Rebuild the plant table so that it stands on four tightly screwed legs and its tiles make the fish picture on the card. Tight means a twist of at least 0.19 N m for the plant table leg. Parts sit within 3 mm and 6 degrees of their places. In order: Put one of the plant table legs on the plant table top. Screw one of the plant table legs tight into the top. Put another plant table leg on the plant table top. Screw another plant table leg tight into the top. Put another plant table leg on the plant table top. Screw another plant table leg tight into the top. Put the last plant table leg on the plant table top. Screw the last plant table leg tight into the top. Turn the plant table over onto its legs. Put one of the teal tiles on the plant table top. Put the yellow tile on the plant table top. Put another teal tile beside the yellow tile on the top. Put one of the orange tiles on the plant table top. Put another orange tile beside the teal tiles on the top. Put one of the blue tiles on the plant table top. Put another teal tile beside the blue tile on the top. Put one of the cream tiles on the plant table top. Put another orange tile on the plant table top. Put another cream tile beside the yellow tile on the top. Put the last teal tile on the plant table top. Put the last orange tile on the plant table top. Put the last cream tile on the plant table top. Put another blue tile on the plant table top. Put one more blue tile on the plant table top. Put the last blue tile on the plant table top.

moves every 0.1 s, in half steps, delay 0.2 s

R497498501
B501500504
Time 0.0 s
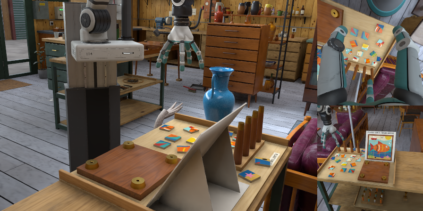C518 R522552554500600500593500536158t500410647i585472647m553573647r447573647l415472647e454434606

B504501515
B508503529
B512505543
B516506555
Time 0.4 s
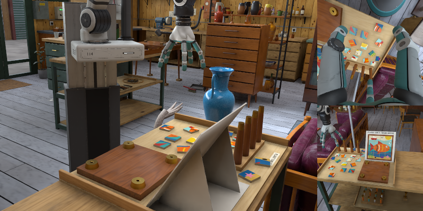C518 R525552556500600500592500538158t500410647i585472647m553573647r447573647l415472647e455434606

B518506564
B519507570
B520508574
B521508575
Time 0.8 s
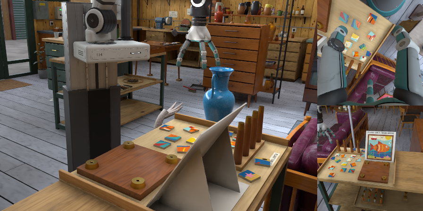C518 R544552570500600500585500553158t500410647i585472647m553573647r447573647l415472647e465434607

B520507572
B518507565
B515506556
B512505544
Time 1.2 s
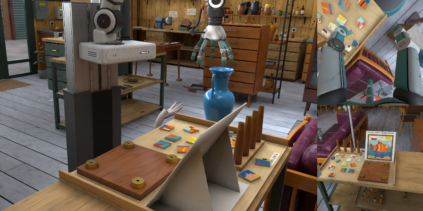C518 R565552594500600500570500572158t500410647i585472647m553573647r447573647l415472647e480434613

B508503531
B504501517
hold
hold
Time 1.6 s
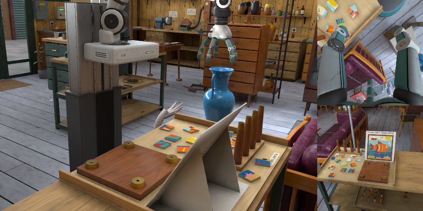C518 R571552606500600500562500578158t500410647i585472647m553573647r447573647l415472647e485434616

hold
hold
R498506470t500502500i498501500m499498500r501498500l502501500
R496512437500498500500t500505500i495502500m497496500r503496500l505502500
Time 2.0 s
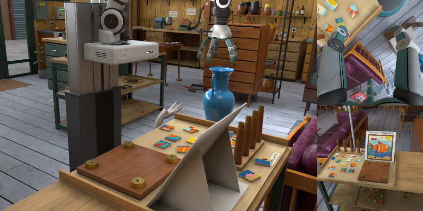C518 R571552606500600500562500578158t500410647i585472647m553573647r447573647l415472647e485434616

R497518404500496500500t500509500i492503500m495493500r505493500l508503500
R499522386500496500500t500510500i491503500m494492500r506492500l509503500
R497526379500496500500t500510500i490503500m494492500r506492500l510503500
R497526379498496499500t500507500i490503500m494492500r506492500l510503500
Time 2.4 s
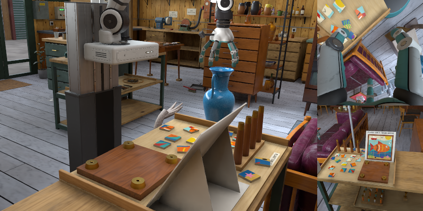C518 R571555591499600500561500579149t500417647i579475647m549567647r451567647l421475647e488436612

R499526379498496499500t500506500i490503500m494491500r506491500l510503500
R499524377499496497500t500505500i490503500m494491500r506491500l510503500
R499524377499496497500t500506500i490503500m493491500r507491500l510503500
R497524379498496499500t500507500i490503500m493491500r507491500l510503500
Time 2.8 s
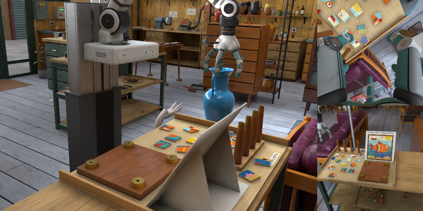C518 R571561565499600501558500581126t500427647i567478647m541557647r459557647l433478647e494441601

R499526379498496499500t500508500i489503500m493491500r507491500l511503500
R499526379498496499500t500508500i489504500m493491500r507491500l511504500
R497526379498496499500t500508500i489504500m493491500r507491500l511504500
R497524379498496499500t500508500i489504500m493491500r507491500l511504500
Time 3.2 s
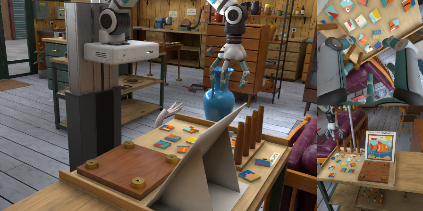C518 R572567539500600501556499583103t500436647i555482647m534546647r466546647l445482647e499449588

R499524379498496499500t500508500i489504500m493490500r507490500l511504500
R499524379498496499500t500509500i489504500m493490500r507490500l511504500
R496526380498496499500t500510500i489504500m493490500r507490500l511504500
R497524385498496499500t500511500i489503500m493491500r507491500l511503500
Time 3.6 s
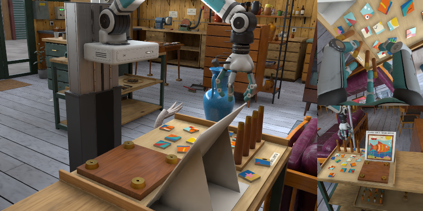C518 R572573513499600501553500585078t500446647i542487647m525535647r475535647l458487647e503462574

R498518406t500512499i494502499m496495499r504495499l506502499
R497512434499498497500t500512499i495501499m497496499r503496499l505501499
R498506468t500512500
R497500490t500502499i494502498m497495498r503495498l506502498
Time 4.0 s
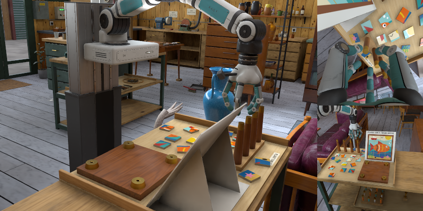C518 R572578491499600501551500586054t500459647i531490647m519526647r481526647l469490647e505480562

Rt500509496i482506493m490486493r510486493l518506493
Rt500502500i500500501m501500501r499500501l500500501
Rt500503500i499500500m499499500r501499500l501500500
Rt500509497i492503496m495493496r505493496l508502496
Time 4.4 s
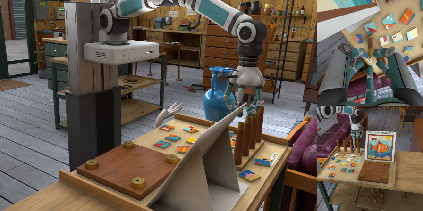C518 R572578488500600500551500586034t500469644i521493643m513518643r487518643l479493643e505484559

Rt500500501i505498502m503505502r497505502l495498502
hold
hold
hold
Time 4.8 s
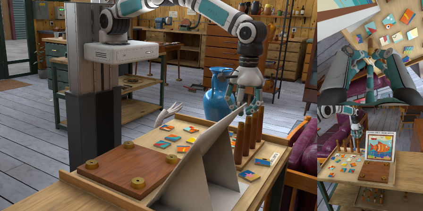C518 R572578488500600500551500586032t500473645i521493644m513518644r487518644l479493644e505484559

Rm501501500r499501500
Ri501500500l499500500
R497496503
hold
hold
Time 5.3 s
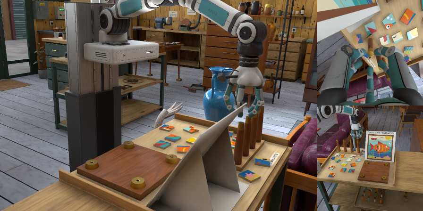C518 R572578488500600500551500586044t500470647i528491647m518524646r482524647l472490647e505484559

hold
R499520502
R499542502
R501562504
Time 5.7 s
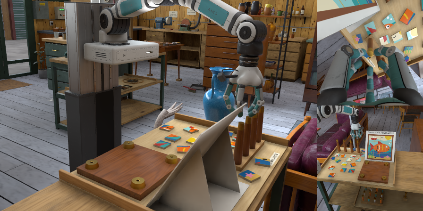C518 R572578488500600500551500586044t500470647i529491647m518524646r482524646l471490647e505484560

R501570503500500500500
R499578504
R497576501
R497560501
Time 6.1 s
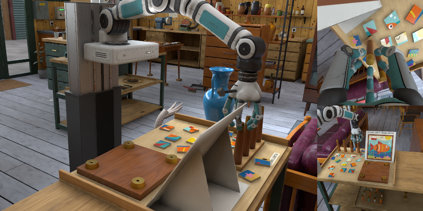C518 R572592489500600500551500586044t500470647i529491647m518524646r482524646l471490647e507491558

R498542499
R498520499
hold
R497498501
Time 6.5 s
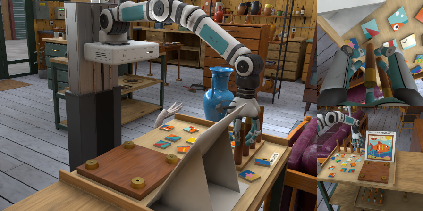C518 R573604489500600500551500586044t500470647i529491647m518524646r482524646l471490647e508499557

Rt500502500i498501500m499499500r501499500l502501500
Rt500505500i495502500m497496500r503496500l505502500
hold
Rt500505500i495502500m497496500r503496500l505502500
Rt500505500i495502500m497496500r503496500l505502500
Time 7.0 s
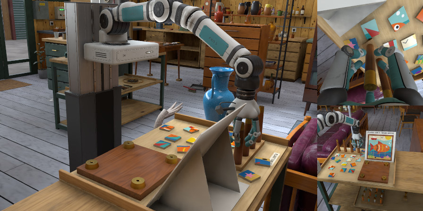C518 R573605489500600500551500586041t500472647i527491647m517523647r483523647l473491647e508500557

Rt500505500i495502500m497496500r503496500l505502500
Rt500505500i494502500m497496500r503496500l506502500
Rt500505500i494501500m497496500r503496500l506502500
Rt500505500i494501500m497496500r503496500l506502500
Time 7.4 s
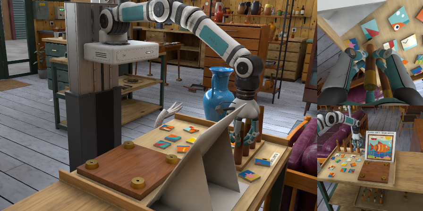C518 R573605489500600500551500586029t500478647i521493647m513519647r487519647l479493647e508500557

Rt500500499i499500499m500499500r502498500l501500499
Rt500504498i492502496m496495497r504495497l507502496
Rt500508495i487504492m493490493r507490493l513504492
Rt500512494i482506490m490487491r509487491l517505490
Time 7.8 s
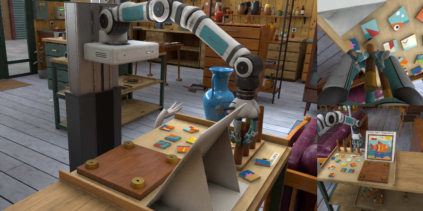C518 R573605489500600500551500586023t500481647i519494648m512516647r489516648l482494648e508500557

R497492501l516505491
R497468501t500510495m491488492
R493440502i484505491
R476426509
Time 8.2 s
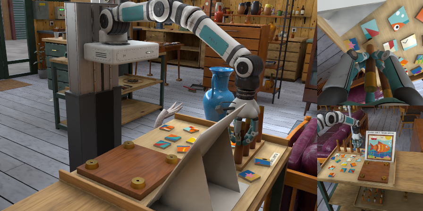C518 R573604489500600500551500586020t500482646i518495647m511515646r489515646l483495647e508500557

R451432513
R420456511500496500500
R395482505500490500500
R382498487502482501500
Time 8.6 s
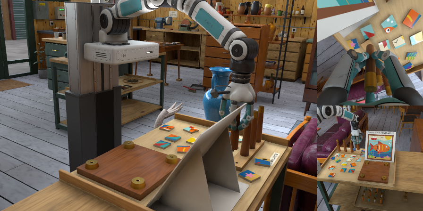C518 R566590490500600500550500586020t500482646i518495647m511515646r489515646l483495647e505485559

R381498472502478501500
R383498465499476502500
R383498465499474502500
R383498465500474500500
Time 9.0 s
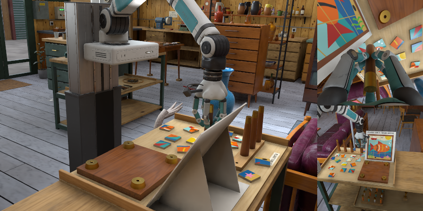C518 R541590487501600500538500592020t500482646i518495647m511515646r489515646l483495647e494472557

R383498465500476500500
R385496465499476502500
R384498467499476502500
R383498467500476500500
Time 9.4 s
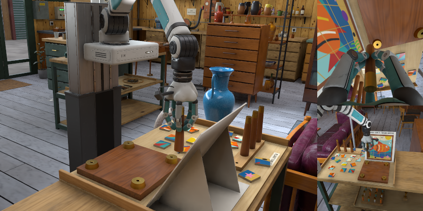C518 R517590479500600500520500598020t500482646i518495647m511515646r489515646l483495647e482467554

R386498461500476500500
R407498439499478502500
R433502416499484502500
R468504407500492500500i483504491m492487492l515504492
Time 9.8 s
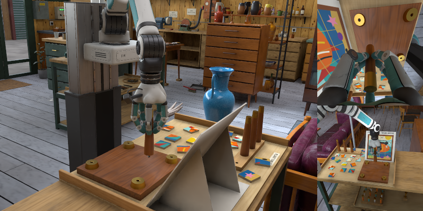C518 R491590468500600500501500600020t500482646i518495647m511515646r489515646l483495647e469468548

R494504407
R505512428
R504524457497500501500
R502520482
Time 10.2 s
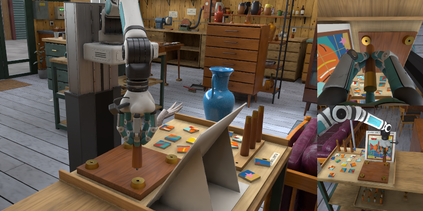C518 R487591450500600501497499600020t500482646i518495647m511515646r489515646l483495647e467481540

hold
hold
hold
hold
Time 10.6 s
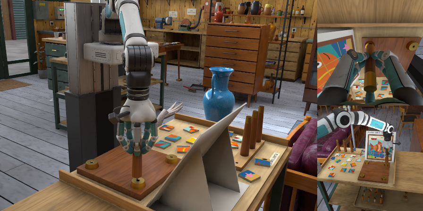C518 R487595446500600500497500600020t500482646i518495647m511515646r489515646l483495647e467490537

R501498503
R503496503
hold
hold
hold
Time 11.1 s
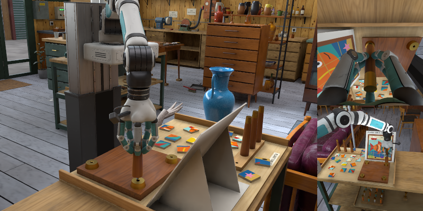C518 R488595446500600500497500600020t500482646i518495647m511515646r489515646l483495647e467490537

R503502505
R504506508
R504510508
R501510504
R501510504
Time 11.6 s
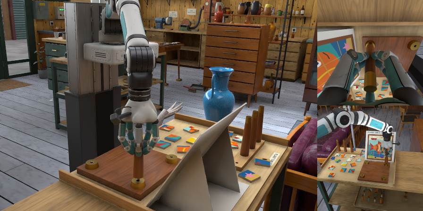C518 R488596447500600500497500600020t500482646i518495647m511515646r489515646l483495647e468490537

R501508504
hold
R501502504
hold
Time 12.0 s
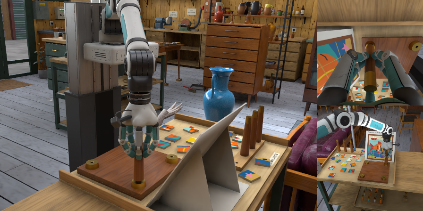C518 R489598447500600500497500600020t500482646i518494647m511515646r490514646l483494647e468491537

hold
R501502504500516500500
R501502504500536500500
R501502504500564500500i483504490r507488492l515503492
R501502504500590500500
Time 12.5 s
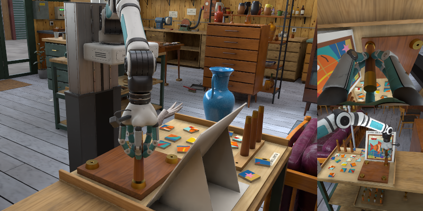C518 R489598447500600500505500600020t500482646i518494647m511514646r490515646l483495647e468492537

R501502504500604500500
R499502504501606498500m492489493r506489493l515503492
R499502504501606498500
R501502504502606501500
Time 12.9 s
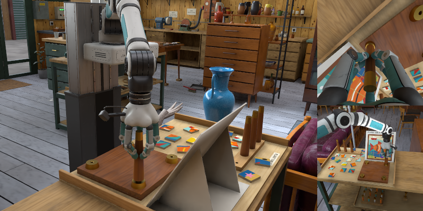C518 R489598447500600499564501577020t500481646i518494647m511514646r490514646l483494647e468492537

R501502504502606501500
R501502504500606500500
R500502506500608500500
R500502506500608500500
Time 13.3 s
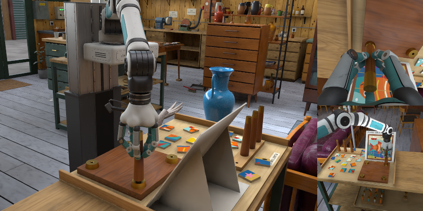C518 R489598447500600500600500501020t500481646i518494647m511514646r489514646l483494647e468492537

R501502504501606498500
R501502504501606498500
R500502506500606500500
R501502504500606500500
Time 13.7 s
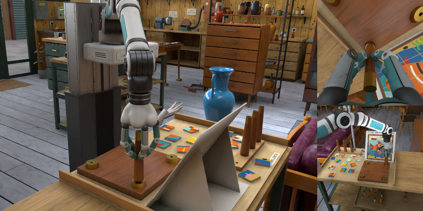C518 R489598447500600500578500438020t500482646i517494647m511514646r489514646l483494647e468492537

R501502504500606500500t500511494l515502492
R500502506501606498500
R501502504501606498500
R501502504500608500500
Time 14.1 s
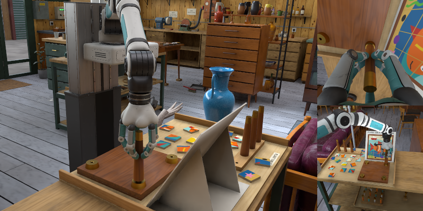C518 R488598447500600500513500401020t500482646i517494647m511515646r489514646l483494647e468492537

R501502504500608500500
R501502504500606500500
R501502504500606500500
R501502504500606500500
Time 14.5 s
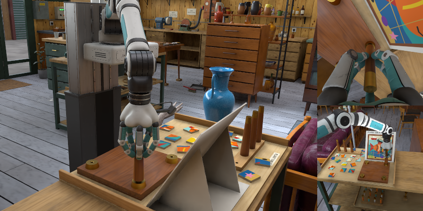C518 R488598447500600500439500421020t500482646i517494647m511515646r489514646l483494647e468492537

R501502504500606500500
R501502504500606500500
R501502504500606500500
R501502504500608500500
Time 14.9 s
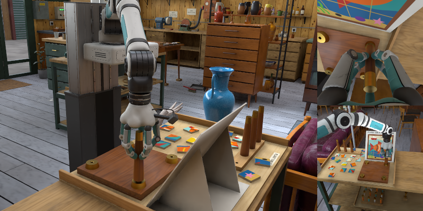C518 R488598447500600500401500485020t500482646i518494647m511515646r489514646l483494647e468492537

R501502504500608500500
R501502504498604499500
R501502504498598499500
R501502504500580500500
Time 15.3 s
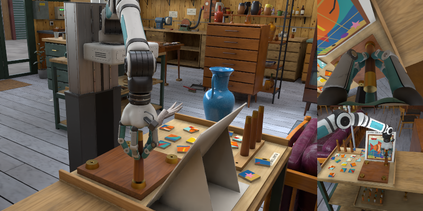C518 R489598447500600500419500559020t500482646i518494647m511515646r489514646l483494646e468492537

R501502504502554501500
R501502504500530500500
hold
hold
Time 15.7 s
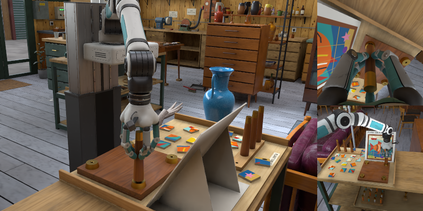C518 R489598447500600500457500590020t500482646i518494647m511515646r489514646l483494646e468492537

Rt500509495i486503492m494491494r505492495l512502494
R501502504500496500500t500504498i494501497m498496498r502497498l505501498
R501502504500482500500t500499500i501500500m500501500r499500500l499500500
R501502504502466501500
R501502504502436501500t500499500m501500500r500501500l499500500
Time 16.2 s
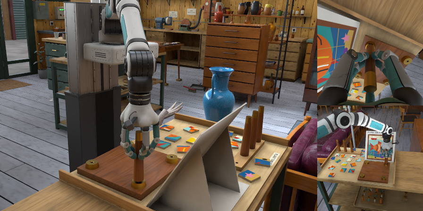C518 R489598447500600500459500591021t500481646i518494647m511515646r489515646l483494647e468492537

R501500504500410500500t500499500i500499500m501500500r500501500l499500500
R499498504500398500500t500498500i501499500m502501500r499503500l497499500
R499496504500394500500t500496500i503498499m503503499r498504500l496499500
R499498502500394500500i503498499r498503500
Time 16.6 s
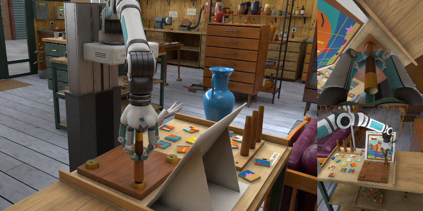C518 R489599447500600500424500565025t500479647i521494647m512517647r488516646l481494647e468492537

R499498502501396498500t500498500m501502500r499501500
R499498502501396498500r499501500l498499500
R499496502500394500500i501500500
R499496502500394500500r499501501
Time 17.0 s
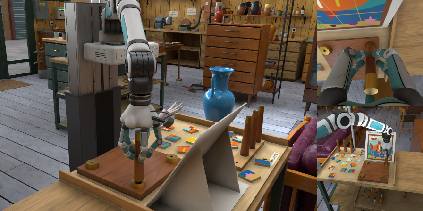C518 R489599447500600500400500493032t500476647i523492646m515519646r486519646l478493647e468492537

R501498504500396500500t500499500l499500500
R499498504500396500500m500501500
R499498502500396500500
R499498502500396500500
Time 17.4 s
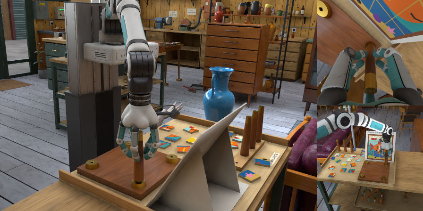C518 R489599447500600500434500425033t500476647i524492646m514520646r485520647l477492647e468492537

R501498504500394500500
R501496504500394500500
R499496502500396500500
R499498502500396500500
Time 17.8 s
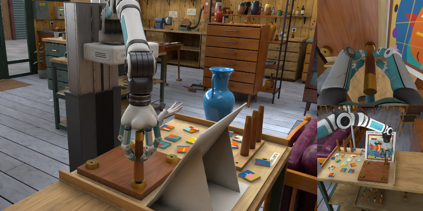C518 R489599447500600500505500400034t500475647i524492646m514520646r485520647l476492647e468492537

R499498502500396500500
R499498504500394500500
R499496504500394500500
R499496502500396500500
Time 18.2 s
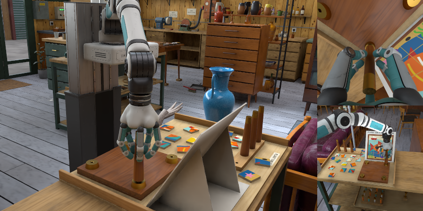C518 R489599447500600500573500432034t500475647i524492646m514520646r485520647l476492647e468492537

R499498502500396500500
R499498502500396500500
R499498502500394500500
R501498504500394500500
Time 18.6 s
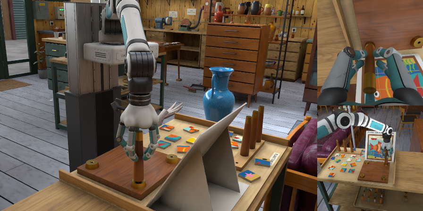C518 R489599447500600500600500502034t500475647i524492646m514520646r485520647l476492647e468492537

R501498504500396500500
R501496503500396500500
R499496502500394500500t500503500i497501500m499498500r502497500l503501500
R499498504500394500500t500507500i494502500m497495500r503496500l507502500
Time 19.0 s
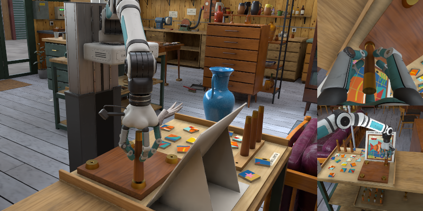C518 R489599447500600500570500572034t500475647i524492646m514520646r485520647l476492647e468492537

R499498504498412499500t500510500i491503500m495492500r504496500l505502500
R499496502498452499500t500505500i495502500m497496500r504495500l506502500
R499496504500492500500t500499500i499500500m497496500r504495500l506502500
R501498504500520500500t500505497i495501497m498496497r503496497l506502497
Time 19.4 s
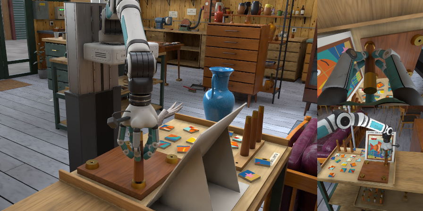C518 R489599447500600500500500600024t500480648i519494647m512516647r488516647l481494647e468492537

R501498504500544500500t500510495i489502494m495492495r505493494l510503494
R499498502500574500500t500512495i487504493m493491494r505492494l511504493
R499498502500596500500t500511495i487505493r505491495
R499496504500604500500t500511495i486505493m492490494r506489494l513502493
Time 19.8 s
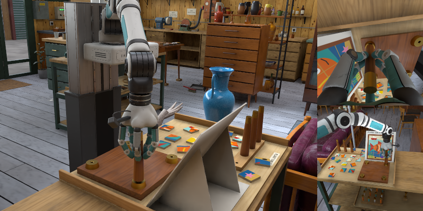C518 R489599447500600500514500599022t500480647i519493647m512514646r490515647l482494647e468492537

R501496504500604500500t500512494i485505492m491488492r507487493l515502492
R501496504500604500500r507487492l516502491
R501496504500604500500
R501496504500606500500
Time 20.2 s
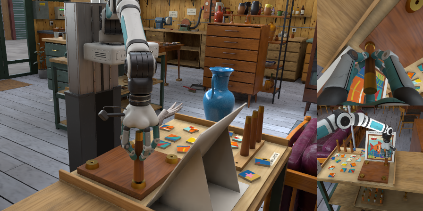C518 R489599447500600500576500565021t500481647i518494647m511514646r490515646l482495647e468492537

R499496504500606500500
R499496504500606500500
R499498504500604500500
R501498504500604500500
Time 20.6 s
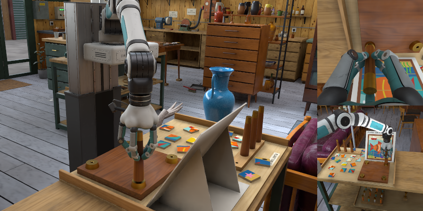C518 R489599447500600500599500483020t500481647i518494646m511514646r490515646l482495647e468492537

R501498504500606500500
R501498504500606500500
R501496504498604499500
R500496506498604499500l517501491
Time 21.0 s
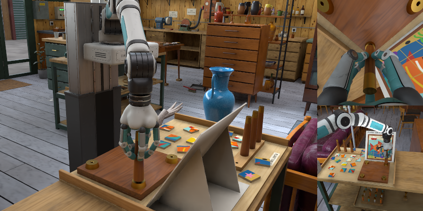C518 R489599447500600500566500425020t500481647i517494646m511515646r490515646l482495647e468493537

R501496504500606500500
R501498504500606500500
R499498504500604500500
R501496504500604500500
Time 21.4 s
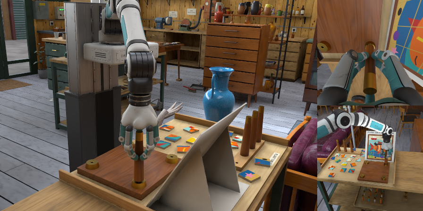C518 R489599447500600500495500400020t500481647i518495646m511515646r490515646l482495647e468492537

R501496504500606500500
R501496504498606499500
R501496504498606499500
R501496504500604500500
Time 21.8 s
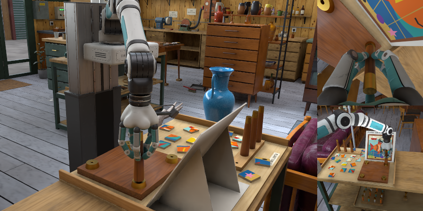C518 R489599447500600500427500432020t500481647i518495646m511515646r490515646l482494647e468492537

R499496502500604500500
R499496502500606500500
R501496503500606500500
R501498503500604500500
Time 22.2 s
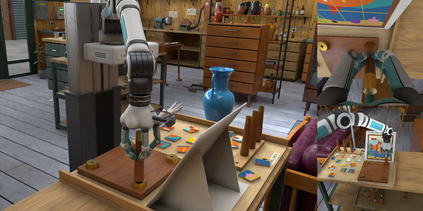C518 R489599447500600500400500502020t500481647i518495646m511515646r490515646l482494647e468492537

R501498503498604499500
R499496502500606500500
R499496502500580500500
R499496502499538502500i485504492r506488493
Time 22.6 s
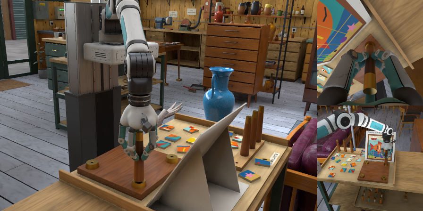C518 R489599447500600500430500571020t500481647i518495646m511515646r490515646l482494647e468492537

hold
R499496502500500500500t500511495i487503493m494490494r505490494l515500492
Rt500509495i489502494m495492495r503492495l513500493
Rt500509496i490502495r503492496l512500494
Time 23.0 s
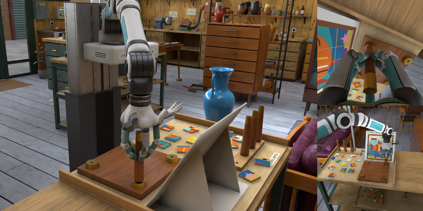C518 R489599447500600500460500592020t500481647i518495646m511515646r489515646l482494647e468492537

Rt500504498i495501498m498496498r502496498l506500497
R499496502500498500500t500500501i499500500m500499500r501500500l501500500
R501498503500488500500t500499500i501500500m501500500r500501500l499500500
R501498504500474500500
R499498504500448500500t500499499i501499499m501500499r500500499
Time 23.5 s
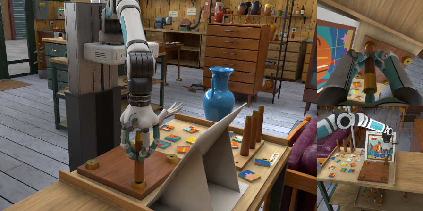C518 R489599447500600500458500591023t500480648i519495647m511516647r489516647l481494647e468493537

R499498502500420500500t500499499i501499499m501501499r499501499l499499499
R499498502500402500500t500494499i505498499m503504499r497504499l495498499
R499498504500396500500t500495499i504498500m503504500r496505500l494498499
R499498504500394500500t500497500r498503501l496499500
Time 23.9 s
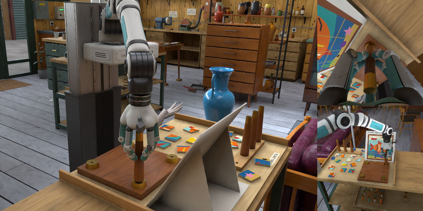C518 R489599447500600500429500570025t500479647i520494646m512516646r488517646l480494647e468493537

R501498503500394500500
R501498503501394498500
R499496504501396498500l501500500
R497496503500396500500
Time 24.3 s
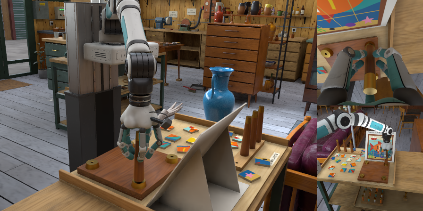C518 R489599447499600500400499501034t500475647i523492646m515520646r485521647l476492646e468493537

R499496502498396499500
R501498503500396500500
R499498502500394500500
R499498504500394500500
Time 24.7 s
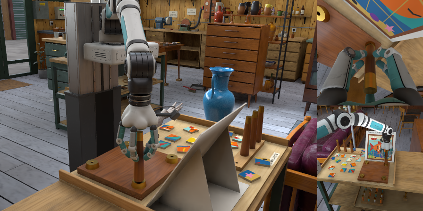C518 R489599447500600500428500431034t500475647i524492646m515520646r485520647l476492646e468492537

R499496504500396500500
R499496502500396500500
R499498502500394500500
R499498504500394500500
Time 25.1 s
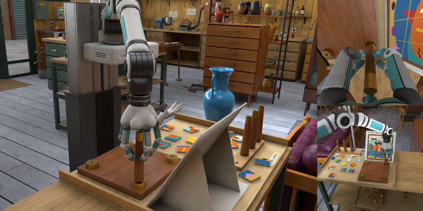C518 R489599447500600500497500400034t500475647i524492646m515520646r485520647l476492646e468492537

R501498504500396500500
R501496504500396500500
R499498502500396500500
R499498502500396500500
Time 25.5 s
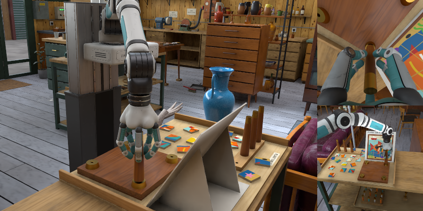C518 R489599447500600500568500426034t500475647i524492646m515520646r485520647l476492646e468492537

R499498504500394500500
R499496504500394500500
R499496502500396500500
R499498502498396499500
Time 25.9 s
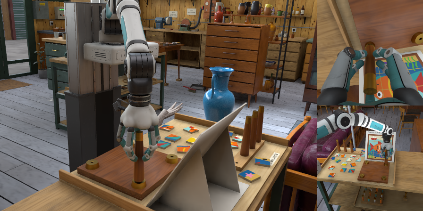C518 R489599447500600500600500495034t500475647i524492646m515520646r485520647l476492646e468492537

R501498503498396499500
R499496504500396500500
R499496504500394500500t500502500i499500501m499499501r501498500
R499498502500394500500t500506500i496501501m497497501r503495500l504502501
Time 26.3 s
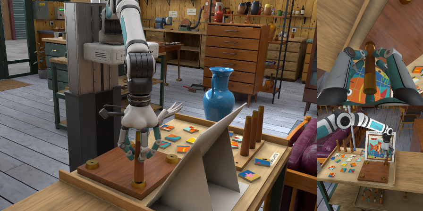C518 R489599447500600500575500566034t500475647i524492646m515520646r485520647l476492646e468492537

R501498503500400500500t500509500i492503500m495494500l507503500
R501498504500434500500t500505500i494502500m496495500r503495500l509503500
Rt500501499i494502499m496495499r504495499l506502499
R499498504500510500500t500503499i497501499m499498499r502498499l502501499
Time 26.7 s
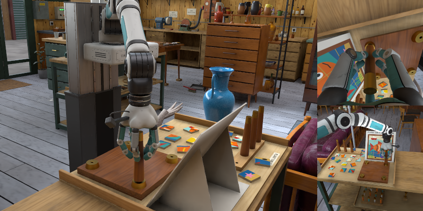C518 R489599447500600500509500600026t500480647i521493647m513518647r487517647l479493647e468493537

R499498504500534500500t500508496i491502495m496493495r505494495l508503495
R499498502500562500500t500512495i486505492m492489493r508490493l513505492
R499498502500588500500t500513493i484506490m490487491r509487491l516504490
R499496504500602500500r508487492l516503491
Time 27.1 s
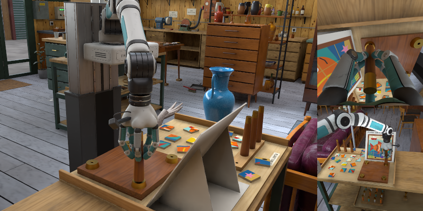C518 R489599447500600500509500600022t500481647i518494647m511515647r489516647l481494647e468492537

R499496504498606499500t500512494
R499496504500606500500m491488492
R499496504500604500500
R499496504500604500500
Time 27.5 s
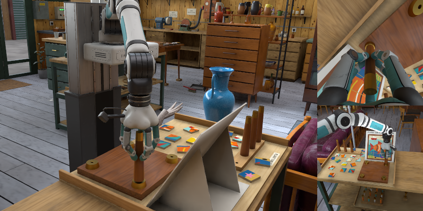C518 R489600447500600500571500570021t500482647i517494646m511515646r489515646l482495646e468492537

R499496504500606500500
R499496502500606500500
R499496502500604500500
R499496502500604500500
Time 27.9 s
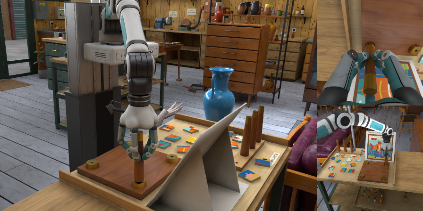C518 R489600447500600500600500501021t500482647i517494646m511515646r489515646l482495646e468492537

R499496502500606500500
R499496502500606500500i485505492m490488492r507486492l516502492
R499496504500606500500
R499496504500604500500
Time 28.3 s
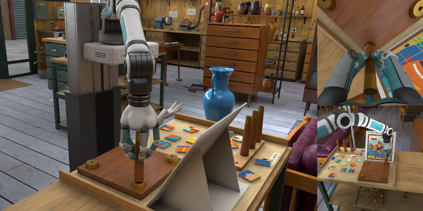C518 R489600447500600500572500431021t500482647i517494646m511515646r489515646l482495646e468492537

R499496504500604500500
R499496504500606500500
R499496504500606500500
R499496504500604500500
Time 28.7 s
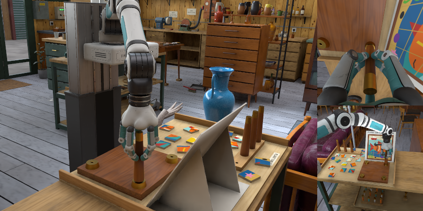C518 R489600447500600500503500400021t500482647i517494647m511515646r489515646l482495646e468492537

R499496504500604500500
R499496504500606500500
R499496504500606500500
R499496504500606500500
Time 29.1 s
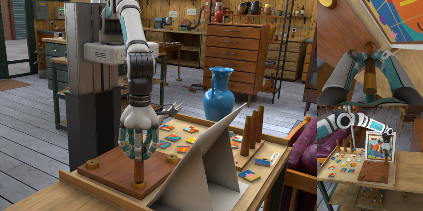C518 R489600447500600500433500426021t500482647i517494647m511515646r489515646l482494646e468492537

R499496504500604500500
R499498504500604500500
R501498504500606500500
R501496504500606500500
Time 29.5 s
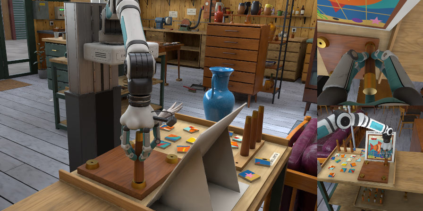C518 R489600447500600500400500504021t500482647i517494647m511515646r489515646l482494647e468492537

R501496504500604500500
R501496504499606502500
R501496504499594502500m491489492r506486492l516503491
R499496504500554500500
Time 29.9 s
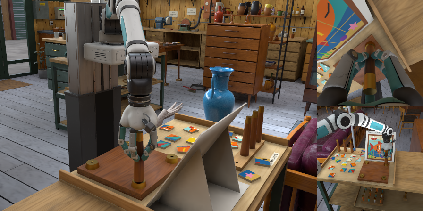C518 R489600447500600500425500566021t500482647i517494647m511515646r489515646l482494647e468492537

hold
R501496504500502500500
hold
hold
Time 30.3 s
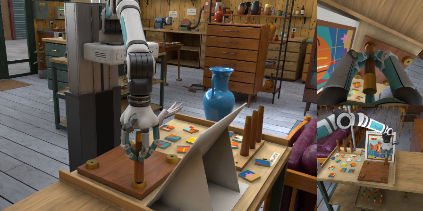C518 R489600447500600500460500591021t500482647i517494647m510515646r489515646l482494647e468492537

Rt500508496i490503494m494493495r504491495l511502494
R501496504500496500500t500502499i498501499m499498499r501498499l503501499
R501496504500482500500t500499500i501500500m500501500r500501500l499500500
R501496504500464500500r500501500
R501498503500436500500t500499500m500501500r499501500l499500500
R499498502500410500500i500499500m501500500
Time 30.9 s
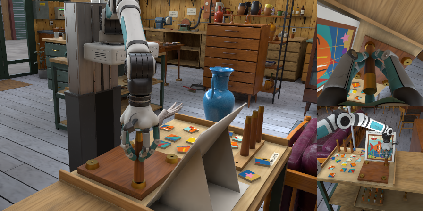C518 R489600447500600500455500589023t500480647i518494647m511516647r488515647l481494647e468492537

R499498502500398500500t500497499i502498499m503502499r498503499l497499499
R499498502500396500500t500495499i505497499m504504499r497504500l495498500
R499498504500394500500r498503500l496499500
R499496504500394500500t500498500i503499500m502502500
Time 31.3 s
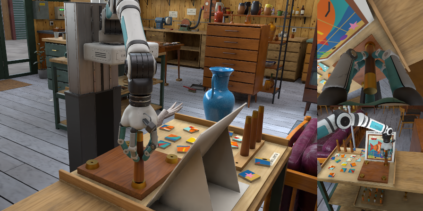C518 R489600447500600500413500549026t500479647i520494647m512517647r487517646l480493647e468492537

R499496502500396500500m501500501r500501500
R499498502500396500500
R499498502500394500500
R499496502501394498500
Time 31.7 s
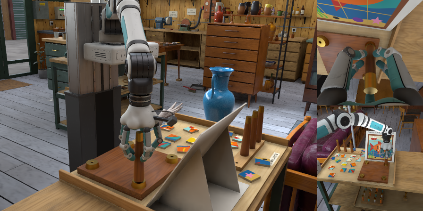C518 R489600447500600500403500474034t500475647i524492646m515520646r485519646l476492647e468492537

R499496504501396498500
R499498504500396500500
R499498502500396500500
R501498503500394500500
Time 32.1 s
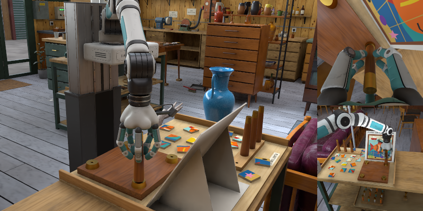C518 R489600447500600500449500414034t500475647i524492646m515520647r485520646l476492647e468492537

R499498504500394500500
R499496504500396500500
R499496502500396500500
R501498503498396499500
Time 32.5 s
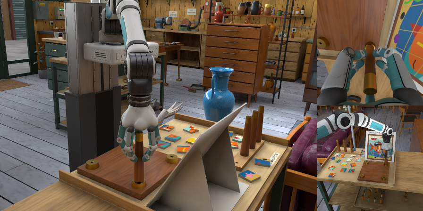C518 R489600447500600500524500403034t500475647i524492646m515520647r485520646l476492647e468493537

R501500503500396500500
R499498504500394500500
R499498504500394500500
R499496502500396500500
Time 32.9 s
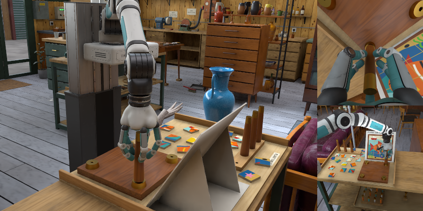C518 R489600447500600500585500447034t500475647i524492646m515520647r485520646l476492647e468493537

R499496502500396500500
R499498502498394499500
R499498504498394499500
R499496504500396500500
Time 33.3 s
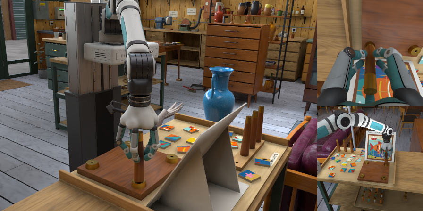C518 R489600447500600501598500521034t500475647i524492646m515520647r485520646l476492647e468493537

R499496502500396500500
R501498503500396500500t500503500i497501500m498497500r502498500l503501500
R501498504500394500500t500507500i494502500m496495500r504495500l507502500
R501496504500410500500t500510500i491503500r506493500l505502500
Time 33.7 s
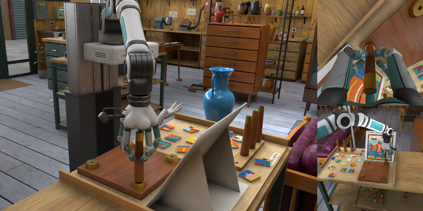C518 R489600447500600500555500584034t500475647i524492646m515520647r485520646l476492647e468493537

R499496502500452500500t500505500i495502500m496496500r503496500l506502500
R499498502500492500500t500499500i495502500m496496500l501500500
R501498504498520499500t500505497i495501497m497495497r504495497l507502497
R501498504498544499500t500509495i490503494m494491493r507490493l512504493
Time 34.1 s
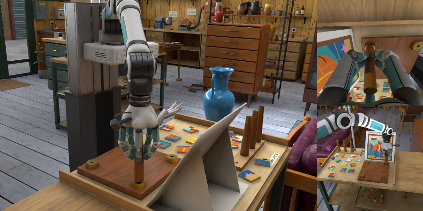C518 R489600447500600501498499600023t500481648i519494647m512516647r489516647l481494647e468493537

R501498503500574500500t500512494i488504492m492489492r508488492l515505492
R499498502500596500500t500509495i490504494m493493494r506491494l511503494
R499496502500604500500t500509496i489505494m492492494r505490494l512503494
R499496504500604500500t500510495i488505493m491490493r506488493l513503493
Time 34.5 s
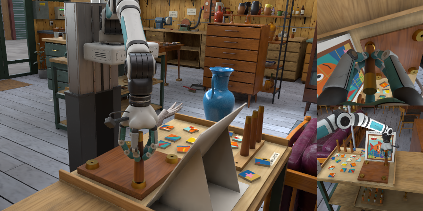C518 R489600447500600500529500596021t500481647i517493646m512514646r490515646l482495647e468493537

R499496504500604500500t500511495i486506492m490489492r508486492l515504492
R499496502500606500500t500511494
R499496502500606500500m490489492
R499496504500604500500i486505492
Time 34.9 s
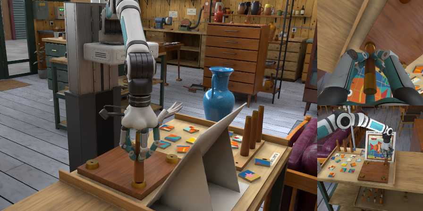C518 R489600447500600500587500549021t500482647i517494646m512514646r490515646l482495647e468492537

R499496504500604500500
R499496502500606500500
R499496502500606500500
R499496502500604500500
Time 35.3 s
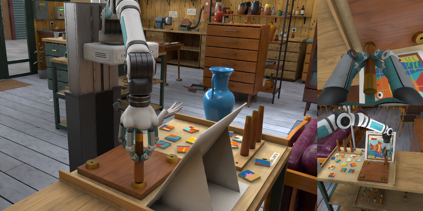C518 R489600447500600500597500474021t500482646i517494646m511515646r490516646l482495647e468492537

R499496504500604500500r507486491l515503491
R499496504500606500500
R499496504500606500500
R499496504500606500500
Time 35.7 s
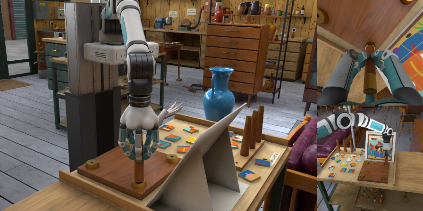C518 R489600447500600500543500410021t500482646i517494646m511515646r490515646l482495646e468492537

R499496504500604500500
R499496502500604500500
R499496504500606500500
R499496504500606500500
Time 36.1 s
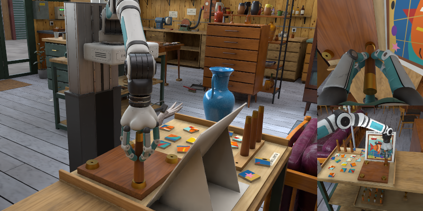C518 R489600447500600500467500405021t500482646i517494646m511515646r490515646l482495646e468493537

R499496504500604500500
R499496504500604500500
R499496504499606502500i486506492m489490492r507486492l515503492
R499496504499606502500
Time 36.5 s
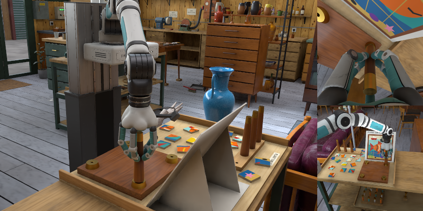C518 R489600447500600500411500455021t500482646i517494646m511514646r490515646l482494646e468493537

R501496504500604500500
R501496504498604499500
R501496504500606500500
R501496504500606500500
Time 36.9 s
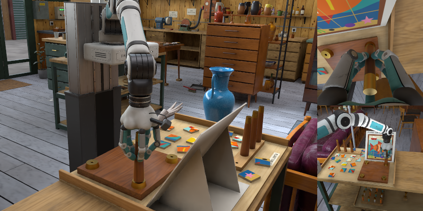C518 R489600447500600500402500521021t500482646i517494646m511515646r489515646l482494646e468493537

R501496504500606500500
R501496504500578500500
R501496503500536500500
hold
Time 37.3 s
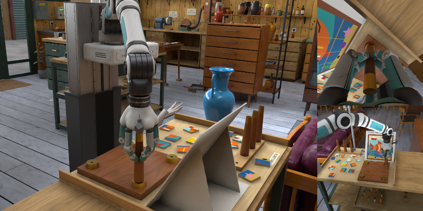C518 R489600447500600500445500584021t500482646i517494646m511515646r489515646l482494646e468493537

hold
Rt500508497i490504495m493492495r505490495l511503495
R501496504500496500500t500502499i497501499m498498499r502497499l503501499
R501496504500484500500t500499500i501500500m500501500r500501500l499500500
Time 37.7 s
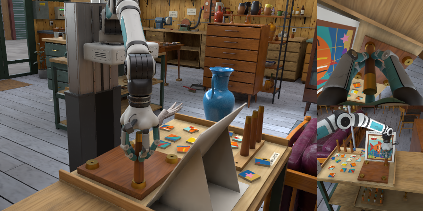C518 R489600447500600500459500591021t500482646i517494646m511515646r489515646l482494646e468493537

R499498504500466500500
R499498502500436500500t500499499m500500499r500501499l499500499
R499498502500410500500i500499499m501500499r499501499
R499498504500398500500t500497500i502498500m503502500r498503500l497499500
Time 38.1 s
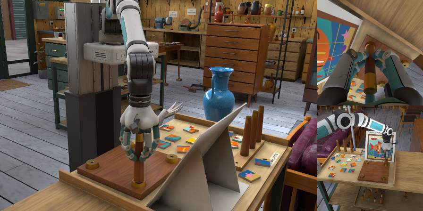C518 R489600447500600500443500582024t500480647i520495647m511517647r488516647l481493647e468493537

R499496504498394499500t500496500i504498500m503503500r497504500l496499500
R501496503498394499500t500497500i504498499r498502500
R499496502500396500500t500498500i502499500r499501500
R499498502500396500500
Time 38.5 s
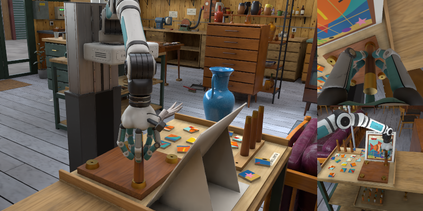C518 R489600447500600500402500522031t500477646i522493646m514519646r486519646l478493646e468493537

R499498502500394500500
R499498504500394500500
R499498504500396500500
R499498502500396500500
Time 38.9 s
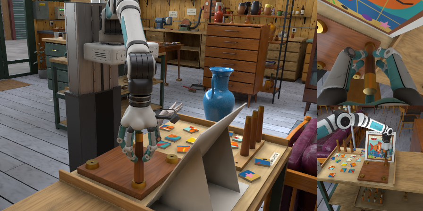C518 R489600447500600500415500447033t500475646i523492646m515520646r486520646l477492646e468493537

R501496503500396500500
R501498504500396500500
R499496504500394500500
R499498502500394500500
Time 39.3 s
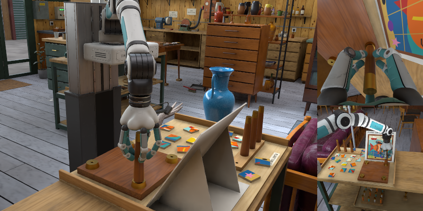C518 R489600447500600500476500403033t500475646i523492646m515520646r486520646l477492646e468493537

R499496502500396500500
R499498504500396500500
R499498502500396500500
R499498502500394500500
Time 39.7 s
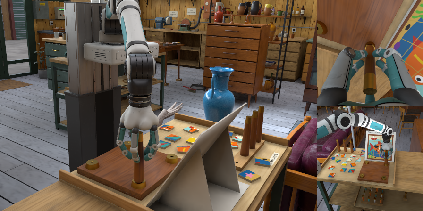C518 R489600447500600500550500414033t500475646i523492646m515520646r486520646l477492646e468493537

R501498503500394500500
R501496504500396500500
R499496504500396500500
R499496502500396500500
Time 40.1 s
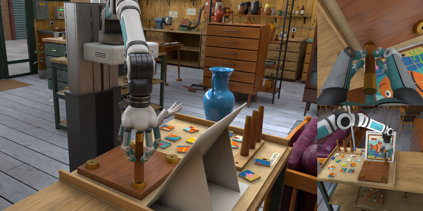C518 R489600447500600500597500474033t500475646i523492646m515520646r486520646l477492646e468493537

R499498502498394499500
R499498502498394499500
R499498504500396500500
R499498504500396500500
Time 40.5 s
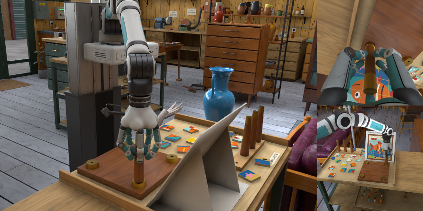C518 R489600447500600500587500549033t500475646i523492646m515520646r486520646l477492646e468493537

R501498503500394500500t500503500i497501500m498498500r501498500l502501500
R499496502500394500500t500506500i494502500m496495500r503495500l506502500
R499498502500412500500t500505500i495502500m494493500r505493500l509503500
R499498502498452499500t500505500i495502500m497496500r503497500l505501500
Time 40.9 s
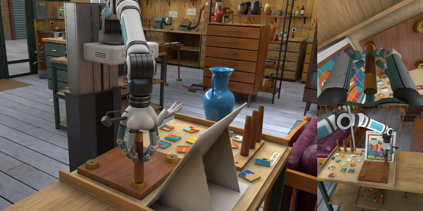C518 R489600447500600500528500596031t500477647i522493647m514519646r486519646l477493646e468493537

R499498504498492499500i495502500m500500499r500501500
R499498504500520500500t500503498i494501497m497494496r504496497l505502497
R499498504500544500500t500507496i489503494m493489494r507491494l510505494
R499498504500572500500i490504493m493490494r508490494l511504494
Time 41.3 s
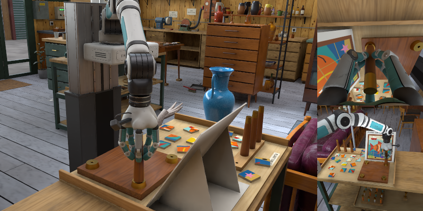C518 R489600447500600500501500600024t500481647i518494648m512517647r488516647l482493647e468493537

R499496504500594500500r506491495
R499496504500604500500t500507496i490505494m492491494l511503494
R499496502500606500500t500509495i488506493m491490493r507489493l513504492
R499496502500606500500t500510494i487507492m490489492r508488492l515505491
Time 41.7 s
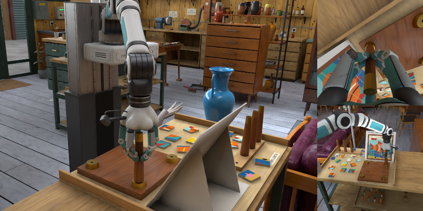C518 R489600447500600500554500584021t500481646i517493646m511515646r489515646l482494647e468493537

R501496504500606500500t500510495i486507492m490488492
R501496504500606500500
R501496503500604500500
R499496502500604500500l515504492
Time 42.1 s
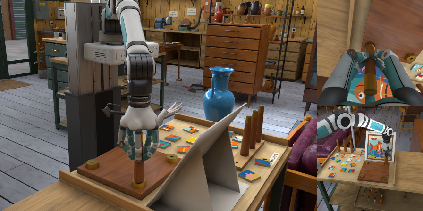C518 R489600447500600500598500522021t500482646i517494646m511515646r489515646l483494646e468493537

R499496502500606500500
R499496502500606500500
R499496502500604500500
R501496503500604500500
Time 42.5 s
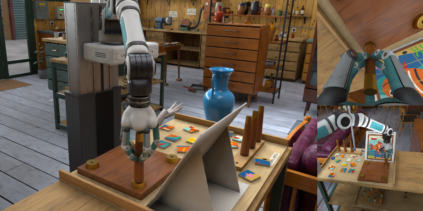C518 R489600447500600500585500447021t500482646i517494646m511515646r489515646l483494646e468493537

R501496503500606500500
R499496502500606500500
R499496502500604500500
R499496504500604500500
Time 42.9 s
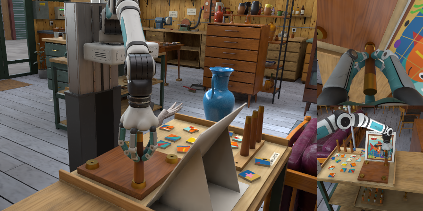C518 R489600447500600500524500403021t500482646i517494646m511515646r489515646l483494646e468493537

R499496504500606500500
R499496502500606500500
R501496503500604500500
R501496504500604500500
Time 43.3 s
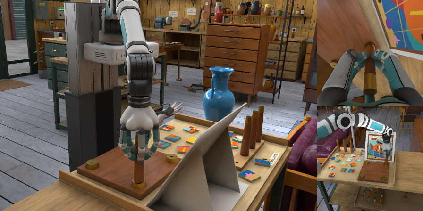C518 R489600447500600500449500414021t500482646i517494646m511515646r489515646l483494646e468493537

R501496504500606500500
R501496504500606500500
R499496504500604500500
R499496504500604500500
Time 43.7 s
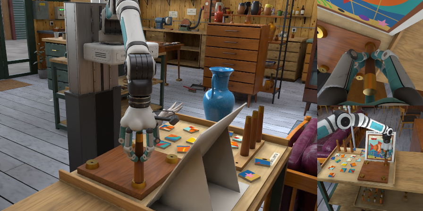C518 R489600447500600500403500474021t500482646i517494646m511515646r489515646l483494646e468493537

R499496504500606500500
R499496504499606502500i487508492m490489493
R501496504499606502500
R501496504500606500500
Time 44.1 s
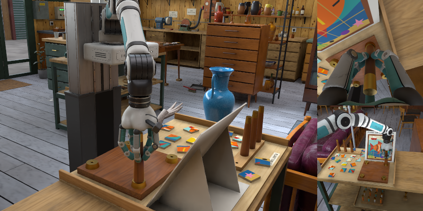C518 R489600447500600500413500549021t500482646i517494646m511515646r489515646l483494646e468493537

R499496504500578500500
R499496504500536500500
hold
hold
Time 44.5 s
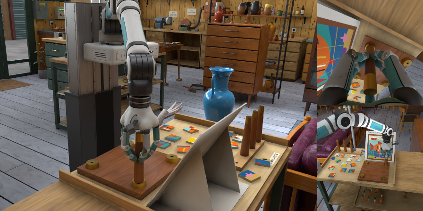C518 R489600447500600500458500591021t500482646i517494646m511515646r489514646l483494646e468493537

Rt500507496i490505494m493492494r506492495l510504494
R501496504500496500500t500502499i497502499m498498499r502498499l503501499
R501496504500484500500t500499500i501500500m500501500r500501500l499500500
R501496504500466500500
R499500504500436500500t500499500m501500500r500501500
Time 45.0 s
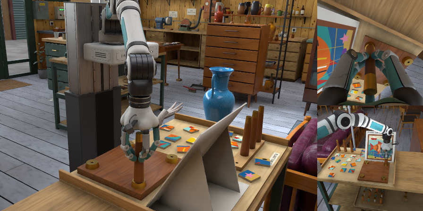C518 R489600447500600500459500591022t500481646i518494646m511516646r488515646l482494646e468493537

R499502502498410499500i500499500m501500500l499500500
R499506502498398499500t500497500i503498500m503503500r498503500l497499500
R501504503500394500500t500496499i504498499l496499499
R499506504500394500500i503499499r498503499
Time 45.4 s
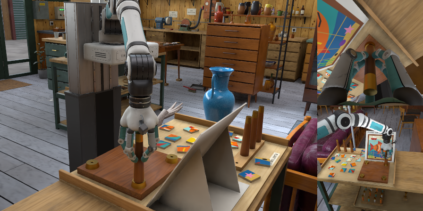C518 R489601447500600500424500565025t500479647i520494647m512517647r488516646l481493647e468493537

R499504502500396500500t500499500r499502500l497499500
R499502502500396500500t500500501m501501500
R499502502500394500500t500500501i501500501l499500501
R499504502500394500500
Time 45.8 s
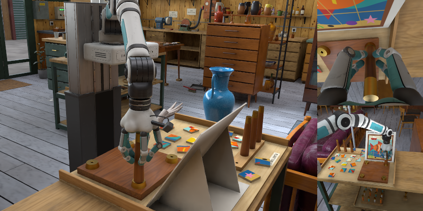C518 R489602447500600500400500493032t500476646i523492646m514520647r486519646l477492646e468494536

R499504502500396500500
R499504502500396500500
R499504502500396500500r500501501
R499504504500394500500
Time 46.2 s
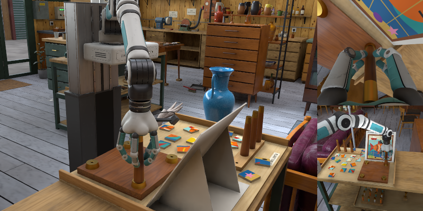C518 R489604447500600500441500419033t500476647i524492647m515520647r486519646l476492647e468495536

R499504504500408500500t500503500i497501500m498498500r501499501l503501500
R499502504500448500500t500506500i494502500m496495500r503495500l506502500
R501498503500488500500t500509500i491503500m495492500r505493500l509503500
R501496503500518500500t500511500i489504500m494491500r506491500l511504500
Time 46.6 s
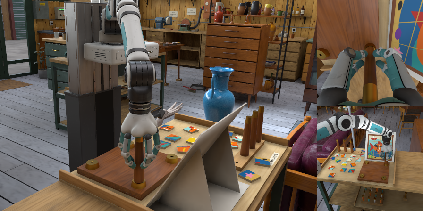C518 R489605447500600500501500400033t500476647i524492647m514520647r486520647l477492647e468496536

R499498502500540500500t500503498i496501498m498497498r503497498l504501498
R499500502500570500500t500513491i482506487m488484487r511484487l519506487
R499500502500596500500t500523483i469510475m480474475r519473475l531509475
R499498502500604500500t500527480i465512470m477470470r521469470l535511470
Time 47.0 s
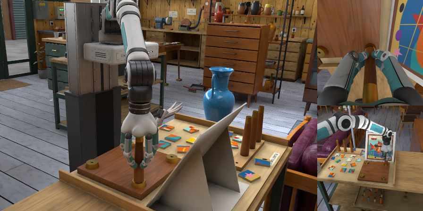C518 R489605447500600500494500400024t500481649i519494649m512517649r488517649l481494649e468496536

R499496502498604499500
R499494502498606499500t500526482r521470472
R499494502500606500500l535510472
R499494502500606500500i466513472
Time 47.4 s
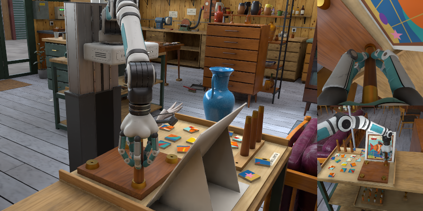C518 R489606447500600500430500429021t500482646i517494646m512515646r489515646l483495646e468497536

R499494502500606500500
R499494502498604499500
R499494502498598499500
R499494504500592500500
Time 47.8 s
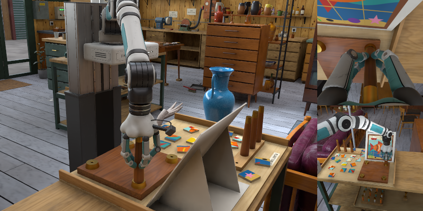C518 R489606447500600500400500499021t500482646i518494646m512515646r489515646l483495646e468497536

R499494504500580500500
R501494503500566500500m474473471r519469472l535507472
R501494503500552500500i466516472r517468473l535504473
R501494503500538500500i466518471m471474471r514467473l534502474
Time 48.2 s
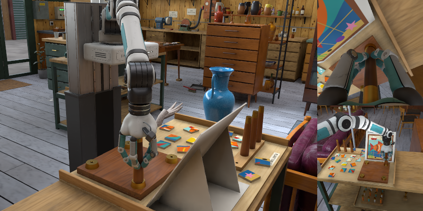C518 R488606447500600500421500561022t500482646i517492646m514514646r492517646l483497646e468496536

R501494504500522500500i468520471m470475470l535499473
Ri469522472r511465473l536496474
Rm468477471l536495474
Ri469524471m468477470l536494473
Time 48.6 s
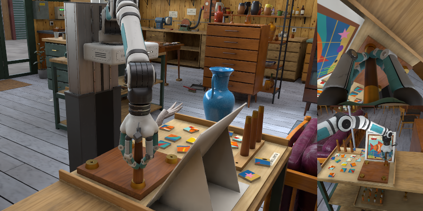C518 R489606447500600500441500581022t500482646i516489646m516512646r495518646l483500645e468496536

Rt501520488i473517478m475478478r511472480l530499480
R499490504t500507497i491507495m491493495r503490495l511499495
R499482504t500499500i500499500m501500500r500501500l500501500
R499468504l499500500
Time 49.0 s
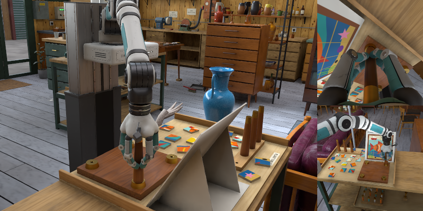C518 R489606447500600500441500581022t500482646i516489646m516512646r495518646l483499646e468496536

R499452502t500500499i500500499m500500499
R499440502t500500499i501501499m500500499r499500499l499499499
R499430504t500497500i503500500m501503500r498502500l498499500
R499410504t500493500i507500500m502507500r494505500l493496500
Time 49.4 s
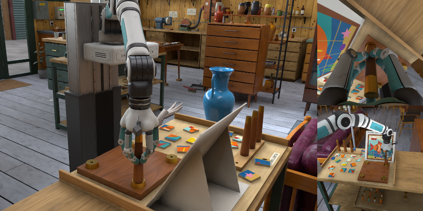C518 R489600447500600500442500581025t500480646i517488646m517513646r494520646l481500646e468493537

R503398505500496500500t500490501i510501501m502510501r491506501l490493501
R514410513500476500500r491504501
R532438524500450500500i506502501m500506501l495495501
R552470533500422500500i503501500m499503500r496501500
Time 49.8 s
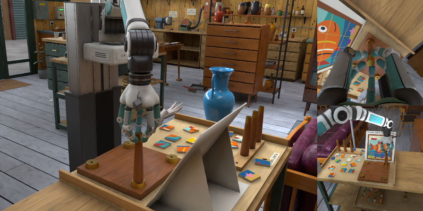C518 R489582447500600500441500581035t500474646i523488646m518519646r489523646l476496646e467482540

R565490539502402501500r498500500
R567500544502392501500
R569500545500390500500
R569500547500390500500
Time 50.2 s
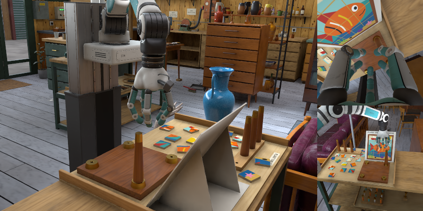C518 R499575453500600500408500540044t500470647i528490647m518524647r483525646l471491647e471475544

R569500547500390500500l500499500
R569502547501390498500
R567502544501390498500
R567500544500390500500
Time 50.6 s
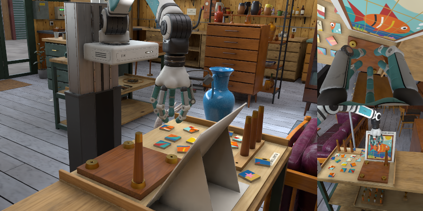C518 R514575462499600500408499461044t500470647i529490647m518525647r482525647l471491647e478471549

R569498545500390500500
R571500545500390500500
R569500545500390500500
R569502545502390501500
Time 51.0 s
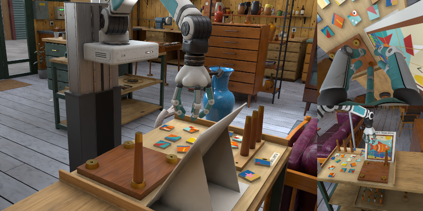C518 R528576472500600500466499406044t500470647i529490647m518525647r482525647l472490647e485469553

R569500545503390499500
R569502545501392498500
R569500545500392500500
R569500545500390500500
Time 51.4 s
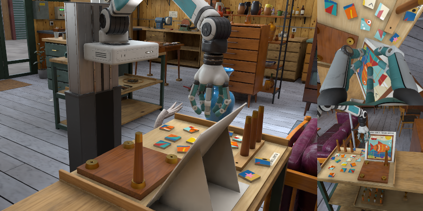C518 R544576481500600500545500411044t500470647i529490647m518525647r482525647l472490647e492470557

R569502545501390498500
R568502542501390498500
R567502544500390500500
R567502544500390500500
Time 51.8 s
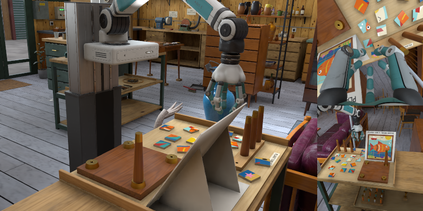C518 R559577490500600500596500471044t500470647i529490647m518525647r482525647l472490647e499472561

R567502544500392500500
R561502540501402498500
R552498534501416498500
R536498525500436500500
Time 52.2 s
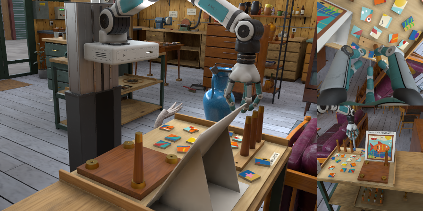C518 R574578499499600500587500549044t500470647i529490647m518525647r482525647l472490647e506476565

R524498517500456500500
R510500508501478498500
hold
hold
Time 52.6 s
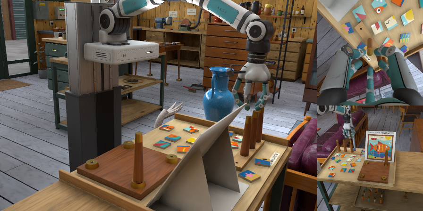C518 R583578505499600500553500584044t500470647i529490647m518525647r482525647l472490647e510480567

hold
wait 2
R494498498
hold
hold
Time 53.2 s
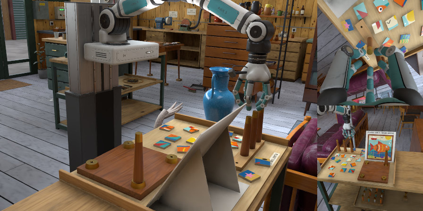C518 R584578505500600500551500586044t500470647i529490647m518525647r482525647l472490647e510480567

hold
R494518498
R492542497
R492562497
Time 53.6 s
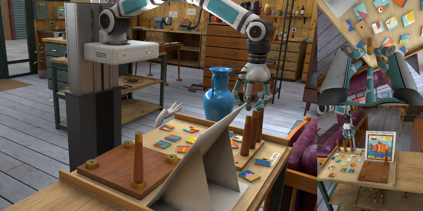C518 R583578505500600500551500586044t500470647i529490647m518525647r482525647l472490647e510480567

R494568498
R496574499
R496572499
R496560499
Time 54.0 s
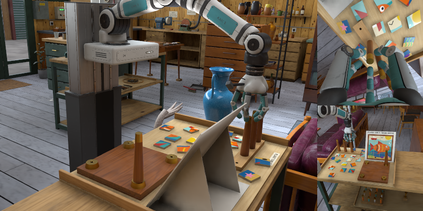C518 R583590505500600501551500586044t500470647i529490647m518525647r482525647l472490647e512486565

R498544499
R497522501
hold
hold
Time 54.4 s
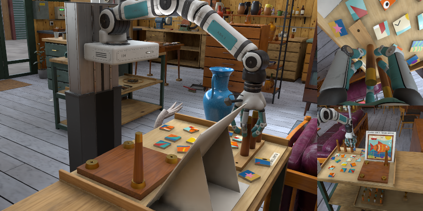C518 R583603504500600501551500586044t500470647i529490647m518525647r482525647l472490647e514494564

Rt500502500i499501500m499498500r501499500l502501500
Rt500505500i496502500m497496500r503496500l505502500
R498498499t500505500m497496500
Rt500505500i495502500m497496500r503496500l505502500
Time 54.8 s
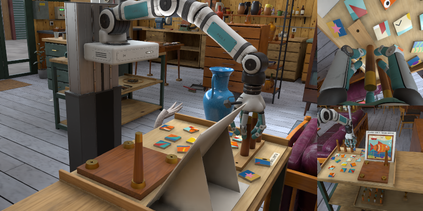C518 R582604504500600500551500586044t500470647i529490647m518524647r482524647l472491647e514494564

Rt500505500i495502500m497496500r503496500l505502500
Rt500505500i495502500m497496500r503496500l505502500
Rt500505500i495502500m497496500r503496500l505502500
Rt500505500i495502500m497495500r503496500l506502500
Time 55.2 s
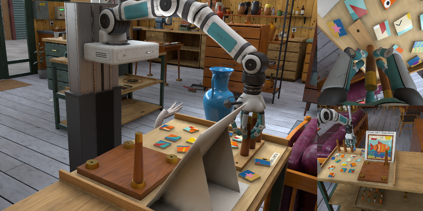C518 R583604504500600500551500586032t500477647i524492647m514520647r486520647l477493647e514495564

Rt500505500i495501500m497495500r503495500l506502500
Rt500501500i495501500m499499500r500499500l501500500
Rt500503498i496501498m496496497r503496498l505501497
Rt500507496i491503494m493491493r506491494l511503493
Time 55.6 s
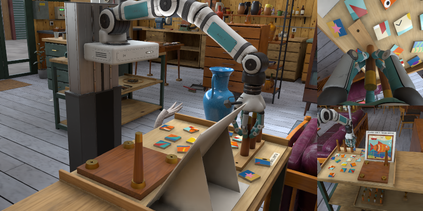C518 R583604504500600500551500586023t500482647i519494647m512516648r488517647l482494648e514495564

Rt500511494i486505491m490486491r510487491l517505490
Rt500511494i485505491m490486491r510487491l517506491
Rl516506491
hold
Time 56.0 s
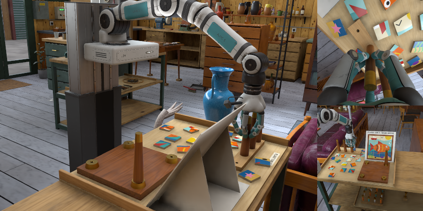C518 R583604504500600500551500586021t500483646i517494646m511516647r489515646l483494647e514495564

hold
R497468501
R494438500
R476424496500498500500
R451432490500496500500
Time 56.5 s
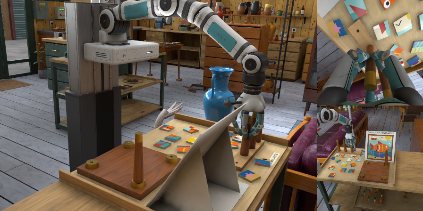C518 R583603504500600501551500586021t500483646i517494646m511516647r489515646l483495647e513493564

R418456481500494500500
R392484476500492500500
R378500473500492500500
R378500473500492500500
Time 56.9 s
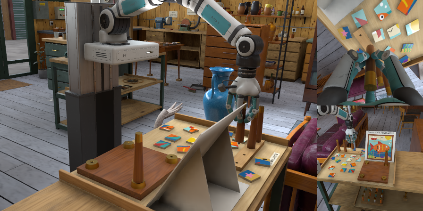C518 R570589501500600500548500588021t500483646i517494646m511515647r489515646l483495647e504475564

R380498474499492502500
R382500475501492503500
R382500475502492501500
R380500474500490500500
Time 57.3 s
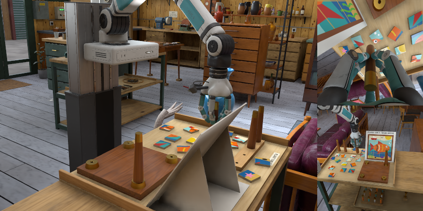C518 R548590496500600500543500590021t500483646i517494646m511515647r489515646l483495647e495468562

R380498474499490502500
R380498474499492502500m491486491
R382498475500492500500
R382498475500492500500
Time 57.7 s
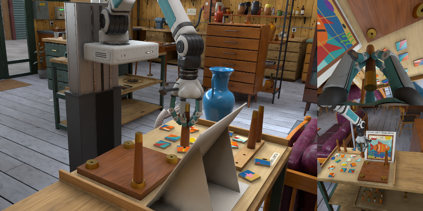C518 R522590491500600500537500593021t500483646i517494646m511515647r489515646l483495647e484462559

R381500477499492502500
R381498477499490502500
R382498475499490502500
R380498474500492500500
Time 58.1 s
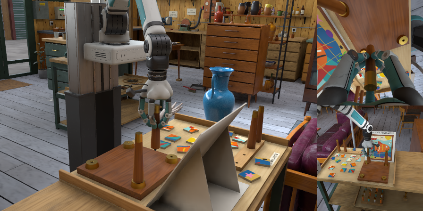C518 R497590485500600500532499595021t500483646i517494646m511515647r489515646l483495647e472459556

R379500476500492500500
R379498476499492502500
R385500478499492502500
R398502478499492502500
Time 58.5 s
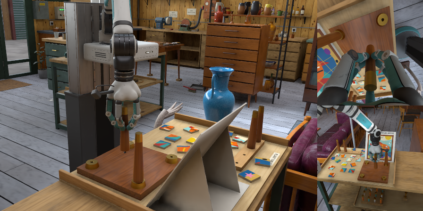C518 R472590479501600501525499597021t500483646i517494646m511515647r489515646l483495647e459459553

R427512484
R458522492500496500500
R484516499
hold
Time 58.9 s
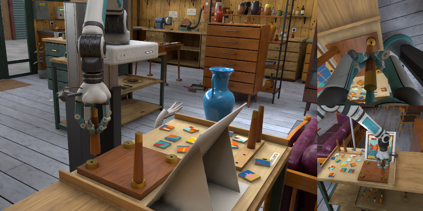C518 R450593474500600501520499598021t500483646i517494646m511515647r489515646l483495647e449462549

hold
hold
hold
R501498503i486506492
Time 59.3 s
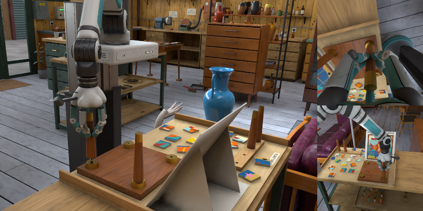C518 R448594474500600501519499598021t500483646i517494646m511515647r489515646l483495647e448463549

R503498505
hold
hold
hold
R500500500
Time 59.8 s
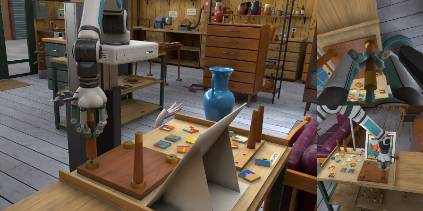C518 R449594474500600501519499598021t500483646i517495646m511515647r489515646l483495647e449463549

R501504496
R501508498
R500510500
R499510502
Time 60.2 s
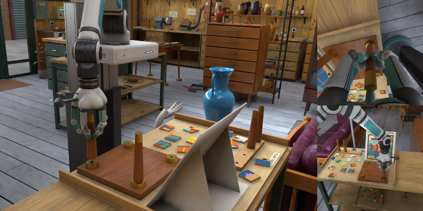C518 R449596473500600501519499598021t500483646i517495646m511515647r489515646l483495647e449464548

R499508504
R499504504
hold
hold
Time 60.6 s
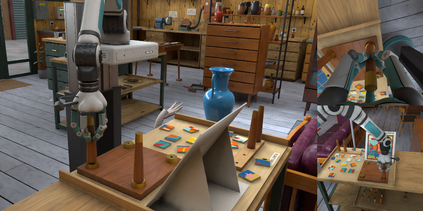C518 R449598473500600500519500598021t500483646i517495646m511515647r489515646l483495647e449465547

R499502502500516500500
R499502502500536500500
R501502503500566500500m491486492r508486492
R501502503500592500500
R501502503500604500500
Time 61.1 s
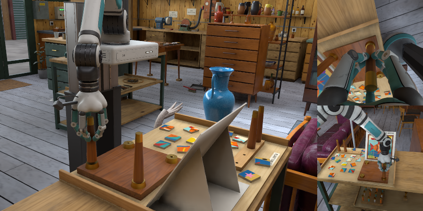C518 R449598473500600500536500593021t500483646i517495646m512515647r490516646l483495647e449465547

R501502503500606500500
R501502503500606500500
R501502503500606500500
R501502503500606500500
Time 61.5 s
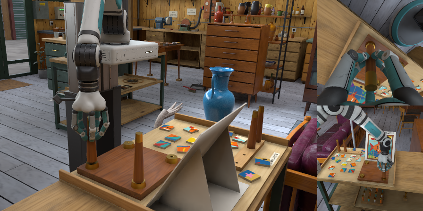C518 R449598473500600500585500552020t500483646i518494646m512515647r490515646l484495647e449465547

R502502501500606500500
R502502501500606500500
R502502501500608500500
R502502501500608500500
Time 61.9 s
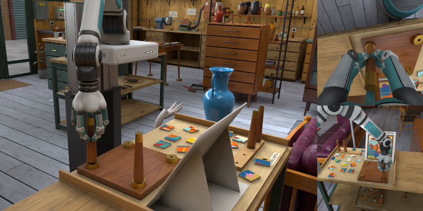C518 R449598473500600500598500478020t500483646i518494646m512515647r490515646l484495647e449465547

R502502501500606500500
R502502501500606500500
R502502501498606499500i486508491r507487492l515505491
R502502501498606499500
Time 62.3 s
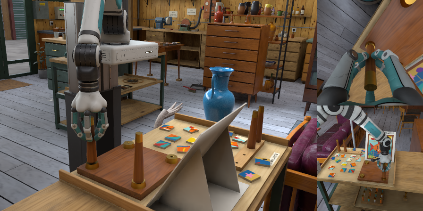C518 R449598473500600500554500416020t500482646i518494646m512514647r490515646l484495647e449465547

R501502498500606500500
R501502498500608500500
R500502500500608500500
R500502500498606499500
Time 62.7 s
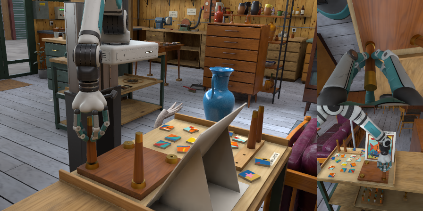C518 R449598473500600500481500402020t500482646i517494646m511515647r489514646l483494647e449465547

R500502500500606500500
R500502500500606500500
R500502500500606500500
R500502500498606499500i486506492r508488492l516505491
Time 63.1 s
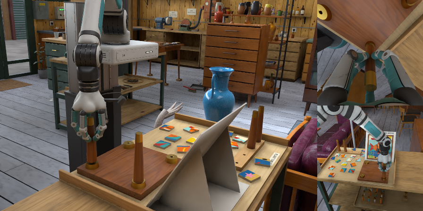C518 R449598473500600500417500444020t500482646i517494646m511515647r489514646l483494647e449465547

R500502500500608500500
R500502500500608500500
R500502500500606500500
R500502500499606502500
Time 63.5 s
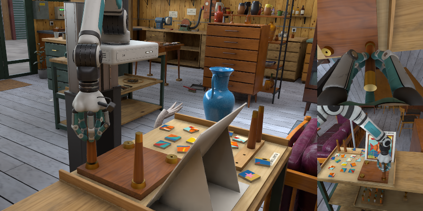C518 R449598473500600500402500518020t500482646i517495646m511515647r489515646l483494647e449465547

R500502500499604502500
R500502500500598500500
R499502502498580499500
R499502502498554499500
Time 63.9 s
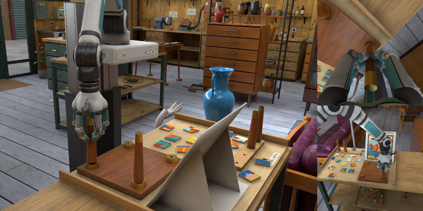C518 R449598473500600500441499581020t500483646i517495646m511515647r489515646l483495647e449465547

R499502502500530500500
hold
hold
Rt500508496i489505494m493489493r507490494l513504493
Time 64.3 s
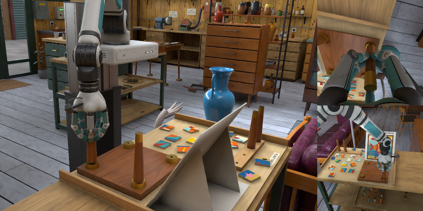C518 R449598473500600500480500598020t500483646i517495646m511515647r489515646l483495647e449465547

R499502502500496500500t500503499i496502498m497496498r503496498l505501498
R499502502500484500500t500499500i501500500m500501500r499500500l499500500
R499502502500466500500
R499502502500436500500t500499500m501500500r500501500l499500500
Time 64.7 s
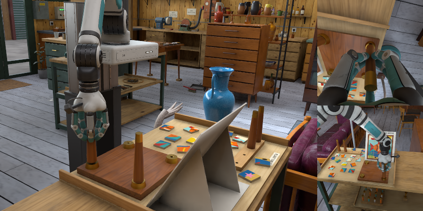C518 R449598473500600500478500598022t500482646i518495646m511516647r489516647l483494647e449465547

R499500502500408500500t500499500i501499500
R499498502500396500500t500497500i502499500m502501500r500502500l498500500
R499498504500396500500t500495500i505498500m504504499r498504499l494498499
R499498504500396500500t500495500i504498500m503503499r498505499l494498499
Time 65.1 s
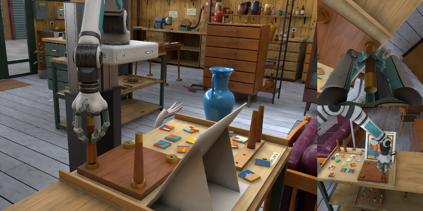C518 R449598473500600500432500574025t500481646i519494646m512517647r487517647l481494647e449465547

R499498502500396500500m501502499r498503499
R499498502500394500500m500501500r499501500l499500500
R499498504501394498500
R499498504501396498500
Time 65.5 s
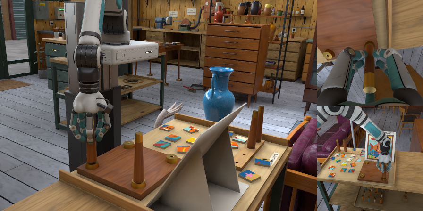C518 R449598473499600500400499506034t500476646i523492646m515520646r485521646l475492646e449465547

R499496502500396500500
R501498503498396499500
R501498503500394500500
R499498504500394500500
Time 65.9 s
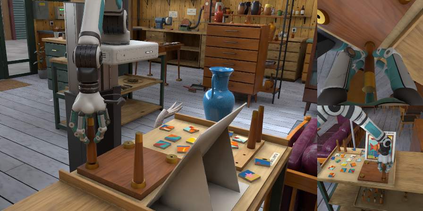C518 R449598473500600500431500428034t500475646i523492646m515520647r485521646l476492646e449465547

R499496502500396500500
R499496502500396500500
R499498502500396500500
R499498504500394500500
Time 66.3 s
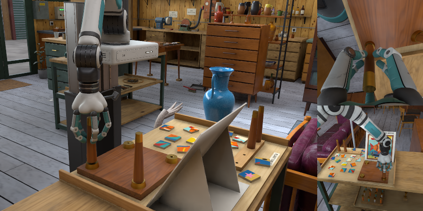C518 R449598473500600500492500400034t500475646i523492646m515520647r485521646l476492646e449465547

R499498504500394500500
R499498504500396500500
R499498504500396500500
R501496503500396500500
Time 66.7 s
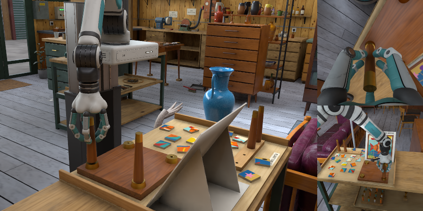C518 R449598473500600500564500423034t500475646i523492646m515520647r485521646l476492646e449465547

R501496503500396500500
R501498503500394500500
R499498504500394500500
R499498504500396500500
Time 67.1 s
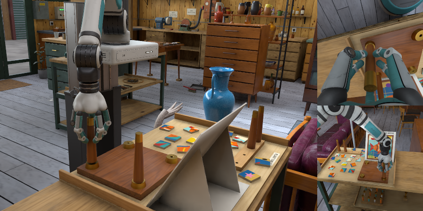C518 R449598473500600500599500489034t500475646i523492646m515520647r485521646l476492646e449465547

R499498504500396500500
R499498502498394499500
R499498502498394499500t500503500i498501500m498498500r501498500l502501500
R499496502500396500500t500506500i494502500m496495500r503495500l506502500
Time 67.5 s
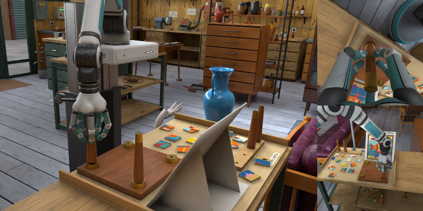C518 R449599473500600501578500562034t500475646i523492646m515520647r485521646l476492646e449466547

R499496502500412500500t500507500i491503500m494492500r505493500l509503500
R501498503500452500500i496501500m497496500r506492500l504501500
R499498504500492500500t500505500i500500499m501500499r503496500l505501500
R499498502500520500500t500503499i495502498m497494497r503497498l504501498
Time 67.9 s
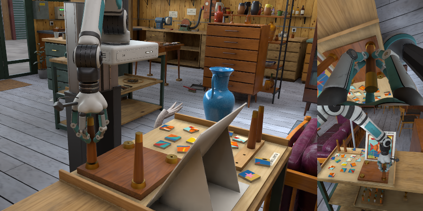C518 R449598473500600500522500598024t500481647i519494647m511517648r488516647l482494647e449465547

R499500502500542500500t500506496i488504494m493489494r506493494l509503495
R499500504500572500500t500507495i487505494m491488493r506491493l510503494
R499498504498596499500t500508495i487505493l510503494
R499498502498604499500
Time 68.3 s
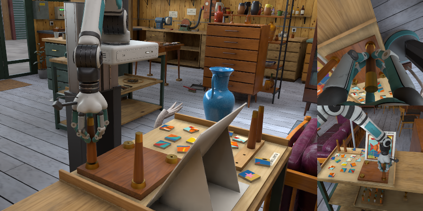C518 R449598473500600501541500591022t500482647i518494647m512516647r489515647l483495646e449466547

R499498502500606500500t500509495i486506492m491488492r507490493l512504493
R499498502500606500500t500510495i485506492m490487492r508489493l513504493
R501498503500604500500
R501498503500604500500
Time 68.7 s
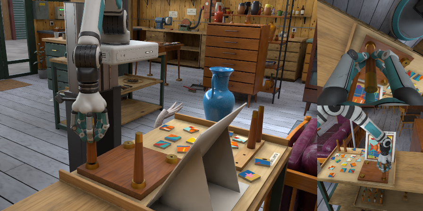C518 R449599473500600500593500537021t500482646i518494646m511516647r489515646l483495646e449465547

R501498503500606500500m491487492
R502498501500606500500
R502498501498606499500
R502498501498604499500
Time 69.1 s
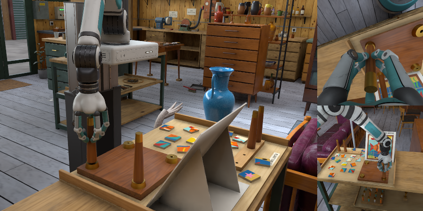C518 R449599473500600501592500462021t500482646i518494646m511516647r489514646l483494646e449466547

R502498501500604500500
R502498501500606500500
R502498501500606500500
R502498501500604500500
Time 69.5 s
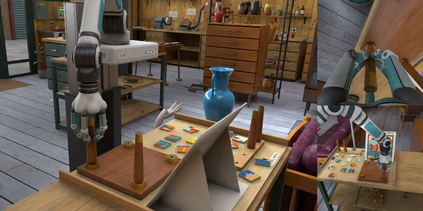C518 R449599473500600501540500408021t500482646i518493646m511515647r489514646l483494646e449466547

R502498501499604502500
R502498501497606501500i485507492r509490493l514505492
R500498500498606499500
R500498500498604499500
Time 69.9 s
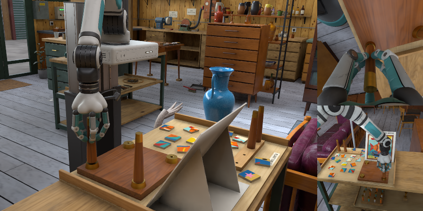C518 R449599473500600501464500407021t500482646i517494646m510516646r488514646l483494646e449466547

R500498500500604500500
R500498500500606500500
R500498500500606500500
R500498500500604500500
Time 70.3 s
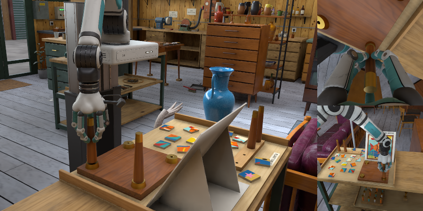C518 R449599473500600500409500458021t500482646i517494647m510516647r488514646l483494646e449465547

R500498500500604500500m493487492
R500498500499606502500
R500498500499606502500
R500498500498606499500
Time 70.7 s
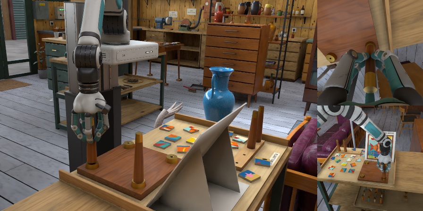C518 R449599473500600500410500543021t500482646i517494647m510516647r488515646l483495646e449466547

R497498501498606499500
R497498501500604500500
R499498502500578500500
R499498502500538500500
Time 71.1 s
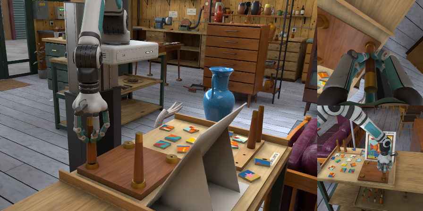C518 R449599473500600500457500590021t500483646i517494647m511516647r489515646l483495646e449465547

hold
Rt500507496i490505494m495490495r507493495l510502495
Rm496491496r506493495l509502495
Rt500503499i495502498m498495498r503496498l505501498
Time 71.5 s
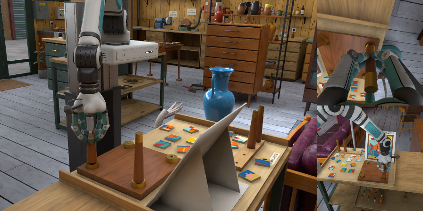C518 R449599473500600500481500598021t500483646i518494647m511516647r489515646l483495646e449466547

R499498502500498500500t500500501i499500500m500499500r500499500l500501500
R499498502500488500500t500499500i500499500m500500499r499500500l499500500
R499498502500474500500i501500500
R499500502500448500500t500499499m501500499r500501499l499500499
R499498502500418500500t500498500i501500500m501501500
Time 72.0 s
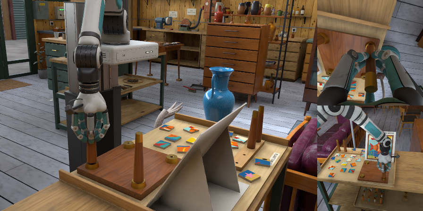C518 R449599473500600500475500597024t500481647i519494647m511518647r487516647l482494647e449466547

R499498504498400499500t500495500i505498500m503503500r498505500l495498500
R499498504498396499500t500495500m503503500r498505500l494498500
R499498504500396500500m502502500l496498501
R499496502500396500500m501500500r500501500
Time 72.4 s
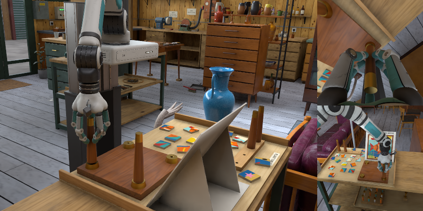C518 R449599473500600500424500565030t500478646i521493647m513519647r486519646l479494646e449466547

R499498502500396500500
R499498504500394500500
R499498504500394500500r500499500
R499496502500396500500
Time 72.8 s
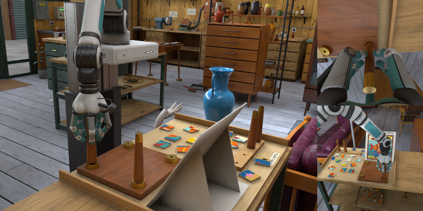C518 R449599473500600500400500494034t500476646i524492647m515520647r485521646l476492647e449466547

R499496502500396500500
R499498502500394500500
R499498504500394500500
R499498504500396500500
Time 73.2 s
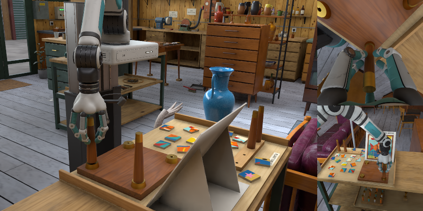C518 R449599473500600500433500426034t500476646i524492647m515520647r485520646l476492647e449465547

R499498502500396500500
R499498502500396500500
R501496504500396500500
R501496504500394500500
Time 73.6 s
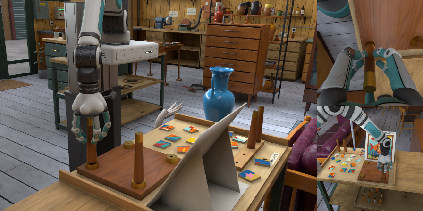C518 R449599473500600500504500400034t500476646i524492647m515520647r485520646l476492647e449466547

R499498502500394500500
R499498502500396500500
R499498502500396500500
R499498502500396500500
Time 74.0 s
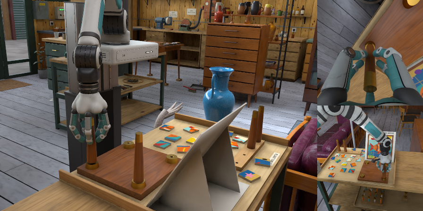C518 R449599473500600500572500431034t500476646i524492647m515520647r485520646l476492647e449466547

R501498504500394500500
R501496504500394500500
R499496504500396500500
R499498502498396499500
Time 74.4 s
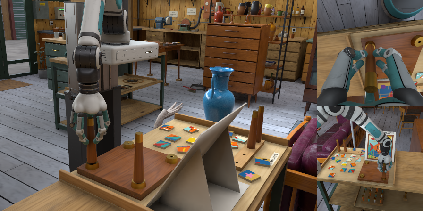C518 R449599473500600501600500502034t500476646i524492647m515520647r485520646l476492647e449466546

R499498502498396499500
R499496504500394500500t500501500i497501499m499498500r501499500l502501499
R499496504500394500500t500504500i494502499m497496500r503496500l506502499
R501498503500400500500t500508501m497495500r505494501l505502500
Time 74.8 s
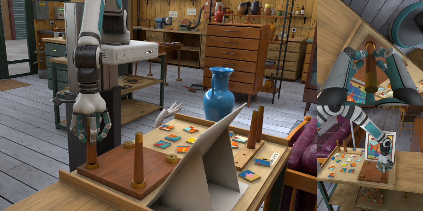C518 R449599473500600500571500571033t500476646i524492647m515520647r485520646l476492647e449466547

R499498502500434500500t500504500i495502500m497496500r503496500l504501500
R499498502500476500500t500505500i496502500r503496500l504502500
R499498504498512499500t500501499i501500500m500500499r501499499l505502500
R499498502498534499500i498500499m498497498r502498498l501500499
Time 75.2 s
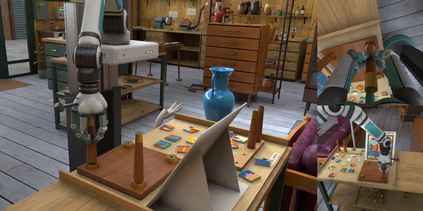C518 R449599473500600501520499598024t500481647i519494647m512517647r488516648l481494647e449466547

R499498502500562500500t500505497i492502496m494492495r505493495l506501496
R499498502500588500500t500508496i487505494m491489494r507488494l510502494
R499498502500602500500t500508496i488505494r507488494l511503494
R499496502500604500500t500509496i487506493m490489493r508488493l511503494
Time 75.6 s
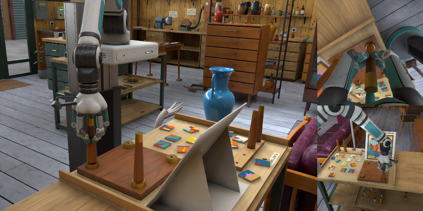C518 R449599473500600500551500586022t500482646i518493647m512516647r489516647l483495646e449466547

R499496502500604500500t500510494i485507491m489488491r509486491l513504492
R501498503500606500500
R501498503500606500500t500510495l513504493
R501496503499606502500m489488492
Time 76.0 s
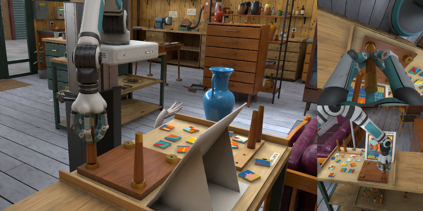C518 R449599473500600501596500527021t500483646i517493646m512515646r489515647l483494646e449466547

R501496503499604502500
R502496501500604500500
R500496500498606499500
R500496500498606499500
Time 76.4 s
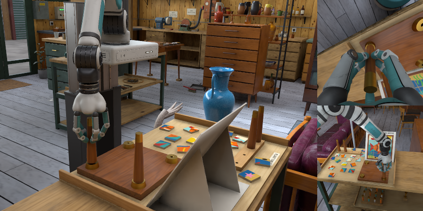C518 R449599473500600500588500452021t500482646i517493646m512515646r489514646l483494646e449466547

R501496503500604500500
R502496501500604500500i486508491m489489492r509488492
R501496503500606500500
R499496502498606499500
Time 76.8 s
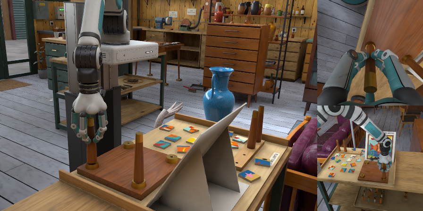C518 R449599473500600500529500404021t500482646i517493646m511515646r488514646l483494646e449466547

R499496502500606500500
R499498502500604500500
R499498502500604500500
R499498502498606499500
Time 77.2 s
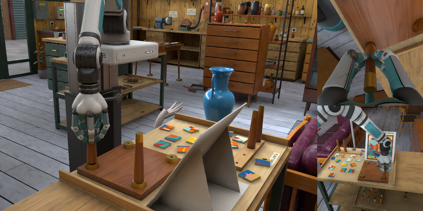C518 R449599473500600500453500412021t500482646i517494646m511515646r488514647l483494646e449466547

R499498502500606500500
R499498502500604500500
R499498504500604500500
R499498504500606500500
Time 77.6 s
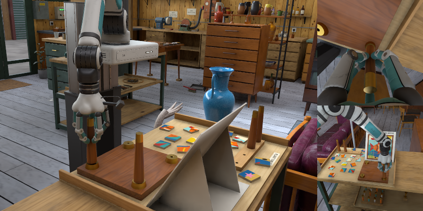C518 R449599473500600500405500469021t500482646i517494646m511515646r488514647l483494646e449466546

R499498504500606500500
R499498504500606500500
R499498504499604502500
R499498504499604502500
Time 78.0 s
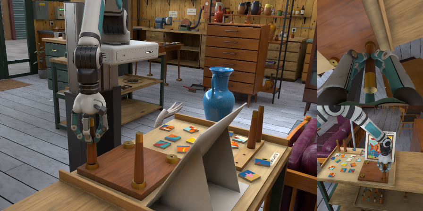C518 R449599473500600500410500545021t500482646i517494646m511515646r488514647l483494646e449466546

R499498504500606500500
R499498504500594500500
R499498504500554500500
Rt500511494i487508492m489490492r511488492l514505492
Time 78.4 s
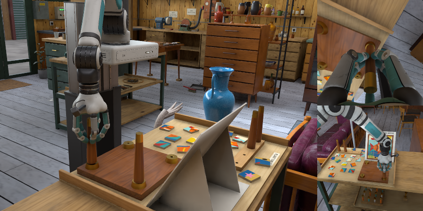C518 R449599473500600500467500594021t500482646i517494646m511515646r488514647l483494646e449466546

R499498504500502500500
hold
Rt500507496i491505495m493493495r507492495l509503495
Rt500502499i498501499m498498499r502498499l502501499
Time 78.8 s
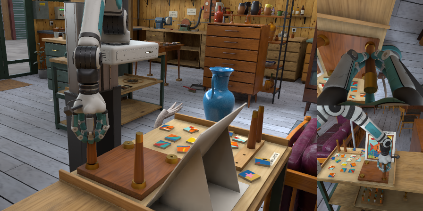C518 R449599473500600500481500598021t500483646i517494646m511515646r488515647l483494646e449466546

R499498504500492500500t500499500i501500500m501500500r499500500l499500500
R499498504500478500500i501500500
R499498504500460500500t500499500m501501500r500501500
R501498504500430500500i501500500l499500500
R501498504498406499500t500497499i504498499m502503499r499504499l497500499
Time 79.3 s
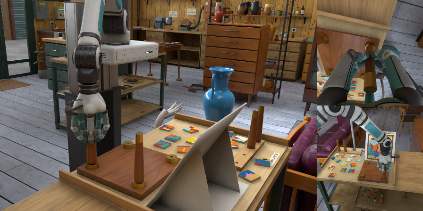C518 R449599473500600501475500597024t500481647i519494647m512516647r486515647l481493646e449466546

R501498504498396499500t500495499i505498499m502504499r498504499l495499499
R499496502500396500500t500494500i505498500m502503500l496499500
R500496500500396500500t500497501i502499501
R499498502500396500500i501500501l499500501
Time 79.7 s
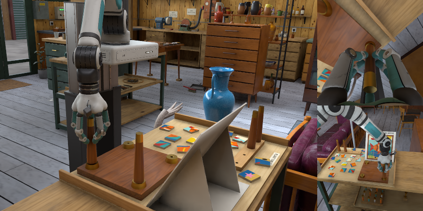C518 R449599473500600500423500564029t500478646i521493646m513518646r486518646l479493646e449466547

R499498504500394500500t500501500
R499498502498394499500
R499496502498396499500
R499496504500396500500
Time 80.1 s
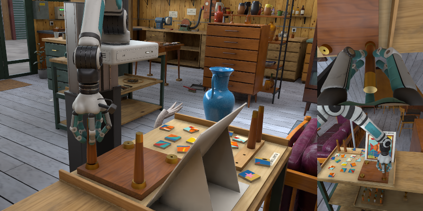C518 R449599473500600500400500492034t500475647i524492647m514520646r485520646l476492647e449466546

R499498502500394500500
R499498502500394500500
R499498502500396500500
R499498502500396500500
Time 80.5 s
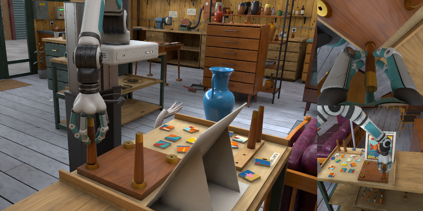C518 R449599473500600500434500425034t500475646i524492647m514520646r485520646l476492647e449466547

R499498502500396500500
R499496504500396500500
R501496504500394500500
R501498503500394500500
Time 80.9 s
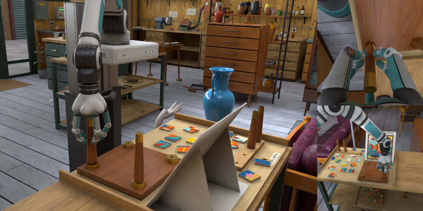C518 R449599473500600500515500401034t500475646i524492647m514520646r485520646l476492647e449466547

R501498503500396500500
R499498502500396500500
R499496504500394500500
R499498504500394500500
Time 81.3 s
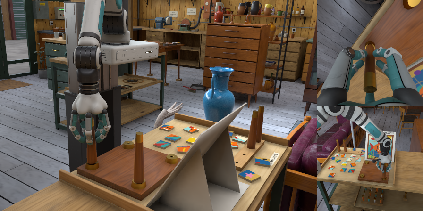C518 R449599473500600500574500432034t500475646i524492647m514520646r485520646l476492647e449466546

R499498504500396500500
R499498502500396500500
R501496503498396499500
R501496504498396499500
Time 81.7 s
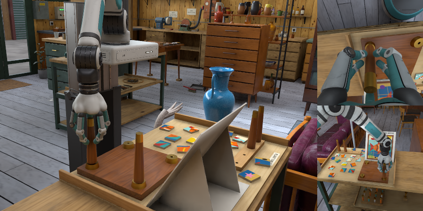C518 R449599473500600501599500513034t500475646i524492647m514520646r485520646l476492647e449466546

R499496504500394500500r500501500
R499498504500394500500t500504500i496501500m498497500r502498500l504501500
R499498502500394500500t500507500i493502500m496494500r504495500l507502500
R499498504500418500500t500510500i490503500m497496500r506492500l505502500
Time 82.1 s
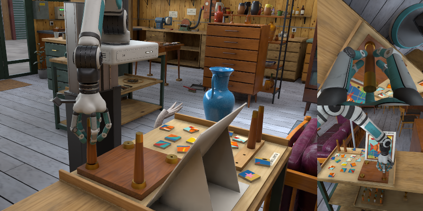C518 R449599473500600500569500572034t500475646i524492647m514520646r485520646l476492647e449466547

R501498504500462500500t500505500i495502500m497496500r503496500l505502500
R501498504500500500500t500501499i497501499m499499499r501500499l501501499
R501500504500524500500t500505497i494502496m496494496r504495496l507503496
R499500504500550500500t500509495i488504493m493490493r508490493l512504493
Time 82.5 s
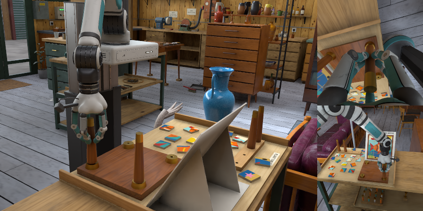C518 R449599473500600500520500598023t500481648i518494648m512516647r488516647l481494647e449466547

R499498504498578499500t500512494i485506491m490487492r509487492l516505492
R501496504498598499500m490488492l515504492
R501496504500604500500
R501498503500606500500
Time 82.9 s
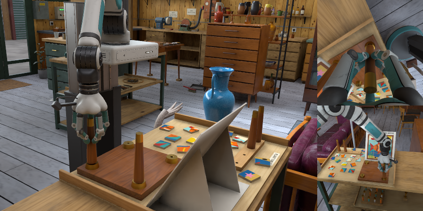C518 R449599473500600500552500585021t500482646i517494646m511515646r489515646l482495646e449466547

R499498502500606500500r508489493
R499496502500604500500
R499496502500604500500
R499496502500606500500
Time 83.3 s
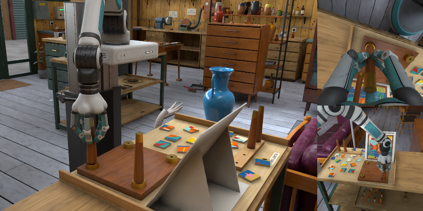C518 R449599473500600500597500524021t500482646i517494646m511514646r489515646l482494646e449466547

R499496502500606500500
R499496502500604500500
R499498502498604499500
R499498502498606499500
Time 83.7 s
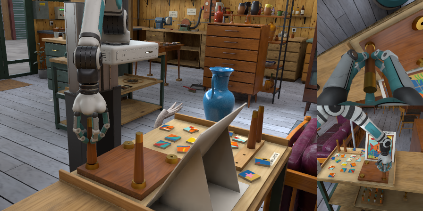C518 R449599473500600500586500450021t500482646i517494646m511514646r489515646l482494646e449466546

R499496502500606500500m490490493l515503492
R499498502500606500500
R499498502500604500500
R499496502500604500500
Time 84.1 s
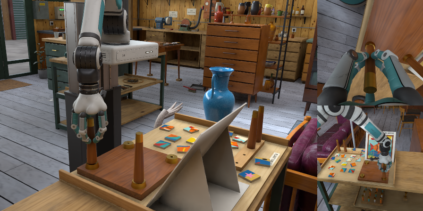C518 R449599473500600500527500404021t500482646i517494646m511515646r489515646l483494646e449466546

R499496502500606500500
R499496502498606499500
R499496504498604499500
R499496504500604500500
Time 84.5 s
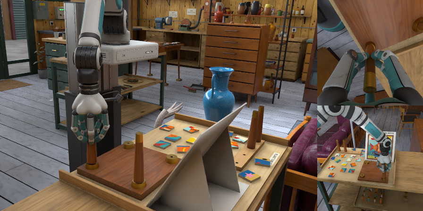C518 R449599473500600500452500412021t500482646i517494646m511515646r489515646l483494646e449466546

R499496502500606500500
R499496502500606500500
R499496504500604500500
R499496504500604500500
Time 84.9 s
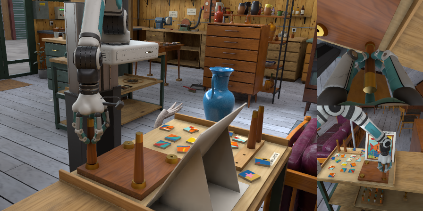C518 R449599473500600500402500481021t500482646i517494646m511515646r489515646l483494646e449466546

R499496502500606500500
R499496504500606500500
R499496504500606500500
R499498504499606502500
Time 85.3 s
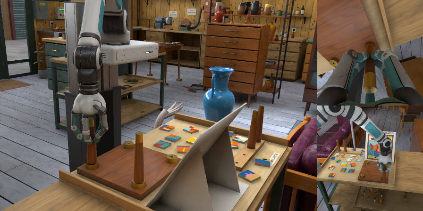C518 R449599473500600500411500546021t500482646i517494646m511515646r489515646l483494646e449466546

R499498502499602502500
R501498503500570500500
R499498502500530500500
hold
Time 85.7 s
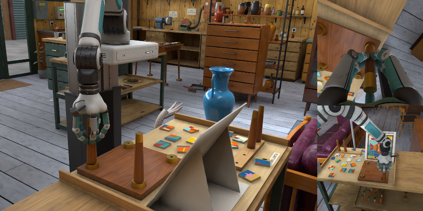C518 R449599473500600500468500595021t500482646i517494646m511515646r489515646l483494646e449466546

hold
Rt500510495i488504493m491491494r507490494l513502493
R501496504500496500500t500504498i495502498m496496498r503496498l505501498
R501496504500482500500t500499500i501500500m501500500r500501500l499500500
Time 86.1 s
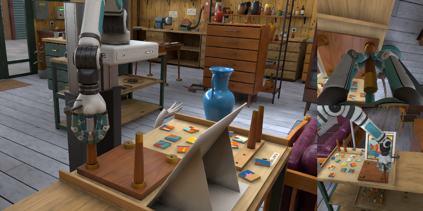C518 R449600473500600500481500598021t500482646i517494646m511515646r488515646l483494646e449466546

R501498504500464500500
R501498504500436500500t500499500m501500500r500501500
R499498504500410500500i500499500m500501500l499500500
R499498502498398499500t500498499i501499499m501502499r499502499l498500499
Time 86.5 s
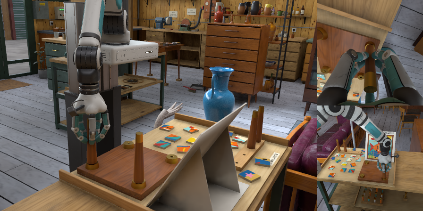C518 R449599473500600500463499593024t500480647i519494647m512516647r488516646l481493647e449466546

R499498502499396497500t500495499i505498499m503504499r497504499l495499499
R499496504500396500500i506498499r497504500l495499500
R499496502500394500500t500497500i504498500m502502501r498503501l497499501
R499498502500394500500i501499501m501501501
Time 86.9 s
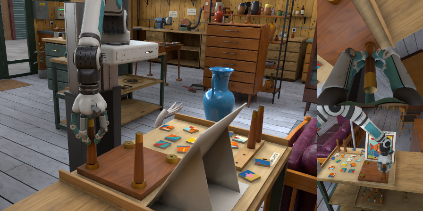C518 R449600473500600500410500543030t500477646i521493646m513519646r486518645l478493646e449466546

R499498502500396500500
R499498504500396500500
R499496504500394500500
R499498502500394500500
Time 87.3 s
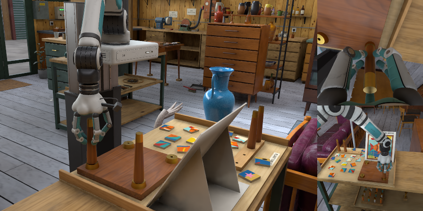C518 R449599473500600500405500468034t500475646i524492647m515520647r485521646l476492647e449466546

R499498502500396500500
R501498503500396500500
R499496502500396500500
R499498502500396500500
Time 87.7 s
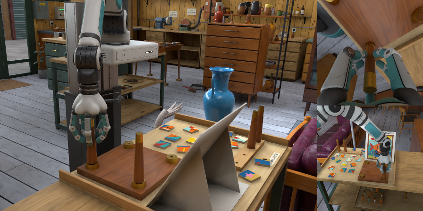C518 R449600473500600500455500411034t500475646i524492647m515520647r485521647l476492647e449466546

R499498504500394500500
R499498504500394500500
R499496502500396500500
R499498502500396500500
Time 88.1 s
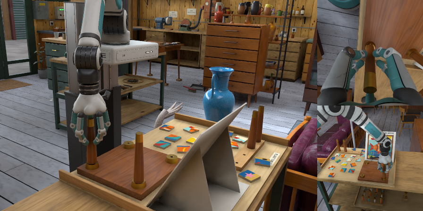C518 R449600473500600500530500405034t500475646i524492647m515520647r485521647l476492647e449466546

R501498504500396500500
R501498504500394500500
R499496502500394500500
R499496502500396500500
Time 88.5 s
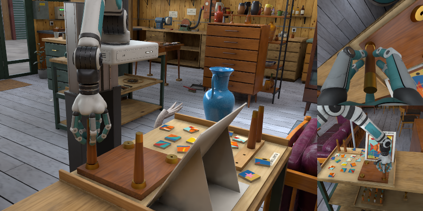C518 R449600473500600500588500453034t500475646i524492647m515520647r485521647l476492647e449466546

R499498504500396500500
R501498504500396500500
R501498504500396500500
R499498502500394500500
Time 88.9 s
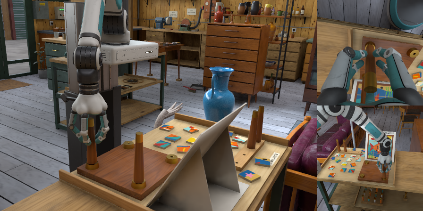C518 R449600473500600500596500528034t500475646i524492647m515520647r485521647l476492647e449466546

R499496502498394499500t500502500i497502500m498497500r502498500l503501500
R499496502498394499500t500506500i495502500m496494500r504495500l505502500
R499498504500412500500t500509501i495502500m497496500r506492500l505502500
R499498504500452500500t500504501i494502500m497495500r503496500l506502500
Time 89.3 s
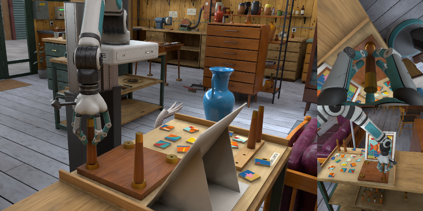C518 R449599473500600500549500587032t500476646i523493647m514519647r486520647l477493647e449466546

R499498502500492500500t500502500i494502500m499499500r503495500l506502500
R499498504500520500500t500504498i497501498m498497498r503497498l503501498
R499498504500544500500t500508496i492503495m494492495r506492495l508502495
R499498504500574500500t500512494i486505491m491487491r509487491l514504491
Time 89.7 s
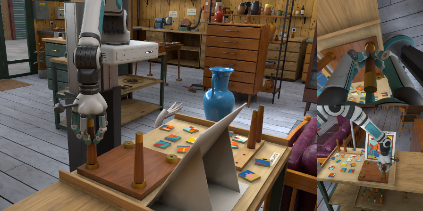C518 R449599473500600500523500597023t500481647i518494648m512516648r488516648l482494648e449466546

R499498502500596500500t500513493i485506490m490487491r510486490l515504491
R499498502500604500500i485506491r509486491
R499496504500604500500t500512494
R499496504500604500500i486506492
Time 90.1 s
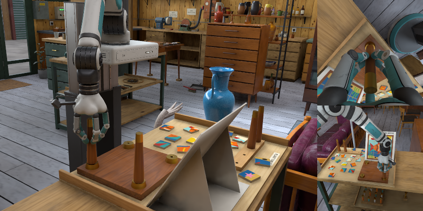C518 R449600473500600501572500569020t500482647i517494646m511515646r490515647l483495646e449466546

R499496502500606500500
R499496502500606500500
R499496502499604502500
R499496502499604502500
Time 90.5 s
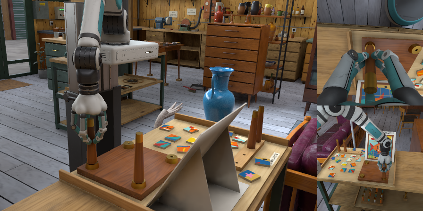C518 R449600473500600501600500499020t500482647i517494646m511515646r489515647l483495646e449466546

R501496503500606500500
R501496503498606499500
R499496502500604500500l514503493
R499496502500604500500
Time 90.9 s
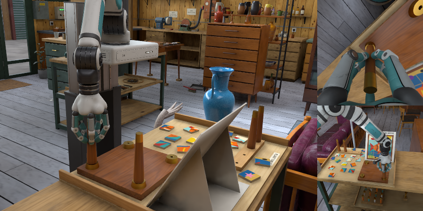C518 R449600473500600500571500430020t500482647i518494646m511515646r489515647l483495646e449466546

R499496502500606500500
R499496502498606499500
R499496502498606499500
R499496502500604500500
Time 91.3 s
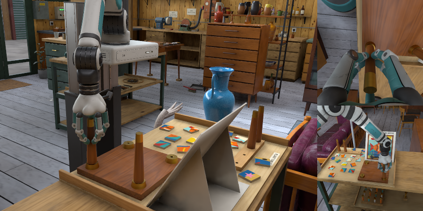C518 R449600473500600500502500400020t500482647i517494646m511515646r489515647l483495646e449466546

R499496502500604500500
R499496502500606500500
R499496502500606500500i486507492m491488492l514503492
R499496502500604500500
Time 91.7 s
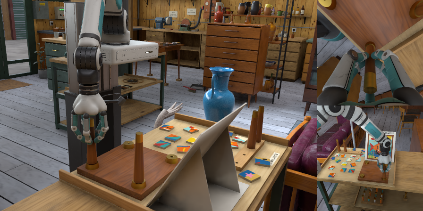C518 R449600473500600500432500427020t500482647i517494646m511515646r489515647l483495646e449466546

R499496502498604499500
R499496502497606501500
R499496502500606500500
R499496502500604500500
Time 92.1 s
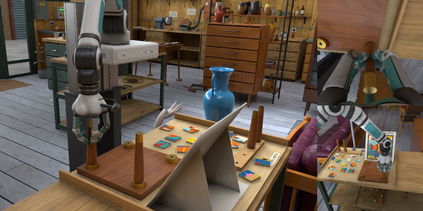C518 R449600473500600500400500496020t500482647i518494646m511515646r489515647l483495646e449466546

R499496502500604500500
R499496502500606500500
R499496502500606500500
R499496502499606502500
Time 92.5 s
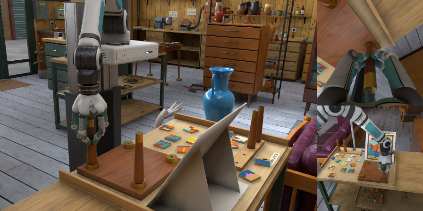C518 R449600473500600500425500567020t500482647i517494646m511515646r489515647l483495646e449466546

R499496502499578502500
R499496502500536500500m492487492r509486491
R499496504500510500500
hold
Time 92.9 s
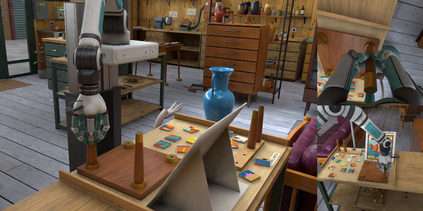C518 R449600473500600500480500598020t500482647i518494646m511515646r489515647l483495646e449466546

hold
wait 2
R499496502500498500500t500508496i490505495m495491495r507490494l510502495
R499496502500496500500t500502499i497502499m498497499r502497499l503501499
R499496502498484499500t500499500i501500500m500501500r500501500l499500500
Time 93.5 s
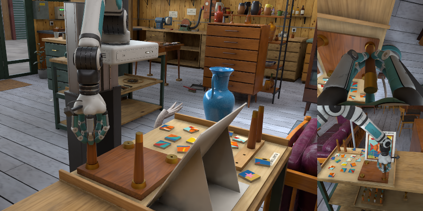C518 R449600473500600500481500598020t500482647i518494646m511515646r489515647l483495646e449466546

R499498502498466499500
R499500502500436500500t500499499i501499499m501500499r500501499l499500499
R499504502500410500500m501500499
R501504504500398500500t500497500i503499500m503502500r499502500l497499500
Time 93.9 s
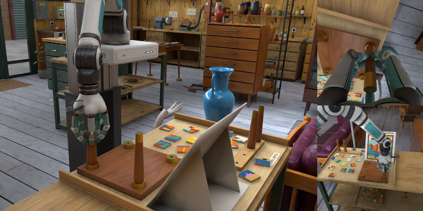C518 R449600473500600500469500595024t500481647i519494647m511517647r488516647l481494647e449466546

R499504504500394500500t500494500i505498500m504504500r497504499l495498500
R499504504500394500500t500495500i504499500l495498500
R499506504500396500500m501502500r499502500l497499500
R501506504500396500500l499500500
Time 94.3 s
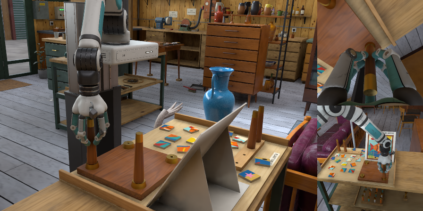C518 R449601473500600500414500552029t500478647i521493646m513519646r487518647l479493646e449467546

R501504503500394500500
R499504502500394500500
R499504504500396500500
R499504504500396500500
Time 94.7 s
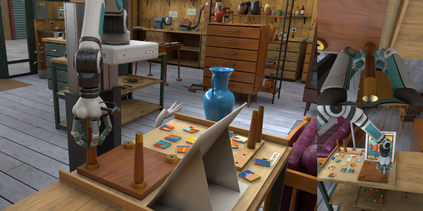C518 R449603473500600500405500467034t500475646i523493646m515521646r485520647l476492646e449468545

R499504504500394500500
R499504502500394500500
R499504502501408498500t500502500i498500500m499498500r502498499l502501500
R499502502500448500500t500506500i495501500m497495500r504495499l505502500
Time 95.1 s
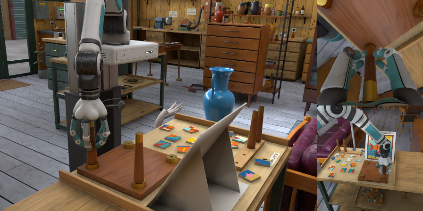C518 R449604473500600500447500415034t500475646i524493646m515521646r485520647l476492646e449469545

R499498502500490500500t500509500i492502500m495493500r506492500l508503500
R501496504500518500500t500510500i490503500m494491500r506491500l510503500
R501498504500540500500t500502499i495502499m495493499r501498499l508502499
R501500503500570500500t500512492i484506489m490486489r510486488l516504489
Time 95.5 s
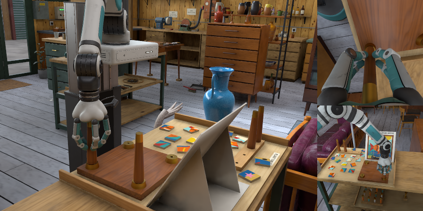C518 R449605473500600500485500401026t500479647i520493647m512517647r488517647l479494647e449469544

R499500502500594500500t500522484i471510477m482476477r518474476l529508477
R499500504500604500500t500527481i465512470m478471469r521469470l535510470
R499496504498606499500i466512472m479471472r520471472l534510472
R501496503498606499500i467512473
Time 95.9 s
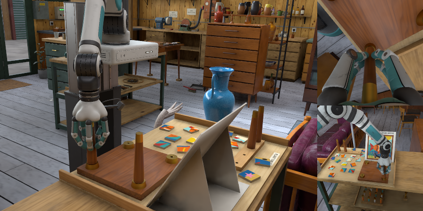C518 R449605473500600500442500419022t500481646i518493646m511515646r490515646l482495646e449469544

R501496503500606500500t500525483l533509474
R501494503500606500500
R501496503500604500500
R501496503500604500500
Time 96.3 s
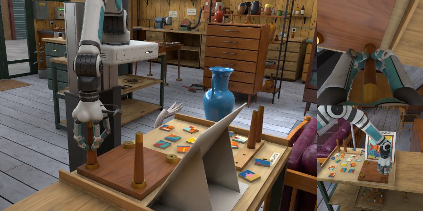C518 R449605473500600500401500483021t500481646i518493646m511515646r490515646l482495646e449469544

R499494502500600500500
R501496503500592500500
R501496503500580500500
R499494502500566500500i467514473m478472472r518470473l533507474
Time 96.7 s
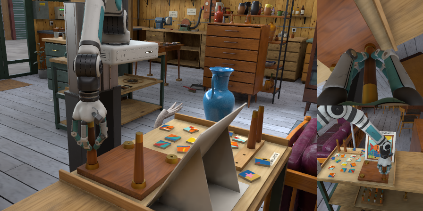C518 R449605473500600500417500555021t500481646i518493646m511515646r490515646l482495646e449469544

R499494502500550500500r516469473l534504474
R499494502500538500500i469517472m474475472r514467473l534500474
R499494502500522500500i469519473m473477473r512466474l534497475
Ri470520473m472477473r511466474l535496475
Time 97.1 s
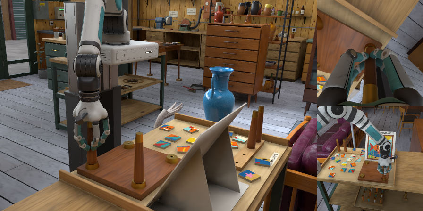C518 R449605473500600500452500588021t500482645i516490645m515512646r495518645l482500645e449469544

hold
Ri470522473m471478473r510465474l535494475
Rt500519488i474515479m479479479r511473480l529499481
R499490502t500507497i491506495m491493495r503490495l510499495
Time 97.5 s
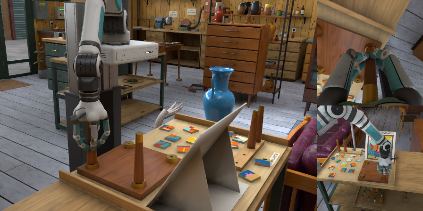C518 R449605473500600500461500592021t500482645i516490645m515512646r495517645l482500645e449469544

R499482502t500499500i500499500m501500500r501500500l500501500
R499468502r500501500l499500500
R499452504t500500499i501500499m500501499r500500499
R501440504t500500499m500501499r499500499l500499499
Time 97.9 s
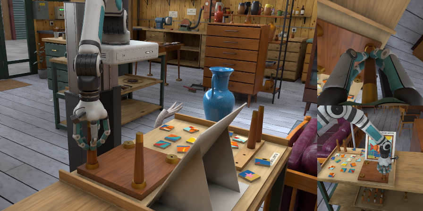C518 R449604473500600500461500592023t500480646i517489646m515512646r494518646l481499646e449469545

R501428504t500497500i503500500m501503500r498502500l498499500
R501410504t500493501i507500501m503507501r494505501l493496501
R503398505500496500500t500491501i510500501m503510501r491506501l491494501
R520414509500472500500i508501501r491504501l493493501
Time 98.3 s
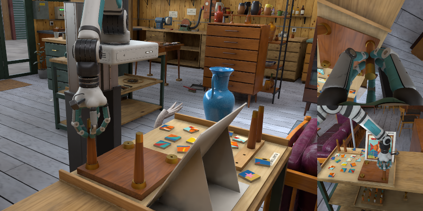C518 R449592473500600500461500592025t500479645i518489645m516513645r493519645l480499645e449462549

R543442517502442501500i506501501m501506501
R568474523502414501500m500503500
R581494528500396500500t500499500r498501500
R585502531500390500500l499499500
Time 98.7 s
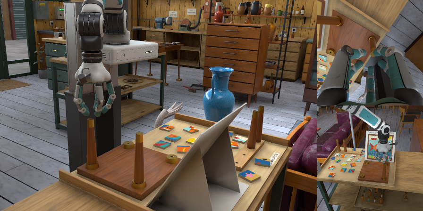C518 R453575475500600500443500582042t500471646i527490646m519523646r484524646l472492646e451453557

R585502531500388500500
R585500531500388500500
R584502533501388498500
R585500531501388498500
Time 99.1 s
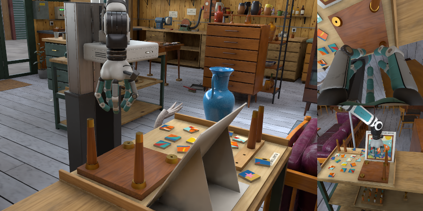C518 R471575480499600500401499517045t500470646i529490647m518524646r483525646l471491647e458450560

R585500529501388498500
R585500531500388500500
R585500531500388500500
R585500529501388498500
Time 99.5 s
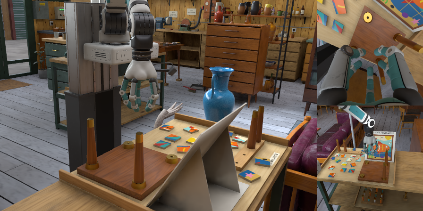C518 R490575486500600500421500439045t500470646i529490647m518524646r482525646l471491647e466450563

R585500529501388498500
R585502529500388500500
R585502529500388500500
R587502530501388498500
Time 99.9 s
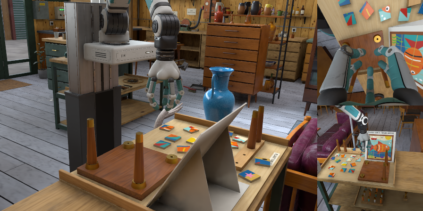C518 R508576492500600500492500400045t500470646i529490647m518524646r482525646l471491647e474450565

R587500530501388498500
R585500529500388500500
R585500529500390500500
R585498529500390500500
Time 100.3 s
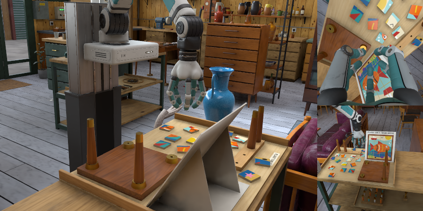C518 R527576498500600500568500427045t500470646i529490647m518524646r482525646l471491647e483453567

R583498528501388498500
R583500530501388498500
R582500532500388500500
R583500530500388500500
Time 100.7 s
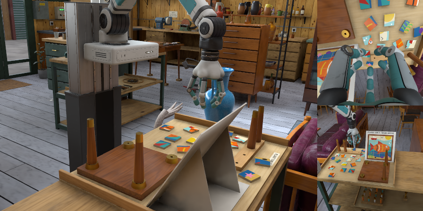C518 R546577504500600500600500500045t500470646i529490647m518524646r482525646l471491647e491456569

R583500530501388498500
R583500528501388498500
R583500528501388498500
R583502528500388500500
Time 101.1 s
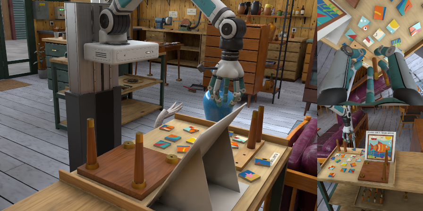C518 R564577511500600500567500574045t500470646i529490647m518524646r482525646l471491647e500462571

R581502528500390500500
R574500525501400498500
R563500521501414498500
R545500515501434498500
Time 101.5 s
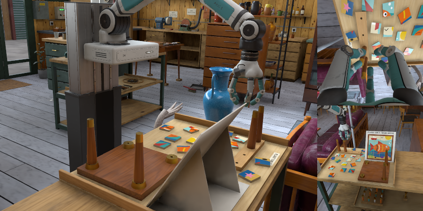C518 R582578517499600500491500600045t500470646i529490647m518524646r482525646l471491647e510471573

R530500510501456498500
R513498504499478497500
hold
hold
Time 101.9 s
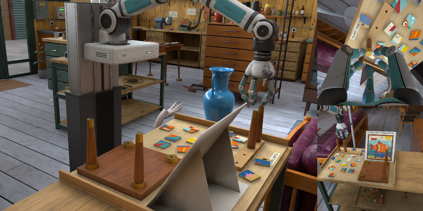C518 R593578521499600500444499583045t500470646i529490647m518524646r482525646l471491647e515478574

hold
hold
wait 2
R494498498
hold
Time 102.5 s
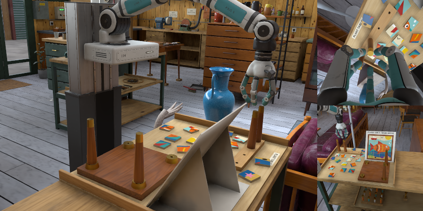C518 R594578521500600500442500581045t500470646i529490647m518524646r482525646l471491647e515478575

hold
R496498501
hold
R496508501
R497530501
R497552503
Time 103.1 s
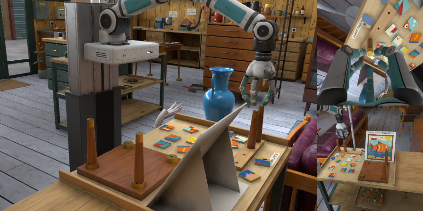C518 R594578521500600500442500581045t500470646i529490647m518524646r482525646l471491647e515478575

R497566503
R497574503
R497576501
R498566499
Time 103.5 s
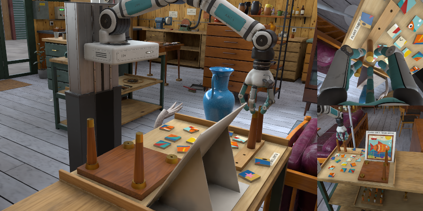C518 R594588521500600500442500581045t500470646i529490647m518524646r482525646l471491647e517483574

R498552499
R497532501
R497512501
hold
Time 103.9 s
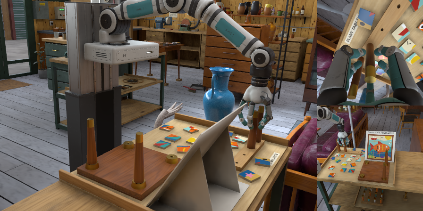C518 R594603521500600500442500581045t500470646i529490647m518524646r482525646l471491647e519492572

hold
R496498499t500503500i496502500m498498500r501498500l503501500
Rt500504500i495502500m497497500r502496500l505501500
Rt500504500i495502500
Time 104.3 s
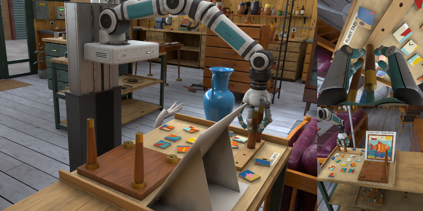C518 R594605521500600500442500581045t500470646i529490647m518524646r482525646l471491647e519493572

Rt500504500i495502500m497497500r502497500l505501500
Rt500504500i495502500m497497500r503497500l505502500
Rt500504500i495502500m498497500r503497500l505502500
Rt500504500i494502500m498496500r503497500l505502500
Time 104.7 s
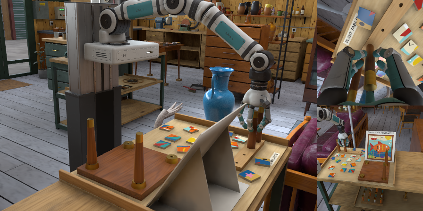C518 R594605521500600500442500581035t500475646i523493647m515521646r484521646l476492647e519493572

Rt500504500i494502500m498496500r502496500l505502500
Rt500504500i494502499m497496500r502496500l505502500
Rt500505500i499500499m497496500r502496500l501500499
Rt500501500m497496500r503496500l500499499
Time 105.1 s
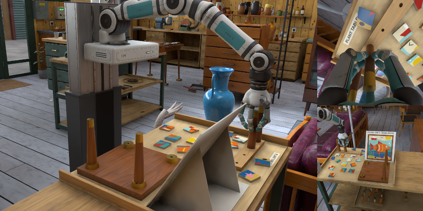C518 R594605521500600500442500581026t500480646i518495648m513517646r487517646l481494647e519493572

Rt500502499i493501497m498497498r502497498l506501497
Rt500506496i487504494m495493495r505493495l512504495
Rt500511494i482506491m492490492r508489492l517506492
Rt500511494i482506490m491489492r509488492l517505491
R496484501i483505491
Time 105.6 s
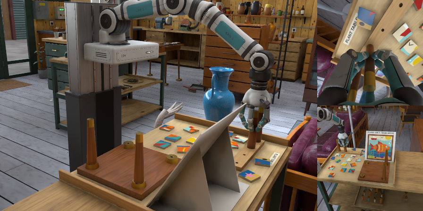C518 R594605521500600500442500581021t500481646i517495647m511515646r489515646l482495647e519493572

R496458501
R491436497m492488492
R478426490502502501500
R454440480502506501500
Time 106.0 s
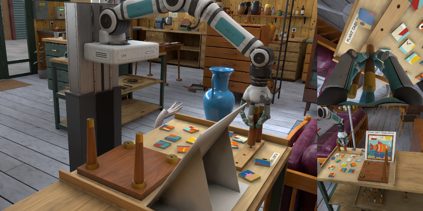C518 R594599521500600500442500581021t500482646i517496647m510515646r489515646l482495647e519490572

R424468468500510500500
R402490458500512500500
R395496454500512500500
R396498456500514500500
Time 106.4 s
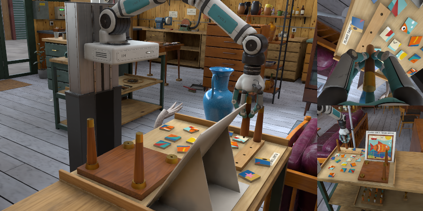C518 R582590516500600500446500584021t500482646i517495647m511514646r489515646l482495647e513478571

R396500456500514500500
R396502456499512502500
R397500455499512502500
R399498455500514500500
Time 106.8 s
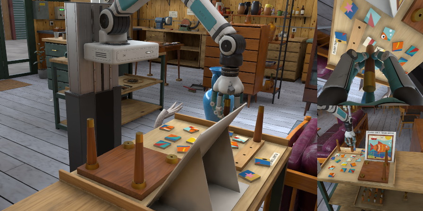C518 R560590507500600500455500589020t500482646i517495647m511514646r489515646l482495647e503469567

R399500455500514500500
R399500455500512500500
R399500455499512502500
R400498458499514502500
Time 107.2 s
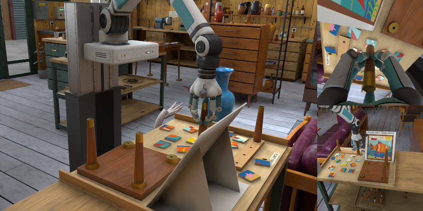C518 R539591497500600500463500593020t500482646i517495647m511514646r489515646l482495647e493465562

R407498462500512500500
R425506472500510500500
R453520482
R479522493499502502500i483504491r507488493l517503492
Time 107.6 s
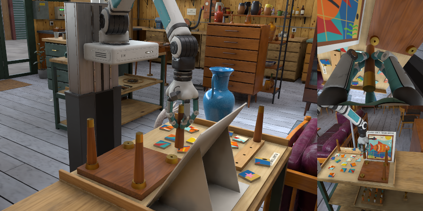C518 R519591488501600500472500596020t500482646i517496647m511514646r489515646l482495647e483463557

R494512498
hold
hold
hold
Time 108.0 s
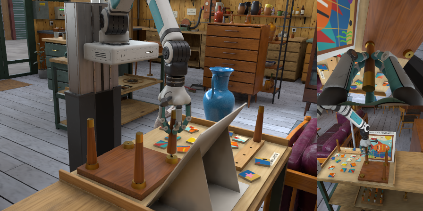C518 R515595486500600500474500597020t500482646i517495647m510514646r489515646l482495647e481465555

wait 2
R501496503
hold
R501498504
Ri483503491m493489493r508488492l517503491
R499498502
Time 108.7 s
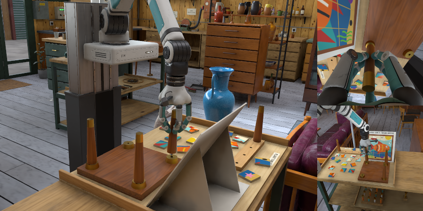C518 R515595486500600500474500597020t500482646i517495647m510514646r489515646l482495647e481464555

hold
R499502502
R499506502
R499510502
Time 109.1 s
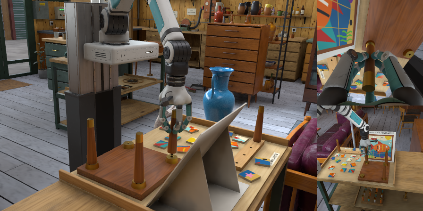C518 R515595486500600500474500596020t500482646i517495647m511514646r489515646l482495647e481465555

R499510502
R499510502
R500510500
hold
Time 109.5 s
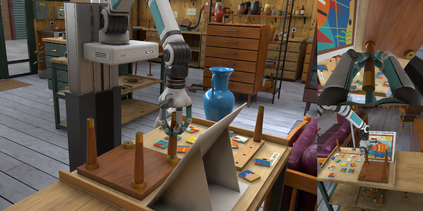C518 R515597486500600500474500596020t500482646i517495647m511514646r489515646l482495647e481466554

hold
R499504502500516500500
R499504502500536500500
R499502502500564500500
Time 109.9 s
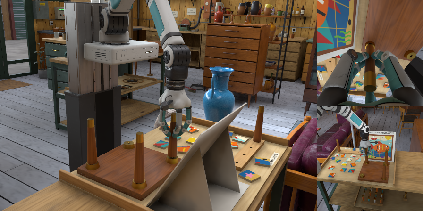C518 R515598486500600500474500597020t500482646i517495647m511514646r489515646l482495647e482467554

R499502502500590500500r506488493
R499504502500604500500
R499504502500606500500
R499502502500606500500
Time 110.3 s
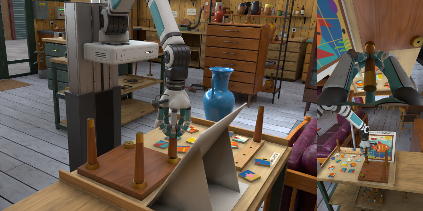C518 R515598486500600500517500599020t500482646i517495647m511514646r490515646l482495647e482466554

R499504502500606500500
R499504502500608500500
R499502502501608498500
R499504502501606498500i483505490r505488493l517501491
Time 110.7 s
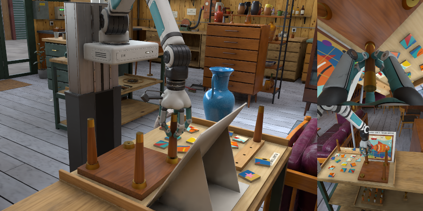C518 R515598486500600500581500559020t500482646i517495647m511514646r490515646l482495647e482467554

R499504502500606500500
R499504502500606500500
R499504502500606500500
R497504501500606500500
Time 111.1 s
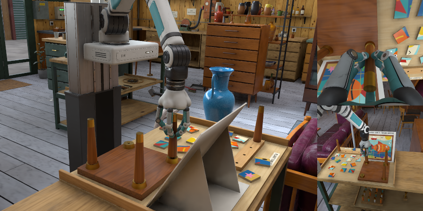C518 R515598486500600500599500485020t500481646i517495647m511514646r489515646l482495647e482466554

R497504501500608500500
R497504501500608500500
R497504501501606498500
R497504501501606498500
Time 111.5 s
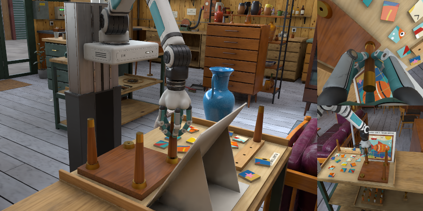C518 R515598486500600500560500420020t500481646i517495647m511514646r489514645l482494647e482467554

R497504503500606500500
R499504504500606500500
R499504504500606500500
R497504503500608500500
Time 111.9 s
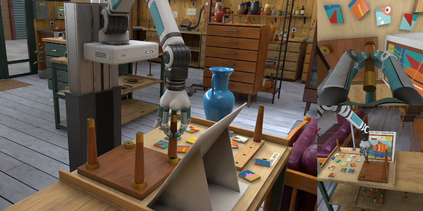C518 R515598486500600500488500401020t500481646i517495647m511514646r489514645l482494647e482467554

R499504504500608500500
R499504504500606500500
R499504504500606500500
R499504504500606500500
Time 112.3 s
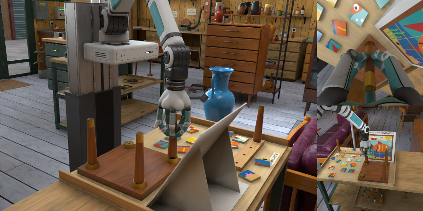C518 R515598486500600500422500438020t500482646i517495647m511514646r489515646l482494647e482467554

R499504504500606500500
R499504502500606500500
R499502502500604500500
R499502502500598500500
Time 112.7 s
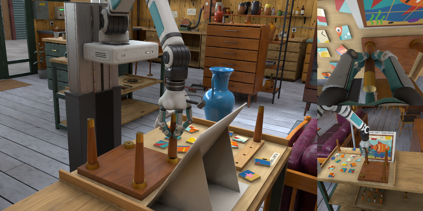C518 R515598486500600500400500510020t500482646i517495647m511514646r489515646l482495647e481467554

R499502502500582500500
R501502503499554502500
R501502503499530502500
hold
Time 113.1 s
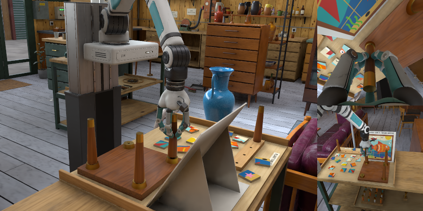C518 R515598486500600500430500571020t500482646i517495647m511514646r489515646l482495647e481467554

Rt500511494r505488494
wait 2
Rt500506497i490502495m496494497r503493497l510501496
R499504502500496500500t500501500i499500500m500499500r500499500l501500500
R499504502500484500500t500499500i501500500m500501500r500501500l499500500
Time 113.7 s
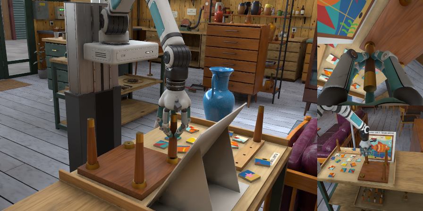C518 R515598486499600500439500580020t500482646i517495647m511514646r489515646l482495647e482467554

R499504502500466500500
R499504502500436500500t500499499i500499499m501500499r500500499l499500499
R499500502501410498500t500499499i500499499m501500499r499501499
R499498504501396498500t500496500i503498499m503502499r498503499l496498500
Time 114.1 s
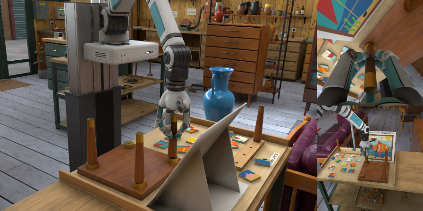C518 R515599486499600500426500567024t500480646i519495648m512517647r488516646l481494647e482467554

R497498501500394500500i504498499m503502499
R497498501500396500500i503499500m502502500l497499500
R499498502500396500500i503499501r500501501l498499500
R499498502500394500500t500499500i502499500m500501501r500501501
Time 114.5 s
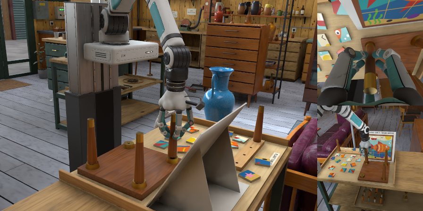C518 R515599486500600500400500498030t500477646i522493646m514518645r486519645l478493647e482467554

R499498502500394500500m500501501
R497498501500396500500m500501501
R497498501501396498500t500499501
R497498501501396498500
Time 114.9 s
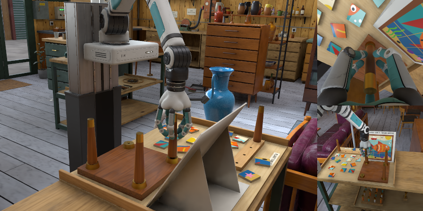C518 R515599486500600500430500429033t500476646i524493646m515519646r486520646l476492647e482467554

R499498502500396500500
R499498502500394500500
R499498502500394500500
R499498502500396500500
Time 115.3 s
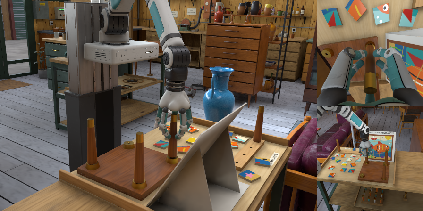C518 R515599486500600500499500400034t500475647i524492646m515520647r486520646l476492647e482467554

R499498502500396500500
R499498502500394500500
R497498501500394500500
R497498501500396500500
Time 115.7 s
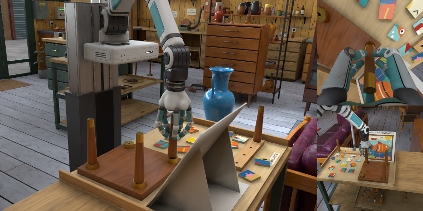C518 R515599486500600500569500428034t500475647i524492646m515520647r486520646l476492647e482467554

R500498500500396500500
R500498500500396500500
R499500502500394500500
R497500503500394500500
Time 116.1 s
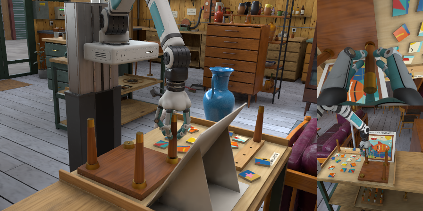C518 R515599486500600500600500497034t500475647i524492646m515520647r486520646l476492647e482467554

R497498501500396500500
R499496502500396500500
R499498502500396500500
R499498502501396498500
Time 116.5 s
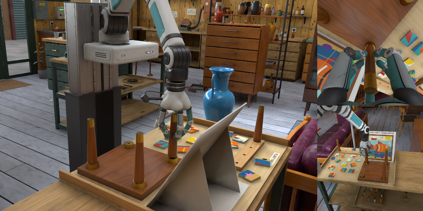C518 R515599486500600500574500568034t500475647i524492646m515520647r486520646l476492647e482467553

R499498502501394498500t500504500i497501500m498497500r501498501l503501500
R497498501498394499500t500506500i494502500m496495500r503495501l507502500
R497498501498410499500t500506500i491503500r505493500l505502500
R499498502500452500500t500506500i495501500m496496500r504495500l506502500
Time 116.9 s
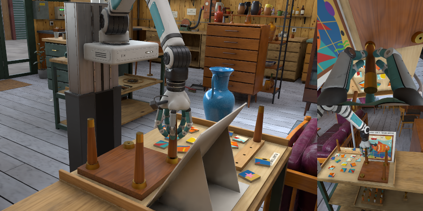C518 R515599486500600500505500600031t500477647i523493647m514519647r486519647l477492647e482467553

R499498502500492500500t500501500i495501500m496495500l506502500
R499498502500520500500t500504498i495501497m497495497r504495497l506502497
R499500502500544500500t500508495i489503493m493490493r508490493l511504493
R497500501500574500500t500513493i484505490m490487490r510486490l516505490
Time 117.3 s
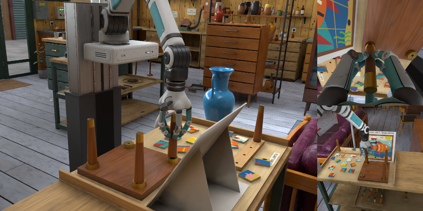C518 R515599486500600500477500597023t500480648i519494648m511516648r488516648l482494648e482467554

R497498501500596500500m490488491
R497498501500604500500t500511494r508487491l515503491
R497498501500604500500i486506492
R497498501500604500500
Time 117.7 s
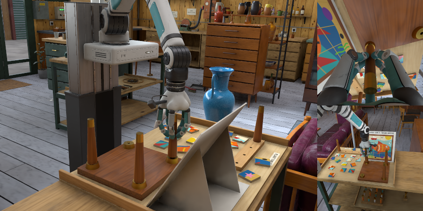C518 R515599486500600500534500594020t500481647i518494646m512514647r490515647l482495647e482467554

R499496502500606500500
R499496502500606500500
R499498502500604500500
R499498502500604500500
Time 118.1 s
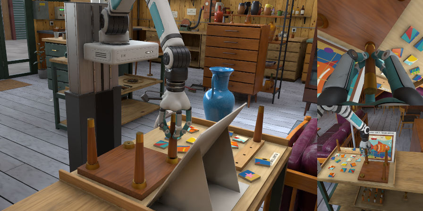C518 R515599486500600500590500544020t500481646i518494646m511514646r490515647l482495646e482467553

R499498502500606500500
R499498502500606500500
R499498502500604500500
R499498502500604500500m490489492r508487492l515502492
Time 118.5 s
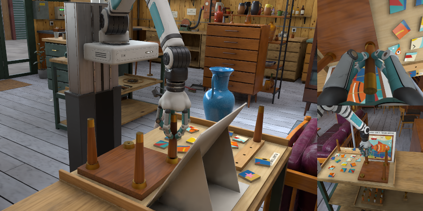C518 R515599486500600500595500469020t500481646i518494646m511514646r490515646l482495646e482467553

R499498502500606500500
R499498502500606500500
R499498502500606500500
R499498502500604500500
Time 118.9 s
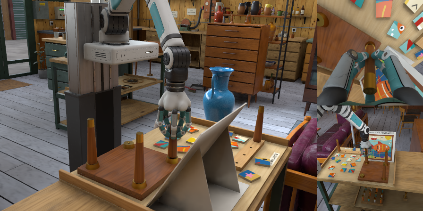C518 R515599486500600500546500411020t500481647i518494646m511514646r489515647l482494646e482467553

R499498502498604499500
R499498502498606499500
R499498502500606500500
R499498502500604500500
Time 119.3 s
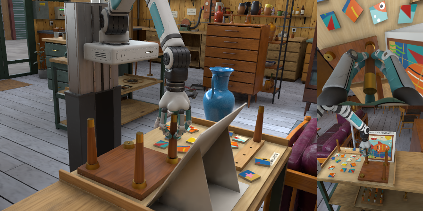C518 R515599486500600500471500404020t500481646i518494646m511514646r489515647l482494646e482467553

R499498502500604500500
R499498502500606500500
R499498502500606500500
R499496502498606499500
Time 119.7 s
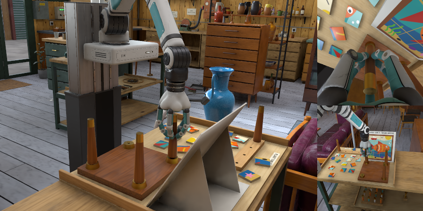C518 R515599486500600500412500452020t500482646i518494646m511515646r489515647l482494646e482467553

R499496502498604499500
R499496502500604500500
R499496502500606500500
R499496502500606500500
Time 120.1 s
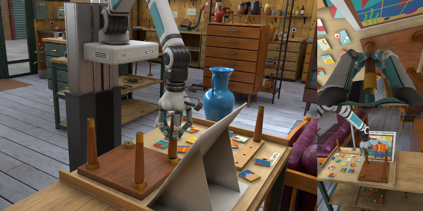C518 R515599486500600500404500527020t500481646i518494646m511515646r489515647l482494646e482467554

R499496502500578500500i486506492r507486492l516501492
R499496502500538500500
hold
hold
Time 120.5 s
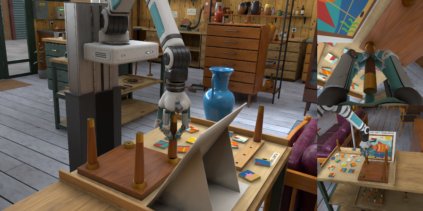C518 R515599486500600500439500579020t500481646i518495646m511515646r489514647l483494647e482467553

hold
Rt500509495i488504493m493490493r507489493l513502493
Rt500508497i490503495m494492495r506491495l511502495
Rt500508496
hold
R499496502l511502494
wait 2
R499496502500498500500t500506497i493502496m496494496r505494496l508502496
R499494502500496500500t500502499i498501499m499498499r501498499l502500499
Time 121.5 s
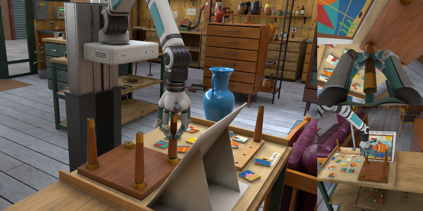C518 R515599486500600500440500580021t500481647i518495646m511515646r488514647l482493647e482467553

R499496502500484500500t500499500i501500500m500501500r500501500l499500500
R499496502500466500500
R499496502500436500500t500499500i500499500m501500500r500501500l499500500
R499498502500410500500t500499500i500499500m501500500r499501500
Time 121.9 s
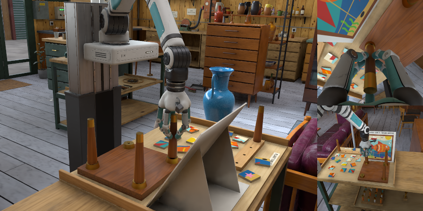C518 R515599486500600500430499571024t500480647i520495647m511517647r488516647l481493647e482467554

R499498502500398500500t500497500i503498500m503502500r498503500l497499500
R497500501500394500500t500496500i505498499m504504499r497504499l495499500
R497498501501394498500
R497498501501396498500i502499500m502502500r499502500
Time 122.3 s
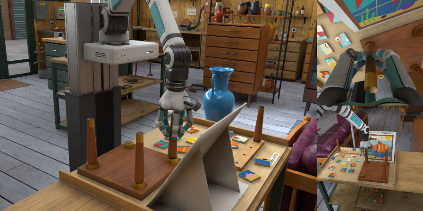C518 R515599486499600500402499518028t500478647i521494647m513518647r486517647l480493647e482467554

R499498502500396500500m500501500
R499498502500394500500
R499498502500394500500
R497498501500396500500
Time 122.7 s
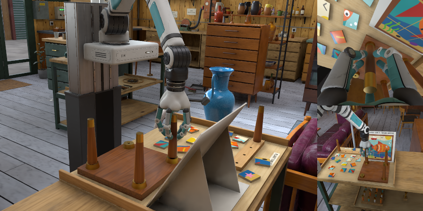C518 R515599486500600500417500444034t500475647i524492646m515521646r485520647l476492647e482467554

R499498502500396500500m500499500
R499498502500396500500
R499498502500394500500
R497498501500394500500
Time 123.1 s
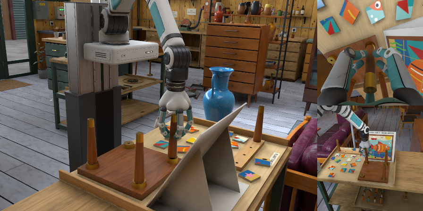C518 R515599486500600500480500402034t500475647i524492647m515521646r485520647l476492647e482467554

R497498501500396500500
R497498501500396500500
R499498502500396500500
R499498502500394500500
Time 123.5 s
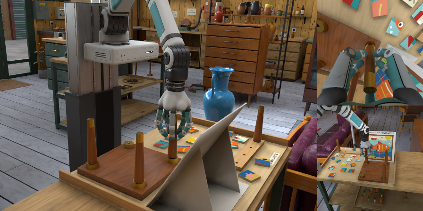C518 R515599486500600500554500416034t500475647i524492647m515520646r485520647l476492647e482467554

R499498502500394500500
R497498501500396500500
R497498501500396500500
R499498502500396500500
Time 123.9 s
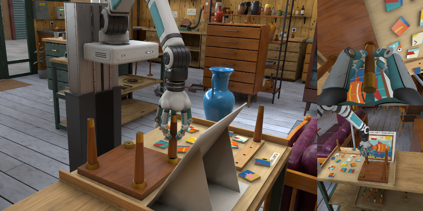C518 R515599486500600500598500478034t500475647i524492647m515520646r485520647l476492647e482467554

R499498502500394500500
R499498502500394500500
R499498502500396500500
R499498502500396500500
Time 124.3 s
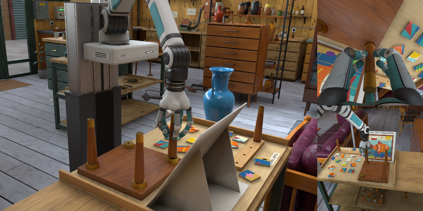C518 R515599486500600500585500552034t500475647i524492647m515520646r485520647l476492647e482467554

R499498502500396500500
R497498501500394500500t500504499i497501500m498498500r503497499l504501499
R497498501500394500500t500506499i494502500m496495500r504496499l506502499
R499498502500412500500i491503500m494493500r504496500l505502500
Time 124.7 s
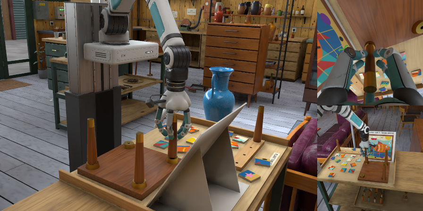C518 R515599487500600500525500597033t500475647i524492647m515520646r485520647l476492647e482467554

R499498502498452499500t500504500i495501500m497496500r503496500l504502500
R499498502498492499500t500499500m497496500r502496500l504502500
R499498502500520500500t500501500i497500499m499498499r500499500l501500500
R499500502500542500500t500505498i492502496m496493496r504495497l506502497
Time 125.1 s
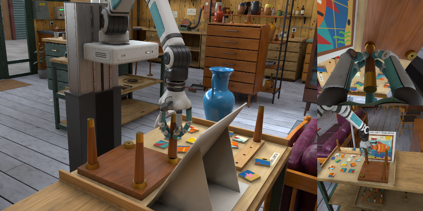C518 R515599486500600500475500597023t500480647i519494648m511516647r489516647l481494647e482467554

R500500500501572498500t500509496i486505493m492490493r507491494l511503494
R500498500501596498500t500512494i483507490m489487491r509487491l516504491
R499498502500604500500t500511494
R499498502500606500500l515503492
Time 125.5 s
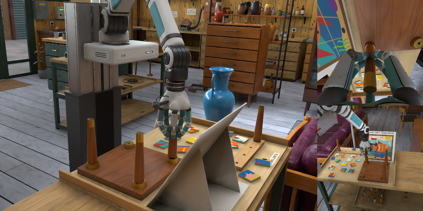C518 R515599486500600500515500599021t500481646i518494647m511514647r490515646l482495647e482467554

R499498502500606500500
R499498502500604500500r508488492
R499498502500604500500
R499498502500606500500
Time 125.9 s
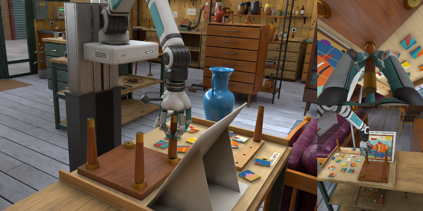C518 R515599486500600500580500560020t500481646i517494647m510514647r490515646l482495646e482467554

R497498501500606500500
R497498501500604500500i485507491l515502491
R497498501500604500500
R499498502500606500500
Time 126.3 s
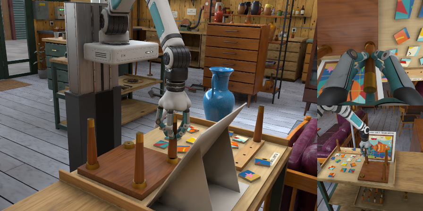C518 R515599486500600500599500488020t500481646i517494647m510514647r490515646l482495646e482467554

R499498502500606500500
R497498501500606500500
R497498501500604500500
R499498502500604500500
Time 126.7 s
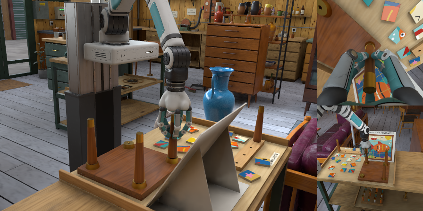C518 R515599486500600500562500422020t500481646i517495647m510514647r489515646l482494646e482467553

R499498502500606500500
R499498504500606500500
R499498504500604500500
R499498502500604500500
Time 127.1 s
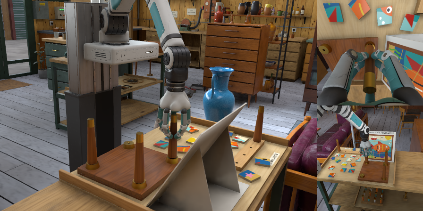C518 R515599486500600500490500401020t500481646i517495647m510514647r489515646l482494646e482467553

R499498502500606500500l516501492
R499498502500606500500
R499498502500604500500
R499498502500604500500
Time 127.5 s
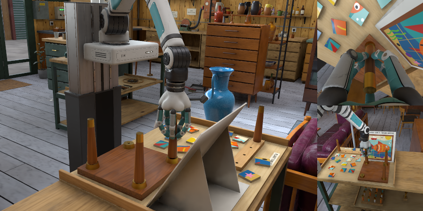C518 R515599486500600500417500444020t500481646i517495647m510515647r489515646l482494646e482467553

R499498502500606500500
R499498502500606500500
R499498502500606500500
R501498503498606499500
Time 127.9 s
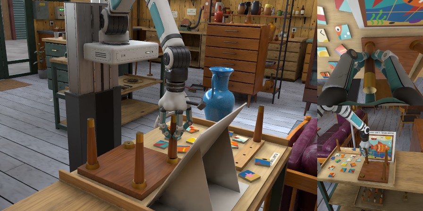C518 R515599486500600500400500508020t500481646i517495647m510515647r489515646l482494646e482467553

R501498503498604499500
R499498502500578500500
R499498502500538500500
hold
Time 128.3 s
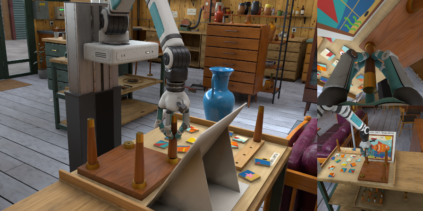C518 R515599486500600500433500574020t500481646i517495647m510515647r489515646l482494646e482467553

hold
Rt500510495i486506493m491488492l514502493
R499498502500498500500t500505498i493503497m495494497r504494497l507501497
R499498502500496500500t500499500i499500500m500499500r500500501l501500500
R499498502500482500500i501500500m500501500r500501500l499500500
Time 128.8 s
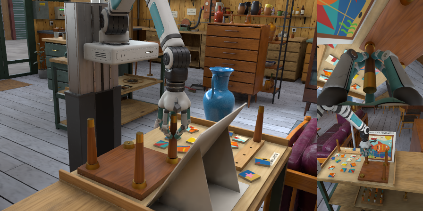C518 R515599486500600500440500580020t500481646i517495647m510515647r489515646l482494646e482467553

R499498502500466500500m501500499r500501499
R499500502500436500500t500500499i501500499m501500499r500501499l499500499
R499500502500410500500t500499499i501499499m501501499r499501499l498499499
R499498502500398500500t500495500i503498499m503503500r497504500l496499500
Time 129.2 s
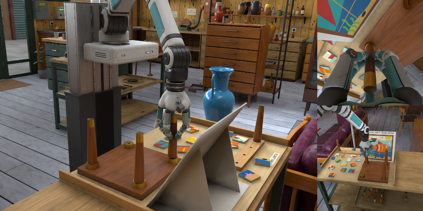C518 R515599486500600500430500571024t500479647i519495648m511516647r488516647l481493647e482467554

R499498502500396500500i504498499r498503500l497499500
R499498502501394498500t500498500i503498500
R497498501501394498500m502502500r499501500
R497498501500396500500l499500500
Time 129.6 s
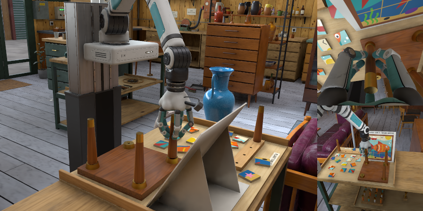C518 R515599486500600500400500509031t500476646i522494646m513519647r486519646l478493646e482467554

R498498499500396500500t500500501
R499498502500394500500l499500501
R499498502500394500500
R499498502500396500500r500501500
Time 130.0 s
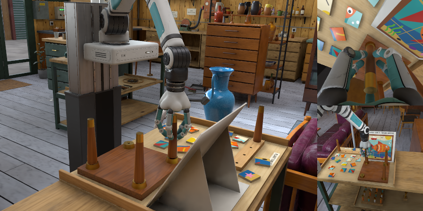C518 R515599486500600500423500436033t500476646i523492646m515520647r486519646l477492646e482467553

R499498502500396500500
R497498501500396500500
R497498501500394500500
R499498502500394500500
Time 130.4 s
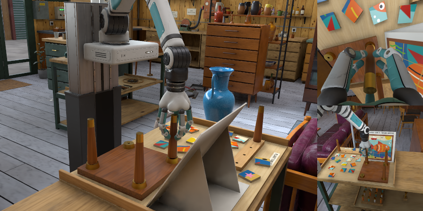C518 R515599486500600500489500401034t500476647i523492647m515521647r486520646l476492647e482467553

R499498502500396500500
R499498502500396500500
R499498502500396500500
R499498502500396500500
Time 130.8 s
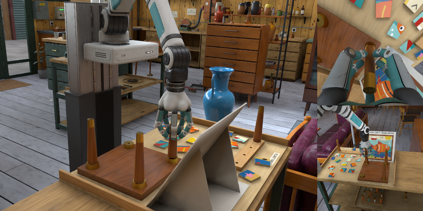C518 R515599486500600500569500428034t500476647i523492647m515521647r486520646l476492647e482467553

R498498499500394500500
R498498499500394500500
R499498502500396500500
R499498502500396500500
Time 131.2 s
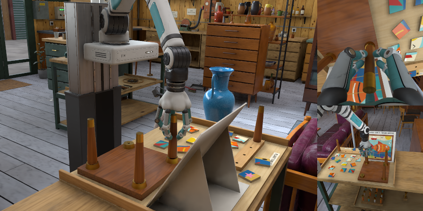C518 R515599486500600500599500487034t500476647i523492647m515521647r486520646l476492647e482467553

R499498502500394500500
R499498502500394500500
R499498502500396500500
R497498501500396500500
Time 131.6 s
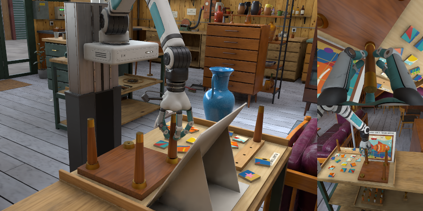C518 R515599486500600500580500560034t500476647i523492647m515521647r486520646l476492647e482467553

R497498501500396500500t500504500i497501500m498497500r501498501l504501500
R497498501501394498500t500506500i494502500m496494500r503495501l505502500
R499498502501410498500t500506500i493502500m494492500r505493500l506502500
R499498502498452499500t500506500m497495500r504495500l506502500
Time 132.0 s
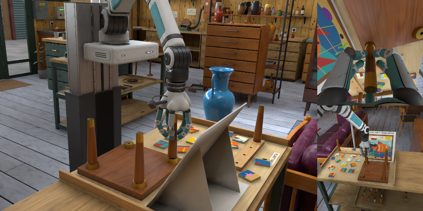C518 R515599486499600500515500599033t500476647i523493647m515520647r486520646l477492647e482467553

R499498504498492499500t500501499i499500499m500499499r504495499l506502499
R499500502500520500500t500505497i494501497m497494496r504495497l505502497
R499500502500544500500t500509495i488503494m493489493r507491494l510504494
R497498501500574500500i488504494m492490494r506491494l510503494
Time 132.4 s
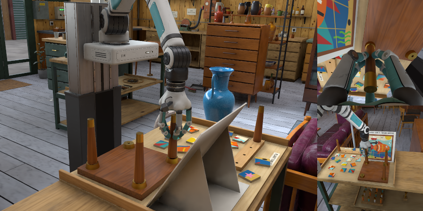C518 R515599486500600500478500597023t500480648i519494647m512516647r489515648l482494648e482467553

R497498501500594500500i489505494m491491494r505491494
R499498502500604500500t500509495i489506494r505490494l511502494
R499498502500606500500t500510495i487506493m490489493r507489493l513502493
R499498502500604500500t500512494i485506492m490488492r508488492l514503492
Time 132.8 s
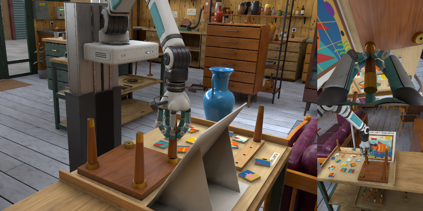C518 R515599486500600500524500597021t500481647i518493647m512515647r490515647l483495647e482467553

R499498502500604500500
R499498502500606500500r508487492
R499498502500606500500t500511494
R499498502500604500500
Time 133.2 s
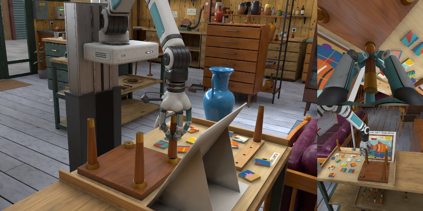C518 R515600486500600500585500553021t500482647i518494646m511515647r489515647l483494646e482467553

R499498502500604500500
R499498502500606500500
R499498502500606500500
R499498502500606500500
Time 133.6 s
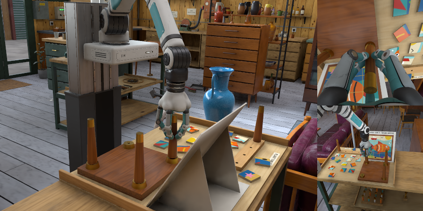C518 R515600486500600500598500478021t500482647i518494646m511515647r489515647l483494646e482467553

R499498502498604499500
R499498502498604499500
R501498503500606500500
R499498502500606500500
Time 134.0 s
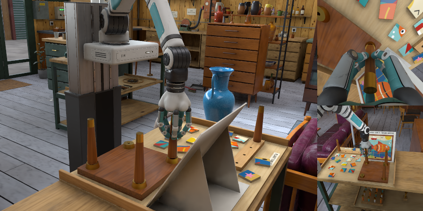C518 R515600486500600500554500416021t500482647i517494646m511515647r489515647l483494646e482467553

R499498502500604500500
R499496502500604500500
R499498502500606500500
R499498502498606499500
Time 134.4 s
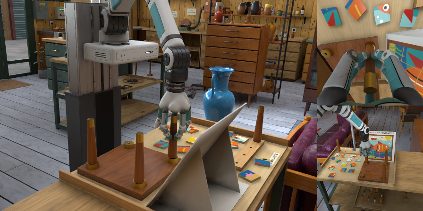C518 R515600486500600500480500402021t500482646i517494646m511515647r489515647l483494647e482467553

R499496502498604499500i486507492r509488492l515503492
R499496502500604500500
R499498502500606500500
R499498502500606500500
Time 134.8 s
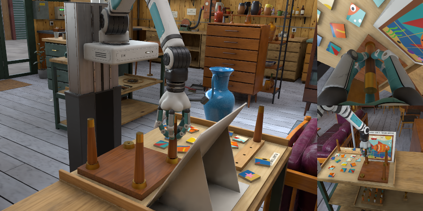C518 R515600486500600500417500444021t500482646i517494646m511515647r489515647l483494646e482467553

R499496502500606500500
R499498502500604500500
R499498502498604499500
R499498502498606499500
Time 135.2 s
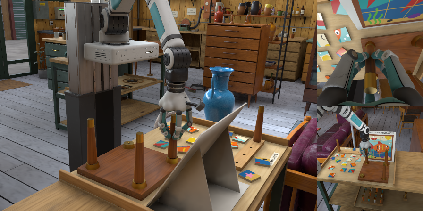C518 R515600486500600500402499518021t500482646i518494646m511515647r489515647l483494646e482467553

R499498502500580500500
R499498502500538500500
Rt500509495i488505493m492489493r508489493l512502493
Rt500508496i490505494m493491495r506491494l510501495
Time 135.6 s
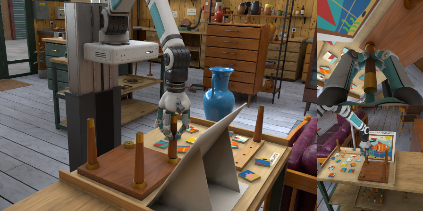C518 R515600486500600500437500577021t500482646i518494646m511515647r489515647l483494646e482467553

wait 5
Rt500506497i493503496m495494496r505494496l507501496
R499500502500496500500t500502499i498501499m498498499r501498499l502500499
R497500501500482500500t500499500i501500500m500501500r500501500l499500500
R497500501500464500500
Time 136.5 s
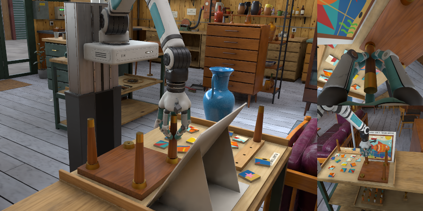C518 R515600486500600500440500580021t500482646i518494646m511515647r489515647l483494646e482467553

R499500502500436500500t500499500m501500500r500501500l499500500
R499500502500410500500t500499500i501499500m501500500
R497498501500398500500t500497500i503498500m503502500r498503500l497499500
R497498501501396498500t500496500i505498500m504504499r497504499l496499500
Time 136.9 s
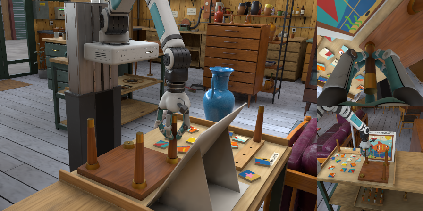C518 R515600486499600500420500561025t500480647i520494647m512517647r488517647l481493647e482468553

R499496502501396498500t500496500i504498500m503503500l496499500
R499498502500396500500i502499500m501502500
R499498502500394500500
R499498502500394500500r500500501
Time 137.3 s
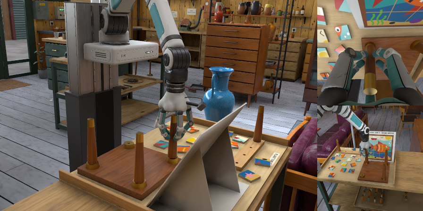C518 R515600486500600500401500489032t500476647i523493647m515520647r486520646l478493647e482467553

R497498501500396500500
R497498501500396500500
R499498502500394500500
R499498502500394500500
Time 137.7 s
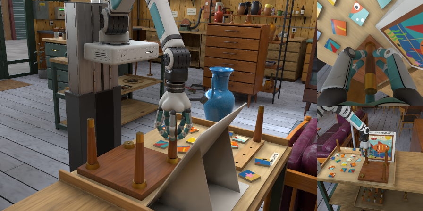C518 R515600486500600500437500423034t500475647i524492647m515520647r485521647l477492647e482467553

R499498502500396500500
R499498502500396500500
R499498502500396500500
R499498502500394500500
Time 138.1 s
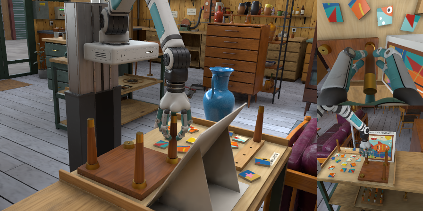C518 R515600486500600500509500400034t500475647i524492647m515520647r485520647l477492647e482467553

R497498501500394500500
R497498501500396500500
R497498501500396500500
R499498502500396500500
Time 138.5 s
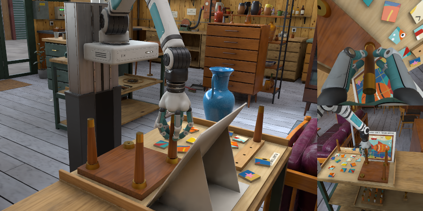C518 R515600486500600500576500435034t500475647i524492647m515520647r485520647l477492647e482467553

R499498502500396500500
R499498502500394500500
R499498502500394500500
R498498499500396500500
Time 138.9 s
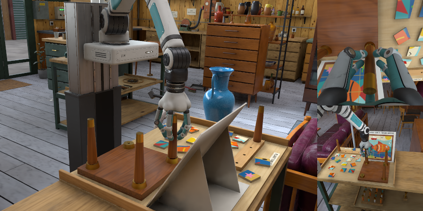C518 R515600487500600500600500506034t500475647i524492647m515520647r485520647l477492647e482467553

R498498499500396500500
R497498501500394500500
R499498504498394499500
R499498502498396499500t500504500i497501500m498497500r502497500l503501500
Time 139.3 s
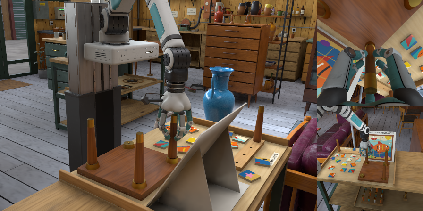C518 R515600486500600501567500574034t500475647i524492647m515520647r485520647l477492647e482468553

R499498502500396500500t500506500i494502500m497495500r503495500l505502500
R499498502500410500500i491503500m496495500r504495500
R499498502500452500500t500506500i495502500m496495500r504495500l505502500
R499498502500492500500t500501500i499500500m496495500r504495500l505502500
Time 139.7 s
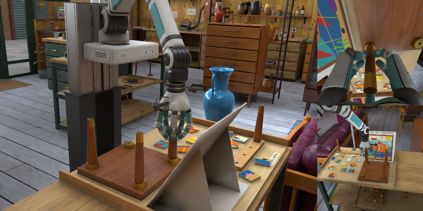C518 R515600486500600500496500600029t500478647i522493647m514518647r486518647l479493647e482467553

R499498502500520500500t500502499i496501498m498497498r502497498l502501499
R499500502500544500500t500506496i490503495m495492495r505493495l507502496
R500500500500574500500t500511495i484506492m491489492r508489492l512504493
R500498500500594500500t500509495i487505493m492491493r506490494l511503494
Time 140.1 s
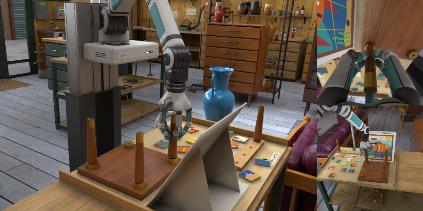C518 R515600487500600500481500598023t500480648i519493648m512515648r489515648l482494648e482467553

R499498502500604500500t500509496i487505493m491490493r507490494
R499498502498606499500t500510495i485506492m490488492r508488492l513503493
R499498502498604499500t500511494i483507491m489487491r509487491l514503492
R499498502500604500500l515503492
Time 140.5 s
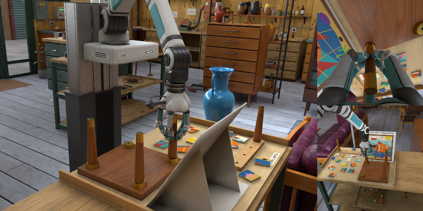C518 R515600486499600500542500591021t500481647i518494647m512515647r490515647l482495646e482468553

R499498502501606498500
R499498502500606500500
R499496502500604500500
R499498502500604500500
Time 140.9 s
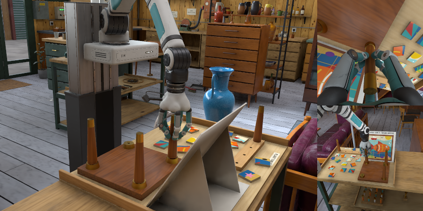C518 R515600486500600500594500535021t500481647i518494647m511515647r489515647l483494646e482468553

R499498502500606500500
R499496502500606500500
R499498502498606499500
R499498502498604499500
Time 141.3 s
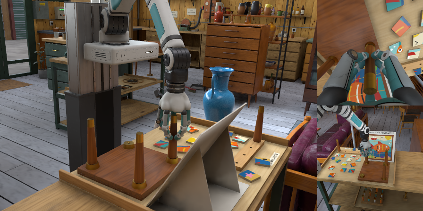C518 R515600486500600500592500460021t500481647i517494647m511515647r489515647l483494646e482468553

R499496502500604500500
R499498502500606500500
R499498502500606500500
R499496502500604500500
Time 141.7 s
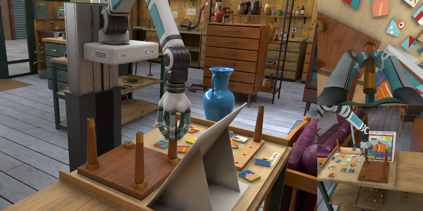C518 R515600486500600500538500407021t500482647i517494647m511515647r489515647l482494646e482468553

R499498502500604500500
R499498502498606499500
R499498502498606499500
R499498502500604500500
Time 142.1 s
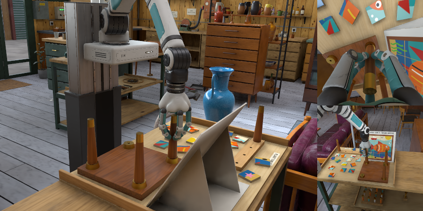C518 R515600486500600500462500407021t500482646i517494647m511515647r489515647l482494646e482468553

R499498502500604500500
R499498502500606500500
R499498502500606500500l515502491
R499498502500606500500
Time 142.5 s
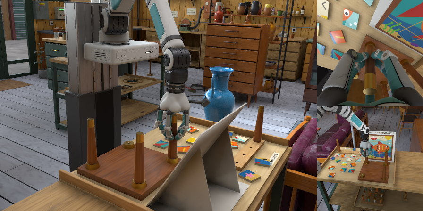C518 R515600486500600500408500460021t500482646i517494647m511515647r489515647l482494646e482468553

R499498502500604500500
R499498502500604500500
R499498502500606500500
R499498502500580500500
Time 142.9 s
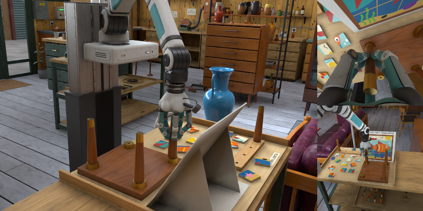C518 R515600486500600500407500536021t500482646i517494647m511515647r489515647l483494646e482468553

R499498502500538500500
Rt500509496i486506492m491489493r509489493l513502494
Rt500507497i488505494m493491494r508491495l511501495
Ri489505494r507492495l510501495
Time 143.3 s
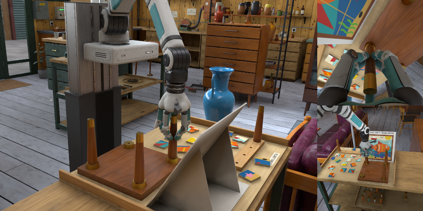C518 R515600486500600500440500580021t500482646i517494647m511515647r489515647l483494646e482468553

Rt500504498i494502497m497496497r504496497l505501497
R499498502500498500500t500500499i499500500m500499500r500500499l500500499
R499498502500488500500i501500500m500501500
R499498502500474500500t500499500r499500500l499500500
R499500502500448500500t500499500m500500499r500501500
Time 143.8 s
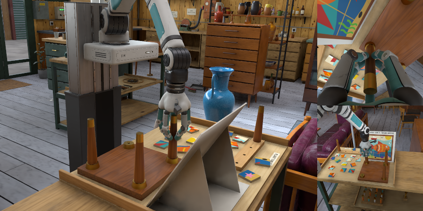C518 R515600486500600500439500579023t500480647i518494648m512516647r488516647l481494646e482468553

R499502502500418500500t500498500i501499499m501500499r500501500l498500500
R499504502500400500500t500495500i505498499m504504500r497505500l495499500
R499506502501396498500i506497499m504504500r497504500
R497506501501396498500t500497500i504498500r498503500
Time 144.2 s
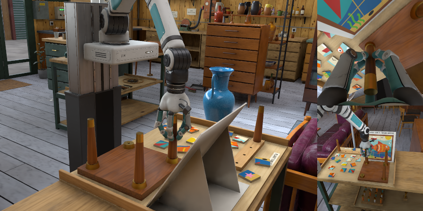C518 R515601486499600500414499552025t500479647i520494648m512517647r488517647l481494646e482468553

R497504501498396499500i501499500m501501500
R497504501498394499500
R499504502500394500500
R498504499500396500500
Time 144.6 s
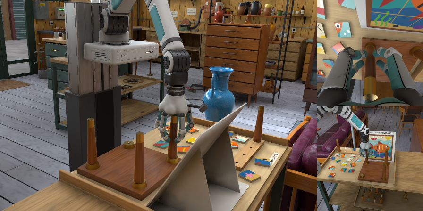C518 R515602486500600500403500478034t500475647i525492647m515521647r485520647l476493646e482469553

R499506502500396500500
R497506501500396500500
R499504502500394500500
R499504502500394500500
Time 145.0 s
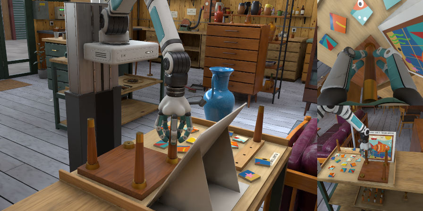C518 R515604486500600500446500416034t500475647i524492647m515521647r485520647l476493646e482470552

R499504502500398500500t500501500i499501500m499499500r501499500
R497502501500432500500t500504500i496502500m497496500r503496500l504501501
R497500501t500508500i492503500m495493500r505493500l507502500
R497498501500508500500t500510500i490503500m493491500r507491500l510503500
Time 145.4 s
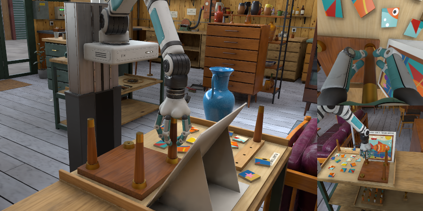C518 R515605486500600500520500402034t500475647i524492647m515521647r485520647l476493646e483470552

R499498502500530500500t500509500i489503499m493491499r504495499l511503499
R499500502500558500500t500508495i489504493m492490493r508489492l511503494
R499502502500586500500t500518487i475509481m484478480r516477480l525508482
R499502502500602500500t500527479i465512469m477469467r523468468l535511469
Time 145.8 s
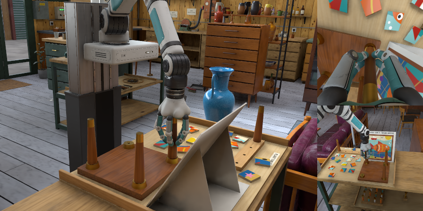C518 R515605486500600500522500402024t500480649i519494649m512516649r488517649l481494648e483470552

R499498502500606500500
R499496502500606500500m477470470l534511472
R499496502500606500500t500526482
R499496502500606500500r521468470
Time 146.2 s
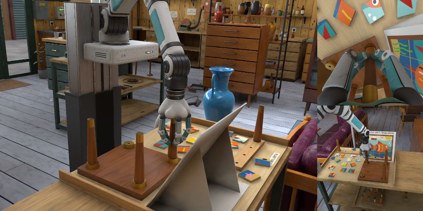C518 R515605486500600500455500411021t500482646i518494646m512515647r489516647l482495646e483471551

R499496502498604499500
R499496502498604499500
R499496502500602500500
R499496502500598500500
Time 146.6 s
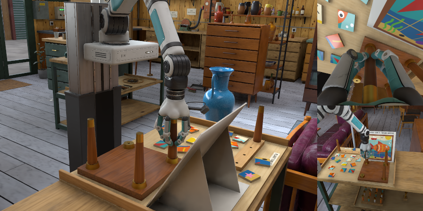C518 R515606486500600500405500468021t500482646i517494646m512515647r489515647l482495646e483471551

R499496502500586500500
R499496502498570499500i466515471m474472470l534507473
R498496499500556500500m471474470r517466471l534504474
R497496501501544498500i467519471r515465471l535501474
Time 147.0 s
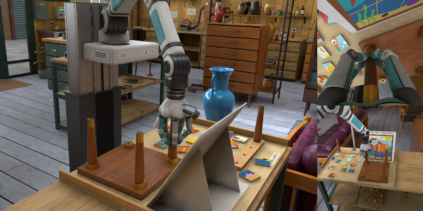C518 R515606487499600500407499537021t500482646i517492646m515513647r492517646l483497646e483471551

R497496501501528498500i469521472m469476470r513464471l536498474
R499494502500512500500i470523472m468477470r511463471l536495474
hold
Rt501525483i471525472r510462471l537493474
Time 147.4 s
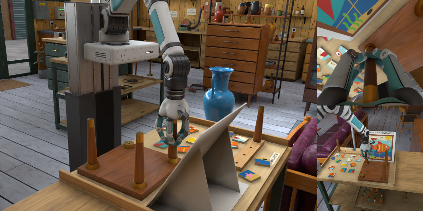C518 R515606486500600500424500564021t500482646i515489645m516511646r495518646l482501645e483471551

Rt501525483i471526472m467478470l537492473
hold
Rt501526482i471527471m466479470r510461470l538491472
R499492502
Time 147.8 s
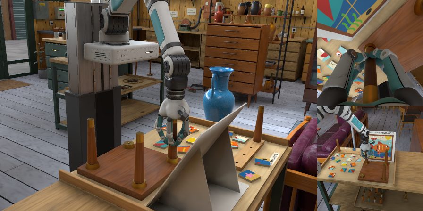C518 R515606486500600500423500564021t500482646i515489646m515511646r494518646l482500645e483471551

Rt501526482i472528471r510461470l539490472
hold
hold
R499488502t501519488i475520479m476480478r511470478l532497479
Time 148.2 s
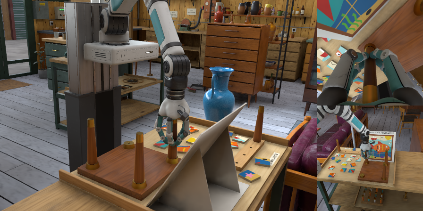C518 R515606486500600500423500564021t500482646i516490646m514512646r493517646l482498646e483471551

R499480504t500506497i493506496m492495496r503491496l510499496
R499466504t500501500i499497500m501500500r500501500l500501500
R501452503500504500500t500500499i499497500m501501500
R502438501t500500499i498497499r499501499l500500499
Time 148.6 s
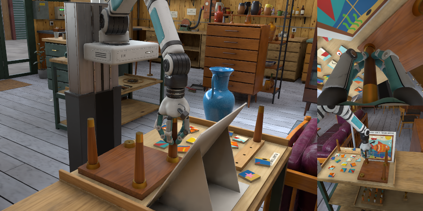C518 R515604486500600500423500564022t500480647i518493647m513513646r493517647l481498646e483470552

R497430501i500497499m501501500r500501499l500500499
R497412501t500497500i503498500m503503500r498503500l497499499
R499398502500496500500t500493500i508499500m504507500r494506500l493496500
R511412510500476500500t500491501i510500501m504510501r492507501l492494501
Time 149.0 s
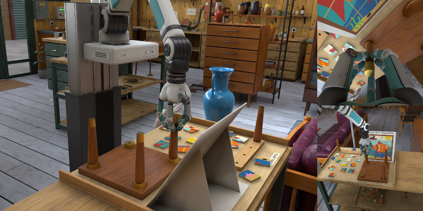C518 R515590486500600500424500565024t500479646i517490646m514514646r492518646l480498646e481463556

R525440519500452500500i509500501r493505501
R542470527502424501500i506501501l496496501
R552490533502402501500r497500500
R560502535500394500500t500499500l499499500
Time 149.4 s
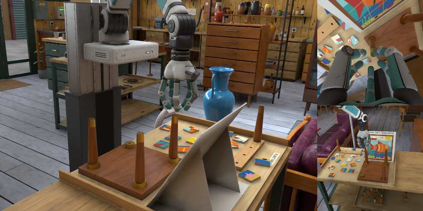C518 R519574489500600499411500545042t500471647i527490647m518523647r484525647l472492647e479454563

R562502536500392500500
R560500535500392500500
R560500535500392500500
R560500535501390498500
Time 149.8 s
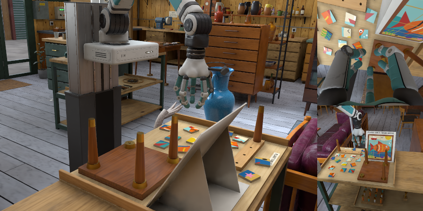C518 R532574496499600500405499469044t500470647i529491647m518524647r482524647l471491647e484454566

R560500535501390498500
R560500535500392500500
R559502537500392500500
R559502537500392500500
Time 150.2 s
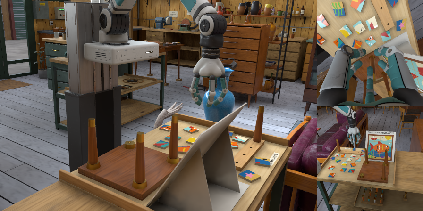C518 R545575503500600500457500410044t500470647i529491647m518524647r482524647l471491647e490456569

R558500534501392498500
R558500534501390498500
R560502535500390500500
R560504535500392500500
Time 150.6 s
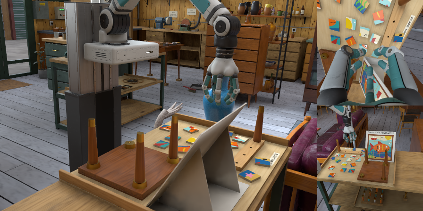C518 R558575511500600500535500406044t500470647i529491647m518524647r482524647l471491647e496458572

R560502535500392500500
R558500534500392500500
R558500534500392500500
R558500534500392500500
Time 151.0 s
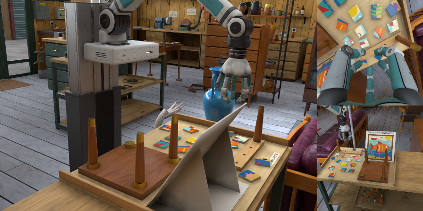C518 R572576518500600500592500460044t500470647i529491647m518524647r482524647l471491647e503462575

R557500536502390501500
R557500536503390499500
R558502534501392498500
R558502534501392498500
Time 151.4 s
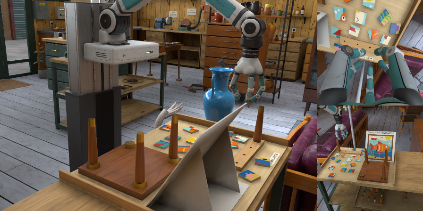C518 R585577526499600500592501539044t500470647i529491647m518524647r482524647l471491647e509467577

R558502534500392500500
R553500531501402498500
R543500527501416498500
R532498519501436498500
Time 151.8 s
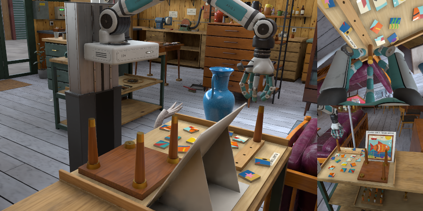C518 R598577533499600500537500593044t500470647i529491647m518524647r482524647l471491647e516474580

R521498513500456500500
R509500505498478499500
R499498502
R496498501501500498500
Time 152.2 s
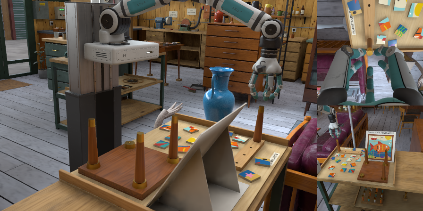C518 R605578537499600500495500600044t500470647i529491647m518524647r482524647l471491647e520479582

hold
hold
hold
hold
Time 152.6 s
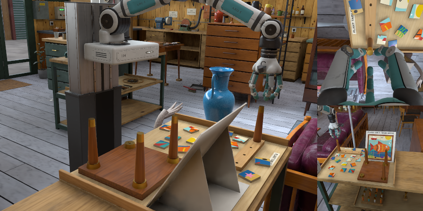C518 R605578537500600500495500600044t500470647i529491647m518524647r482524647l471491647e520479582

R496498499
R494500498
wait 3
R496518501
R496542501
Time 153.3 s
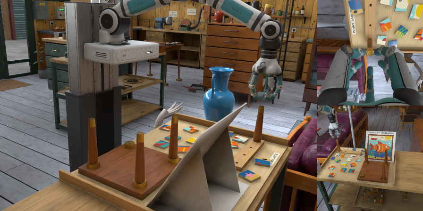C518 R604578537500600500495500600044t500470647i529491647m518524647r482524647l471491647e520479582

R496564501
R498570499
R496574499
R496572499
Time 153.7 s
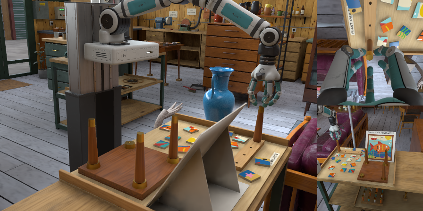C518 R604586537500600500495500600044t500470647i529491647m518524647r482524647l471491647e521483581

R496560499
R497544501
R497522501
hold
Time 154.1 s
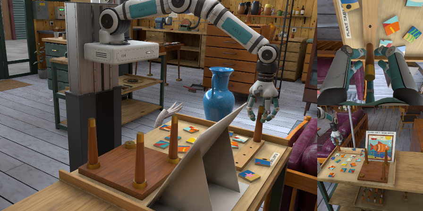C518 R604602537500600500495500600044t500470647i529491647m518524647r482524647l471491647e524492580

hold
Rt500502500i498501500m498498500r501498500l502500500
Rt500505500i495502500m496495500r503496500l505501500
Rt500505500i495502500
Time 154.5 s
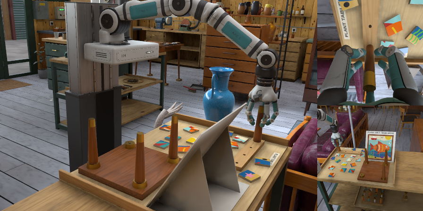C518 R604605537500600500495500600044t500470647i529491647m518524647r482524647l471491647e525494580

Rt500505500i494502500m496495500r503496500l505502500
Rt500505500i494502500m496495500r503496500l505502500
Rt500505500i494502500m496495500r503496500l505502500
Rt500505500i494502500m496495499r503496500l506502500
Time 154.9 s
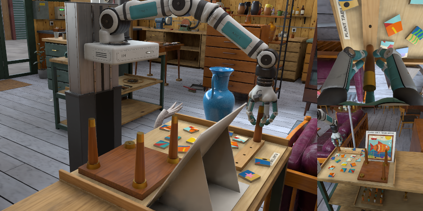C518 R604605537500600500495500600033t500475647i523493647m514519647r485520647l476492647e525494580

Rt500505500i494502500m496495499r504495500l506502500
Rt500505500i494502500l503501500
Rt500501499i497501499m498498499r501498499l503501499
Rt500505497i492502495m494493495r504494495l509503495
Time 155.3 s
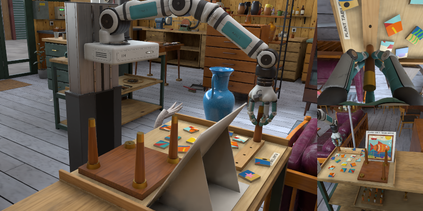C518 R604605537500600500495500600023t500480647i518495648m511515648r488516648l480494648e525494580

Rt500509494i486504491m491488491r508489492l515504491
Rt500512494i483505490m490486490r510487491l518505490
hold
Ri484505491l516506491
Rt500510495
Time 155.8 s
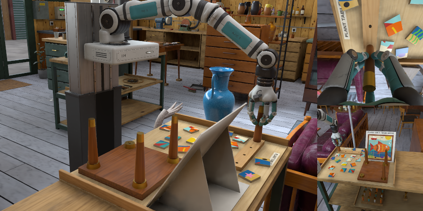C518 R604605537500600500495500600020t500482646i516495647m510514647r489515646l482494647e525494580

hold
R496492499
R496468499
R494442500
R478428497
R456432492
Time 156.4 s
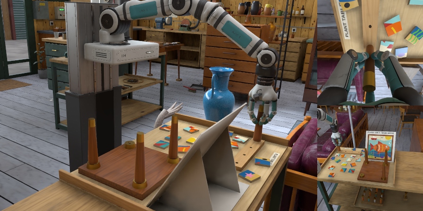C518 R604602537500600500495500600020t500482646i516495647m510514647r489515646l481494647e524492580

R423456484
R395486479
R382500479
R382500479
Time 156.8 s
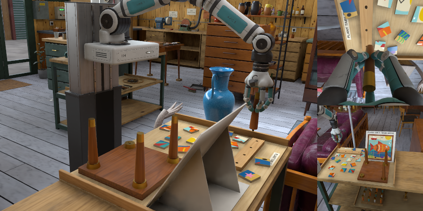C518 R596590535500600500495500600020t500482646i516495647m510514647r489515646l481494647e518477580

R382498479
R382498479r508487492
R382498479
R382498479
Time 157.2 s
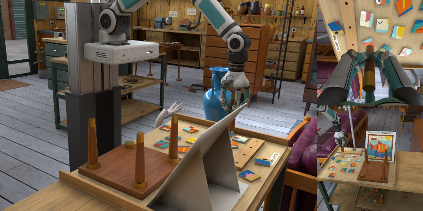C518 R571590531501600500495500600020t500482646i516495647m510514647r489515646l481494647e507463578

R383498477
R383498477
R383498477
R382498479
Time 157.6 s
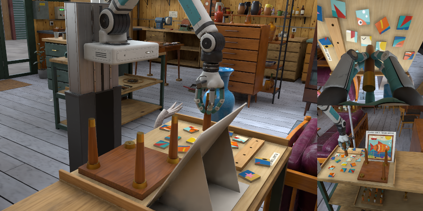C518 R546590526501600500495500600020t500482646i516495647m510514647r489515646l481494647e495454575

R382498481
R384500482
R386500480
R387500479499502502500
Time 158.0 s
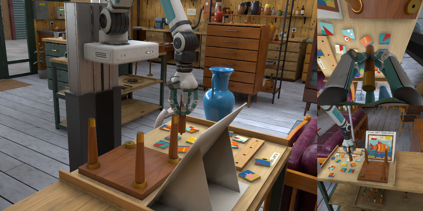C518 R519590521501600500495500600020t500482646i516495647m510514647r489515646l481494647e480447572

R385500478
R385500478
R391498480
R401502481
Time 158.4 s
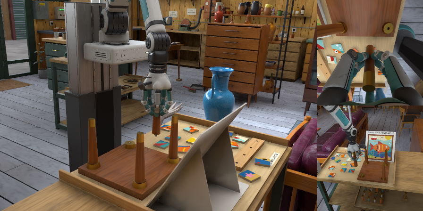C518 R498591517500600500495500600020t500482646i516495647m510514647r489515646l481494647e472445570

R429514486
R458522492
R484516499
R496504501
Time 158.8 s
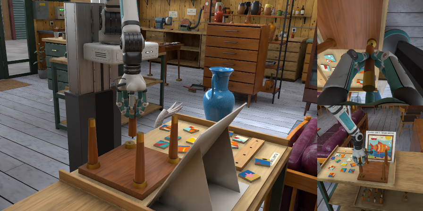C518 R476593512500600500496500600020t500482646i516495647m510514647r489515646l481494647e462446566

hold
hold
hold
hold
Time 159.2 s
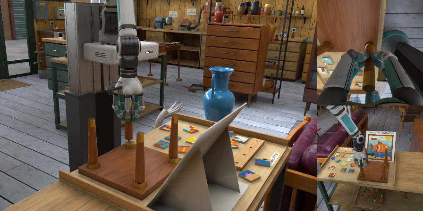C518 R475595512500600500495500600020t500482646i516495647m510514647r489515646l481494647e462446566

R501498503
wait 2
Rr507487492l517506490
hold
R499500502
R501502503
R501506503
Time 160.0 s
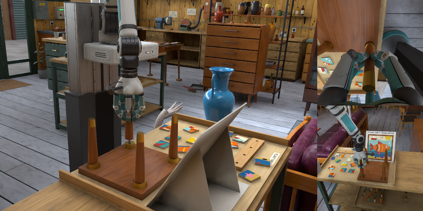C518 R476595512500600500495500600020t500482646i516495647m510514647r489515646l481494647e462446566

R501508504
R499510504
R497510501
R497510501
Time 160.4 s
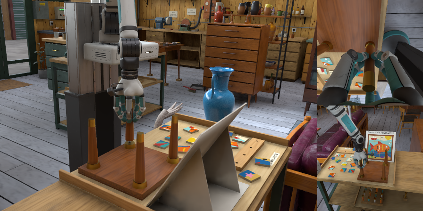C518 R476596512500600500495500600020t500482646i516495647m510514647r489515646l481494647e463447565

hold
hold
R498502499500516500500
R497502501500536500500
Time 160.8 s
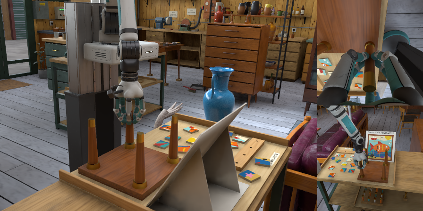C518 R476598513500600500495500600020t500482646i516495647m510514647r489515646l481494647e463448564

R497502501500564500500
R497502501500590500500
R498502499500604500500
R498502499500606500500
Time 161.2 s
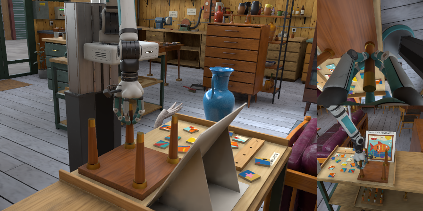C518 R476598513500600500521500598020t500482646i516495647m510514647r489515646l481495647e463448564

R498502499500606500500
R498502499500606500500
R496502499500606500500
R496502499500608500500
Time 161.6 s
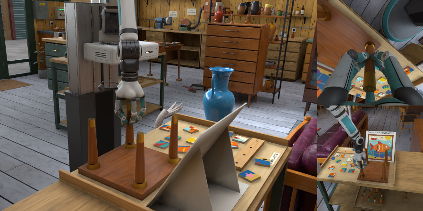C518 R476598513500600500582500557020t500482646i516495647m510514647r489516646l481495647e463448564

R496502499500608500500
R496502499500606500500
R496502499500606500500
R496502499500606500500
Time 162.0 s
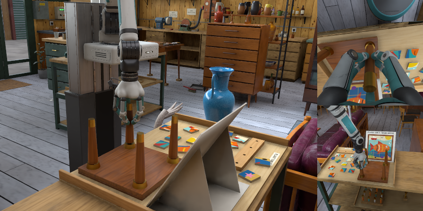C518 R476598513500600500598500483020t500482646i516495647m511514647r489516646l482495647e463448564

R496502499500606500500
R494502500500606500500
R494502500500606500500i484504491r505486493
R496502501500608500500
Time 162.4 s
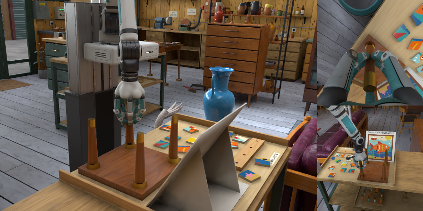C518 R476598513500600500559500419020t500482646i516495647m511514647r489516646l482495647e463448564

R496502501500608500500
R495502503499606502500
R495502503499606502500
R497502503500606500500
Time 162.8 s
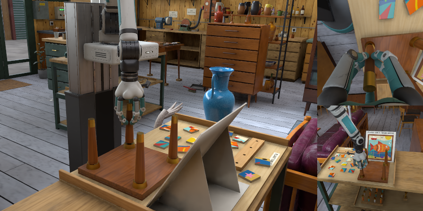C518 R476598512501600500485500401020t500482646i516495647m511514647r489515646l482494647e463448564

R497502503500606500500
R497502503500606500500
R497502503500606500500
R497502503500606500500
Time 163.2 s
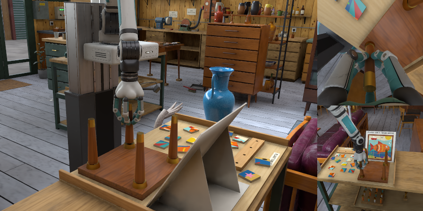C518 R476598512500600500420500440020t500482646i516495647m511513647r489515646l482494647e463448564

R497502503500608500500
R497502503500608500500
R497502503500606500500
R499502504500602500500
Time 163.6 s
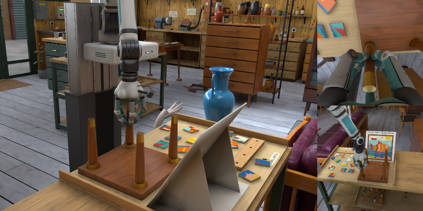C518 R476598512500600500401500513020t500482646i516495647m511514646r489515646l482494647e463448564

R499502504500598500500
R499502504500582500500
R499502502500554500500
R499502502500528500500
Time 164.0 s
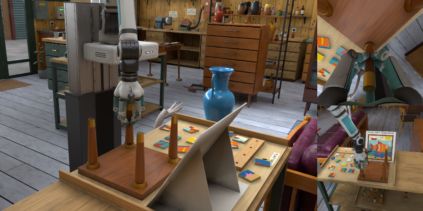C518 R476598513500600500436500577020t500482646i516495647m511514646r489515646l482494647e463448564

R499502502500512500500
hold
hold
Rt500509496i487504493m492490494r505489495l514504493
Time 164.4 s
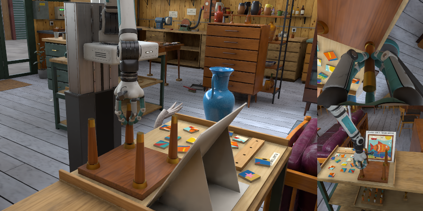C518 R476598513500600500458500591020t500482646i516495647m510514646r489515646l482494647e463448564

R499504502500496500500t500503499i495502498m497496498r502496499l505502498
R499504502500482500500t500499500i501500500m501500500r499500500l499500500
R499504502500466500500m501500500
R499504502500436500500t500499500i501499500m501500500r500501500
R499502502500410500500m500500499r500501499l500500499
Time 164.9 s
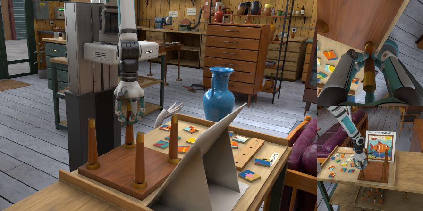C518 R476598513500600500453500588022t500481647i517495647m511515647r488516647l481494647e463448564

R499498504500398500500t500498499i502498499m501502499r499502499l498499499
R499498504500394500500t500494499i506497499m504505499r497505499l495499499
R499498502500394500500t500494499i507497499m504506499r498504500
R497498501500396500500t500497500i505498500m502504500r499502500l498499500
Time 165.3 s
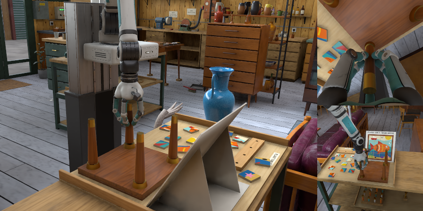C518 R476599513500600500412500548025t500479647i519494647m512516647r487517646l479493647e463449563

R497498501500396500500t500500501i502500501m501501501r500500501
R497498501500394500500m500500501
R499498502500394500500i499500500
R499498502500396500500
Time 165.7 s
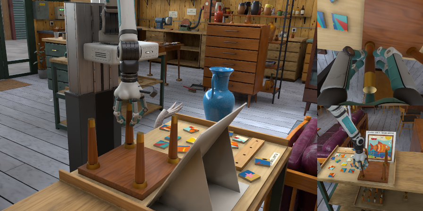C518 R476599513500600500404500473035t500475646i525492647m515521646r485520646l476492646e463448563

R499498502500396500500
R499498502500396500500
R499500502500394500500
R499500502500394500500
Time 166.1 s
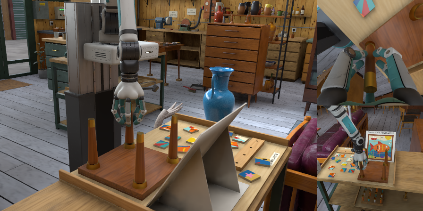C518 R476599513500600500450500413034t500475647i524492647m515521647r485520647l476492646e463448563

R497498501500396500500
R497498501500396500500
R497498501500396500500
R499498502500394500500
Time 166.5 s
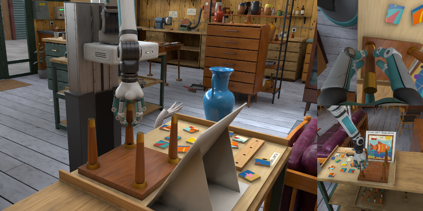C518 R476599513500600500525500403034t500475647i524492647m515520647r485520647l476492646e463449563

R499498502500394500500
R499498502500396500500
R499500502500396500500
R499500502500394500500
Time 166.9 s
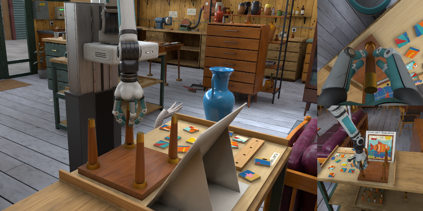C518 R476599513500600500586500449034t500475647i524492647m515520647r485520647l476492646e463449563

R499498502500394500500
R497498501500396500500
R497498501498396499500
R499498502498396499500
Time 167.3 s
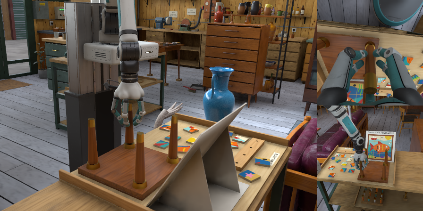C518 R476599513500600501597500524034t500475647i524492647m515520647r485520647l476492646e463449563

R499498502500396500500
R499498502500394500500t500504500i497501500m498497500r502497500l502501501
R497498501500394500500t500505500i494502500m496494500r503495500l505502501
R497498503500412500500t500506500i491503500m495494500r503495500l508503500
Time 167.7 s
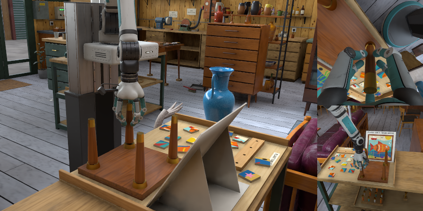C518 R476599513500600500554500584034t500475647i524492647m515520647r485520647l476492646e463449563

R499500502500452500500t500506500i495502500r504495500l506502500
R499500502500492500500t500506500i495502500m496495500r501499500l506502500
R499498502500520500500t500504498i495502497m496495497r505495497l505502497
R497500503500544500500t500507495i489503493m493489493r508490493l511504493
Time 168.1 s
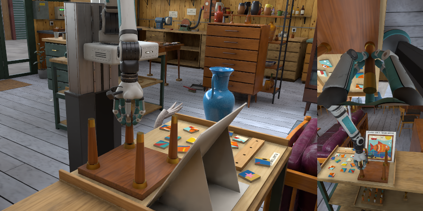C518 R476599513500600500497500600024t500481647i518494647m511516648r487516648l481494647e463449563

R499500504500574500500t500509493i487504491m491488490r509487491l513504491
R499498502500596500500t500507496i490504494m492491493r507490494l510503494
R497498501500604500500t500508496i489505494m491491493r507490494l511504494
R497496501498604499500t500510495i487506493m490489492r508488492l513505493
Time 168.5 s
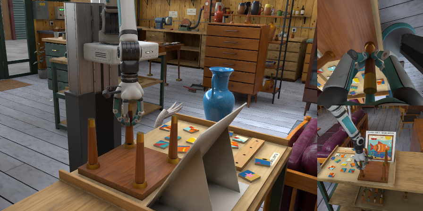C518 R476599513500600500527500596021t500482646i517494646m512514647r489515647l482494647e463449563

R497496501498604499500i486506492m490488491r509487491l514505492
R497496501500606500500
R497496501500606500500
R500496500500604500500m489488491
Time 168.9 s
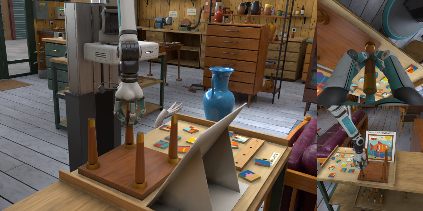C518 R476599513500600500586500551021t500482646i517494646m511514647r489515647l482495646e463449563

R500496500500604500500
R498496499500606500500
R497496501500606500500
R497496501500606500500
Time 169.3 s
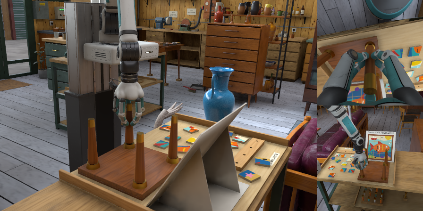C518 R476599513500600500597500476021t500482646i517494646m511514646r489515646l482494646e463449563

R497496501500606500500
R499496502500604500500
R499496502500604500500
R499496502500606500500
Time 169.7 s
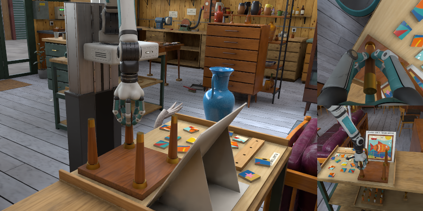C518 R476599513500600500552500415021t500482646i517494646m511514646r489515646l482494646e463449563

R497496501500606500500
R497496501500604500500
R499496502498604499500
R499496502498606499500
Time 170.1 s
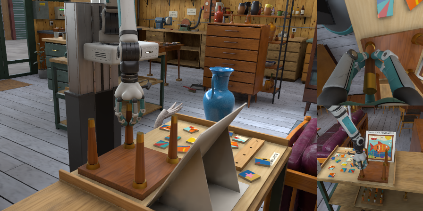C518 R476599513500600500478500403021t500482646i517494646m511514646r489515646l482494646e463449563

R499496502500606500500
R499496502500606500500i487506492l514504492
R499496502500604500500
R499496504500604500500
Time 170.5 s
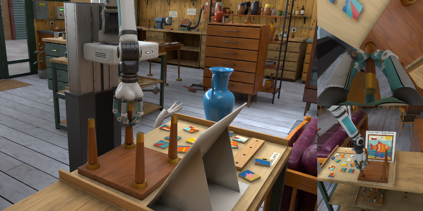C518 R476599513500600500416500446021t500482646i517494646m511514646r489515646l482494646e463449563

R499496504500606500500
R499496504500606500500
R499496504500604500500
R499496504500604500500
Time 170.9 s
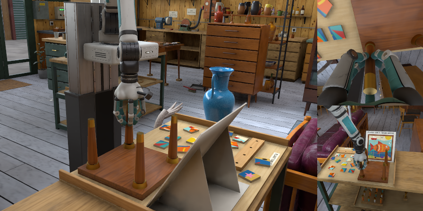C518 R476599513500600500402500520021t500482646i517494646m511514646r489515646l482494646e463449563

R499496504500606500500
R499496504500580500500
R499496502500538500500m488489491
hold
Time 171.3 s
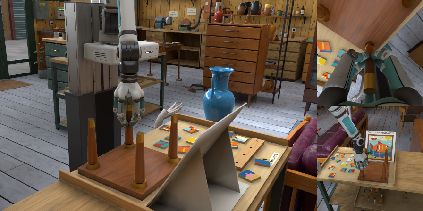C518 R476599513500600500444500583021t500482646i517494646m511514646r489515646l482494646e463449563

Rt500509495i489505494m489491493r507489493l512503494
Rt500507496i491505495m491492494r506491494l509503495
hold
Rt500505498i494503497m494494496r505493496l507502497
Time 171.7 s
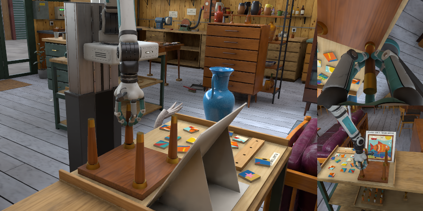C518 R476599513500600500459500591021t500482646i517494646m511515646r488515646l482494646e463449563

R501496504500498500500t500502499i498501499m498498499r502498499l502501499
R501496504500494500500t500499500i501500500m500501500r500501500l500500499
R499498502500482500500l499500500
R499498502500464500500m500501500r500501500
R499498502500434500500t500499500i500499500r499501500l499500500
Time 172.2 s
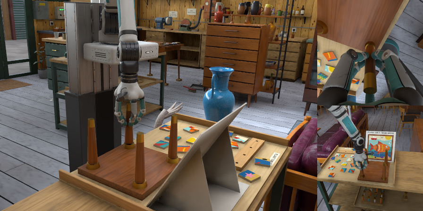C518 R476599513500600500455500589024t500480647i519494647m512516647r488516647l481493646e463449563

R499498502500408500500t500497500i503498500m502502500r498503500l497499500
R499498502500396500500t500495500i504498499m503503499l496499500
R497498501500394500500t500497500
R497498501500396500500t500498500
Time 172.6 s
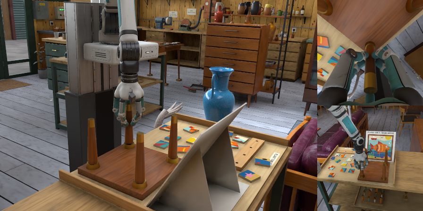C518 R476599513500600500422499562026t500479647i520493647m512517647r487517647l480493646e463449563

R497498501501396498500i501500501r500501500
R499498502501396498500r500501500
R499498502500394500500
R499498502500394500500
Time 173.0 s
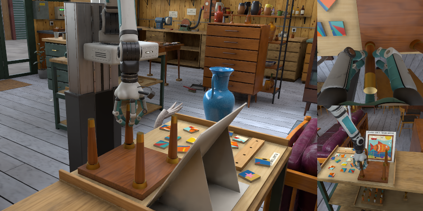C518 R476599513500600500401500490033t500476647i523492646m515520646r485519647l477492647e463449563

R499498502500396500500
R497500501500396500500
R497500501500394500500
R497498501501396498500
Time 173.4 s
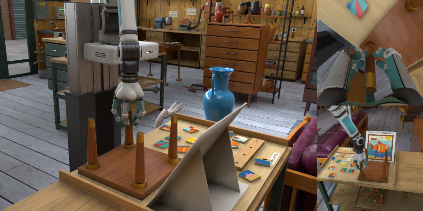C518 R476599512500600500436500423033t500475647i523492647m515520646r486520647l477492647e463449563

R499498502501396498500
R499498502500396500500
R499498502500394500500
R499498502500394500500
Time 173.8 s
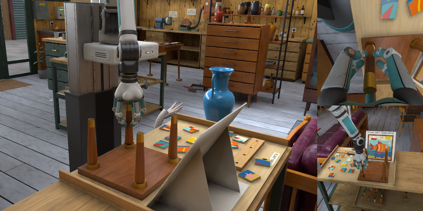C518 R476599512500600500508500400033t500475647i523492647m515520646r485520647l477492647e463449563

R497498501500396500500
R499498502500396500500
R499498502500394500500
R499498502498394499500
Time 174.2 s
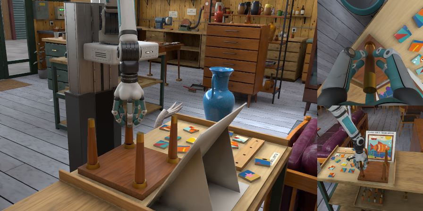C518 R476599512500600500575500434033t500475647i523492647m515520646r485520647l477492647e463449563

R497498501498396499500
R497498501500396500500
R499498502500396500500
R499498502500396500500
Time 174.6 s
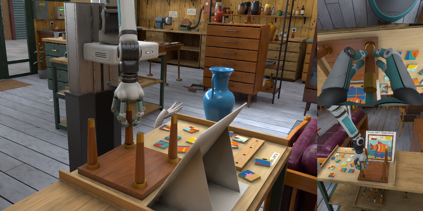C518 R476599512500600500600500506033t500475647i523492647m515520646r485520647l477492647e463449563

R499498504500394500500
R497498501500394500500
R497500501500396500500t500503500i496501500m498498501r502497500l503501500
R499500502500396500500t500507500i495502500m496495501r503496500l505502500
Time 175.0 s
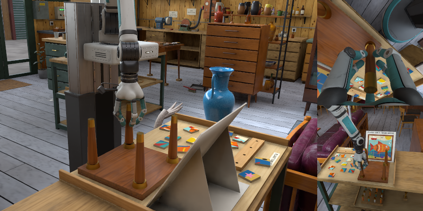C518 R476599513500600500567500574033t500475647i523492647m515520646r485520647l477492647e463449563

R499498502500414500500t500505500i495502500m494493500r503495500
R499496502500456500500t500505500i494502500m496495500r503495500l505502500
R497498501498496499500t500500499i499500499m499498499r504495500l505502500
R499498502498522499500t500502499i497501498m498496498r502498498l502501499
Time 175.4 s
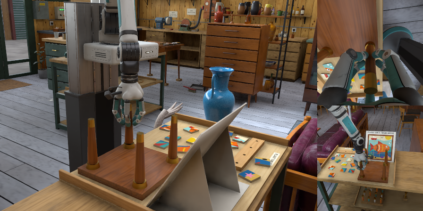C518 R476599513500600500501500600025t500480647i520494647m512517647r488517647l480494647e463449563

R499498502500546500500t500506497i491503495m494491495r506493495l508502496
R497498501500576500500t500510495i485505492m490487491r508489491l513503492
R497498501500596500500t500508496i487505494m491489493r506491494l511502494
R499498502500604500500t500508496i488505494r506490494l511502494
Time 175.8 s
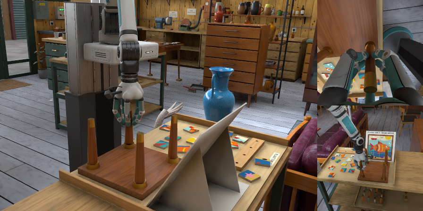C518 R476599513500600500513500599022t500481647i519493647m511516647r489515647l482495647e463449563

R499498502500606500500t500510495i486506492m491487492r508489493l513503493
R499498502500606500500t500511495i485507491m490486491r509488492l515503492
R499498502500604500500
R499498502500604500500
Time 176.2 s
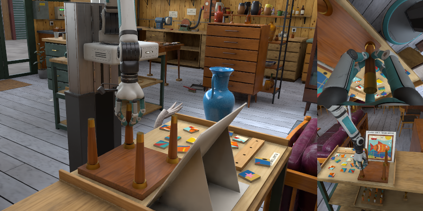C518 R476599513500600500577500564021t500481646i518494647m510515647r489515646l483495646e463449563

R499498502500606500500
R499498502498606499500
R499498502498604499500
R499498502500604500500
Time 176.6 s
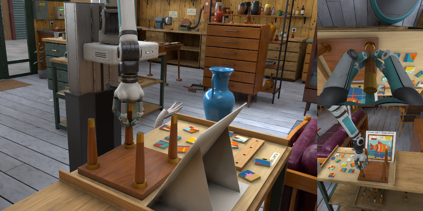C518 R476599512500600501600500493020t500482646i518494647m510515647r489515646l483495646e463449563

R499498502500606500500
R499498502500606500500
R499498502500604500500
R499498502498604499500
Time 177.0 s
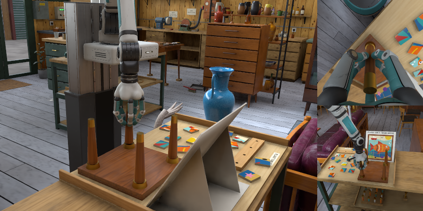C518 R476599512500600500566500425020t500482646i518494647m510515647r489514646l483495646e463449563

R499498502498606499500
R499498502500606500500
R499498502500606500500
R499498502498604499500l515502491
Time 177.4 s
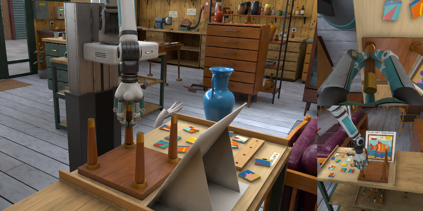C518 R476599513500600500495500400020t500482646i518494647m510515647r489515646l483495646e463449563

R499498502498604499500
R499498502500606500500
R499498502500606500500
R499498502500604500500
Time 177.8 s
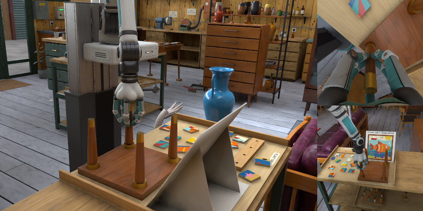C518 R476599513500600500427500432020t500482646i518494647m510515647r489515646l483495646e463449563

R499498502500604500500
R499498502500606500500
R499498502500606500500
R499498502500604500500
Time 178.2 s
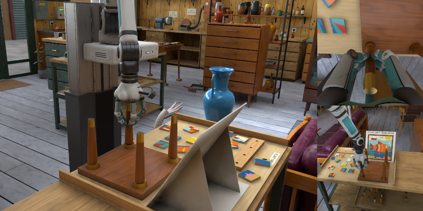C518 R476599513500600500400500502020t500482646i518494647m510515647r489515646l483495646e463449563

R499498502500604500500
R499498502500604500500
R499498502500576500500
R499498502500534500500
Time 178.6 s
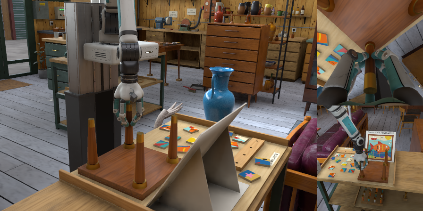C518 R476600513500600500430500572020t500482646i518494647m510515647r489515646l483495646e463449563

Rt500508496i489506494m493488493r506490494l512501494
Rt500507496i490506495m494489494r506491495l511501495
Ri491505495m495490494r505492495l510501495
Rt500503499i496502498m497495498r502497498l505501498
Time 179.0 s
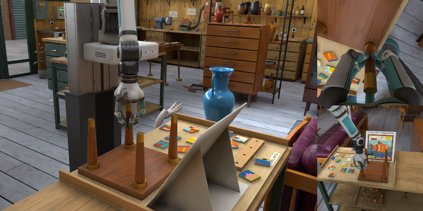C518 R476600513500600500458500591021t500482646i518494647m510515647r489514646l483494646e463449563

R499498502500498500500t500501500i499500500m499500500r501500500l500501500
R499498502500488500500t500499500i500500499m500501500r500501500l499500500
R499500502500472500500i500500499
R499500502500444500500t500499499i501500499m501500499r500501499l499500499
R499498502500416500500t500498500i502499500m502501500r499501500l498499500
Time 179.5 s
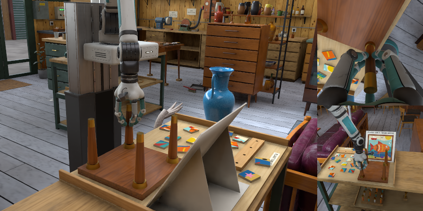C518 R476599513500600500452500588024t500480647i519494647m511517648r488516647l481494647e463449563

R499498502500400500500t500495500i505498500m504504499r497504500l495498500
R497498501500396500500i504498500m504504499
R497498501501396498500t500497500m503502499r498503500l497499500
R497498501501396498500i501500500
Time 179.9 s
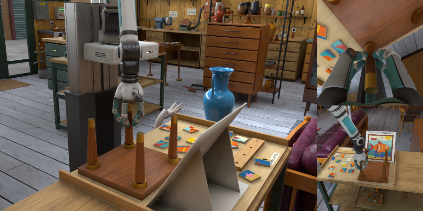C518 R476599513499600500410499544030t500477647i522493647m513519647r487518647l478493646e463449563

R499498502500396500500
R499498502498394499500
R499498502500394500500m499500500
R497498501500396500500
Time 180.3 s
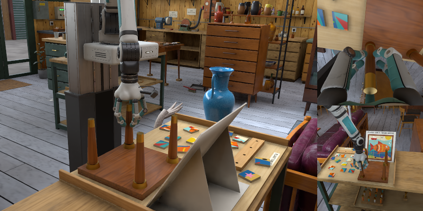C518 R476599513500600500405500469034t500475647i524493647m515521646r485520647l477492647e463449563

R497498501500396500500
R497498501500394500500
R499498502500394500500
R499498502500396500500
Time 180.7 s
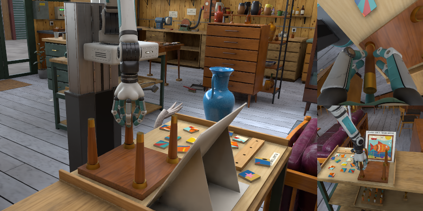C518 R476599512500600500454500411034t500475647i524493647m514521646r485520647l477492647e463449563

R499498502500396500500
R497500501500396500500
R497500501500396500500
R499498502500394500500
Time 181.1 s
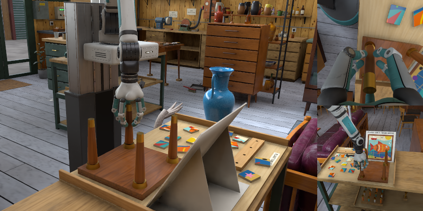C518 R476599512500600500529500404034t500475647i524493647m514521646r485520647l477492647e463449563

R499498502500394500500
R499498502500396500500
R497498501500396500500
R497498501500394500500
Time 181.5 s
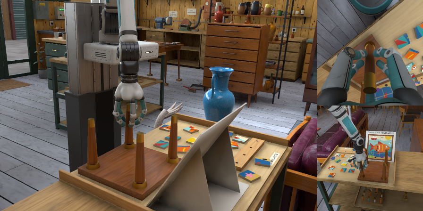C518 R476600512500600500588500452034t500475647i524493647m514521646r485520647l477492647e463449563

R499498502500394500500
R499498502500396500500
R499498502500396500500
R499498504500396500500
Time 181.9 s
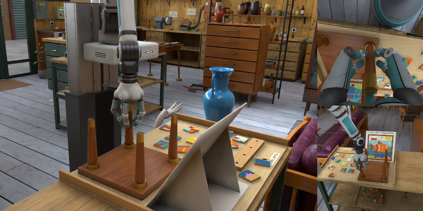C518 R476599512500600500596500527034t500475647i524493647m514521646r485520647l477492647e463449563

R499498502500394500500
R497498501498394499500t500502500i498500500m500499500r502498500l502501500
R497498501498396499500t500506500i495501500m498496500r504495500l505502500
R499498504500402500500t500509500i491502500m496493500l508503500
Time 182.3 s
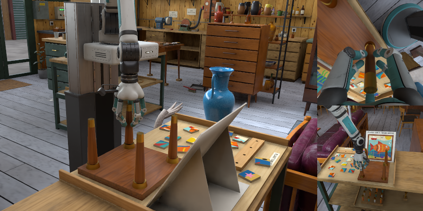C518 R476599513500600501550500587034t500475647i524493647m514521646r485520647l477492647e463449563

R499498502500438500500t500505500i495501500m494492500r503496500l505501500
R499500502500480500500t500500499i495502500m497496500r503495500l505502500
R499500504500514500500t500503498i496501498m499498498r502497498l504501498
R499500502500536500500t500508497i491503495m496493495r506493495l509503495
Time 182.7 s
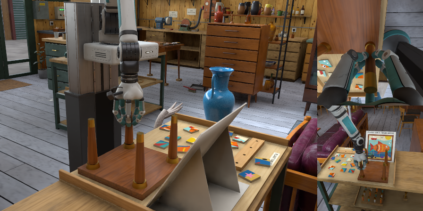C518 R476599513500600500496500600023t500481647i519494647m511516648r488516647l482494647e463449563

R497500501500566500500t500512495i485505491m492489492r509489492l514505491
R497498501500590500500t500512494i484506490m491488491r509487491l515505491
R499498504500602500500m491488492l515503492
R499498504500604500500i485506491
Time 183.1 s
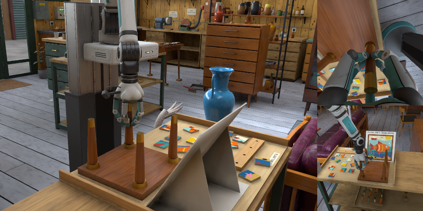C518 R476600512500600500531500595021t500482647i518494647m511515646r490515647l483495646e463449563

R499498502500606500500r508487492
R499498502500606500500
R499498504500606500500
R499498504500604500500
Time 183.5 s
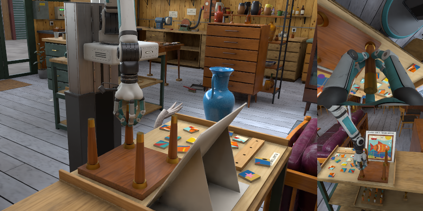C518 R476600512500600500588500547021t500482646i518494646m511515646r490515646l483495646e463449563

R499498502500604500500
R501498503500606500500
R501498503500606500500
R499498502500604500500
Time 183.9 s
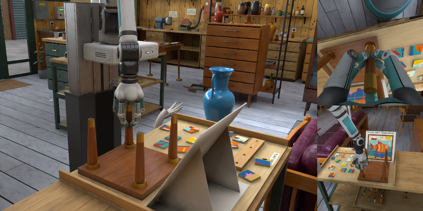C518 R476600512500600500596500472021t500482646i518494646m511515646r490515646l483495646e463449563

R499498502500604500500
R499498502498606499500
R499498502498606499500
R499498502500604500500
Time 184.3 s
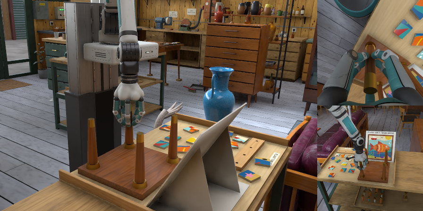C518 R476600513500600500549501413021t500482646i518494646m511515646r489515646l483495646e463449563

R499498502501604498500
R499498502498606499500
R499498502500606500500
R499498502500604500500
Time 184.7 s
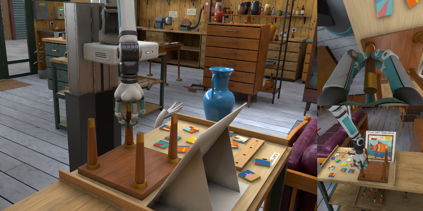C518 R476600513500600500474500403021t500482646i518494646m511515646r489515646l483495646e463449563

R499498502500604500500
R499498502498606499500
R499498502498606499500i486506492l515502492
R499498502500606500500
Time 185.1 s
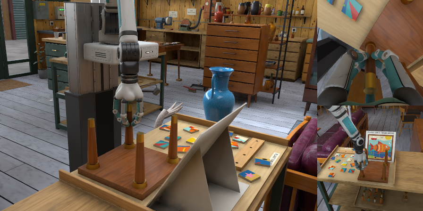C518 R476600513500600500414500449021t500482646i518494646m511515646r489515646l483495646e463449563

R500498500500604500500
R497498501500604500500m493487493
R497498501500606500500
R499498502500606500500
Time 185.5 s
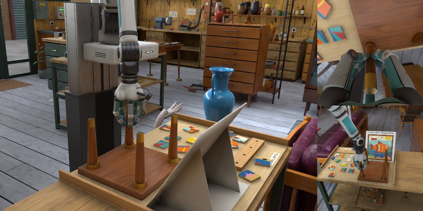C518 R476600513500600500403500523021t500482646i518494646m511515646r489515646l483495646e463449563

R499498502500606500500
R499498502500590500500
R499498502500550500500
hold
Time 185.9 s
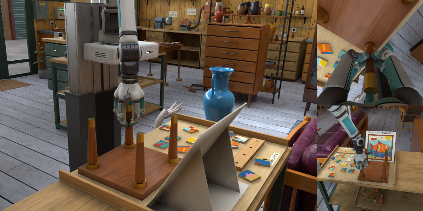C518 R476600513500600500447500585021t500482646i518494646m511515646r490515646l483495646e463449563

Rm492487492r507486492
hold
Rt500506497i491504495m495492495r505492495l509502495
Rt500501499i498501499m499499499r501499499l502500499
R497498501500492500500t500499500i501500500m501500500r500501500l499500500
R497498501500478500500m501500500
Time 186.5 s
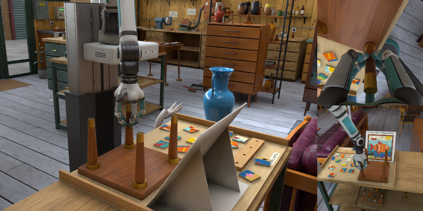C518 R476600513500600500458500591021t500482646i518494646m511515646r489515646l483495646e463449563

R497498501500458500500t500499500i501500500m501500500r500501500l499500500
R499500502500428500500m501501500r500501500
R499500502498404499500t500496499i504498499m502503499r498503499l496499499
R497498501498396499500t500495500i504498500m502504500r497504500l495498500
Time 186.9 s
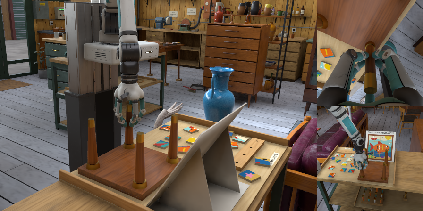C518 R476600513500600500444500583025t500480647i520494647m512517647r488516647l481494647e463449563

R497498501500396500500t500496500i503499500m502503500
R497498501500396500500
R499498502500394500500r499500500l499500500
R499498502500394500500
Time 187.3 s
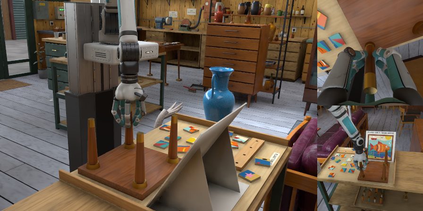C518 R476600513500600500403500524033t500475646i523492646m514520646r486520647l477492647e463449563

R499498502500396500500
R497498501500396500500
R497498501500396500500
R499498502500396500500
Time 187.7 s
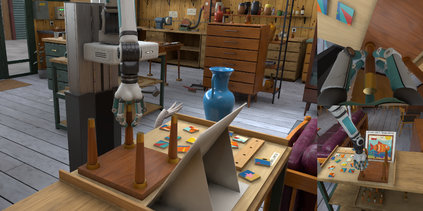C518 R476600512500600500414500449034t500475646i523493647m515520646r485520647l476492647e463449563

R499498502500394500500
R499498502500394500500
R497498501500396500500
R497498501500396500500
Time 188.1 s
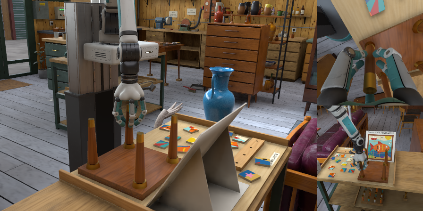C518 R476600512500600500474500403034t500475646i523493647m515520646r485520647l476492647e463449563

R499498502500396500500
R499498502500394500500
R499498502500394500500
R497500501500396500500
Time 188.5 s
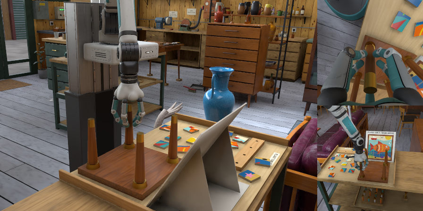C518 R476600512500600500548500412034t500475646i523493647m515520646r485520647l476492647e463449563

R497500501500396500500
R499498502500394500500
R499498502500394500500
R499498502500396500500
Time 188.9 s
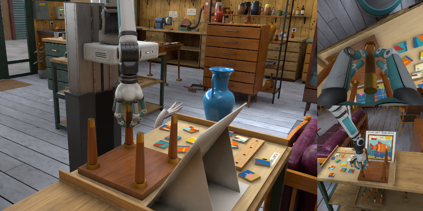C518 R476600512500600500596500471034t500475646i523493647m515520646r485520647l476492647e463449562

R499498504500396500500
R499498502500396500500
R499498502498394499500
R499498502498394499500i499500500r501499500l501500500
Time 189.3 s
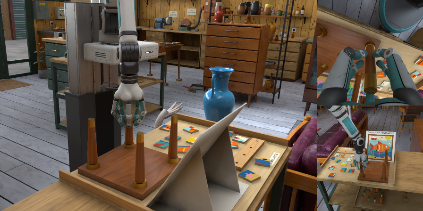C518 R476600513500600501589500547034t500475646i523493647m515520646r485520647l476492647e463449562

R497498503500396500500t500504500i496501500m498497500r503497500l504501500
R497498501500396500500t500507500i493502500m496494500r503496500l507502500
R499498502500422500500t500508500i495502500m494492500r503496500l505502500
R499498502500464500500t500505500i495502500m497496500r503495500l505502500
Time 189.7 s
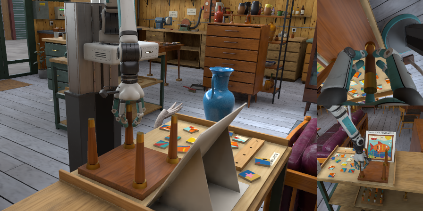C518 R476600513500600500531500595033t500476646i522493647m515520647r486519647l477493647e463449563

R499498502500502500500t500499500i499500500m499500500r504495500
R499500502500526500500t500503498i495501498m497496498r503497498l504501498
R499500502500552500500t500508496i490503495m494491495r505493495l509503495
R497500501500582500500t500510495i488505493m492488493r506491493l511503493
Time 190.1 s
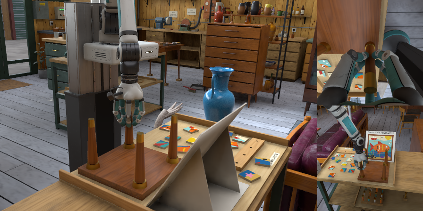C518 R476600513500600500498500600023t500480648i519494648m512516648r488516648l481494648e463449563

R497498501498600499500i488505493r505491494
R499498502498604499500t500510496i487505493r506490494l512502494
R499498502500606500500t500511495i486505492m491487492r507488493l514502493
R499498502500606500500t500512494i485506491m490486491r508487492l515503492
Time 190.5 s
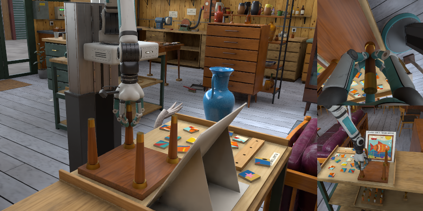C518 R476600513500600500550500587021t500481647i518494647m511515647r490515647l482495646e463449563

R499498502500604500500
R499498502500604500500m491486491
R499498502500606500500
R499498502500606500500
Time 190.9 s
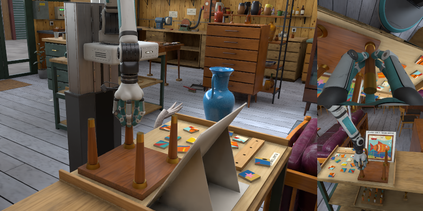C518 R476600513500600500596500527020t500482647i518494647m510515647r489515646l482495646e463449563

R499498502500606500500
R499498502500604500500
R499498502498604499500r507487492l516502492
R499498502498606499500
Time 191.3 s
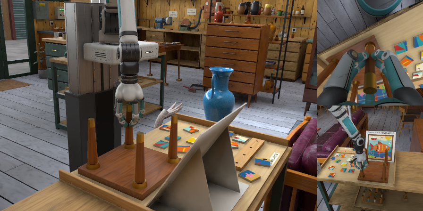C518 R476600513500600500588500452020t500482647i517494647m510515647r489515646l482495646e463449562

R499498502500606500500
R499498502500604500500
R499498502500604500500
R499498502498606499500
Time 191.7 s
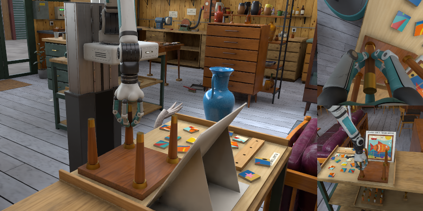C518 R476600513500600500529500404020t500482647i517494646m510515647r489515646l482494647e463449562

R499498502498606499500
R499498502500604500500
R499498502501604498500
R499498502500606500500
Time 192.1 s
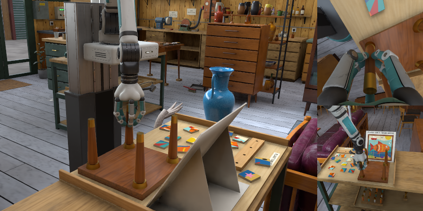C518 R476600513500600500454500411020t500482647i517495646m510515647r489515646l482494647e463449563

R499498502500606500500
R499498502498604499500
R499498502498606499500
R499498502500606500500
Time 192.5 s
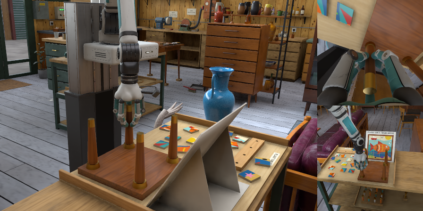C518 R476600513500600501405500468020t500482647i517495646m510515647r489515646l482495647e463449562

R499498502500604500500i486506492m493485492r507487492l516501492
R499498502500604500500
R499498502500606500500
R499498502500602500500
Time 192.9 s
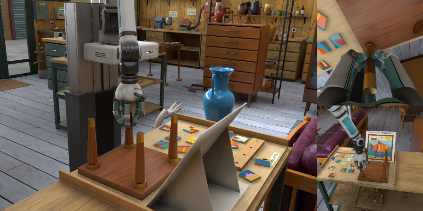C518 R476600513500600500410500544020t500482647i518495646m510515647r489515646l482494647e463449562

R499498502500566500500
R499498502500526500500
Rt500510494i488505493m494487492r505489493l513501493
Rt500509496i490505495m495489494r504491495l511500495
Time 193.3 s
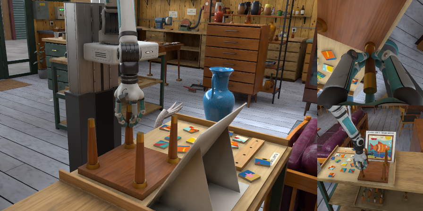C518 R476600513500600500456500590020t500482647i518495647m511515647r489515646l483494647e463449562

Rt500507497i492504496m496491495r503493496l509500496
Rt500503499i497502499m498497499r501497499l504500499
R497498501500496500500t500500499i500500499m500500501r500501500l500501500
R497498501500484500500t500499500i500500499m500501500l499500500
R499498502500468500500i500500499m501500499r500500499
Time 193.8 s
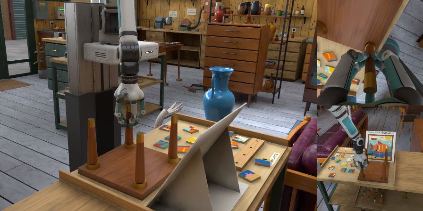C518 R476600513500600500458500591022t500481647i519494647m511516647r489515647l482494647e463449562

R499502502500440500500t500499500i501500500m501500499r500501500l499500499
R499504502500412500500t500498500i502499500m502501499r499502500l498499499
R497506501500398500500t500495500i505498500m504505500r497505500l495498500
R497506501500396500500m503504500r497504500
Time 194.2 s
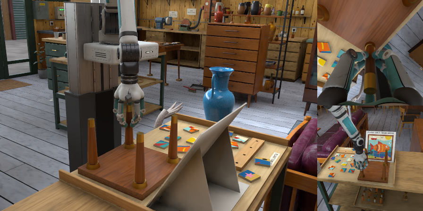C518 R476600513500600500430500572025t500479647i520494647m512517647r488516647l481494647e463449562

R497506501500396500500i503499500l497499500
R499504502500396500500i501499500r499501500
R499504502500394500500
R499504502501394498500
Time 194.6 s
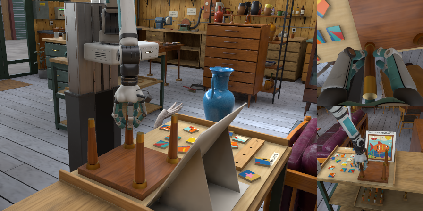C518 R476602513499600500400499503035t500475647i524493647m515521647r485520647l476492647e463450561

R497506501501396498500
R497506501500396500500
R499504502500396500500
R499504502500394500500
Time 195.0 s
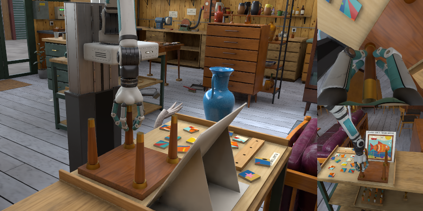C518 R475603513500600500426500432035t500475647i524492647m515521647r485520646l476492646e464451560

R499504502500394500500
R499504502500406500500t500503499i498501500m498497499r501499500l502501500
R499502502500444500500t500507499i495502500m496495499r503496500l505502500
R497500501500484500500t500510500i492503500m494492500r505493500l508503500
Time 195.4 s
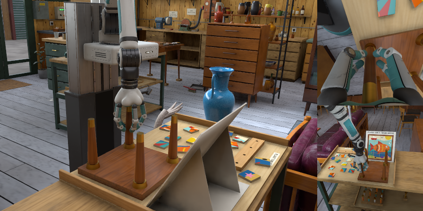C518 R476605513500600500494500400035t500475647i524492647m515521647r485520646l476492646e464452560

R497498501500516500500t500511500i489503500m493491500r507491500l510503500
R497498501498538499500t500501500i493502500m497496500r504494500l507502500
R499500502498568499500t500512492i484505490m490486489r509487490l515505490
R499502502501592498500t500522484i471510477m482476477r517476478l528509478
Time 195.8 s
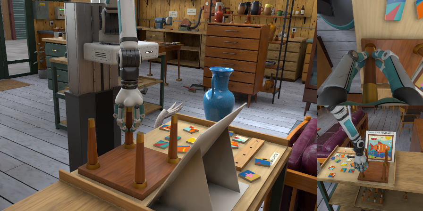C518 R476605513500600500502500400024t500481649i519494649m512516649r488517648l481494648e464452559

R499502502501604498500t500528479i465512468m477470468r521470469l535510469
R497498501500606500500t500526481i466512470m478471470r520471471l535509471
R497496501500606500500i467512472m478472472r519471473
R499496502500606500500l534508473
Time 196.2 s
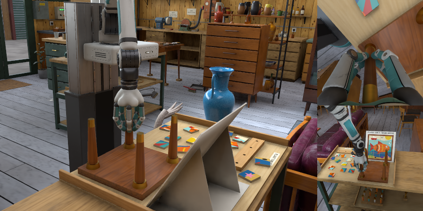C518 R476605513500600500439500421021t500482646i517494646m512515646r490516646l482496646e464453559

R499496502500606500500
R499496502500604500500
R499496502500604500500
R499496502500600500500l535507473
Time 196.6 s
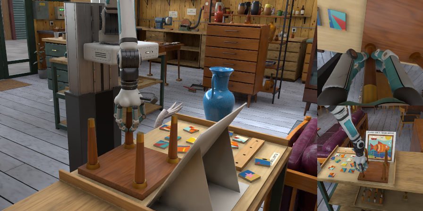C518 R476605513500600500401500486021t500482646i517494646m512515646r490516646l482495646e464453559

R499496502499594502500
R499496502499580502500
R499496502500568500500t500526483i467514472m476474472r516470474l535504473
R497496501500552500500
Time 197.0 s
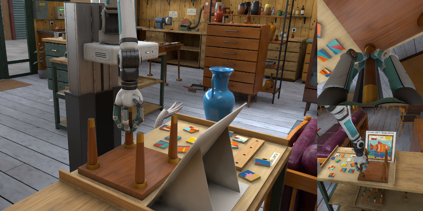C518 R476605513500600500419499559021t500482645i517492646m514513646r492517645l482497646e464453559

R497496501500540500500t500525483i468518472m472476471r512468474l535500473
R497496501500524500500i469519472m471477472r511467475l536499474
hold
Ri469520472m470477472r510466475l536498474
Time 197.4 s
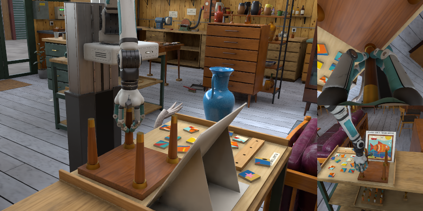C518 R476605513500600500439500579021t500482645i516490646m515512646r494517645l482498645e464453559

Ri469521472r510466474l536497473
Rt501521487i472517477m475479477r510471479l531499478
R497492501t500508496i489507494m490492494r504489494l513500494
R497486501t500499500i500500501m500500501r501500500l500501500
R499472502i501500500m500501500r500501500l499501500
R499458502500500500500t500500499m500500499r499500499
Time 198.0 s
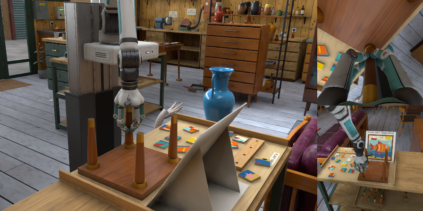C518 R476605513500600500439500579022t500481646i517490646m515512646r494518645l482497646e464453559

R499460502500486500500t500500499i500500499m500500499r499500499l500500499
R499472502500468500500t500497499i502499499m501502499r498501499l498499499
R499472502500446500500t500493501i507499500m503506500r495504501l493496500
R499462502500426500500t500491501i510499500m503510500r492506501l491495500
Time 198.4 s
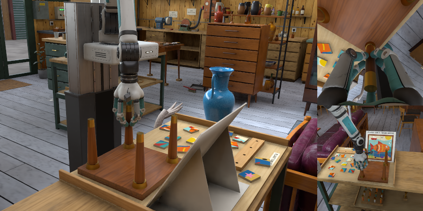C518 R476599513500600500437500577025t500480645i518490646m516513646r493519645l480497646e463449563

R497452501500412500500t500493501i509500501m502509501r492505501l492495501
R497450501500404500500i506501501m500506501r494503501
R497450501500398500500l498498501
R499450502500398500500t500498500i502501500m500502500r498501500l498499500
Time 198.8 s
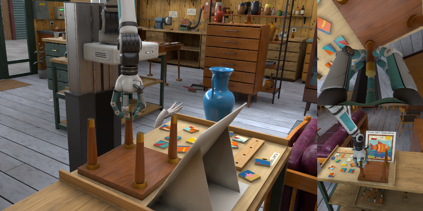C518 R476591512500600500407500537040t500472646i526489646m519521646r486524646l473493646e462444568

R499454502500398500500t500495500i505499500m502505500r496503500l496498500
R499462502502398501500t500492500i508498500m504507500r495506500l493497500
R497468501502398501500t500489500i510497500m506509500r493508500l490496500
R498470499500398500500t500489500i511496500m507509500r493509500l489496500
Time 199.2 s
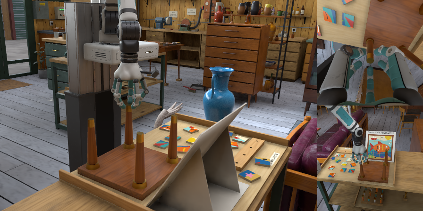C518 R476581513500600499407500464046t500469646i530490647m519525647r482526646l470491646e460439575

R499470502500398500500t500489500i511496500m507510500r493510500l488496500
R499472502500398500500t500489500i512496500m507510500r493510500l488496500
R499472502500398500500t500491500m506508500
R499470502500400500500
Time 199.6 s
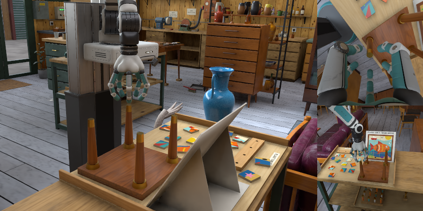C518 R476574513500600500466500406075t500454646i543486647m527537647r473537647l457486646e459436581

R499472502500406500500m502502500r498502500
R497476501502416501500
R497482501502438501500r499501500
R500488500500458500500
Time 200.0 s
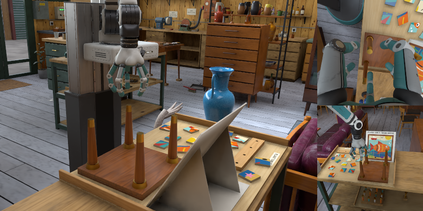C518 R476569513500600499528499404089t500447646i550484647m531543647r470542646l450484646e458435584

R500492500500478500500
R497496501500492500500
R497498501
hold
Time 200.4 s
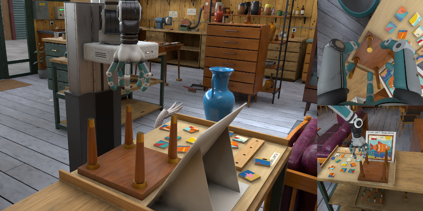C518 R476566513500600500559500419090t500447646i550484647m531543647r469543646l450484646e457434585

hold
R500500500498500499500
R505502497496496499500
R510504495494492498500
R515506492493490496500
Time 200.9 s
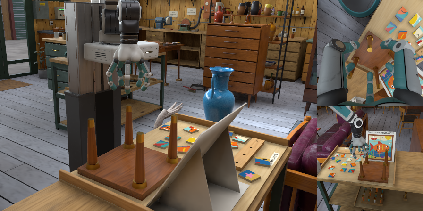C518 R476566512500600500560500420090t500447646i550484647m531543647r469543646l450484646e457434585

R521508488489486494500
R526508486485482495500
R533510484483478494500
R539510479479476493500
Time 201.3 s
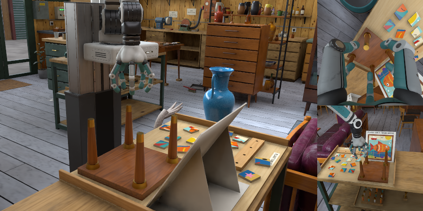C518 R480568510504600493567493426090t500447646i550484647m531543647r469543646l450484646e459434585

R540510476477472494500
R543508474472470495500
R546506476470468496500
R548502476467468497500
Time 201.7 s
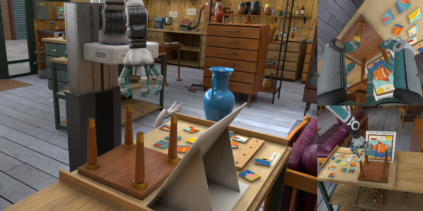C518 R488570505509598481577481439090t500447646i550484647m531543647r469543646l450484646e460435584

R549498474465468499500
R547494474461466502500
R546490476458466505500
R543484479457468509500
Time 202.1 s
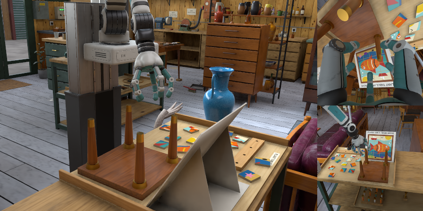C518 R498571499518591462588468465090t500447646i550484647m531543647r469543646l450484646e463436583

R542480483456470511500
R537476485455472514500
R532472488454472518500
R527468490453476520500
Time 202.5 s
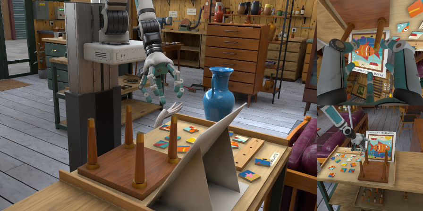C518 R508568493524577441595469498090t500447646i550484647m531543647r469543646l450484646e467436583

R523466495452478522500
R518462498454482523500
R512460502456486525500
R508458507455488527500
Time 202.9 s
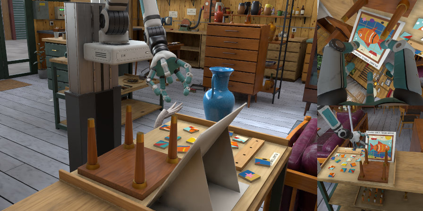C518 R515561490527557423596487524090t500447646i550484647m531543647r469543646l450484646e471437583

R503460510457490528500
R501458511459494526500
R499460515464496526500
R497462516466498524500
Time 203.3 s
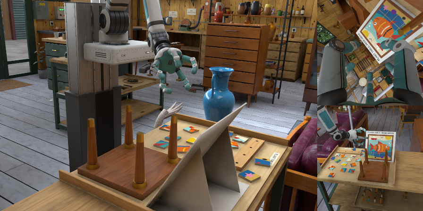C518 R517552491526535410593515533090t500447646i550484647m531543647r469543646l450484646e474438584

R497464516469498523500
R495468515471500522500
R494470517475502519500
R495472515478502516500
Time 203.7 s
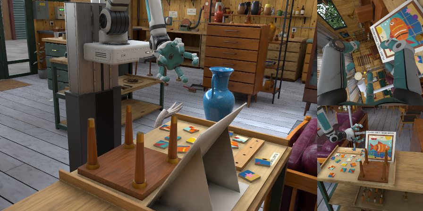C518 R517543494523517404587540528090t500447646i550484647m531543647r469543646l450484646e477439585

R496478513483502513500
R494484511486502510500
R495488509489502507500
R496492505
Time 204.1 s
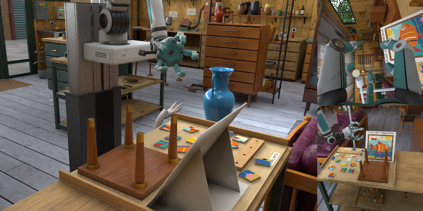C518 R516537497521504402581555519090t500447646i550484647m531543647r469543646l450484646e479440585

R497496501497500501500
hold
hold
hold
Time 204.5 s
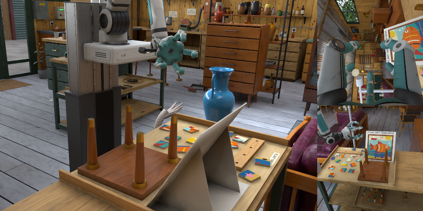C518 R516536498520500402579559516090t500447646i550484647m531543647r469543646l450484646e480440585

hold
R496498501
hold
R496498501
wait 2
R496500501
R496506501e497506501
R497516501e497516501
R497524501e499526502
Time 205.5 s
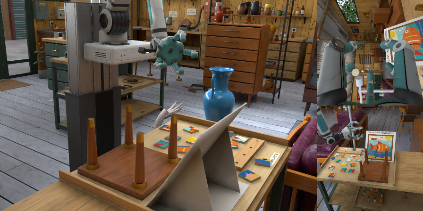C518 R516536498520500402579559516090t500447646i550484647m531543647r469543646l450484646e480440585

R498530499e499532502
R498540499e500540500
R497548501e503546497
R497554501e507550492
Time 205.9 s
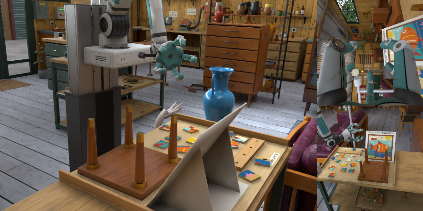C518 R516541498520500402579559516090t500447646i550484647m531543647r469543646l450484646e480445585

R497550501e504548493
R498542499e500544500
R496542501e500542500
R496540501e497540501
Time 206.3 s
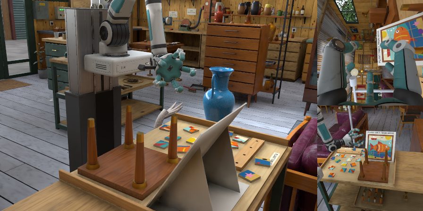C518 R516552498520500402579559516090t500447646i550484647m531543647r469543646l450484646e481456584

R497540501e499542502
R497542501e499542502
R497544501e500544500
R498544499e500544500
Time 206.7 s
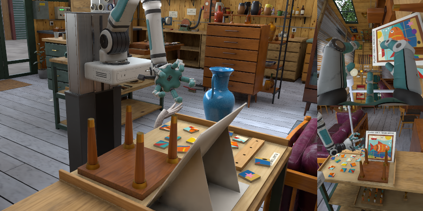C518 R516561498520500402579559516090t500447646i550484647m531543647r469543646l450484646e481465584

R498540499e497542501
R497542501e499542502
R497544501e500544500
R497544501e500544500
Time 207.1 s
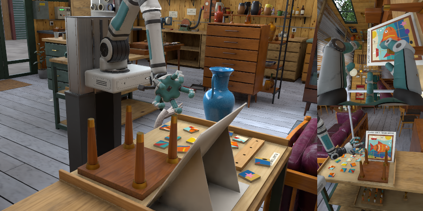C518 R516571497520500402579559516090t500447646i550484647m531543647r469543646l450484646e481475584

R498540499e497542501
R497542501e500544500
R497544501e500544500
R497542501e499544502
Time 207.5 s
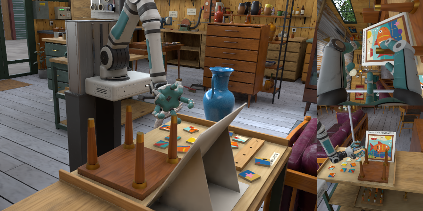C518 R516580498520500402579559516090t500447646i550484647m531543647r469543646l450484646e481484584

R498542499e497542501
R497542501e500544500
R497542501e500542500
R497540501e500542500
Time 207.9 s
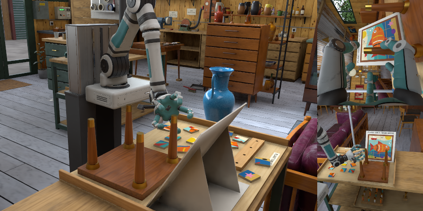C518 R516590498520500402579559516090t500447646i550484647m531543647r469543646l450484646e481494584

R498540499e500542500
R498540499e497542501
R497536501e494538506
R497528501e490532509
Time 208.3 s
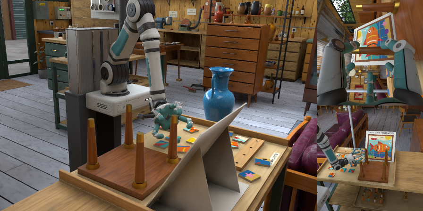C518 R516600498520500402579559516090t500447646i550484647m531543647r469543646l450484646e481505584

R497518501e494522506
R498510499e497512501
R498504499e501504498
Re501500498
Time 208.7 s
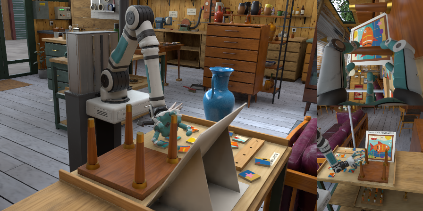C518 R516605498520500402579559516090t500447646i550484647m531543647r469543646l450484646e480510585

hold
hold
R501500479
R506500458
R510500444
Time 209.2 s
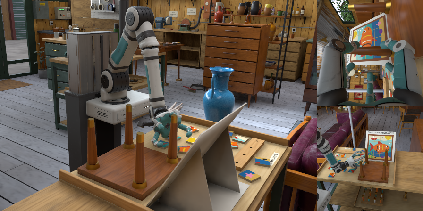C518 R516606497520500402579559516090t500447646i550484647m531543647r469543646l450484646e480511584

R512498441
R510500438
R510500440
R509498448
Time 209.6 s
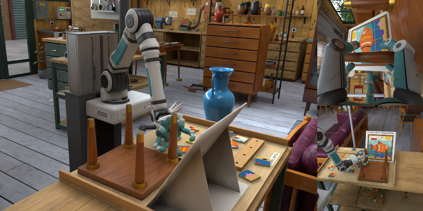C518 R518606487520500402579559516090t500447646i550484647m531543647r469543646l450484646e480513580

R506500458t500501500i498501500m499499500r501499500l501501500
R504500476t500505500i495502500m497496500r503496500l504502500
R501500492
Rt500505500i495502500m497495500r503496500l504501500
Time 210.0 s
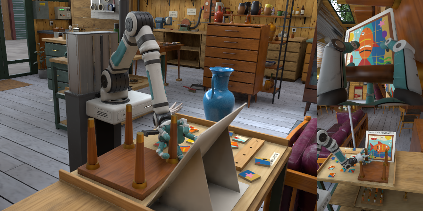C518 R520606475520500402579559516089t500447646i550484647m530542647r469543646l450484646e480516575

R497498501500500500500t500505500i495502500m497496500r503496500l505501500
Ri495502500m497496500r503496500
Rt500504500i495501500m497495500r503496500l504501500
Rt500505500i495501500m497495500r503496500l504501500
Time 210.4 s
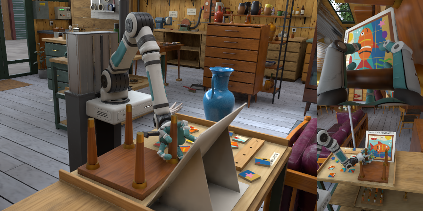C518 R521606474520500402579559516078t500453646i544486647m527537647r472538647l455485646e480516575

Ri495501500m497496500r503496500l504501500
Rt500504500i495502500m497496500r503496500l504501500
Rt500504500i495502500m497496500r503496500l504502500
Rt500504500i495502500m497496500r503496500l504502500
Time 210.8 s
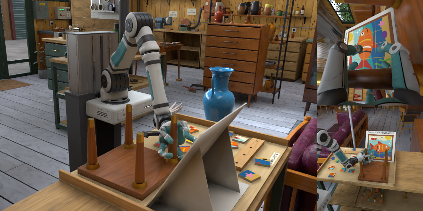C518 R521606474520500402579559516066t500458646i538487647m523532647r475534646l459487646e480516575

Rt500504500i495502500m497496500r503496500l504501500
Rt500504500i495502500m497496500r503496500l504501500
Rt500504500i495502500m497496500r503496500l504501500
Rt500504500i495501500m497496500r503496500l504501500
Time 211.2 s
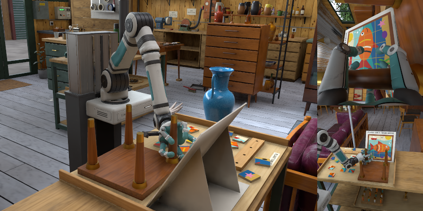C518 R521606474520500402579559516055t500463646i533490647m520528647r479529646l464488646e480516575

Rt500504500i495501500m497496500r503496500l504501500
Rt500504500i495501500m497495500r503496500l504501500
Rt500504500i495502500m497495500r503496500l504501500
Rt500504500i495502500m497495500r503496500l504502500
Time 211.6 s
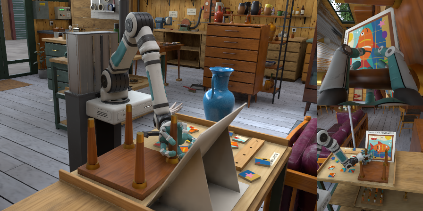C518 R521606474520500402579559516044t500468646i527491647m517523647r482524647l468490646e480516575

Rt500504500i494502499m496495499r503496500l504502500
Rt500504500i494502499m496495499r503496500l504502500
Rt500504500i495502500m496496500r503496500l504501500
Rt500504500i496501500m497496500r503496500l504501500
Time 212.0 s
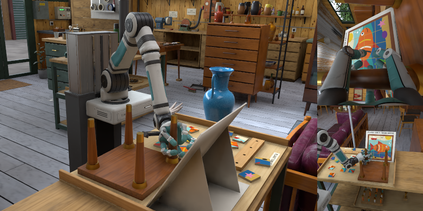C518 R521606474520500402579559516033t500473646i521493647m513518647r485520647l473491646e480516575

Rt500504500i496501500m497496500r503496500l504501500
Rt500504500i495502500m497496500r503496500l504501500
Rt500504500i495502500m497496500r503496500l504501500
Rt500504500i495502500m497496500r503495500l505501500
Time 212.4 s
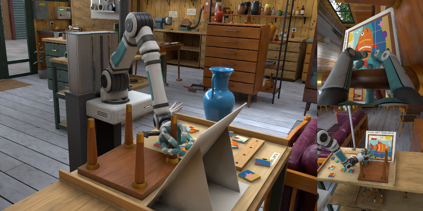C518 R521606474520500402579559516022t500478646i516495647m509513647r489516647l477493646e480516575

Rt500504500i495502500m497495500r504495500l505502500
Rt500504500i494502499m497495499r504495499l505502500
Rt500505500i493502501m496493501r504495499l505502500
Rt500505500i499501499r505494500l505502500
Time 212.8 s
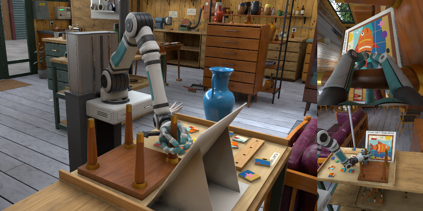C518 R521606474520500402579559516011t500483646i511496648m506509648r492510648l483494647e480516575

Rt500505500m496494500r506494501l505502500
Rt500506500l506502500
Rt500506499r505495499l506502499
Rt500507499l508503500
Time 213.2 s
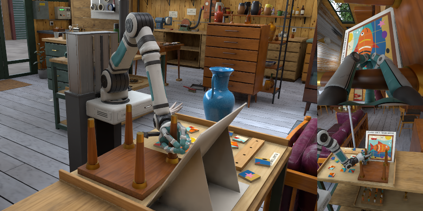C518 R521606474520500402579559516006t500487647i510496648m505509651r493508650l487496647e481517575

Ri497501499r505495498l509503501
Rt500509495i487504493m489484491r511486491l513505492
Rt500519486i474508481m479471477r520473477l527509477
R497498501501498498500t500527478i464511468m472461461r527463462l537513461
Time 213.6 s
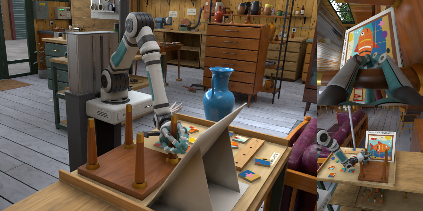C518 R521606474520500402579559516004t500490649i512497648m506509652r494508652l489496651e481517575

R497496501503498486500t500527478i464511466m471461458r526464460l538514461
R496492501507498473500m471461460r527465462l537514464
R496478501509500467500
R494460500507500467500
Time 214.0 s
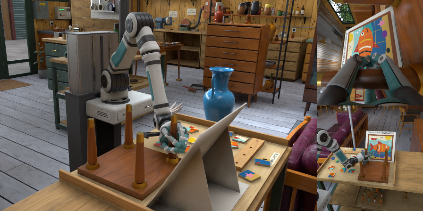C518 R521606474520500402582555516000t500493646i509497646m505506651r496503649l491496648e480517575

R487434500507500462500i464513467l537511464
R482416498508500456500
R478408497510500453500
R470408494510500451500l537511465
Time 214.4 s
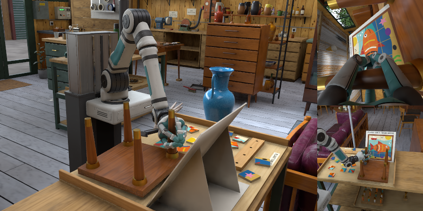C518 R519599474520500402590539519000t500494645i509495646m507504651r498504649l491498648e476512579

R464410494510500451500t500525480
R458414492510502451500
R453416490511502449500
R447418488511500449500
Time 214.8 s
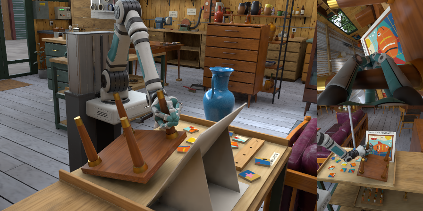C518 R513580473521500402597515521000t500494645i509495646m507504651r498504649l491498647e466503592

R441424488511500449500
R436430489511502449500
R432436488512502447500
R429440486512500447500
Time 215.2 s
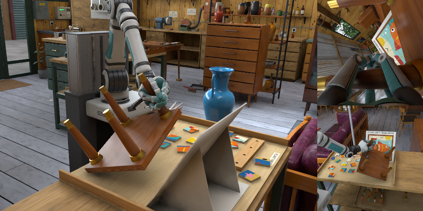C518 R502564470521500402597489521000t500494645i509495646m507504651r498504649l491498647e456499603

R425448485512500447500
R420456486512502447500
R418464485512502447500
R417472482512502447500
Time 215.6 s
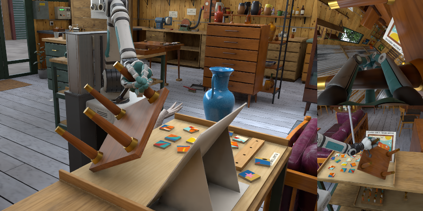C518 R487552467521500402591463520000t500494645i509495646m507504651r498504649l491498647e451497611

R415482482512502447500
R413490483512502447500
R412498485512502447500
R417504484510502446500
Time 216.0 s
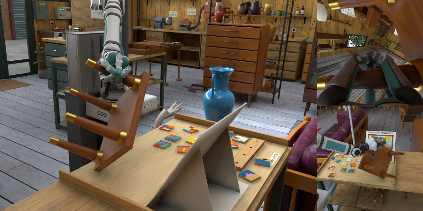C518 R467545463521500402575436516000t500494645i509495646m507504651r498504649l490498647e449497614

R436506483509502448500
R459502484510502451500
R479494487510502453500
R489484488509502455500
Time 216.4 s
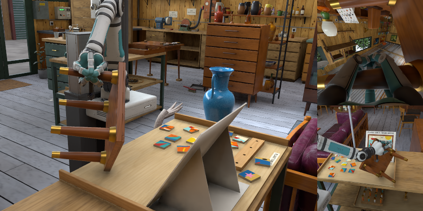C518 R451547460521500402554417512000t500494645i509496646m506505651r497503649l491497648e447498609

R495486490511502455500
R495486490510502457500
R497488490512500458500
R496492492513498456500
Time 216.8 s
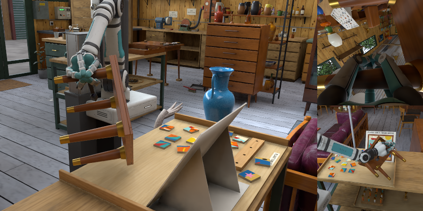C518 R449546457520499402531405508000t500494645i509496646m506505651r498503649l491497648e447498607

R496500494513500456500
R496506494513500456500
R498512493513500456500
R498518493514500454500
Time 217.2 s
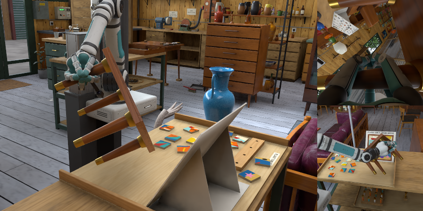C518 R448546455520498402506400503000t500494645i509496646m507504651r498503649l491497648e447498605

R497526495514500454500
R497530497512500453500
R497538497514500454500
R497542495514498452500
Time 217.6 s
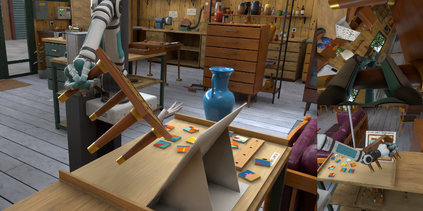C518 R448551452520498402480402498000t500494645i509495646m507504651r498503649l491497648e446499601

R497550497514498452500
R499556497512500451500
R500566500514500452500
R500574500515500450500
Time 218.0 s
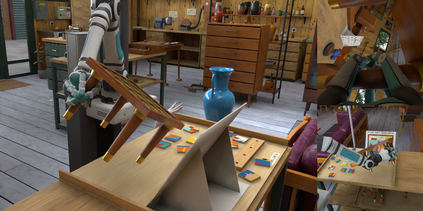C518 R447561451520498402455411492000t500494645i509495646m507504651r498503649l490498648e445501593

R497580501515500450500
R499584502512498451500
R499586502514500454500
R500586500514500454500
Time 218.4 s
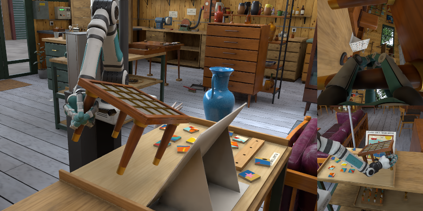C518 R447580450520498402431429487000t500494645i509495646m507504651r498503649l490498647e443508579

R502582501513500456500
R501576503512500458500
R501558503511498468500
R501538504
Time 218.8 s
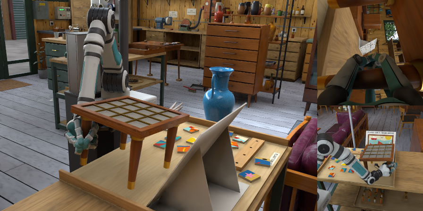C518 R447597450520498402418445485000t500494645i509495646m507504651r498503649l490498647e442514568

R501522504505500491500
R501514504505500497500
R499504502505500504500
R499502504501500509500
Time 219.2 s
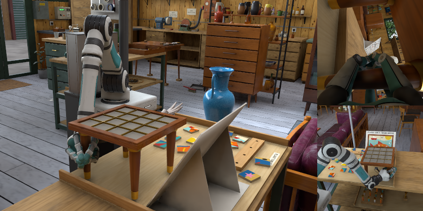C518 R447608450520498402414452484000t500494645i509496646m507504651r498503649l490497647e441520561

R499500504500500513500
R499500504499500515500
R501500504499500510500
R501500503
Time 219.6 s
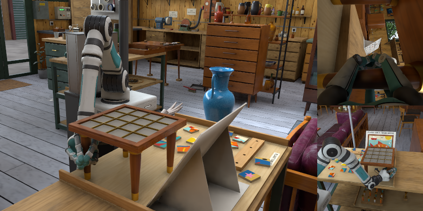C518 R447609450520499402418445484000t500494645i509497646m506505651r497503649l491497647e441520561

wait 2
Rt500514491i480507486m483478484r515480484l521507485
Rt500499500i499500500m500499500r500499500l501500500
Ri500499500m500500499r500500499l499500500
Ri500500499m500500498r500501497
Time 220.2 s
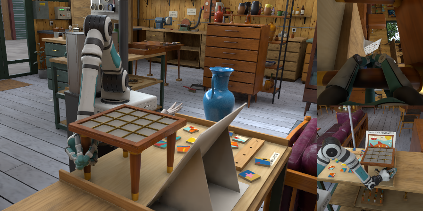C518 R447609450520500402420442484000t500494645i509497646m506506651r497504649l490497648e441520561

Rt500501499i499500499m503503499r500501497
Rt500500499i499500499m501501497r498504499l501501499
Rt500496499i503499499m503504496r497504498l498499498
Rt500492500i507497499m505508494r494508498l496498498
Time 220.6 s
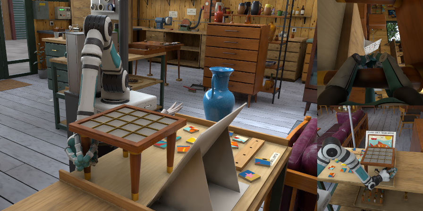C518 R447609450520500402420442484002t500491646i512496647m508508651r495505649l487495649e441520561

Rt500489501i510497500m507511493r493510498l493498498
Rt500487501i512496500m507512496r492511499l491497499
Rt500487501i512496501m506509501r492511500l489497500
Rm503505503
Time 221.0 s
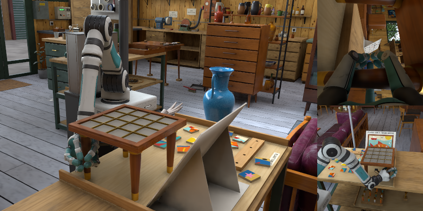C518 R447609450520500402420442484017t500484646i518494646m512515645r491512646l484494647e441520561

Rt500496500i504499500
hold
R499500502t500497500i502500500m501502501r498503500l496499500
R499502502t500494500i505498501m503505501r496506501l493498500
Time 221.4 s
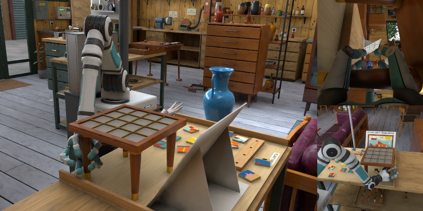C518 R447609450520500402420442484041t500471647i528491646m517523646r484522646l473491647e441520561

R499504502t500491500i508497500m505507500r494508500l489497500
R499508502t500489500i510496500m507509500r493509500l483495500
R497508514502500501500t500489500i511496500m507510500r493510500l477492501
R492510537506500502500t500491500i510497500m506508500r494508500l473490501
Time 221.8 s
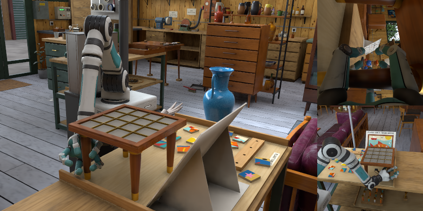C518 R447609450520500402420442484054t500464647i534489647m520528646r479528647l473492645e441520561

R485508556508500501500t500494500i506498500l471490501
R484506566508500501500m502503500l473492500
R484496566508500503500l489498500
R482496566508500503500l504502501
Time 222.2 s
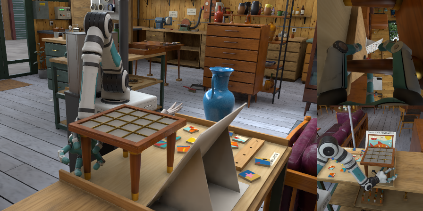C518 R445610458520504402421442482076t500453647i544486647m527537647r473537647l451483646e440517564

R466496552508500501500l511504501
R440496526508500501500l511503501
R421494503508498501500
R413492489508498503500
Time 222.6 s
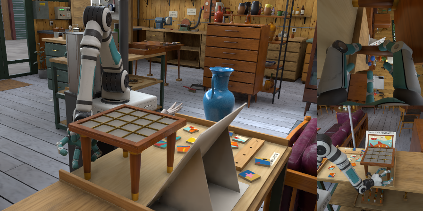C518 R439610470519510402422442478078t500453647i544485647m527538647r472538647l450484646e438512573

R418492487508500503500
R430494487506502502500
R455496491504502501500
R480498495502500501500
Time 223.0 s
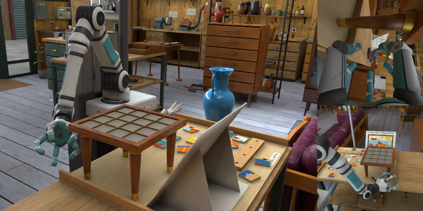C518 R422609468520516403423442474078t500453647i544485647m527538647r472538647l455485647e430511576

hold
R499498502
hold
R501494503
R502488501e500488500
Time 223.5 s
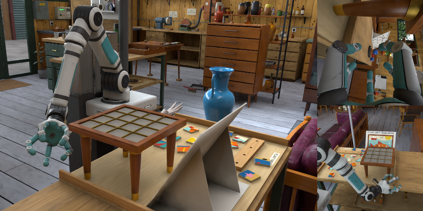C518 R417609467520517404423442474078t500453647i544485647m527538647r472538647l455485647e428512576

R502478501e499478497
R500468500e499468497
R499458502e501460503
R499448502e504454508
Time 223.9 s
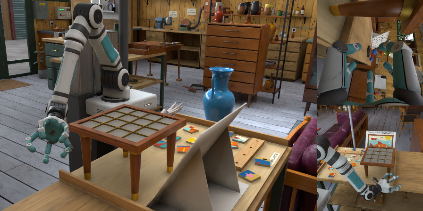C518 R417605467520517403423442474078t500453647i544485647m527538647r472538647l455485647e428509576

R501448503e504454506
R502452501e501456503
R502456501e500458500
R500456500e500458500
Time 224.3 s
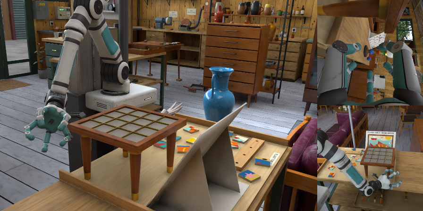C518 R417595467520517403423442474078t500453647i544485647m527538647r472538647l455485647e428500577

R499460502e499460497
R499458502e500458500
R501460503e500460500
R502458501e502458501
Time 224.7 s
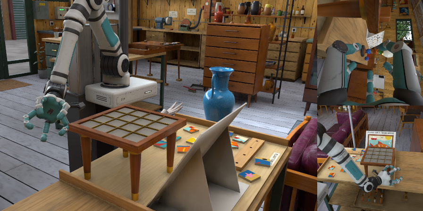C518 R417585467520517403423442474078t500453647i544485647m527538647r472538647l455485647e428489577

R502458501e501460498
R500456500e500458500
R501458503e500458500
R501458503e500458500
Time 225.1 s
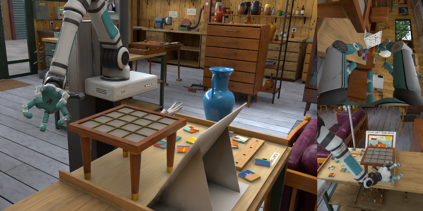C518 R417577467520517403423442474078t500453647i544485647m527538647r472538647l455485647e429482577

R501458503e500458500
R499458502e500458500
R499458502e499460497
R500458500e501458498
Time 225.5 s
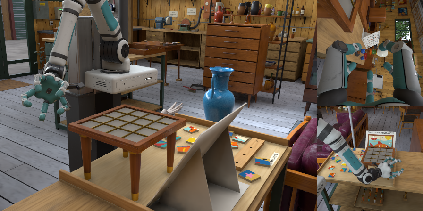C518 R417569467520517403423442474078t500453647i544485647m527538647r472538647l455485647e428473577

R502458501e501458498
R502462501e499460496
R501472503e496468492
R499484502e497482495
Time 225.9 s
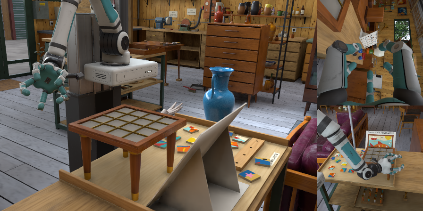C518 R417560467520517403423442474078t500453647i544485647m527538647r472538647l455485647e428465577

hold
hold
hold
hold
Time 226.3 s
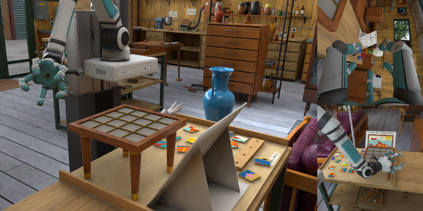C518 R417558467520517403423442474078t500453647i544485647m527538647r472538647l455485647e428460576

hold
R501476503
R501456503
R501448503
R501456503
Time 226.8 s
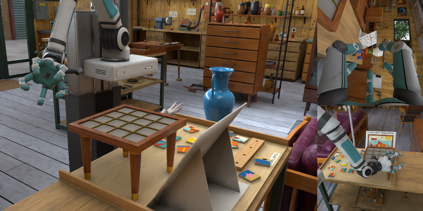C518 R417556467520517403423442474078t500453647i544485647m527538647r472538647l455485647e428459577

R502472501
hold
R500498500
hold
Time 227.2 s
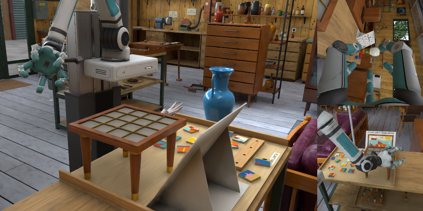C518 R417547467520517403423442474078t500453647i544485647m527538647r472538647l455485647e431456583

hold
hold
R504498501
hold
hold
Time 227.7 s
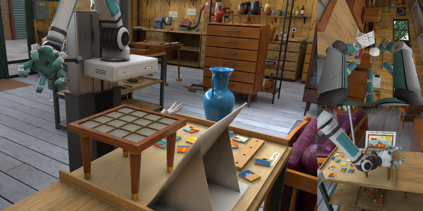C518 R417547467520517403423442474078t500453647i544485647m527538647r472538647l455485647e431456583

R501498503
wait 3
R498500499502502501500
R493500496503504503500
R485500493504506508500
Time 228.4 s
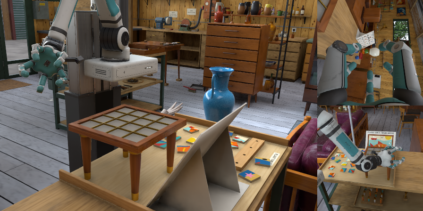C518 R418547467520517403423442474078t500453647i544485647m527538647r472538647l455485647e431455584

R480502491505508510500
R476504490507510511500
R472506488508514513500
R471508486512514515500
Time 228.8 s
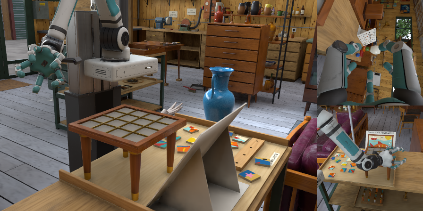C518 R415548465515521403424439475078t500453647i544485647m527538647r472538647l455485647e432455584

R469508485516514516500
R472508484518514517500
R477510486520514517500
R486512485521512518500
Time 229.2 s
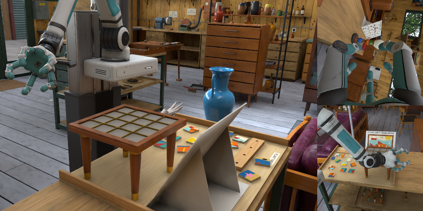C518 R408550462503530405429434477078t500453647i544485647m527538647r472538647l455485647e433455584

R499514485526508517500
R510516484528506516500
R522514484530502517500
R536516487533498515500
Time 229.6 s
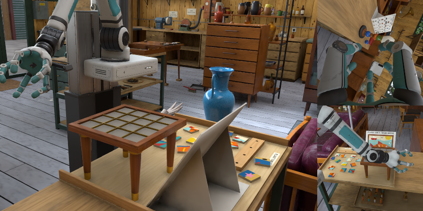C518 R404554459491544411436429471078t500453647i544485647m527538647r472538647l455485647e435455583

R548516489533494515500
R559514493533490513500
R568512498536488512500
R575510504537486510500
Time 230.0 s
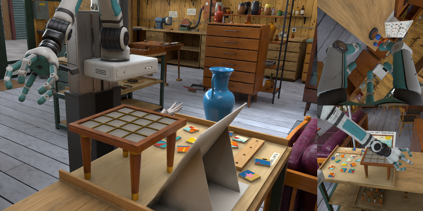C518 R411558456486562423444430454078t500453647i544485647m527538647r472538647l455485647e439455581

R581508511537484508500
R585504516535482508500
R588498521536480506500
R588496526535478503500
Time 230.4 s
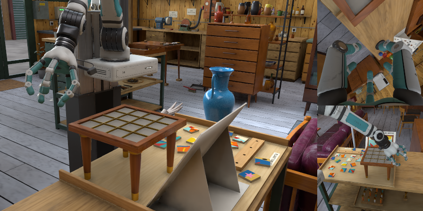C518 R427561457487579440456441432078t500453647i544485647m527538647r472538647l455485647e444456579

R589492530533478503500
R587490536534478501500
R584488539532476500500
R579486540530476500500
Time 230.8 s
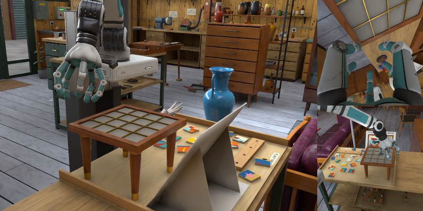C518 R446561462491591460470459414078t500453647i544485647m527538647r472538647l455485647e450457578

R573482540526478498500
R567482540524480498500
R559482539522482497500
R552482534520482496500
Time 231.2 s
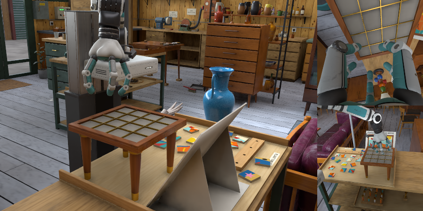C518 R463559471495598480486479403078t500453647i544485647m527538647r472538647l455485647e454457577

R542484531518484498500
R535486527513488498500
R526488522511492498500
R518490517507494498500
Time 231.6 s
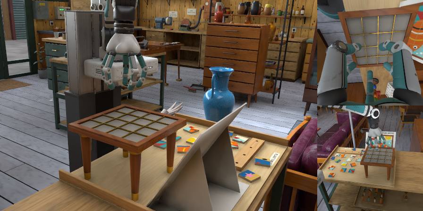C518 R475555479499600494499494400078t500453647i544485647m527538647r472538647l455485647e457458577

R509494510504496499500
R503496505503498499500
hold
hold
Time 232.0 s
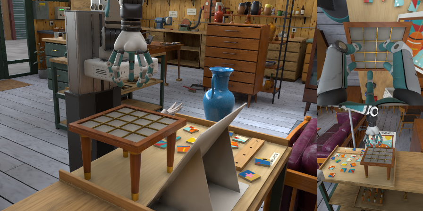C518 R480554482500600500504500400078t500453647i544485647m527538647r472538647l455485647e458458577

hold
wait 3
R497498503
hold
hold
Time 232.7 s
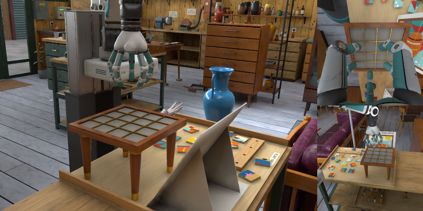C518 R480553482500600500504500400078t500453647i544485647m527538647r472538647l455485647e458458576

hold
Ri501500500
Rt500494502i510497502m504505502r496505502l491498502
Rt500481503i529491502m512516503r488517503l471491502
Rt500467502i549484494m517524502r483524502l448484493
Rt500465498i555482483m521529498r479529498l442481481
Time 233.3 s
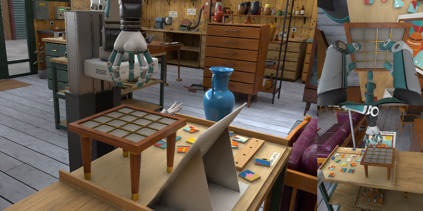C518 R479553482500600500504500400084t500450648i549484648m529541648r470540648l451484648e458458576

Ri535489486r485521497l462487483
Rt500488497i518494489m509512497l481493487
Ri509497493l492498493
Ri507498494
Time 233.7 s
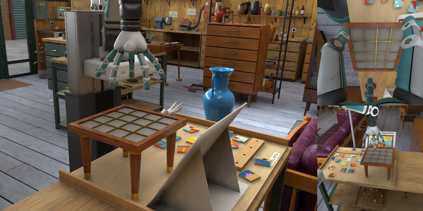C518 R479553482500600500504500400158t500412647i604466636m551570648r449570648l393465634e458458576

R500500506t500505500i506498495m499499500r501499500
R511508523500494500500t500511500m497496500r503496500
R526518543500486500500t500512500m495493500r505494500
R541530567498478499500t500510500m494492500r506492500
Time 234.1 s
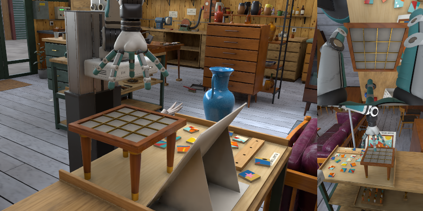C518 R480554483500600500504500400158t500413647i612464630m552572647r448572647l387464629e458458577

R550540582500472500500t500507499m494491499r506492499
R556546591500468500500t500505499m494491499r506492499
R560548592500468500500t500504500m494491500r506492500
R557554593500468500500t500505500m494492500r506492500
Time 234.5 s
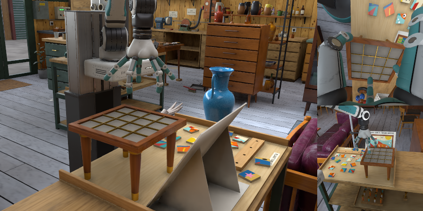C518 R489561497500600500521500402134t500426647i613463629m544561647r455562647l387464629e460455583

R553560588501468498500t500506500m493491500r506491500
R549570580501468498500t500507500m493491500r506491500
R546578575501470498500t500508500m493491500r507491500
R544588570503470499500t500508500m493490500r507491500
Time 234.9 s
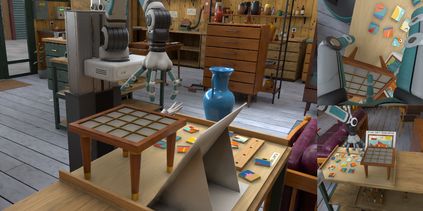C518 R501574516500600499544500410113t500432646i613463629m537551646r462552647l387464629e463452590

R540592564500470500500t500508500m493490500r507490500
R537594559500470500500t500508500m493491500r507490500
R535592558501470498500t500508500m497496500r503496500
R535590558501472498500t500509500m497496500r503496500
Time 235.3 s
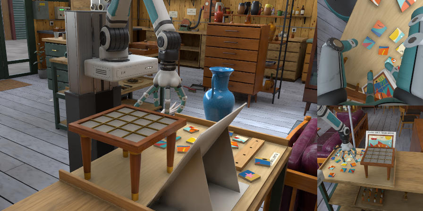C518 R511593531499600500563500422089t500442646i613463629m529540647r470541647l387464629e470455588

R534582556501474498500t500510500m499498500r502497500
R527564545501480498500t500503499i499500501m498497499r502496499l501500501
R517544531501486498500t500511497i496501504m493490497r508489497l504501504
R508522515t500502500i500500501m500499500r500499500l500499500
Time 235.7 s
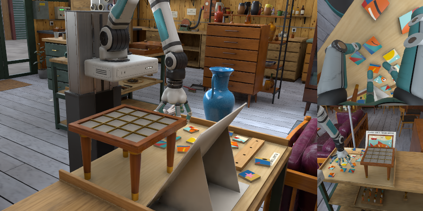C518 R519612543499600500577501437074t500453646i613463629m526535647r474536647l387464629e482461582

R501506504m500499500r501499500
Rt500499502m503505502r497505502
R496498499500500500500m502503501r498503501l499500499
R498498499
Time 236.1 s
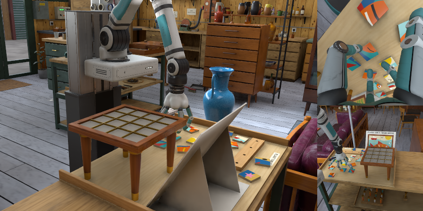C518 R520617545500600500580500440067t500456646i612464630m524532646r476532646l387463629e486464581

hold
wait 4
R496498499
hold
hold
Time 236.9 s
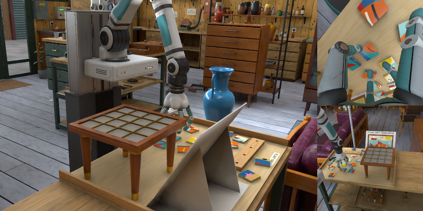C518 R520616545500600500580500440069t500457647i612464630m525534647r475535647l387463629e486465581

hold
R496516499
R494534498
R494544498
R496540499
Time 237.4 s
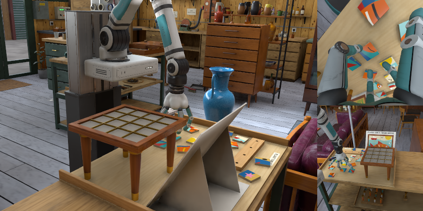C518 R520619545500600500580500440069t500457647i612464630m525534647r475535647l387463629e488467579

R497530501
R498520499
R498510499
hold
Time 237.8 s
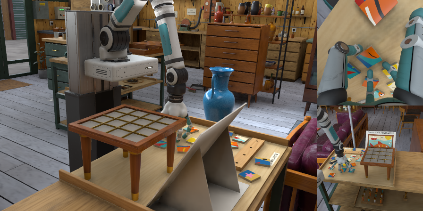C518 R520626545500600500580501440069t500457647i612464630m525534647r475535647l387463629e491471575

hold
Rt500502500m499500500r501499500
Rt500506500m496497500r503496500
Rt500509500m494494500r505493500
Rt500511500m493491500r507491500
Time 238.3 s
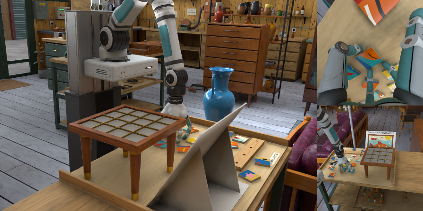C518 R520627545500600500580500440068t500458647i612464630m525534646r475534646l387463629e491471575

Rm495493500r505494500
Rt500504498m500499499r501498499l502501502
Rt500507497i497501503m498497498r502496498l505502505
R497500501i493502506l506502505
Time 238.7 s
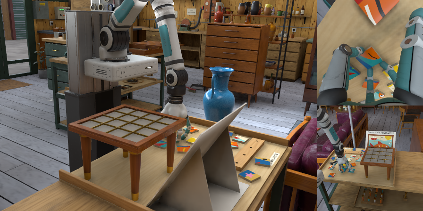C518 R520627545500600500580500440055t500464648i612464630m520529647r479529647l387463629e491471575

R496480499t500508497i492503507m497496498r504494498l506502505
R496456494500498500500i493503506l506502505
R494434485i494502504m498495499l506502505
R491422476500496500500i496501503r503494498l506502505
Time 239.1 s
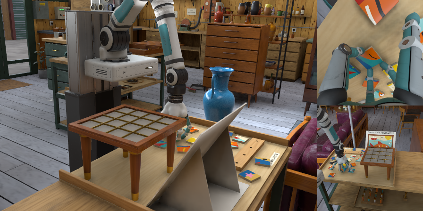C518 R520625544500600500580500440055t500465646i605466636m520529646r479529646l393466635e491471575

R487408464500494500500l506502504
R484396452500492500500i496501503l503501502
R484388448500492500500i498501501
R484388448500492500500l503501502
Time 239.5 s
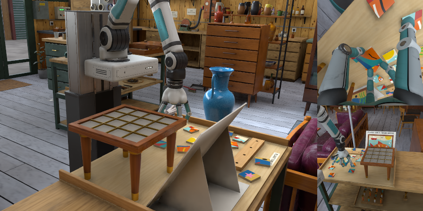C518 R518607538500600500582500443054t500465646i601467639m520529646r480529646l400468640e482462582

R481392443500492500500
R480398434500494500500
R475414418500496500500
R471436404
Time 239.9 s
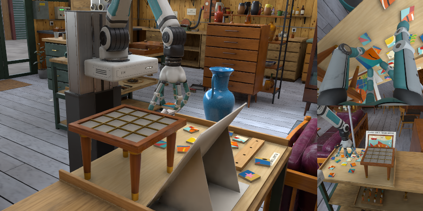C518 R514584526501600500586499448054t500465646i595469643m520529646r480529646l403469642e471455589

R468464390t500507498r502493498
R467484385499502502500
R466496383499504502500
R466500383
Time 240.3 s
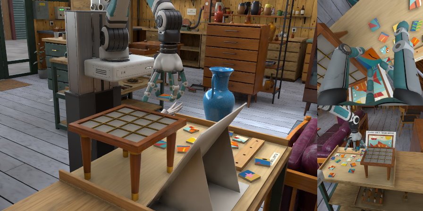C518 R509572505501600500586500449054t500465646i594469644m520529646r479529646l404469642e468456584

R464502382500504500500
R463500384498504499500
R465500385498504499500
R468500388498504499500
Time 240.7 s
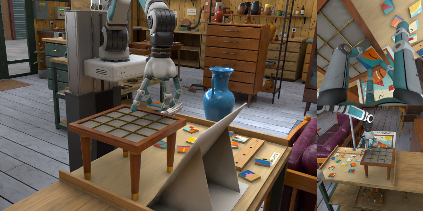C518 R501572476500600501585500447054t500465647i594469644m520529646r479529646l404469642e469469564

R472504402
R478508423497502501500
R486516455497502501500
R494524481
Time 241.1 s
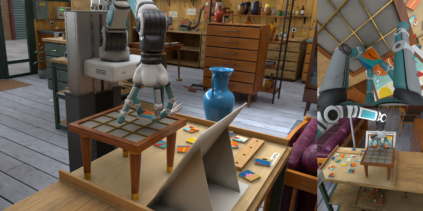C518 R495573457500600501584500445054t500465647i594469644m520529646r479529646l404469642e468481552

R499516496
R500504500
Rm499494498r501493498
hold
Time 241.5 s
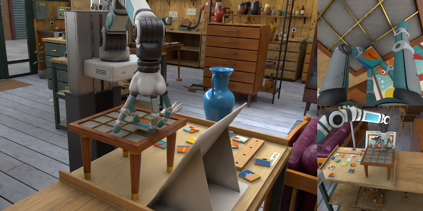C518 R494577452500600501583500444054t500465647i594469644m520529646r479529646l404469642e468489547

hold
hold
R501496504
R503496505
hold
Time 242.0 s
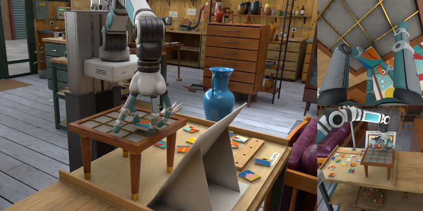C518 R494577452500600500583500444054t500464647i594469644m520528646r479528646l404469642e468488547

hold
R499498504
hold
R499500502
R499508502
R501512503
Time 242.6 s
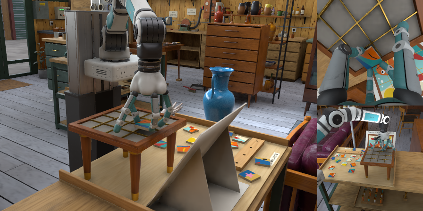C518 R494577452500600500583500444054t500464647i594469644m520528646r479528646l404469642e468488547

R501510503
R499506502t500504499i503499498m500497500r501497500
Rt500501500i501500500m500499500r500499500
Rt500499500m500501500r500501500
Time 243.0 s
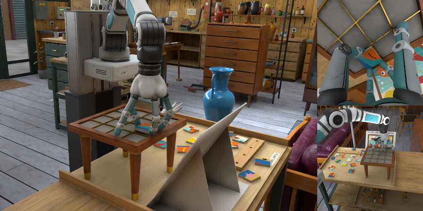C518 R495580452500600500583500444054t500464647i594469644m520528646r479528646l404469642e469489547

Rm501501500r499501500
Rt500499500
Rt500499500m501501500r498501500l499500499
Rt500495500i504498497m503504500r497504500l496499497
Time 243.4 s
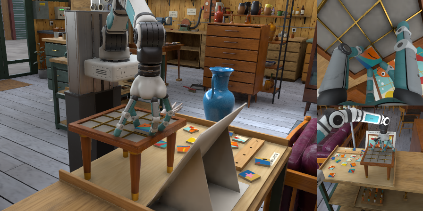C518 R494580452500600500583500444057t500463647i595470643m520529646r479529646l404469642e469489547

Ri510496493m503504500r497505500l490497493
Rt500497499i512496491l489496492
Ri512496491m502502500l489496492
Ri508497493l492497493
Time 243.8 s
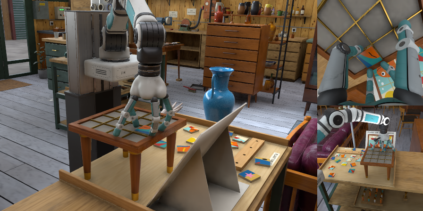C518 R494580452500600500583500444063t500459647i598468641m522532646r476532646l400468640e469489547

Ri507498494
Ri506498495l497499497
Rl497499497
hold
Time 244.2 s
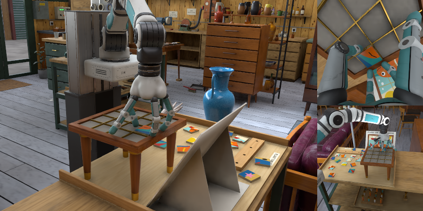C518 R494580452500600500583500444067t500458646i609464633m524533646r475534646l390464632e469489547

R499486502l497499497
R499466502
R503452510500496500500t500499500m501501500r499501500
R508452520500490500500l497499497
R523466546500476500500
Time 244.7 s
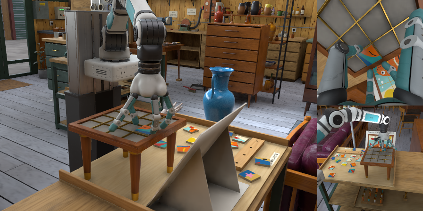C518 R494577452500600500583500444067t500458646i611464631m524534646r475534646l390464632e468488547

R539486577500456500500
R554498603500442500500
R560502611500436500500
R561502614500434500500
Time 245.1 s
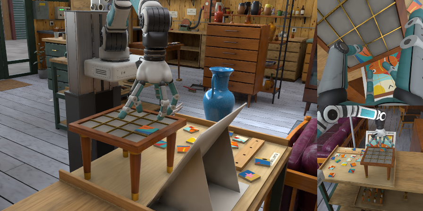C518 R499571461500600500592500461069t500457646i611464631m525534646r474535646l389464631e470479554

R560502615500434500500
R558510615502436501500
R558526610502440501500
R554544603503446499500
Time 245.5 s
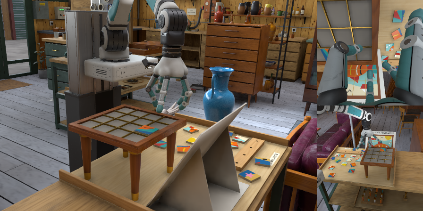C518 R512572485500600499600500508070t500457646i611464631m525534646r474535646l389464631e473466569

R550560595501454498500
R546574588501460498500
R544582582500466500500
R543586580502468501500
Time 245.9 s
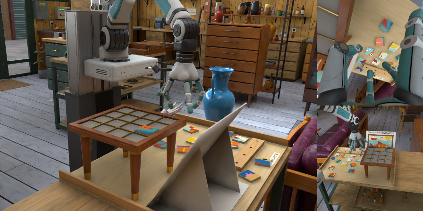C518 R524581507500600500588500547070t500457646i611464631m525534646r474535646l389464631e477462578

R545588579503468499500
R543586578501468498500
R539584577501470498500
R534570567501474498500
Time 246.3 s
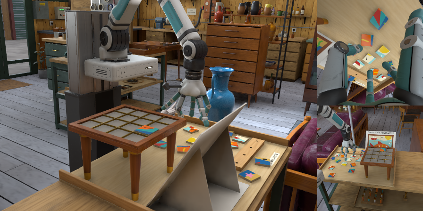C518 R534599524499600500574500568070t500457646i611464631m525534646r474535646l389464631e486466579

R525552551500480500500
R513530530498488499500
R504512512
R497502501501500498500
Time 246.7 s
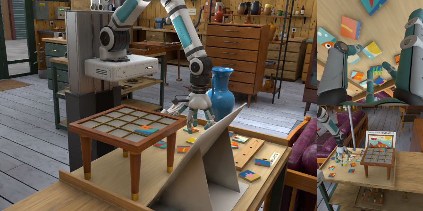C518 R542615538499600500559500581070t500457646i611464631m525534646r474535646l389464631e495471579

hold
hold
R496514499
R494530498500502500500
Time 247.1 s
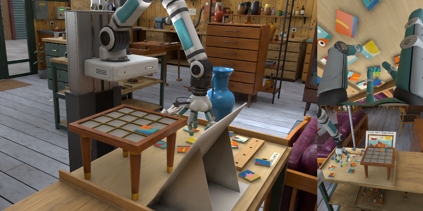C518 R542617540500600500558500582070t500457646i611464631m525534646r474535646l389464631e496472579

R494540498
R494540498
R496530499
R497520501
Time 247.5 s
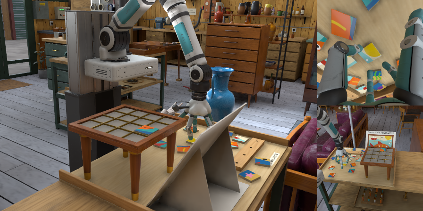C518 R542622539500600500558500581070t500457646i611464631m525534646r474535646l389464631e499475577

R497508501
hold
hold
Rt500501500m500499500r501500500l498499498
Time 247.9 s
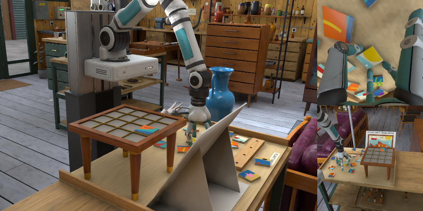C518 R542627539500600500558500581069t500457646i611464631m525534646r474534646l389464631e500478575

Rt500505500m497496500r503497500
Rt500508500m495494500r505494500
Rt500510500m494491500r507491500
Rt500510500m493491500r507491500
Rt500501500m500499500r500499500
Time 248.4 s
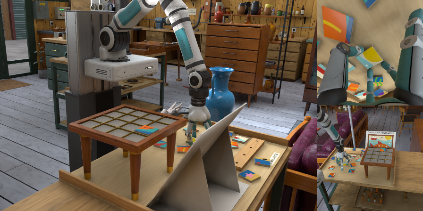C518 R542627539500600500558500581060t500463646i611464631m522531646r477531646l388463630e500478575

Rt500504498i501500499m499498499r500499499l501500501
Rt500506497i497501503m498496498r501497498l504502504
Ri494502505m498496498l508503507
Rt500508497i493502506m497494498r503495498
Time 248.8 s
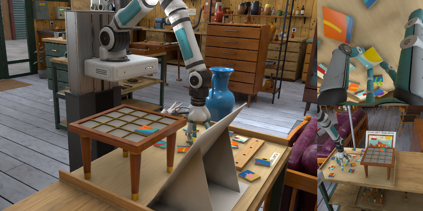C518 R542627539500600500558500581056t500465647i611464631m521529647r479530646l388463630e500478575

Ri494502505l507502506
Ri496501503r502495499l506502505
R498500499
hold
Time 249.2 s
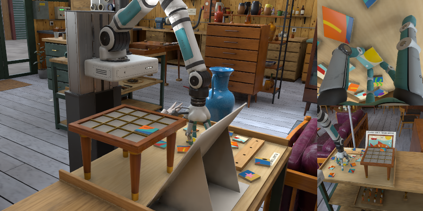C518 R542627539500600500558500581055t500465646i603467638m521529646r479529646l396466637e500478575

R498498499
R496492499
R495474496500502500500
R494452494
R491438484500510500500
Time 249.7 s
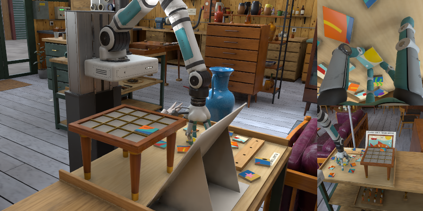C518 R542627539500600500558500581055t500465646i601467639m521529646r479529646l399467639e500478575

R486430472500520500500
R479418457500534500500t500507498i499501501
R472406446500546500500
R467398440500552500500
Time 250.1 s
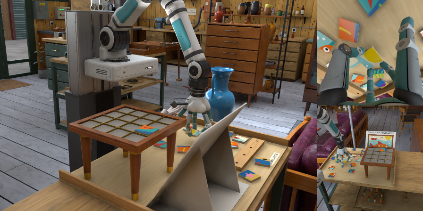C518 R540615536500600500565500576055t500465646i601467639m521529646r479529646l400468640e494471578

R467396440500552500500
R467396440500552500500
R469398437502554501500
R463408428502558501500
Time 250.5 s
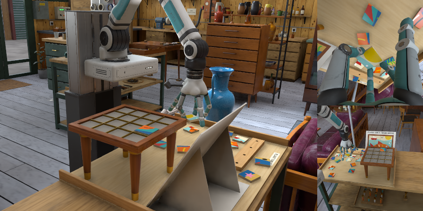C518 R534594524500600500587500549055t500465647i600468640m520529646r479529646l400468640e484463581

R457426416500560500500m499494499
R451452403499564502500
R445476395499566502500
R444492392500564500500m498494498r501494498
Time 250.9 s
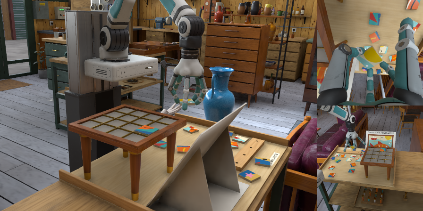C518 R525574506501600500600499502055t500465647i600468640m521529646r479529646l400468640e476461578

R446498397500560500500
R452502416500550500500
R464508437497538501500
R479518463497522501500
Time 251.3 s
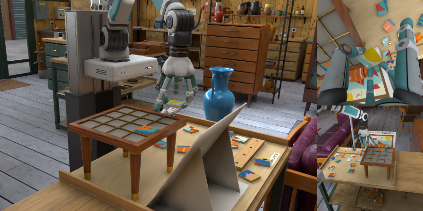C518 R515572485500600501592500462054t500465647i600468640m521529646r479529646l400468640e474467568

R491526484498510499500
R497518497
R500506500
hold
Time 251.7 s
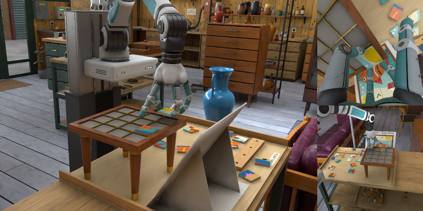C518 R510576476500600501583500444054t500465647i600468640m521528646r479528646l400468640e473473562

hold
R497506501500498500500
R498514499
R498514499500498500500
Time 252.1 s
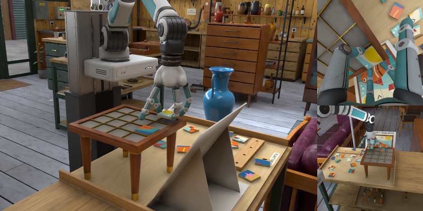C518 R510578475500600500583500445054t500465647i600468640m521528646r479528646l400468640e474473561

R498510499t500506498m499496499r500496499
Rt500502500m500498500r500499500
Rt500499500m500501500r500501500
hold
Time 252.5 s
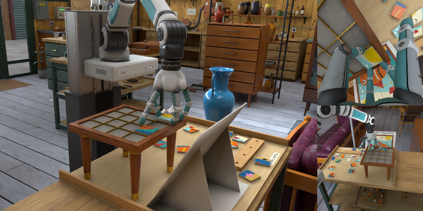C518 R510580475500600500584500445055t500465647i600468640m521528646r479529646l400468640e474474560

Rm501501500r499501500
Rt500499500m501501500r499501500
Rt500497500m503503500r497503500
Rt500495500i504499497m504505500r497504500l496499497
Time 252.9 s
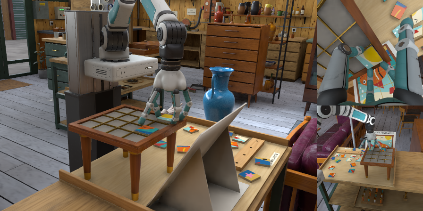C518 R510580475500600500584500445057t500463647i600468640m521529646r479530646l400468640e474474560

Ri508497493r497504500l493498495
Rl490497492
Ri506498495l492497493
Ri505498496l494498494
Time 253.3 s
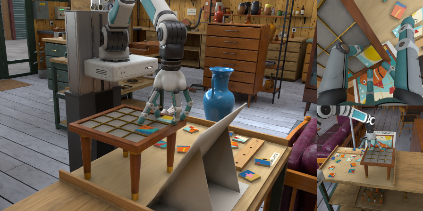C518 R510580475500600500584500445066t500458647i602467638m524533646r476533646l395466636e474474560

Ri510496491
Ri509497492l496499496
Rl498499498
hold
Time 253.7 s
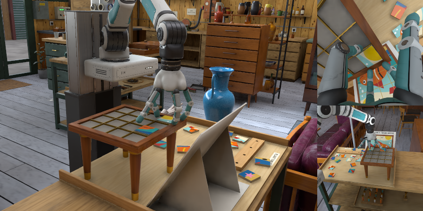C518 R510580475500600500584500445068t500458647i608465634m525534646r475534646l392465633e474474560

Ri503499497
hold
R497500501l496499496
hold
Rl497499498
hold
Rm499500501r499501501l496499496
R499488502l497499497
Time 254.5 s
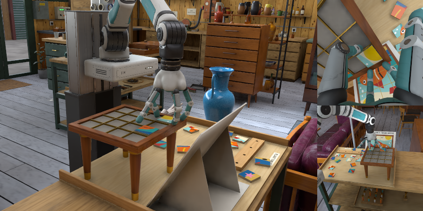C518 R510580475500600500584500445068t500458647i611464631m525534646r476534646l391465632e474474560

R499468502
R506452506500498500500t500499500m501500500
R516450514500496500500
R542462531500492500500
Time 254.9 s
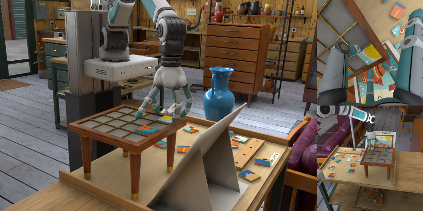C518 R510576475500600500584500446069t500458647i611464631m524534647r475535647l388464630e474473561

R573484552500488500500
R598498567500484500500
R604502573500480500500
R604502573500480500500
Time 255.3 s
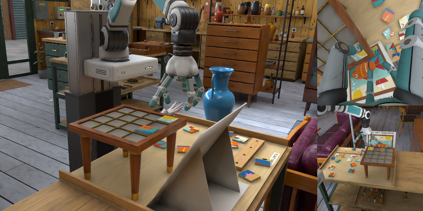C518 R522571483500600500588500452070t500457647i611464631m525534647r475535647l388464629e476470566

R602500573500482500500
R600508572500482500500
R596522571501484498500
R571554553501490498500
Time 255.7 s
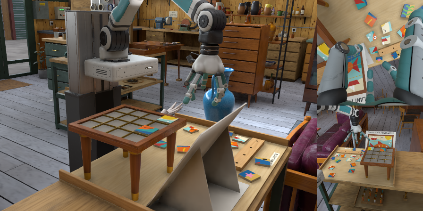C518 R544571498499600500593500464070t500457647i611464631m526534647r475535647l388464629e485469572

R526588524501500498500
R482610498501510498500
R455614483501516498500
R447610476501518498500
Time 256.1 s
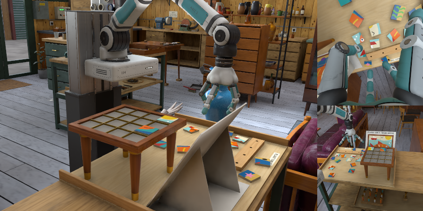C518 R556586507499600500595501468070t500457647i611464631m526534647r475535647l388464629e493474573

R447606476500516500500
R455590478498514499500
R465568486498510499500
R477540492500506500500
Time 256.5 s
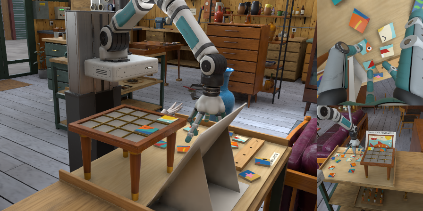C518 R546609502499600501590501457070t500457647i611464631m526534647r475535647l388464629e495482565

R488516498
hold
R497498501498500499500
hold
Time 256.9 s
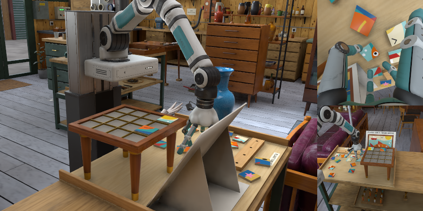C518 R542617501500600501589501454070t500457647i611464631m526534647r475535647l388464629e495487561

hold
R501514498
R501530498
R501542498
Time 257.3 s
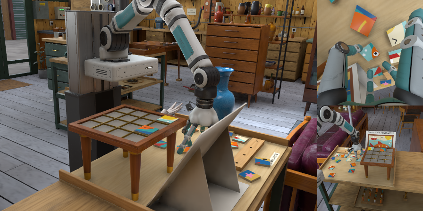C518 R542617501500600500589500454070t500457647i611464631m526534647r475535647l388464629e495487561

R501540498500498500500
R500530500
R499520502
hold
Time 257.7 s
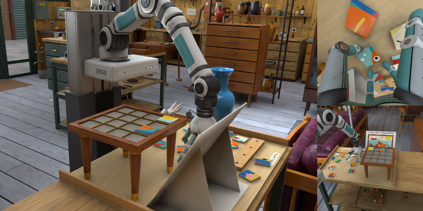C518 R542626500500600500589500454070t500457647i611464631m526534647r475535647l388464629e497492559

hold
Rm500501500
Rt500505500m497498500r502497500
Rt500508500m495495500r505494500
Rt500511500m493492500r507491500
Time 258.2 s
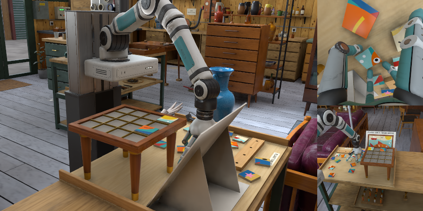C518 R543627500500600500589500454069t500457647i611464631m526534647r475534647l388464629e497494558

Rt500511500m493490500r508490500
Rt500504500m499499500r503495500
Rt500505498i501500499m499498499r501498499l501500501
Rt500508496i498501501m498496497r502496497l505502504
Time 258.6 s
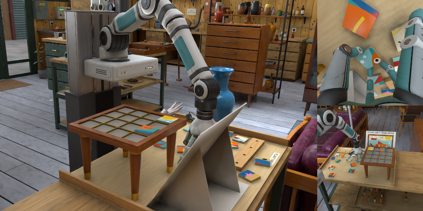C518 R543627500500600500589500454055t500464648i611464631m520529648r479529648l388464629e497494558

R497492503t500509496i495502505m497494497r503495497l506502505
R497466503501502498500t500510497i493502505m497493498r504494498l506502505
R497440501501512498500i494502504r503493498l506502505
R497428501500530500500t500509497i495502504l506502505
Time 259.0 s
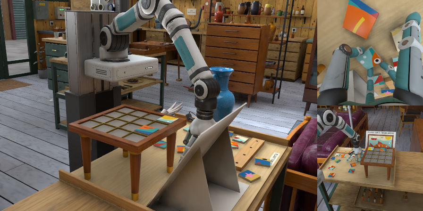C518 R543625500500600500589500454054t500465647i605466636m520529646r480529647l393465634e496492559

R498422499500556500500i494502504l506502504
R498408499500580500500i493502504l506502504
R498396499500598500500i496501502l507502504
R497390501500604500500i496501502l507502504
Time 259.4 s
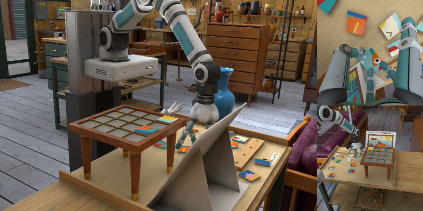C518 R542611500500600500571500430054t500466647i599468640m520529647r480529647l399467639e494485562

R497390501502606501500i495502503l507502504
R498390499502608501500r502493498l507502504
R490400492500610500500
R470418477500610500500
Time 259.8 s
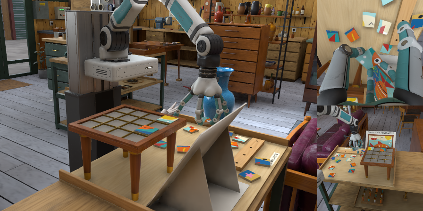C518 R542587500500600500503500400054t500466647i594470643m520529647r480529647l407470643e489474569

R446444459502612501500
R424472438502614501500
R408490422500614500500
R401500418500612500500
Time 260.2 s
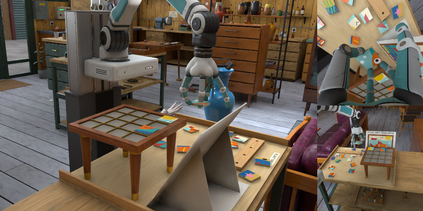C518 R535572494500600500428500430054t500466647i591471645m520529647r480529647l411471645e483469572

R403500419498610499500
R408500422497606501500
R417500432499594502500
R434502446500576500500
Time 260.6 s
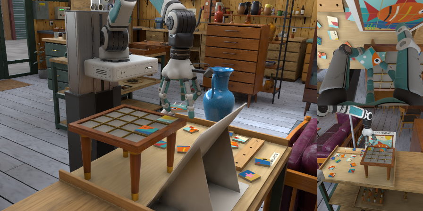C518 R514572476500600500400500505054t500466647i591471645m520529647r480529647l411471645e476472564

R452508461500554500500
R474522478497530501500
R489528494497512501500
R497516501i499500500m498492498r501492498
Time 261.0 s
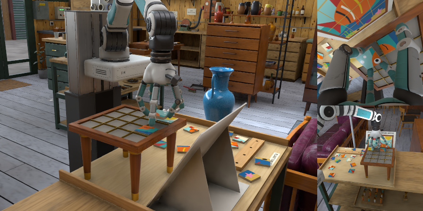C518 R501575465500600500416500554054t500466647i591471645m520529647r480529647l411471645e470478556

hold
R499496502500500500500
Ri499500500m499493498r502493498
hold
R499500502
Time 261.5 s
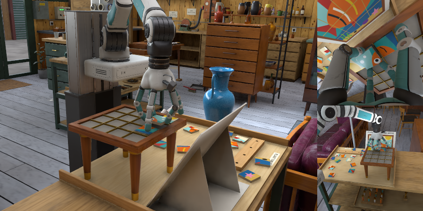C518 R501577465500600500417500556054t500465647i590471645m520529647r479528647l411471645e471478555

R497504501
R496508501
R495510503
R497508503t500506498m499495499r501496499
R499502502t500501500m500499500r500499500
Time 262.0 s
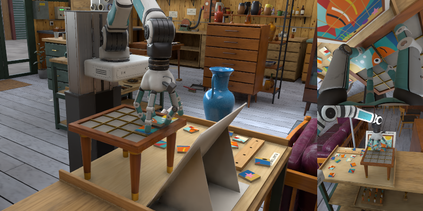C518 R501579464500600500417500556054t500465647i589471645m520529647r479528647l411471645e471479555

Rt500499500m500501500r500501500
Rm501501500r499501500
Rt500500499
Rt500499500m501501500r499501500
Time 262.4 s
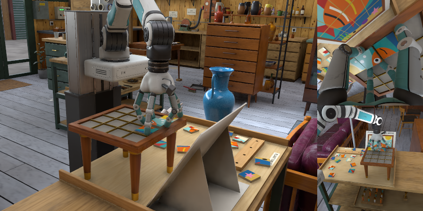C518 R501580464500600500417500556056t500464648i589471645m520529647r479529647l411471645e471479554

Rt500496500i508497496m503503500r497503500l492498496
Rt500494500i513496492m503504500r497504500l487496492
Ri513496492l484495489
Rt500498500i513496491l485495489
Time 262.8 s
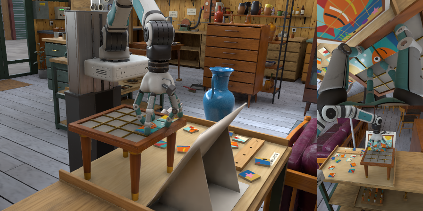C518 R501580464500600500417500556061t500461647i593470643m522531647r477531647l407470644e471479554

hold
Ri507498494l493498495
Ri506498495l496499496
hold
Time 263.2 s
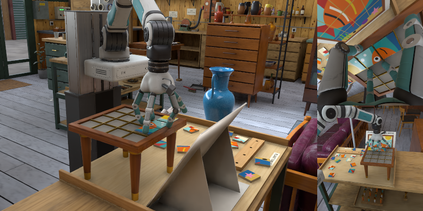C518 R501580464500600500417500556067t500458647i606466634m524534647r475534647l392465633e471479554

Rt500500499
Rl496499496
Ri501500500l496499496
R499490502
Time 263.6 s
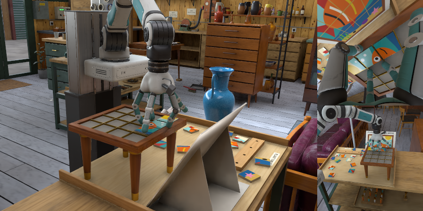C518 R501580464500600500417500556067t500458647i612464629m524534647r475534647l391465633e471479554

R497470501l496498496
R499454508t500499500m501501499r499501499l496498496
R506452521500496500500i501499499
R516466546500488500500m501501500r499501500l498499498
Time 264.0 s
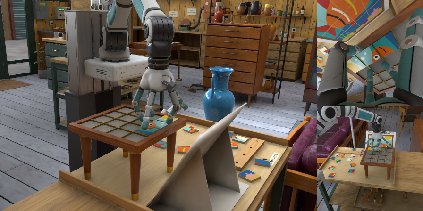C518 R501576464500600500417500556067t500458646i612464630m524534647r475534647l390464631e470479555

R528484579500478500500
R538496606500470500500l499500499
R542500618500466500500
R542502620500466500500
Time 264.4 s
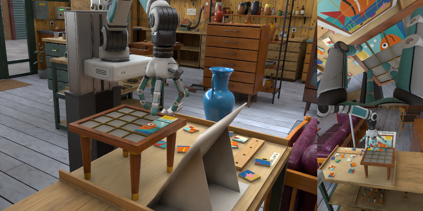C518 R505571476500600500411500546070t500457646i613463629m525535647r474535647l387463629e470471563

R542502620500468500500
R542504618502468501500
R542508618502466501500l498499498
R542518613503464499500
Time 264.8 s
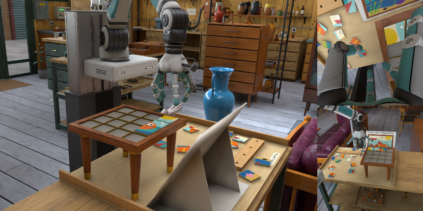C518 R514571502500600499403500522070t500457646i613463629m525535647r474535647l389464631e471460578

R541532611503462499500
R537550603503462499500l499500499
R535568596501462498500
R532578591501462498500
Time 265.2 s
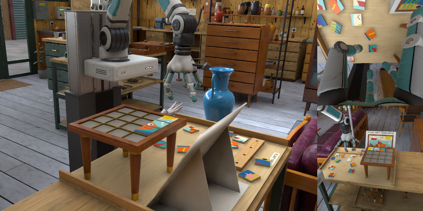C518 R523577526500600500400500495070t500457646i613463629m525535647r474535647l387463629e472455590

R529580588500462500500
R530580586500462500500
R529580588503462499500l498499498
R529578588503462499500
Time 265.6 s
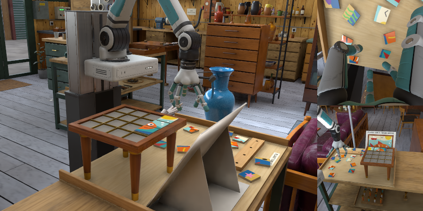C518 R531594545499600499406499467070t500457646i613463629m525535647r474535647l389464631e478456592

R529574584501464498500
R524566573501468498500
R517550554501474498500
R509532535501484498500
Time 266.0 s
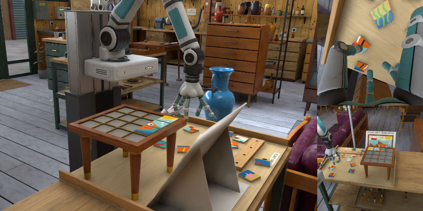C518 R537611563499600500418499443070t500457646i613463629m525535647r474535647l387463629e490461593

R503514516
hold
hold
hold
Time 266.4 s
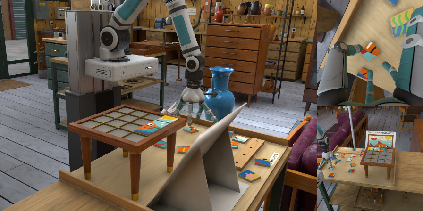C518 R540617570500600500424500435070t500457646i613463629m525535647r474535647l387463629e497465594

hold
hold
R497498497
hold
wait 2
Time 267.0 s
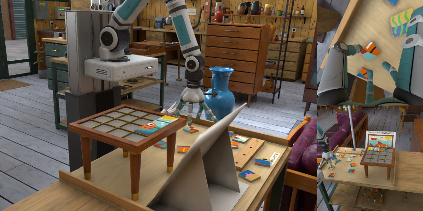C518 R540617570500600500424500435070t500457646i613463629m525535647r474535647l387463629e497465594

R498514499
R499530497
R499540496
R499538497
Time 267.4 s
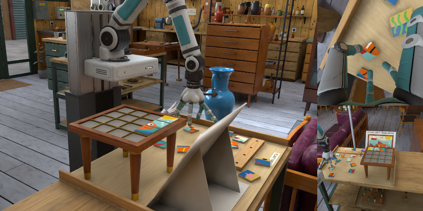C518 R540618569500600500424500435070t500457646i613463629m525535647r474535647l387463629e497465593

R496530499
R498520499
hold
hold
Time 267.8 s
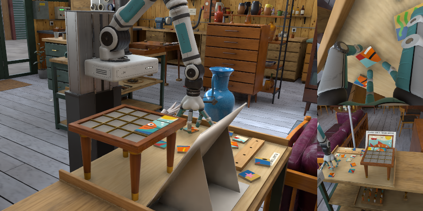C518 R540626569500600500424500435070t500457646i613463629m525535647r474535647l387463629e502471590

hold
Rt500501500m499498500r501499500
Rt500505500m497495500r504496500
Rt500508500m495492500r506493500
Rt500510500m494491500r507491500
Rt500510500m494491500r507491500
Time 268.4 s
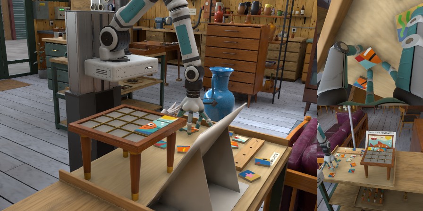C518 R540627569500600500424500435067t500459646i613463629m524534647r475534647l387463629e503471590

Rt500502499i499501501m498498499r501498499l501500501
Rt500505497i496502503m497496497r502496497l504501504
Rt500506497i493502506l507503507
Rt500509497i494502505m496493498r504494498l507503506
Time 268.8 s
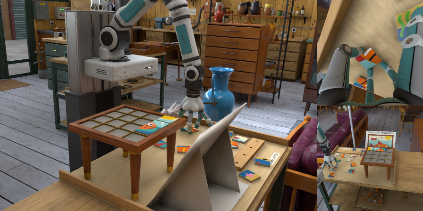C518 R540627569500600500424500435055t500464648i613463629m521529648r479529648l387463629e503471590

Ri494502505l507503506
Rt500508498i494502505r503494499l506502504
Ri494502504l503501502
Ri494502504m497494498
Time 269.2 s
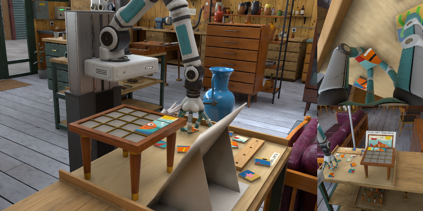C518 R540627569500600500424500435054t500465646i606466635m520528647r480529646l396467637e503472590

R496496499i494502504l499499499
R493478496i493502504
R489454488
R481438476500508500500
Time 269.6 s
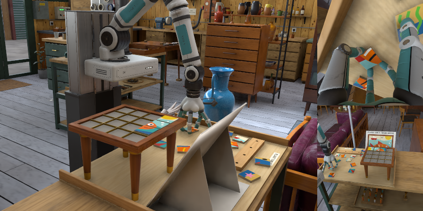C518 R540627569500600500424500435054t500465647i599468640m520528647r480528647l403469642e503471590

R472432463500516500500i496502502m498493498r502494498
R461422447500526500500
R453414433500534500500i496501502
R447410427500538500500
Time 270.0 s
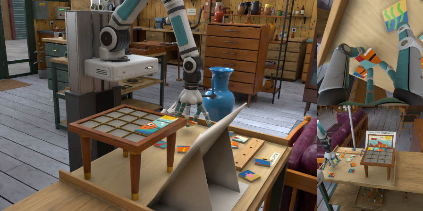C518 R536616564500600500420500439054t500465647i593470643m520528647r480528647l404468642e494464591

R445408426499538502500
R446408429499538502500
R449410428500538500500
R446414423500540500500
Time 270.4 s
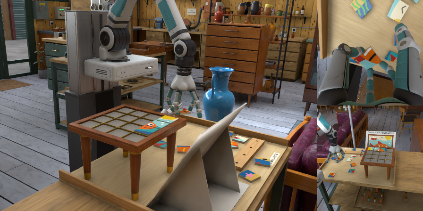C518 R526597549501600500407500462054t500464647i590471645m520528647r480528647l404468642e478455593

R443420419501540503500
R437434413501538503500
R433452405499538502500
R427472399499540502500
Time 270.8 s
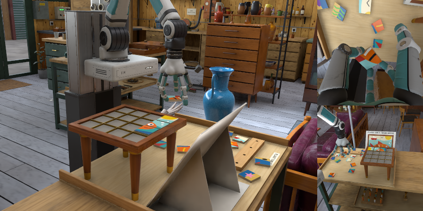C518 R515579533501600500400501491054t500464647i589471645m520528647r480528647l404468642e467451596

R423488396499538502500
R423498396499536502500
R425500397497536501500
R425500397497536501500m499493498r501494499
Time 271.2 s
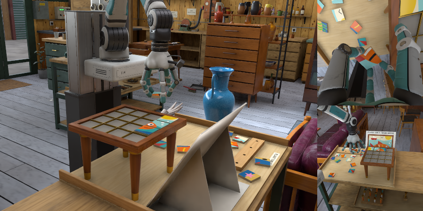C518 R500572512500600501402500519054t500464647i589471645m520528647r480528647l404468642e463453589

R426500401497536501500
R436504415500532500500
R450510435498524499500
R471520461497514501500
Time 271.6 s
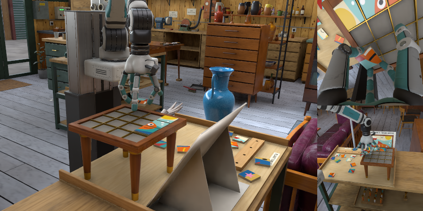C518 R484572490500600501410500545054t500464647i589471645m521528647r480528647l404468642e461459575

R487528483497506501500
R497520497
hold
hold
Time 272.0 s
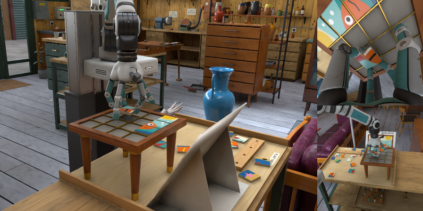C518 R477576480500600500417500555054t500464647i589471645m521527647r480528647l404468642e459464567

hold
Rt500509497r500494498
R501500503
hold
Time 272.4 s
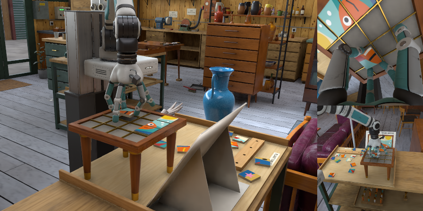C518 R477577480500600500417500555054t500464647i589471645m521527647r480528647l404468642e459464567

R501498504
hold
hold
hold
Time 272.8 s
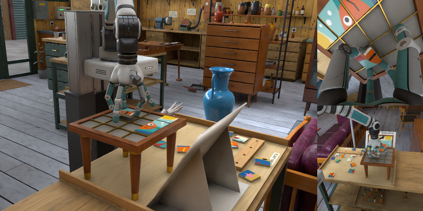C518 R477577480500600500417500555054t500464647i589471645m521527647r480528647l404468642e459464567

R497506501500502500500
R497512501
R497512501500502500500
R497506501t500507498m499495499r500495499l498499498
R497502503t500502500m500498500r500498500l499500499
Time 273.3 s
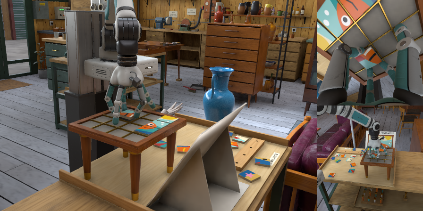C518 R477579480500600500417500556054t500464647i589471645m521527647r480528647l404468642e459465566

Rt500499500m500501500r500501500l499500500
hold
Rm501501500r499501500
Rt500498500i504499498m502502500r498502500l496499497
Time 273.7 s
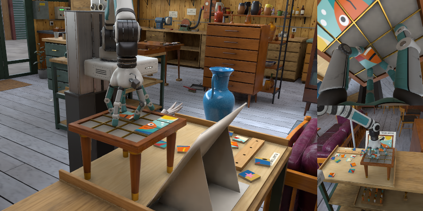C518 R477580480500600500417500556056t500463647i589471645m521528647r480529647l405469643e459465566

Rt500495500i513496492m504505500r496505500l490497493
Ri513496492l490497493
Ri513496492l490497493
Ri511497492l494498495
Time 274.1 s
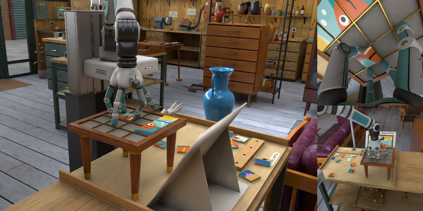C518 R477580480500600500417500556062t500460647i596469641m523531647r477531647l398467639e459465566

Ri510497493l496499496
Ri507498494l496499497
Rl496499496
Rl494498494
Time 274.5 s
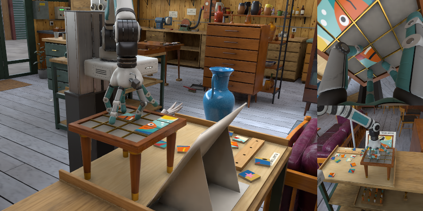C518 R477580480500600500417500556067t500458647i609465632m525533647r476534647l392465634e459465566

Rl496499496
R499494502l496498496
R501476503
R501458503t500499500m500501500r499501500
R508452509500494500500m501502500
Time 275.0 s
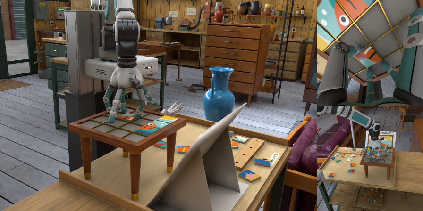C518 R477578480500600500417500556067t500458647i612464630m525533647r476534647l391464633e459465567

R520460517500484500500l496499496
R543476534500462500500
R567494552500442500500
R583502566500430500500l497499498
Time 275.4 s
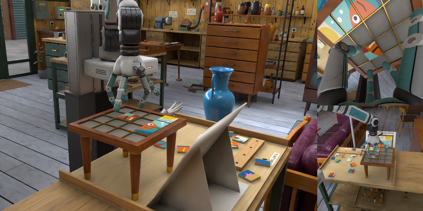C518 R480571482500600500413500549069t500457647i612464630m525535647r475534647l390464632e460462570

R591504573500424500500
R595504574500420500500l497499497
R594508572501418498500
R587530567503414499500l499500499
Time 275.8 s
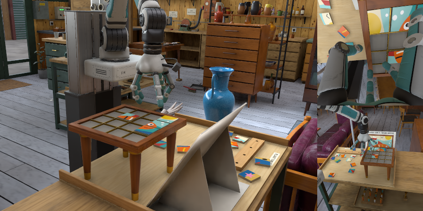C518 R498572496499600500400499498070t500457647i612464630m526535647r475535647l389464630e465458578

R577556560503410499500
R560584546501412498500
R543602534501418498500
R533610526501420498500
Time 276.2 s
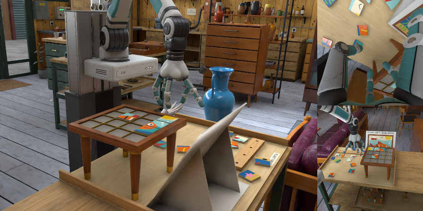C518 R516580510500600500422500438070t500457647i612464630m526535647r475535647l387464629e472458581

R530610525501422498500
R526600524500430500500
R523586518498440499500
R519564513499456497500
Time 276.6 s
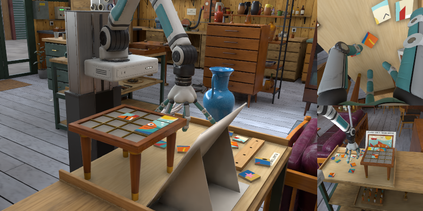C518 R524604515499600501469500405070t500457647i612464630m526535647r475535647l387464629e482467574

R511542510501470498500
R504518506
R501504503498496499500
hold
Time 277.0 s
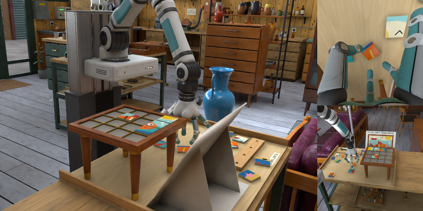C518 R528617518500600501498501400070t500457647i612464630m526535647r475535647l387464629e488474569

hold
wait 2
R496498499
hold
R496498499
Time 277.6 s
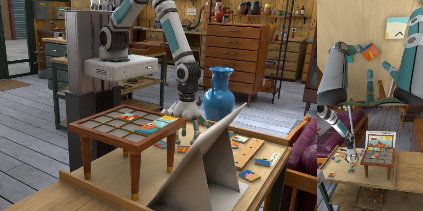C518 R528617518500600500499500400070t500457647i612464630m526535647r475535647l387464629e489474569

hold
hold
hold
R500516500
R501532498500502500500
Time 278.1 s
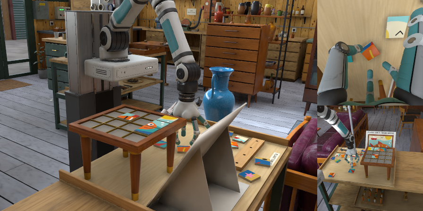C518 R528617518500600500499500400070t500457647i612464630m526535647r475535647l387464629e489474569

R499540497
R498538499
R497530501
R497518501
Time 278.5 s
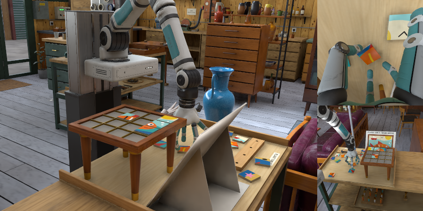C518 R528623517499600500498500400070t500457647i612464630m526535647r475535647l387464629e491478566

R497508501
hold
Rt500503500m499498500r501498500
Rt500506500m497495500r504495500
Rt500510500m495493500r505493500
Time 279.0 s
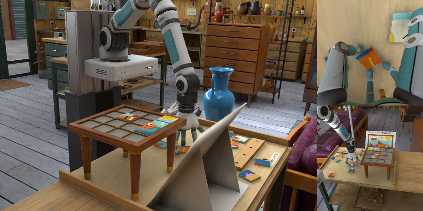C518 R528627517500600500498500400070t500457647i612464630m525535647r475535647l387464629e492481564

Rt500511500m493491500r507491500
Rt500506500m493491500r503495500
Rt500503499m499499499r501498499
R498502499500502500500t500507497i498500502m499497498r502496498l502501502
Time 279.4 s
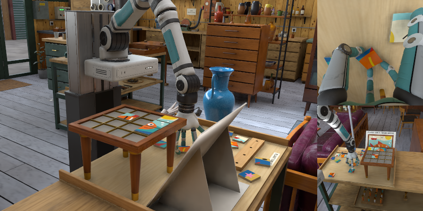C518 R528627517500600500498500400056t500464648i612464630m522530647r479529647l387464629e492481564

Rt500509496i494502505m498496497r503494497l506502505
R497496501
R499476502500498500500t500509497i494502505m498494498r504493498l506502505
R499452502500494500500i494502505r503493498l506502505
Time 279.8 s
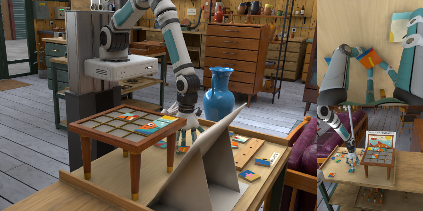C518 R528627517500600500497500400055t500465647i611464631m520529647r479529647l389464631e492481564

R497438501500480500500i494502505l506502505
R497432501500460500500i494502504l506502504
R497420501500434500500i494502504l506502504
R499408502500412500500l507502504
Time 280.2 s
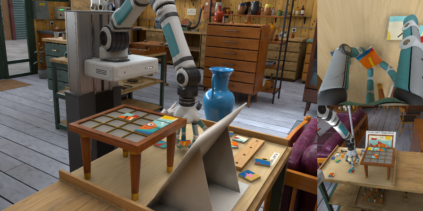C518 R528619517500600500504500400054t500465647i603467638m520529646r480529647l396467637e489476567

R500400500500400500500i495502503l507502504
R498398499502396501500l507502504
R496396499502394501500l507502504
R496396499500394500500i497501502
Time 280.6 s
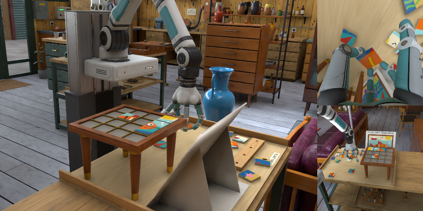C518 R528600517500600499559499419054t500465647i597469641m520529646r480529647l404469642e483466575

R483406482500398500500
R467422461502404501500m499494498r502492497
R448448434502418501500
R430474413500434500500i500499499
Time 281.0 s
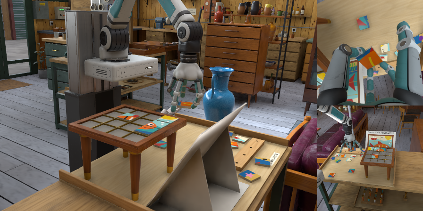C518 R527579516500600500599500484054t500465647i593470644m520529646r480529647l410471645e476459583

R419492403500446500500
R415498402499450502500
R417500402497452501500i497501501m499494499r501493498
R417500402498454499500
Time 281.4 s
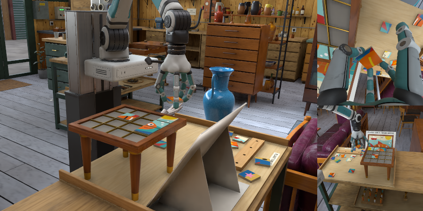C518 R514572499501600501594499535054t500465647i592470644m521528646r480528646l411471645e471460578

R417498402498454499500
R417500402497454501500
R426502414497460501500
R439504431500466500500
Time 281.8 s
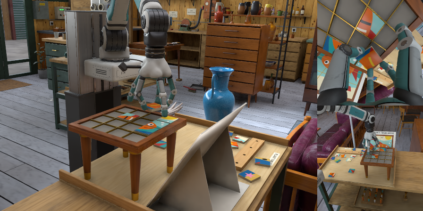C518 R496572478501600501576499565054t500465647i590470645m521528647r480528646l411471645e467467566

R458512454500476500500
R479524476497488501500
R492522493497496501500
R498510499
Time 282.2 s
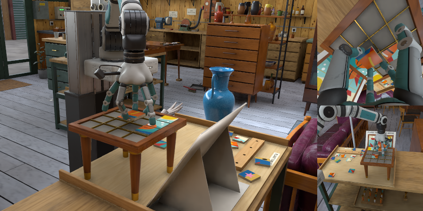C518 R483574462500600501557499582054t500465647i590471645m521528647r480528646l411471645e463476555

R499500502
hold
Rm500494498r500492498
hold
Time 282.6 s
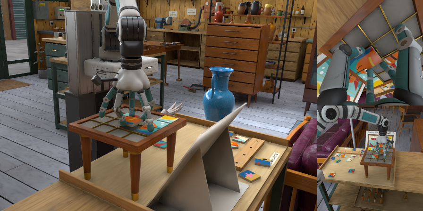C518 R482577461500600500556500583054t500465647i590471645m521528647r480528646l411471645e462478554

R501498504
R503498505
hold
hold
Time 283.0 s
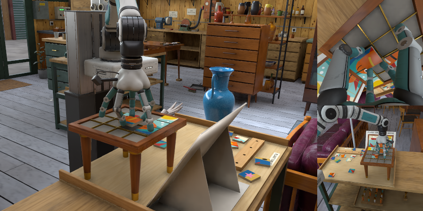C518 R482577461500600500556500583054t500465647i590471645m520528646r479528646l411471645e462477554

hold
R501504504
R503512505500498500500
R501514504
R499508502t500507498m501495499r500495499
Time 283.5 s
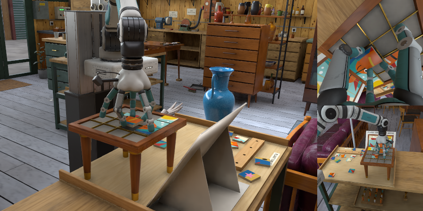C518 R483579461500600500556500583054t500465647i590471645m520528646r479528646l411471645e463478554

R499502502t500502499m500498500r500498500
Rt500499500m500501500r500501500
hold
Rm501501500r499501500
Rt500499500
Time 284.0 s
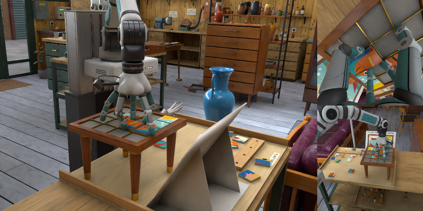C518 R483580461500600500555500583056t500463647i590471645m521529647r479529647l411471645e463478553

Rt500497500m502502500r497502500
Rt500495500i511497494m503504500r497504500l489497494
Rt500496499i513496492l484495490
Ri513496492l484495489
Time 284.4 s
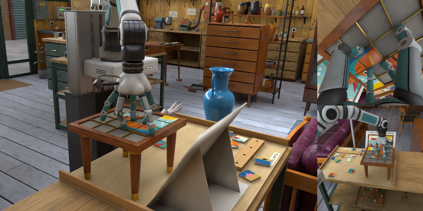C518 R483580461500600500555500583058t500462647i590471645m521530647r478530647l411471645e463478553

Ri512496492l488496491
Ri509497494l491497493
Ri508497494l494498495
Ri505499496l496498496
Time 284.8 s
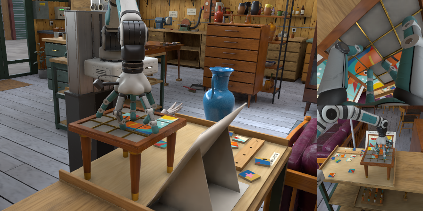C518 R483580461500600500555500583066t500458647i604466636m524533647r476533647l395466635e463478553

Ri503499497
hold
Rl499500499
R499496504
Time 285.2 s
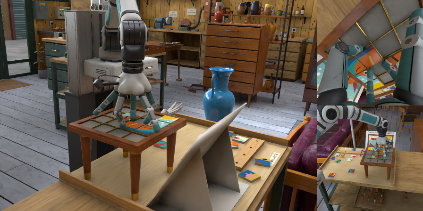C518 R483580461500600500555500583066t500458647i612464630m524533647r476533647l389464630e463478553

R499478504
R501458504t500499500m501501500r499502500
R506450513500498500500
R519456525500492500500m501501500
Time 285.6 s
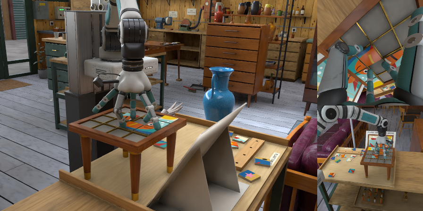C518 R483577461500600500555500583067t500458647i613463629m524533647r476533647l388463629e463478554

R543474553500484500500
R567492578500478500500
R577500590500476500500
R579502590500474500500
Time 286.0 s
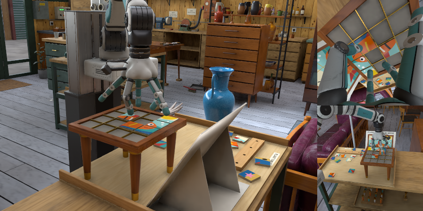C518 R489571469500600500548500588069t500457647i613463629m525534647r475535647l388463629e464472559

R579500590500474500500
R579500592501474498500
R577500591501472498500
R577504591502472501500
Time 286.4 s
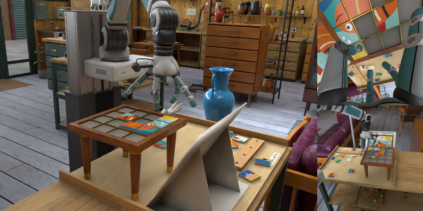C518 R506571488499600499531501595070t500457647i613463629m525534647r475535647l388463629e469464571

R577512591502474501500
R575524589501474498500
R572540586501472498500
R567554582501472498500
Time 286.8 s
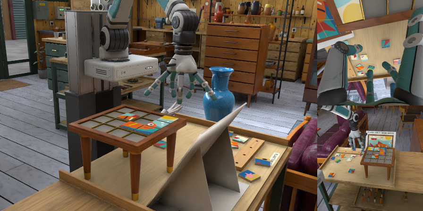C518 R523573507499600500511500599070t500457647i613463629m525534647r475535647l388463629e474460580

R563566576503474499500
R560572573502474501500
R558572571500474500500
R558572571501474498500
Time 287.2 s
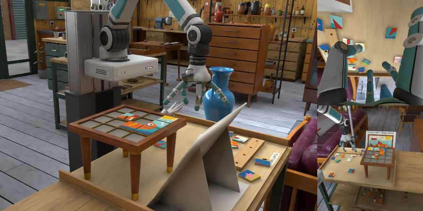C518 R538586524499600500491500600070t500457647i613463629m525534647r475535647l388463629e481461584

R559574569501474498500
R559574569501474498500
R558572566501474498500
R553566562501476498500
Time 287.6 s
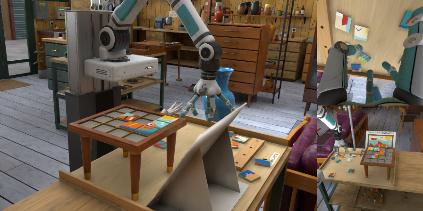C518 R551602539499600500472500596070t500457647i613463629m525534647r475535647l388463629e493467584

R540552550501482498500
R527536532499488497500
R512518515
R503504505501498498500
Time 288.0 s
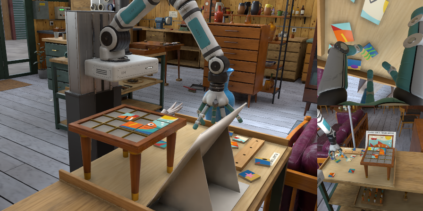C518 R562615551499600500457500590070t500457647i613463629m525534647r475535647l388463629e504475586

hold
hold
hold
hold
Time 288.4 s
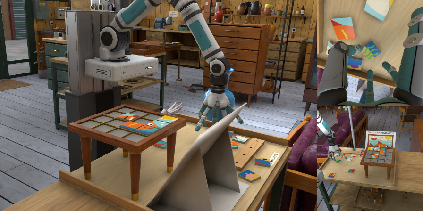C518 R563617552500600500455500589070t500457647i613463629m525534647r475535647l388463629e506476586

R496498499
R494498498
R494498498
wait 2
R496514499
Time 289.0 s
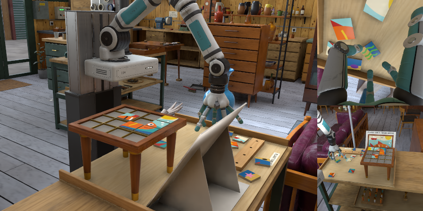C518 R562617552500600500455500590070t500457647i613463629m525534647r475535647l388463629e506476586

R494530500500498500500
R492540499
R494538498
R496528499
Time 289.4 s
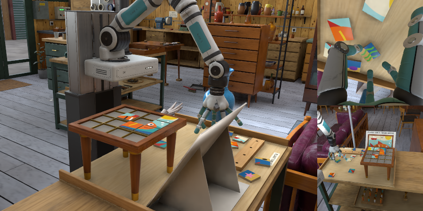C518 R562620552500600500455500589070t500457647i613463629m525534647r475535647l388463629e507478585

R497518501
R498508499
hold
hold
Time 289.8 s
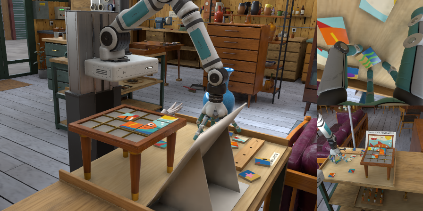C518 R561627552500600500455500589070t500457647i613463629m525534647r475535647l388463629e510482583

Rt500502500m499499500r501498500
Rt500505500m497496500r503496500
Rt500508500m495493500r505493500
Rt500510500m494491500r507491500
Rt500510500m494491500r507490500
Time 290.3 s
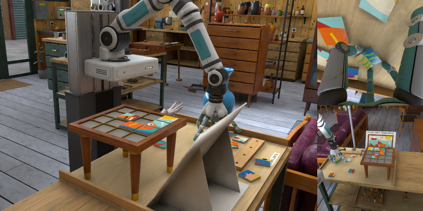C518 R561627552500600500455500589065t500460647i613463629m524533647r476533647l388463629e510482583

Rt500502499i499500501m499498499r501498499l500500501
Rt500505497i495502505m497496498r502497498l502501502
Rt500506496i494502505m497496497r502497497l506502505
Rt500509497i494502505m496494498r504494498l506502505
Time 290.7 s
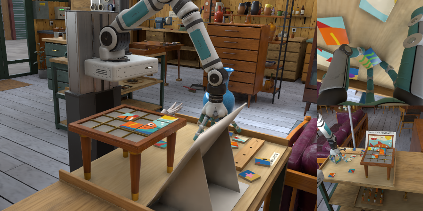C518 R561627552500600500455500589055t500464647i613463629m521529647r479529647l387463629e510482583

Ri494502505l506502505
Ri494502505l506502505
Ri494502505r503494498l506502505
Ri494502504m497493498l506502504
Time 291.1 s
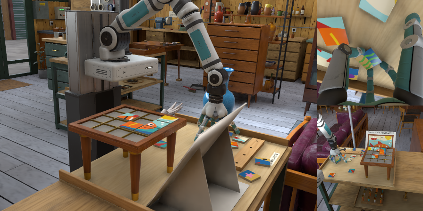C518 R561627552500600500455500589054t500465646i606466636m520529646r480529646l394466635e510482583

R496496499i497501502l506502504
R491476495l507502504
R484454490500502500500i497501502l507502504
R473440480500514500500l507502504
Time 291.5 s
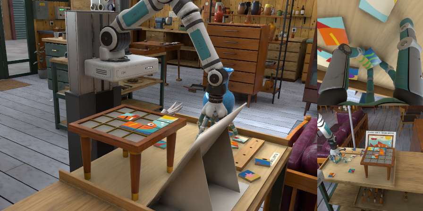C518 R561627552500600500455500589054t500465646i599468640m520529646r480529646l401468640e510482583

R460438469500526500500l507502503
R444432454500544500500
R428426444500558500500
R419422439500564500500
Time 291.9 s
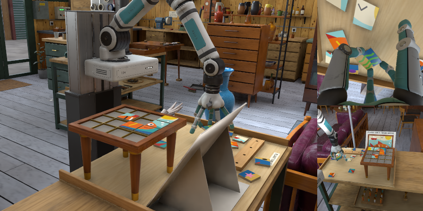C518 R555614547500600500467500594054t500465647i597469642m520529646r480529646l410470644e503474584

R418420436500566500500
R418420436500568500500
R418420436501568503500
R416418436501568503500m498493498r502494498
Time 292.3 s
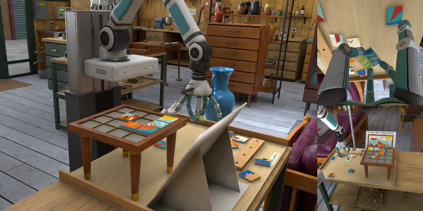C518 R539598533501600500514500599054t500465647i596469642m520529646r480529646l411471645e488464584

R417420434499566502500
R415426433499566502500
R412434430499568502500
R407450426500568500500
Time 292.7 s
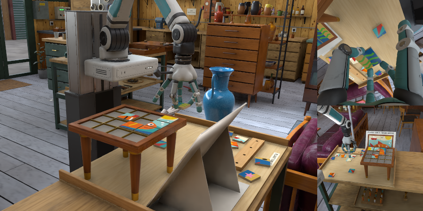C518 R521581520500600500560500580054t500465647i596469642m521528646r480529646l411471645e475457585

R402466422500564500500
R398484421499562502500
R398494421499560502500
R399498419499560502500
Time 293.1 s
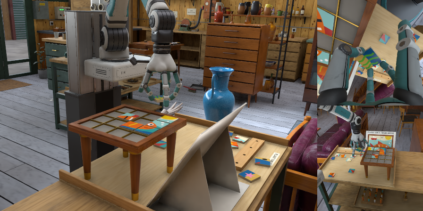C518 R501572504501600500591499542054t500465647i596469642m521528646r480529646l411471645e466456584

R398498421499560502500r501494499
R398498421500558500500
R397500423500558500500
R398500421497558501500
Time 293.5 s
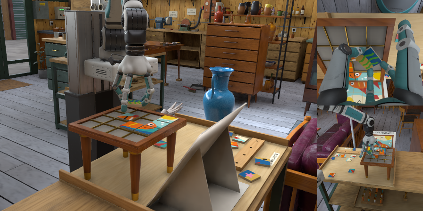C518 R480572486500600500600500498054t500465647i596469642m521528646r480529646l411471645e460459574

R401500424497556501500
R414502437499548502500
R434508452499538502500
R461518472497524501500
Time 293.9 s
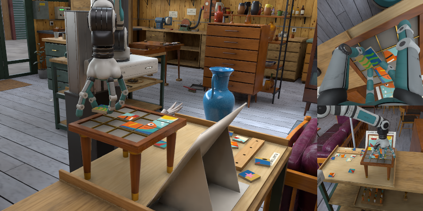C518 R456573468500600501589500454054t500465647i596469642m521528646r479529647l411471645e452469561

R481526487498512499500
R494518498
hold
hold
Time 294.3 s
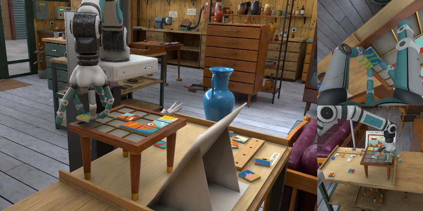C518 R451577463501600500583500444054t500465647i596469642m521528646r479529647l411471645e449472557

hold
hold
hold
R503498505
hold
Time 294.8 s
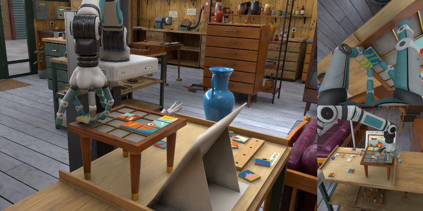C518 R451577463500600500583500444054t500465647i596469642m521528646r479529647l411471645e449473557

hold
hold
R503502505r500493498
R504508506
R503510505
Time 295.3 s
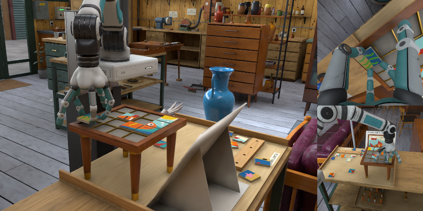C518 R451577464500600500583500444054t500465647i596469642m521528646r479529647l411471645e450473557

R501508504500502500500t500506498m499495499r501495499
Rt500502500m500498500r501499500
Rt500499500m501500500r500501500
Rm501501500
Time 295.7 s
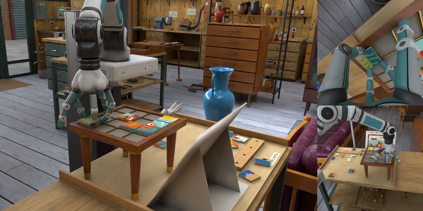C518 R452580464500600500583500444054t500465647i596469642m520528646r479528647l411471645e450473556

Rr499501500
Rt500500499m501501500r499501500
Rt500497500i506498496m502503500r497503500l491497496
Rt500495500i509497493m503504500r497504500l484495491
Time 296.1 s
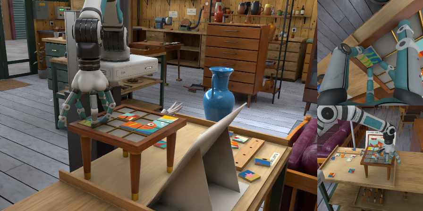C518 R452580464500600500582500443057t500463647i596469642m521529647r479529647l411471645e450473556

Ri512496491l487496492
Ri511497491l486496490
Ri508497493l490497493
hold
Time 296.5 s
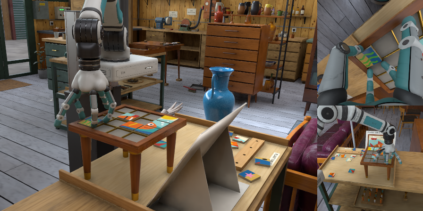C518 R452580464500600500582500443065t500459647i604466637m523533647r476533647l399467638e450473556

Ri504499496l496498496
Rl498499498
hold
Rt500499500m501501500r499501500
R499490502t500495500m503504500r497504500
R499482502500496500500t500495500
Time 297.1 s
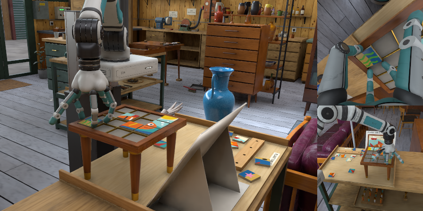C518 R452580464500600500582500443067t500459647i610465632m524533647r475533647l388463630e450473556

R499482504499482502500t500496500r498504500
R497490503499464502500r499502500
R497496503500442500500m501501500
R495498503501422498500
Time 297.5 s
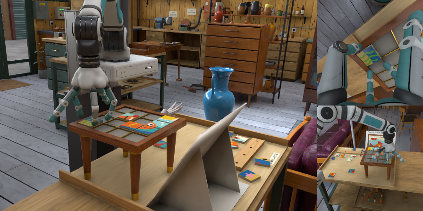C518 R452578464500600500585500448076t500454647i610465632m527537647r473537647l387463629e450472557

R494498504500414500500
R496498505498416499500
R497498503498432499500
R494500498500454500500
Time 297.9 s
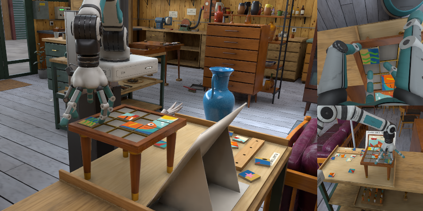C518 R451577464500600501600500498077t500453647i610465632m527538647r473538647l387463629e450472557

R490504492500476500500
R487508487
R489506488
R491502489
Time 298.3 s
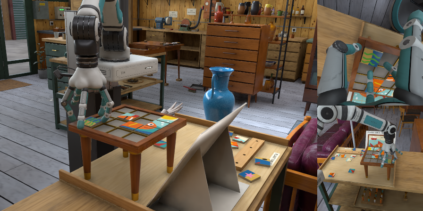C518 R450578463500600500594500534077t500453647i610465632m527538647r473538647l387463629e449473556

R491496489
R492496493
R499494504
R507490517
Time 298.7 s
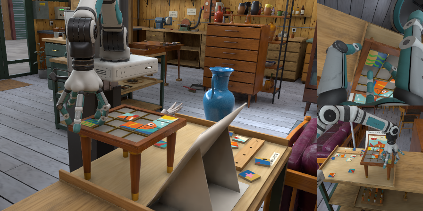C518 R448579460500600500594500534078t500453647i610465632m528538647r473538647l387463629e448476554

R514486526
R518486529
R511492518
R504496508
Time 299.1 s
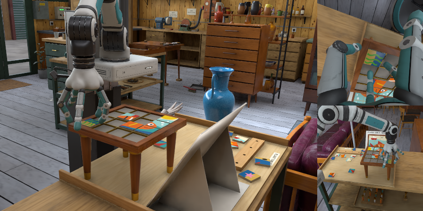C518 R449578462500600500594500534078t500453647i610465632m528538647r473538647l387463629e449474556

hold
hold
R499476504
R501458509t500502500i503499497m499498500r501498500
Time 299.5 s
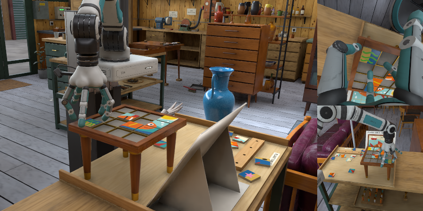C518 R451577464500600500594500534078t500453647i610465632m528538647r473538647l387463629e449472557

R518466529
R541488552t500505499i501499499m497496499r503496499l502501502
R563498574t500502500i503499497m498498500r502498500l499500500
R577498591t500503499m498498499r502497499l501500500
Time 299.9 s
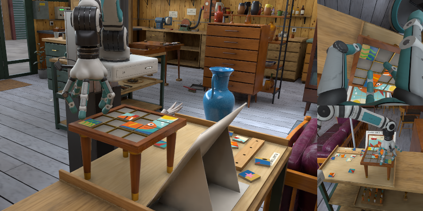C518 R452572467500600500594500534075t500455647i610465632m527537647r473537647l387463629e450469561

R582496600t500500501i503499497m500500501r500499500l499500499
R584496602i503499497m500500501r499500500l499500499
R584498602502502501500t500499500m501500500r500501500l497499498
R584498600l496499497
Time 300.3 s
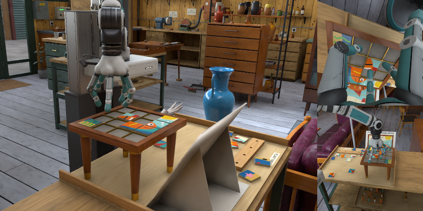C518 R467572484500600499594500534069t500458646i610464632m525535646r475534646l390464631e455460573

R585500598m500500499l498499498
R583500598501500498500
R582500600
R582502600501502498500
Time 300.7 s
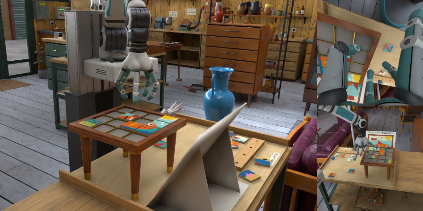C518 R486572505499600500594501533070t500457646i611464631m526534646r475535646l387463629e460453587

R583510598501508498500
R577524590503518499500
R554560558503540499500
R527598520501560498500
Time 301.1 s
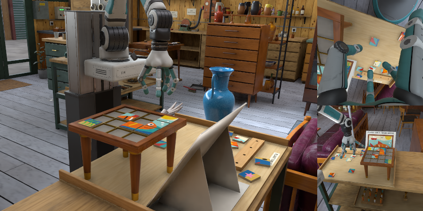C518 R504573527499600499595501531070t500457646i611464631m525535646r475535646l387463629e462450598

R502620488501572498500
R488622473501574498500
R483616469501570498500
R484604473499564497500
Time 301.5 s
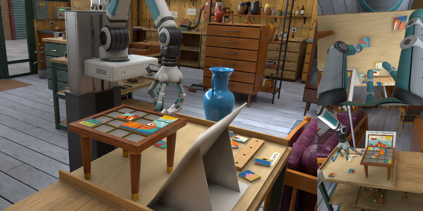C518 R511591533499600500600501492070t500457646i611464631m525535646r475535646l387463629e471454590

R487578481498550499500
R491552489498532499500
R494526494498516499500
R496506499
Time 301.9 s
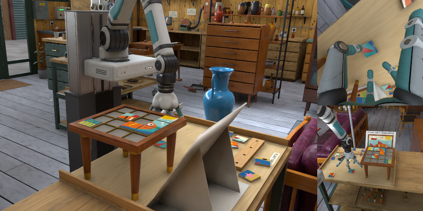C518 R509613528500600500586501448070t500457646i611464631m525535646r475535646l387463629e478465574

hold
hold
hold
hold
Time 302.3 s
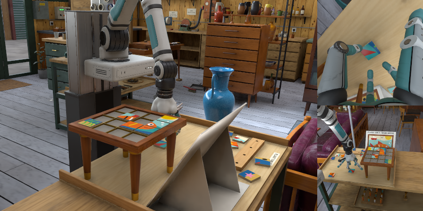C518 R508616527500600500582500442070t500457646i611464631m525535646r475535646l387463629e479467572

R498500499
R496500499
hold
R498498499
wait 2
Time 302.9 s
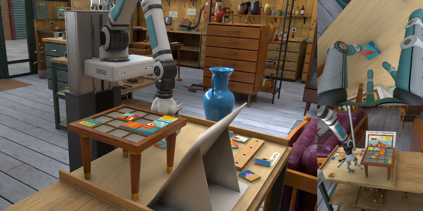C518 R508617527500600500582500443070t500457646i611464631m525535646r475535646l387463629e479467572

R499514502
R499530504
R497540503
R497538503
R497530503
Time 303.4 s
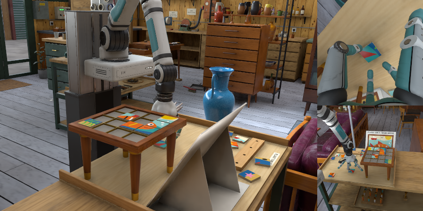C518 R508621527500600500582500443070t500457646i611464631m525535646r475535646l387463629e481469570

R497520501
hold
hold
R499498502t500501500i502499498m499499500r500499500
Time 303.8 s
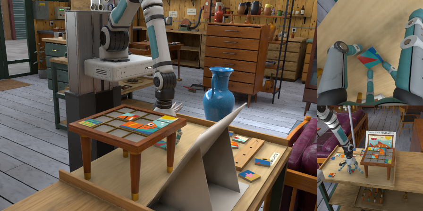C518 R508627527500600500582500443070t500457646i611464631m525535646r475535646l387463629e483473566

Rt500505500m497497500r502496500
Rt500508500m495494500r504493500
Rt500510500m494492500r506491500
Rt500511500m494491500r507491500
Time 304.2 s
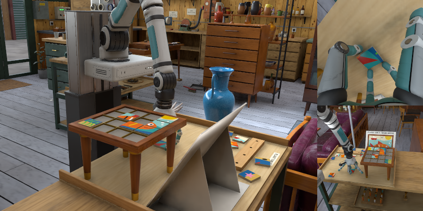C518 R508627527500600500582500443066t500459646i612464630m524533646r476533646l387463629e483473566

Rt500501500m500499500r501500500
Rt500504497i498501502m499498498r501498498l503501503
Rt500505497i494502506m499497498r501496498l507502506
Rt500508497i492503507m497494498r503493498l507503507
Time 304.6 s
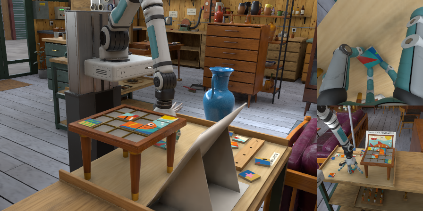C518 R508627527500600500582500443056t500464647i613463629m521529647r480529647l387463629e483473566

Ri492502506l507502506
Ri494502505l506502505
Ri494502505r502494498l506502505
Ri494502504
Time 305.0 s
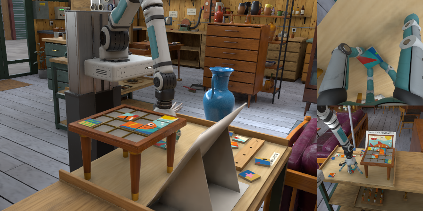C518 R508627527500600500582500443054t500465646i604466637m520529646r480529647l394466636e483473566

Ri497501502l503501502
R498496499i498501501
R497490501i497501502l501501501
R497472501500502500500m498495499l503501502
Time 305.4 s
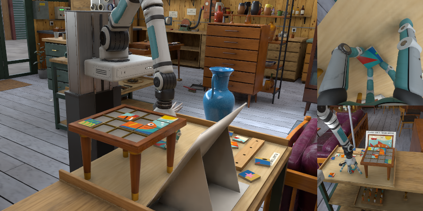C518 R508627527500600500582500443054t500465646i599468641m520529646r480528646l400467640e483473566

R497452501500504500500
R497438501500518500500r501494498l501500500
R497430501500536500500l501500500
R500418500501560498500l501500500
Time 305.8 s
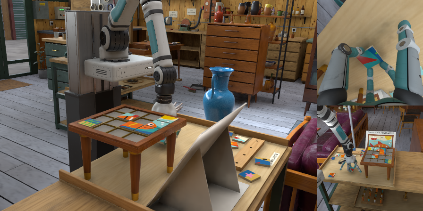C518 R508620527500600500580500440054t500465646i596469642m520529646r480528646l402468641e481470569

R500404500501580498500m499495498l504501502
R498390499502596501500l505502503
R498382499502606501500
R497380497500608500500
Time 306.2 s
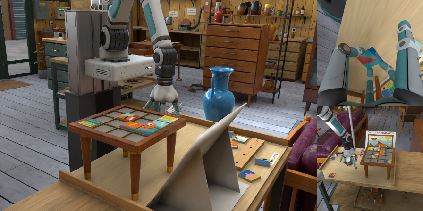C518 R508602527500600500543499410054t500464646i596469643m520528646r479528646l405469642e474460579

R491388490500608500500
R469412468502608501500
R445442445502606501500
R424472424500598500500
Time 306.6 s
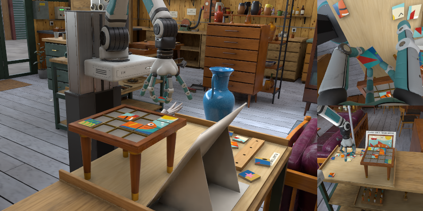C518 R506577526500600499465500406054t500464646i596469643m520528646r479528646l408470644e465452593

R415492414500590500500
R412500411500586500500
R409500412499584502500
R409500412499584502500
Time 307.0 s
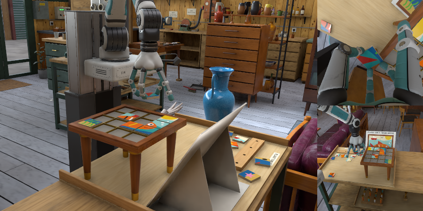C518 R488572507501600501409501459054t500464646i596469643m520528646r479528646l408470644e460453587

R411500413499584502500
R415500414497582501500
R418500419497578501500
R431502435497564501500m500495499l501500500
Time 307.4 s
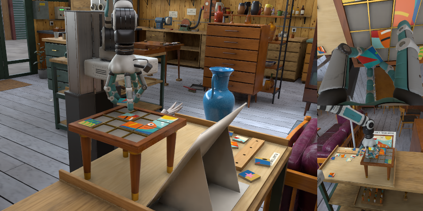C518 R472572491500600501401500513054t500464646i596469643m520528646r479528646l408470644e457457578

R449506451499548502500
R470518471499528502500
R485528489498512499500r501495499l502501501
R496520501498504499500
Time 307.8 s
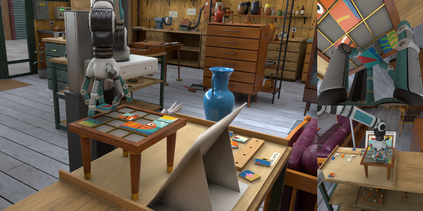C518 R459574477500600501415499553054t500464646i596469643m520528646r479528646l409470644e453463568

hold
hold
R499498502
hold
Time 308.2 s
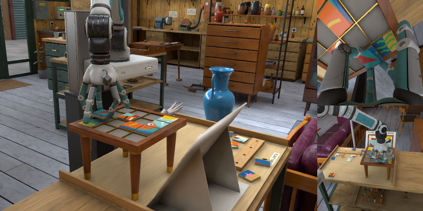C518 R458577476500600500417500556054t500465646i596469643m520528646r479528646l411471645e452465565

R501504504500498500500
R502510507500496500500
R502512507
R501508504t500506498m500496499r500495499
Rt500502500m500499500r500498500
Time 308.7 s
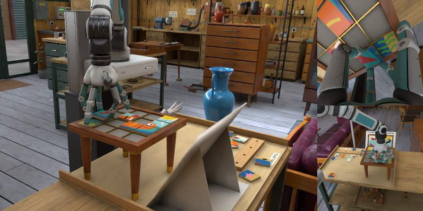C518 R458579477500600500416500555054t500465646i596469643m520528646r479528646l411471645e452465565

R499500502t500499500m500501500r500501500
Rm501501500
Rt500499500r499501500
Rm501501500r499501500
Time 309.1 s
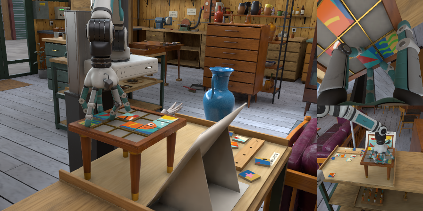C518 R458580477500600500416500554055t500463647i596469643m520529646r479528647l411471645e452466564

Rt500497500m502502500r497503500
Rm503503500r496504500
Rm502503500r496505500
hold
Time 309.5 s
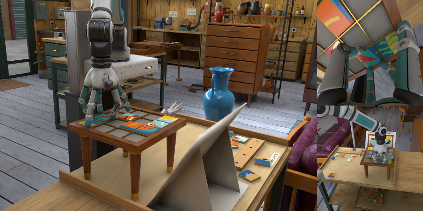C518 R458580477500600500416500554058t500462647i596469643m521530646r479529646l411471645e452466564

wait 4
R499498504
hold
Rr501500500
Rr501499500
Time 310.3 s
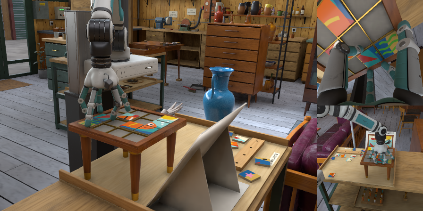C518 R458580477500600500416500554066t500460647i596469643m523532646r475534646l411471645e452466564

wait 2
R499476504
R503456503500498500500t500498500i502499499m501501500r499501500l497499499
R515450507498494499500i509497494m502502500l487496492
R533460513500488500500t500498500i512496491r499502500l483494489
R571476522500478500500l484495489
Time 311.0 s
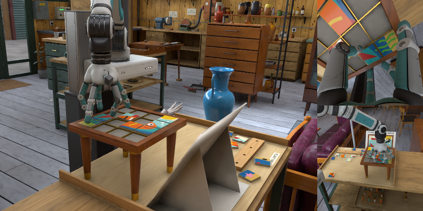C518 R458576477500600500416500554065t500459647i596469642m524533646r476533646l410471645e452464566

R604492531500468500500t500499500l488496491
R620500539500464500500l492497494
R623500542500462500500i504499497
R624500540500460500500l498499498
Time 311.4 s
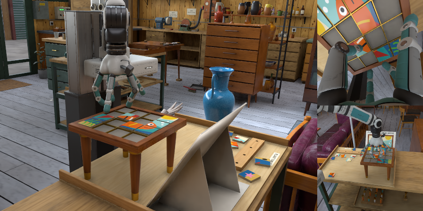C518 R472571481500600500408500540069t500458647i605466636m525534646r475535646l392465634e457462571

R622502539501462498500i504499497l499500499
R620502539501462498500i504498496
R621502537501462498500i504499496l498499498
R621502537501462498500l497499497
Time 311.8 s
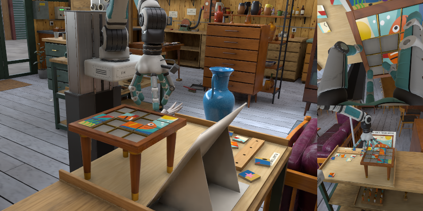C518 R499571489499600500401499513070t500457647i609465633m525535646r475535646l389464631e467461574

R619506536501460498500i504499496
R615524535501460498500i502499498l499500499
R607546534501460498500l499500499
R592574529501460498500
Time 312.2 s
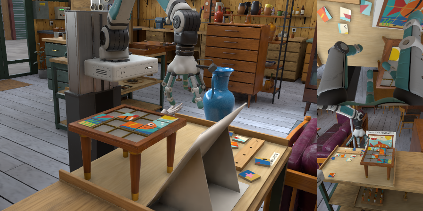C518 R525572497499600500401499484070t500457647i609465632m525535646r475535646l388464630e477464574

R576592524499460497500i504499496l498499498
R566604522499462497500
R561604521500464500500
R559604520500464500500i503499498l499500499
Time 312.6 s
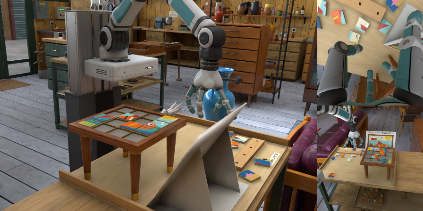C518 R545587503499600500410500455070t500457647i609464633m525535646r475535646l389464631e489473571

R556598517499466497500
R542576514499474497500i503499497
R528552510499482497500
R513524504l498499498
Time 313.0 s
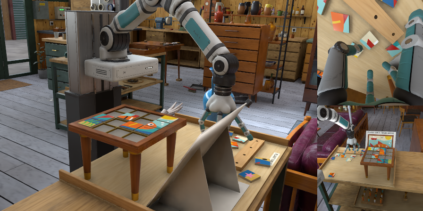C518 R559609507499600500425499433070t500457647i611464631m525535646r475535646l388464630e501487567

hold
hold
Rl499500499
hold
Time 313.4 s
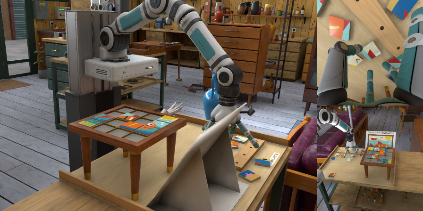C518 R563617509500600500431500428070t500457647i613464629m525535646r475535646l388463630e504492566

hold
hold
R496498499
hold
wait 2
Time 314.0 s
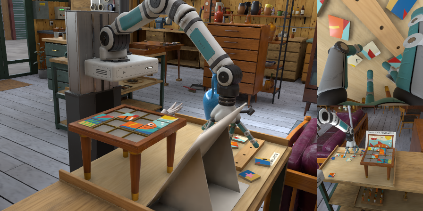C518 R563616508500600500431500428070t500457647i613464629m525535646r475535646l387463629e504492566

R501516498
R501532498500498500500
R499542497
R498538499
R498530499
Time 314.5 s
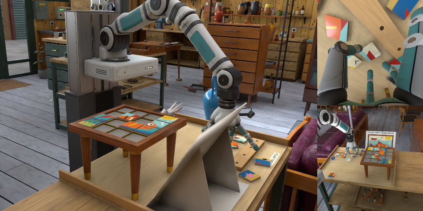C518 R563620508500600500431500427070t500457647i613464629m525535646r475535646l387463629e505495565

R498518499
R498508499
hold
hold
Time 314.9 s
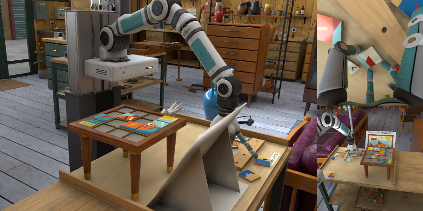C518 R563627508500600500432500427070t500457647i613464629m525535646r475535646l387463629e507499563

Rt500502500m499499500r501499500
Rt500505500m497496500r503496500
Rt500509500m495494500r505493500
Rt500511500m494492500r506491500
Rt500511500m493491500r507491500
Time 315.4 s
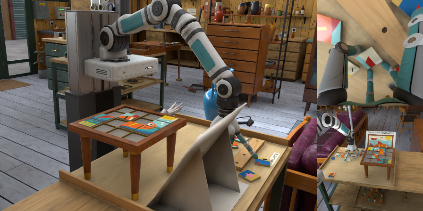C518 R563627508500600500432500427065t500460647i613464629m524533646r476533646l387463629e507500563

Rt500502499i499500501m499499500r501499500l501500501
Rt500505497i495501504m499497498r502497498l504501503
R496498501t500506496i494502505m499496497l506502505
R493478502t500510497i494502505m497494498r503494498l506502505
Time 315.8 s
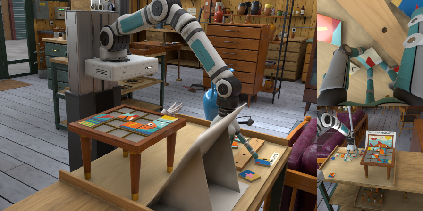C518 R563627508500600500432500427055t500464648i613463629m520529647r480529647l387463629e507499563

R487454500500498500500i494502505l506502505
R475436498500488500500i494502505l506502505
R461430497500476500500i494502504m497493498l506502505
R443420493500460500500i494502504l506502504
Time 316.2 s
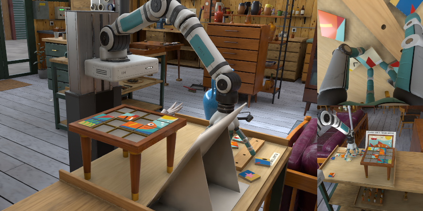C518 R561621508500600500433500426054t500465647i605466636m520529647r480529647l394466635e505496564

R429412493500448500500i494502504m498493498r502493498l506502504
R420404492502440501500i493502504l505502503
R420402492502438501500i493502504l506502503
R423400491500438500500
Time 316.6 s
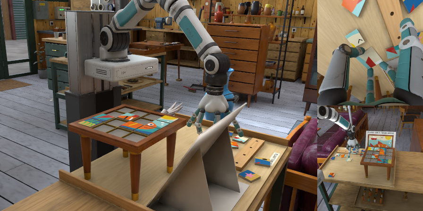C518 R549604506501600499459500409054t500465647i598468640m520529647r480529647l402468640e496482567

R420402492499438502500i495502503l505501503
R414408492501438503500l505501502
R406418491501438503500
R394440489501438503500
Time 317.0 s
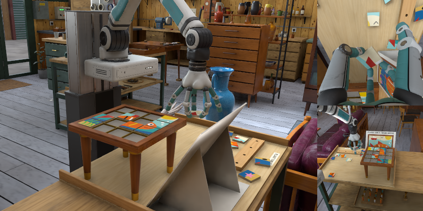C518 R532583504501600499504499400054t500465647i591470644m520529647r480529647l407470644e483467574

R381462489500440500500
R375482489502446501500
R373492489501448503500
R375498489499450502500
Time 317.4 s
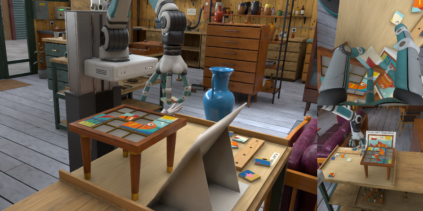C518 R509572502501600500547499412054t500465647i590471645m520529647r480529647l411471645e470458580

R379500489499452502500
R398502491499460502500
R422506493499468502500
R453518497499480502500
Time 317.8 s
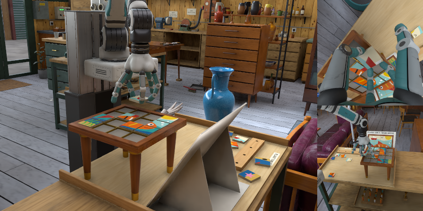C518 R483572500500600500575500434054t500465647i590471645m520529647r480529647l411471645e460455582

R477528499499490502500
R494520500m499493498r501493498
R499506502500500500500
hold
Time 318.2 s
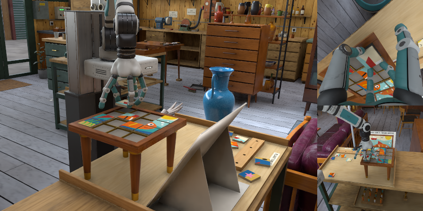C518 R474577499500600500583500445054t500465647i590471645m520529647r480529647l411471645e457455581

hold
hold
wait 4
R499506502
R501512503
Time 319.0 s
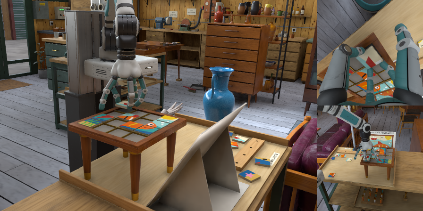C518 R475577499500600500583500444054t500465647i590471645m520529647r480529647l411471645e457456580

R501514503
R499510502t500506498m500495499r500495499
Rt500502500m500498500r500498500
Rt500499500m500501500r500501500
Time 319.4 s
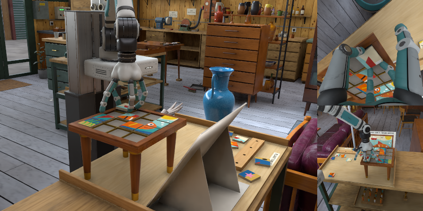C518 R475580499500600500583500444054t500465647i590471645m520529647r480529647l411471645e458456579

hold
Rt500499500m501501500r499501500
hold
Rt500497500i502500499m502502500r498502500l498500499
Rt500493500i509497495m503504500r497504500l491497495
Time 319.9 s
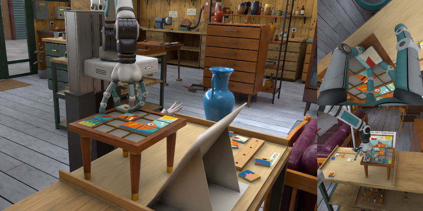C518 R475580499500600500583500444057t500463647i590471645m520530647r479530647l411471645e458457579

Rt500494499i513496492l487496493
Rt500497499i516494489l483495489
Ri512496491m501501500l486496490
Rt500501500i511496492l490497493
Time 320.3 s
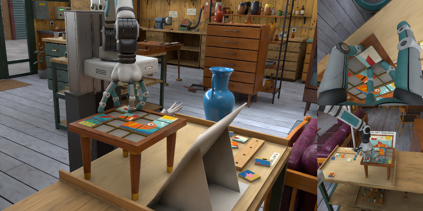C518 R475580499500600500583500444066t500458647i597469642m523533647r477533647l404469641e458457579

Ri507498494l494498495
Rl496499497
Rl498499498
hold
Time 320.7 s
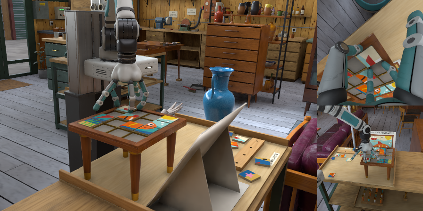C518 R475580499500600500583500444067t500458647i610464631m524534647r476534647l389464631e458457579

hold
R497478501l498499498
R499458504t500499500m501501500r499501500l497499497
R506450515
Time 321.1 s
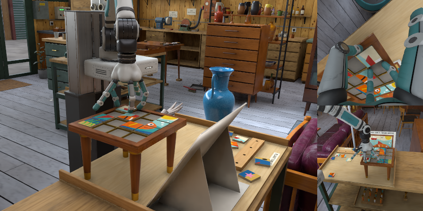C518 R475580499500600500583500444067t500458647i612464630m524534647r476534647l389464631e458457579

R514458532500498500500l499500499
R533476564
R548494594
R556502610500498500500
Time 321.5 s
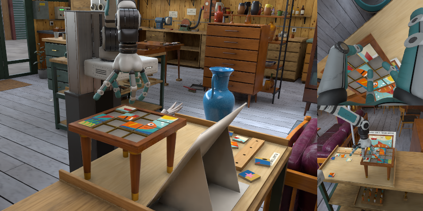C518 R476571502500600500583500445069t500457647i612464630m525534647r475535647l387463629e457453585

R557506612
R555514612
R554526609503498499500
R552544602503496499500
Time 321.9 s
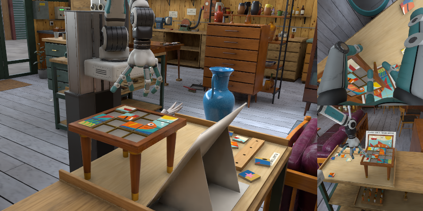C518 R488571523500600499584500446069t500457647i612464630m525535647r475535647l387463629e457449600

R548562594
R541580584501496498500
R538590576
R537594572
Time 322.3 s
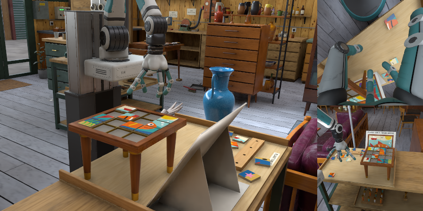C518 R499580545499600500585500447069t500457647i612464630m525535647r475535647l387463629e458447606

R538596570503498499500
R536594569503496499500
R533586564501496498500
R526570553
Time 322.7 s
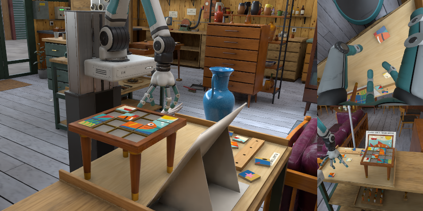C518 R507600561499600500586500448069t500457647i612464630m525535647r475535647l387463629e470451599

R517550537501498498500
R506526519
hold
hold
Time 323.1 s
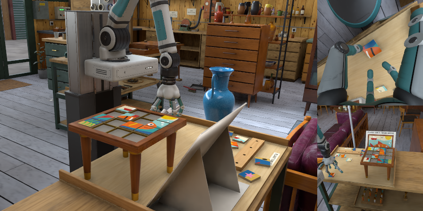C518 R513615572499600500587500450069t500457647i612464630m525535647r475535647l387463629e484457594

R498498499
hold
hold
hold
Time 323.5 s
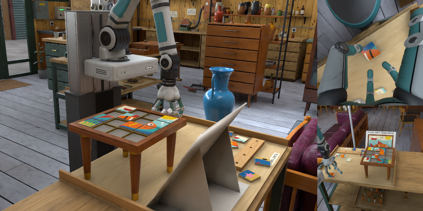C518 R514616573500600500587500450069t500457647i612464630m525535647r475535647l387463629e485458594

R496500499
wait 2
R498498499
hold
R498508499
R500524500
R500536500
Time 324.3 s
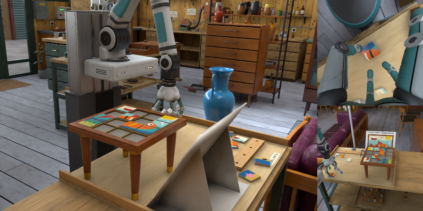C518 R514616573500600500587500451069t500457647i612464630m525535647r475535647l387463629e485458593

R500542500
R498536499
R498526499
R497514501
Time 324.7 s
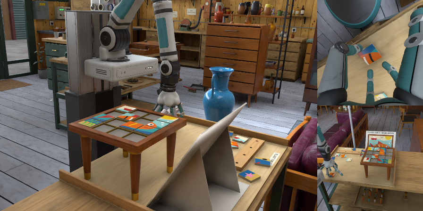C518 R514624573500600500587500451069t500457647i612464630m525535647r475535647l387463629e491463589

hold
hold
Rm501501500
Rt500504500m498497500r502497500
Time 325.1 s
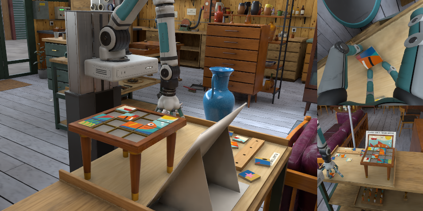C518 R514627573500600500587500450069t500457647i612464630m524534647r475535647l387463629e494466587

Rt500507500m496494500r504494500
Rt500510500m494491500r506492500
Rt500511500m493490500r507490500
Rt500502499m499499499r501499499l501500501
Rt500505497i497501503m498497498r501498498l504501503
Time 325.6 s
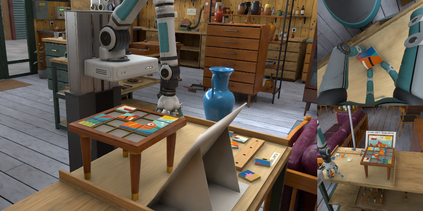C518 R514627573500600500587500451057t500464647i612464630m521529647r478530647l387463629e494465587

Rt500506496i494502505m498496497r502497497l506502505
R495488496t500506498l506502505
R492466491t500506498i494502505m497495498r503496499l506502505
R488444479500494500500i494502505m497495499l506502505
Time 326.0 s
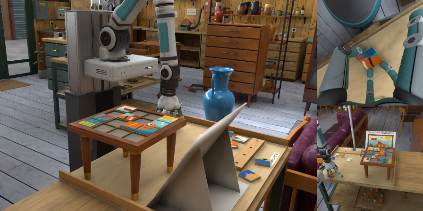C518 R514627573500600500587500451055t500465646i610464632m521529646r479529646l390464632e494466587

R481434464500486500500i494502504r502496499l506502505
R474428445500476500500i494502504m498495499l506502504
R467420428500466500500i493502504l506502504
R465412416500460500500i493502504l506502504
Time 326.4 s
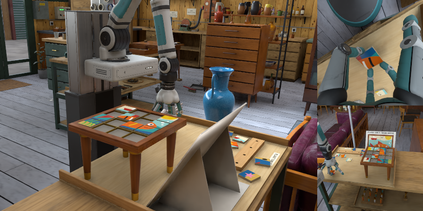C518 R512617568500600500589500455055t500465646i603467638m520529646r480529646l397466637e485459591

R462408413499458502500i493502504l507502504
R461408415499458502500i493502504r501496499
R461410415499458502500
R461412411499456502500i496501502m498494498l503501501
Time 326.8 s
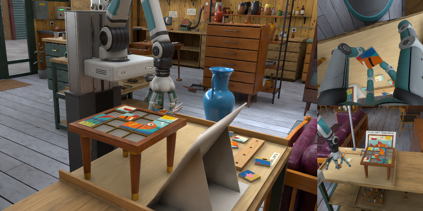C518 R505599552501600501598500481055t500465646i595469642m520529646r480529646l404469642e469452595

R459416408497456501500
R457426403498456499500l503501501
R454444394500456500500
R451464384499454502500
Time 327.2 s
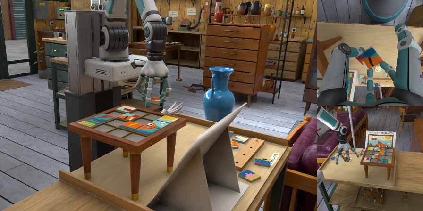C518 R497581533500600500599500513055t500465646i590471645m520529646r479529646l409470644e461449599

R449484381499454502500
R447496381499456502500
R447500381497458501500
R447500381498458499500
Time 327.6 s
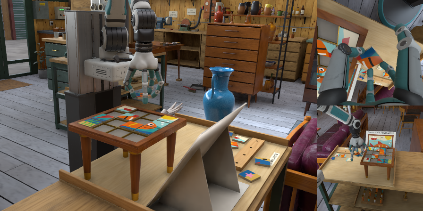C518 R487572509500600501589499545054t500465646i589471645m520529646r479529646l411471645e459452589

R447500381498456499500
R452502393497460501500
R461502411497466501500
R474510439498476499500m499494498r500495499
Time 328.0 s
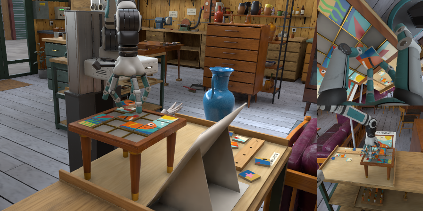C518 R476573483500600501571499571054t500465646i589471645m520529646r479529646l411471645e458461571

R486522468498488499500
R495524490
hold
hold
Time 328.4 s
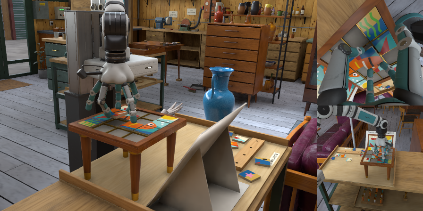C518 R470576469500600501557499582054t500465646i589471645m520528646r479529646l411471645e457470560

hold
hold
hold
R501498504
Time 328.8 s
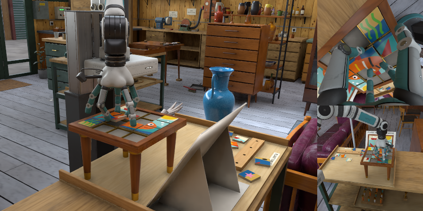C518 R470577469500600500557500582054t500464646i589471645m520528646r479528646l411471645e457470560

hold
R501496504500498500500
hold
hold
R504504501500498500500
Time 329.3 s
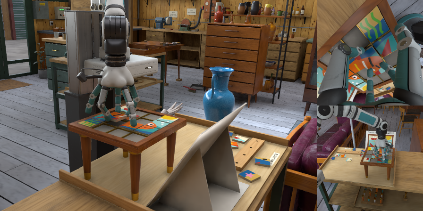C518 R470577469500600500556500583054t500464646i589471645m520528646r479528646l411471645e457470560

R506508502500496500500
R506510502
R501506503t500505498m500496499r500497499
Rt500502500m500499500r500499500
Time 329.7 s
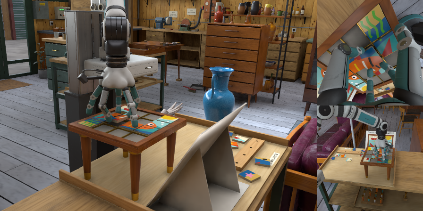C518 R471578469500600500555500584054t500464646i589471645m520528646r479528646l411471645e457471559

Rt500499500m500501500r500501500
Rr499501500
Rm501501500
Rt500499500r499501500
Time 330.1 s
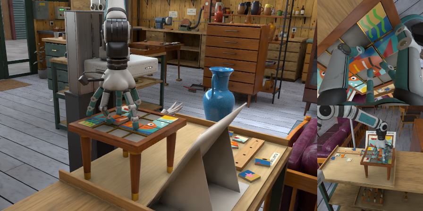C518 R471579469500600500554500584056t500463647i589471645m520529646r479529646l411471645e458471559

Rt500496500i510497495m503504500r498503500l490497495
Ri513496492m503504500r498504500l487496492
Rt500497500i516495490l487496492
Ri513496491l487496491
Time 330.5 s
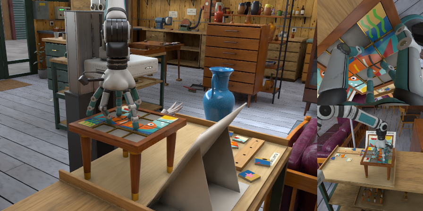C518 R471579469500600500555500584059t500462646i591470644m521530646r478530646l409470644e458471559

Ri510497492
Ri507498494l492497494
Rl495498496
hold
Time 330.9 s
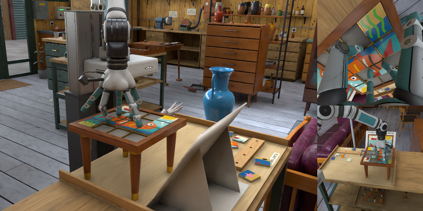C518 R471579469500600500555500584066t500459646i609464633m524533646r476533646l393465634e458471559

Ri504499496m501500500
R499496502l499500499
R499478502
R503458505t500498500m501501500r499501500
R513452513500502500500l498499498
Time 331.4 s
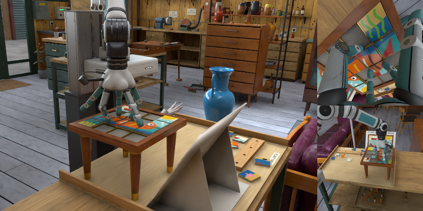C518 R471579469500600500555500584066t500459646i611464631m524533646r476533646l389464631e458471559

R530462523500508500500
R561480540500514500500
R586494557500520500500l499500499
R600500568500524500500
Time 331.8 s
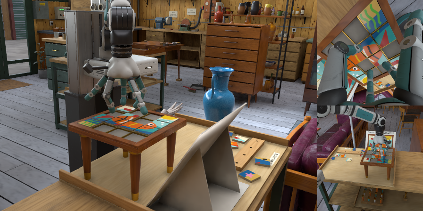C518 R476571472500600500558500582069t500457646i610464631m525534646r475534646l388463630e458467563

R601500570500526500500
R601500570500524500500
R601500568500524500500l498499498
R601502568501524498500
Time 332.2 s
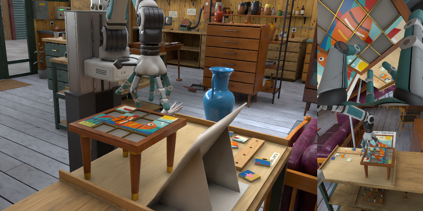C518 R497571486500600500571501570069t500457646i610464631m525534646r475534646l389464631e465463571

R600502568501526498500
R600508566501528498500l499500499
R598518565501534498500
R591540561501544498500
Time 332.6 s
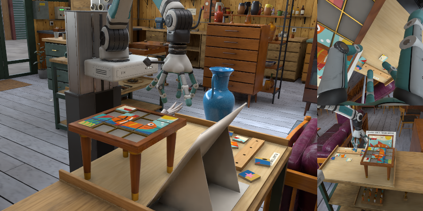C518 R519572500499600500583501555069t500457646i610464631m525534646r475534646l387463629e472461577

R581562553501556498500
R566584543501566498500
R554598535501572498500
R547604531501574498500
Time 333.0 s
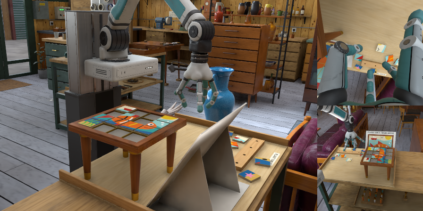C518 R538582512500600500597500523069t500457646i610464631m525534646r475534646l389464631e482463579

R545602528501574498500
R542594527500568500500
R538582525500560500500
R529560520499544497500
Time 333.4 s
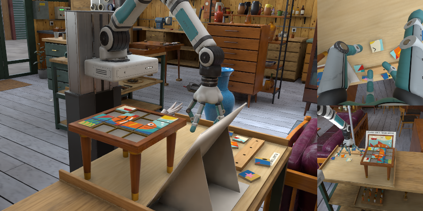C518 R548604518499600500595501469069t500457646i610464631m525534646r475534646l389464631e493473574

R516540514499530497500
R506518506
R499504502
hold
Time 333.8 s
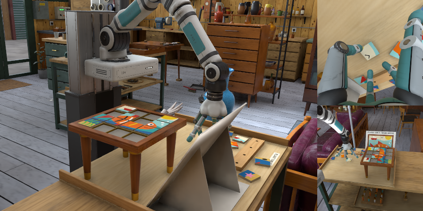C518 R554617522500600500582500443069t500457646i610464631m525534646r475534646l389464631e501482572

R496498501500500500500
R498498499
hold
R498500499
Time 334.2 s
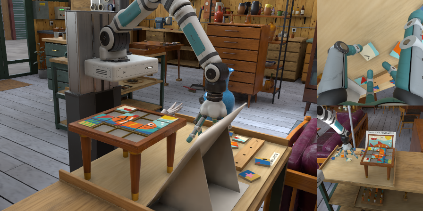C518 R554617522500600500582500443069t500457646i610464631m525534646r475534646l389464631e501482572

R496514501
R496530501
R496538501
R498536499
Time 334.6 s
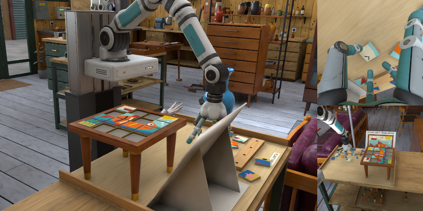C518 R554619522500600500582500443069t500457646i610464631m525534646r475534646l389464631e501483571

R497530501
R497520501
hold
R498500499
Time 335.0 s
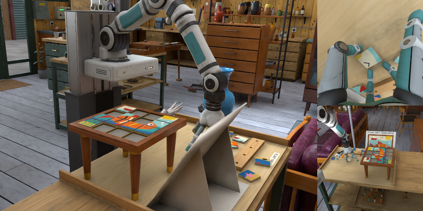C518 R554626522499600500582500443069t500457646i610464631m525534646r475534646l389464631e504487569

hold
Rt500503500i502499498m498498500r501498500
Rt500506500m496495500r503495500
Rt500509500m494493500r505492500
Rt500511500m494491500r506491500
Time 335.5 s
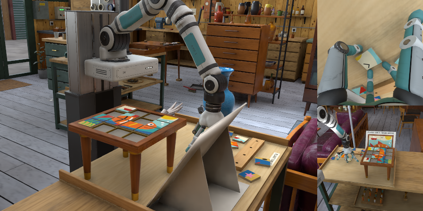C518 R554627522500600500582500443067t500458646i610464632m525533646r476534646l389464631e504488569

Rt500503500m499499500r501499500
Rt500502498i501500499m500499499r501499499l500500499
Rt500505497i497501502m498497498r502497498l503501503
Ri494502505l506502505
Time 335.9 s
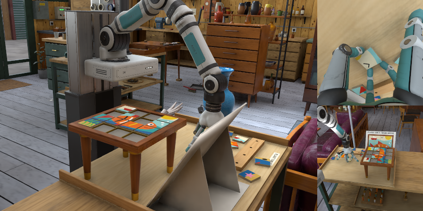C518 R554627522500600500582500443056t500464647i611464631m521529647r479529647l389464631e504488569

Rt500506499i493502505m497495499r503495499l506502505
Ri496501503l506502505
Ri498501502l506502504
Rt500506498
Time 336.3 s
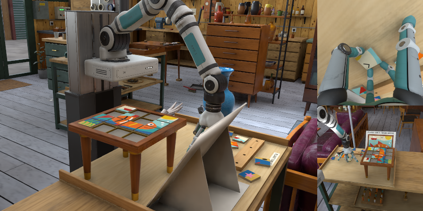C518 R554627522500600500582500443055t500465646i601467639m520529646r479529646l395466636e504488569

hold
hold
hold
R496500499i499500501
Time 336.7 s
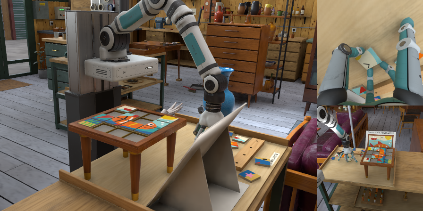C518 R554627522500600500582500443055t500465647i600468640m520529646r479529646l405469643e504488569

hold
hold
Rr501495499
hold
hold
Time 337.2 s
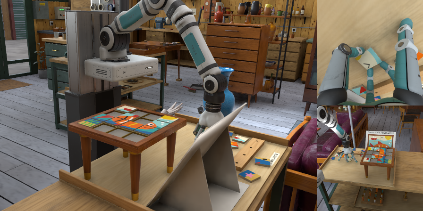C518 R554627522500600500582500443054t500465646i598468641m521529646r480529646l405469643e504488569

R496498499
R496492499
R494472498500502500500
R493450496500504500500m499495499r502495498
R486438491500518500500
R477436488500536500500
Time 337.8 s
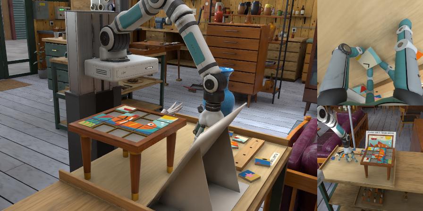C518 R553623522500600500582500442055t500465647i598468641m520529646r479529647l405469643e502485570

R465428478500560500500
R455418472500580500500
R448404466500596500500
R445396464500604500500
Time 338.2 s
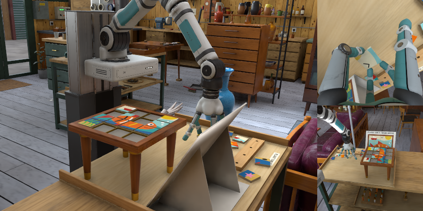C518 R549611519500600500564500423054t500464647i598468641m521528647r479528646l405469643e497478572

R443394464500608500500
R441396463500610500500
R439406462502610501500
R438418460502608501500r500495499
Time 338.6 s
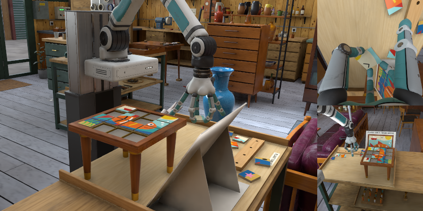C518 R538590511500600499495499400054t500464647i598468641m521528647r479528646l405469643e485467575

R433444456500608500500
R426470452500610500500
R420490450500610500500
R419498447499608502500
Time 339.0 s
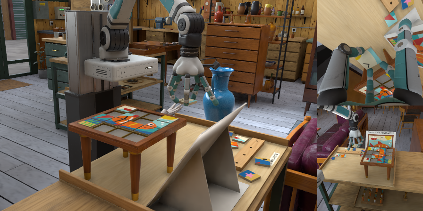C518 R524573503500600500424500435054t500464647i598468641m520528646r479528646l405469643e476461578

R420500450499604502500
R425500453500598500500
R437502462500582500500
R453504471499564502500
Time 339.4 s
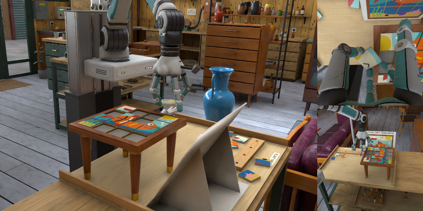C518 R508572491500600500400500509054t500464647i598468641m520528646r479528646l405469643e470462573

R470516483499538502500
R485526493500518500500m500495498
R494522500
hold
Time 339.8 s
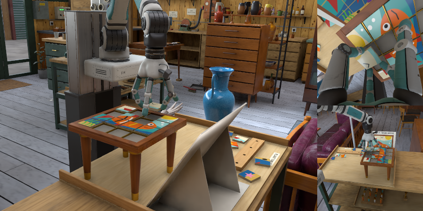C518 R497574485500600500416500554054t500464647i598468641m520528646r479528646l405469643e467464569

hold
R499496502
hold
hold
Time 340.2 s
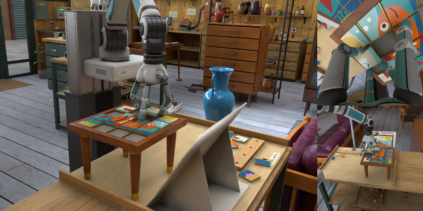C518 R497577484500600501417500556054t500464647i598468641m521528646r479528646l405469643e467465568

R501498503
hold
hold
hold
hold
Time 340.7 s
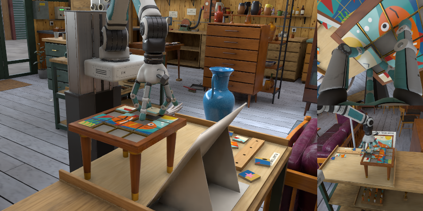C518 R497577484500600500417500556054t500464647i598468641m521528646r479528646l405469643e467465568

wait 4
R498502499
R496506499500502500500
R496508499
R496506501t500505498m500496499r501497499l496499498
R497504501t500502500i501500500m500499500r500499500l499500499
Rt500499500m500501500r500501500l501500500
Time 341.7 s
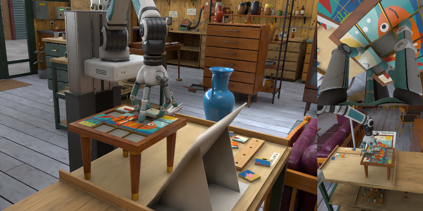C518 R497579484500600501418500557054t500464647i598468641m521528646r479528646l405469643e467466567

Rr499501500l501500501
Rt500499500m501501500
Ri499500501r499501500
Rt500496500i507498495m503504500r497504500l492497494
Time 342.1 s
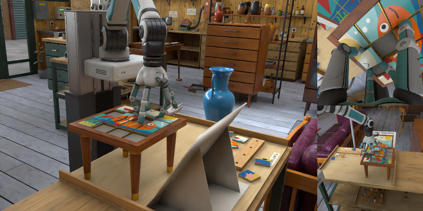C518 R496579484500600501418500557057t500463647i598468641m521529646r479529647l405469643e467466567

Ri510497493l491497494
Ri510496492l487496490
Ri509497492m502502501
Rr500501500l492498493
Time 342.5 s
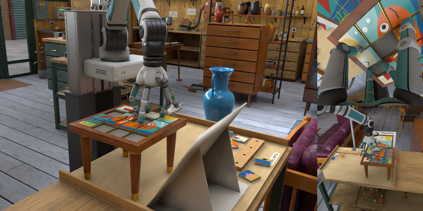C518 R496579484500600501418500557063t500460647i603467638m523532646r476532646l400467639e467466567

Rl495498495
Rl496499496
hold
hold
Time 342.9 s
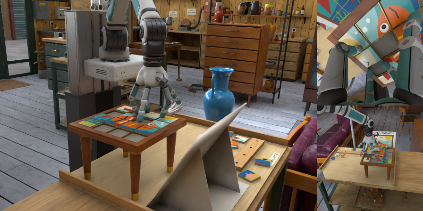C518 R496579484500600501418500557067t500459647i609465633m525534647r476533646l390464631e467466567

R499476502
R501456504t500498500m500501500r499501500
R511452512498494499500m501501500
R527464526498484499500r499501500
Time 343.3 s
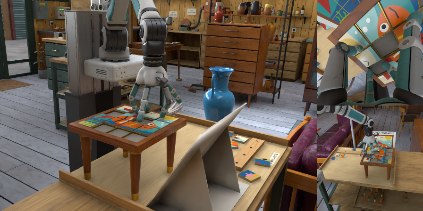C518 R496578484500600501418500557067t500459647i609465633m525534647r476533647l387464629e467465568

R557482549500470500500
R581496566500458500500
R596502577500452500500
R600506580502450501500
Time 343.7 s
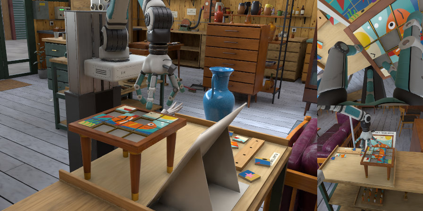C518 R503571489500600500411500546069t500457647i609465633m525535647r475534647l387464629e468462573

R600516574502450501500
R598532561504454499500
R590560535510468501500
R578586505514480503500
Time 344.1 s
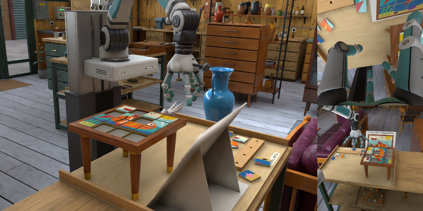C518 R524573505499600500401499512070t500457647i609465633m525535647r475535647l387464629e475460579

R561604481516492503500
R549608468516500503500
R543608466515502505500
R543602468513502504500
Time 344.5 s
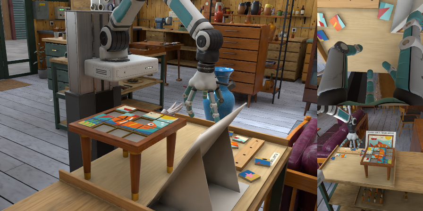C518 R541589508496600509400496494070t500457647i609465633m525535647r475535647l387464629e489473570

R534584474512502502500
R524560479508502501500
R510532489
R501510496
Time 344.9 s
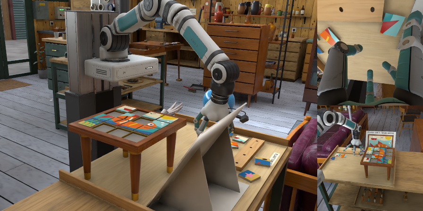C518 R551611502492598520400493495070t500457647i609465633m525535647r475535647l387464629e500498558

hold
hold
hold
hold
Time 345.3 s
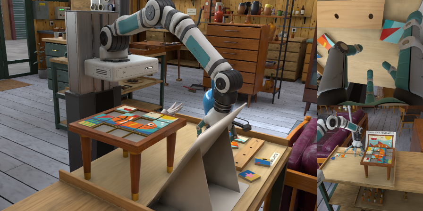C518 R552615500492597521400493495070t500457647i609465633m526535647r475535647l387464629e501503556

hold
R498496499
hold
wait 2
R498518499
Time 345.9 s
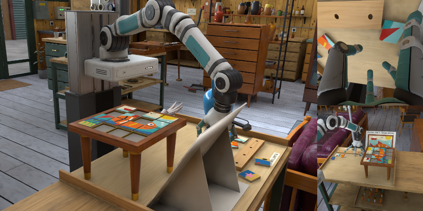C518 R552615500492597521400493495070t500457647i609465633m526535647r475535647l387464629e501503556

R497536497
R494542498
R491534501
R483520511
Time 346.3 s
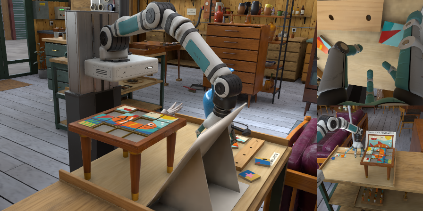C518 R552620500492597521400493495070t500457647i609465633m526535647r475535647l387464629e501506555

R477506518
R474496521i504499496
R471498522
R477498524
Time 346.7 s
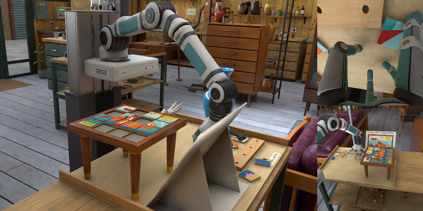C518 R549624502492597521400493495070t500457647i609465633m526535647r475535647l387464629e501506555

R482498528i502499498
R490498530i504498496
R495498532i502499498
R499498534i504499496
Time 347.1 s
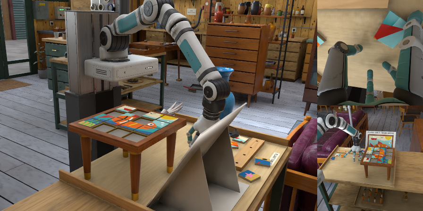C518 R544624507492598521400493495070t500457647i609465632m526535647r475535647l387464629e499500556

R499498534i503499497
R497498533
R496496530i502499498
R499480516i503499497
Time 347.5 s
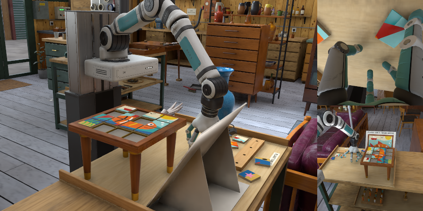C518 R544624514492598521400493495070t500457647i611464631m526535647r475535647l387464629e500496559

R499464502i502499498
R500456494
R498462493
R497476495
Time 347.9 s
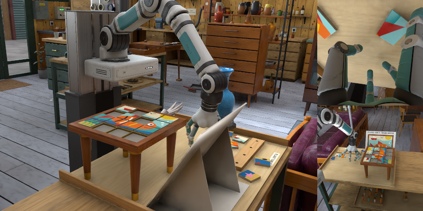C518 R544619517492598521400493495070t500457647i612463630m526535647r475535647l387464629e499491562

hold
hold
hold
hold
hold
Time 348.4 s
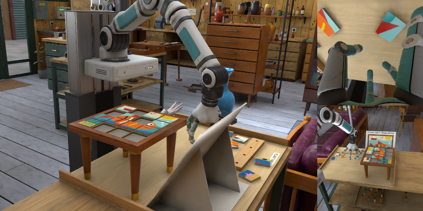C518 R544615516492597521400493495070t500457647i613463629m526535647r475535647l387464629e498489562

hold
R497498503
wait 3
R498498499500480500500
R497498501498458499500
R497500503497432497500
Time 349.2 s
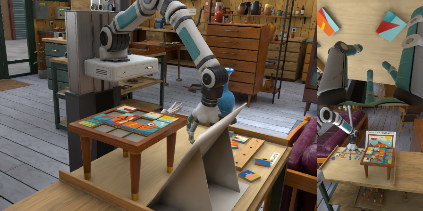C518 R544615516492597521400493495070t500457647i613463629m526535647r475535647l387464629e498489562

R497498503495412496500
R495498503496398494500
R494498504496392494500
R492498504496390492500
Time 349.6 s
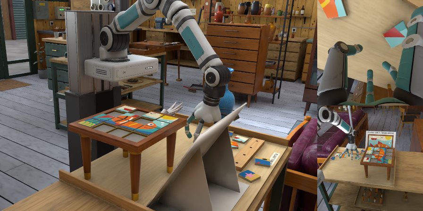C518 R544615516486598514413494451070t500457647i613463629m526535647r475534647l387464629e500488565

R493498502498392493500
R493498502500394494500
R495498503502394494500
R492498504504398495500
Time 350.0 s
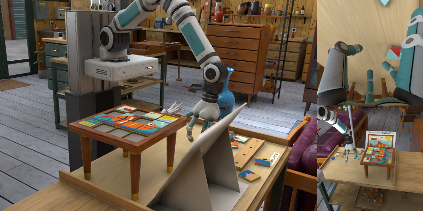C518 R543615516486599499475496403070t500457647i613463629m526535647r475534647l387464629e499483569

R493498502504402495500
R494498500504406495500
R494498500506408496500
R493498502507408498500
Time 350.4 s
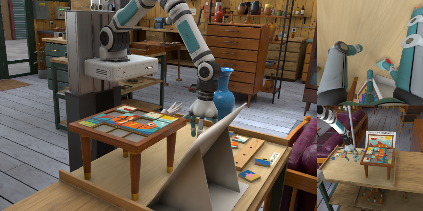C518 R542615516493600493548497412070t500457647i613463629m526535647r475534647l387464629e497479571

R493498502506408500500
R494498500504408499500
R494498500506406500500
R494498500506406502500
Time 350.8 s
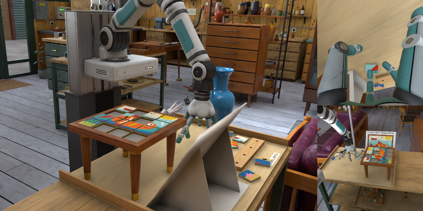C518 R541615517499600495592499462070t500457647i613463629m526535647r475534647l387464629e495477570

R503500491506416502500
R515500475504434501500
R531502453502458501500
R543504434
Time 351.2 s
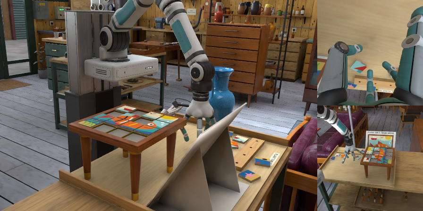C518 R541615516500600499596500527070t500457647i613463629m526535647r475534647l387464629e494478569

R545504431500496500500
R539502441
R523500463
R509500486
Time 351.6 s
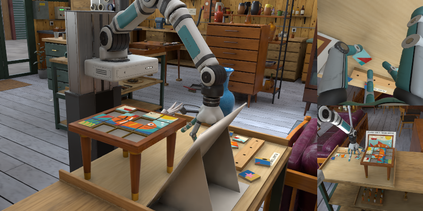C518 R549616504500600500589500545070t500457647i613463629m526535647r475534647l387464629e498488563

R501498498
hold
hold
hold
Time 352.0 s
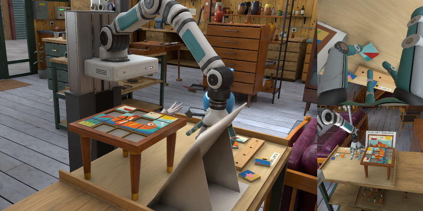C518 R553617499500600500589500545070t500457647i613463629m526535647r475534647l387464629e499493561

R498514499
R500530500
R500540500
R500538500
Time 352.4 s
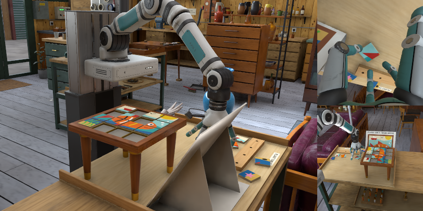C518 R553619499500600500589500545070t500457647i613463629m526535647r475534647l387464629e500493561

R498530499
R497520501
R497508501
hold
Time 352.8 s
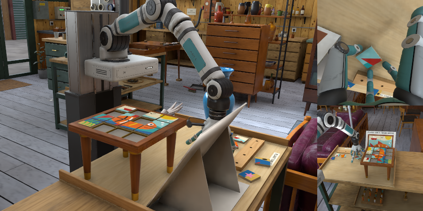C518 R553626498500600500589500545070t500457647i613463629m526535647r475534647l387464629e501499559

hold
Rt500504500m497497500r502497500
Rt500507500m495494500r504494500
Rt500510500m493491500r506492500
Rt500511500m493490500r507491500
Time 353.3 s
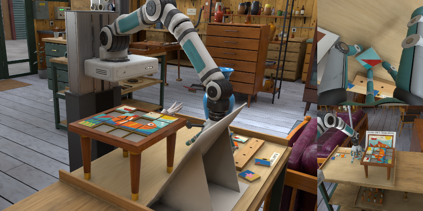C518 R553627499500600500589500545064t500460647i613463629m524533647r476532647l387464629e502499558

Rt500502499i499500501m499499499r501499499l500500501
Rt500504497i497501503m499498498r501497498l503500503
Rt500506496i493502506m498497497r501496497l506502505
Rt500508497i493503507m497495498r503494498l506502505
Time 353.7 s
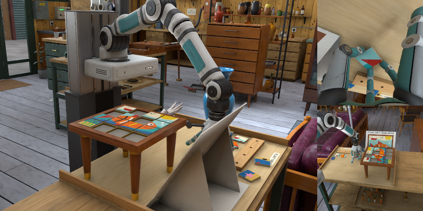C518 R553627499500600500589500545056t500464647i613463629m521529647r479529647l387464629e502499558

Ri493502506l506502505
Ri494502505l506502505
Ri494502504m498495499l506502505
Ri496502503l506502504
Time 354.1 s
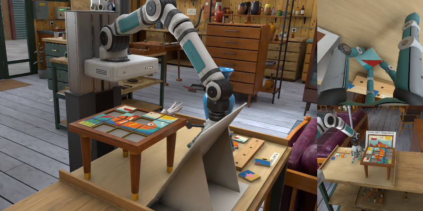C518 R553627499500600500589500545055t500465646i605466636m520529646r480529646l394466635e502499558

Rr502494499l506502504
Ri496502503l507502504
R498496499t500507498l507502504
R498494499
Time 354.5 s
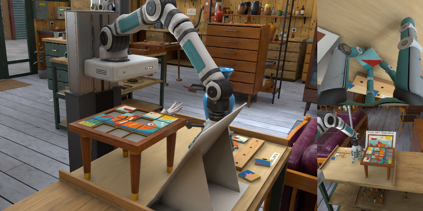C518 R553627499500600500589500545054t500465646i601468639m520529646r480529646l401468640e502499558

Ri499500500l505502503
R499482504
R498460506
R500436513i497501501r502494498l502500501
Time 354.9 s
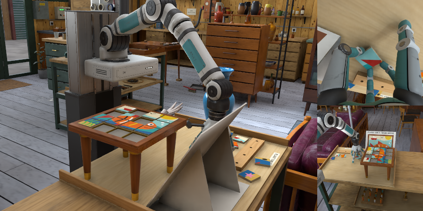C518 R553626498500600500589500545054t500465646i596469642m520529646r479529647l408470644e501499558

R499422521500498500500i496501502m499494499
R500408532500496500500i495501503l501500500
R500392542500494500500i495501502
R502382551500492500500
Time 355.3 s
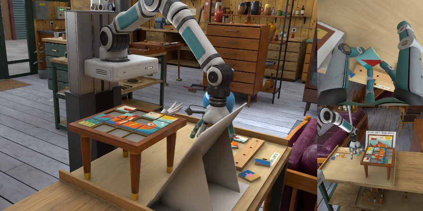C518 R553613502500600500589500546054t500465646i594470643m521529646r479528647l410470645e499490562

R501378553502492501500
R490380547502502501500
R473382537502518501500
R443406519502544501500
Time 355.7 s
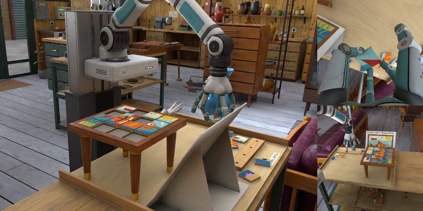C518 R554588512501600499587500550054t500465646i589471645m521528647r479528646l410471645e493474574

R408444490502576501500
R384478467502598501500
R375494458502606501500
R373500457502608501500
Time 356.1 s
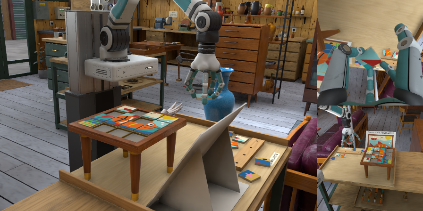C518 R539572514500600500599500511054t500465646i589471645m521528647r479528646l410471645e482462582

R375500458499608502500
R377498458499608502500
R377498458500610500500
R378498456500610500500
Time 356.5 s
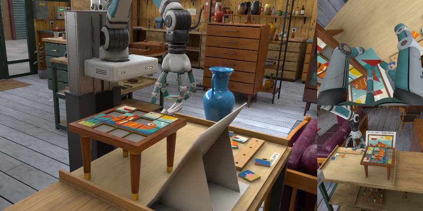C518 R510572503500600500570500429054t500465646i589471645m521528647r479528646l410471645e469457581

R378500456499608502500t500507498r501494498l501500500
R381500460501604503500
R386500461499600502500
R402500467499588502500
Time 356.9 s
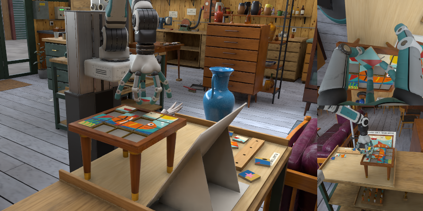C518 R487572495500600500507500400054t500464647i589471645m521528647r479528646l411471645e462457579

R422502474500568500500
R446512484500546500500
R471526492499526502500
R490526499
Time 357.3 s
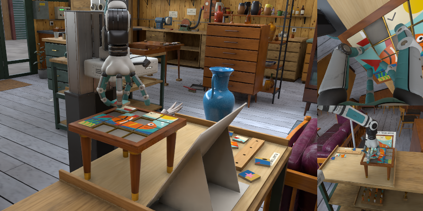C518 R468573488501600501451501413054t500464647i589471645m520528647r479528646l411471645e456458575

R497512501
hold
R499496502498500499500
R499498504
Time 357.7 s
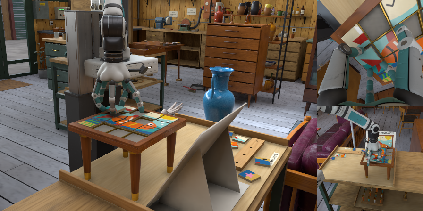C518 R466577487500600500444500417054t500464647i589471645m520528647r479528646l411471645e455460572

hold
hold
hold
R501502498500502500500r500494499
R501508496
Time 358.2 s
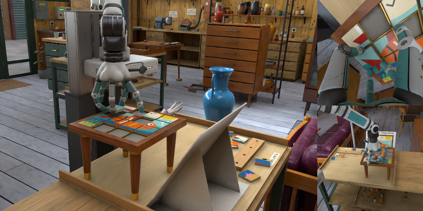C518 R466577487500600500444500417054t500464647i589471645m520528647r479528646l411471645e455460573

R503508499
R502506501t500506499m500496499r500496499
Rt500502500m500499500r500499500
Rt500500499m500501500r500501500
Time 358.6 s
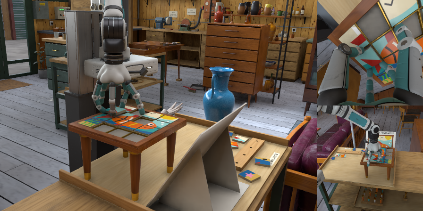C518 R466579486500600500444500417054t500464647i589471645m520528647r479528647l411471645e455461571

Rt500499500m501501500
Rr499501500
Rt500499500m501501500
Rt500497500i508498496m503503500r498503500l492498496
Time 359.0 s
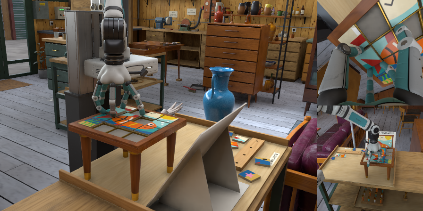C518 R466579486500600500444500417057t500462647i589471645m521529647r479529647l411471645e455461571

Rt500496500i513496493m503504500r497504500l484495491
Ri513496492r498504500l486496492
Ri513496491l487496491
Ri511497492l490497492
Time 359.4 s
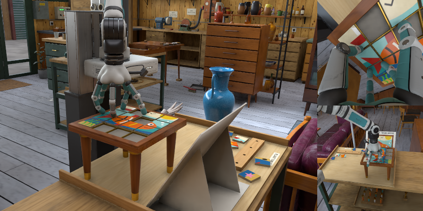C518 R466579486500600500444500417064t500459647i598468640m523532647r476532647l401468640e455461571

Ri509497493l492497493
Ri506498495l494498495
hold
hold
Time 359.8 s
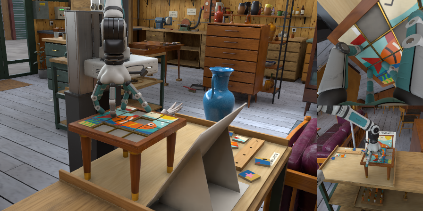C518 R466579486500600500444500417066t500458647i610464631m524533647r476533647l390464631e455461571

R497478501
R501456503m501501500
R516452510500498500500t500499500m501502500r499501500
R538462519500494500500
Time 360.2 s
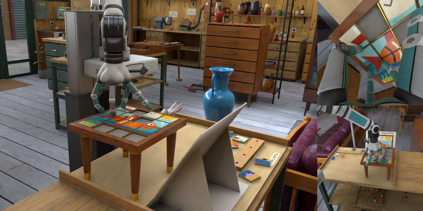C518 R466577486500600500444500417066t500458647i613463629m524533647r476533647l387463629e455460572

R574480531500488500500r499501500
R604494542500484500500
R617504548500480500500
R619504549500480500500
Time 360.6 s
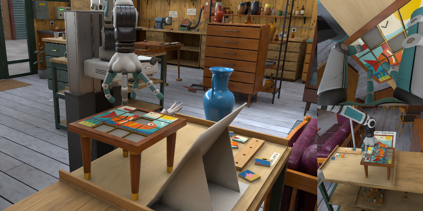C518 R477570491500600500449500414069t500458647i613463629m525535647r475534647l387463629e457457577

R618502551501480498500
R618504551501480498500
R616508550501482498500
R614514549501482498500
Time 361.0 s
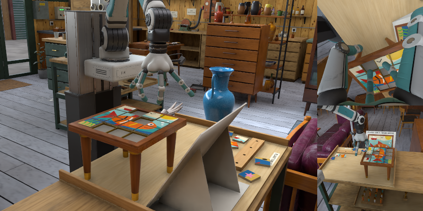C518 R503571501500600500462500407069t500458647i613463629m525535647r475534647l387463629e466457581

R610526548501484498500
R607542545501486498500
R600558542501488498500
R595570538501490498500
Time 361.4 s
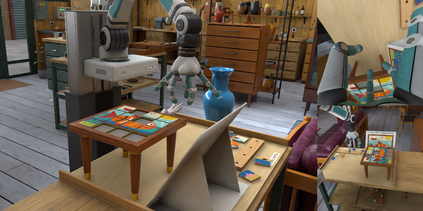C518 R528576511500600500474500403069t500458647i613463629m525535647r475534647l387463629e475459582

R589576537501490498500
R589578537501490498500
R589580537499492497500
R586580538499492497500
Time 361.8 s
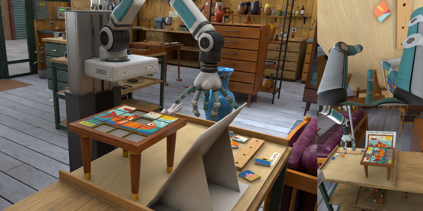C518 R548592520499600500482500402069t500458647i613463629m525535647r475534647l387463629e489467578

R586578538501492498500
R583574535501492498500
R567560527499494497500
R547542518499496497500
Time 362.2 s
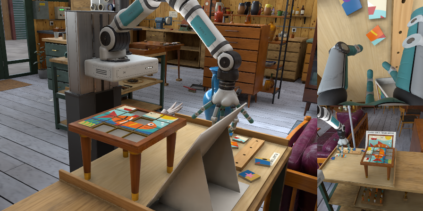C518 R568609528499600501488500401069t500458647i613463629m525535647r475534647l387463629e503480576

R522520510
hold
hold
hold
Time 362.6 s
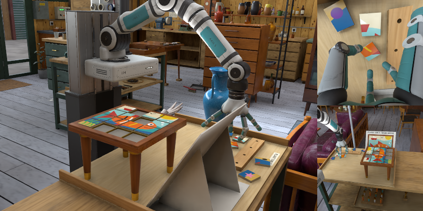C518 R577617531500600500490500400069t500458647i613463629m525535647r475534647l387463629e511489577

hold
hold
hold
R497496497
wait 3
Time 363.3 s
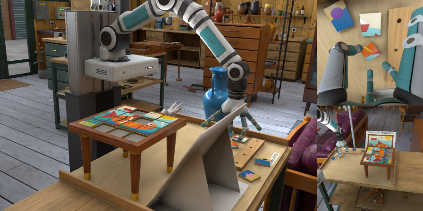C518 R576617531500600500490500400069t500458647i613463629m525535647r475534647l387463629e511489577

R497500501500480500500t500503500m498497500r502498500
R497500501500456500500t500505499i499500501m498497499r502497499l501500501
R497498501500428500500t500502500i500500499m499499500r501499500l499500500
R497496501500408500500m499499500r501499500
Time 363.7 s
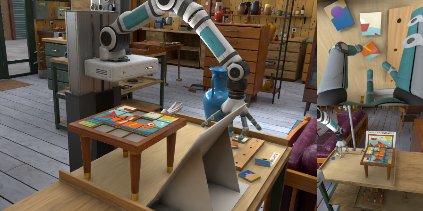C518 R576617531500600500495500400069t500458647i613463629m525535647r475534647l387463629e511489577

R499496502500398500500t500499500
R500498500500396500500i503499497
R500498500500394500500i504499496
R498498499500394500500
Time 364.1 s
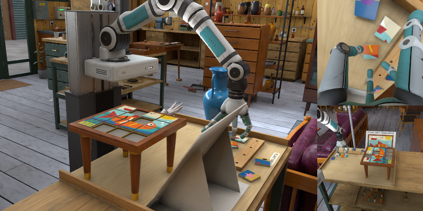C518 R577616531500600500555500416064t500460647i610464632m523533647r476533647l388464630e511489577

R497498501500392500500
R497498501500392500500
R499498502500394500500
R500498500500394500500
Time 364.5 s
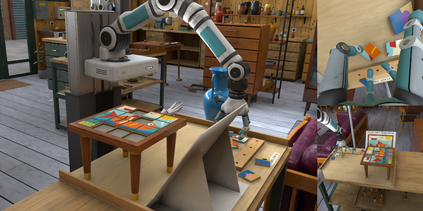C518 R577617531500600500598500480063t500460647i610465632m523532647r477532647l388464630e511489577

R497498501500394500500
R497498501500394500500
R497498501500396500500
R498498499500400500500
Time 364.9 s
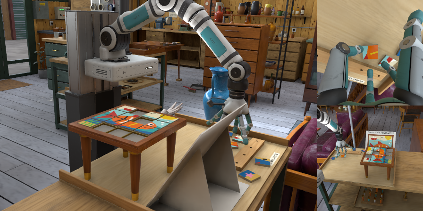C518 R577617532500600500583500555063t500460647i610465632m523532647r477532647l388464630e512490577

R498498499500416500500
R497498501501438498500
R497498501501464498500
R498498499500486500500
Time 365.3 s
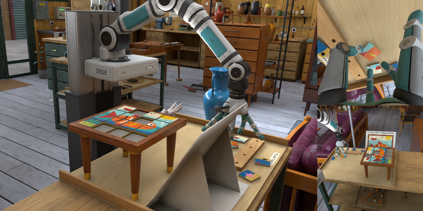C518 R577617532500600500522500598063t500460647i610465632m523532647r477532647l388464630e512490577

R498498499
R497498501500500500500
hold
R498506499
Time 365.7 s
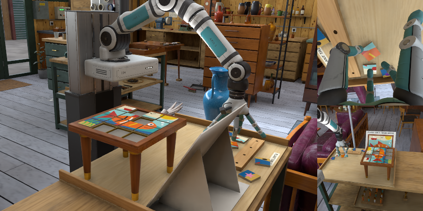C518 R577617532500600500511500599063t500460647i610465632m523532647r477532647l388464630e512490577

R497522501
R499536502
R499538502
R497534501
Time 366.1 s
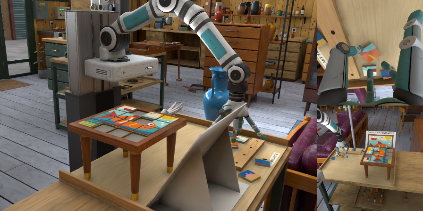C518 R577620532500600500511500599063t500460647i610465632m523532647r477532647l388464630e512491577

R497524501
R497514501
hold
R496500501500498500500
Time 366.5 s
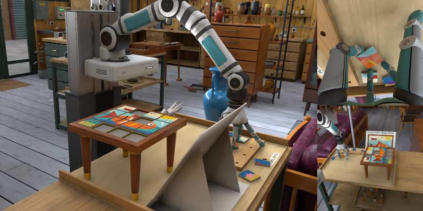C518 R578627533500600500511500599063t500460647i610465632m523532647r477532647l388464630e514496575

Rt500502500i503499497m499498500r501499500
Rt500506500m497495500r503496500
R498500499t500509500m495493500r505493500
Rt500505500m496494500r504495500
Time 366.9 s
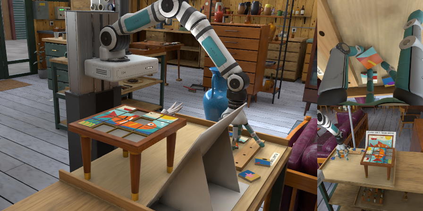C518 R577627533500600500510500600061t500461647i610465632m523532647r477531646l388464630e515496575

Rt500502499m499499499r501499499
Rt500505497i501499499m498497498r502496498l501500500
Rt500508497i497501502m497495498r503495498l504501504
Ri494502505m497495498l507502506
Ri493502505l507502505
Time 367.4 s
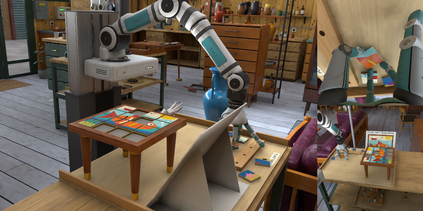C518 R578627533500600500510500600055t500464647i610464632m521529647r479529647l389464631e515496575

Ri494502505l506502505
R496496501i494502504l506502505
R496492501i494502504r502494498
R492474497i494502504
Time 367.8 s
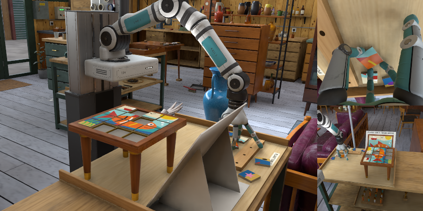C518 R578627533500600500510500600054t500465647i604466637m520529646r480529646l394466635e515496575

R488454492500504500500i494502504
R480442485500516500500
R471442480500532500500
R457438473500554500500
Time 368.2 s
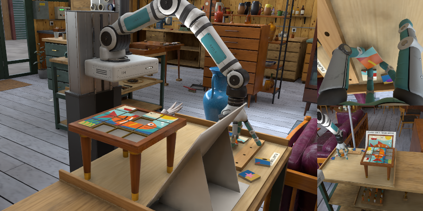C518 R577622532500600500511500599054t500465647i597469642m520529646r480529646l399467639e513492576

R445432464500574500500
R434422457500588500500
R429414453500598500500
R428412450502602501500
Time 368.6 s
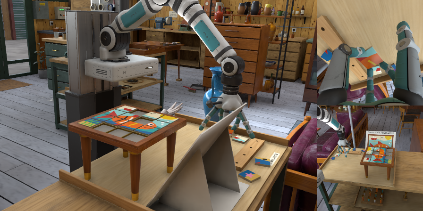C518 R568609526500600500547500588054t500465647i594470644m520529646r480529646l400467640e505483576

R429414448502604501500m499495498
R429414448499604502500
R426414452499602502500
R422422450500602500500
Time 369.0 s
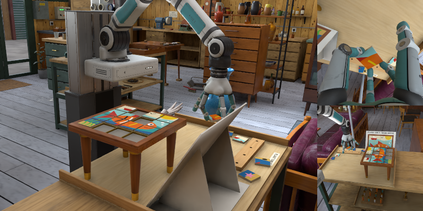C518 R554591516501600500594499533054t500465647i594470644m520529646r480529646l400467640e493472576

R417434446500604500500
R410456440502606501500
R404476434502604501500
R400492432499602502500
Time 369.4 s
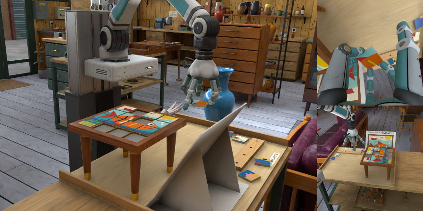C518 R537575505500600500591499459054t500465647i594470644m520528646r480529646l400467640e482465577

R400498432499602502500
R399498432500602500500m499495499r501494498
R399498432500600500500
R405498436499594502500
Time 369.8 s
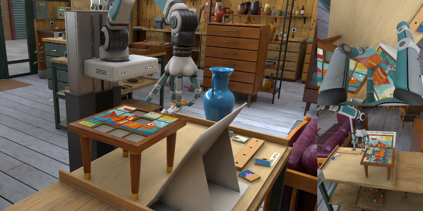C518 R517572490500600500537500407054t500465647i594470644m520528646r480529646l400467640e474465571

R416500442499586502500
R433502454497570501500
R448508467497552501500
R468516483500530500500
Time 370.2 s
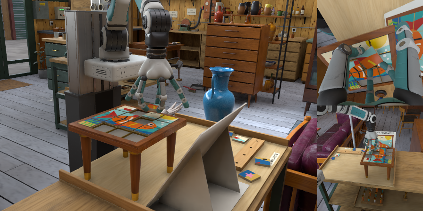C518 R495573475500600501462501408054t500465647i594470644m520528646r479528646l400467640e466469563

R485526493500514500500
R496518499
hold
R499498504
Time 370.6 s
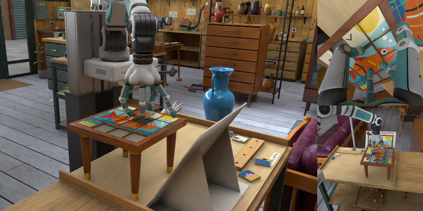C518 R489577471500600501444501417054t500465647i594470644m520528646r479528646l400467640e465472560

hold
hold
R499502504
R499508504500498500500
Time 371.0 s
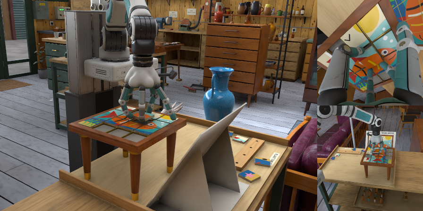C518 R489577471500600500444500417054t500465647i594470644m520528646r479528646l400467640e465471560

R499508504
R499506504t500506498m500496499r500496499
R499504504t500502500m500499500r500499500
Rt500499500m500501500r500501500
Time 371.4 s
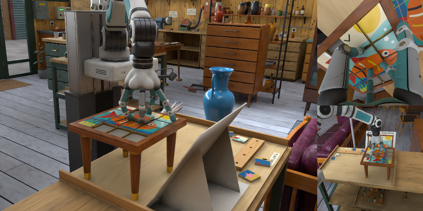C518 R489579471500600500445500416054t500465647i594470644m520528646r479528646l400467640e465472560

R499498502
Rt500499500m501501500r499500500
Rt500499500r499500500
Rt500497500m503502500r497502500
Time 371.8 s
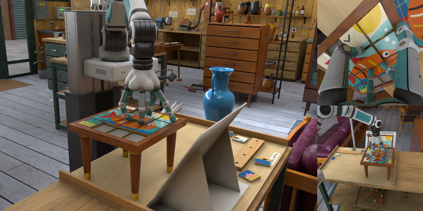C518 R489579471500600500445500416057t500463647i594470644m520530646r479530646l400467640e465472560

Rt500494500i506498496m503504500r497504500l496499497
Rt500493499i511497493l493498495
Ri514495490m502503500l490497492
Rt500499500i512496490l492497493
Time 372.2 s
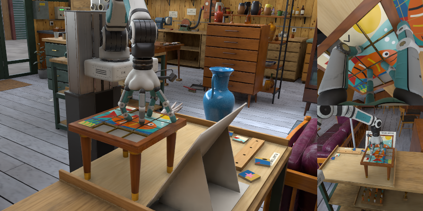C518 R489580471500600500445500416065t500458647i599468641m523532646r476533646l397467638e465472560

Rt500502500i508497493l494498494
Ri504499497
Ri506498494l496499496
Ri504499496l496499496
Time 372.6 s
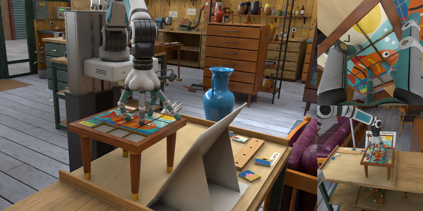C518 R489580471500600500445500416067t500458646i608465634m524534646r476533646l391465633e465472560

Rl496499496
hold
hold
R501498504
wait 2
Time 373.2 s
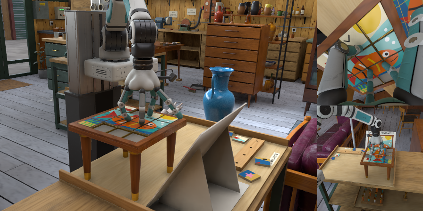C518 R489580471500600500445500416067t500458646i612464629m524534646r476533646l391465633e465472560

hold
R499476502
R501456503500498500500t500498500m502502500r498502500
R511452510498490499500t500495500m503504500r497504500
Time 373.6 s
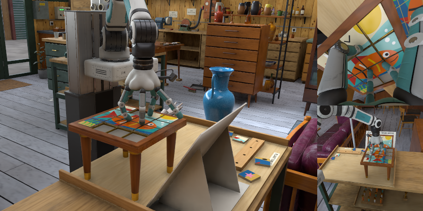C518 R489579472500600501445500416067t500458646i613464629m524534646r476533646l391465633e465471560

R525462521498480499500
R549478542500460500500m502502500
R574492561502442501500
R592500571500428500500
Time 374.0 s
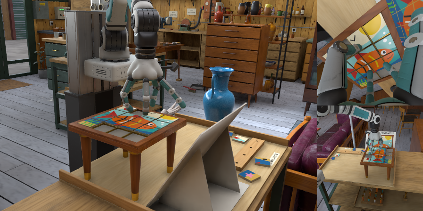C518 R492571473500600499451500413075t500454646i613464629m527537646r473536646l391465633e465468564

R600502574500422500500
R601502576500420500500
R603502577500420500500
R601502576501420498500
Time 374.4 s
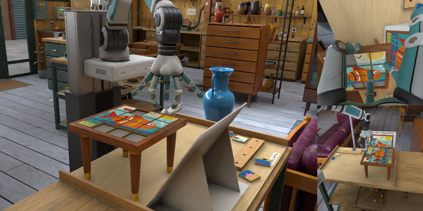C518 R510571487500600500499500400077t500453646i613464629m527538646r473537646l391465633e472464571

R601502575503420499500
R599512576503420499500
R596524573500418500500
R591542569500416500500
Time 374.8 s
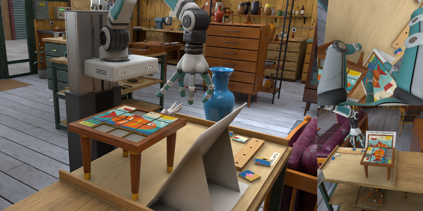C518 R532572503500600500556500417077t500453646i613464629m527538646r473537646l391465633e479463578

R585558567501416498500
R582570564501416498500
R581574561501416498500
R579576560501418498500
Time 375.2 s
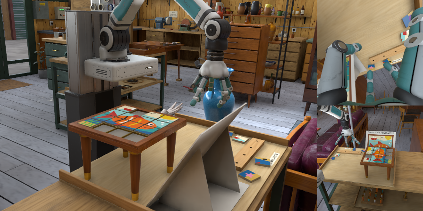C518 R553580518499600500594500465077t500453646i613464629m527538646r473537646l391465633e490467580

R577576560501418498500
R577576560501418498500
R575576559500418500500
R568570555501424498500
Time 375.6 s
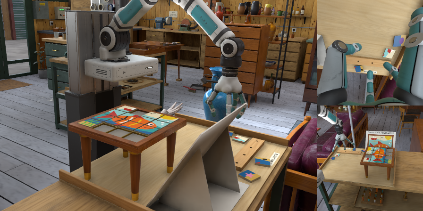C518 R570597531500600500597500526077t500453646i613464629m527538646r473537646l391465633e502476581

R560560548501434498500
R545544534501452498500
R530528523501468498500
R513512511501484498500
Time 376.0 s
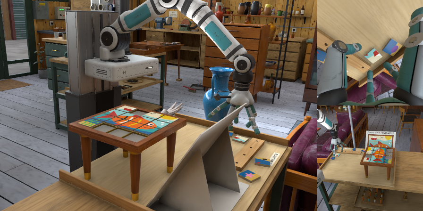C518 R585612543499600500568500573077t500453646i613464629m527538646r473537646l391465633e514488583

R501502504
hold
hold
hold
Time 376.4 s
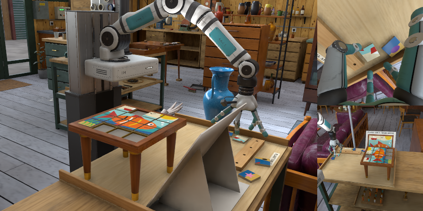C518 R590617546500600500556500583077t500453646i613464629m527538646r473537646l391465633e518492584

hold
R496498499
hold
R496498499
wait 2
R496514499
R496532499
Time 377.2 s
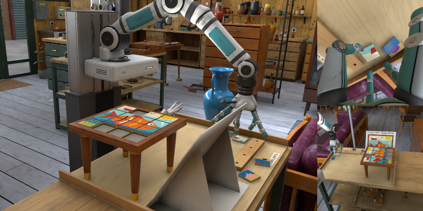C518 R590616546500600500557500582077t500453646i613464629m527538646r473537646l391465633e517492584

R496542499
R496538499
R496530499
R496518499
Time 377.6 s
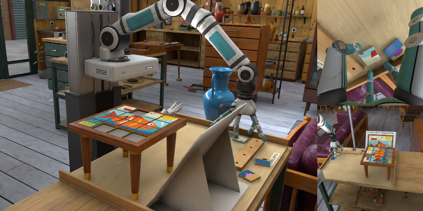C518 R589622546500600501557500582077t500453646i613464629m527538646r473537646l391465633e519495583

R497508501
hold
hold
Rt500501500m499499500r501499500l496498496
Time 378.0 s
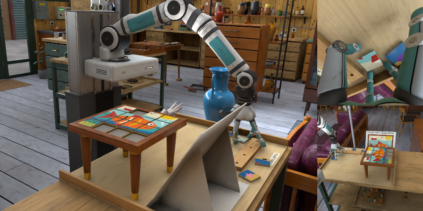C518 R589627546500600500557500582076t500453646i613464629m527537646r473537646l391465633e520498582

Rt500505500m497496500r503497500
Rt500508500m495494500r505494500
Rt500510500m494491500r507491500
Rt500511500m493491500r507491500
Rt500511500m493491500r507491500
Rt500502500m499499500r501499500
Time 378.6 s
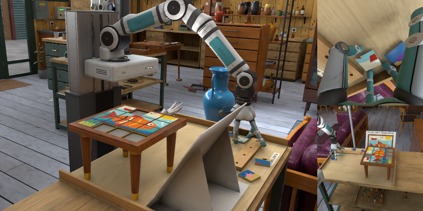C518 R589627546500600500557500582064t500460646i613464629m524533646r477532646l390464632e520498582

R496500499t500504498i496501504m499499499r501497499l500500499
R496498499t500504497i494502505m499499498r502496497l504501503
R496492499t500507497m497496498r504493497l506502505
R492472497t500506498i494502505r504493498l505502504
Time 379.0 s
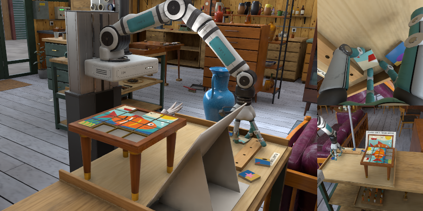C518 R589627546500600500557500582053t500466647i612464630m520527647r480528647l390464632e520498582

R483450494i494502505l503501502
R467434485498498499500i494502504m498499500l502501501
R451428475500496500500i494502504
R434420465500496500500i493502504r505492497
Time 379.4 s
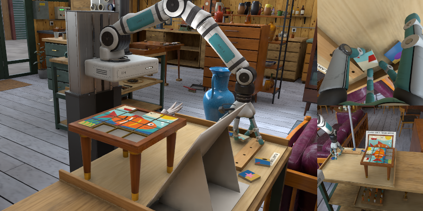C518 R588622545500600500557500582050t500467646i605466636m519525645r479528647l400467640e518494583

R421414460500494500500i493502504l497499498
R413408458500494500500
R412408455501494503500i493502504m498499500
R412408455501494503500
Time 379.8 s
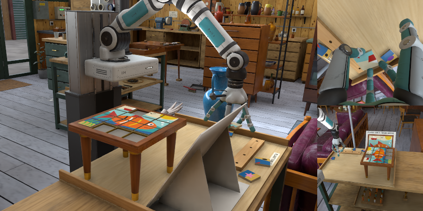C518 R575606539501600500554500584050t500467646i597469641m519526646r479528647l404469643e507479582

R414410456500492500500
R410414455500494500500
R405422451499496502500
R398438446i499500500m497500499
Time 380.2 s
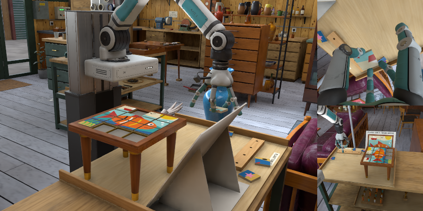C518 R554584528501600500549500587050t500467646i590471645m519525646r479528647l403469642e488463584

R390456444
R387476441502502501500
R385490440501506503500
R383498439499508502500
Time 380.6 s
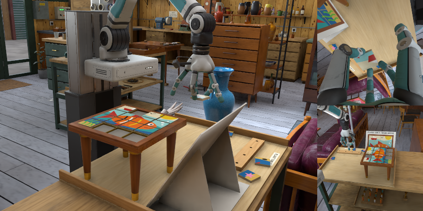C518 R535573518501600500548500588050t500467646i589471645m518526646r479528647l403468642e478459585

R383500441499506502500m499500500r505491497
R380500442500506500500
R384500444500506500500
R397502450497506501500
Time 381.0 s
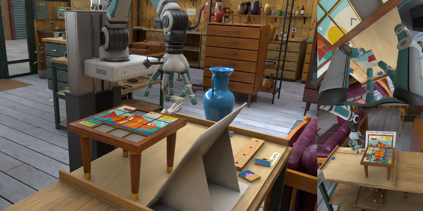C518 R511572505500600501552499586050t500467646i589471645m518526646r479528647l403468642e469457582

R417506459497506501500
R450518474
R475528487
R492520497499500502500
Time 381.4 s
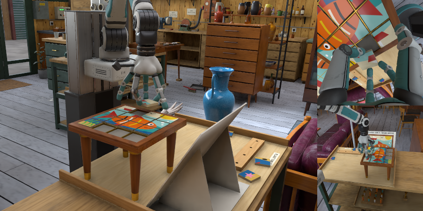C518 R489573494501600500556499583050t500467646i589471645m518526646r479528647l403468642e462458577

Rm501500500r505491496
hold
hold
Rm498497499r505493497
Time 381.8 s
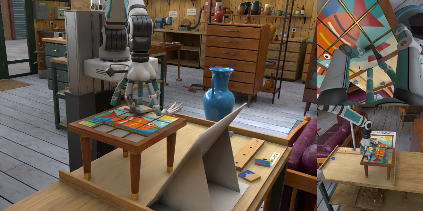C518 R486578492500600500556500583050t500467646i589471645m518526646r479528647l403468642e462460575

hold
Rm500498499r504492497
hold
R499498504
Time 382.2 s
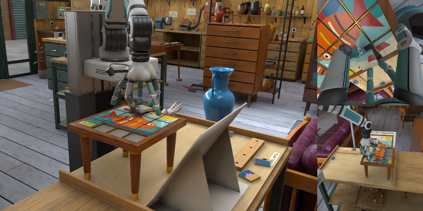C518 R486577492500600500556500583049t500467646i589471645m518525646r480528646l403468642e462459575

Rm500501501
R499498502m498499500r504492497
hold
hold
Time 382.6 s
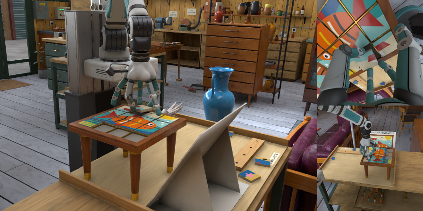C518 R486577493500600500556500583049t500467646i589471645m519524646r480528646l403468642e462459575

R499498502m500500499
hold
hold
hold
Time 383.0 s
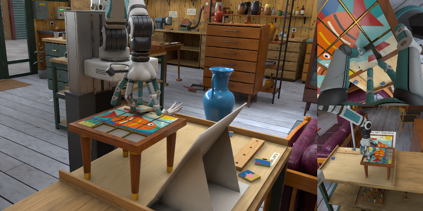C518 R486577493500600500556500583049t500467646i589471645m518524645r480528646l403468642e462459575

R492500504
R487502508m498499500
R489502507
R495504503m500500501
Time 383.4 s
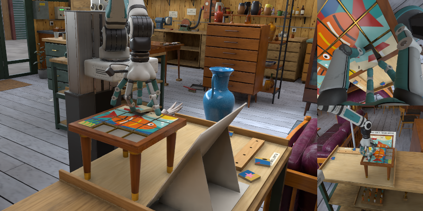C518 R486578493500600500556500583049t500467646i589471645m518524645r480528646l403468642e462459575

R500506500
R500506500t500504499r503494498
Rt500501500r501498500l499500500
Rt500499500m500500499r499500500
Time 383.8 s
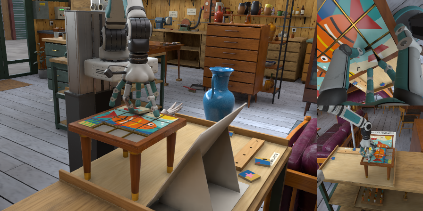C518 R485579493500600500556500583049t500467646i589471645m518524646r480528646l403468642e462459575

Rr500501500
Rm500501500r500501500
Rt500499499m501502500r499501499l501500501
Rt500497500i502500499m502504501r498502500l500500501
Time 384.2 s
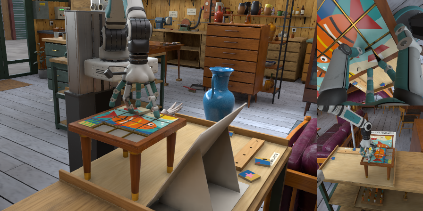C518 R485579493500600500556500583051t500465646i589471645m518524645r479529647l402469641e462460574

Rt500494500i509497495m505507501r496504500l495498496
Ri513496492m505507501r497504500l492497494
Ri513496492l488496491
Ri511496492m502503501
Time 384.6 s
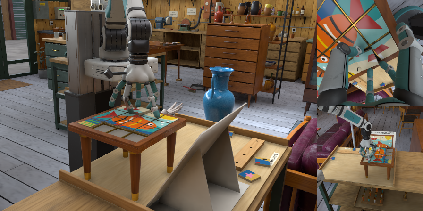C518 R485579493500600500556500583060t500461646i594470643m521529646r477531647l401468641e462460574

Ri509497494m501502500l494498495
Ri507498495l496499497
Ri505498496l496499497
Rt500499500i504499497l496499496
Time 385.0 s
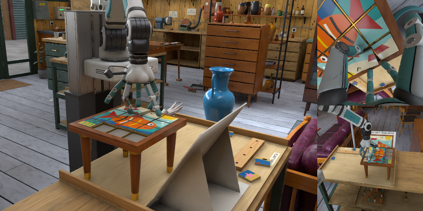C518 R485579493500600500556500583066t500459646i608465633m524533647r476533646l393465634e462460574

Ri503499497l496499496
hold
R499494502l498499498
R499478502l498499498
R499460502500502500500t500499500m501502500r499501500
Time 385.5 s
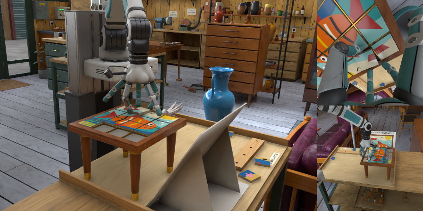C518 R485579493500600500556500583067t500458646i612463630m524533646r476533646l391465632e462460574

R503460499500508500500l496499496
R508470494500516500500
R511478491500522500500
R510482491500522500500
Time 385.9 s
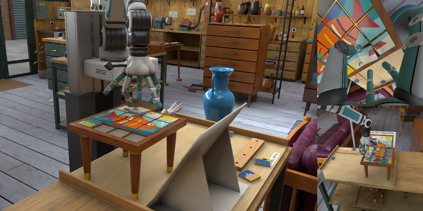C518 R485573493500600500559500581069t500458646i612463629m525535646r475534646l391465632e461458577

R504488495500514500500
R500494500
hold
hold
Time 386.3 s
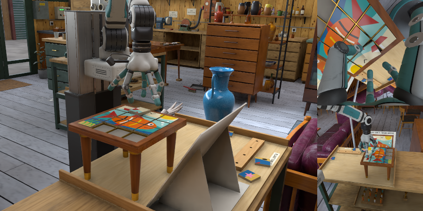C518 R487570491500600500569500572070t500458646i612463629m525535646r475534646l390465632e462458577

R499514504
R501532504
R501540504
R499538502
R499530504500502500500
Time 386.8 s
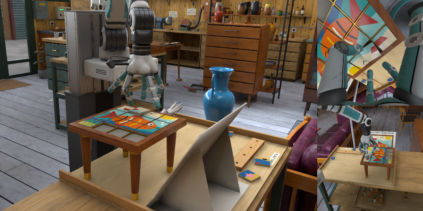C518 R487573492500600500569500572070t500458646i613463629m525535646r475534646l390465632e462459576

R499520504
hold
R499502502t500499501
hold
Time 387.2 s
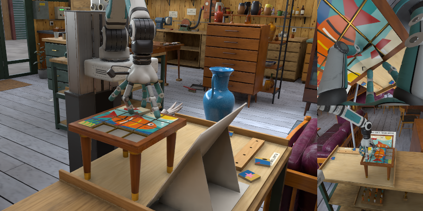C518 R488580492500600500570500572069t500458646i612463629m525535646r475534646l390465632e463461573

Rt500502501m498498500r502498500
Rt500505500m496495500r504495500
Rt500508500m495492500r506492500
Rt500511500m494491500r507491500
Rm496494500r502497500
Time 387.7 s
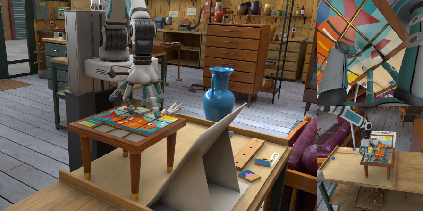C518 R488580492499600500570501572066t500459647i613463629m524534646r476533646l390465632e463461573

Rt500501499i499501501m500500499r501498498l498499498
Rt500504497i496501504m498497498r501495497l501500501
Ri494502505l504501504
Rt500507498i494502505m497494498r503493498l506502505
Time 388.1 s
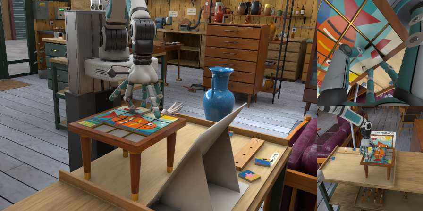C518 R488580492499600499570501572055t500464647i612463629m521529647r480530647l391465632e463461573

Ri494502505l506502505
Ri494502505l505502504
Ri494502504r502494499l504501503
Ri494502504
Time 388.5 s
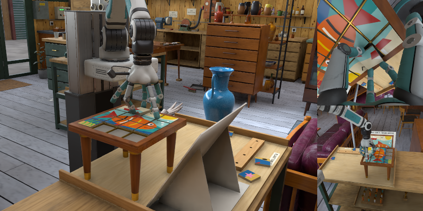C518 R488580492499600500570501572054t500465646i606466635m520529646r480529646l396466637e463461573

Ri494502504
Ri493502504
R497498503
R497484503i493502504
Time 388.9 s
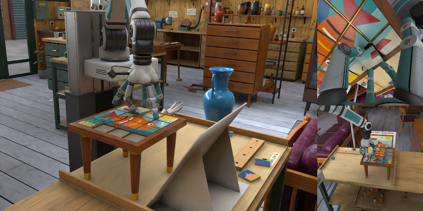C518 R488580492500600500570500572054t500465646i599468640m520529646r481529647l400467640e463461573

R497462501i494502503l501500500
R496454501500490500500
R493470502500472500500
R490498503500470500500m500497499r502494498l504501502
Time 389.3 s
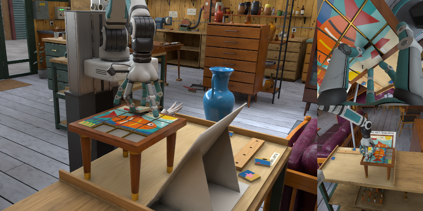C518 R488577492500600500570500572052t500465646i592470644m519527645r481529647l400468640e462460575

R493522502500482500500l506502503
R495528503
Rr501494498l505502503
Rl505502503
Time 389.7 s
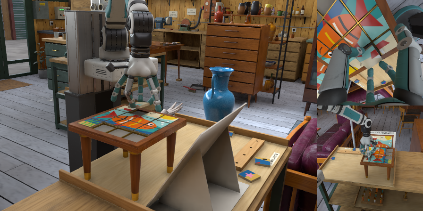C518 R486575492500600500557500582052t500465646i589471645m519527645r481529647l404468642e462459575

hold
hold
R502504501500498500500
R504510501500494500500
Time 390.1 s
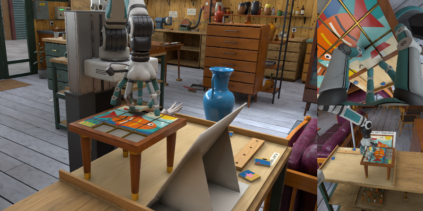C518 R486577492500600500556500583052t500465646i589471645m519526645r481528646l410471645e462460574

R503510503
R501506503t500505499m500498500r501495499
Rt500502500m500499500r500498500
Rt500499500m500501500r500501500
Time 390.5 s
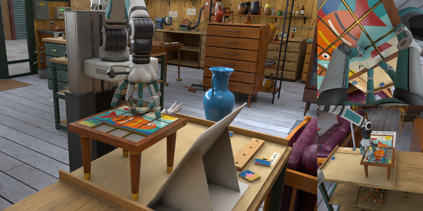C518 R487579492499600500554500584052t500465646i589471645m519526645r481528646l411471645e463460574

Rm501501500
Rr499501500
Rt500496500i510497495m503504500r497504500l490497495
Rt500495500i516495491m504506501r496505500l484495490
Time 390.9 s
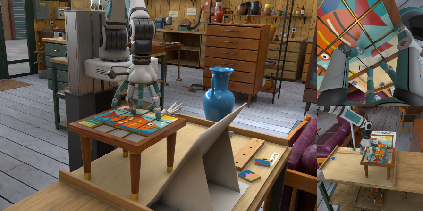C518 R487579492499600500554500584053t500464646i589471645m519527645r480529647l411471645e463460573

Ri516495490m504505501r496504500l484495489
Ri512496491
Ri509497492l490497492
Ri507498494m501501500
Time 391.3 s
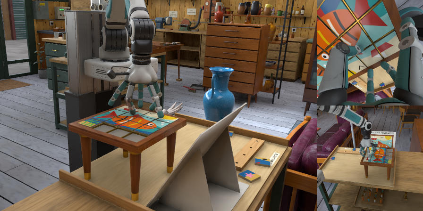C518 R487579492499600500554500584064t500459646i602467638m523532646r477533647l398467638e463460573

Rl495498496
hold
hold
R497478501l499500499
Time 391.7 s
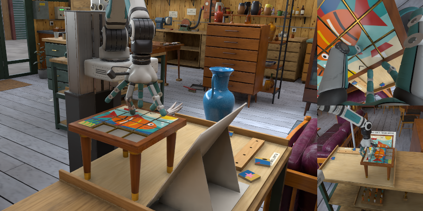C518 R487579492499600500554500584067t500459646i612464630m524533646r476534647l388464630e463460573

R501458504t500498500m501501500r499501500
R511452510501508498500
R528464518501518498500m501501500
R557480532500534500500l498499498
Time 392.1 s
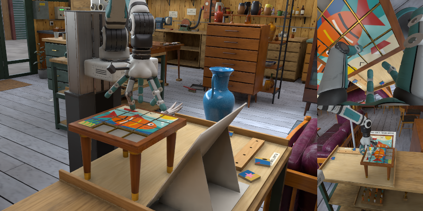C518 R487574492500600500555500584068t500458646i612464629m525534647r475534647l389464631e462459575

R585494548500550500500
R603500558500560500500
R610502563500564500500l499500499
R610504563500566500500
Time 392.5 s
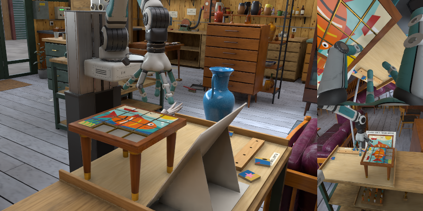C518 R501571500500600500576500565070t500457646i612464629m525534647r475535647l388463630e465457580

R608508560501566498500
R605518559499568497500
R601534557495568496500l498499498
R592554552492566497500
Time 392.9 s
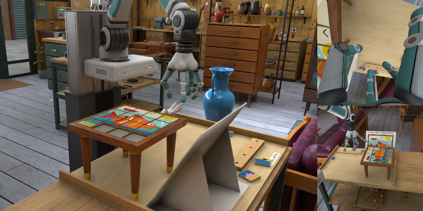C518 R525572513500600500598500521070t500457646i612464629m525534647r475535647l389464631e473457584

R585570548491566497500
R579582546489564496500l500500499
R578586545486562497500
R576586543485562499500
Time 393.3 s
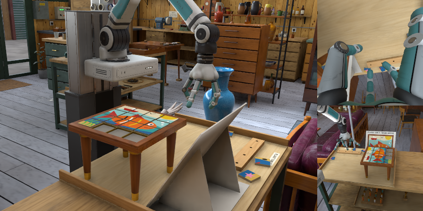C518 R545585523499600493596499473070t500457646i612464629m525534647r475535647l387463629e484461585

R574584542487562502500
R571582541488560504500l500500501
R564574536489554502500
R547556529491540501500l500500501
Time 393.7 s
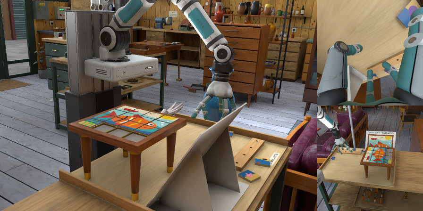C518 R561604533492599485575496433070t500457646i612464629m525534647r475535647l388464629e500472584

R532536519495526503500
R514518509497514501500
Rl499500499
hold
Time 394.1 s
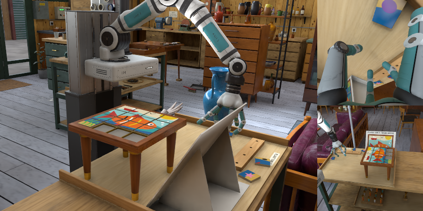C518 R571615538485597483555494416070t500457646i612464629m525534647r475535647l388464630e513485585

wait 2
Rl498499498
hold
R496496499
hold
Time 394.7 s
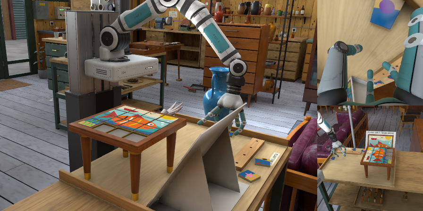C518 R571615538485597483554493416070t500457646i612464629m525534647r475535647l388464630e514486585

R496498499
hold
hold
R496516499
R495534496
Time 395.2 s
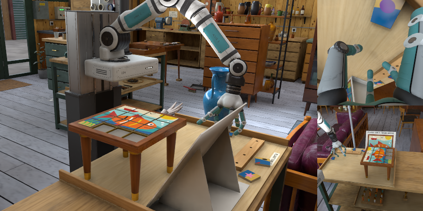C518 R571615538485597483554493416070t500457646i612464629m525534647r475535647l387463629e514485585

R494544494
R493540496
R483524494
R473506493
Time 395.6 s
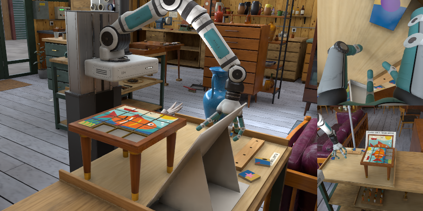C518 R570622537485597483554493416070t500457646i612464629m525534647r475535647l387463629e515489583

R467498491
R467498491
R465500490
R468494494
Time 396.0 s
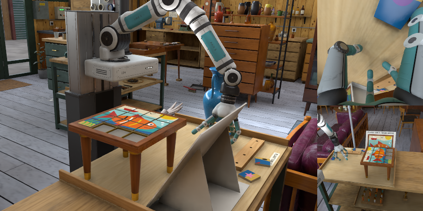C518 R565625535485597483554493416070t500457646i612464629m525534647r475535647l387463629e515489582

R480476497
R494458504
R506454519503498497500
R514464539508496494500
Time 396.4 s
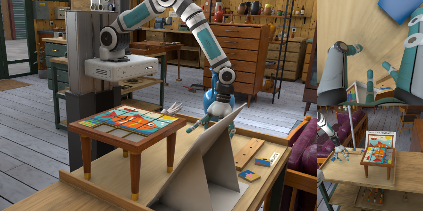C518 R560622534486597483554493416070t500457646i612464629m525534647r475535647l387463629e512486581

R524482559511496491500
R532496574515496488500
R534502581517494489500
R532500579517494489500
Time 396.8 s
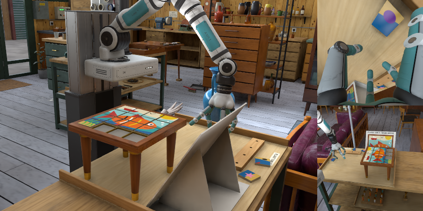C518 R565616544491599488556495417070t500457646i612464629m525534647r475535647l387463629e509480585

R526500566514494490500
R518500546511496491500
R509498524
hold
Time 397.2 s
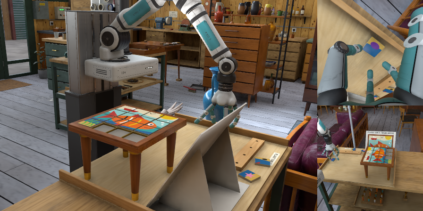C518 R572617560498600498559499419070t500457646i612464629m525534647r475535647l387463629e511479590

R497498501
hold
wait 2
R501508498500484500500
R503518499500470500500
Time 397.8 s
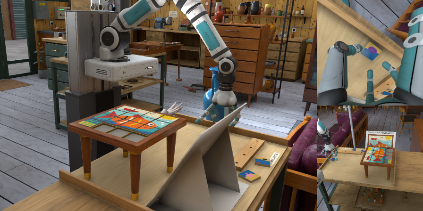C518 R573617562500600500559500419070t500457646i612464629m525534647r475535647l387463629e511478591

R503524499500466500500
R502526501501468498500
R499526502501478498500
R497524501
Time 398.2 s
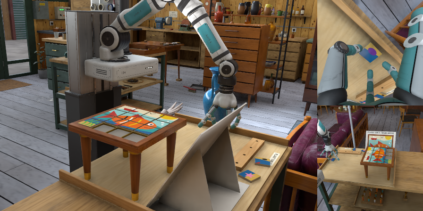C518 R574620562499600500572500430070t500457646i612464629m525534647r475535647l387463629e513481590

R496520499500498500500
R496516499
R496508499
R498502499
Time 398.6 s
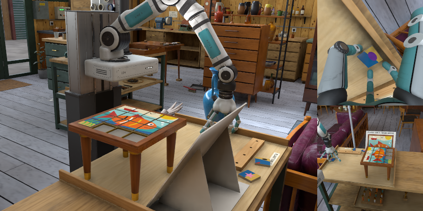C518 R574626562500600500579500438070t500457646i612464629m525534647r475535647l387463629e515484589

hold
Rt500503500m498498500r502497500
Rt500507500m496495500r504495500
Rt500510500m494492500r506492500
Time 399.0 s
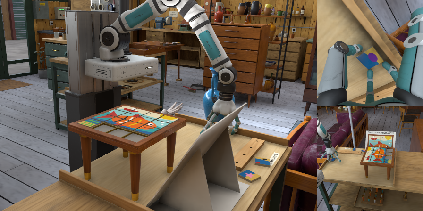C518 R574627562500600500579500438069t500457646i612464629m525534646r475534646l387463629e515485589

Rt500511500m493491500r507491500
Rt500501500m499499500r501499500
Rt500503498i498500502m499498498r501498498l502501502
Rt500506497i494502505m498496498r502497498l506502505
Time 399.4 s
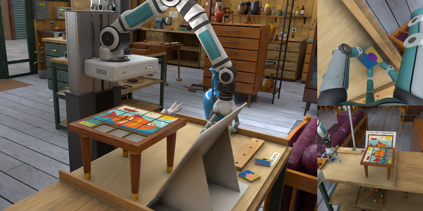C518 R574627562500600500579500438055t500465647i612464629m521529647r479529647l387463629e515485589

Rm498496498r502496498l507502506
Rt500507498i494502505m497495499r503495499l506502505
Ri494502505l506502505
Ri494502505l506502505
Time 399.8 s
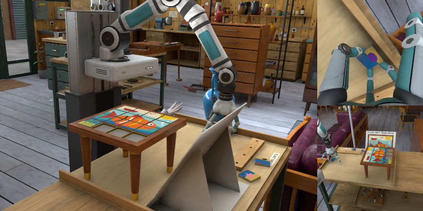C518 R574627562500600500579500438055t500465646i607465634m521529646r479529646l392465634e515485589

Ri494502504l506502504
Ri494502504m498495498l506502504
Ri494502504r502495498
R496494499i494502504l505502503
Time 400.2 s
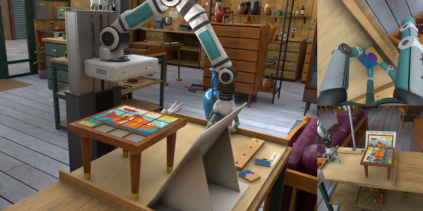C518 R574627562500600500579500438055t500465646i600468639m521529646r479529646l400467639e515485589

R495482496
R491462490
R480448483500508500500i499500500l504501502
R472444471500520500500
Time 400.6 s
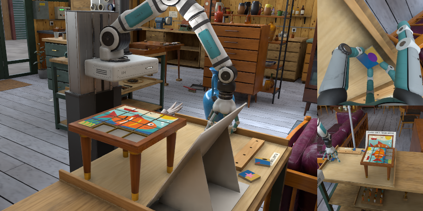C518 R573625561500600500579500438054t500465646i594470643m521529646r480529646l405469642e515484589

R460442457500536500500
R444438441500554500500i498501501r501495499l503501501
R433432429500566500500
R428428425500572500500
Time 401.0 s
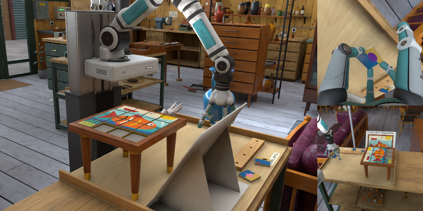C518 R567613554500600500565500424054t500465646i593470643m521529646r480529646l408470644e508476588

R431424424500574500500i497501501m499495499l501500501
R431424424499576502500
R431426424499576502500
R429426423499574502500
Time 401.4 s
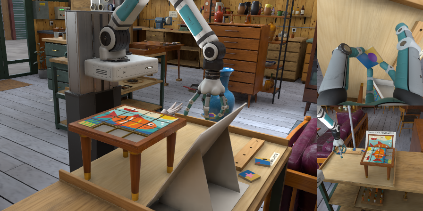C518 R552598538501600500517500401055t500465646i590471645m521529646r479529646l410471645e494467585

R430426421500574500500
R428426421500574500500
R426434420499574502500
R421448416499572502500
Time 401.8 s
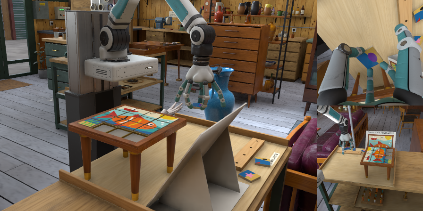C518 R538582521501600500462500408055t500465646i589471645m521529646r479529646l411471645e483461584

R418464411500570500500
R417480408500568500500
R415492408499564502500
R413498407499562502500
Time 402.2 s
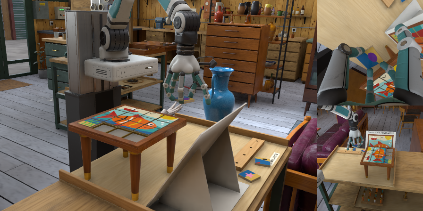C518 R521573503501600500420501440055t500465646i589471645m521529646r479528646l411471646e475460580

R411500407499562502500
R413498407498562499500m500494499l499500499
R413498407498562499500
R415498408499562502500
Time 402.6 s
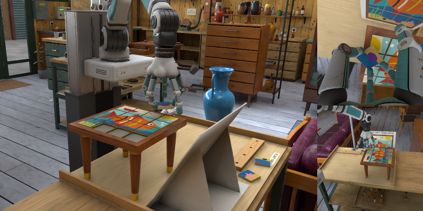C518 R501572480500600501401500488055t500465646i589471645m521529646r479528646l411471645e468467567

R414500410499560502500l501500500
R416500410497560501500
R426500420497554501500
R440502435498544499500
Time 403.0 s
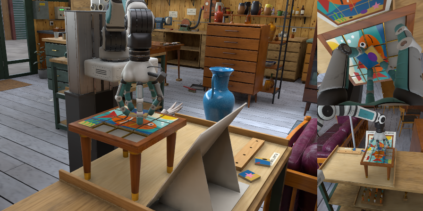C518 R485572462500600501404500528054t500464647i589471645m521528647r480528646l411471645e464474557

R458510456498530499500
R477524480499516502500
R493524496499506502500
R499512502
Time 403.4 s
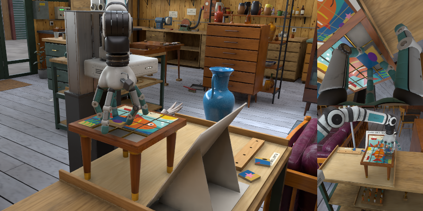C518 R473574449500600501416500555054t500464647i589471645m521528647r480528646l411471645e459485548

hold
Rm499495498r500495499
R499496502
R501502503
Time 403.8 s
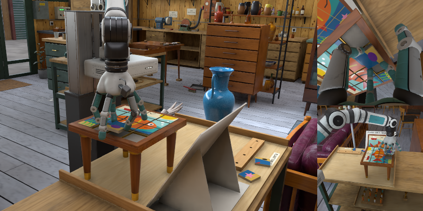C518 R473577449500600500417500556054t500464647i589471645m521528647r480528646l411471645e459487546

R504510506
R506514506
R505510504
R501506503t500504499m499498500r500497500
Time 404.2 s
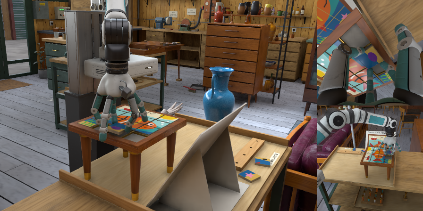C518 R473579449500600500417500556054t500464647i589471645m521528646r479528646l411471645e459487546

Rt500501500m500500501r501500500
Rt500499500m501500500r500501500
Rm501501500r499501500
Rt500499500
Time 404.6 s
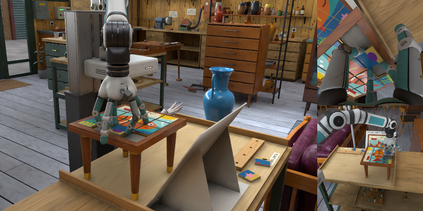C518 R474580449500600500417500556055t500464647i589471645m521528647r479529647l411471645e460488546

Rt500499500m502502500r498501500
Rt500496500m504504500r497503500
Rm504505500
Rm502502500r498503500
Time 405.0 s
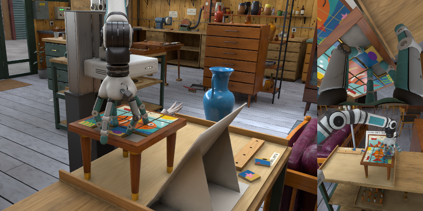C518 R474580449500600500417500556058t500462647i589471645m522529646r478530647l411471645e460488546

Rr498503500
Rr498503500
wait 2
Rr498502501l501500501
R501498504
R502498507r497502501
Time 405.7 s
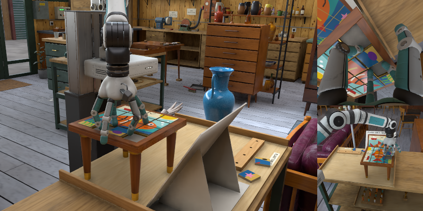C518 R474580449500600500417500556065t500459647i589471645m524532646r477533646l411471645e459488546

Rl501501500
hold
hold
R501478504r495501501
R503458505t500499500i503499499m500501500r494502501l497499499
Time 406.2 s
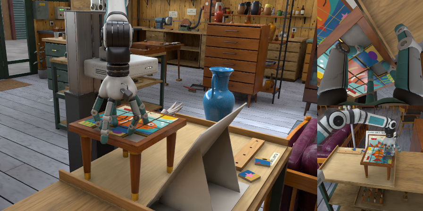C518 R474580450500600500417500556065t500459647i589471645m525532646r478533646l412471645e460487546

R513448511498496499500t500498500i512496493m501502500r497502500l488496494
R528454522498490499500i516495491r501501500l487496493
R559470543500480500500i517494488l487496492
R589488562500470500500i512496491m500501500l487496491
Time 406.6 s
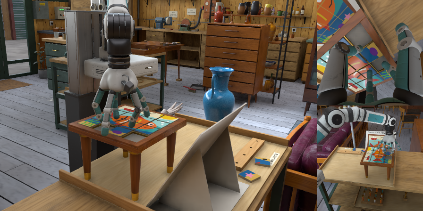C518 R475574451500600500416500555069t500458647i593470643m525533646r473535647l408470644e460484548

R607498572500464500500i505498495l488496491
R607500576500464500500i505498495
R604502573500464500500i504499496l496499496
R605502571500464500500i506498494
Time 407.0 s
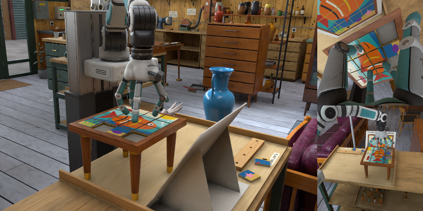C518 R492571462500600500407500537070t500457647i608465634m525534646r474535647l391465633e466476556

R605502571503464499500l498499498
R604502573503464499500i506498494
R604502573501464498500i504499496
R606498574500464500500
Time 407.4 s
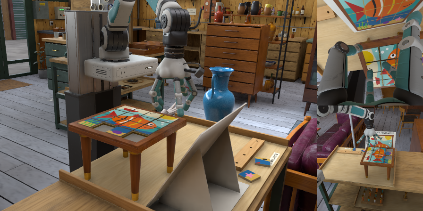C518 R515571477500600500401500511070t500457647i609465633m525534646r474535647l390464632e475472564

R606496574500464500500i504499496
R606498574501462498500i504499496
R605500571501464498500
R605500571501464498500
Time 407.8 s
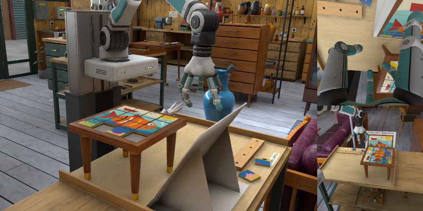C518 R538572493499600500401499484070t500457647i610465632m525534646r474535647l387463629e484470570

R605502569501462498500
R607506566500460500500
R609522554500456500500
R611536540501450498500
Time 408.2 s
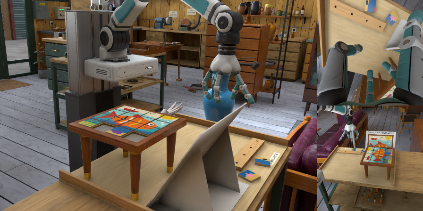C518 R561572508500600500410500457070t500457647i610465632m525534646r474535647l387463629e493472575

R608556518501444498500
R602566499501442498500
R586564489501448498500
R570554486501456498500
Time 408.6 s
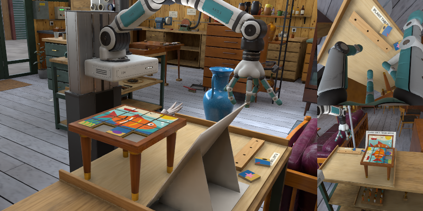C518 R585580516500600500431499428070t500457647i610465632m525534646r474535647l387463629e507485576

R555546487499464497500
R544538489499470497500
R530526493499478497500
R511512498
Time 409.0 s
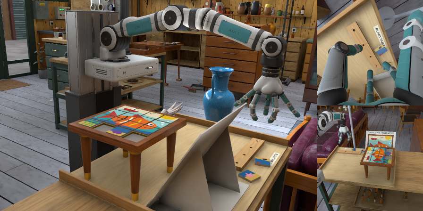C518 R603593514500600500462500408070t500457647i610465632m525534646r474535647l387463629e520517571

R500500500501498498500
hold
hold
R496502501
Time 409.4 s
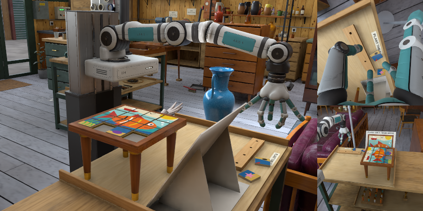C518 R606596513500600500469500405070t500457647i610465632m525534646r474535647l387463629e521523571

R496512501e500518500
R496528501e500530500
R496540501e500538500
R496528501e500532500
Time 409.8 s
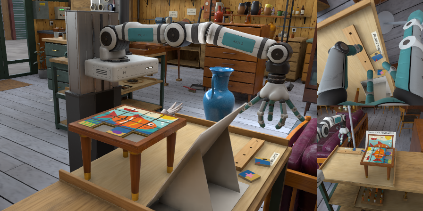C518 R606597513501600500468500405070t500457647i610465632m525534646r474535647l387463629e521525571

R496520501e497528501
R496524501e497534501
R496528501e499536502
R496520501e499530502
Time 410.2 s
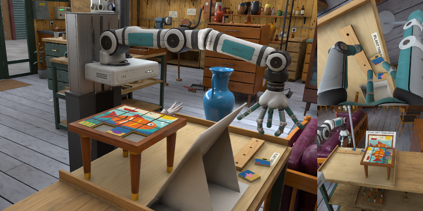C518 R606604513501600500468500405070t500457647i610465632m525534646r474535647l387463629e521530571

R496522501e499532502
R496524501e499534502
R496522501e499530502
R496518501e499528502
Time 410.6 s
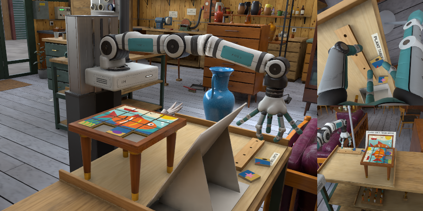C518 R606610513501600500468500405070t500457647i610465632m525534646r474535647l387463629e521536571

R495520503e499528502
R495520503e500532500
R496512501e497530501
hold
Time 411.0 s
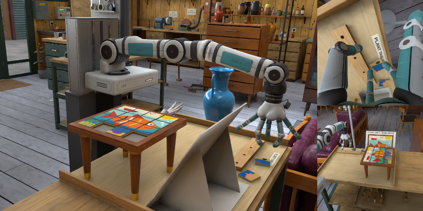C518 R606615513501600500468500405070t500457647i610465632m525534646r474535647l387463629e521541571

hold
hold
hold
hold
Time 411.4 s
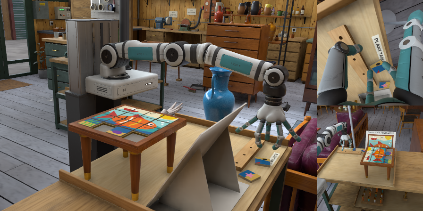C518 R606616513501600500468500405070t500457647i610465632m525534646r474535647l387463629e521544571

B501494500
B504480500
R494500498 B507466499
B508459499
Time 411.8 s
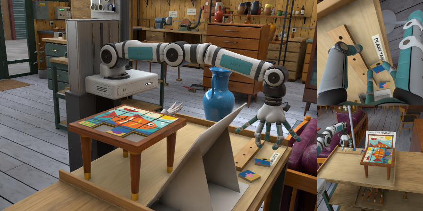C518 R606617513501600500468500405070t500457647i610465632m525534646r474535647l387463629e521544570

B507463499
B504477499
hold
hold
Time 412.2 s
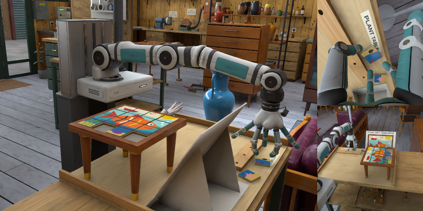C518 R597617497501600501468501405070t500457647i610465632m525534646r474535647l387463629e514545556

hold
hold
hold
hold
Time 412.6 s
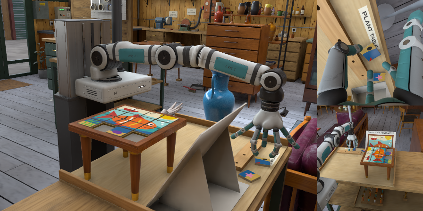C518 R597617497500600500468500405070t500457647i610465632m525534646r474535647l387463629e513545554

hold
hold
R494514500
R492530497500498500500
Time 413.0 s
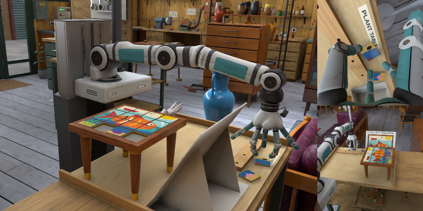C518 R597617497501600500468500405070t500457647i610465632m525534646r474535647l387463629e513545554

R492540497499496502500
R496538499
R496530501
R496518501
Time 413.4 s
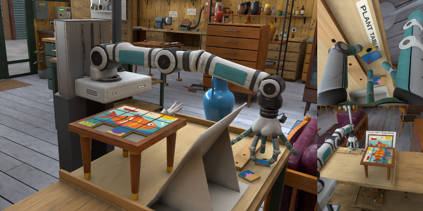C518 R596623496500600500470500405070t500457647i610465632m525534646r474535647l387463629e513549554

R496508501
hold
hold
Rt500502500i503499497m499499500r501498500
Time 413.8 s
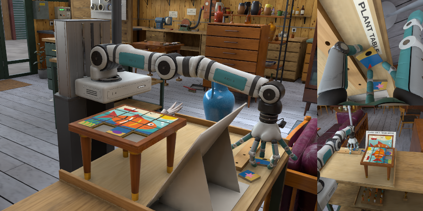C518 R597627496500600500470500405070t500457647i610465632m525534646r474535647l387463629e513554554

Rt500506500m497496500r503495500
Rt500509500m495494500r505493500
Rt500511500m494492500r507491500
Rt500506500m493491500r507491500
Rt500502499m500499500r501499499
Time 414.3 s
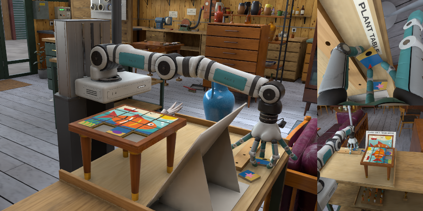C518 R597627496500600500470500405059t500463647i610465632m522530646r478531647l387463629e513555554

Rt500506497i502499498m499498498r501498498l501501501
Rt500509496i498500501m499497497r502496497l505502504
R495492503i495501504m498496498l508503507e501480498
R494476500i494502505m498495499l508502506e501468498
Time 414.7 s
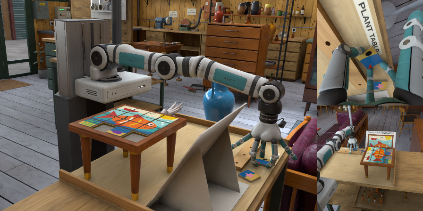C518 R597627496500600500470500405055t500464647i610465632m520529646r480529647l388464630e513555554

R496456501i495502503r502494499l505502504e500458500
R496444501e500454500
R497438501i499500501l500501500e500450500
R495446503e500456500
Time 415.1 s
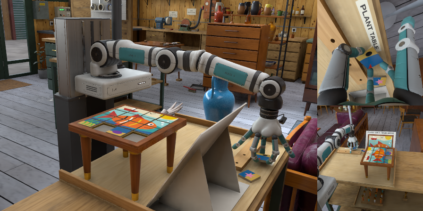C518 R597621496500600500470500405054t500465646i600468640m520529646r480529646l400468640e513548554

R495452503e500458500
R495454503i502500499m499494498r501494498e500460500
R496462501e500468500
R496478501
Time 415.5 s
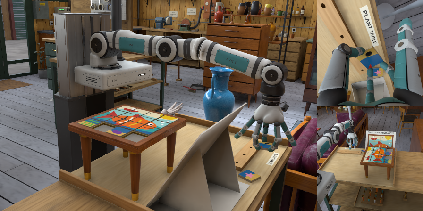C518 R597610496500600500470500405054t500465646i599468641m520529646r480529647l403469642e513537554

hold
hold
hold
hold
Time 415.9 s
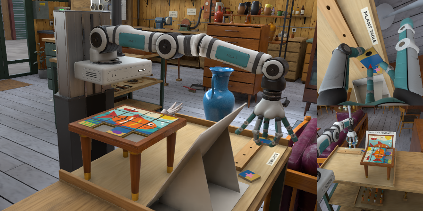C518 R597607496500600500470500405054t500465646i600468640m520529646r480529647l404469642e513534554

R491494501500498500500
R482484498500492500500
R470472494501484498500
R458460492501478498500
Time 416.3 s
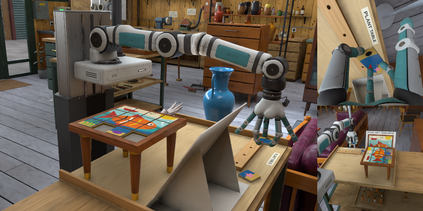C518 R596606496499600500471500404054t500465646i600468640m520529646r480529647l404469642e513533554

R443442487500466500500t500507498m500494498r500494498l497498498
R429422480500456500500
R415410476500448500500
R409410475500444500500
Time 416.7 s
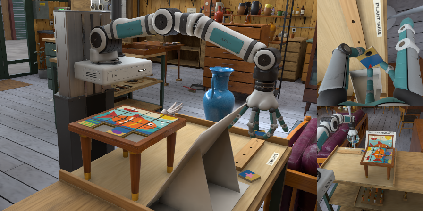C518 R587597493500600500491500400054t500465647i600468640m520528646r479528646l403469642e509511553

R403414474502440501500
R398424472502438501500
R388442468499434502500
R381462466499428502500
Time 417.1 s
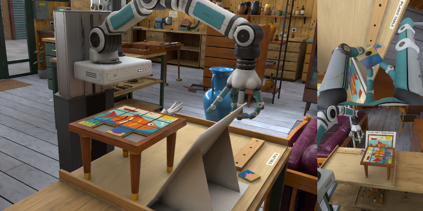C518 R568579488501600500533500406054t500464647i600468640m520528646r479528646l401468640e497488554

R376480466501426503500
R375492464501426503500
R374498466499426502500
R376498466500424500500
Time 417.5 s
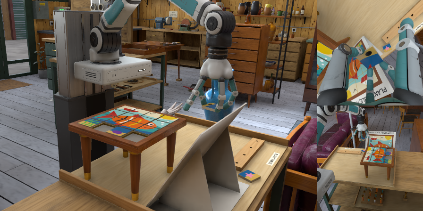C518 R543572481501600500576500435054t500464647i600468640m520528646r479528646l401468640e483475555

R376498466500424500500m501495499r500494499
R375498464499426502500
R375498464499426502500
R374498466499424502500
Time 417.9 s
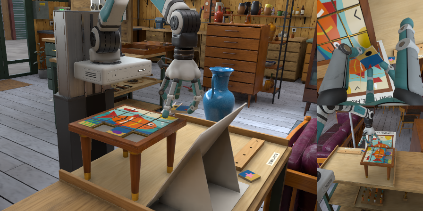C518 R516572473501600500599499485054t500464647i600468640m521528646r479528646l401468640e470468554

R374498466499424502500
R374500466499426502500
R378498467499426502500
R383498471500428500500
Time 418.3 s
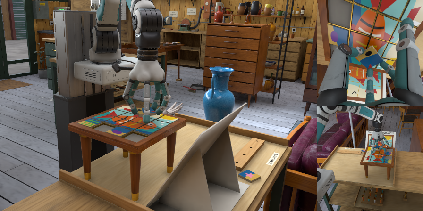C518 R490572465500600500592500539054t500464647i600468640m521528646r479528646l401468640e460466552

R401500475500440500500
R422506480499454502500
R453518488499472502500
R478528497499486502500
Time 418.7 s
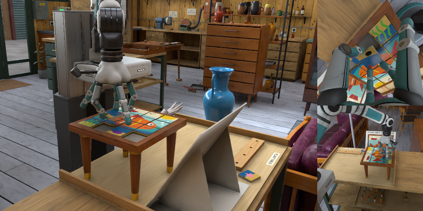C518 R467573459501600501564499577054t500464647i600468640m521528646r479528646l401468640e451466549

R493520502
hold
hold
hold
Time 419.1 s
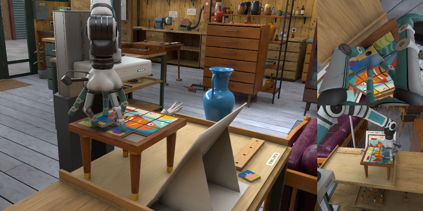C518 R462577457500600501555500583054t500464647i600468640m521528646r479528646l401468640e449468547

R504500501
R508502501500498500500
R506504500t500508497r499494498
R499506502
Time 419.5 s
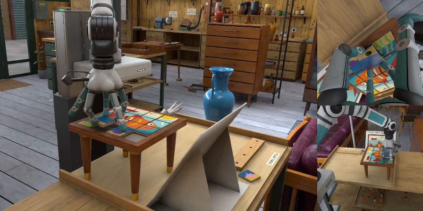C518 R463577457500600500556500583054t500464647i600468640m521528646r479528646l401468640e449468547

R497506503
R499506504t500506498m501496499r499496499
R499504502t500502500m500499500r500499500
Rt500499500m500501500r500501500
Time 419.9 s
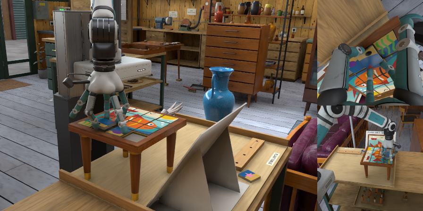C518 R463579457499600501555500584054t500464647i600468640m521528646r479528646l401468640e449468546

Rm501501500
Rr499501500
Rt500499500m501501500
Rt500497500m502503500r497503500
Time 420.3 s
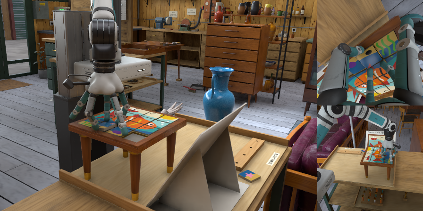C518 R463580457500600501555500584056t500463647i600468640m521529646r479529646l401468640e449469546

Rt500496500m502503500r497504500
hold
Rt500498500
hold
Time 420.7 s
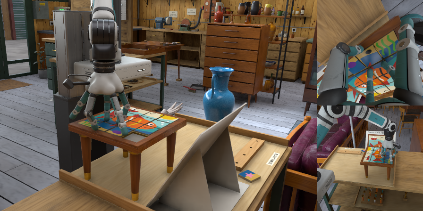C518 R463580457500600501555500584063t500460647i600468640m523531646r477531646l401468640e449469546

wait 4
R497498501
hold
hold
hold
R499476502
R503456503t500502500i513495489m500500501r501500501l487496489
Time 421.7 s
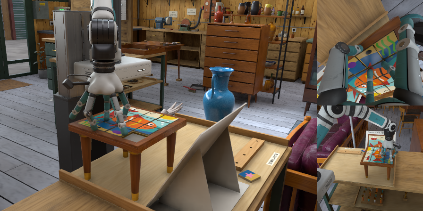C518 R463580457500600501555500584065t500459647i600468640m524532646r476533646l401468640e449469546

R515450507498508499500t500503499m499500500r501499500
R532462513500518500500t500507498i508497493m497497499r503496499l491497492
R563478521500538500500t500501500i505498496m499500500r501499500l493498494
R594492528500556500500l496499497
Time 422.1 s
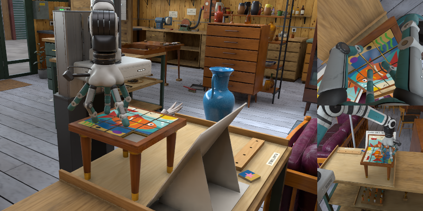C518 R464573457500600500557500582064t500460647i608465634m524532647r476533647l394465635e449466548

R613498534500566500500t500497501m501501501
R619500536500572500500l497499497
R621500537501574498500
R623500535501574498500
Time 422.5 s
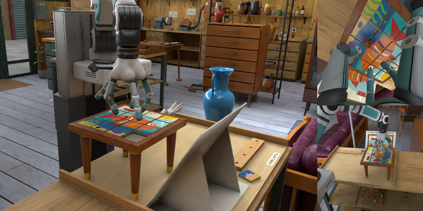C518 R482570462499600500583500556061t500461647i612463630m523532646r477532647l390464631e456465551

R623500535501574498500
R623500537500574500500
R623500537500574500500
R624500534499574497500
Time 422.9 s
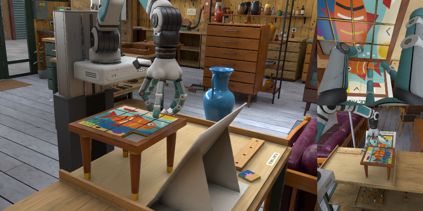C518 R509571470500600500600500505062t500461647i612463630m523532647r477532647l387463629e466467553

R624498534499574497500
R621498535501574498500
R621500535501574498500
R622500533501574498500
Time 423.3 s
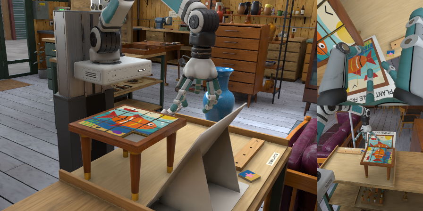C518 R536571477500600500588500452062t500461647i612463630m523532647r477532647l387463629e478473554

R623502535501576498500
R618508532499578497500
R597522518499586497500
R574536500499596497500
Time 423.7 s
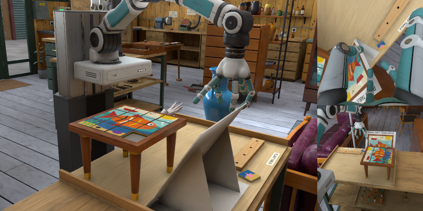C518 R562571484500600501550501413062t500461647i612463630m523532647r477532647l387463629e492483554

R543556479497604497500
R517574462494606498500
R500574456494600498500
R495566458494588498500
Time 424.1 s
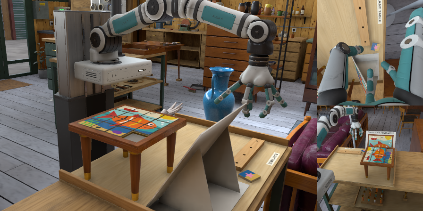C518 R580579485500600499483499401062t500461647i612463630m523532647r477532647l387463629e502500551

R494548468496566499500
R494534479498546499500
R495516490498524499500
R494506498498508499500
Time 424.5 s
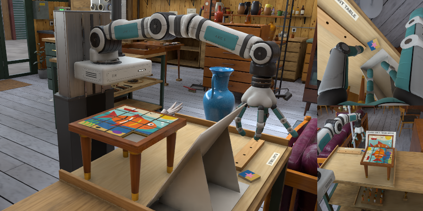C518 R580593477498600496428496431062t500461647i612463630m523532647r477532647l387463629e505517547

R496498501
hold
hold
R497498501500500500500
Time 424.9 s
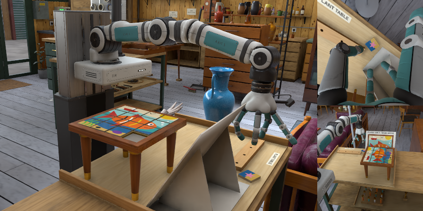C518 R580596475498600496420496440062t500461647i612463630m523532647r477532647l387463629e505520546

hold
R495502503
R495512503e500514500
R496526501e501534498
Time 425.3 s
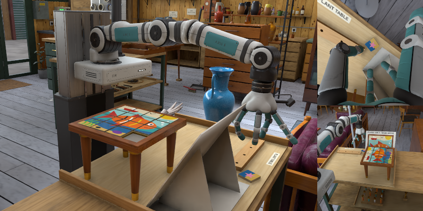C518 R580596475498600495420496440062t500461647i612463630m523532647r477532647l387463629e505521546

R497542501e503548499
R497546501e502550501
R497544501e500548500
R496534501e500542500
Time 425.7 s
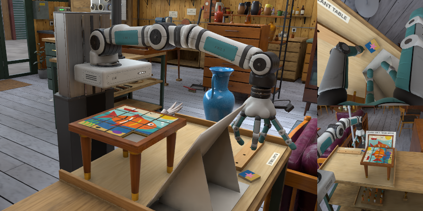C518 R580602475498600496420496440062t500461647i612463630m523532647r477532647l387463629e505526546

R496530501e500540500
R495530503e500542500
R497536503e500546500
R497532501e500546500
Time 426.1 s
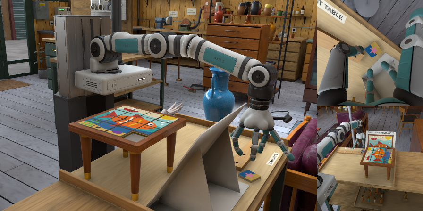C518 R580610475498600495420496440062t500461647i612463630m523532647r477532647l387463629e505534546

R497518501e500534500
hold
hold
hold
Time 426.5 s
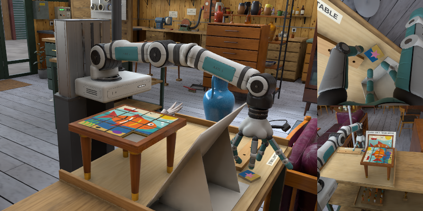C518 R580617475498600495420496440062t500461647i612463630m523532647r477532647l387463629e505541546

hold
R494498498
R486498487
R479498476
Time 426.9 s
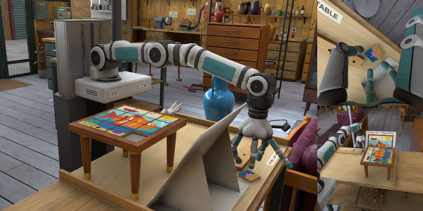C518 R580617475498600495420496440062t500461647i612463630m523532647r477532647l387463629e505541546

R483498482
hold
hold
hold
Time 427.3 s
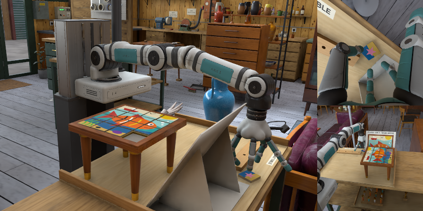C518 R577617471498600496420496440062t500461647i612463630m523532647r477532647l387463629e504544544

hold
R496498501
R494498500
hold
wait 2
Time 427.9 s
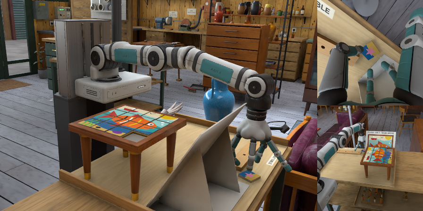C518 R577617471498600496420496440062t500461647i612463630m523532647r477532647l387463629e504544544

R497514501
R497532501
R496540501
R497536501
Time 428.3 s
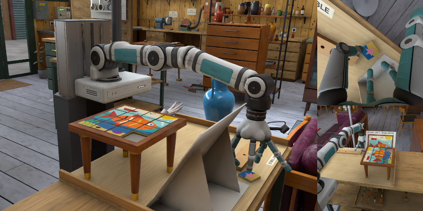C518 R577618471498600495420496440062t500461647i612463630m523532647r477532647l387463629e504545544

R497528501
R497518501
R496508501
hold
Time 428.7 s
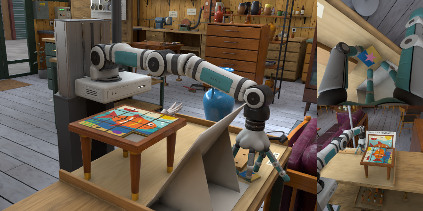C518 R577626471498600496420496440062t500461647i612463630m523532647r477532647l387463629e505551543

hold
Rt500502500i501500499m499498500r501499500
Rt500505500m497496500r503496500
Rt500509500m495493500r505493500
Rt500510500m497496500r503496500
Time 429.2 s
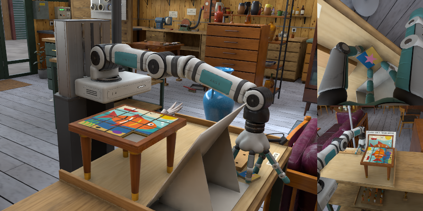C518 R577627471498600496420496440061t500461647i612464630m523531647r477531647l387463629e504552543

Rt500501499m499499499r500499499
R495502503t500504498i501500499m498497498r502497498l502501502
Rt500506496i497501503m497494497r503494497l506502505
Ri494502505
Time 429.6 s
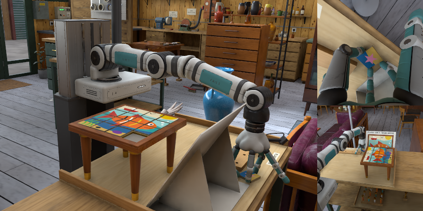C518 R577627471498600496420496440055t500464647i611464631m520529647r479529647l387463629e504552543

Rt500507498i493502506l506502505
Ri494502505r502495499l506502505
Ri496501503l506502505
R497496503l506502504
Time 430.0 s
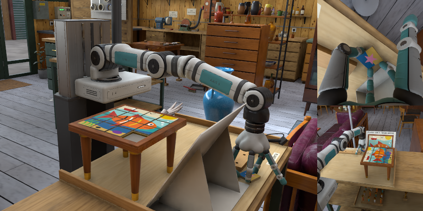C518 R577627471498600496420496440053t500465646i603466637m520528646r480528646l394466635e504551543

R497480503m498496499l506502504
R500462506m499496499l506502504
R509460518t500506498i499501501m499496499r501495499l507502504
R515472530t500506498m499495499l507502504
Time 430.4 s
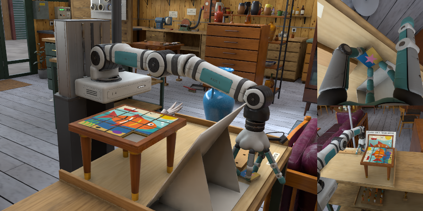C518 R577624471498600496420496440051t500466646i601467639m519527646r481527646l399468639e505550543

R511484523l507502504
Rl507502503
hold
R496498501
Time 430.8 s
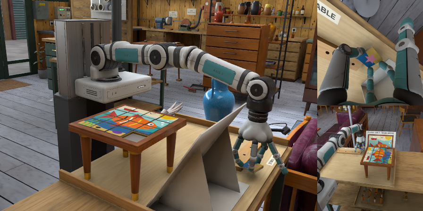C518 R580620475498600495420496440051t500466646i600468640m519527646r481527646l408470644e506544546

hold
hold
R497488503e500496500
R497474503e500482500
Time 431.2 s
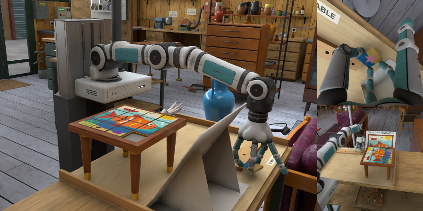C518 R580620475498600495420496440051t500466646i600468640m519527646r481527646l411471645e506543546

R496456501m500495499r500494498e500470500
R496450501e500466500
R496452501e500466500
R497460503e501468498
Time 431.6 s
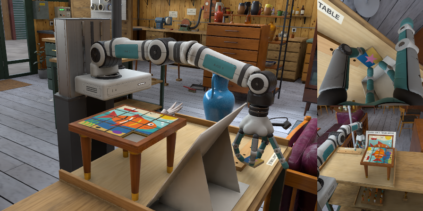C518 R580613475498600495420496440050t500466646i600468640m519527646r481527646l411471645e506539546

R497460503e501468498
R497458501e501468498
R496458501e501466498
R496466501e501470498
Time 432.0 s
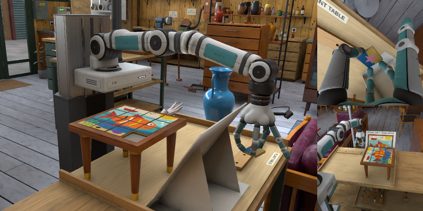C518 R580605475498600496420496440050t500466646i600468640m519527646r481527646l411471645e505530546

R496480501t500507498m501495499e501484498
hold
hold
R497496503
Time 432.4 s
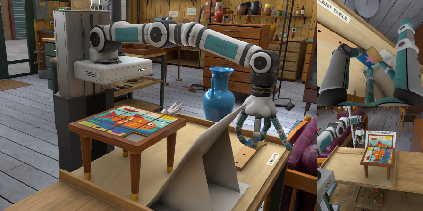C518 R580599475498600495420496440050t500466646i600468640m519527646r481527646l411471645e506523546

hold
hold
R489484509500496500500
R478464520503492499500
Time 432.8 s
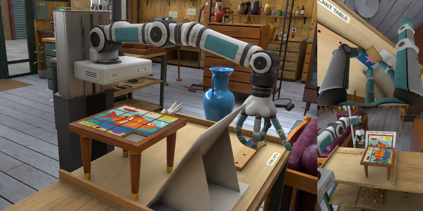C518 R580599475498600495420496440050t500466646i600468640m519527646r481527646l411471645e506522546

R471444530503490499500
R463432540503486499500m502495499r499494499
R459424547503484499500
R453412552504484499500
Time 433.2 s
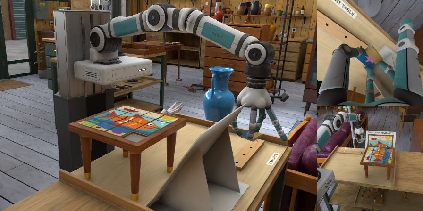C518 R576592480499600496424497435050t500466646i600468640m519527646r481527646l411471645e503508548

R444404553504486499500
R427408541504500499500
R408418524504522499500
R394440496504544501500
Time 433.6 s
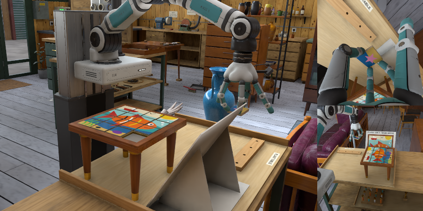C518 R565573491500600498432499427051t500466646i600468640m520527647r480527647l411471645e494483556

R388462470502562501500
R388486449502566501500
R395500435499560502500
R399508425499554504500
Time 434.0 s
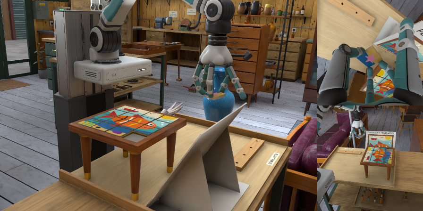C518 R540562487501600500408501460051t500466646i600468640m520527647r480527647l411471645e477467561

R402512422499550504500
R402514422499548502500
R402516422497548501500
R402516422497548503500
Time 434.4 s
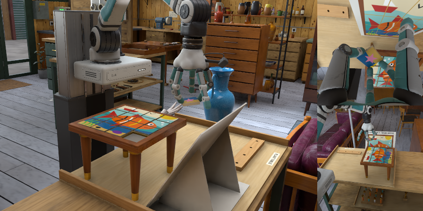C518 R522565472499600499400499493051t500466646i600468640m520527647r480527647l411471645e472468555

R404516421499548504500
R404518421499548502500
R406518422499546502500
R419518434499538504500
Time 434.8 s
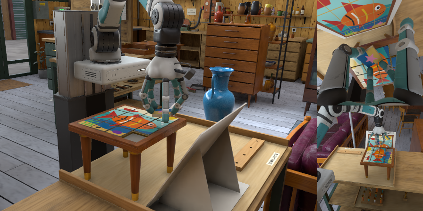C518 R502569455497600500404497529051t500466646i600468640m520527647r480527647l411471645e466473546

R436518451499530504500
R462522470497520501500
R479528487497510501500
R492520497
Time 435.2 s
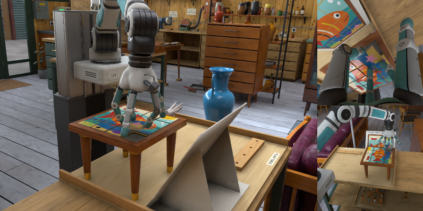C518 R486573442496600501415496553051t500466646i600468640m520527647r480527647l411471645e461481536

R497506501
hold
hold
Rm500495499r501494498
hold
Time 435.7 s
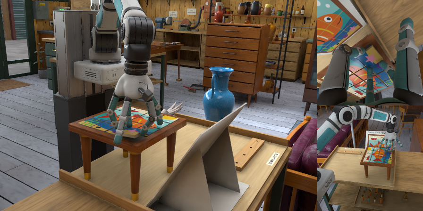C518 R484577441495600500417496555051t500466646i600468640m520527647r480527647l411471645e460484534

R501498503
R503496503
hold
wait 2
R499500508500502500500
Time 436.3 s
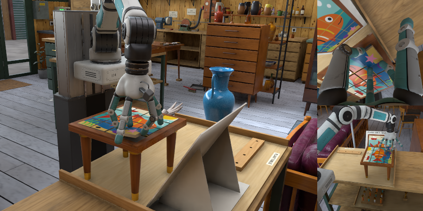C518 R485577441495600500417496555051t500466646i600468640m520527647r480527647l411471645e461484534

R502502511500504500500
R503504510
R501506504
R499508502
R499506502t500505498m499496498r501496498
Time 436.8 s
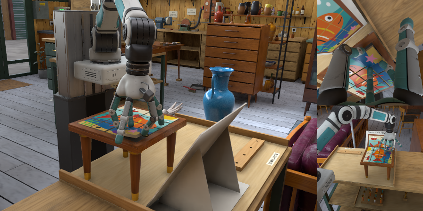C518 R485578442495600500418496557051t500466646i600468640m520527647r480527647l411471645e461483535

R499502504t500502499m500499499r500499499
R499500504t500499500m500501500r500501500
Rm501501500r499501500
Rt500499500
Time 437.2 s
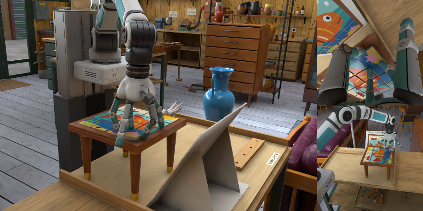C518 R485579442495600500418496557051t500465647i600468640m520526647r480527646l411471645e461483535

Rm501502501r498502501
Rt500497499i502499499m502504500r497503500l497499499
Rt500494499i505498496m504506500r496506500l490497495
Rt500494500i509497493l487496493
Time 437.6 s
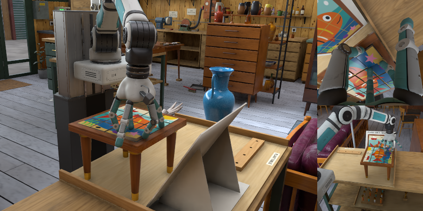C518 R485579442495600500418496557054t500463647i600468640m521527647r480528646l411471645e461483535

Rt500497500i507498495l487496492
Rl488496491
Rt500501500i504498496l490496492
Ri505498495l492497494
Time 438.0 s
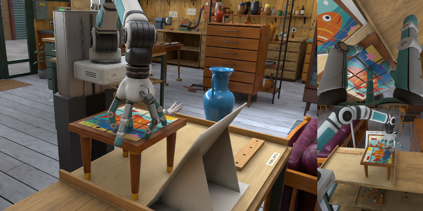C518 R485579442495600500418496557067t500458646i606466636m524533647r476533646l399468639e461483535

Ri505498495l495498496
Ri504499496
R499494502l499500499
R499476502
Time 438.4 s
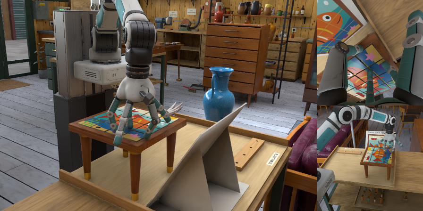C518 R485579442495600500418496557067t500459646i610464631m525533647r476533646l388464630e461483535

R499456504t500498500m501502500r499502500
R497444508t500494500m503505500r497505500
R495442520t500494500m503505500r496505500
R490448549501500498500m503504500
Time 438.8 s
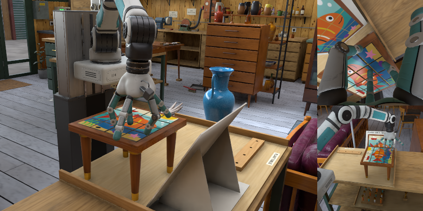C518 R485575442495600500418496557067t500458646i612464629m525534647r475534646l388464629e461482536

R485458582
R481466599501500498500
R481472601501500498500
R481476599501500498500
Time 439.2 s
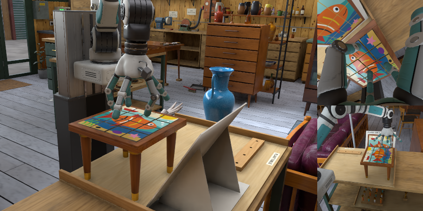C518 R483564454496600500418497557079t500452646i613464629m528539647r472539646l387464629e457467549

R481478599501500498500
R481476601501500498500
R481476601501500498500
R481474601
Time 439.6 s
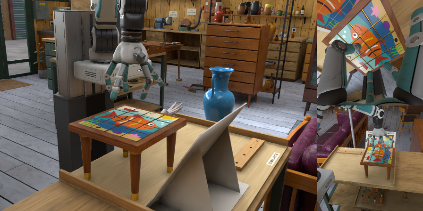C518 R479560473497600499418498556080t500452646i613464629m528539647r472539646l387464629e453457563

R479474600503500499500
R477476598503500499500
R479478594501500498500
R482482578
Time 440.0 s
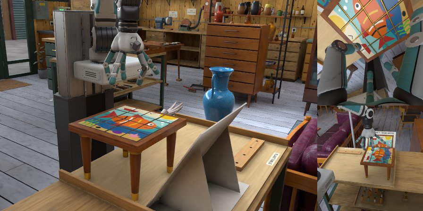C518 R475555494499600499417499556080t500452646i613464629m528539647r472539646l387464629e447449582

R487486557503500499500
R495492528
hold
R500500500
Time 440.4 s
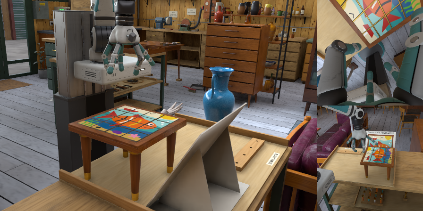C518 R472551511500600499417501556080t500452646i613464629m528539647r472539646l387464629e442446599

hold
hold
hold
hold
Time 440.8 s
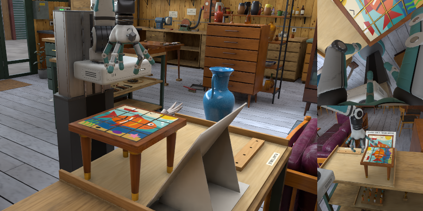C518 R472551512500600500417500556080t500452646i613464629m528539647r472539646l387464629e442446600

hold
hold
hold
hold
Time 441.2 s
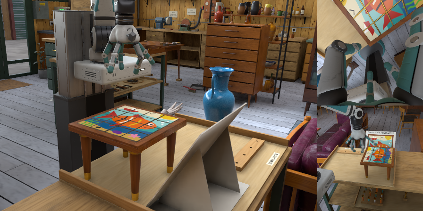C518 R472551512500600500417500556080t500452646i613464629m528539647r472539646l387464629e442446599

hold
hold
hold
hold
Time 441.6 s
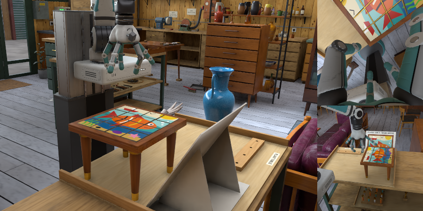C518 R472551512500600500417500556080t500452646i613464629m528539647r472539646l387464629e442446599

done
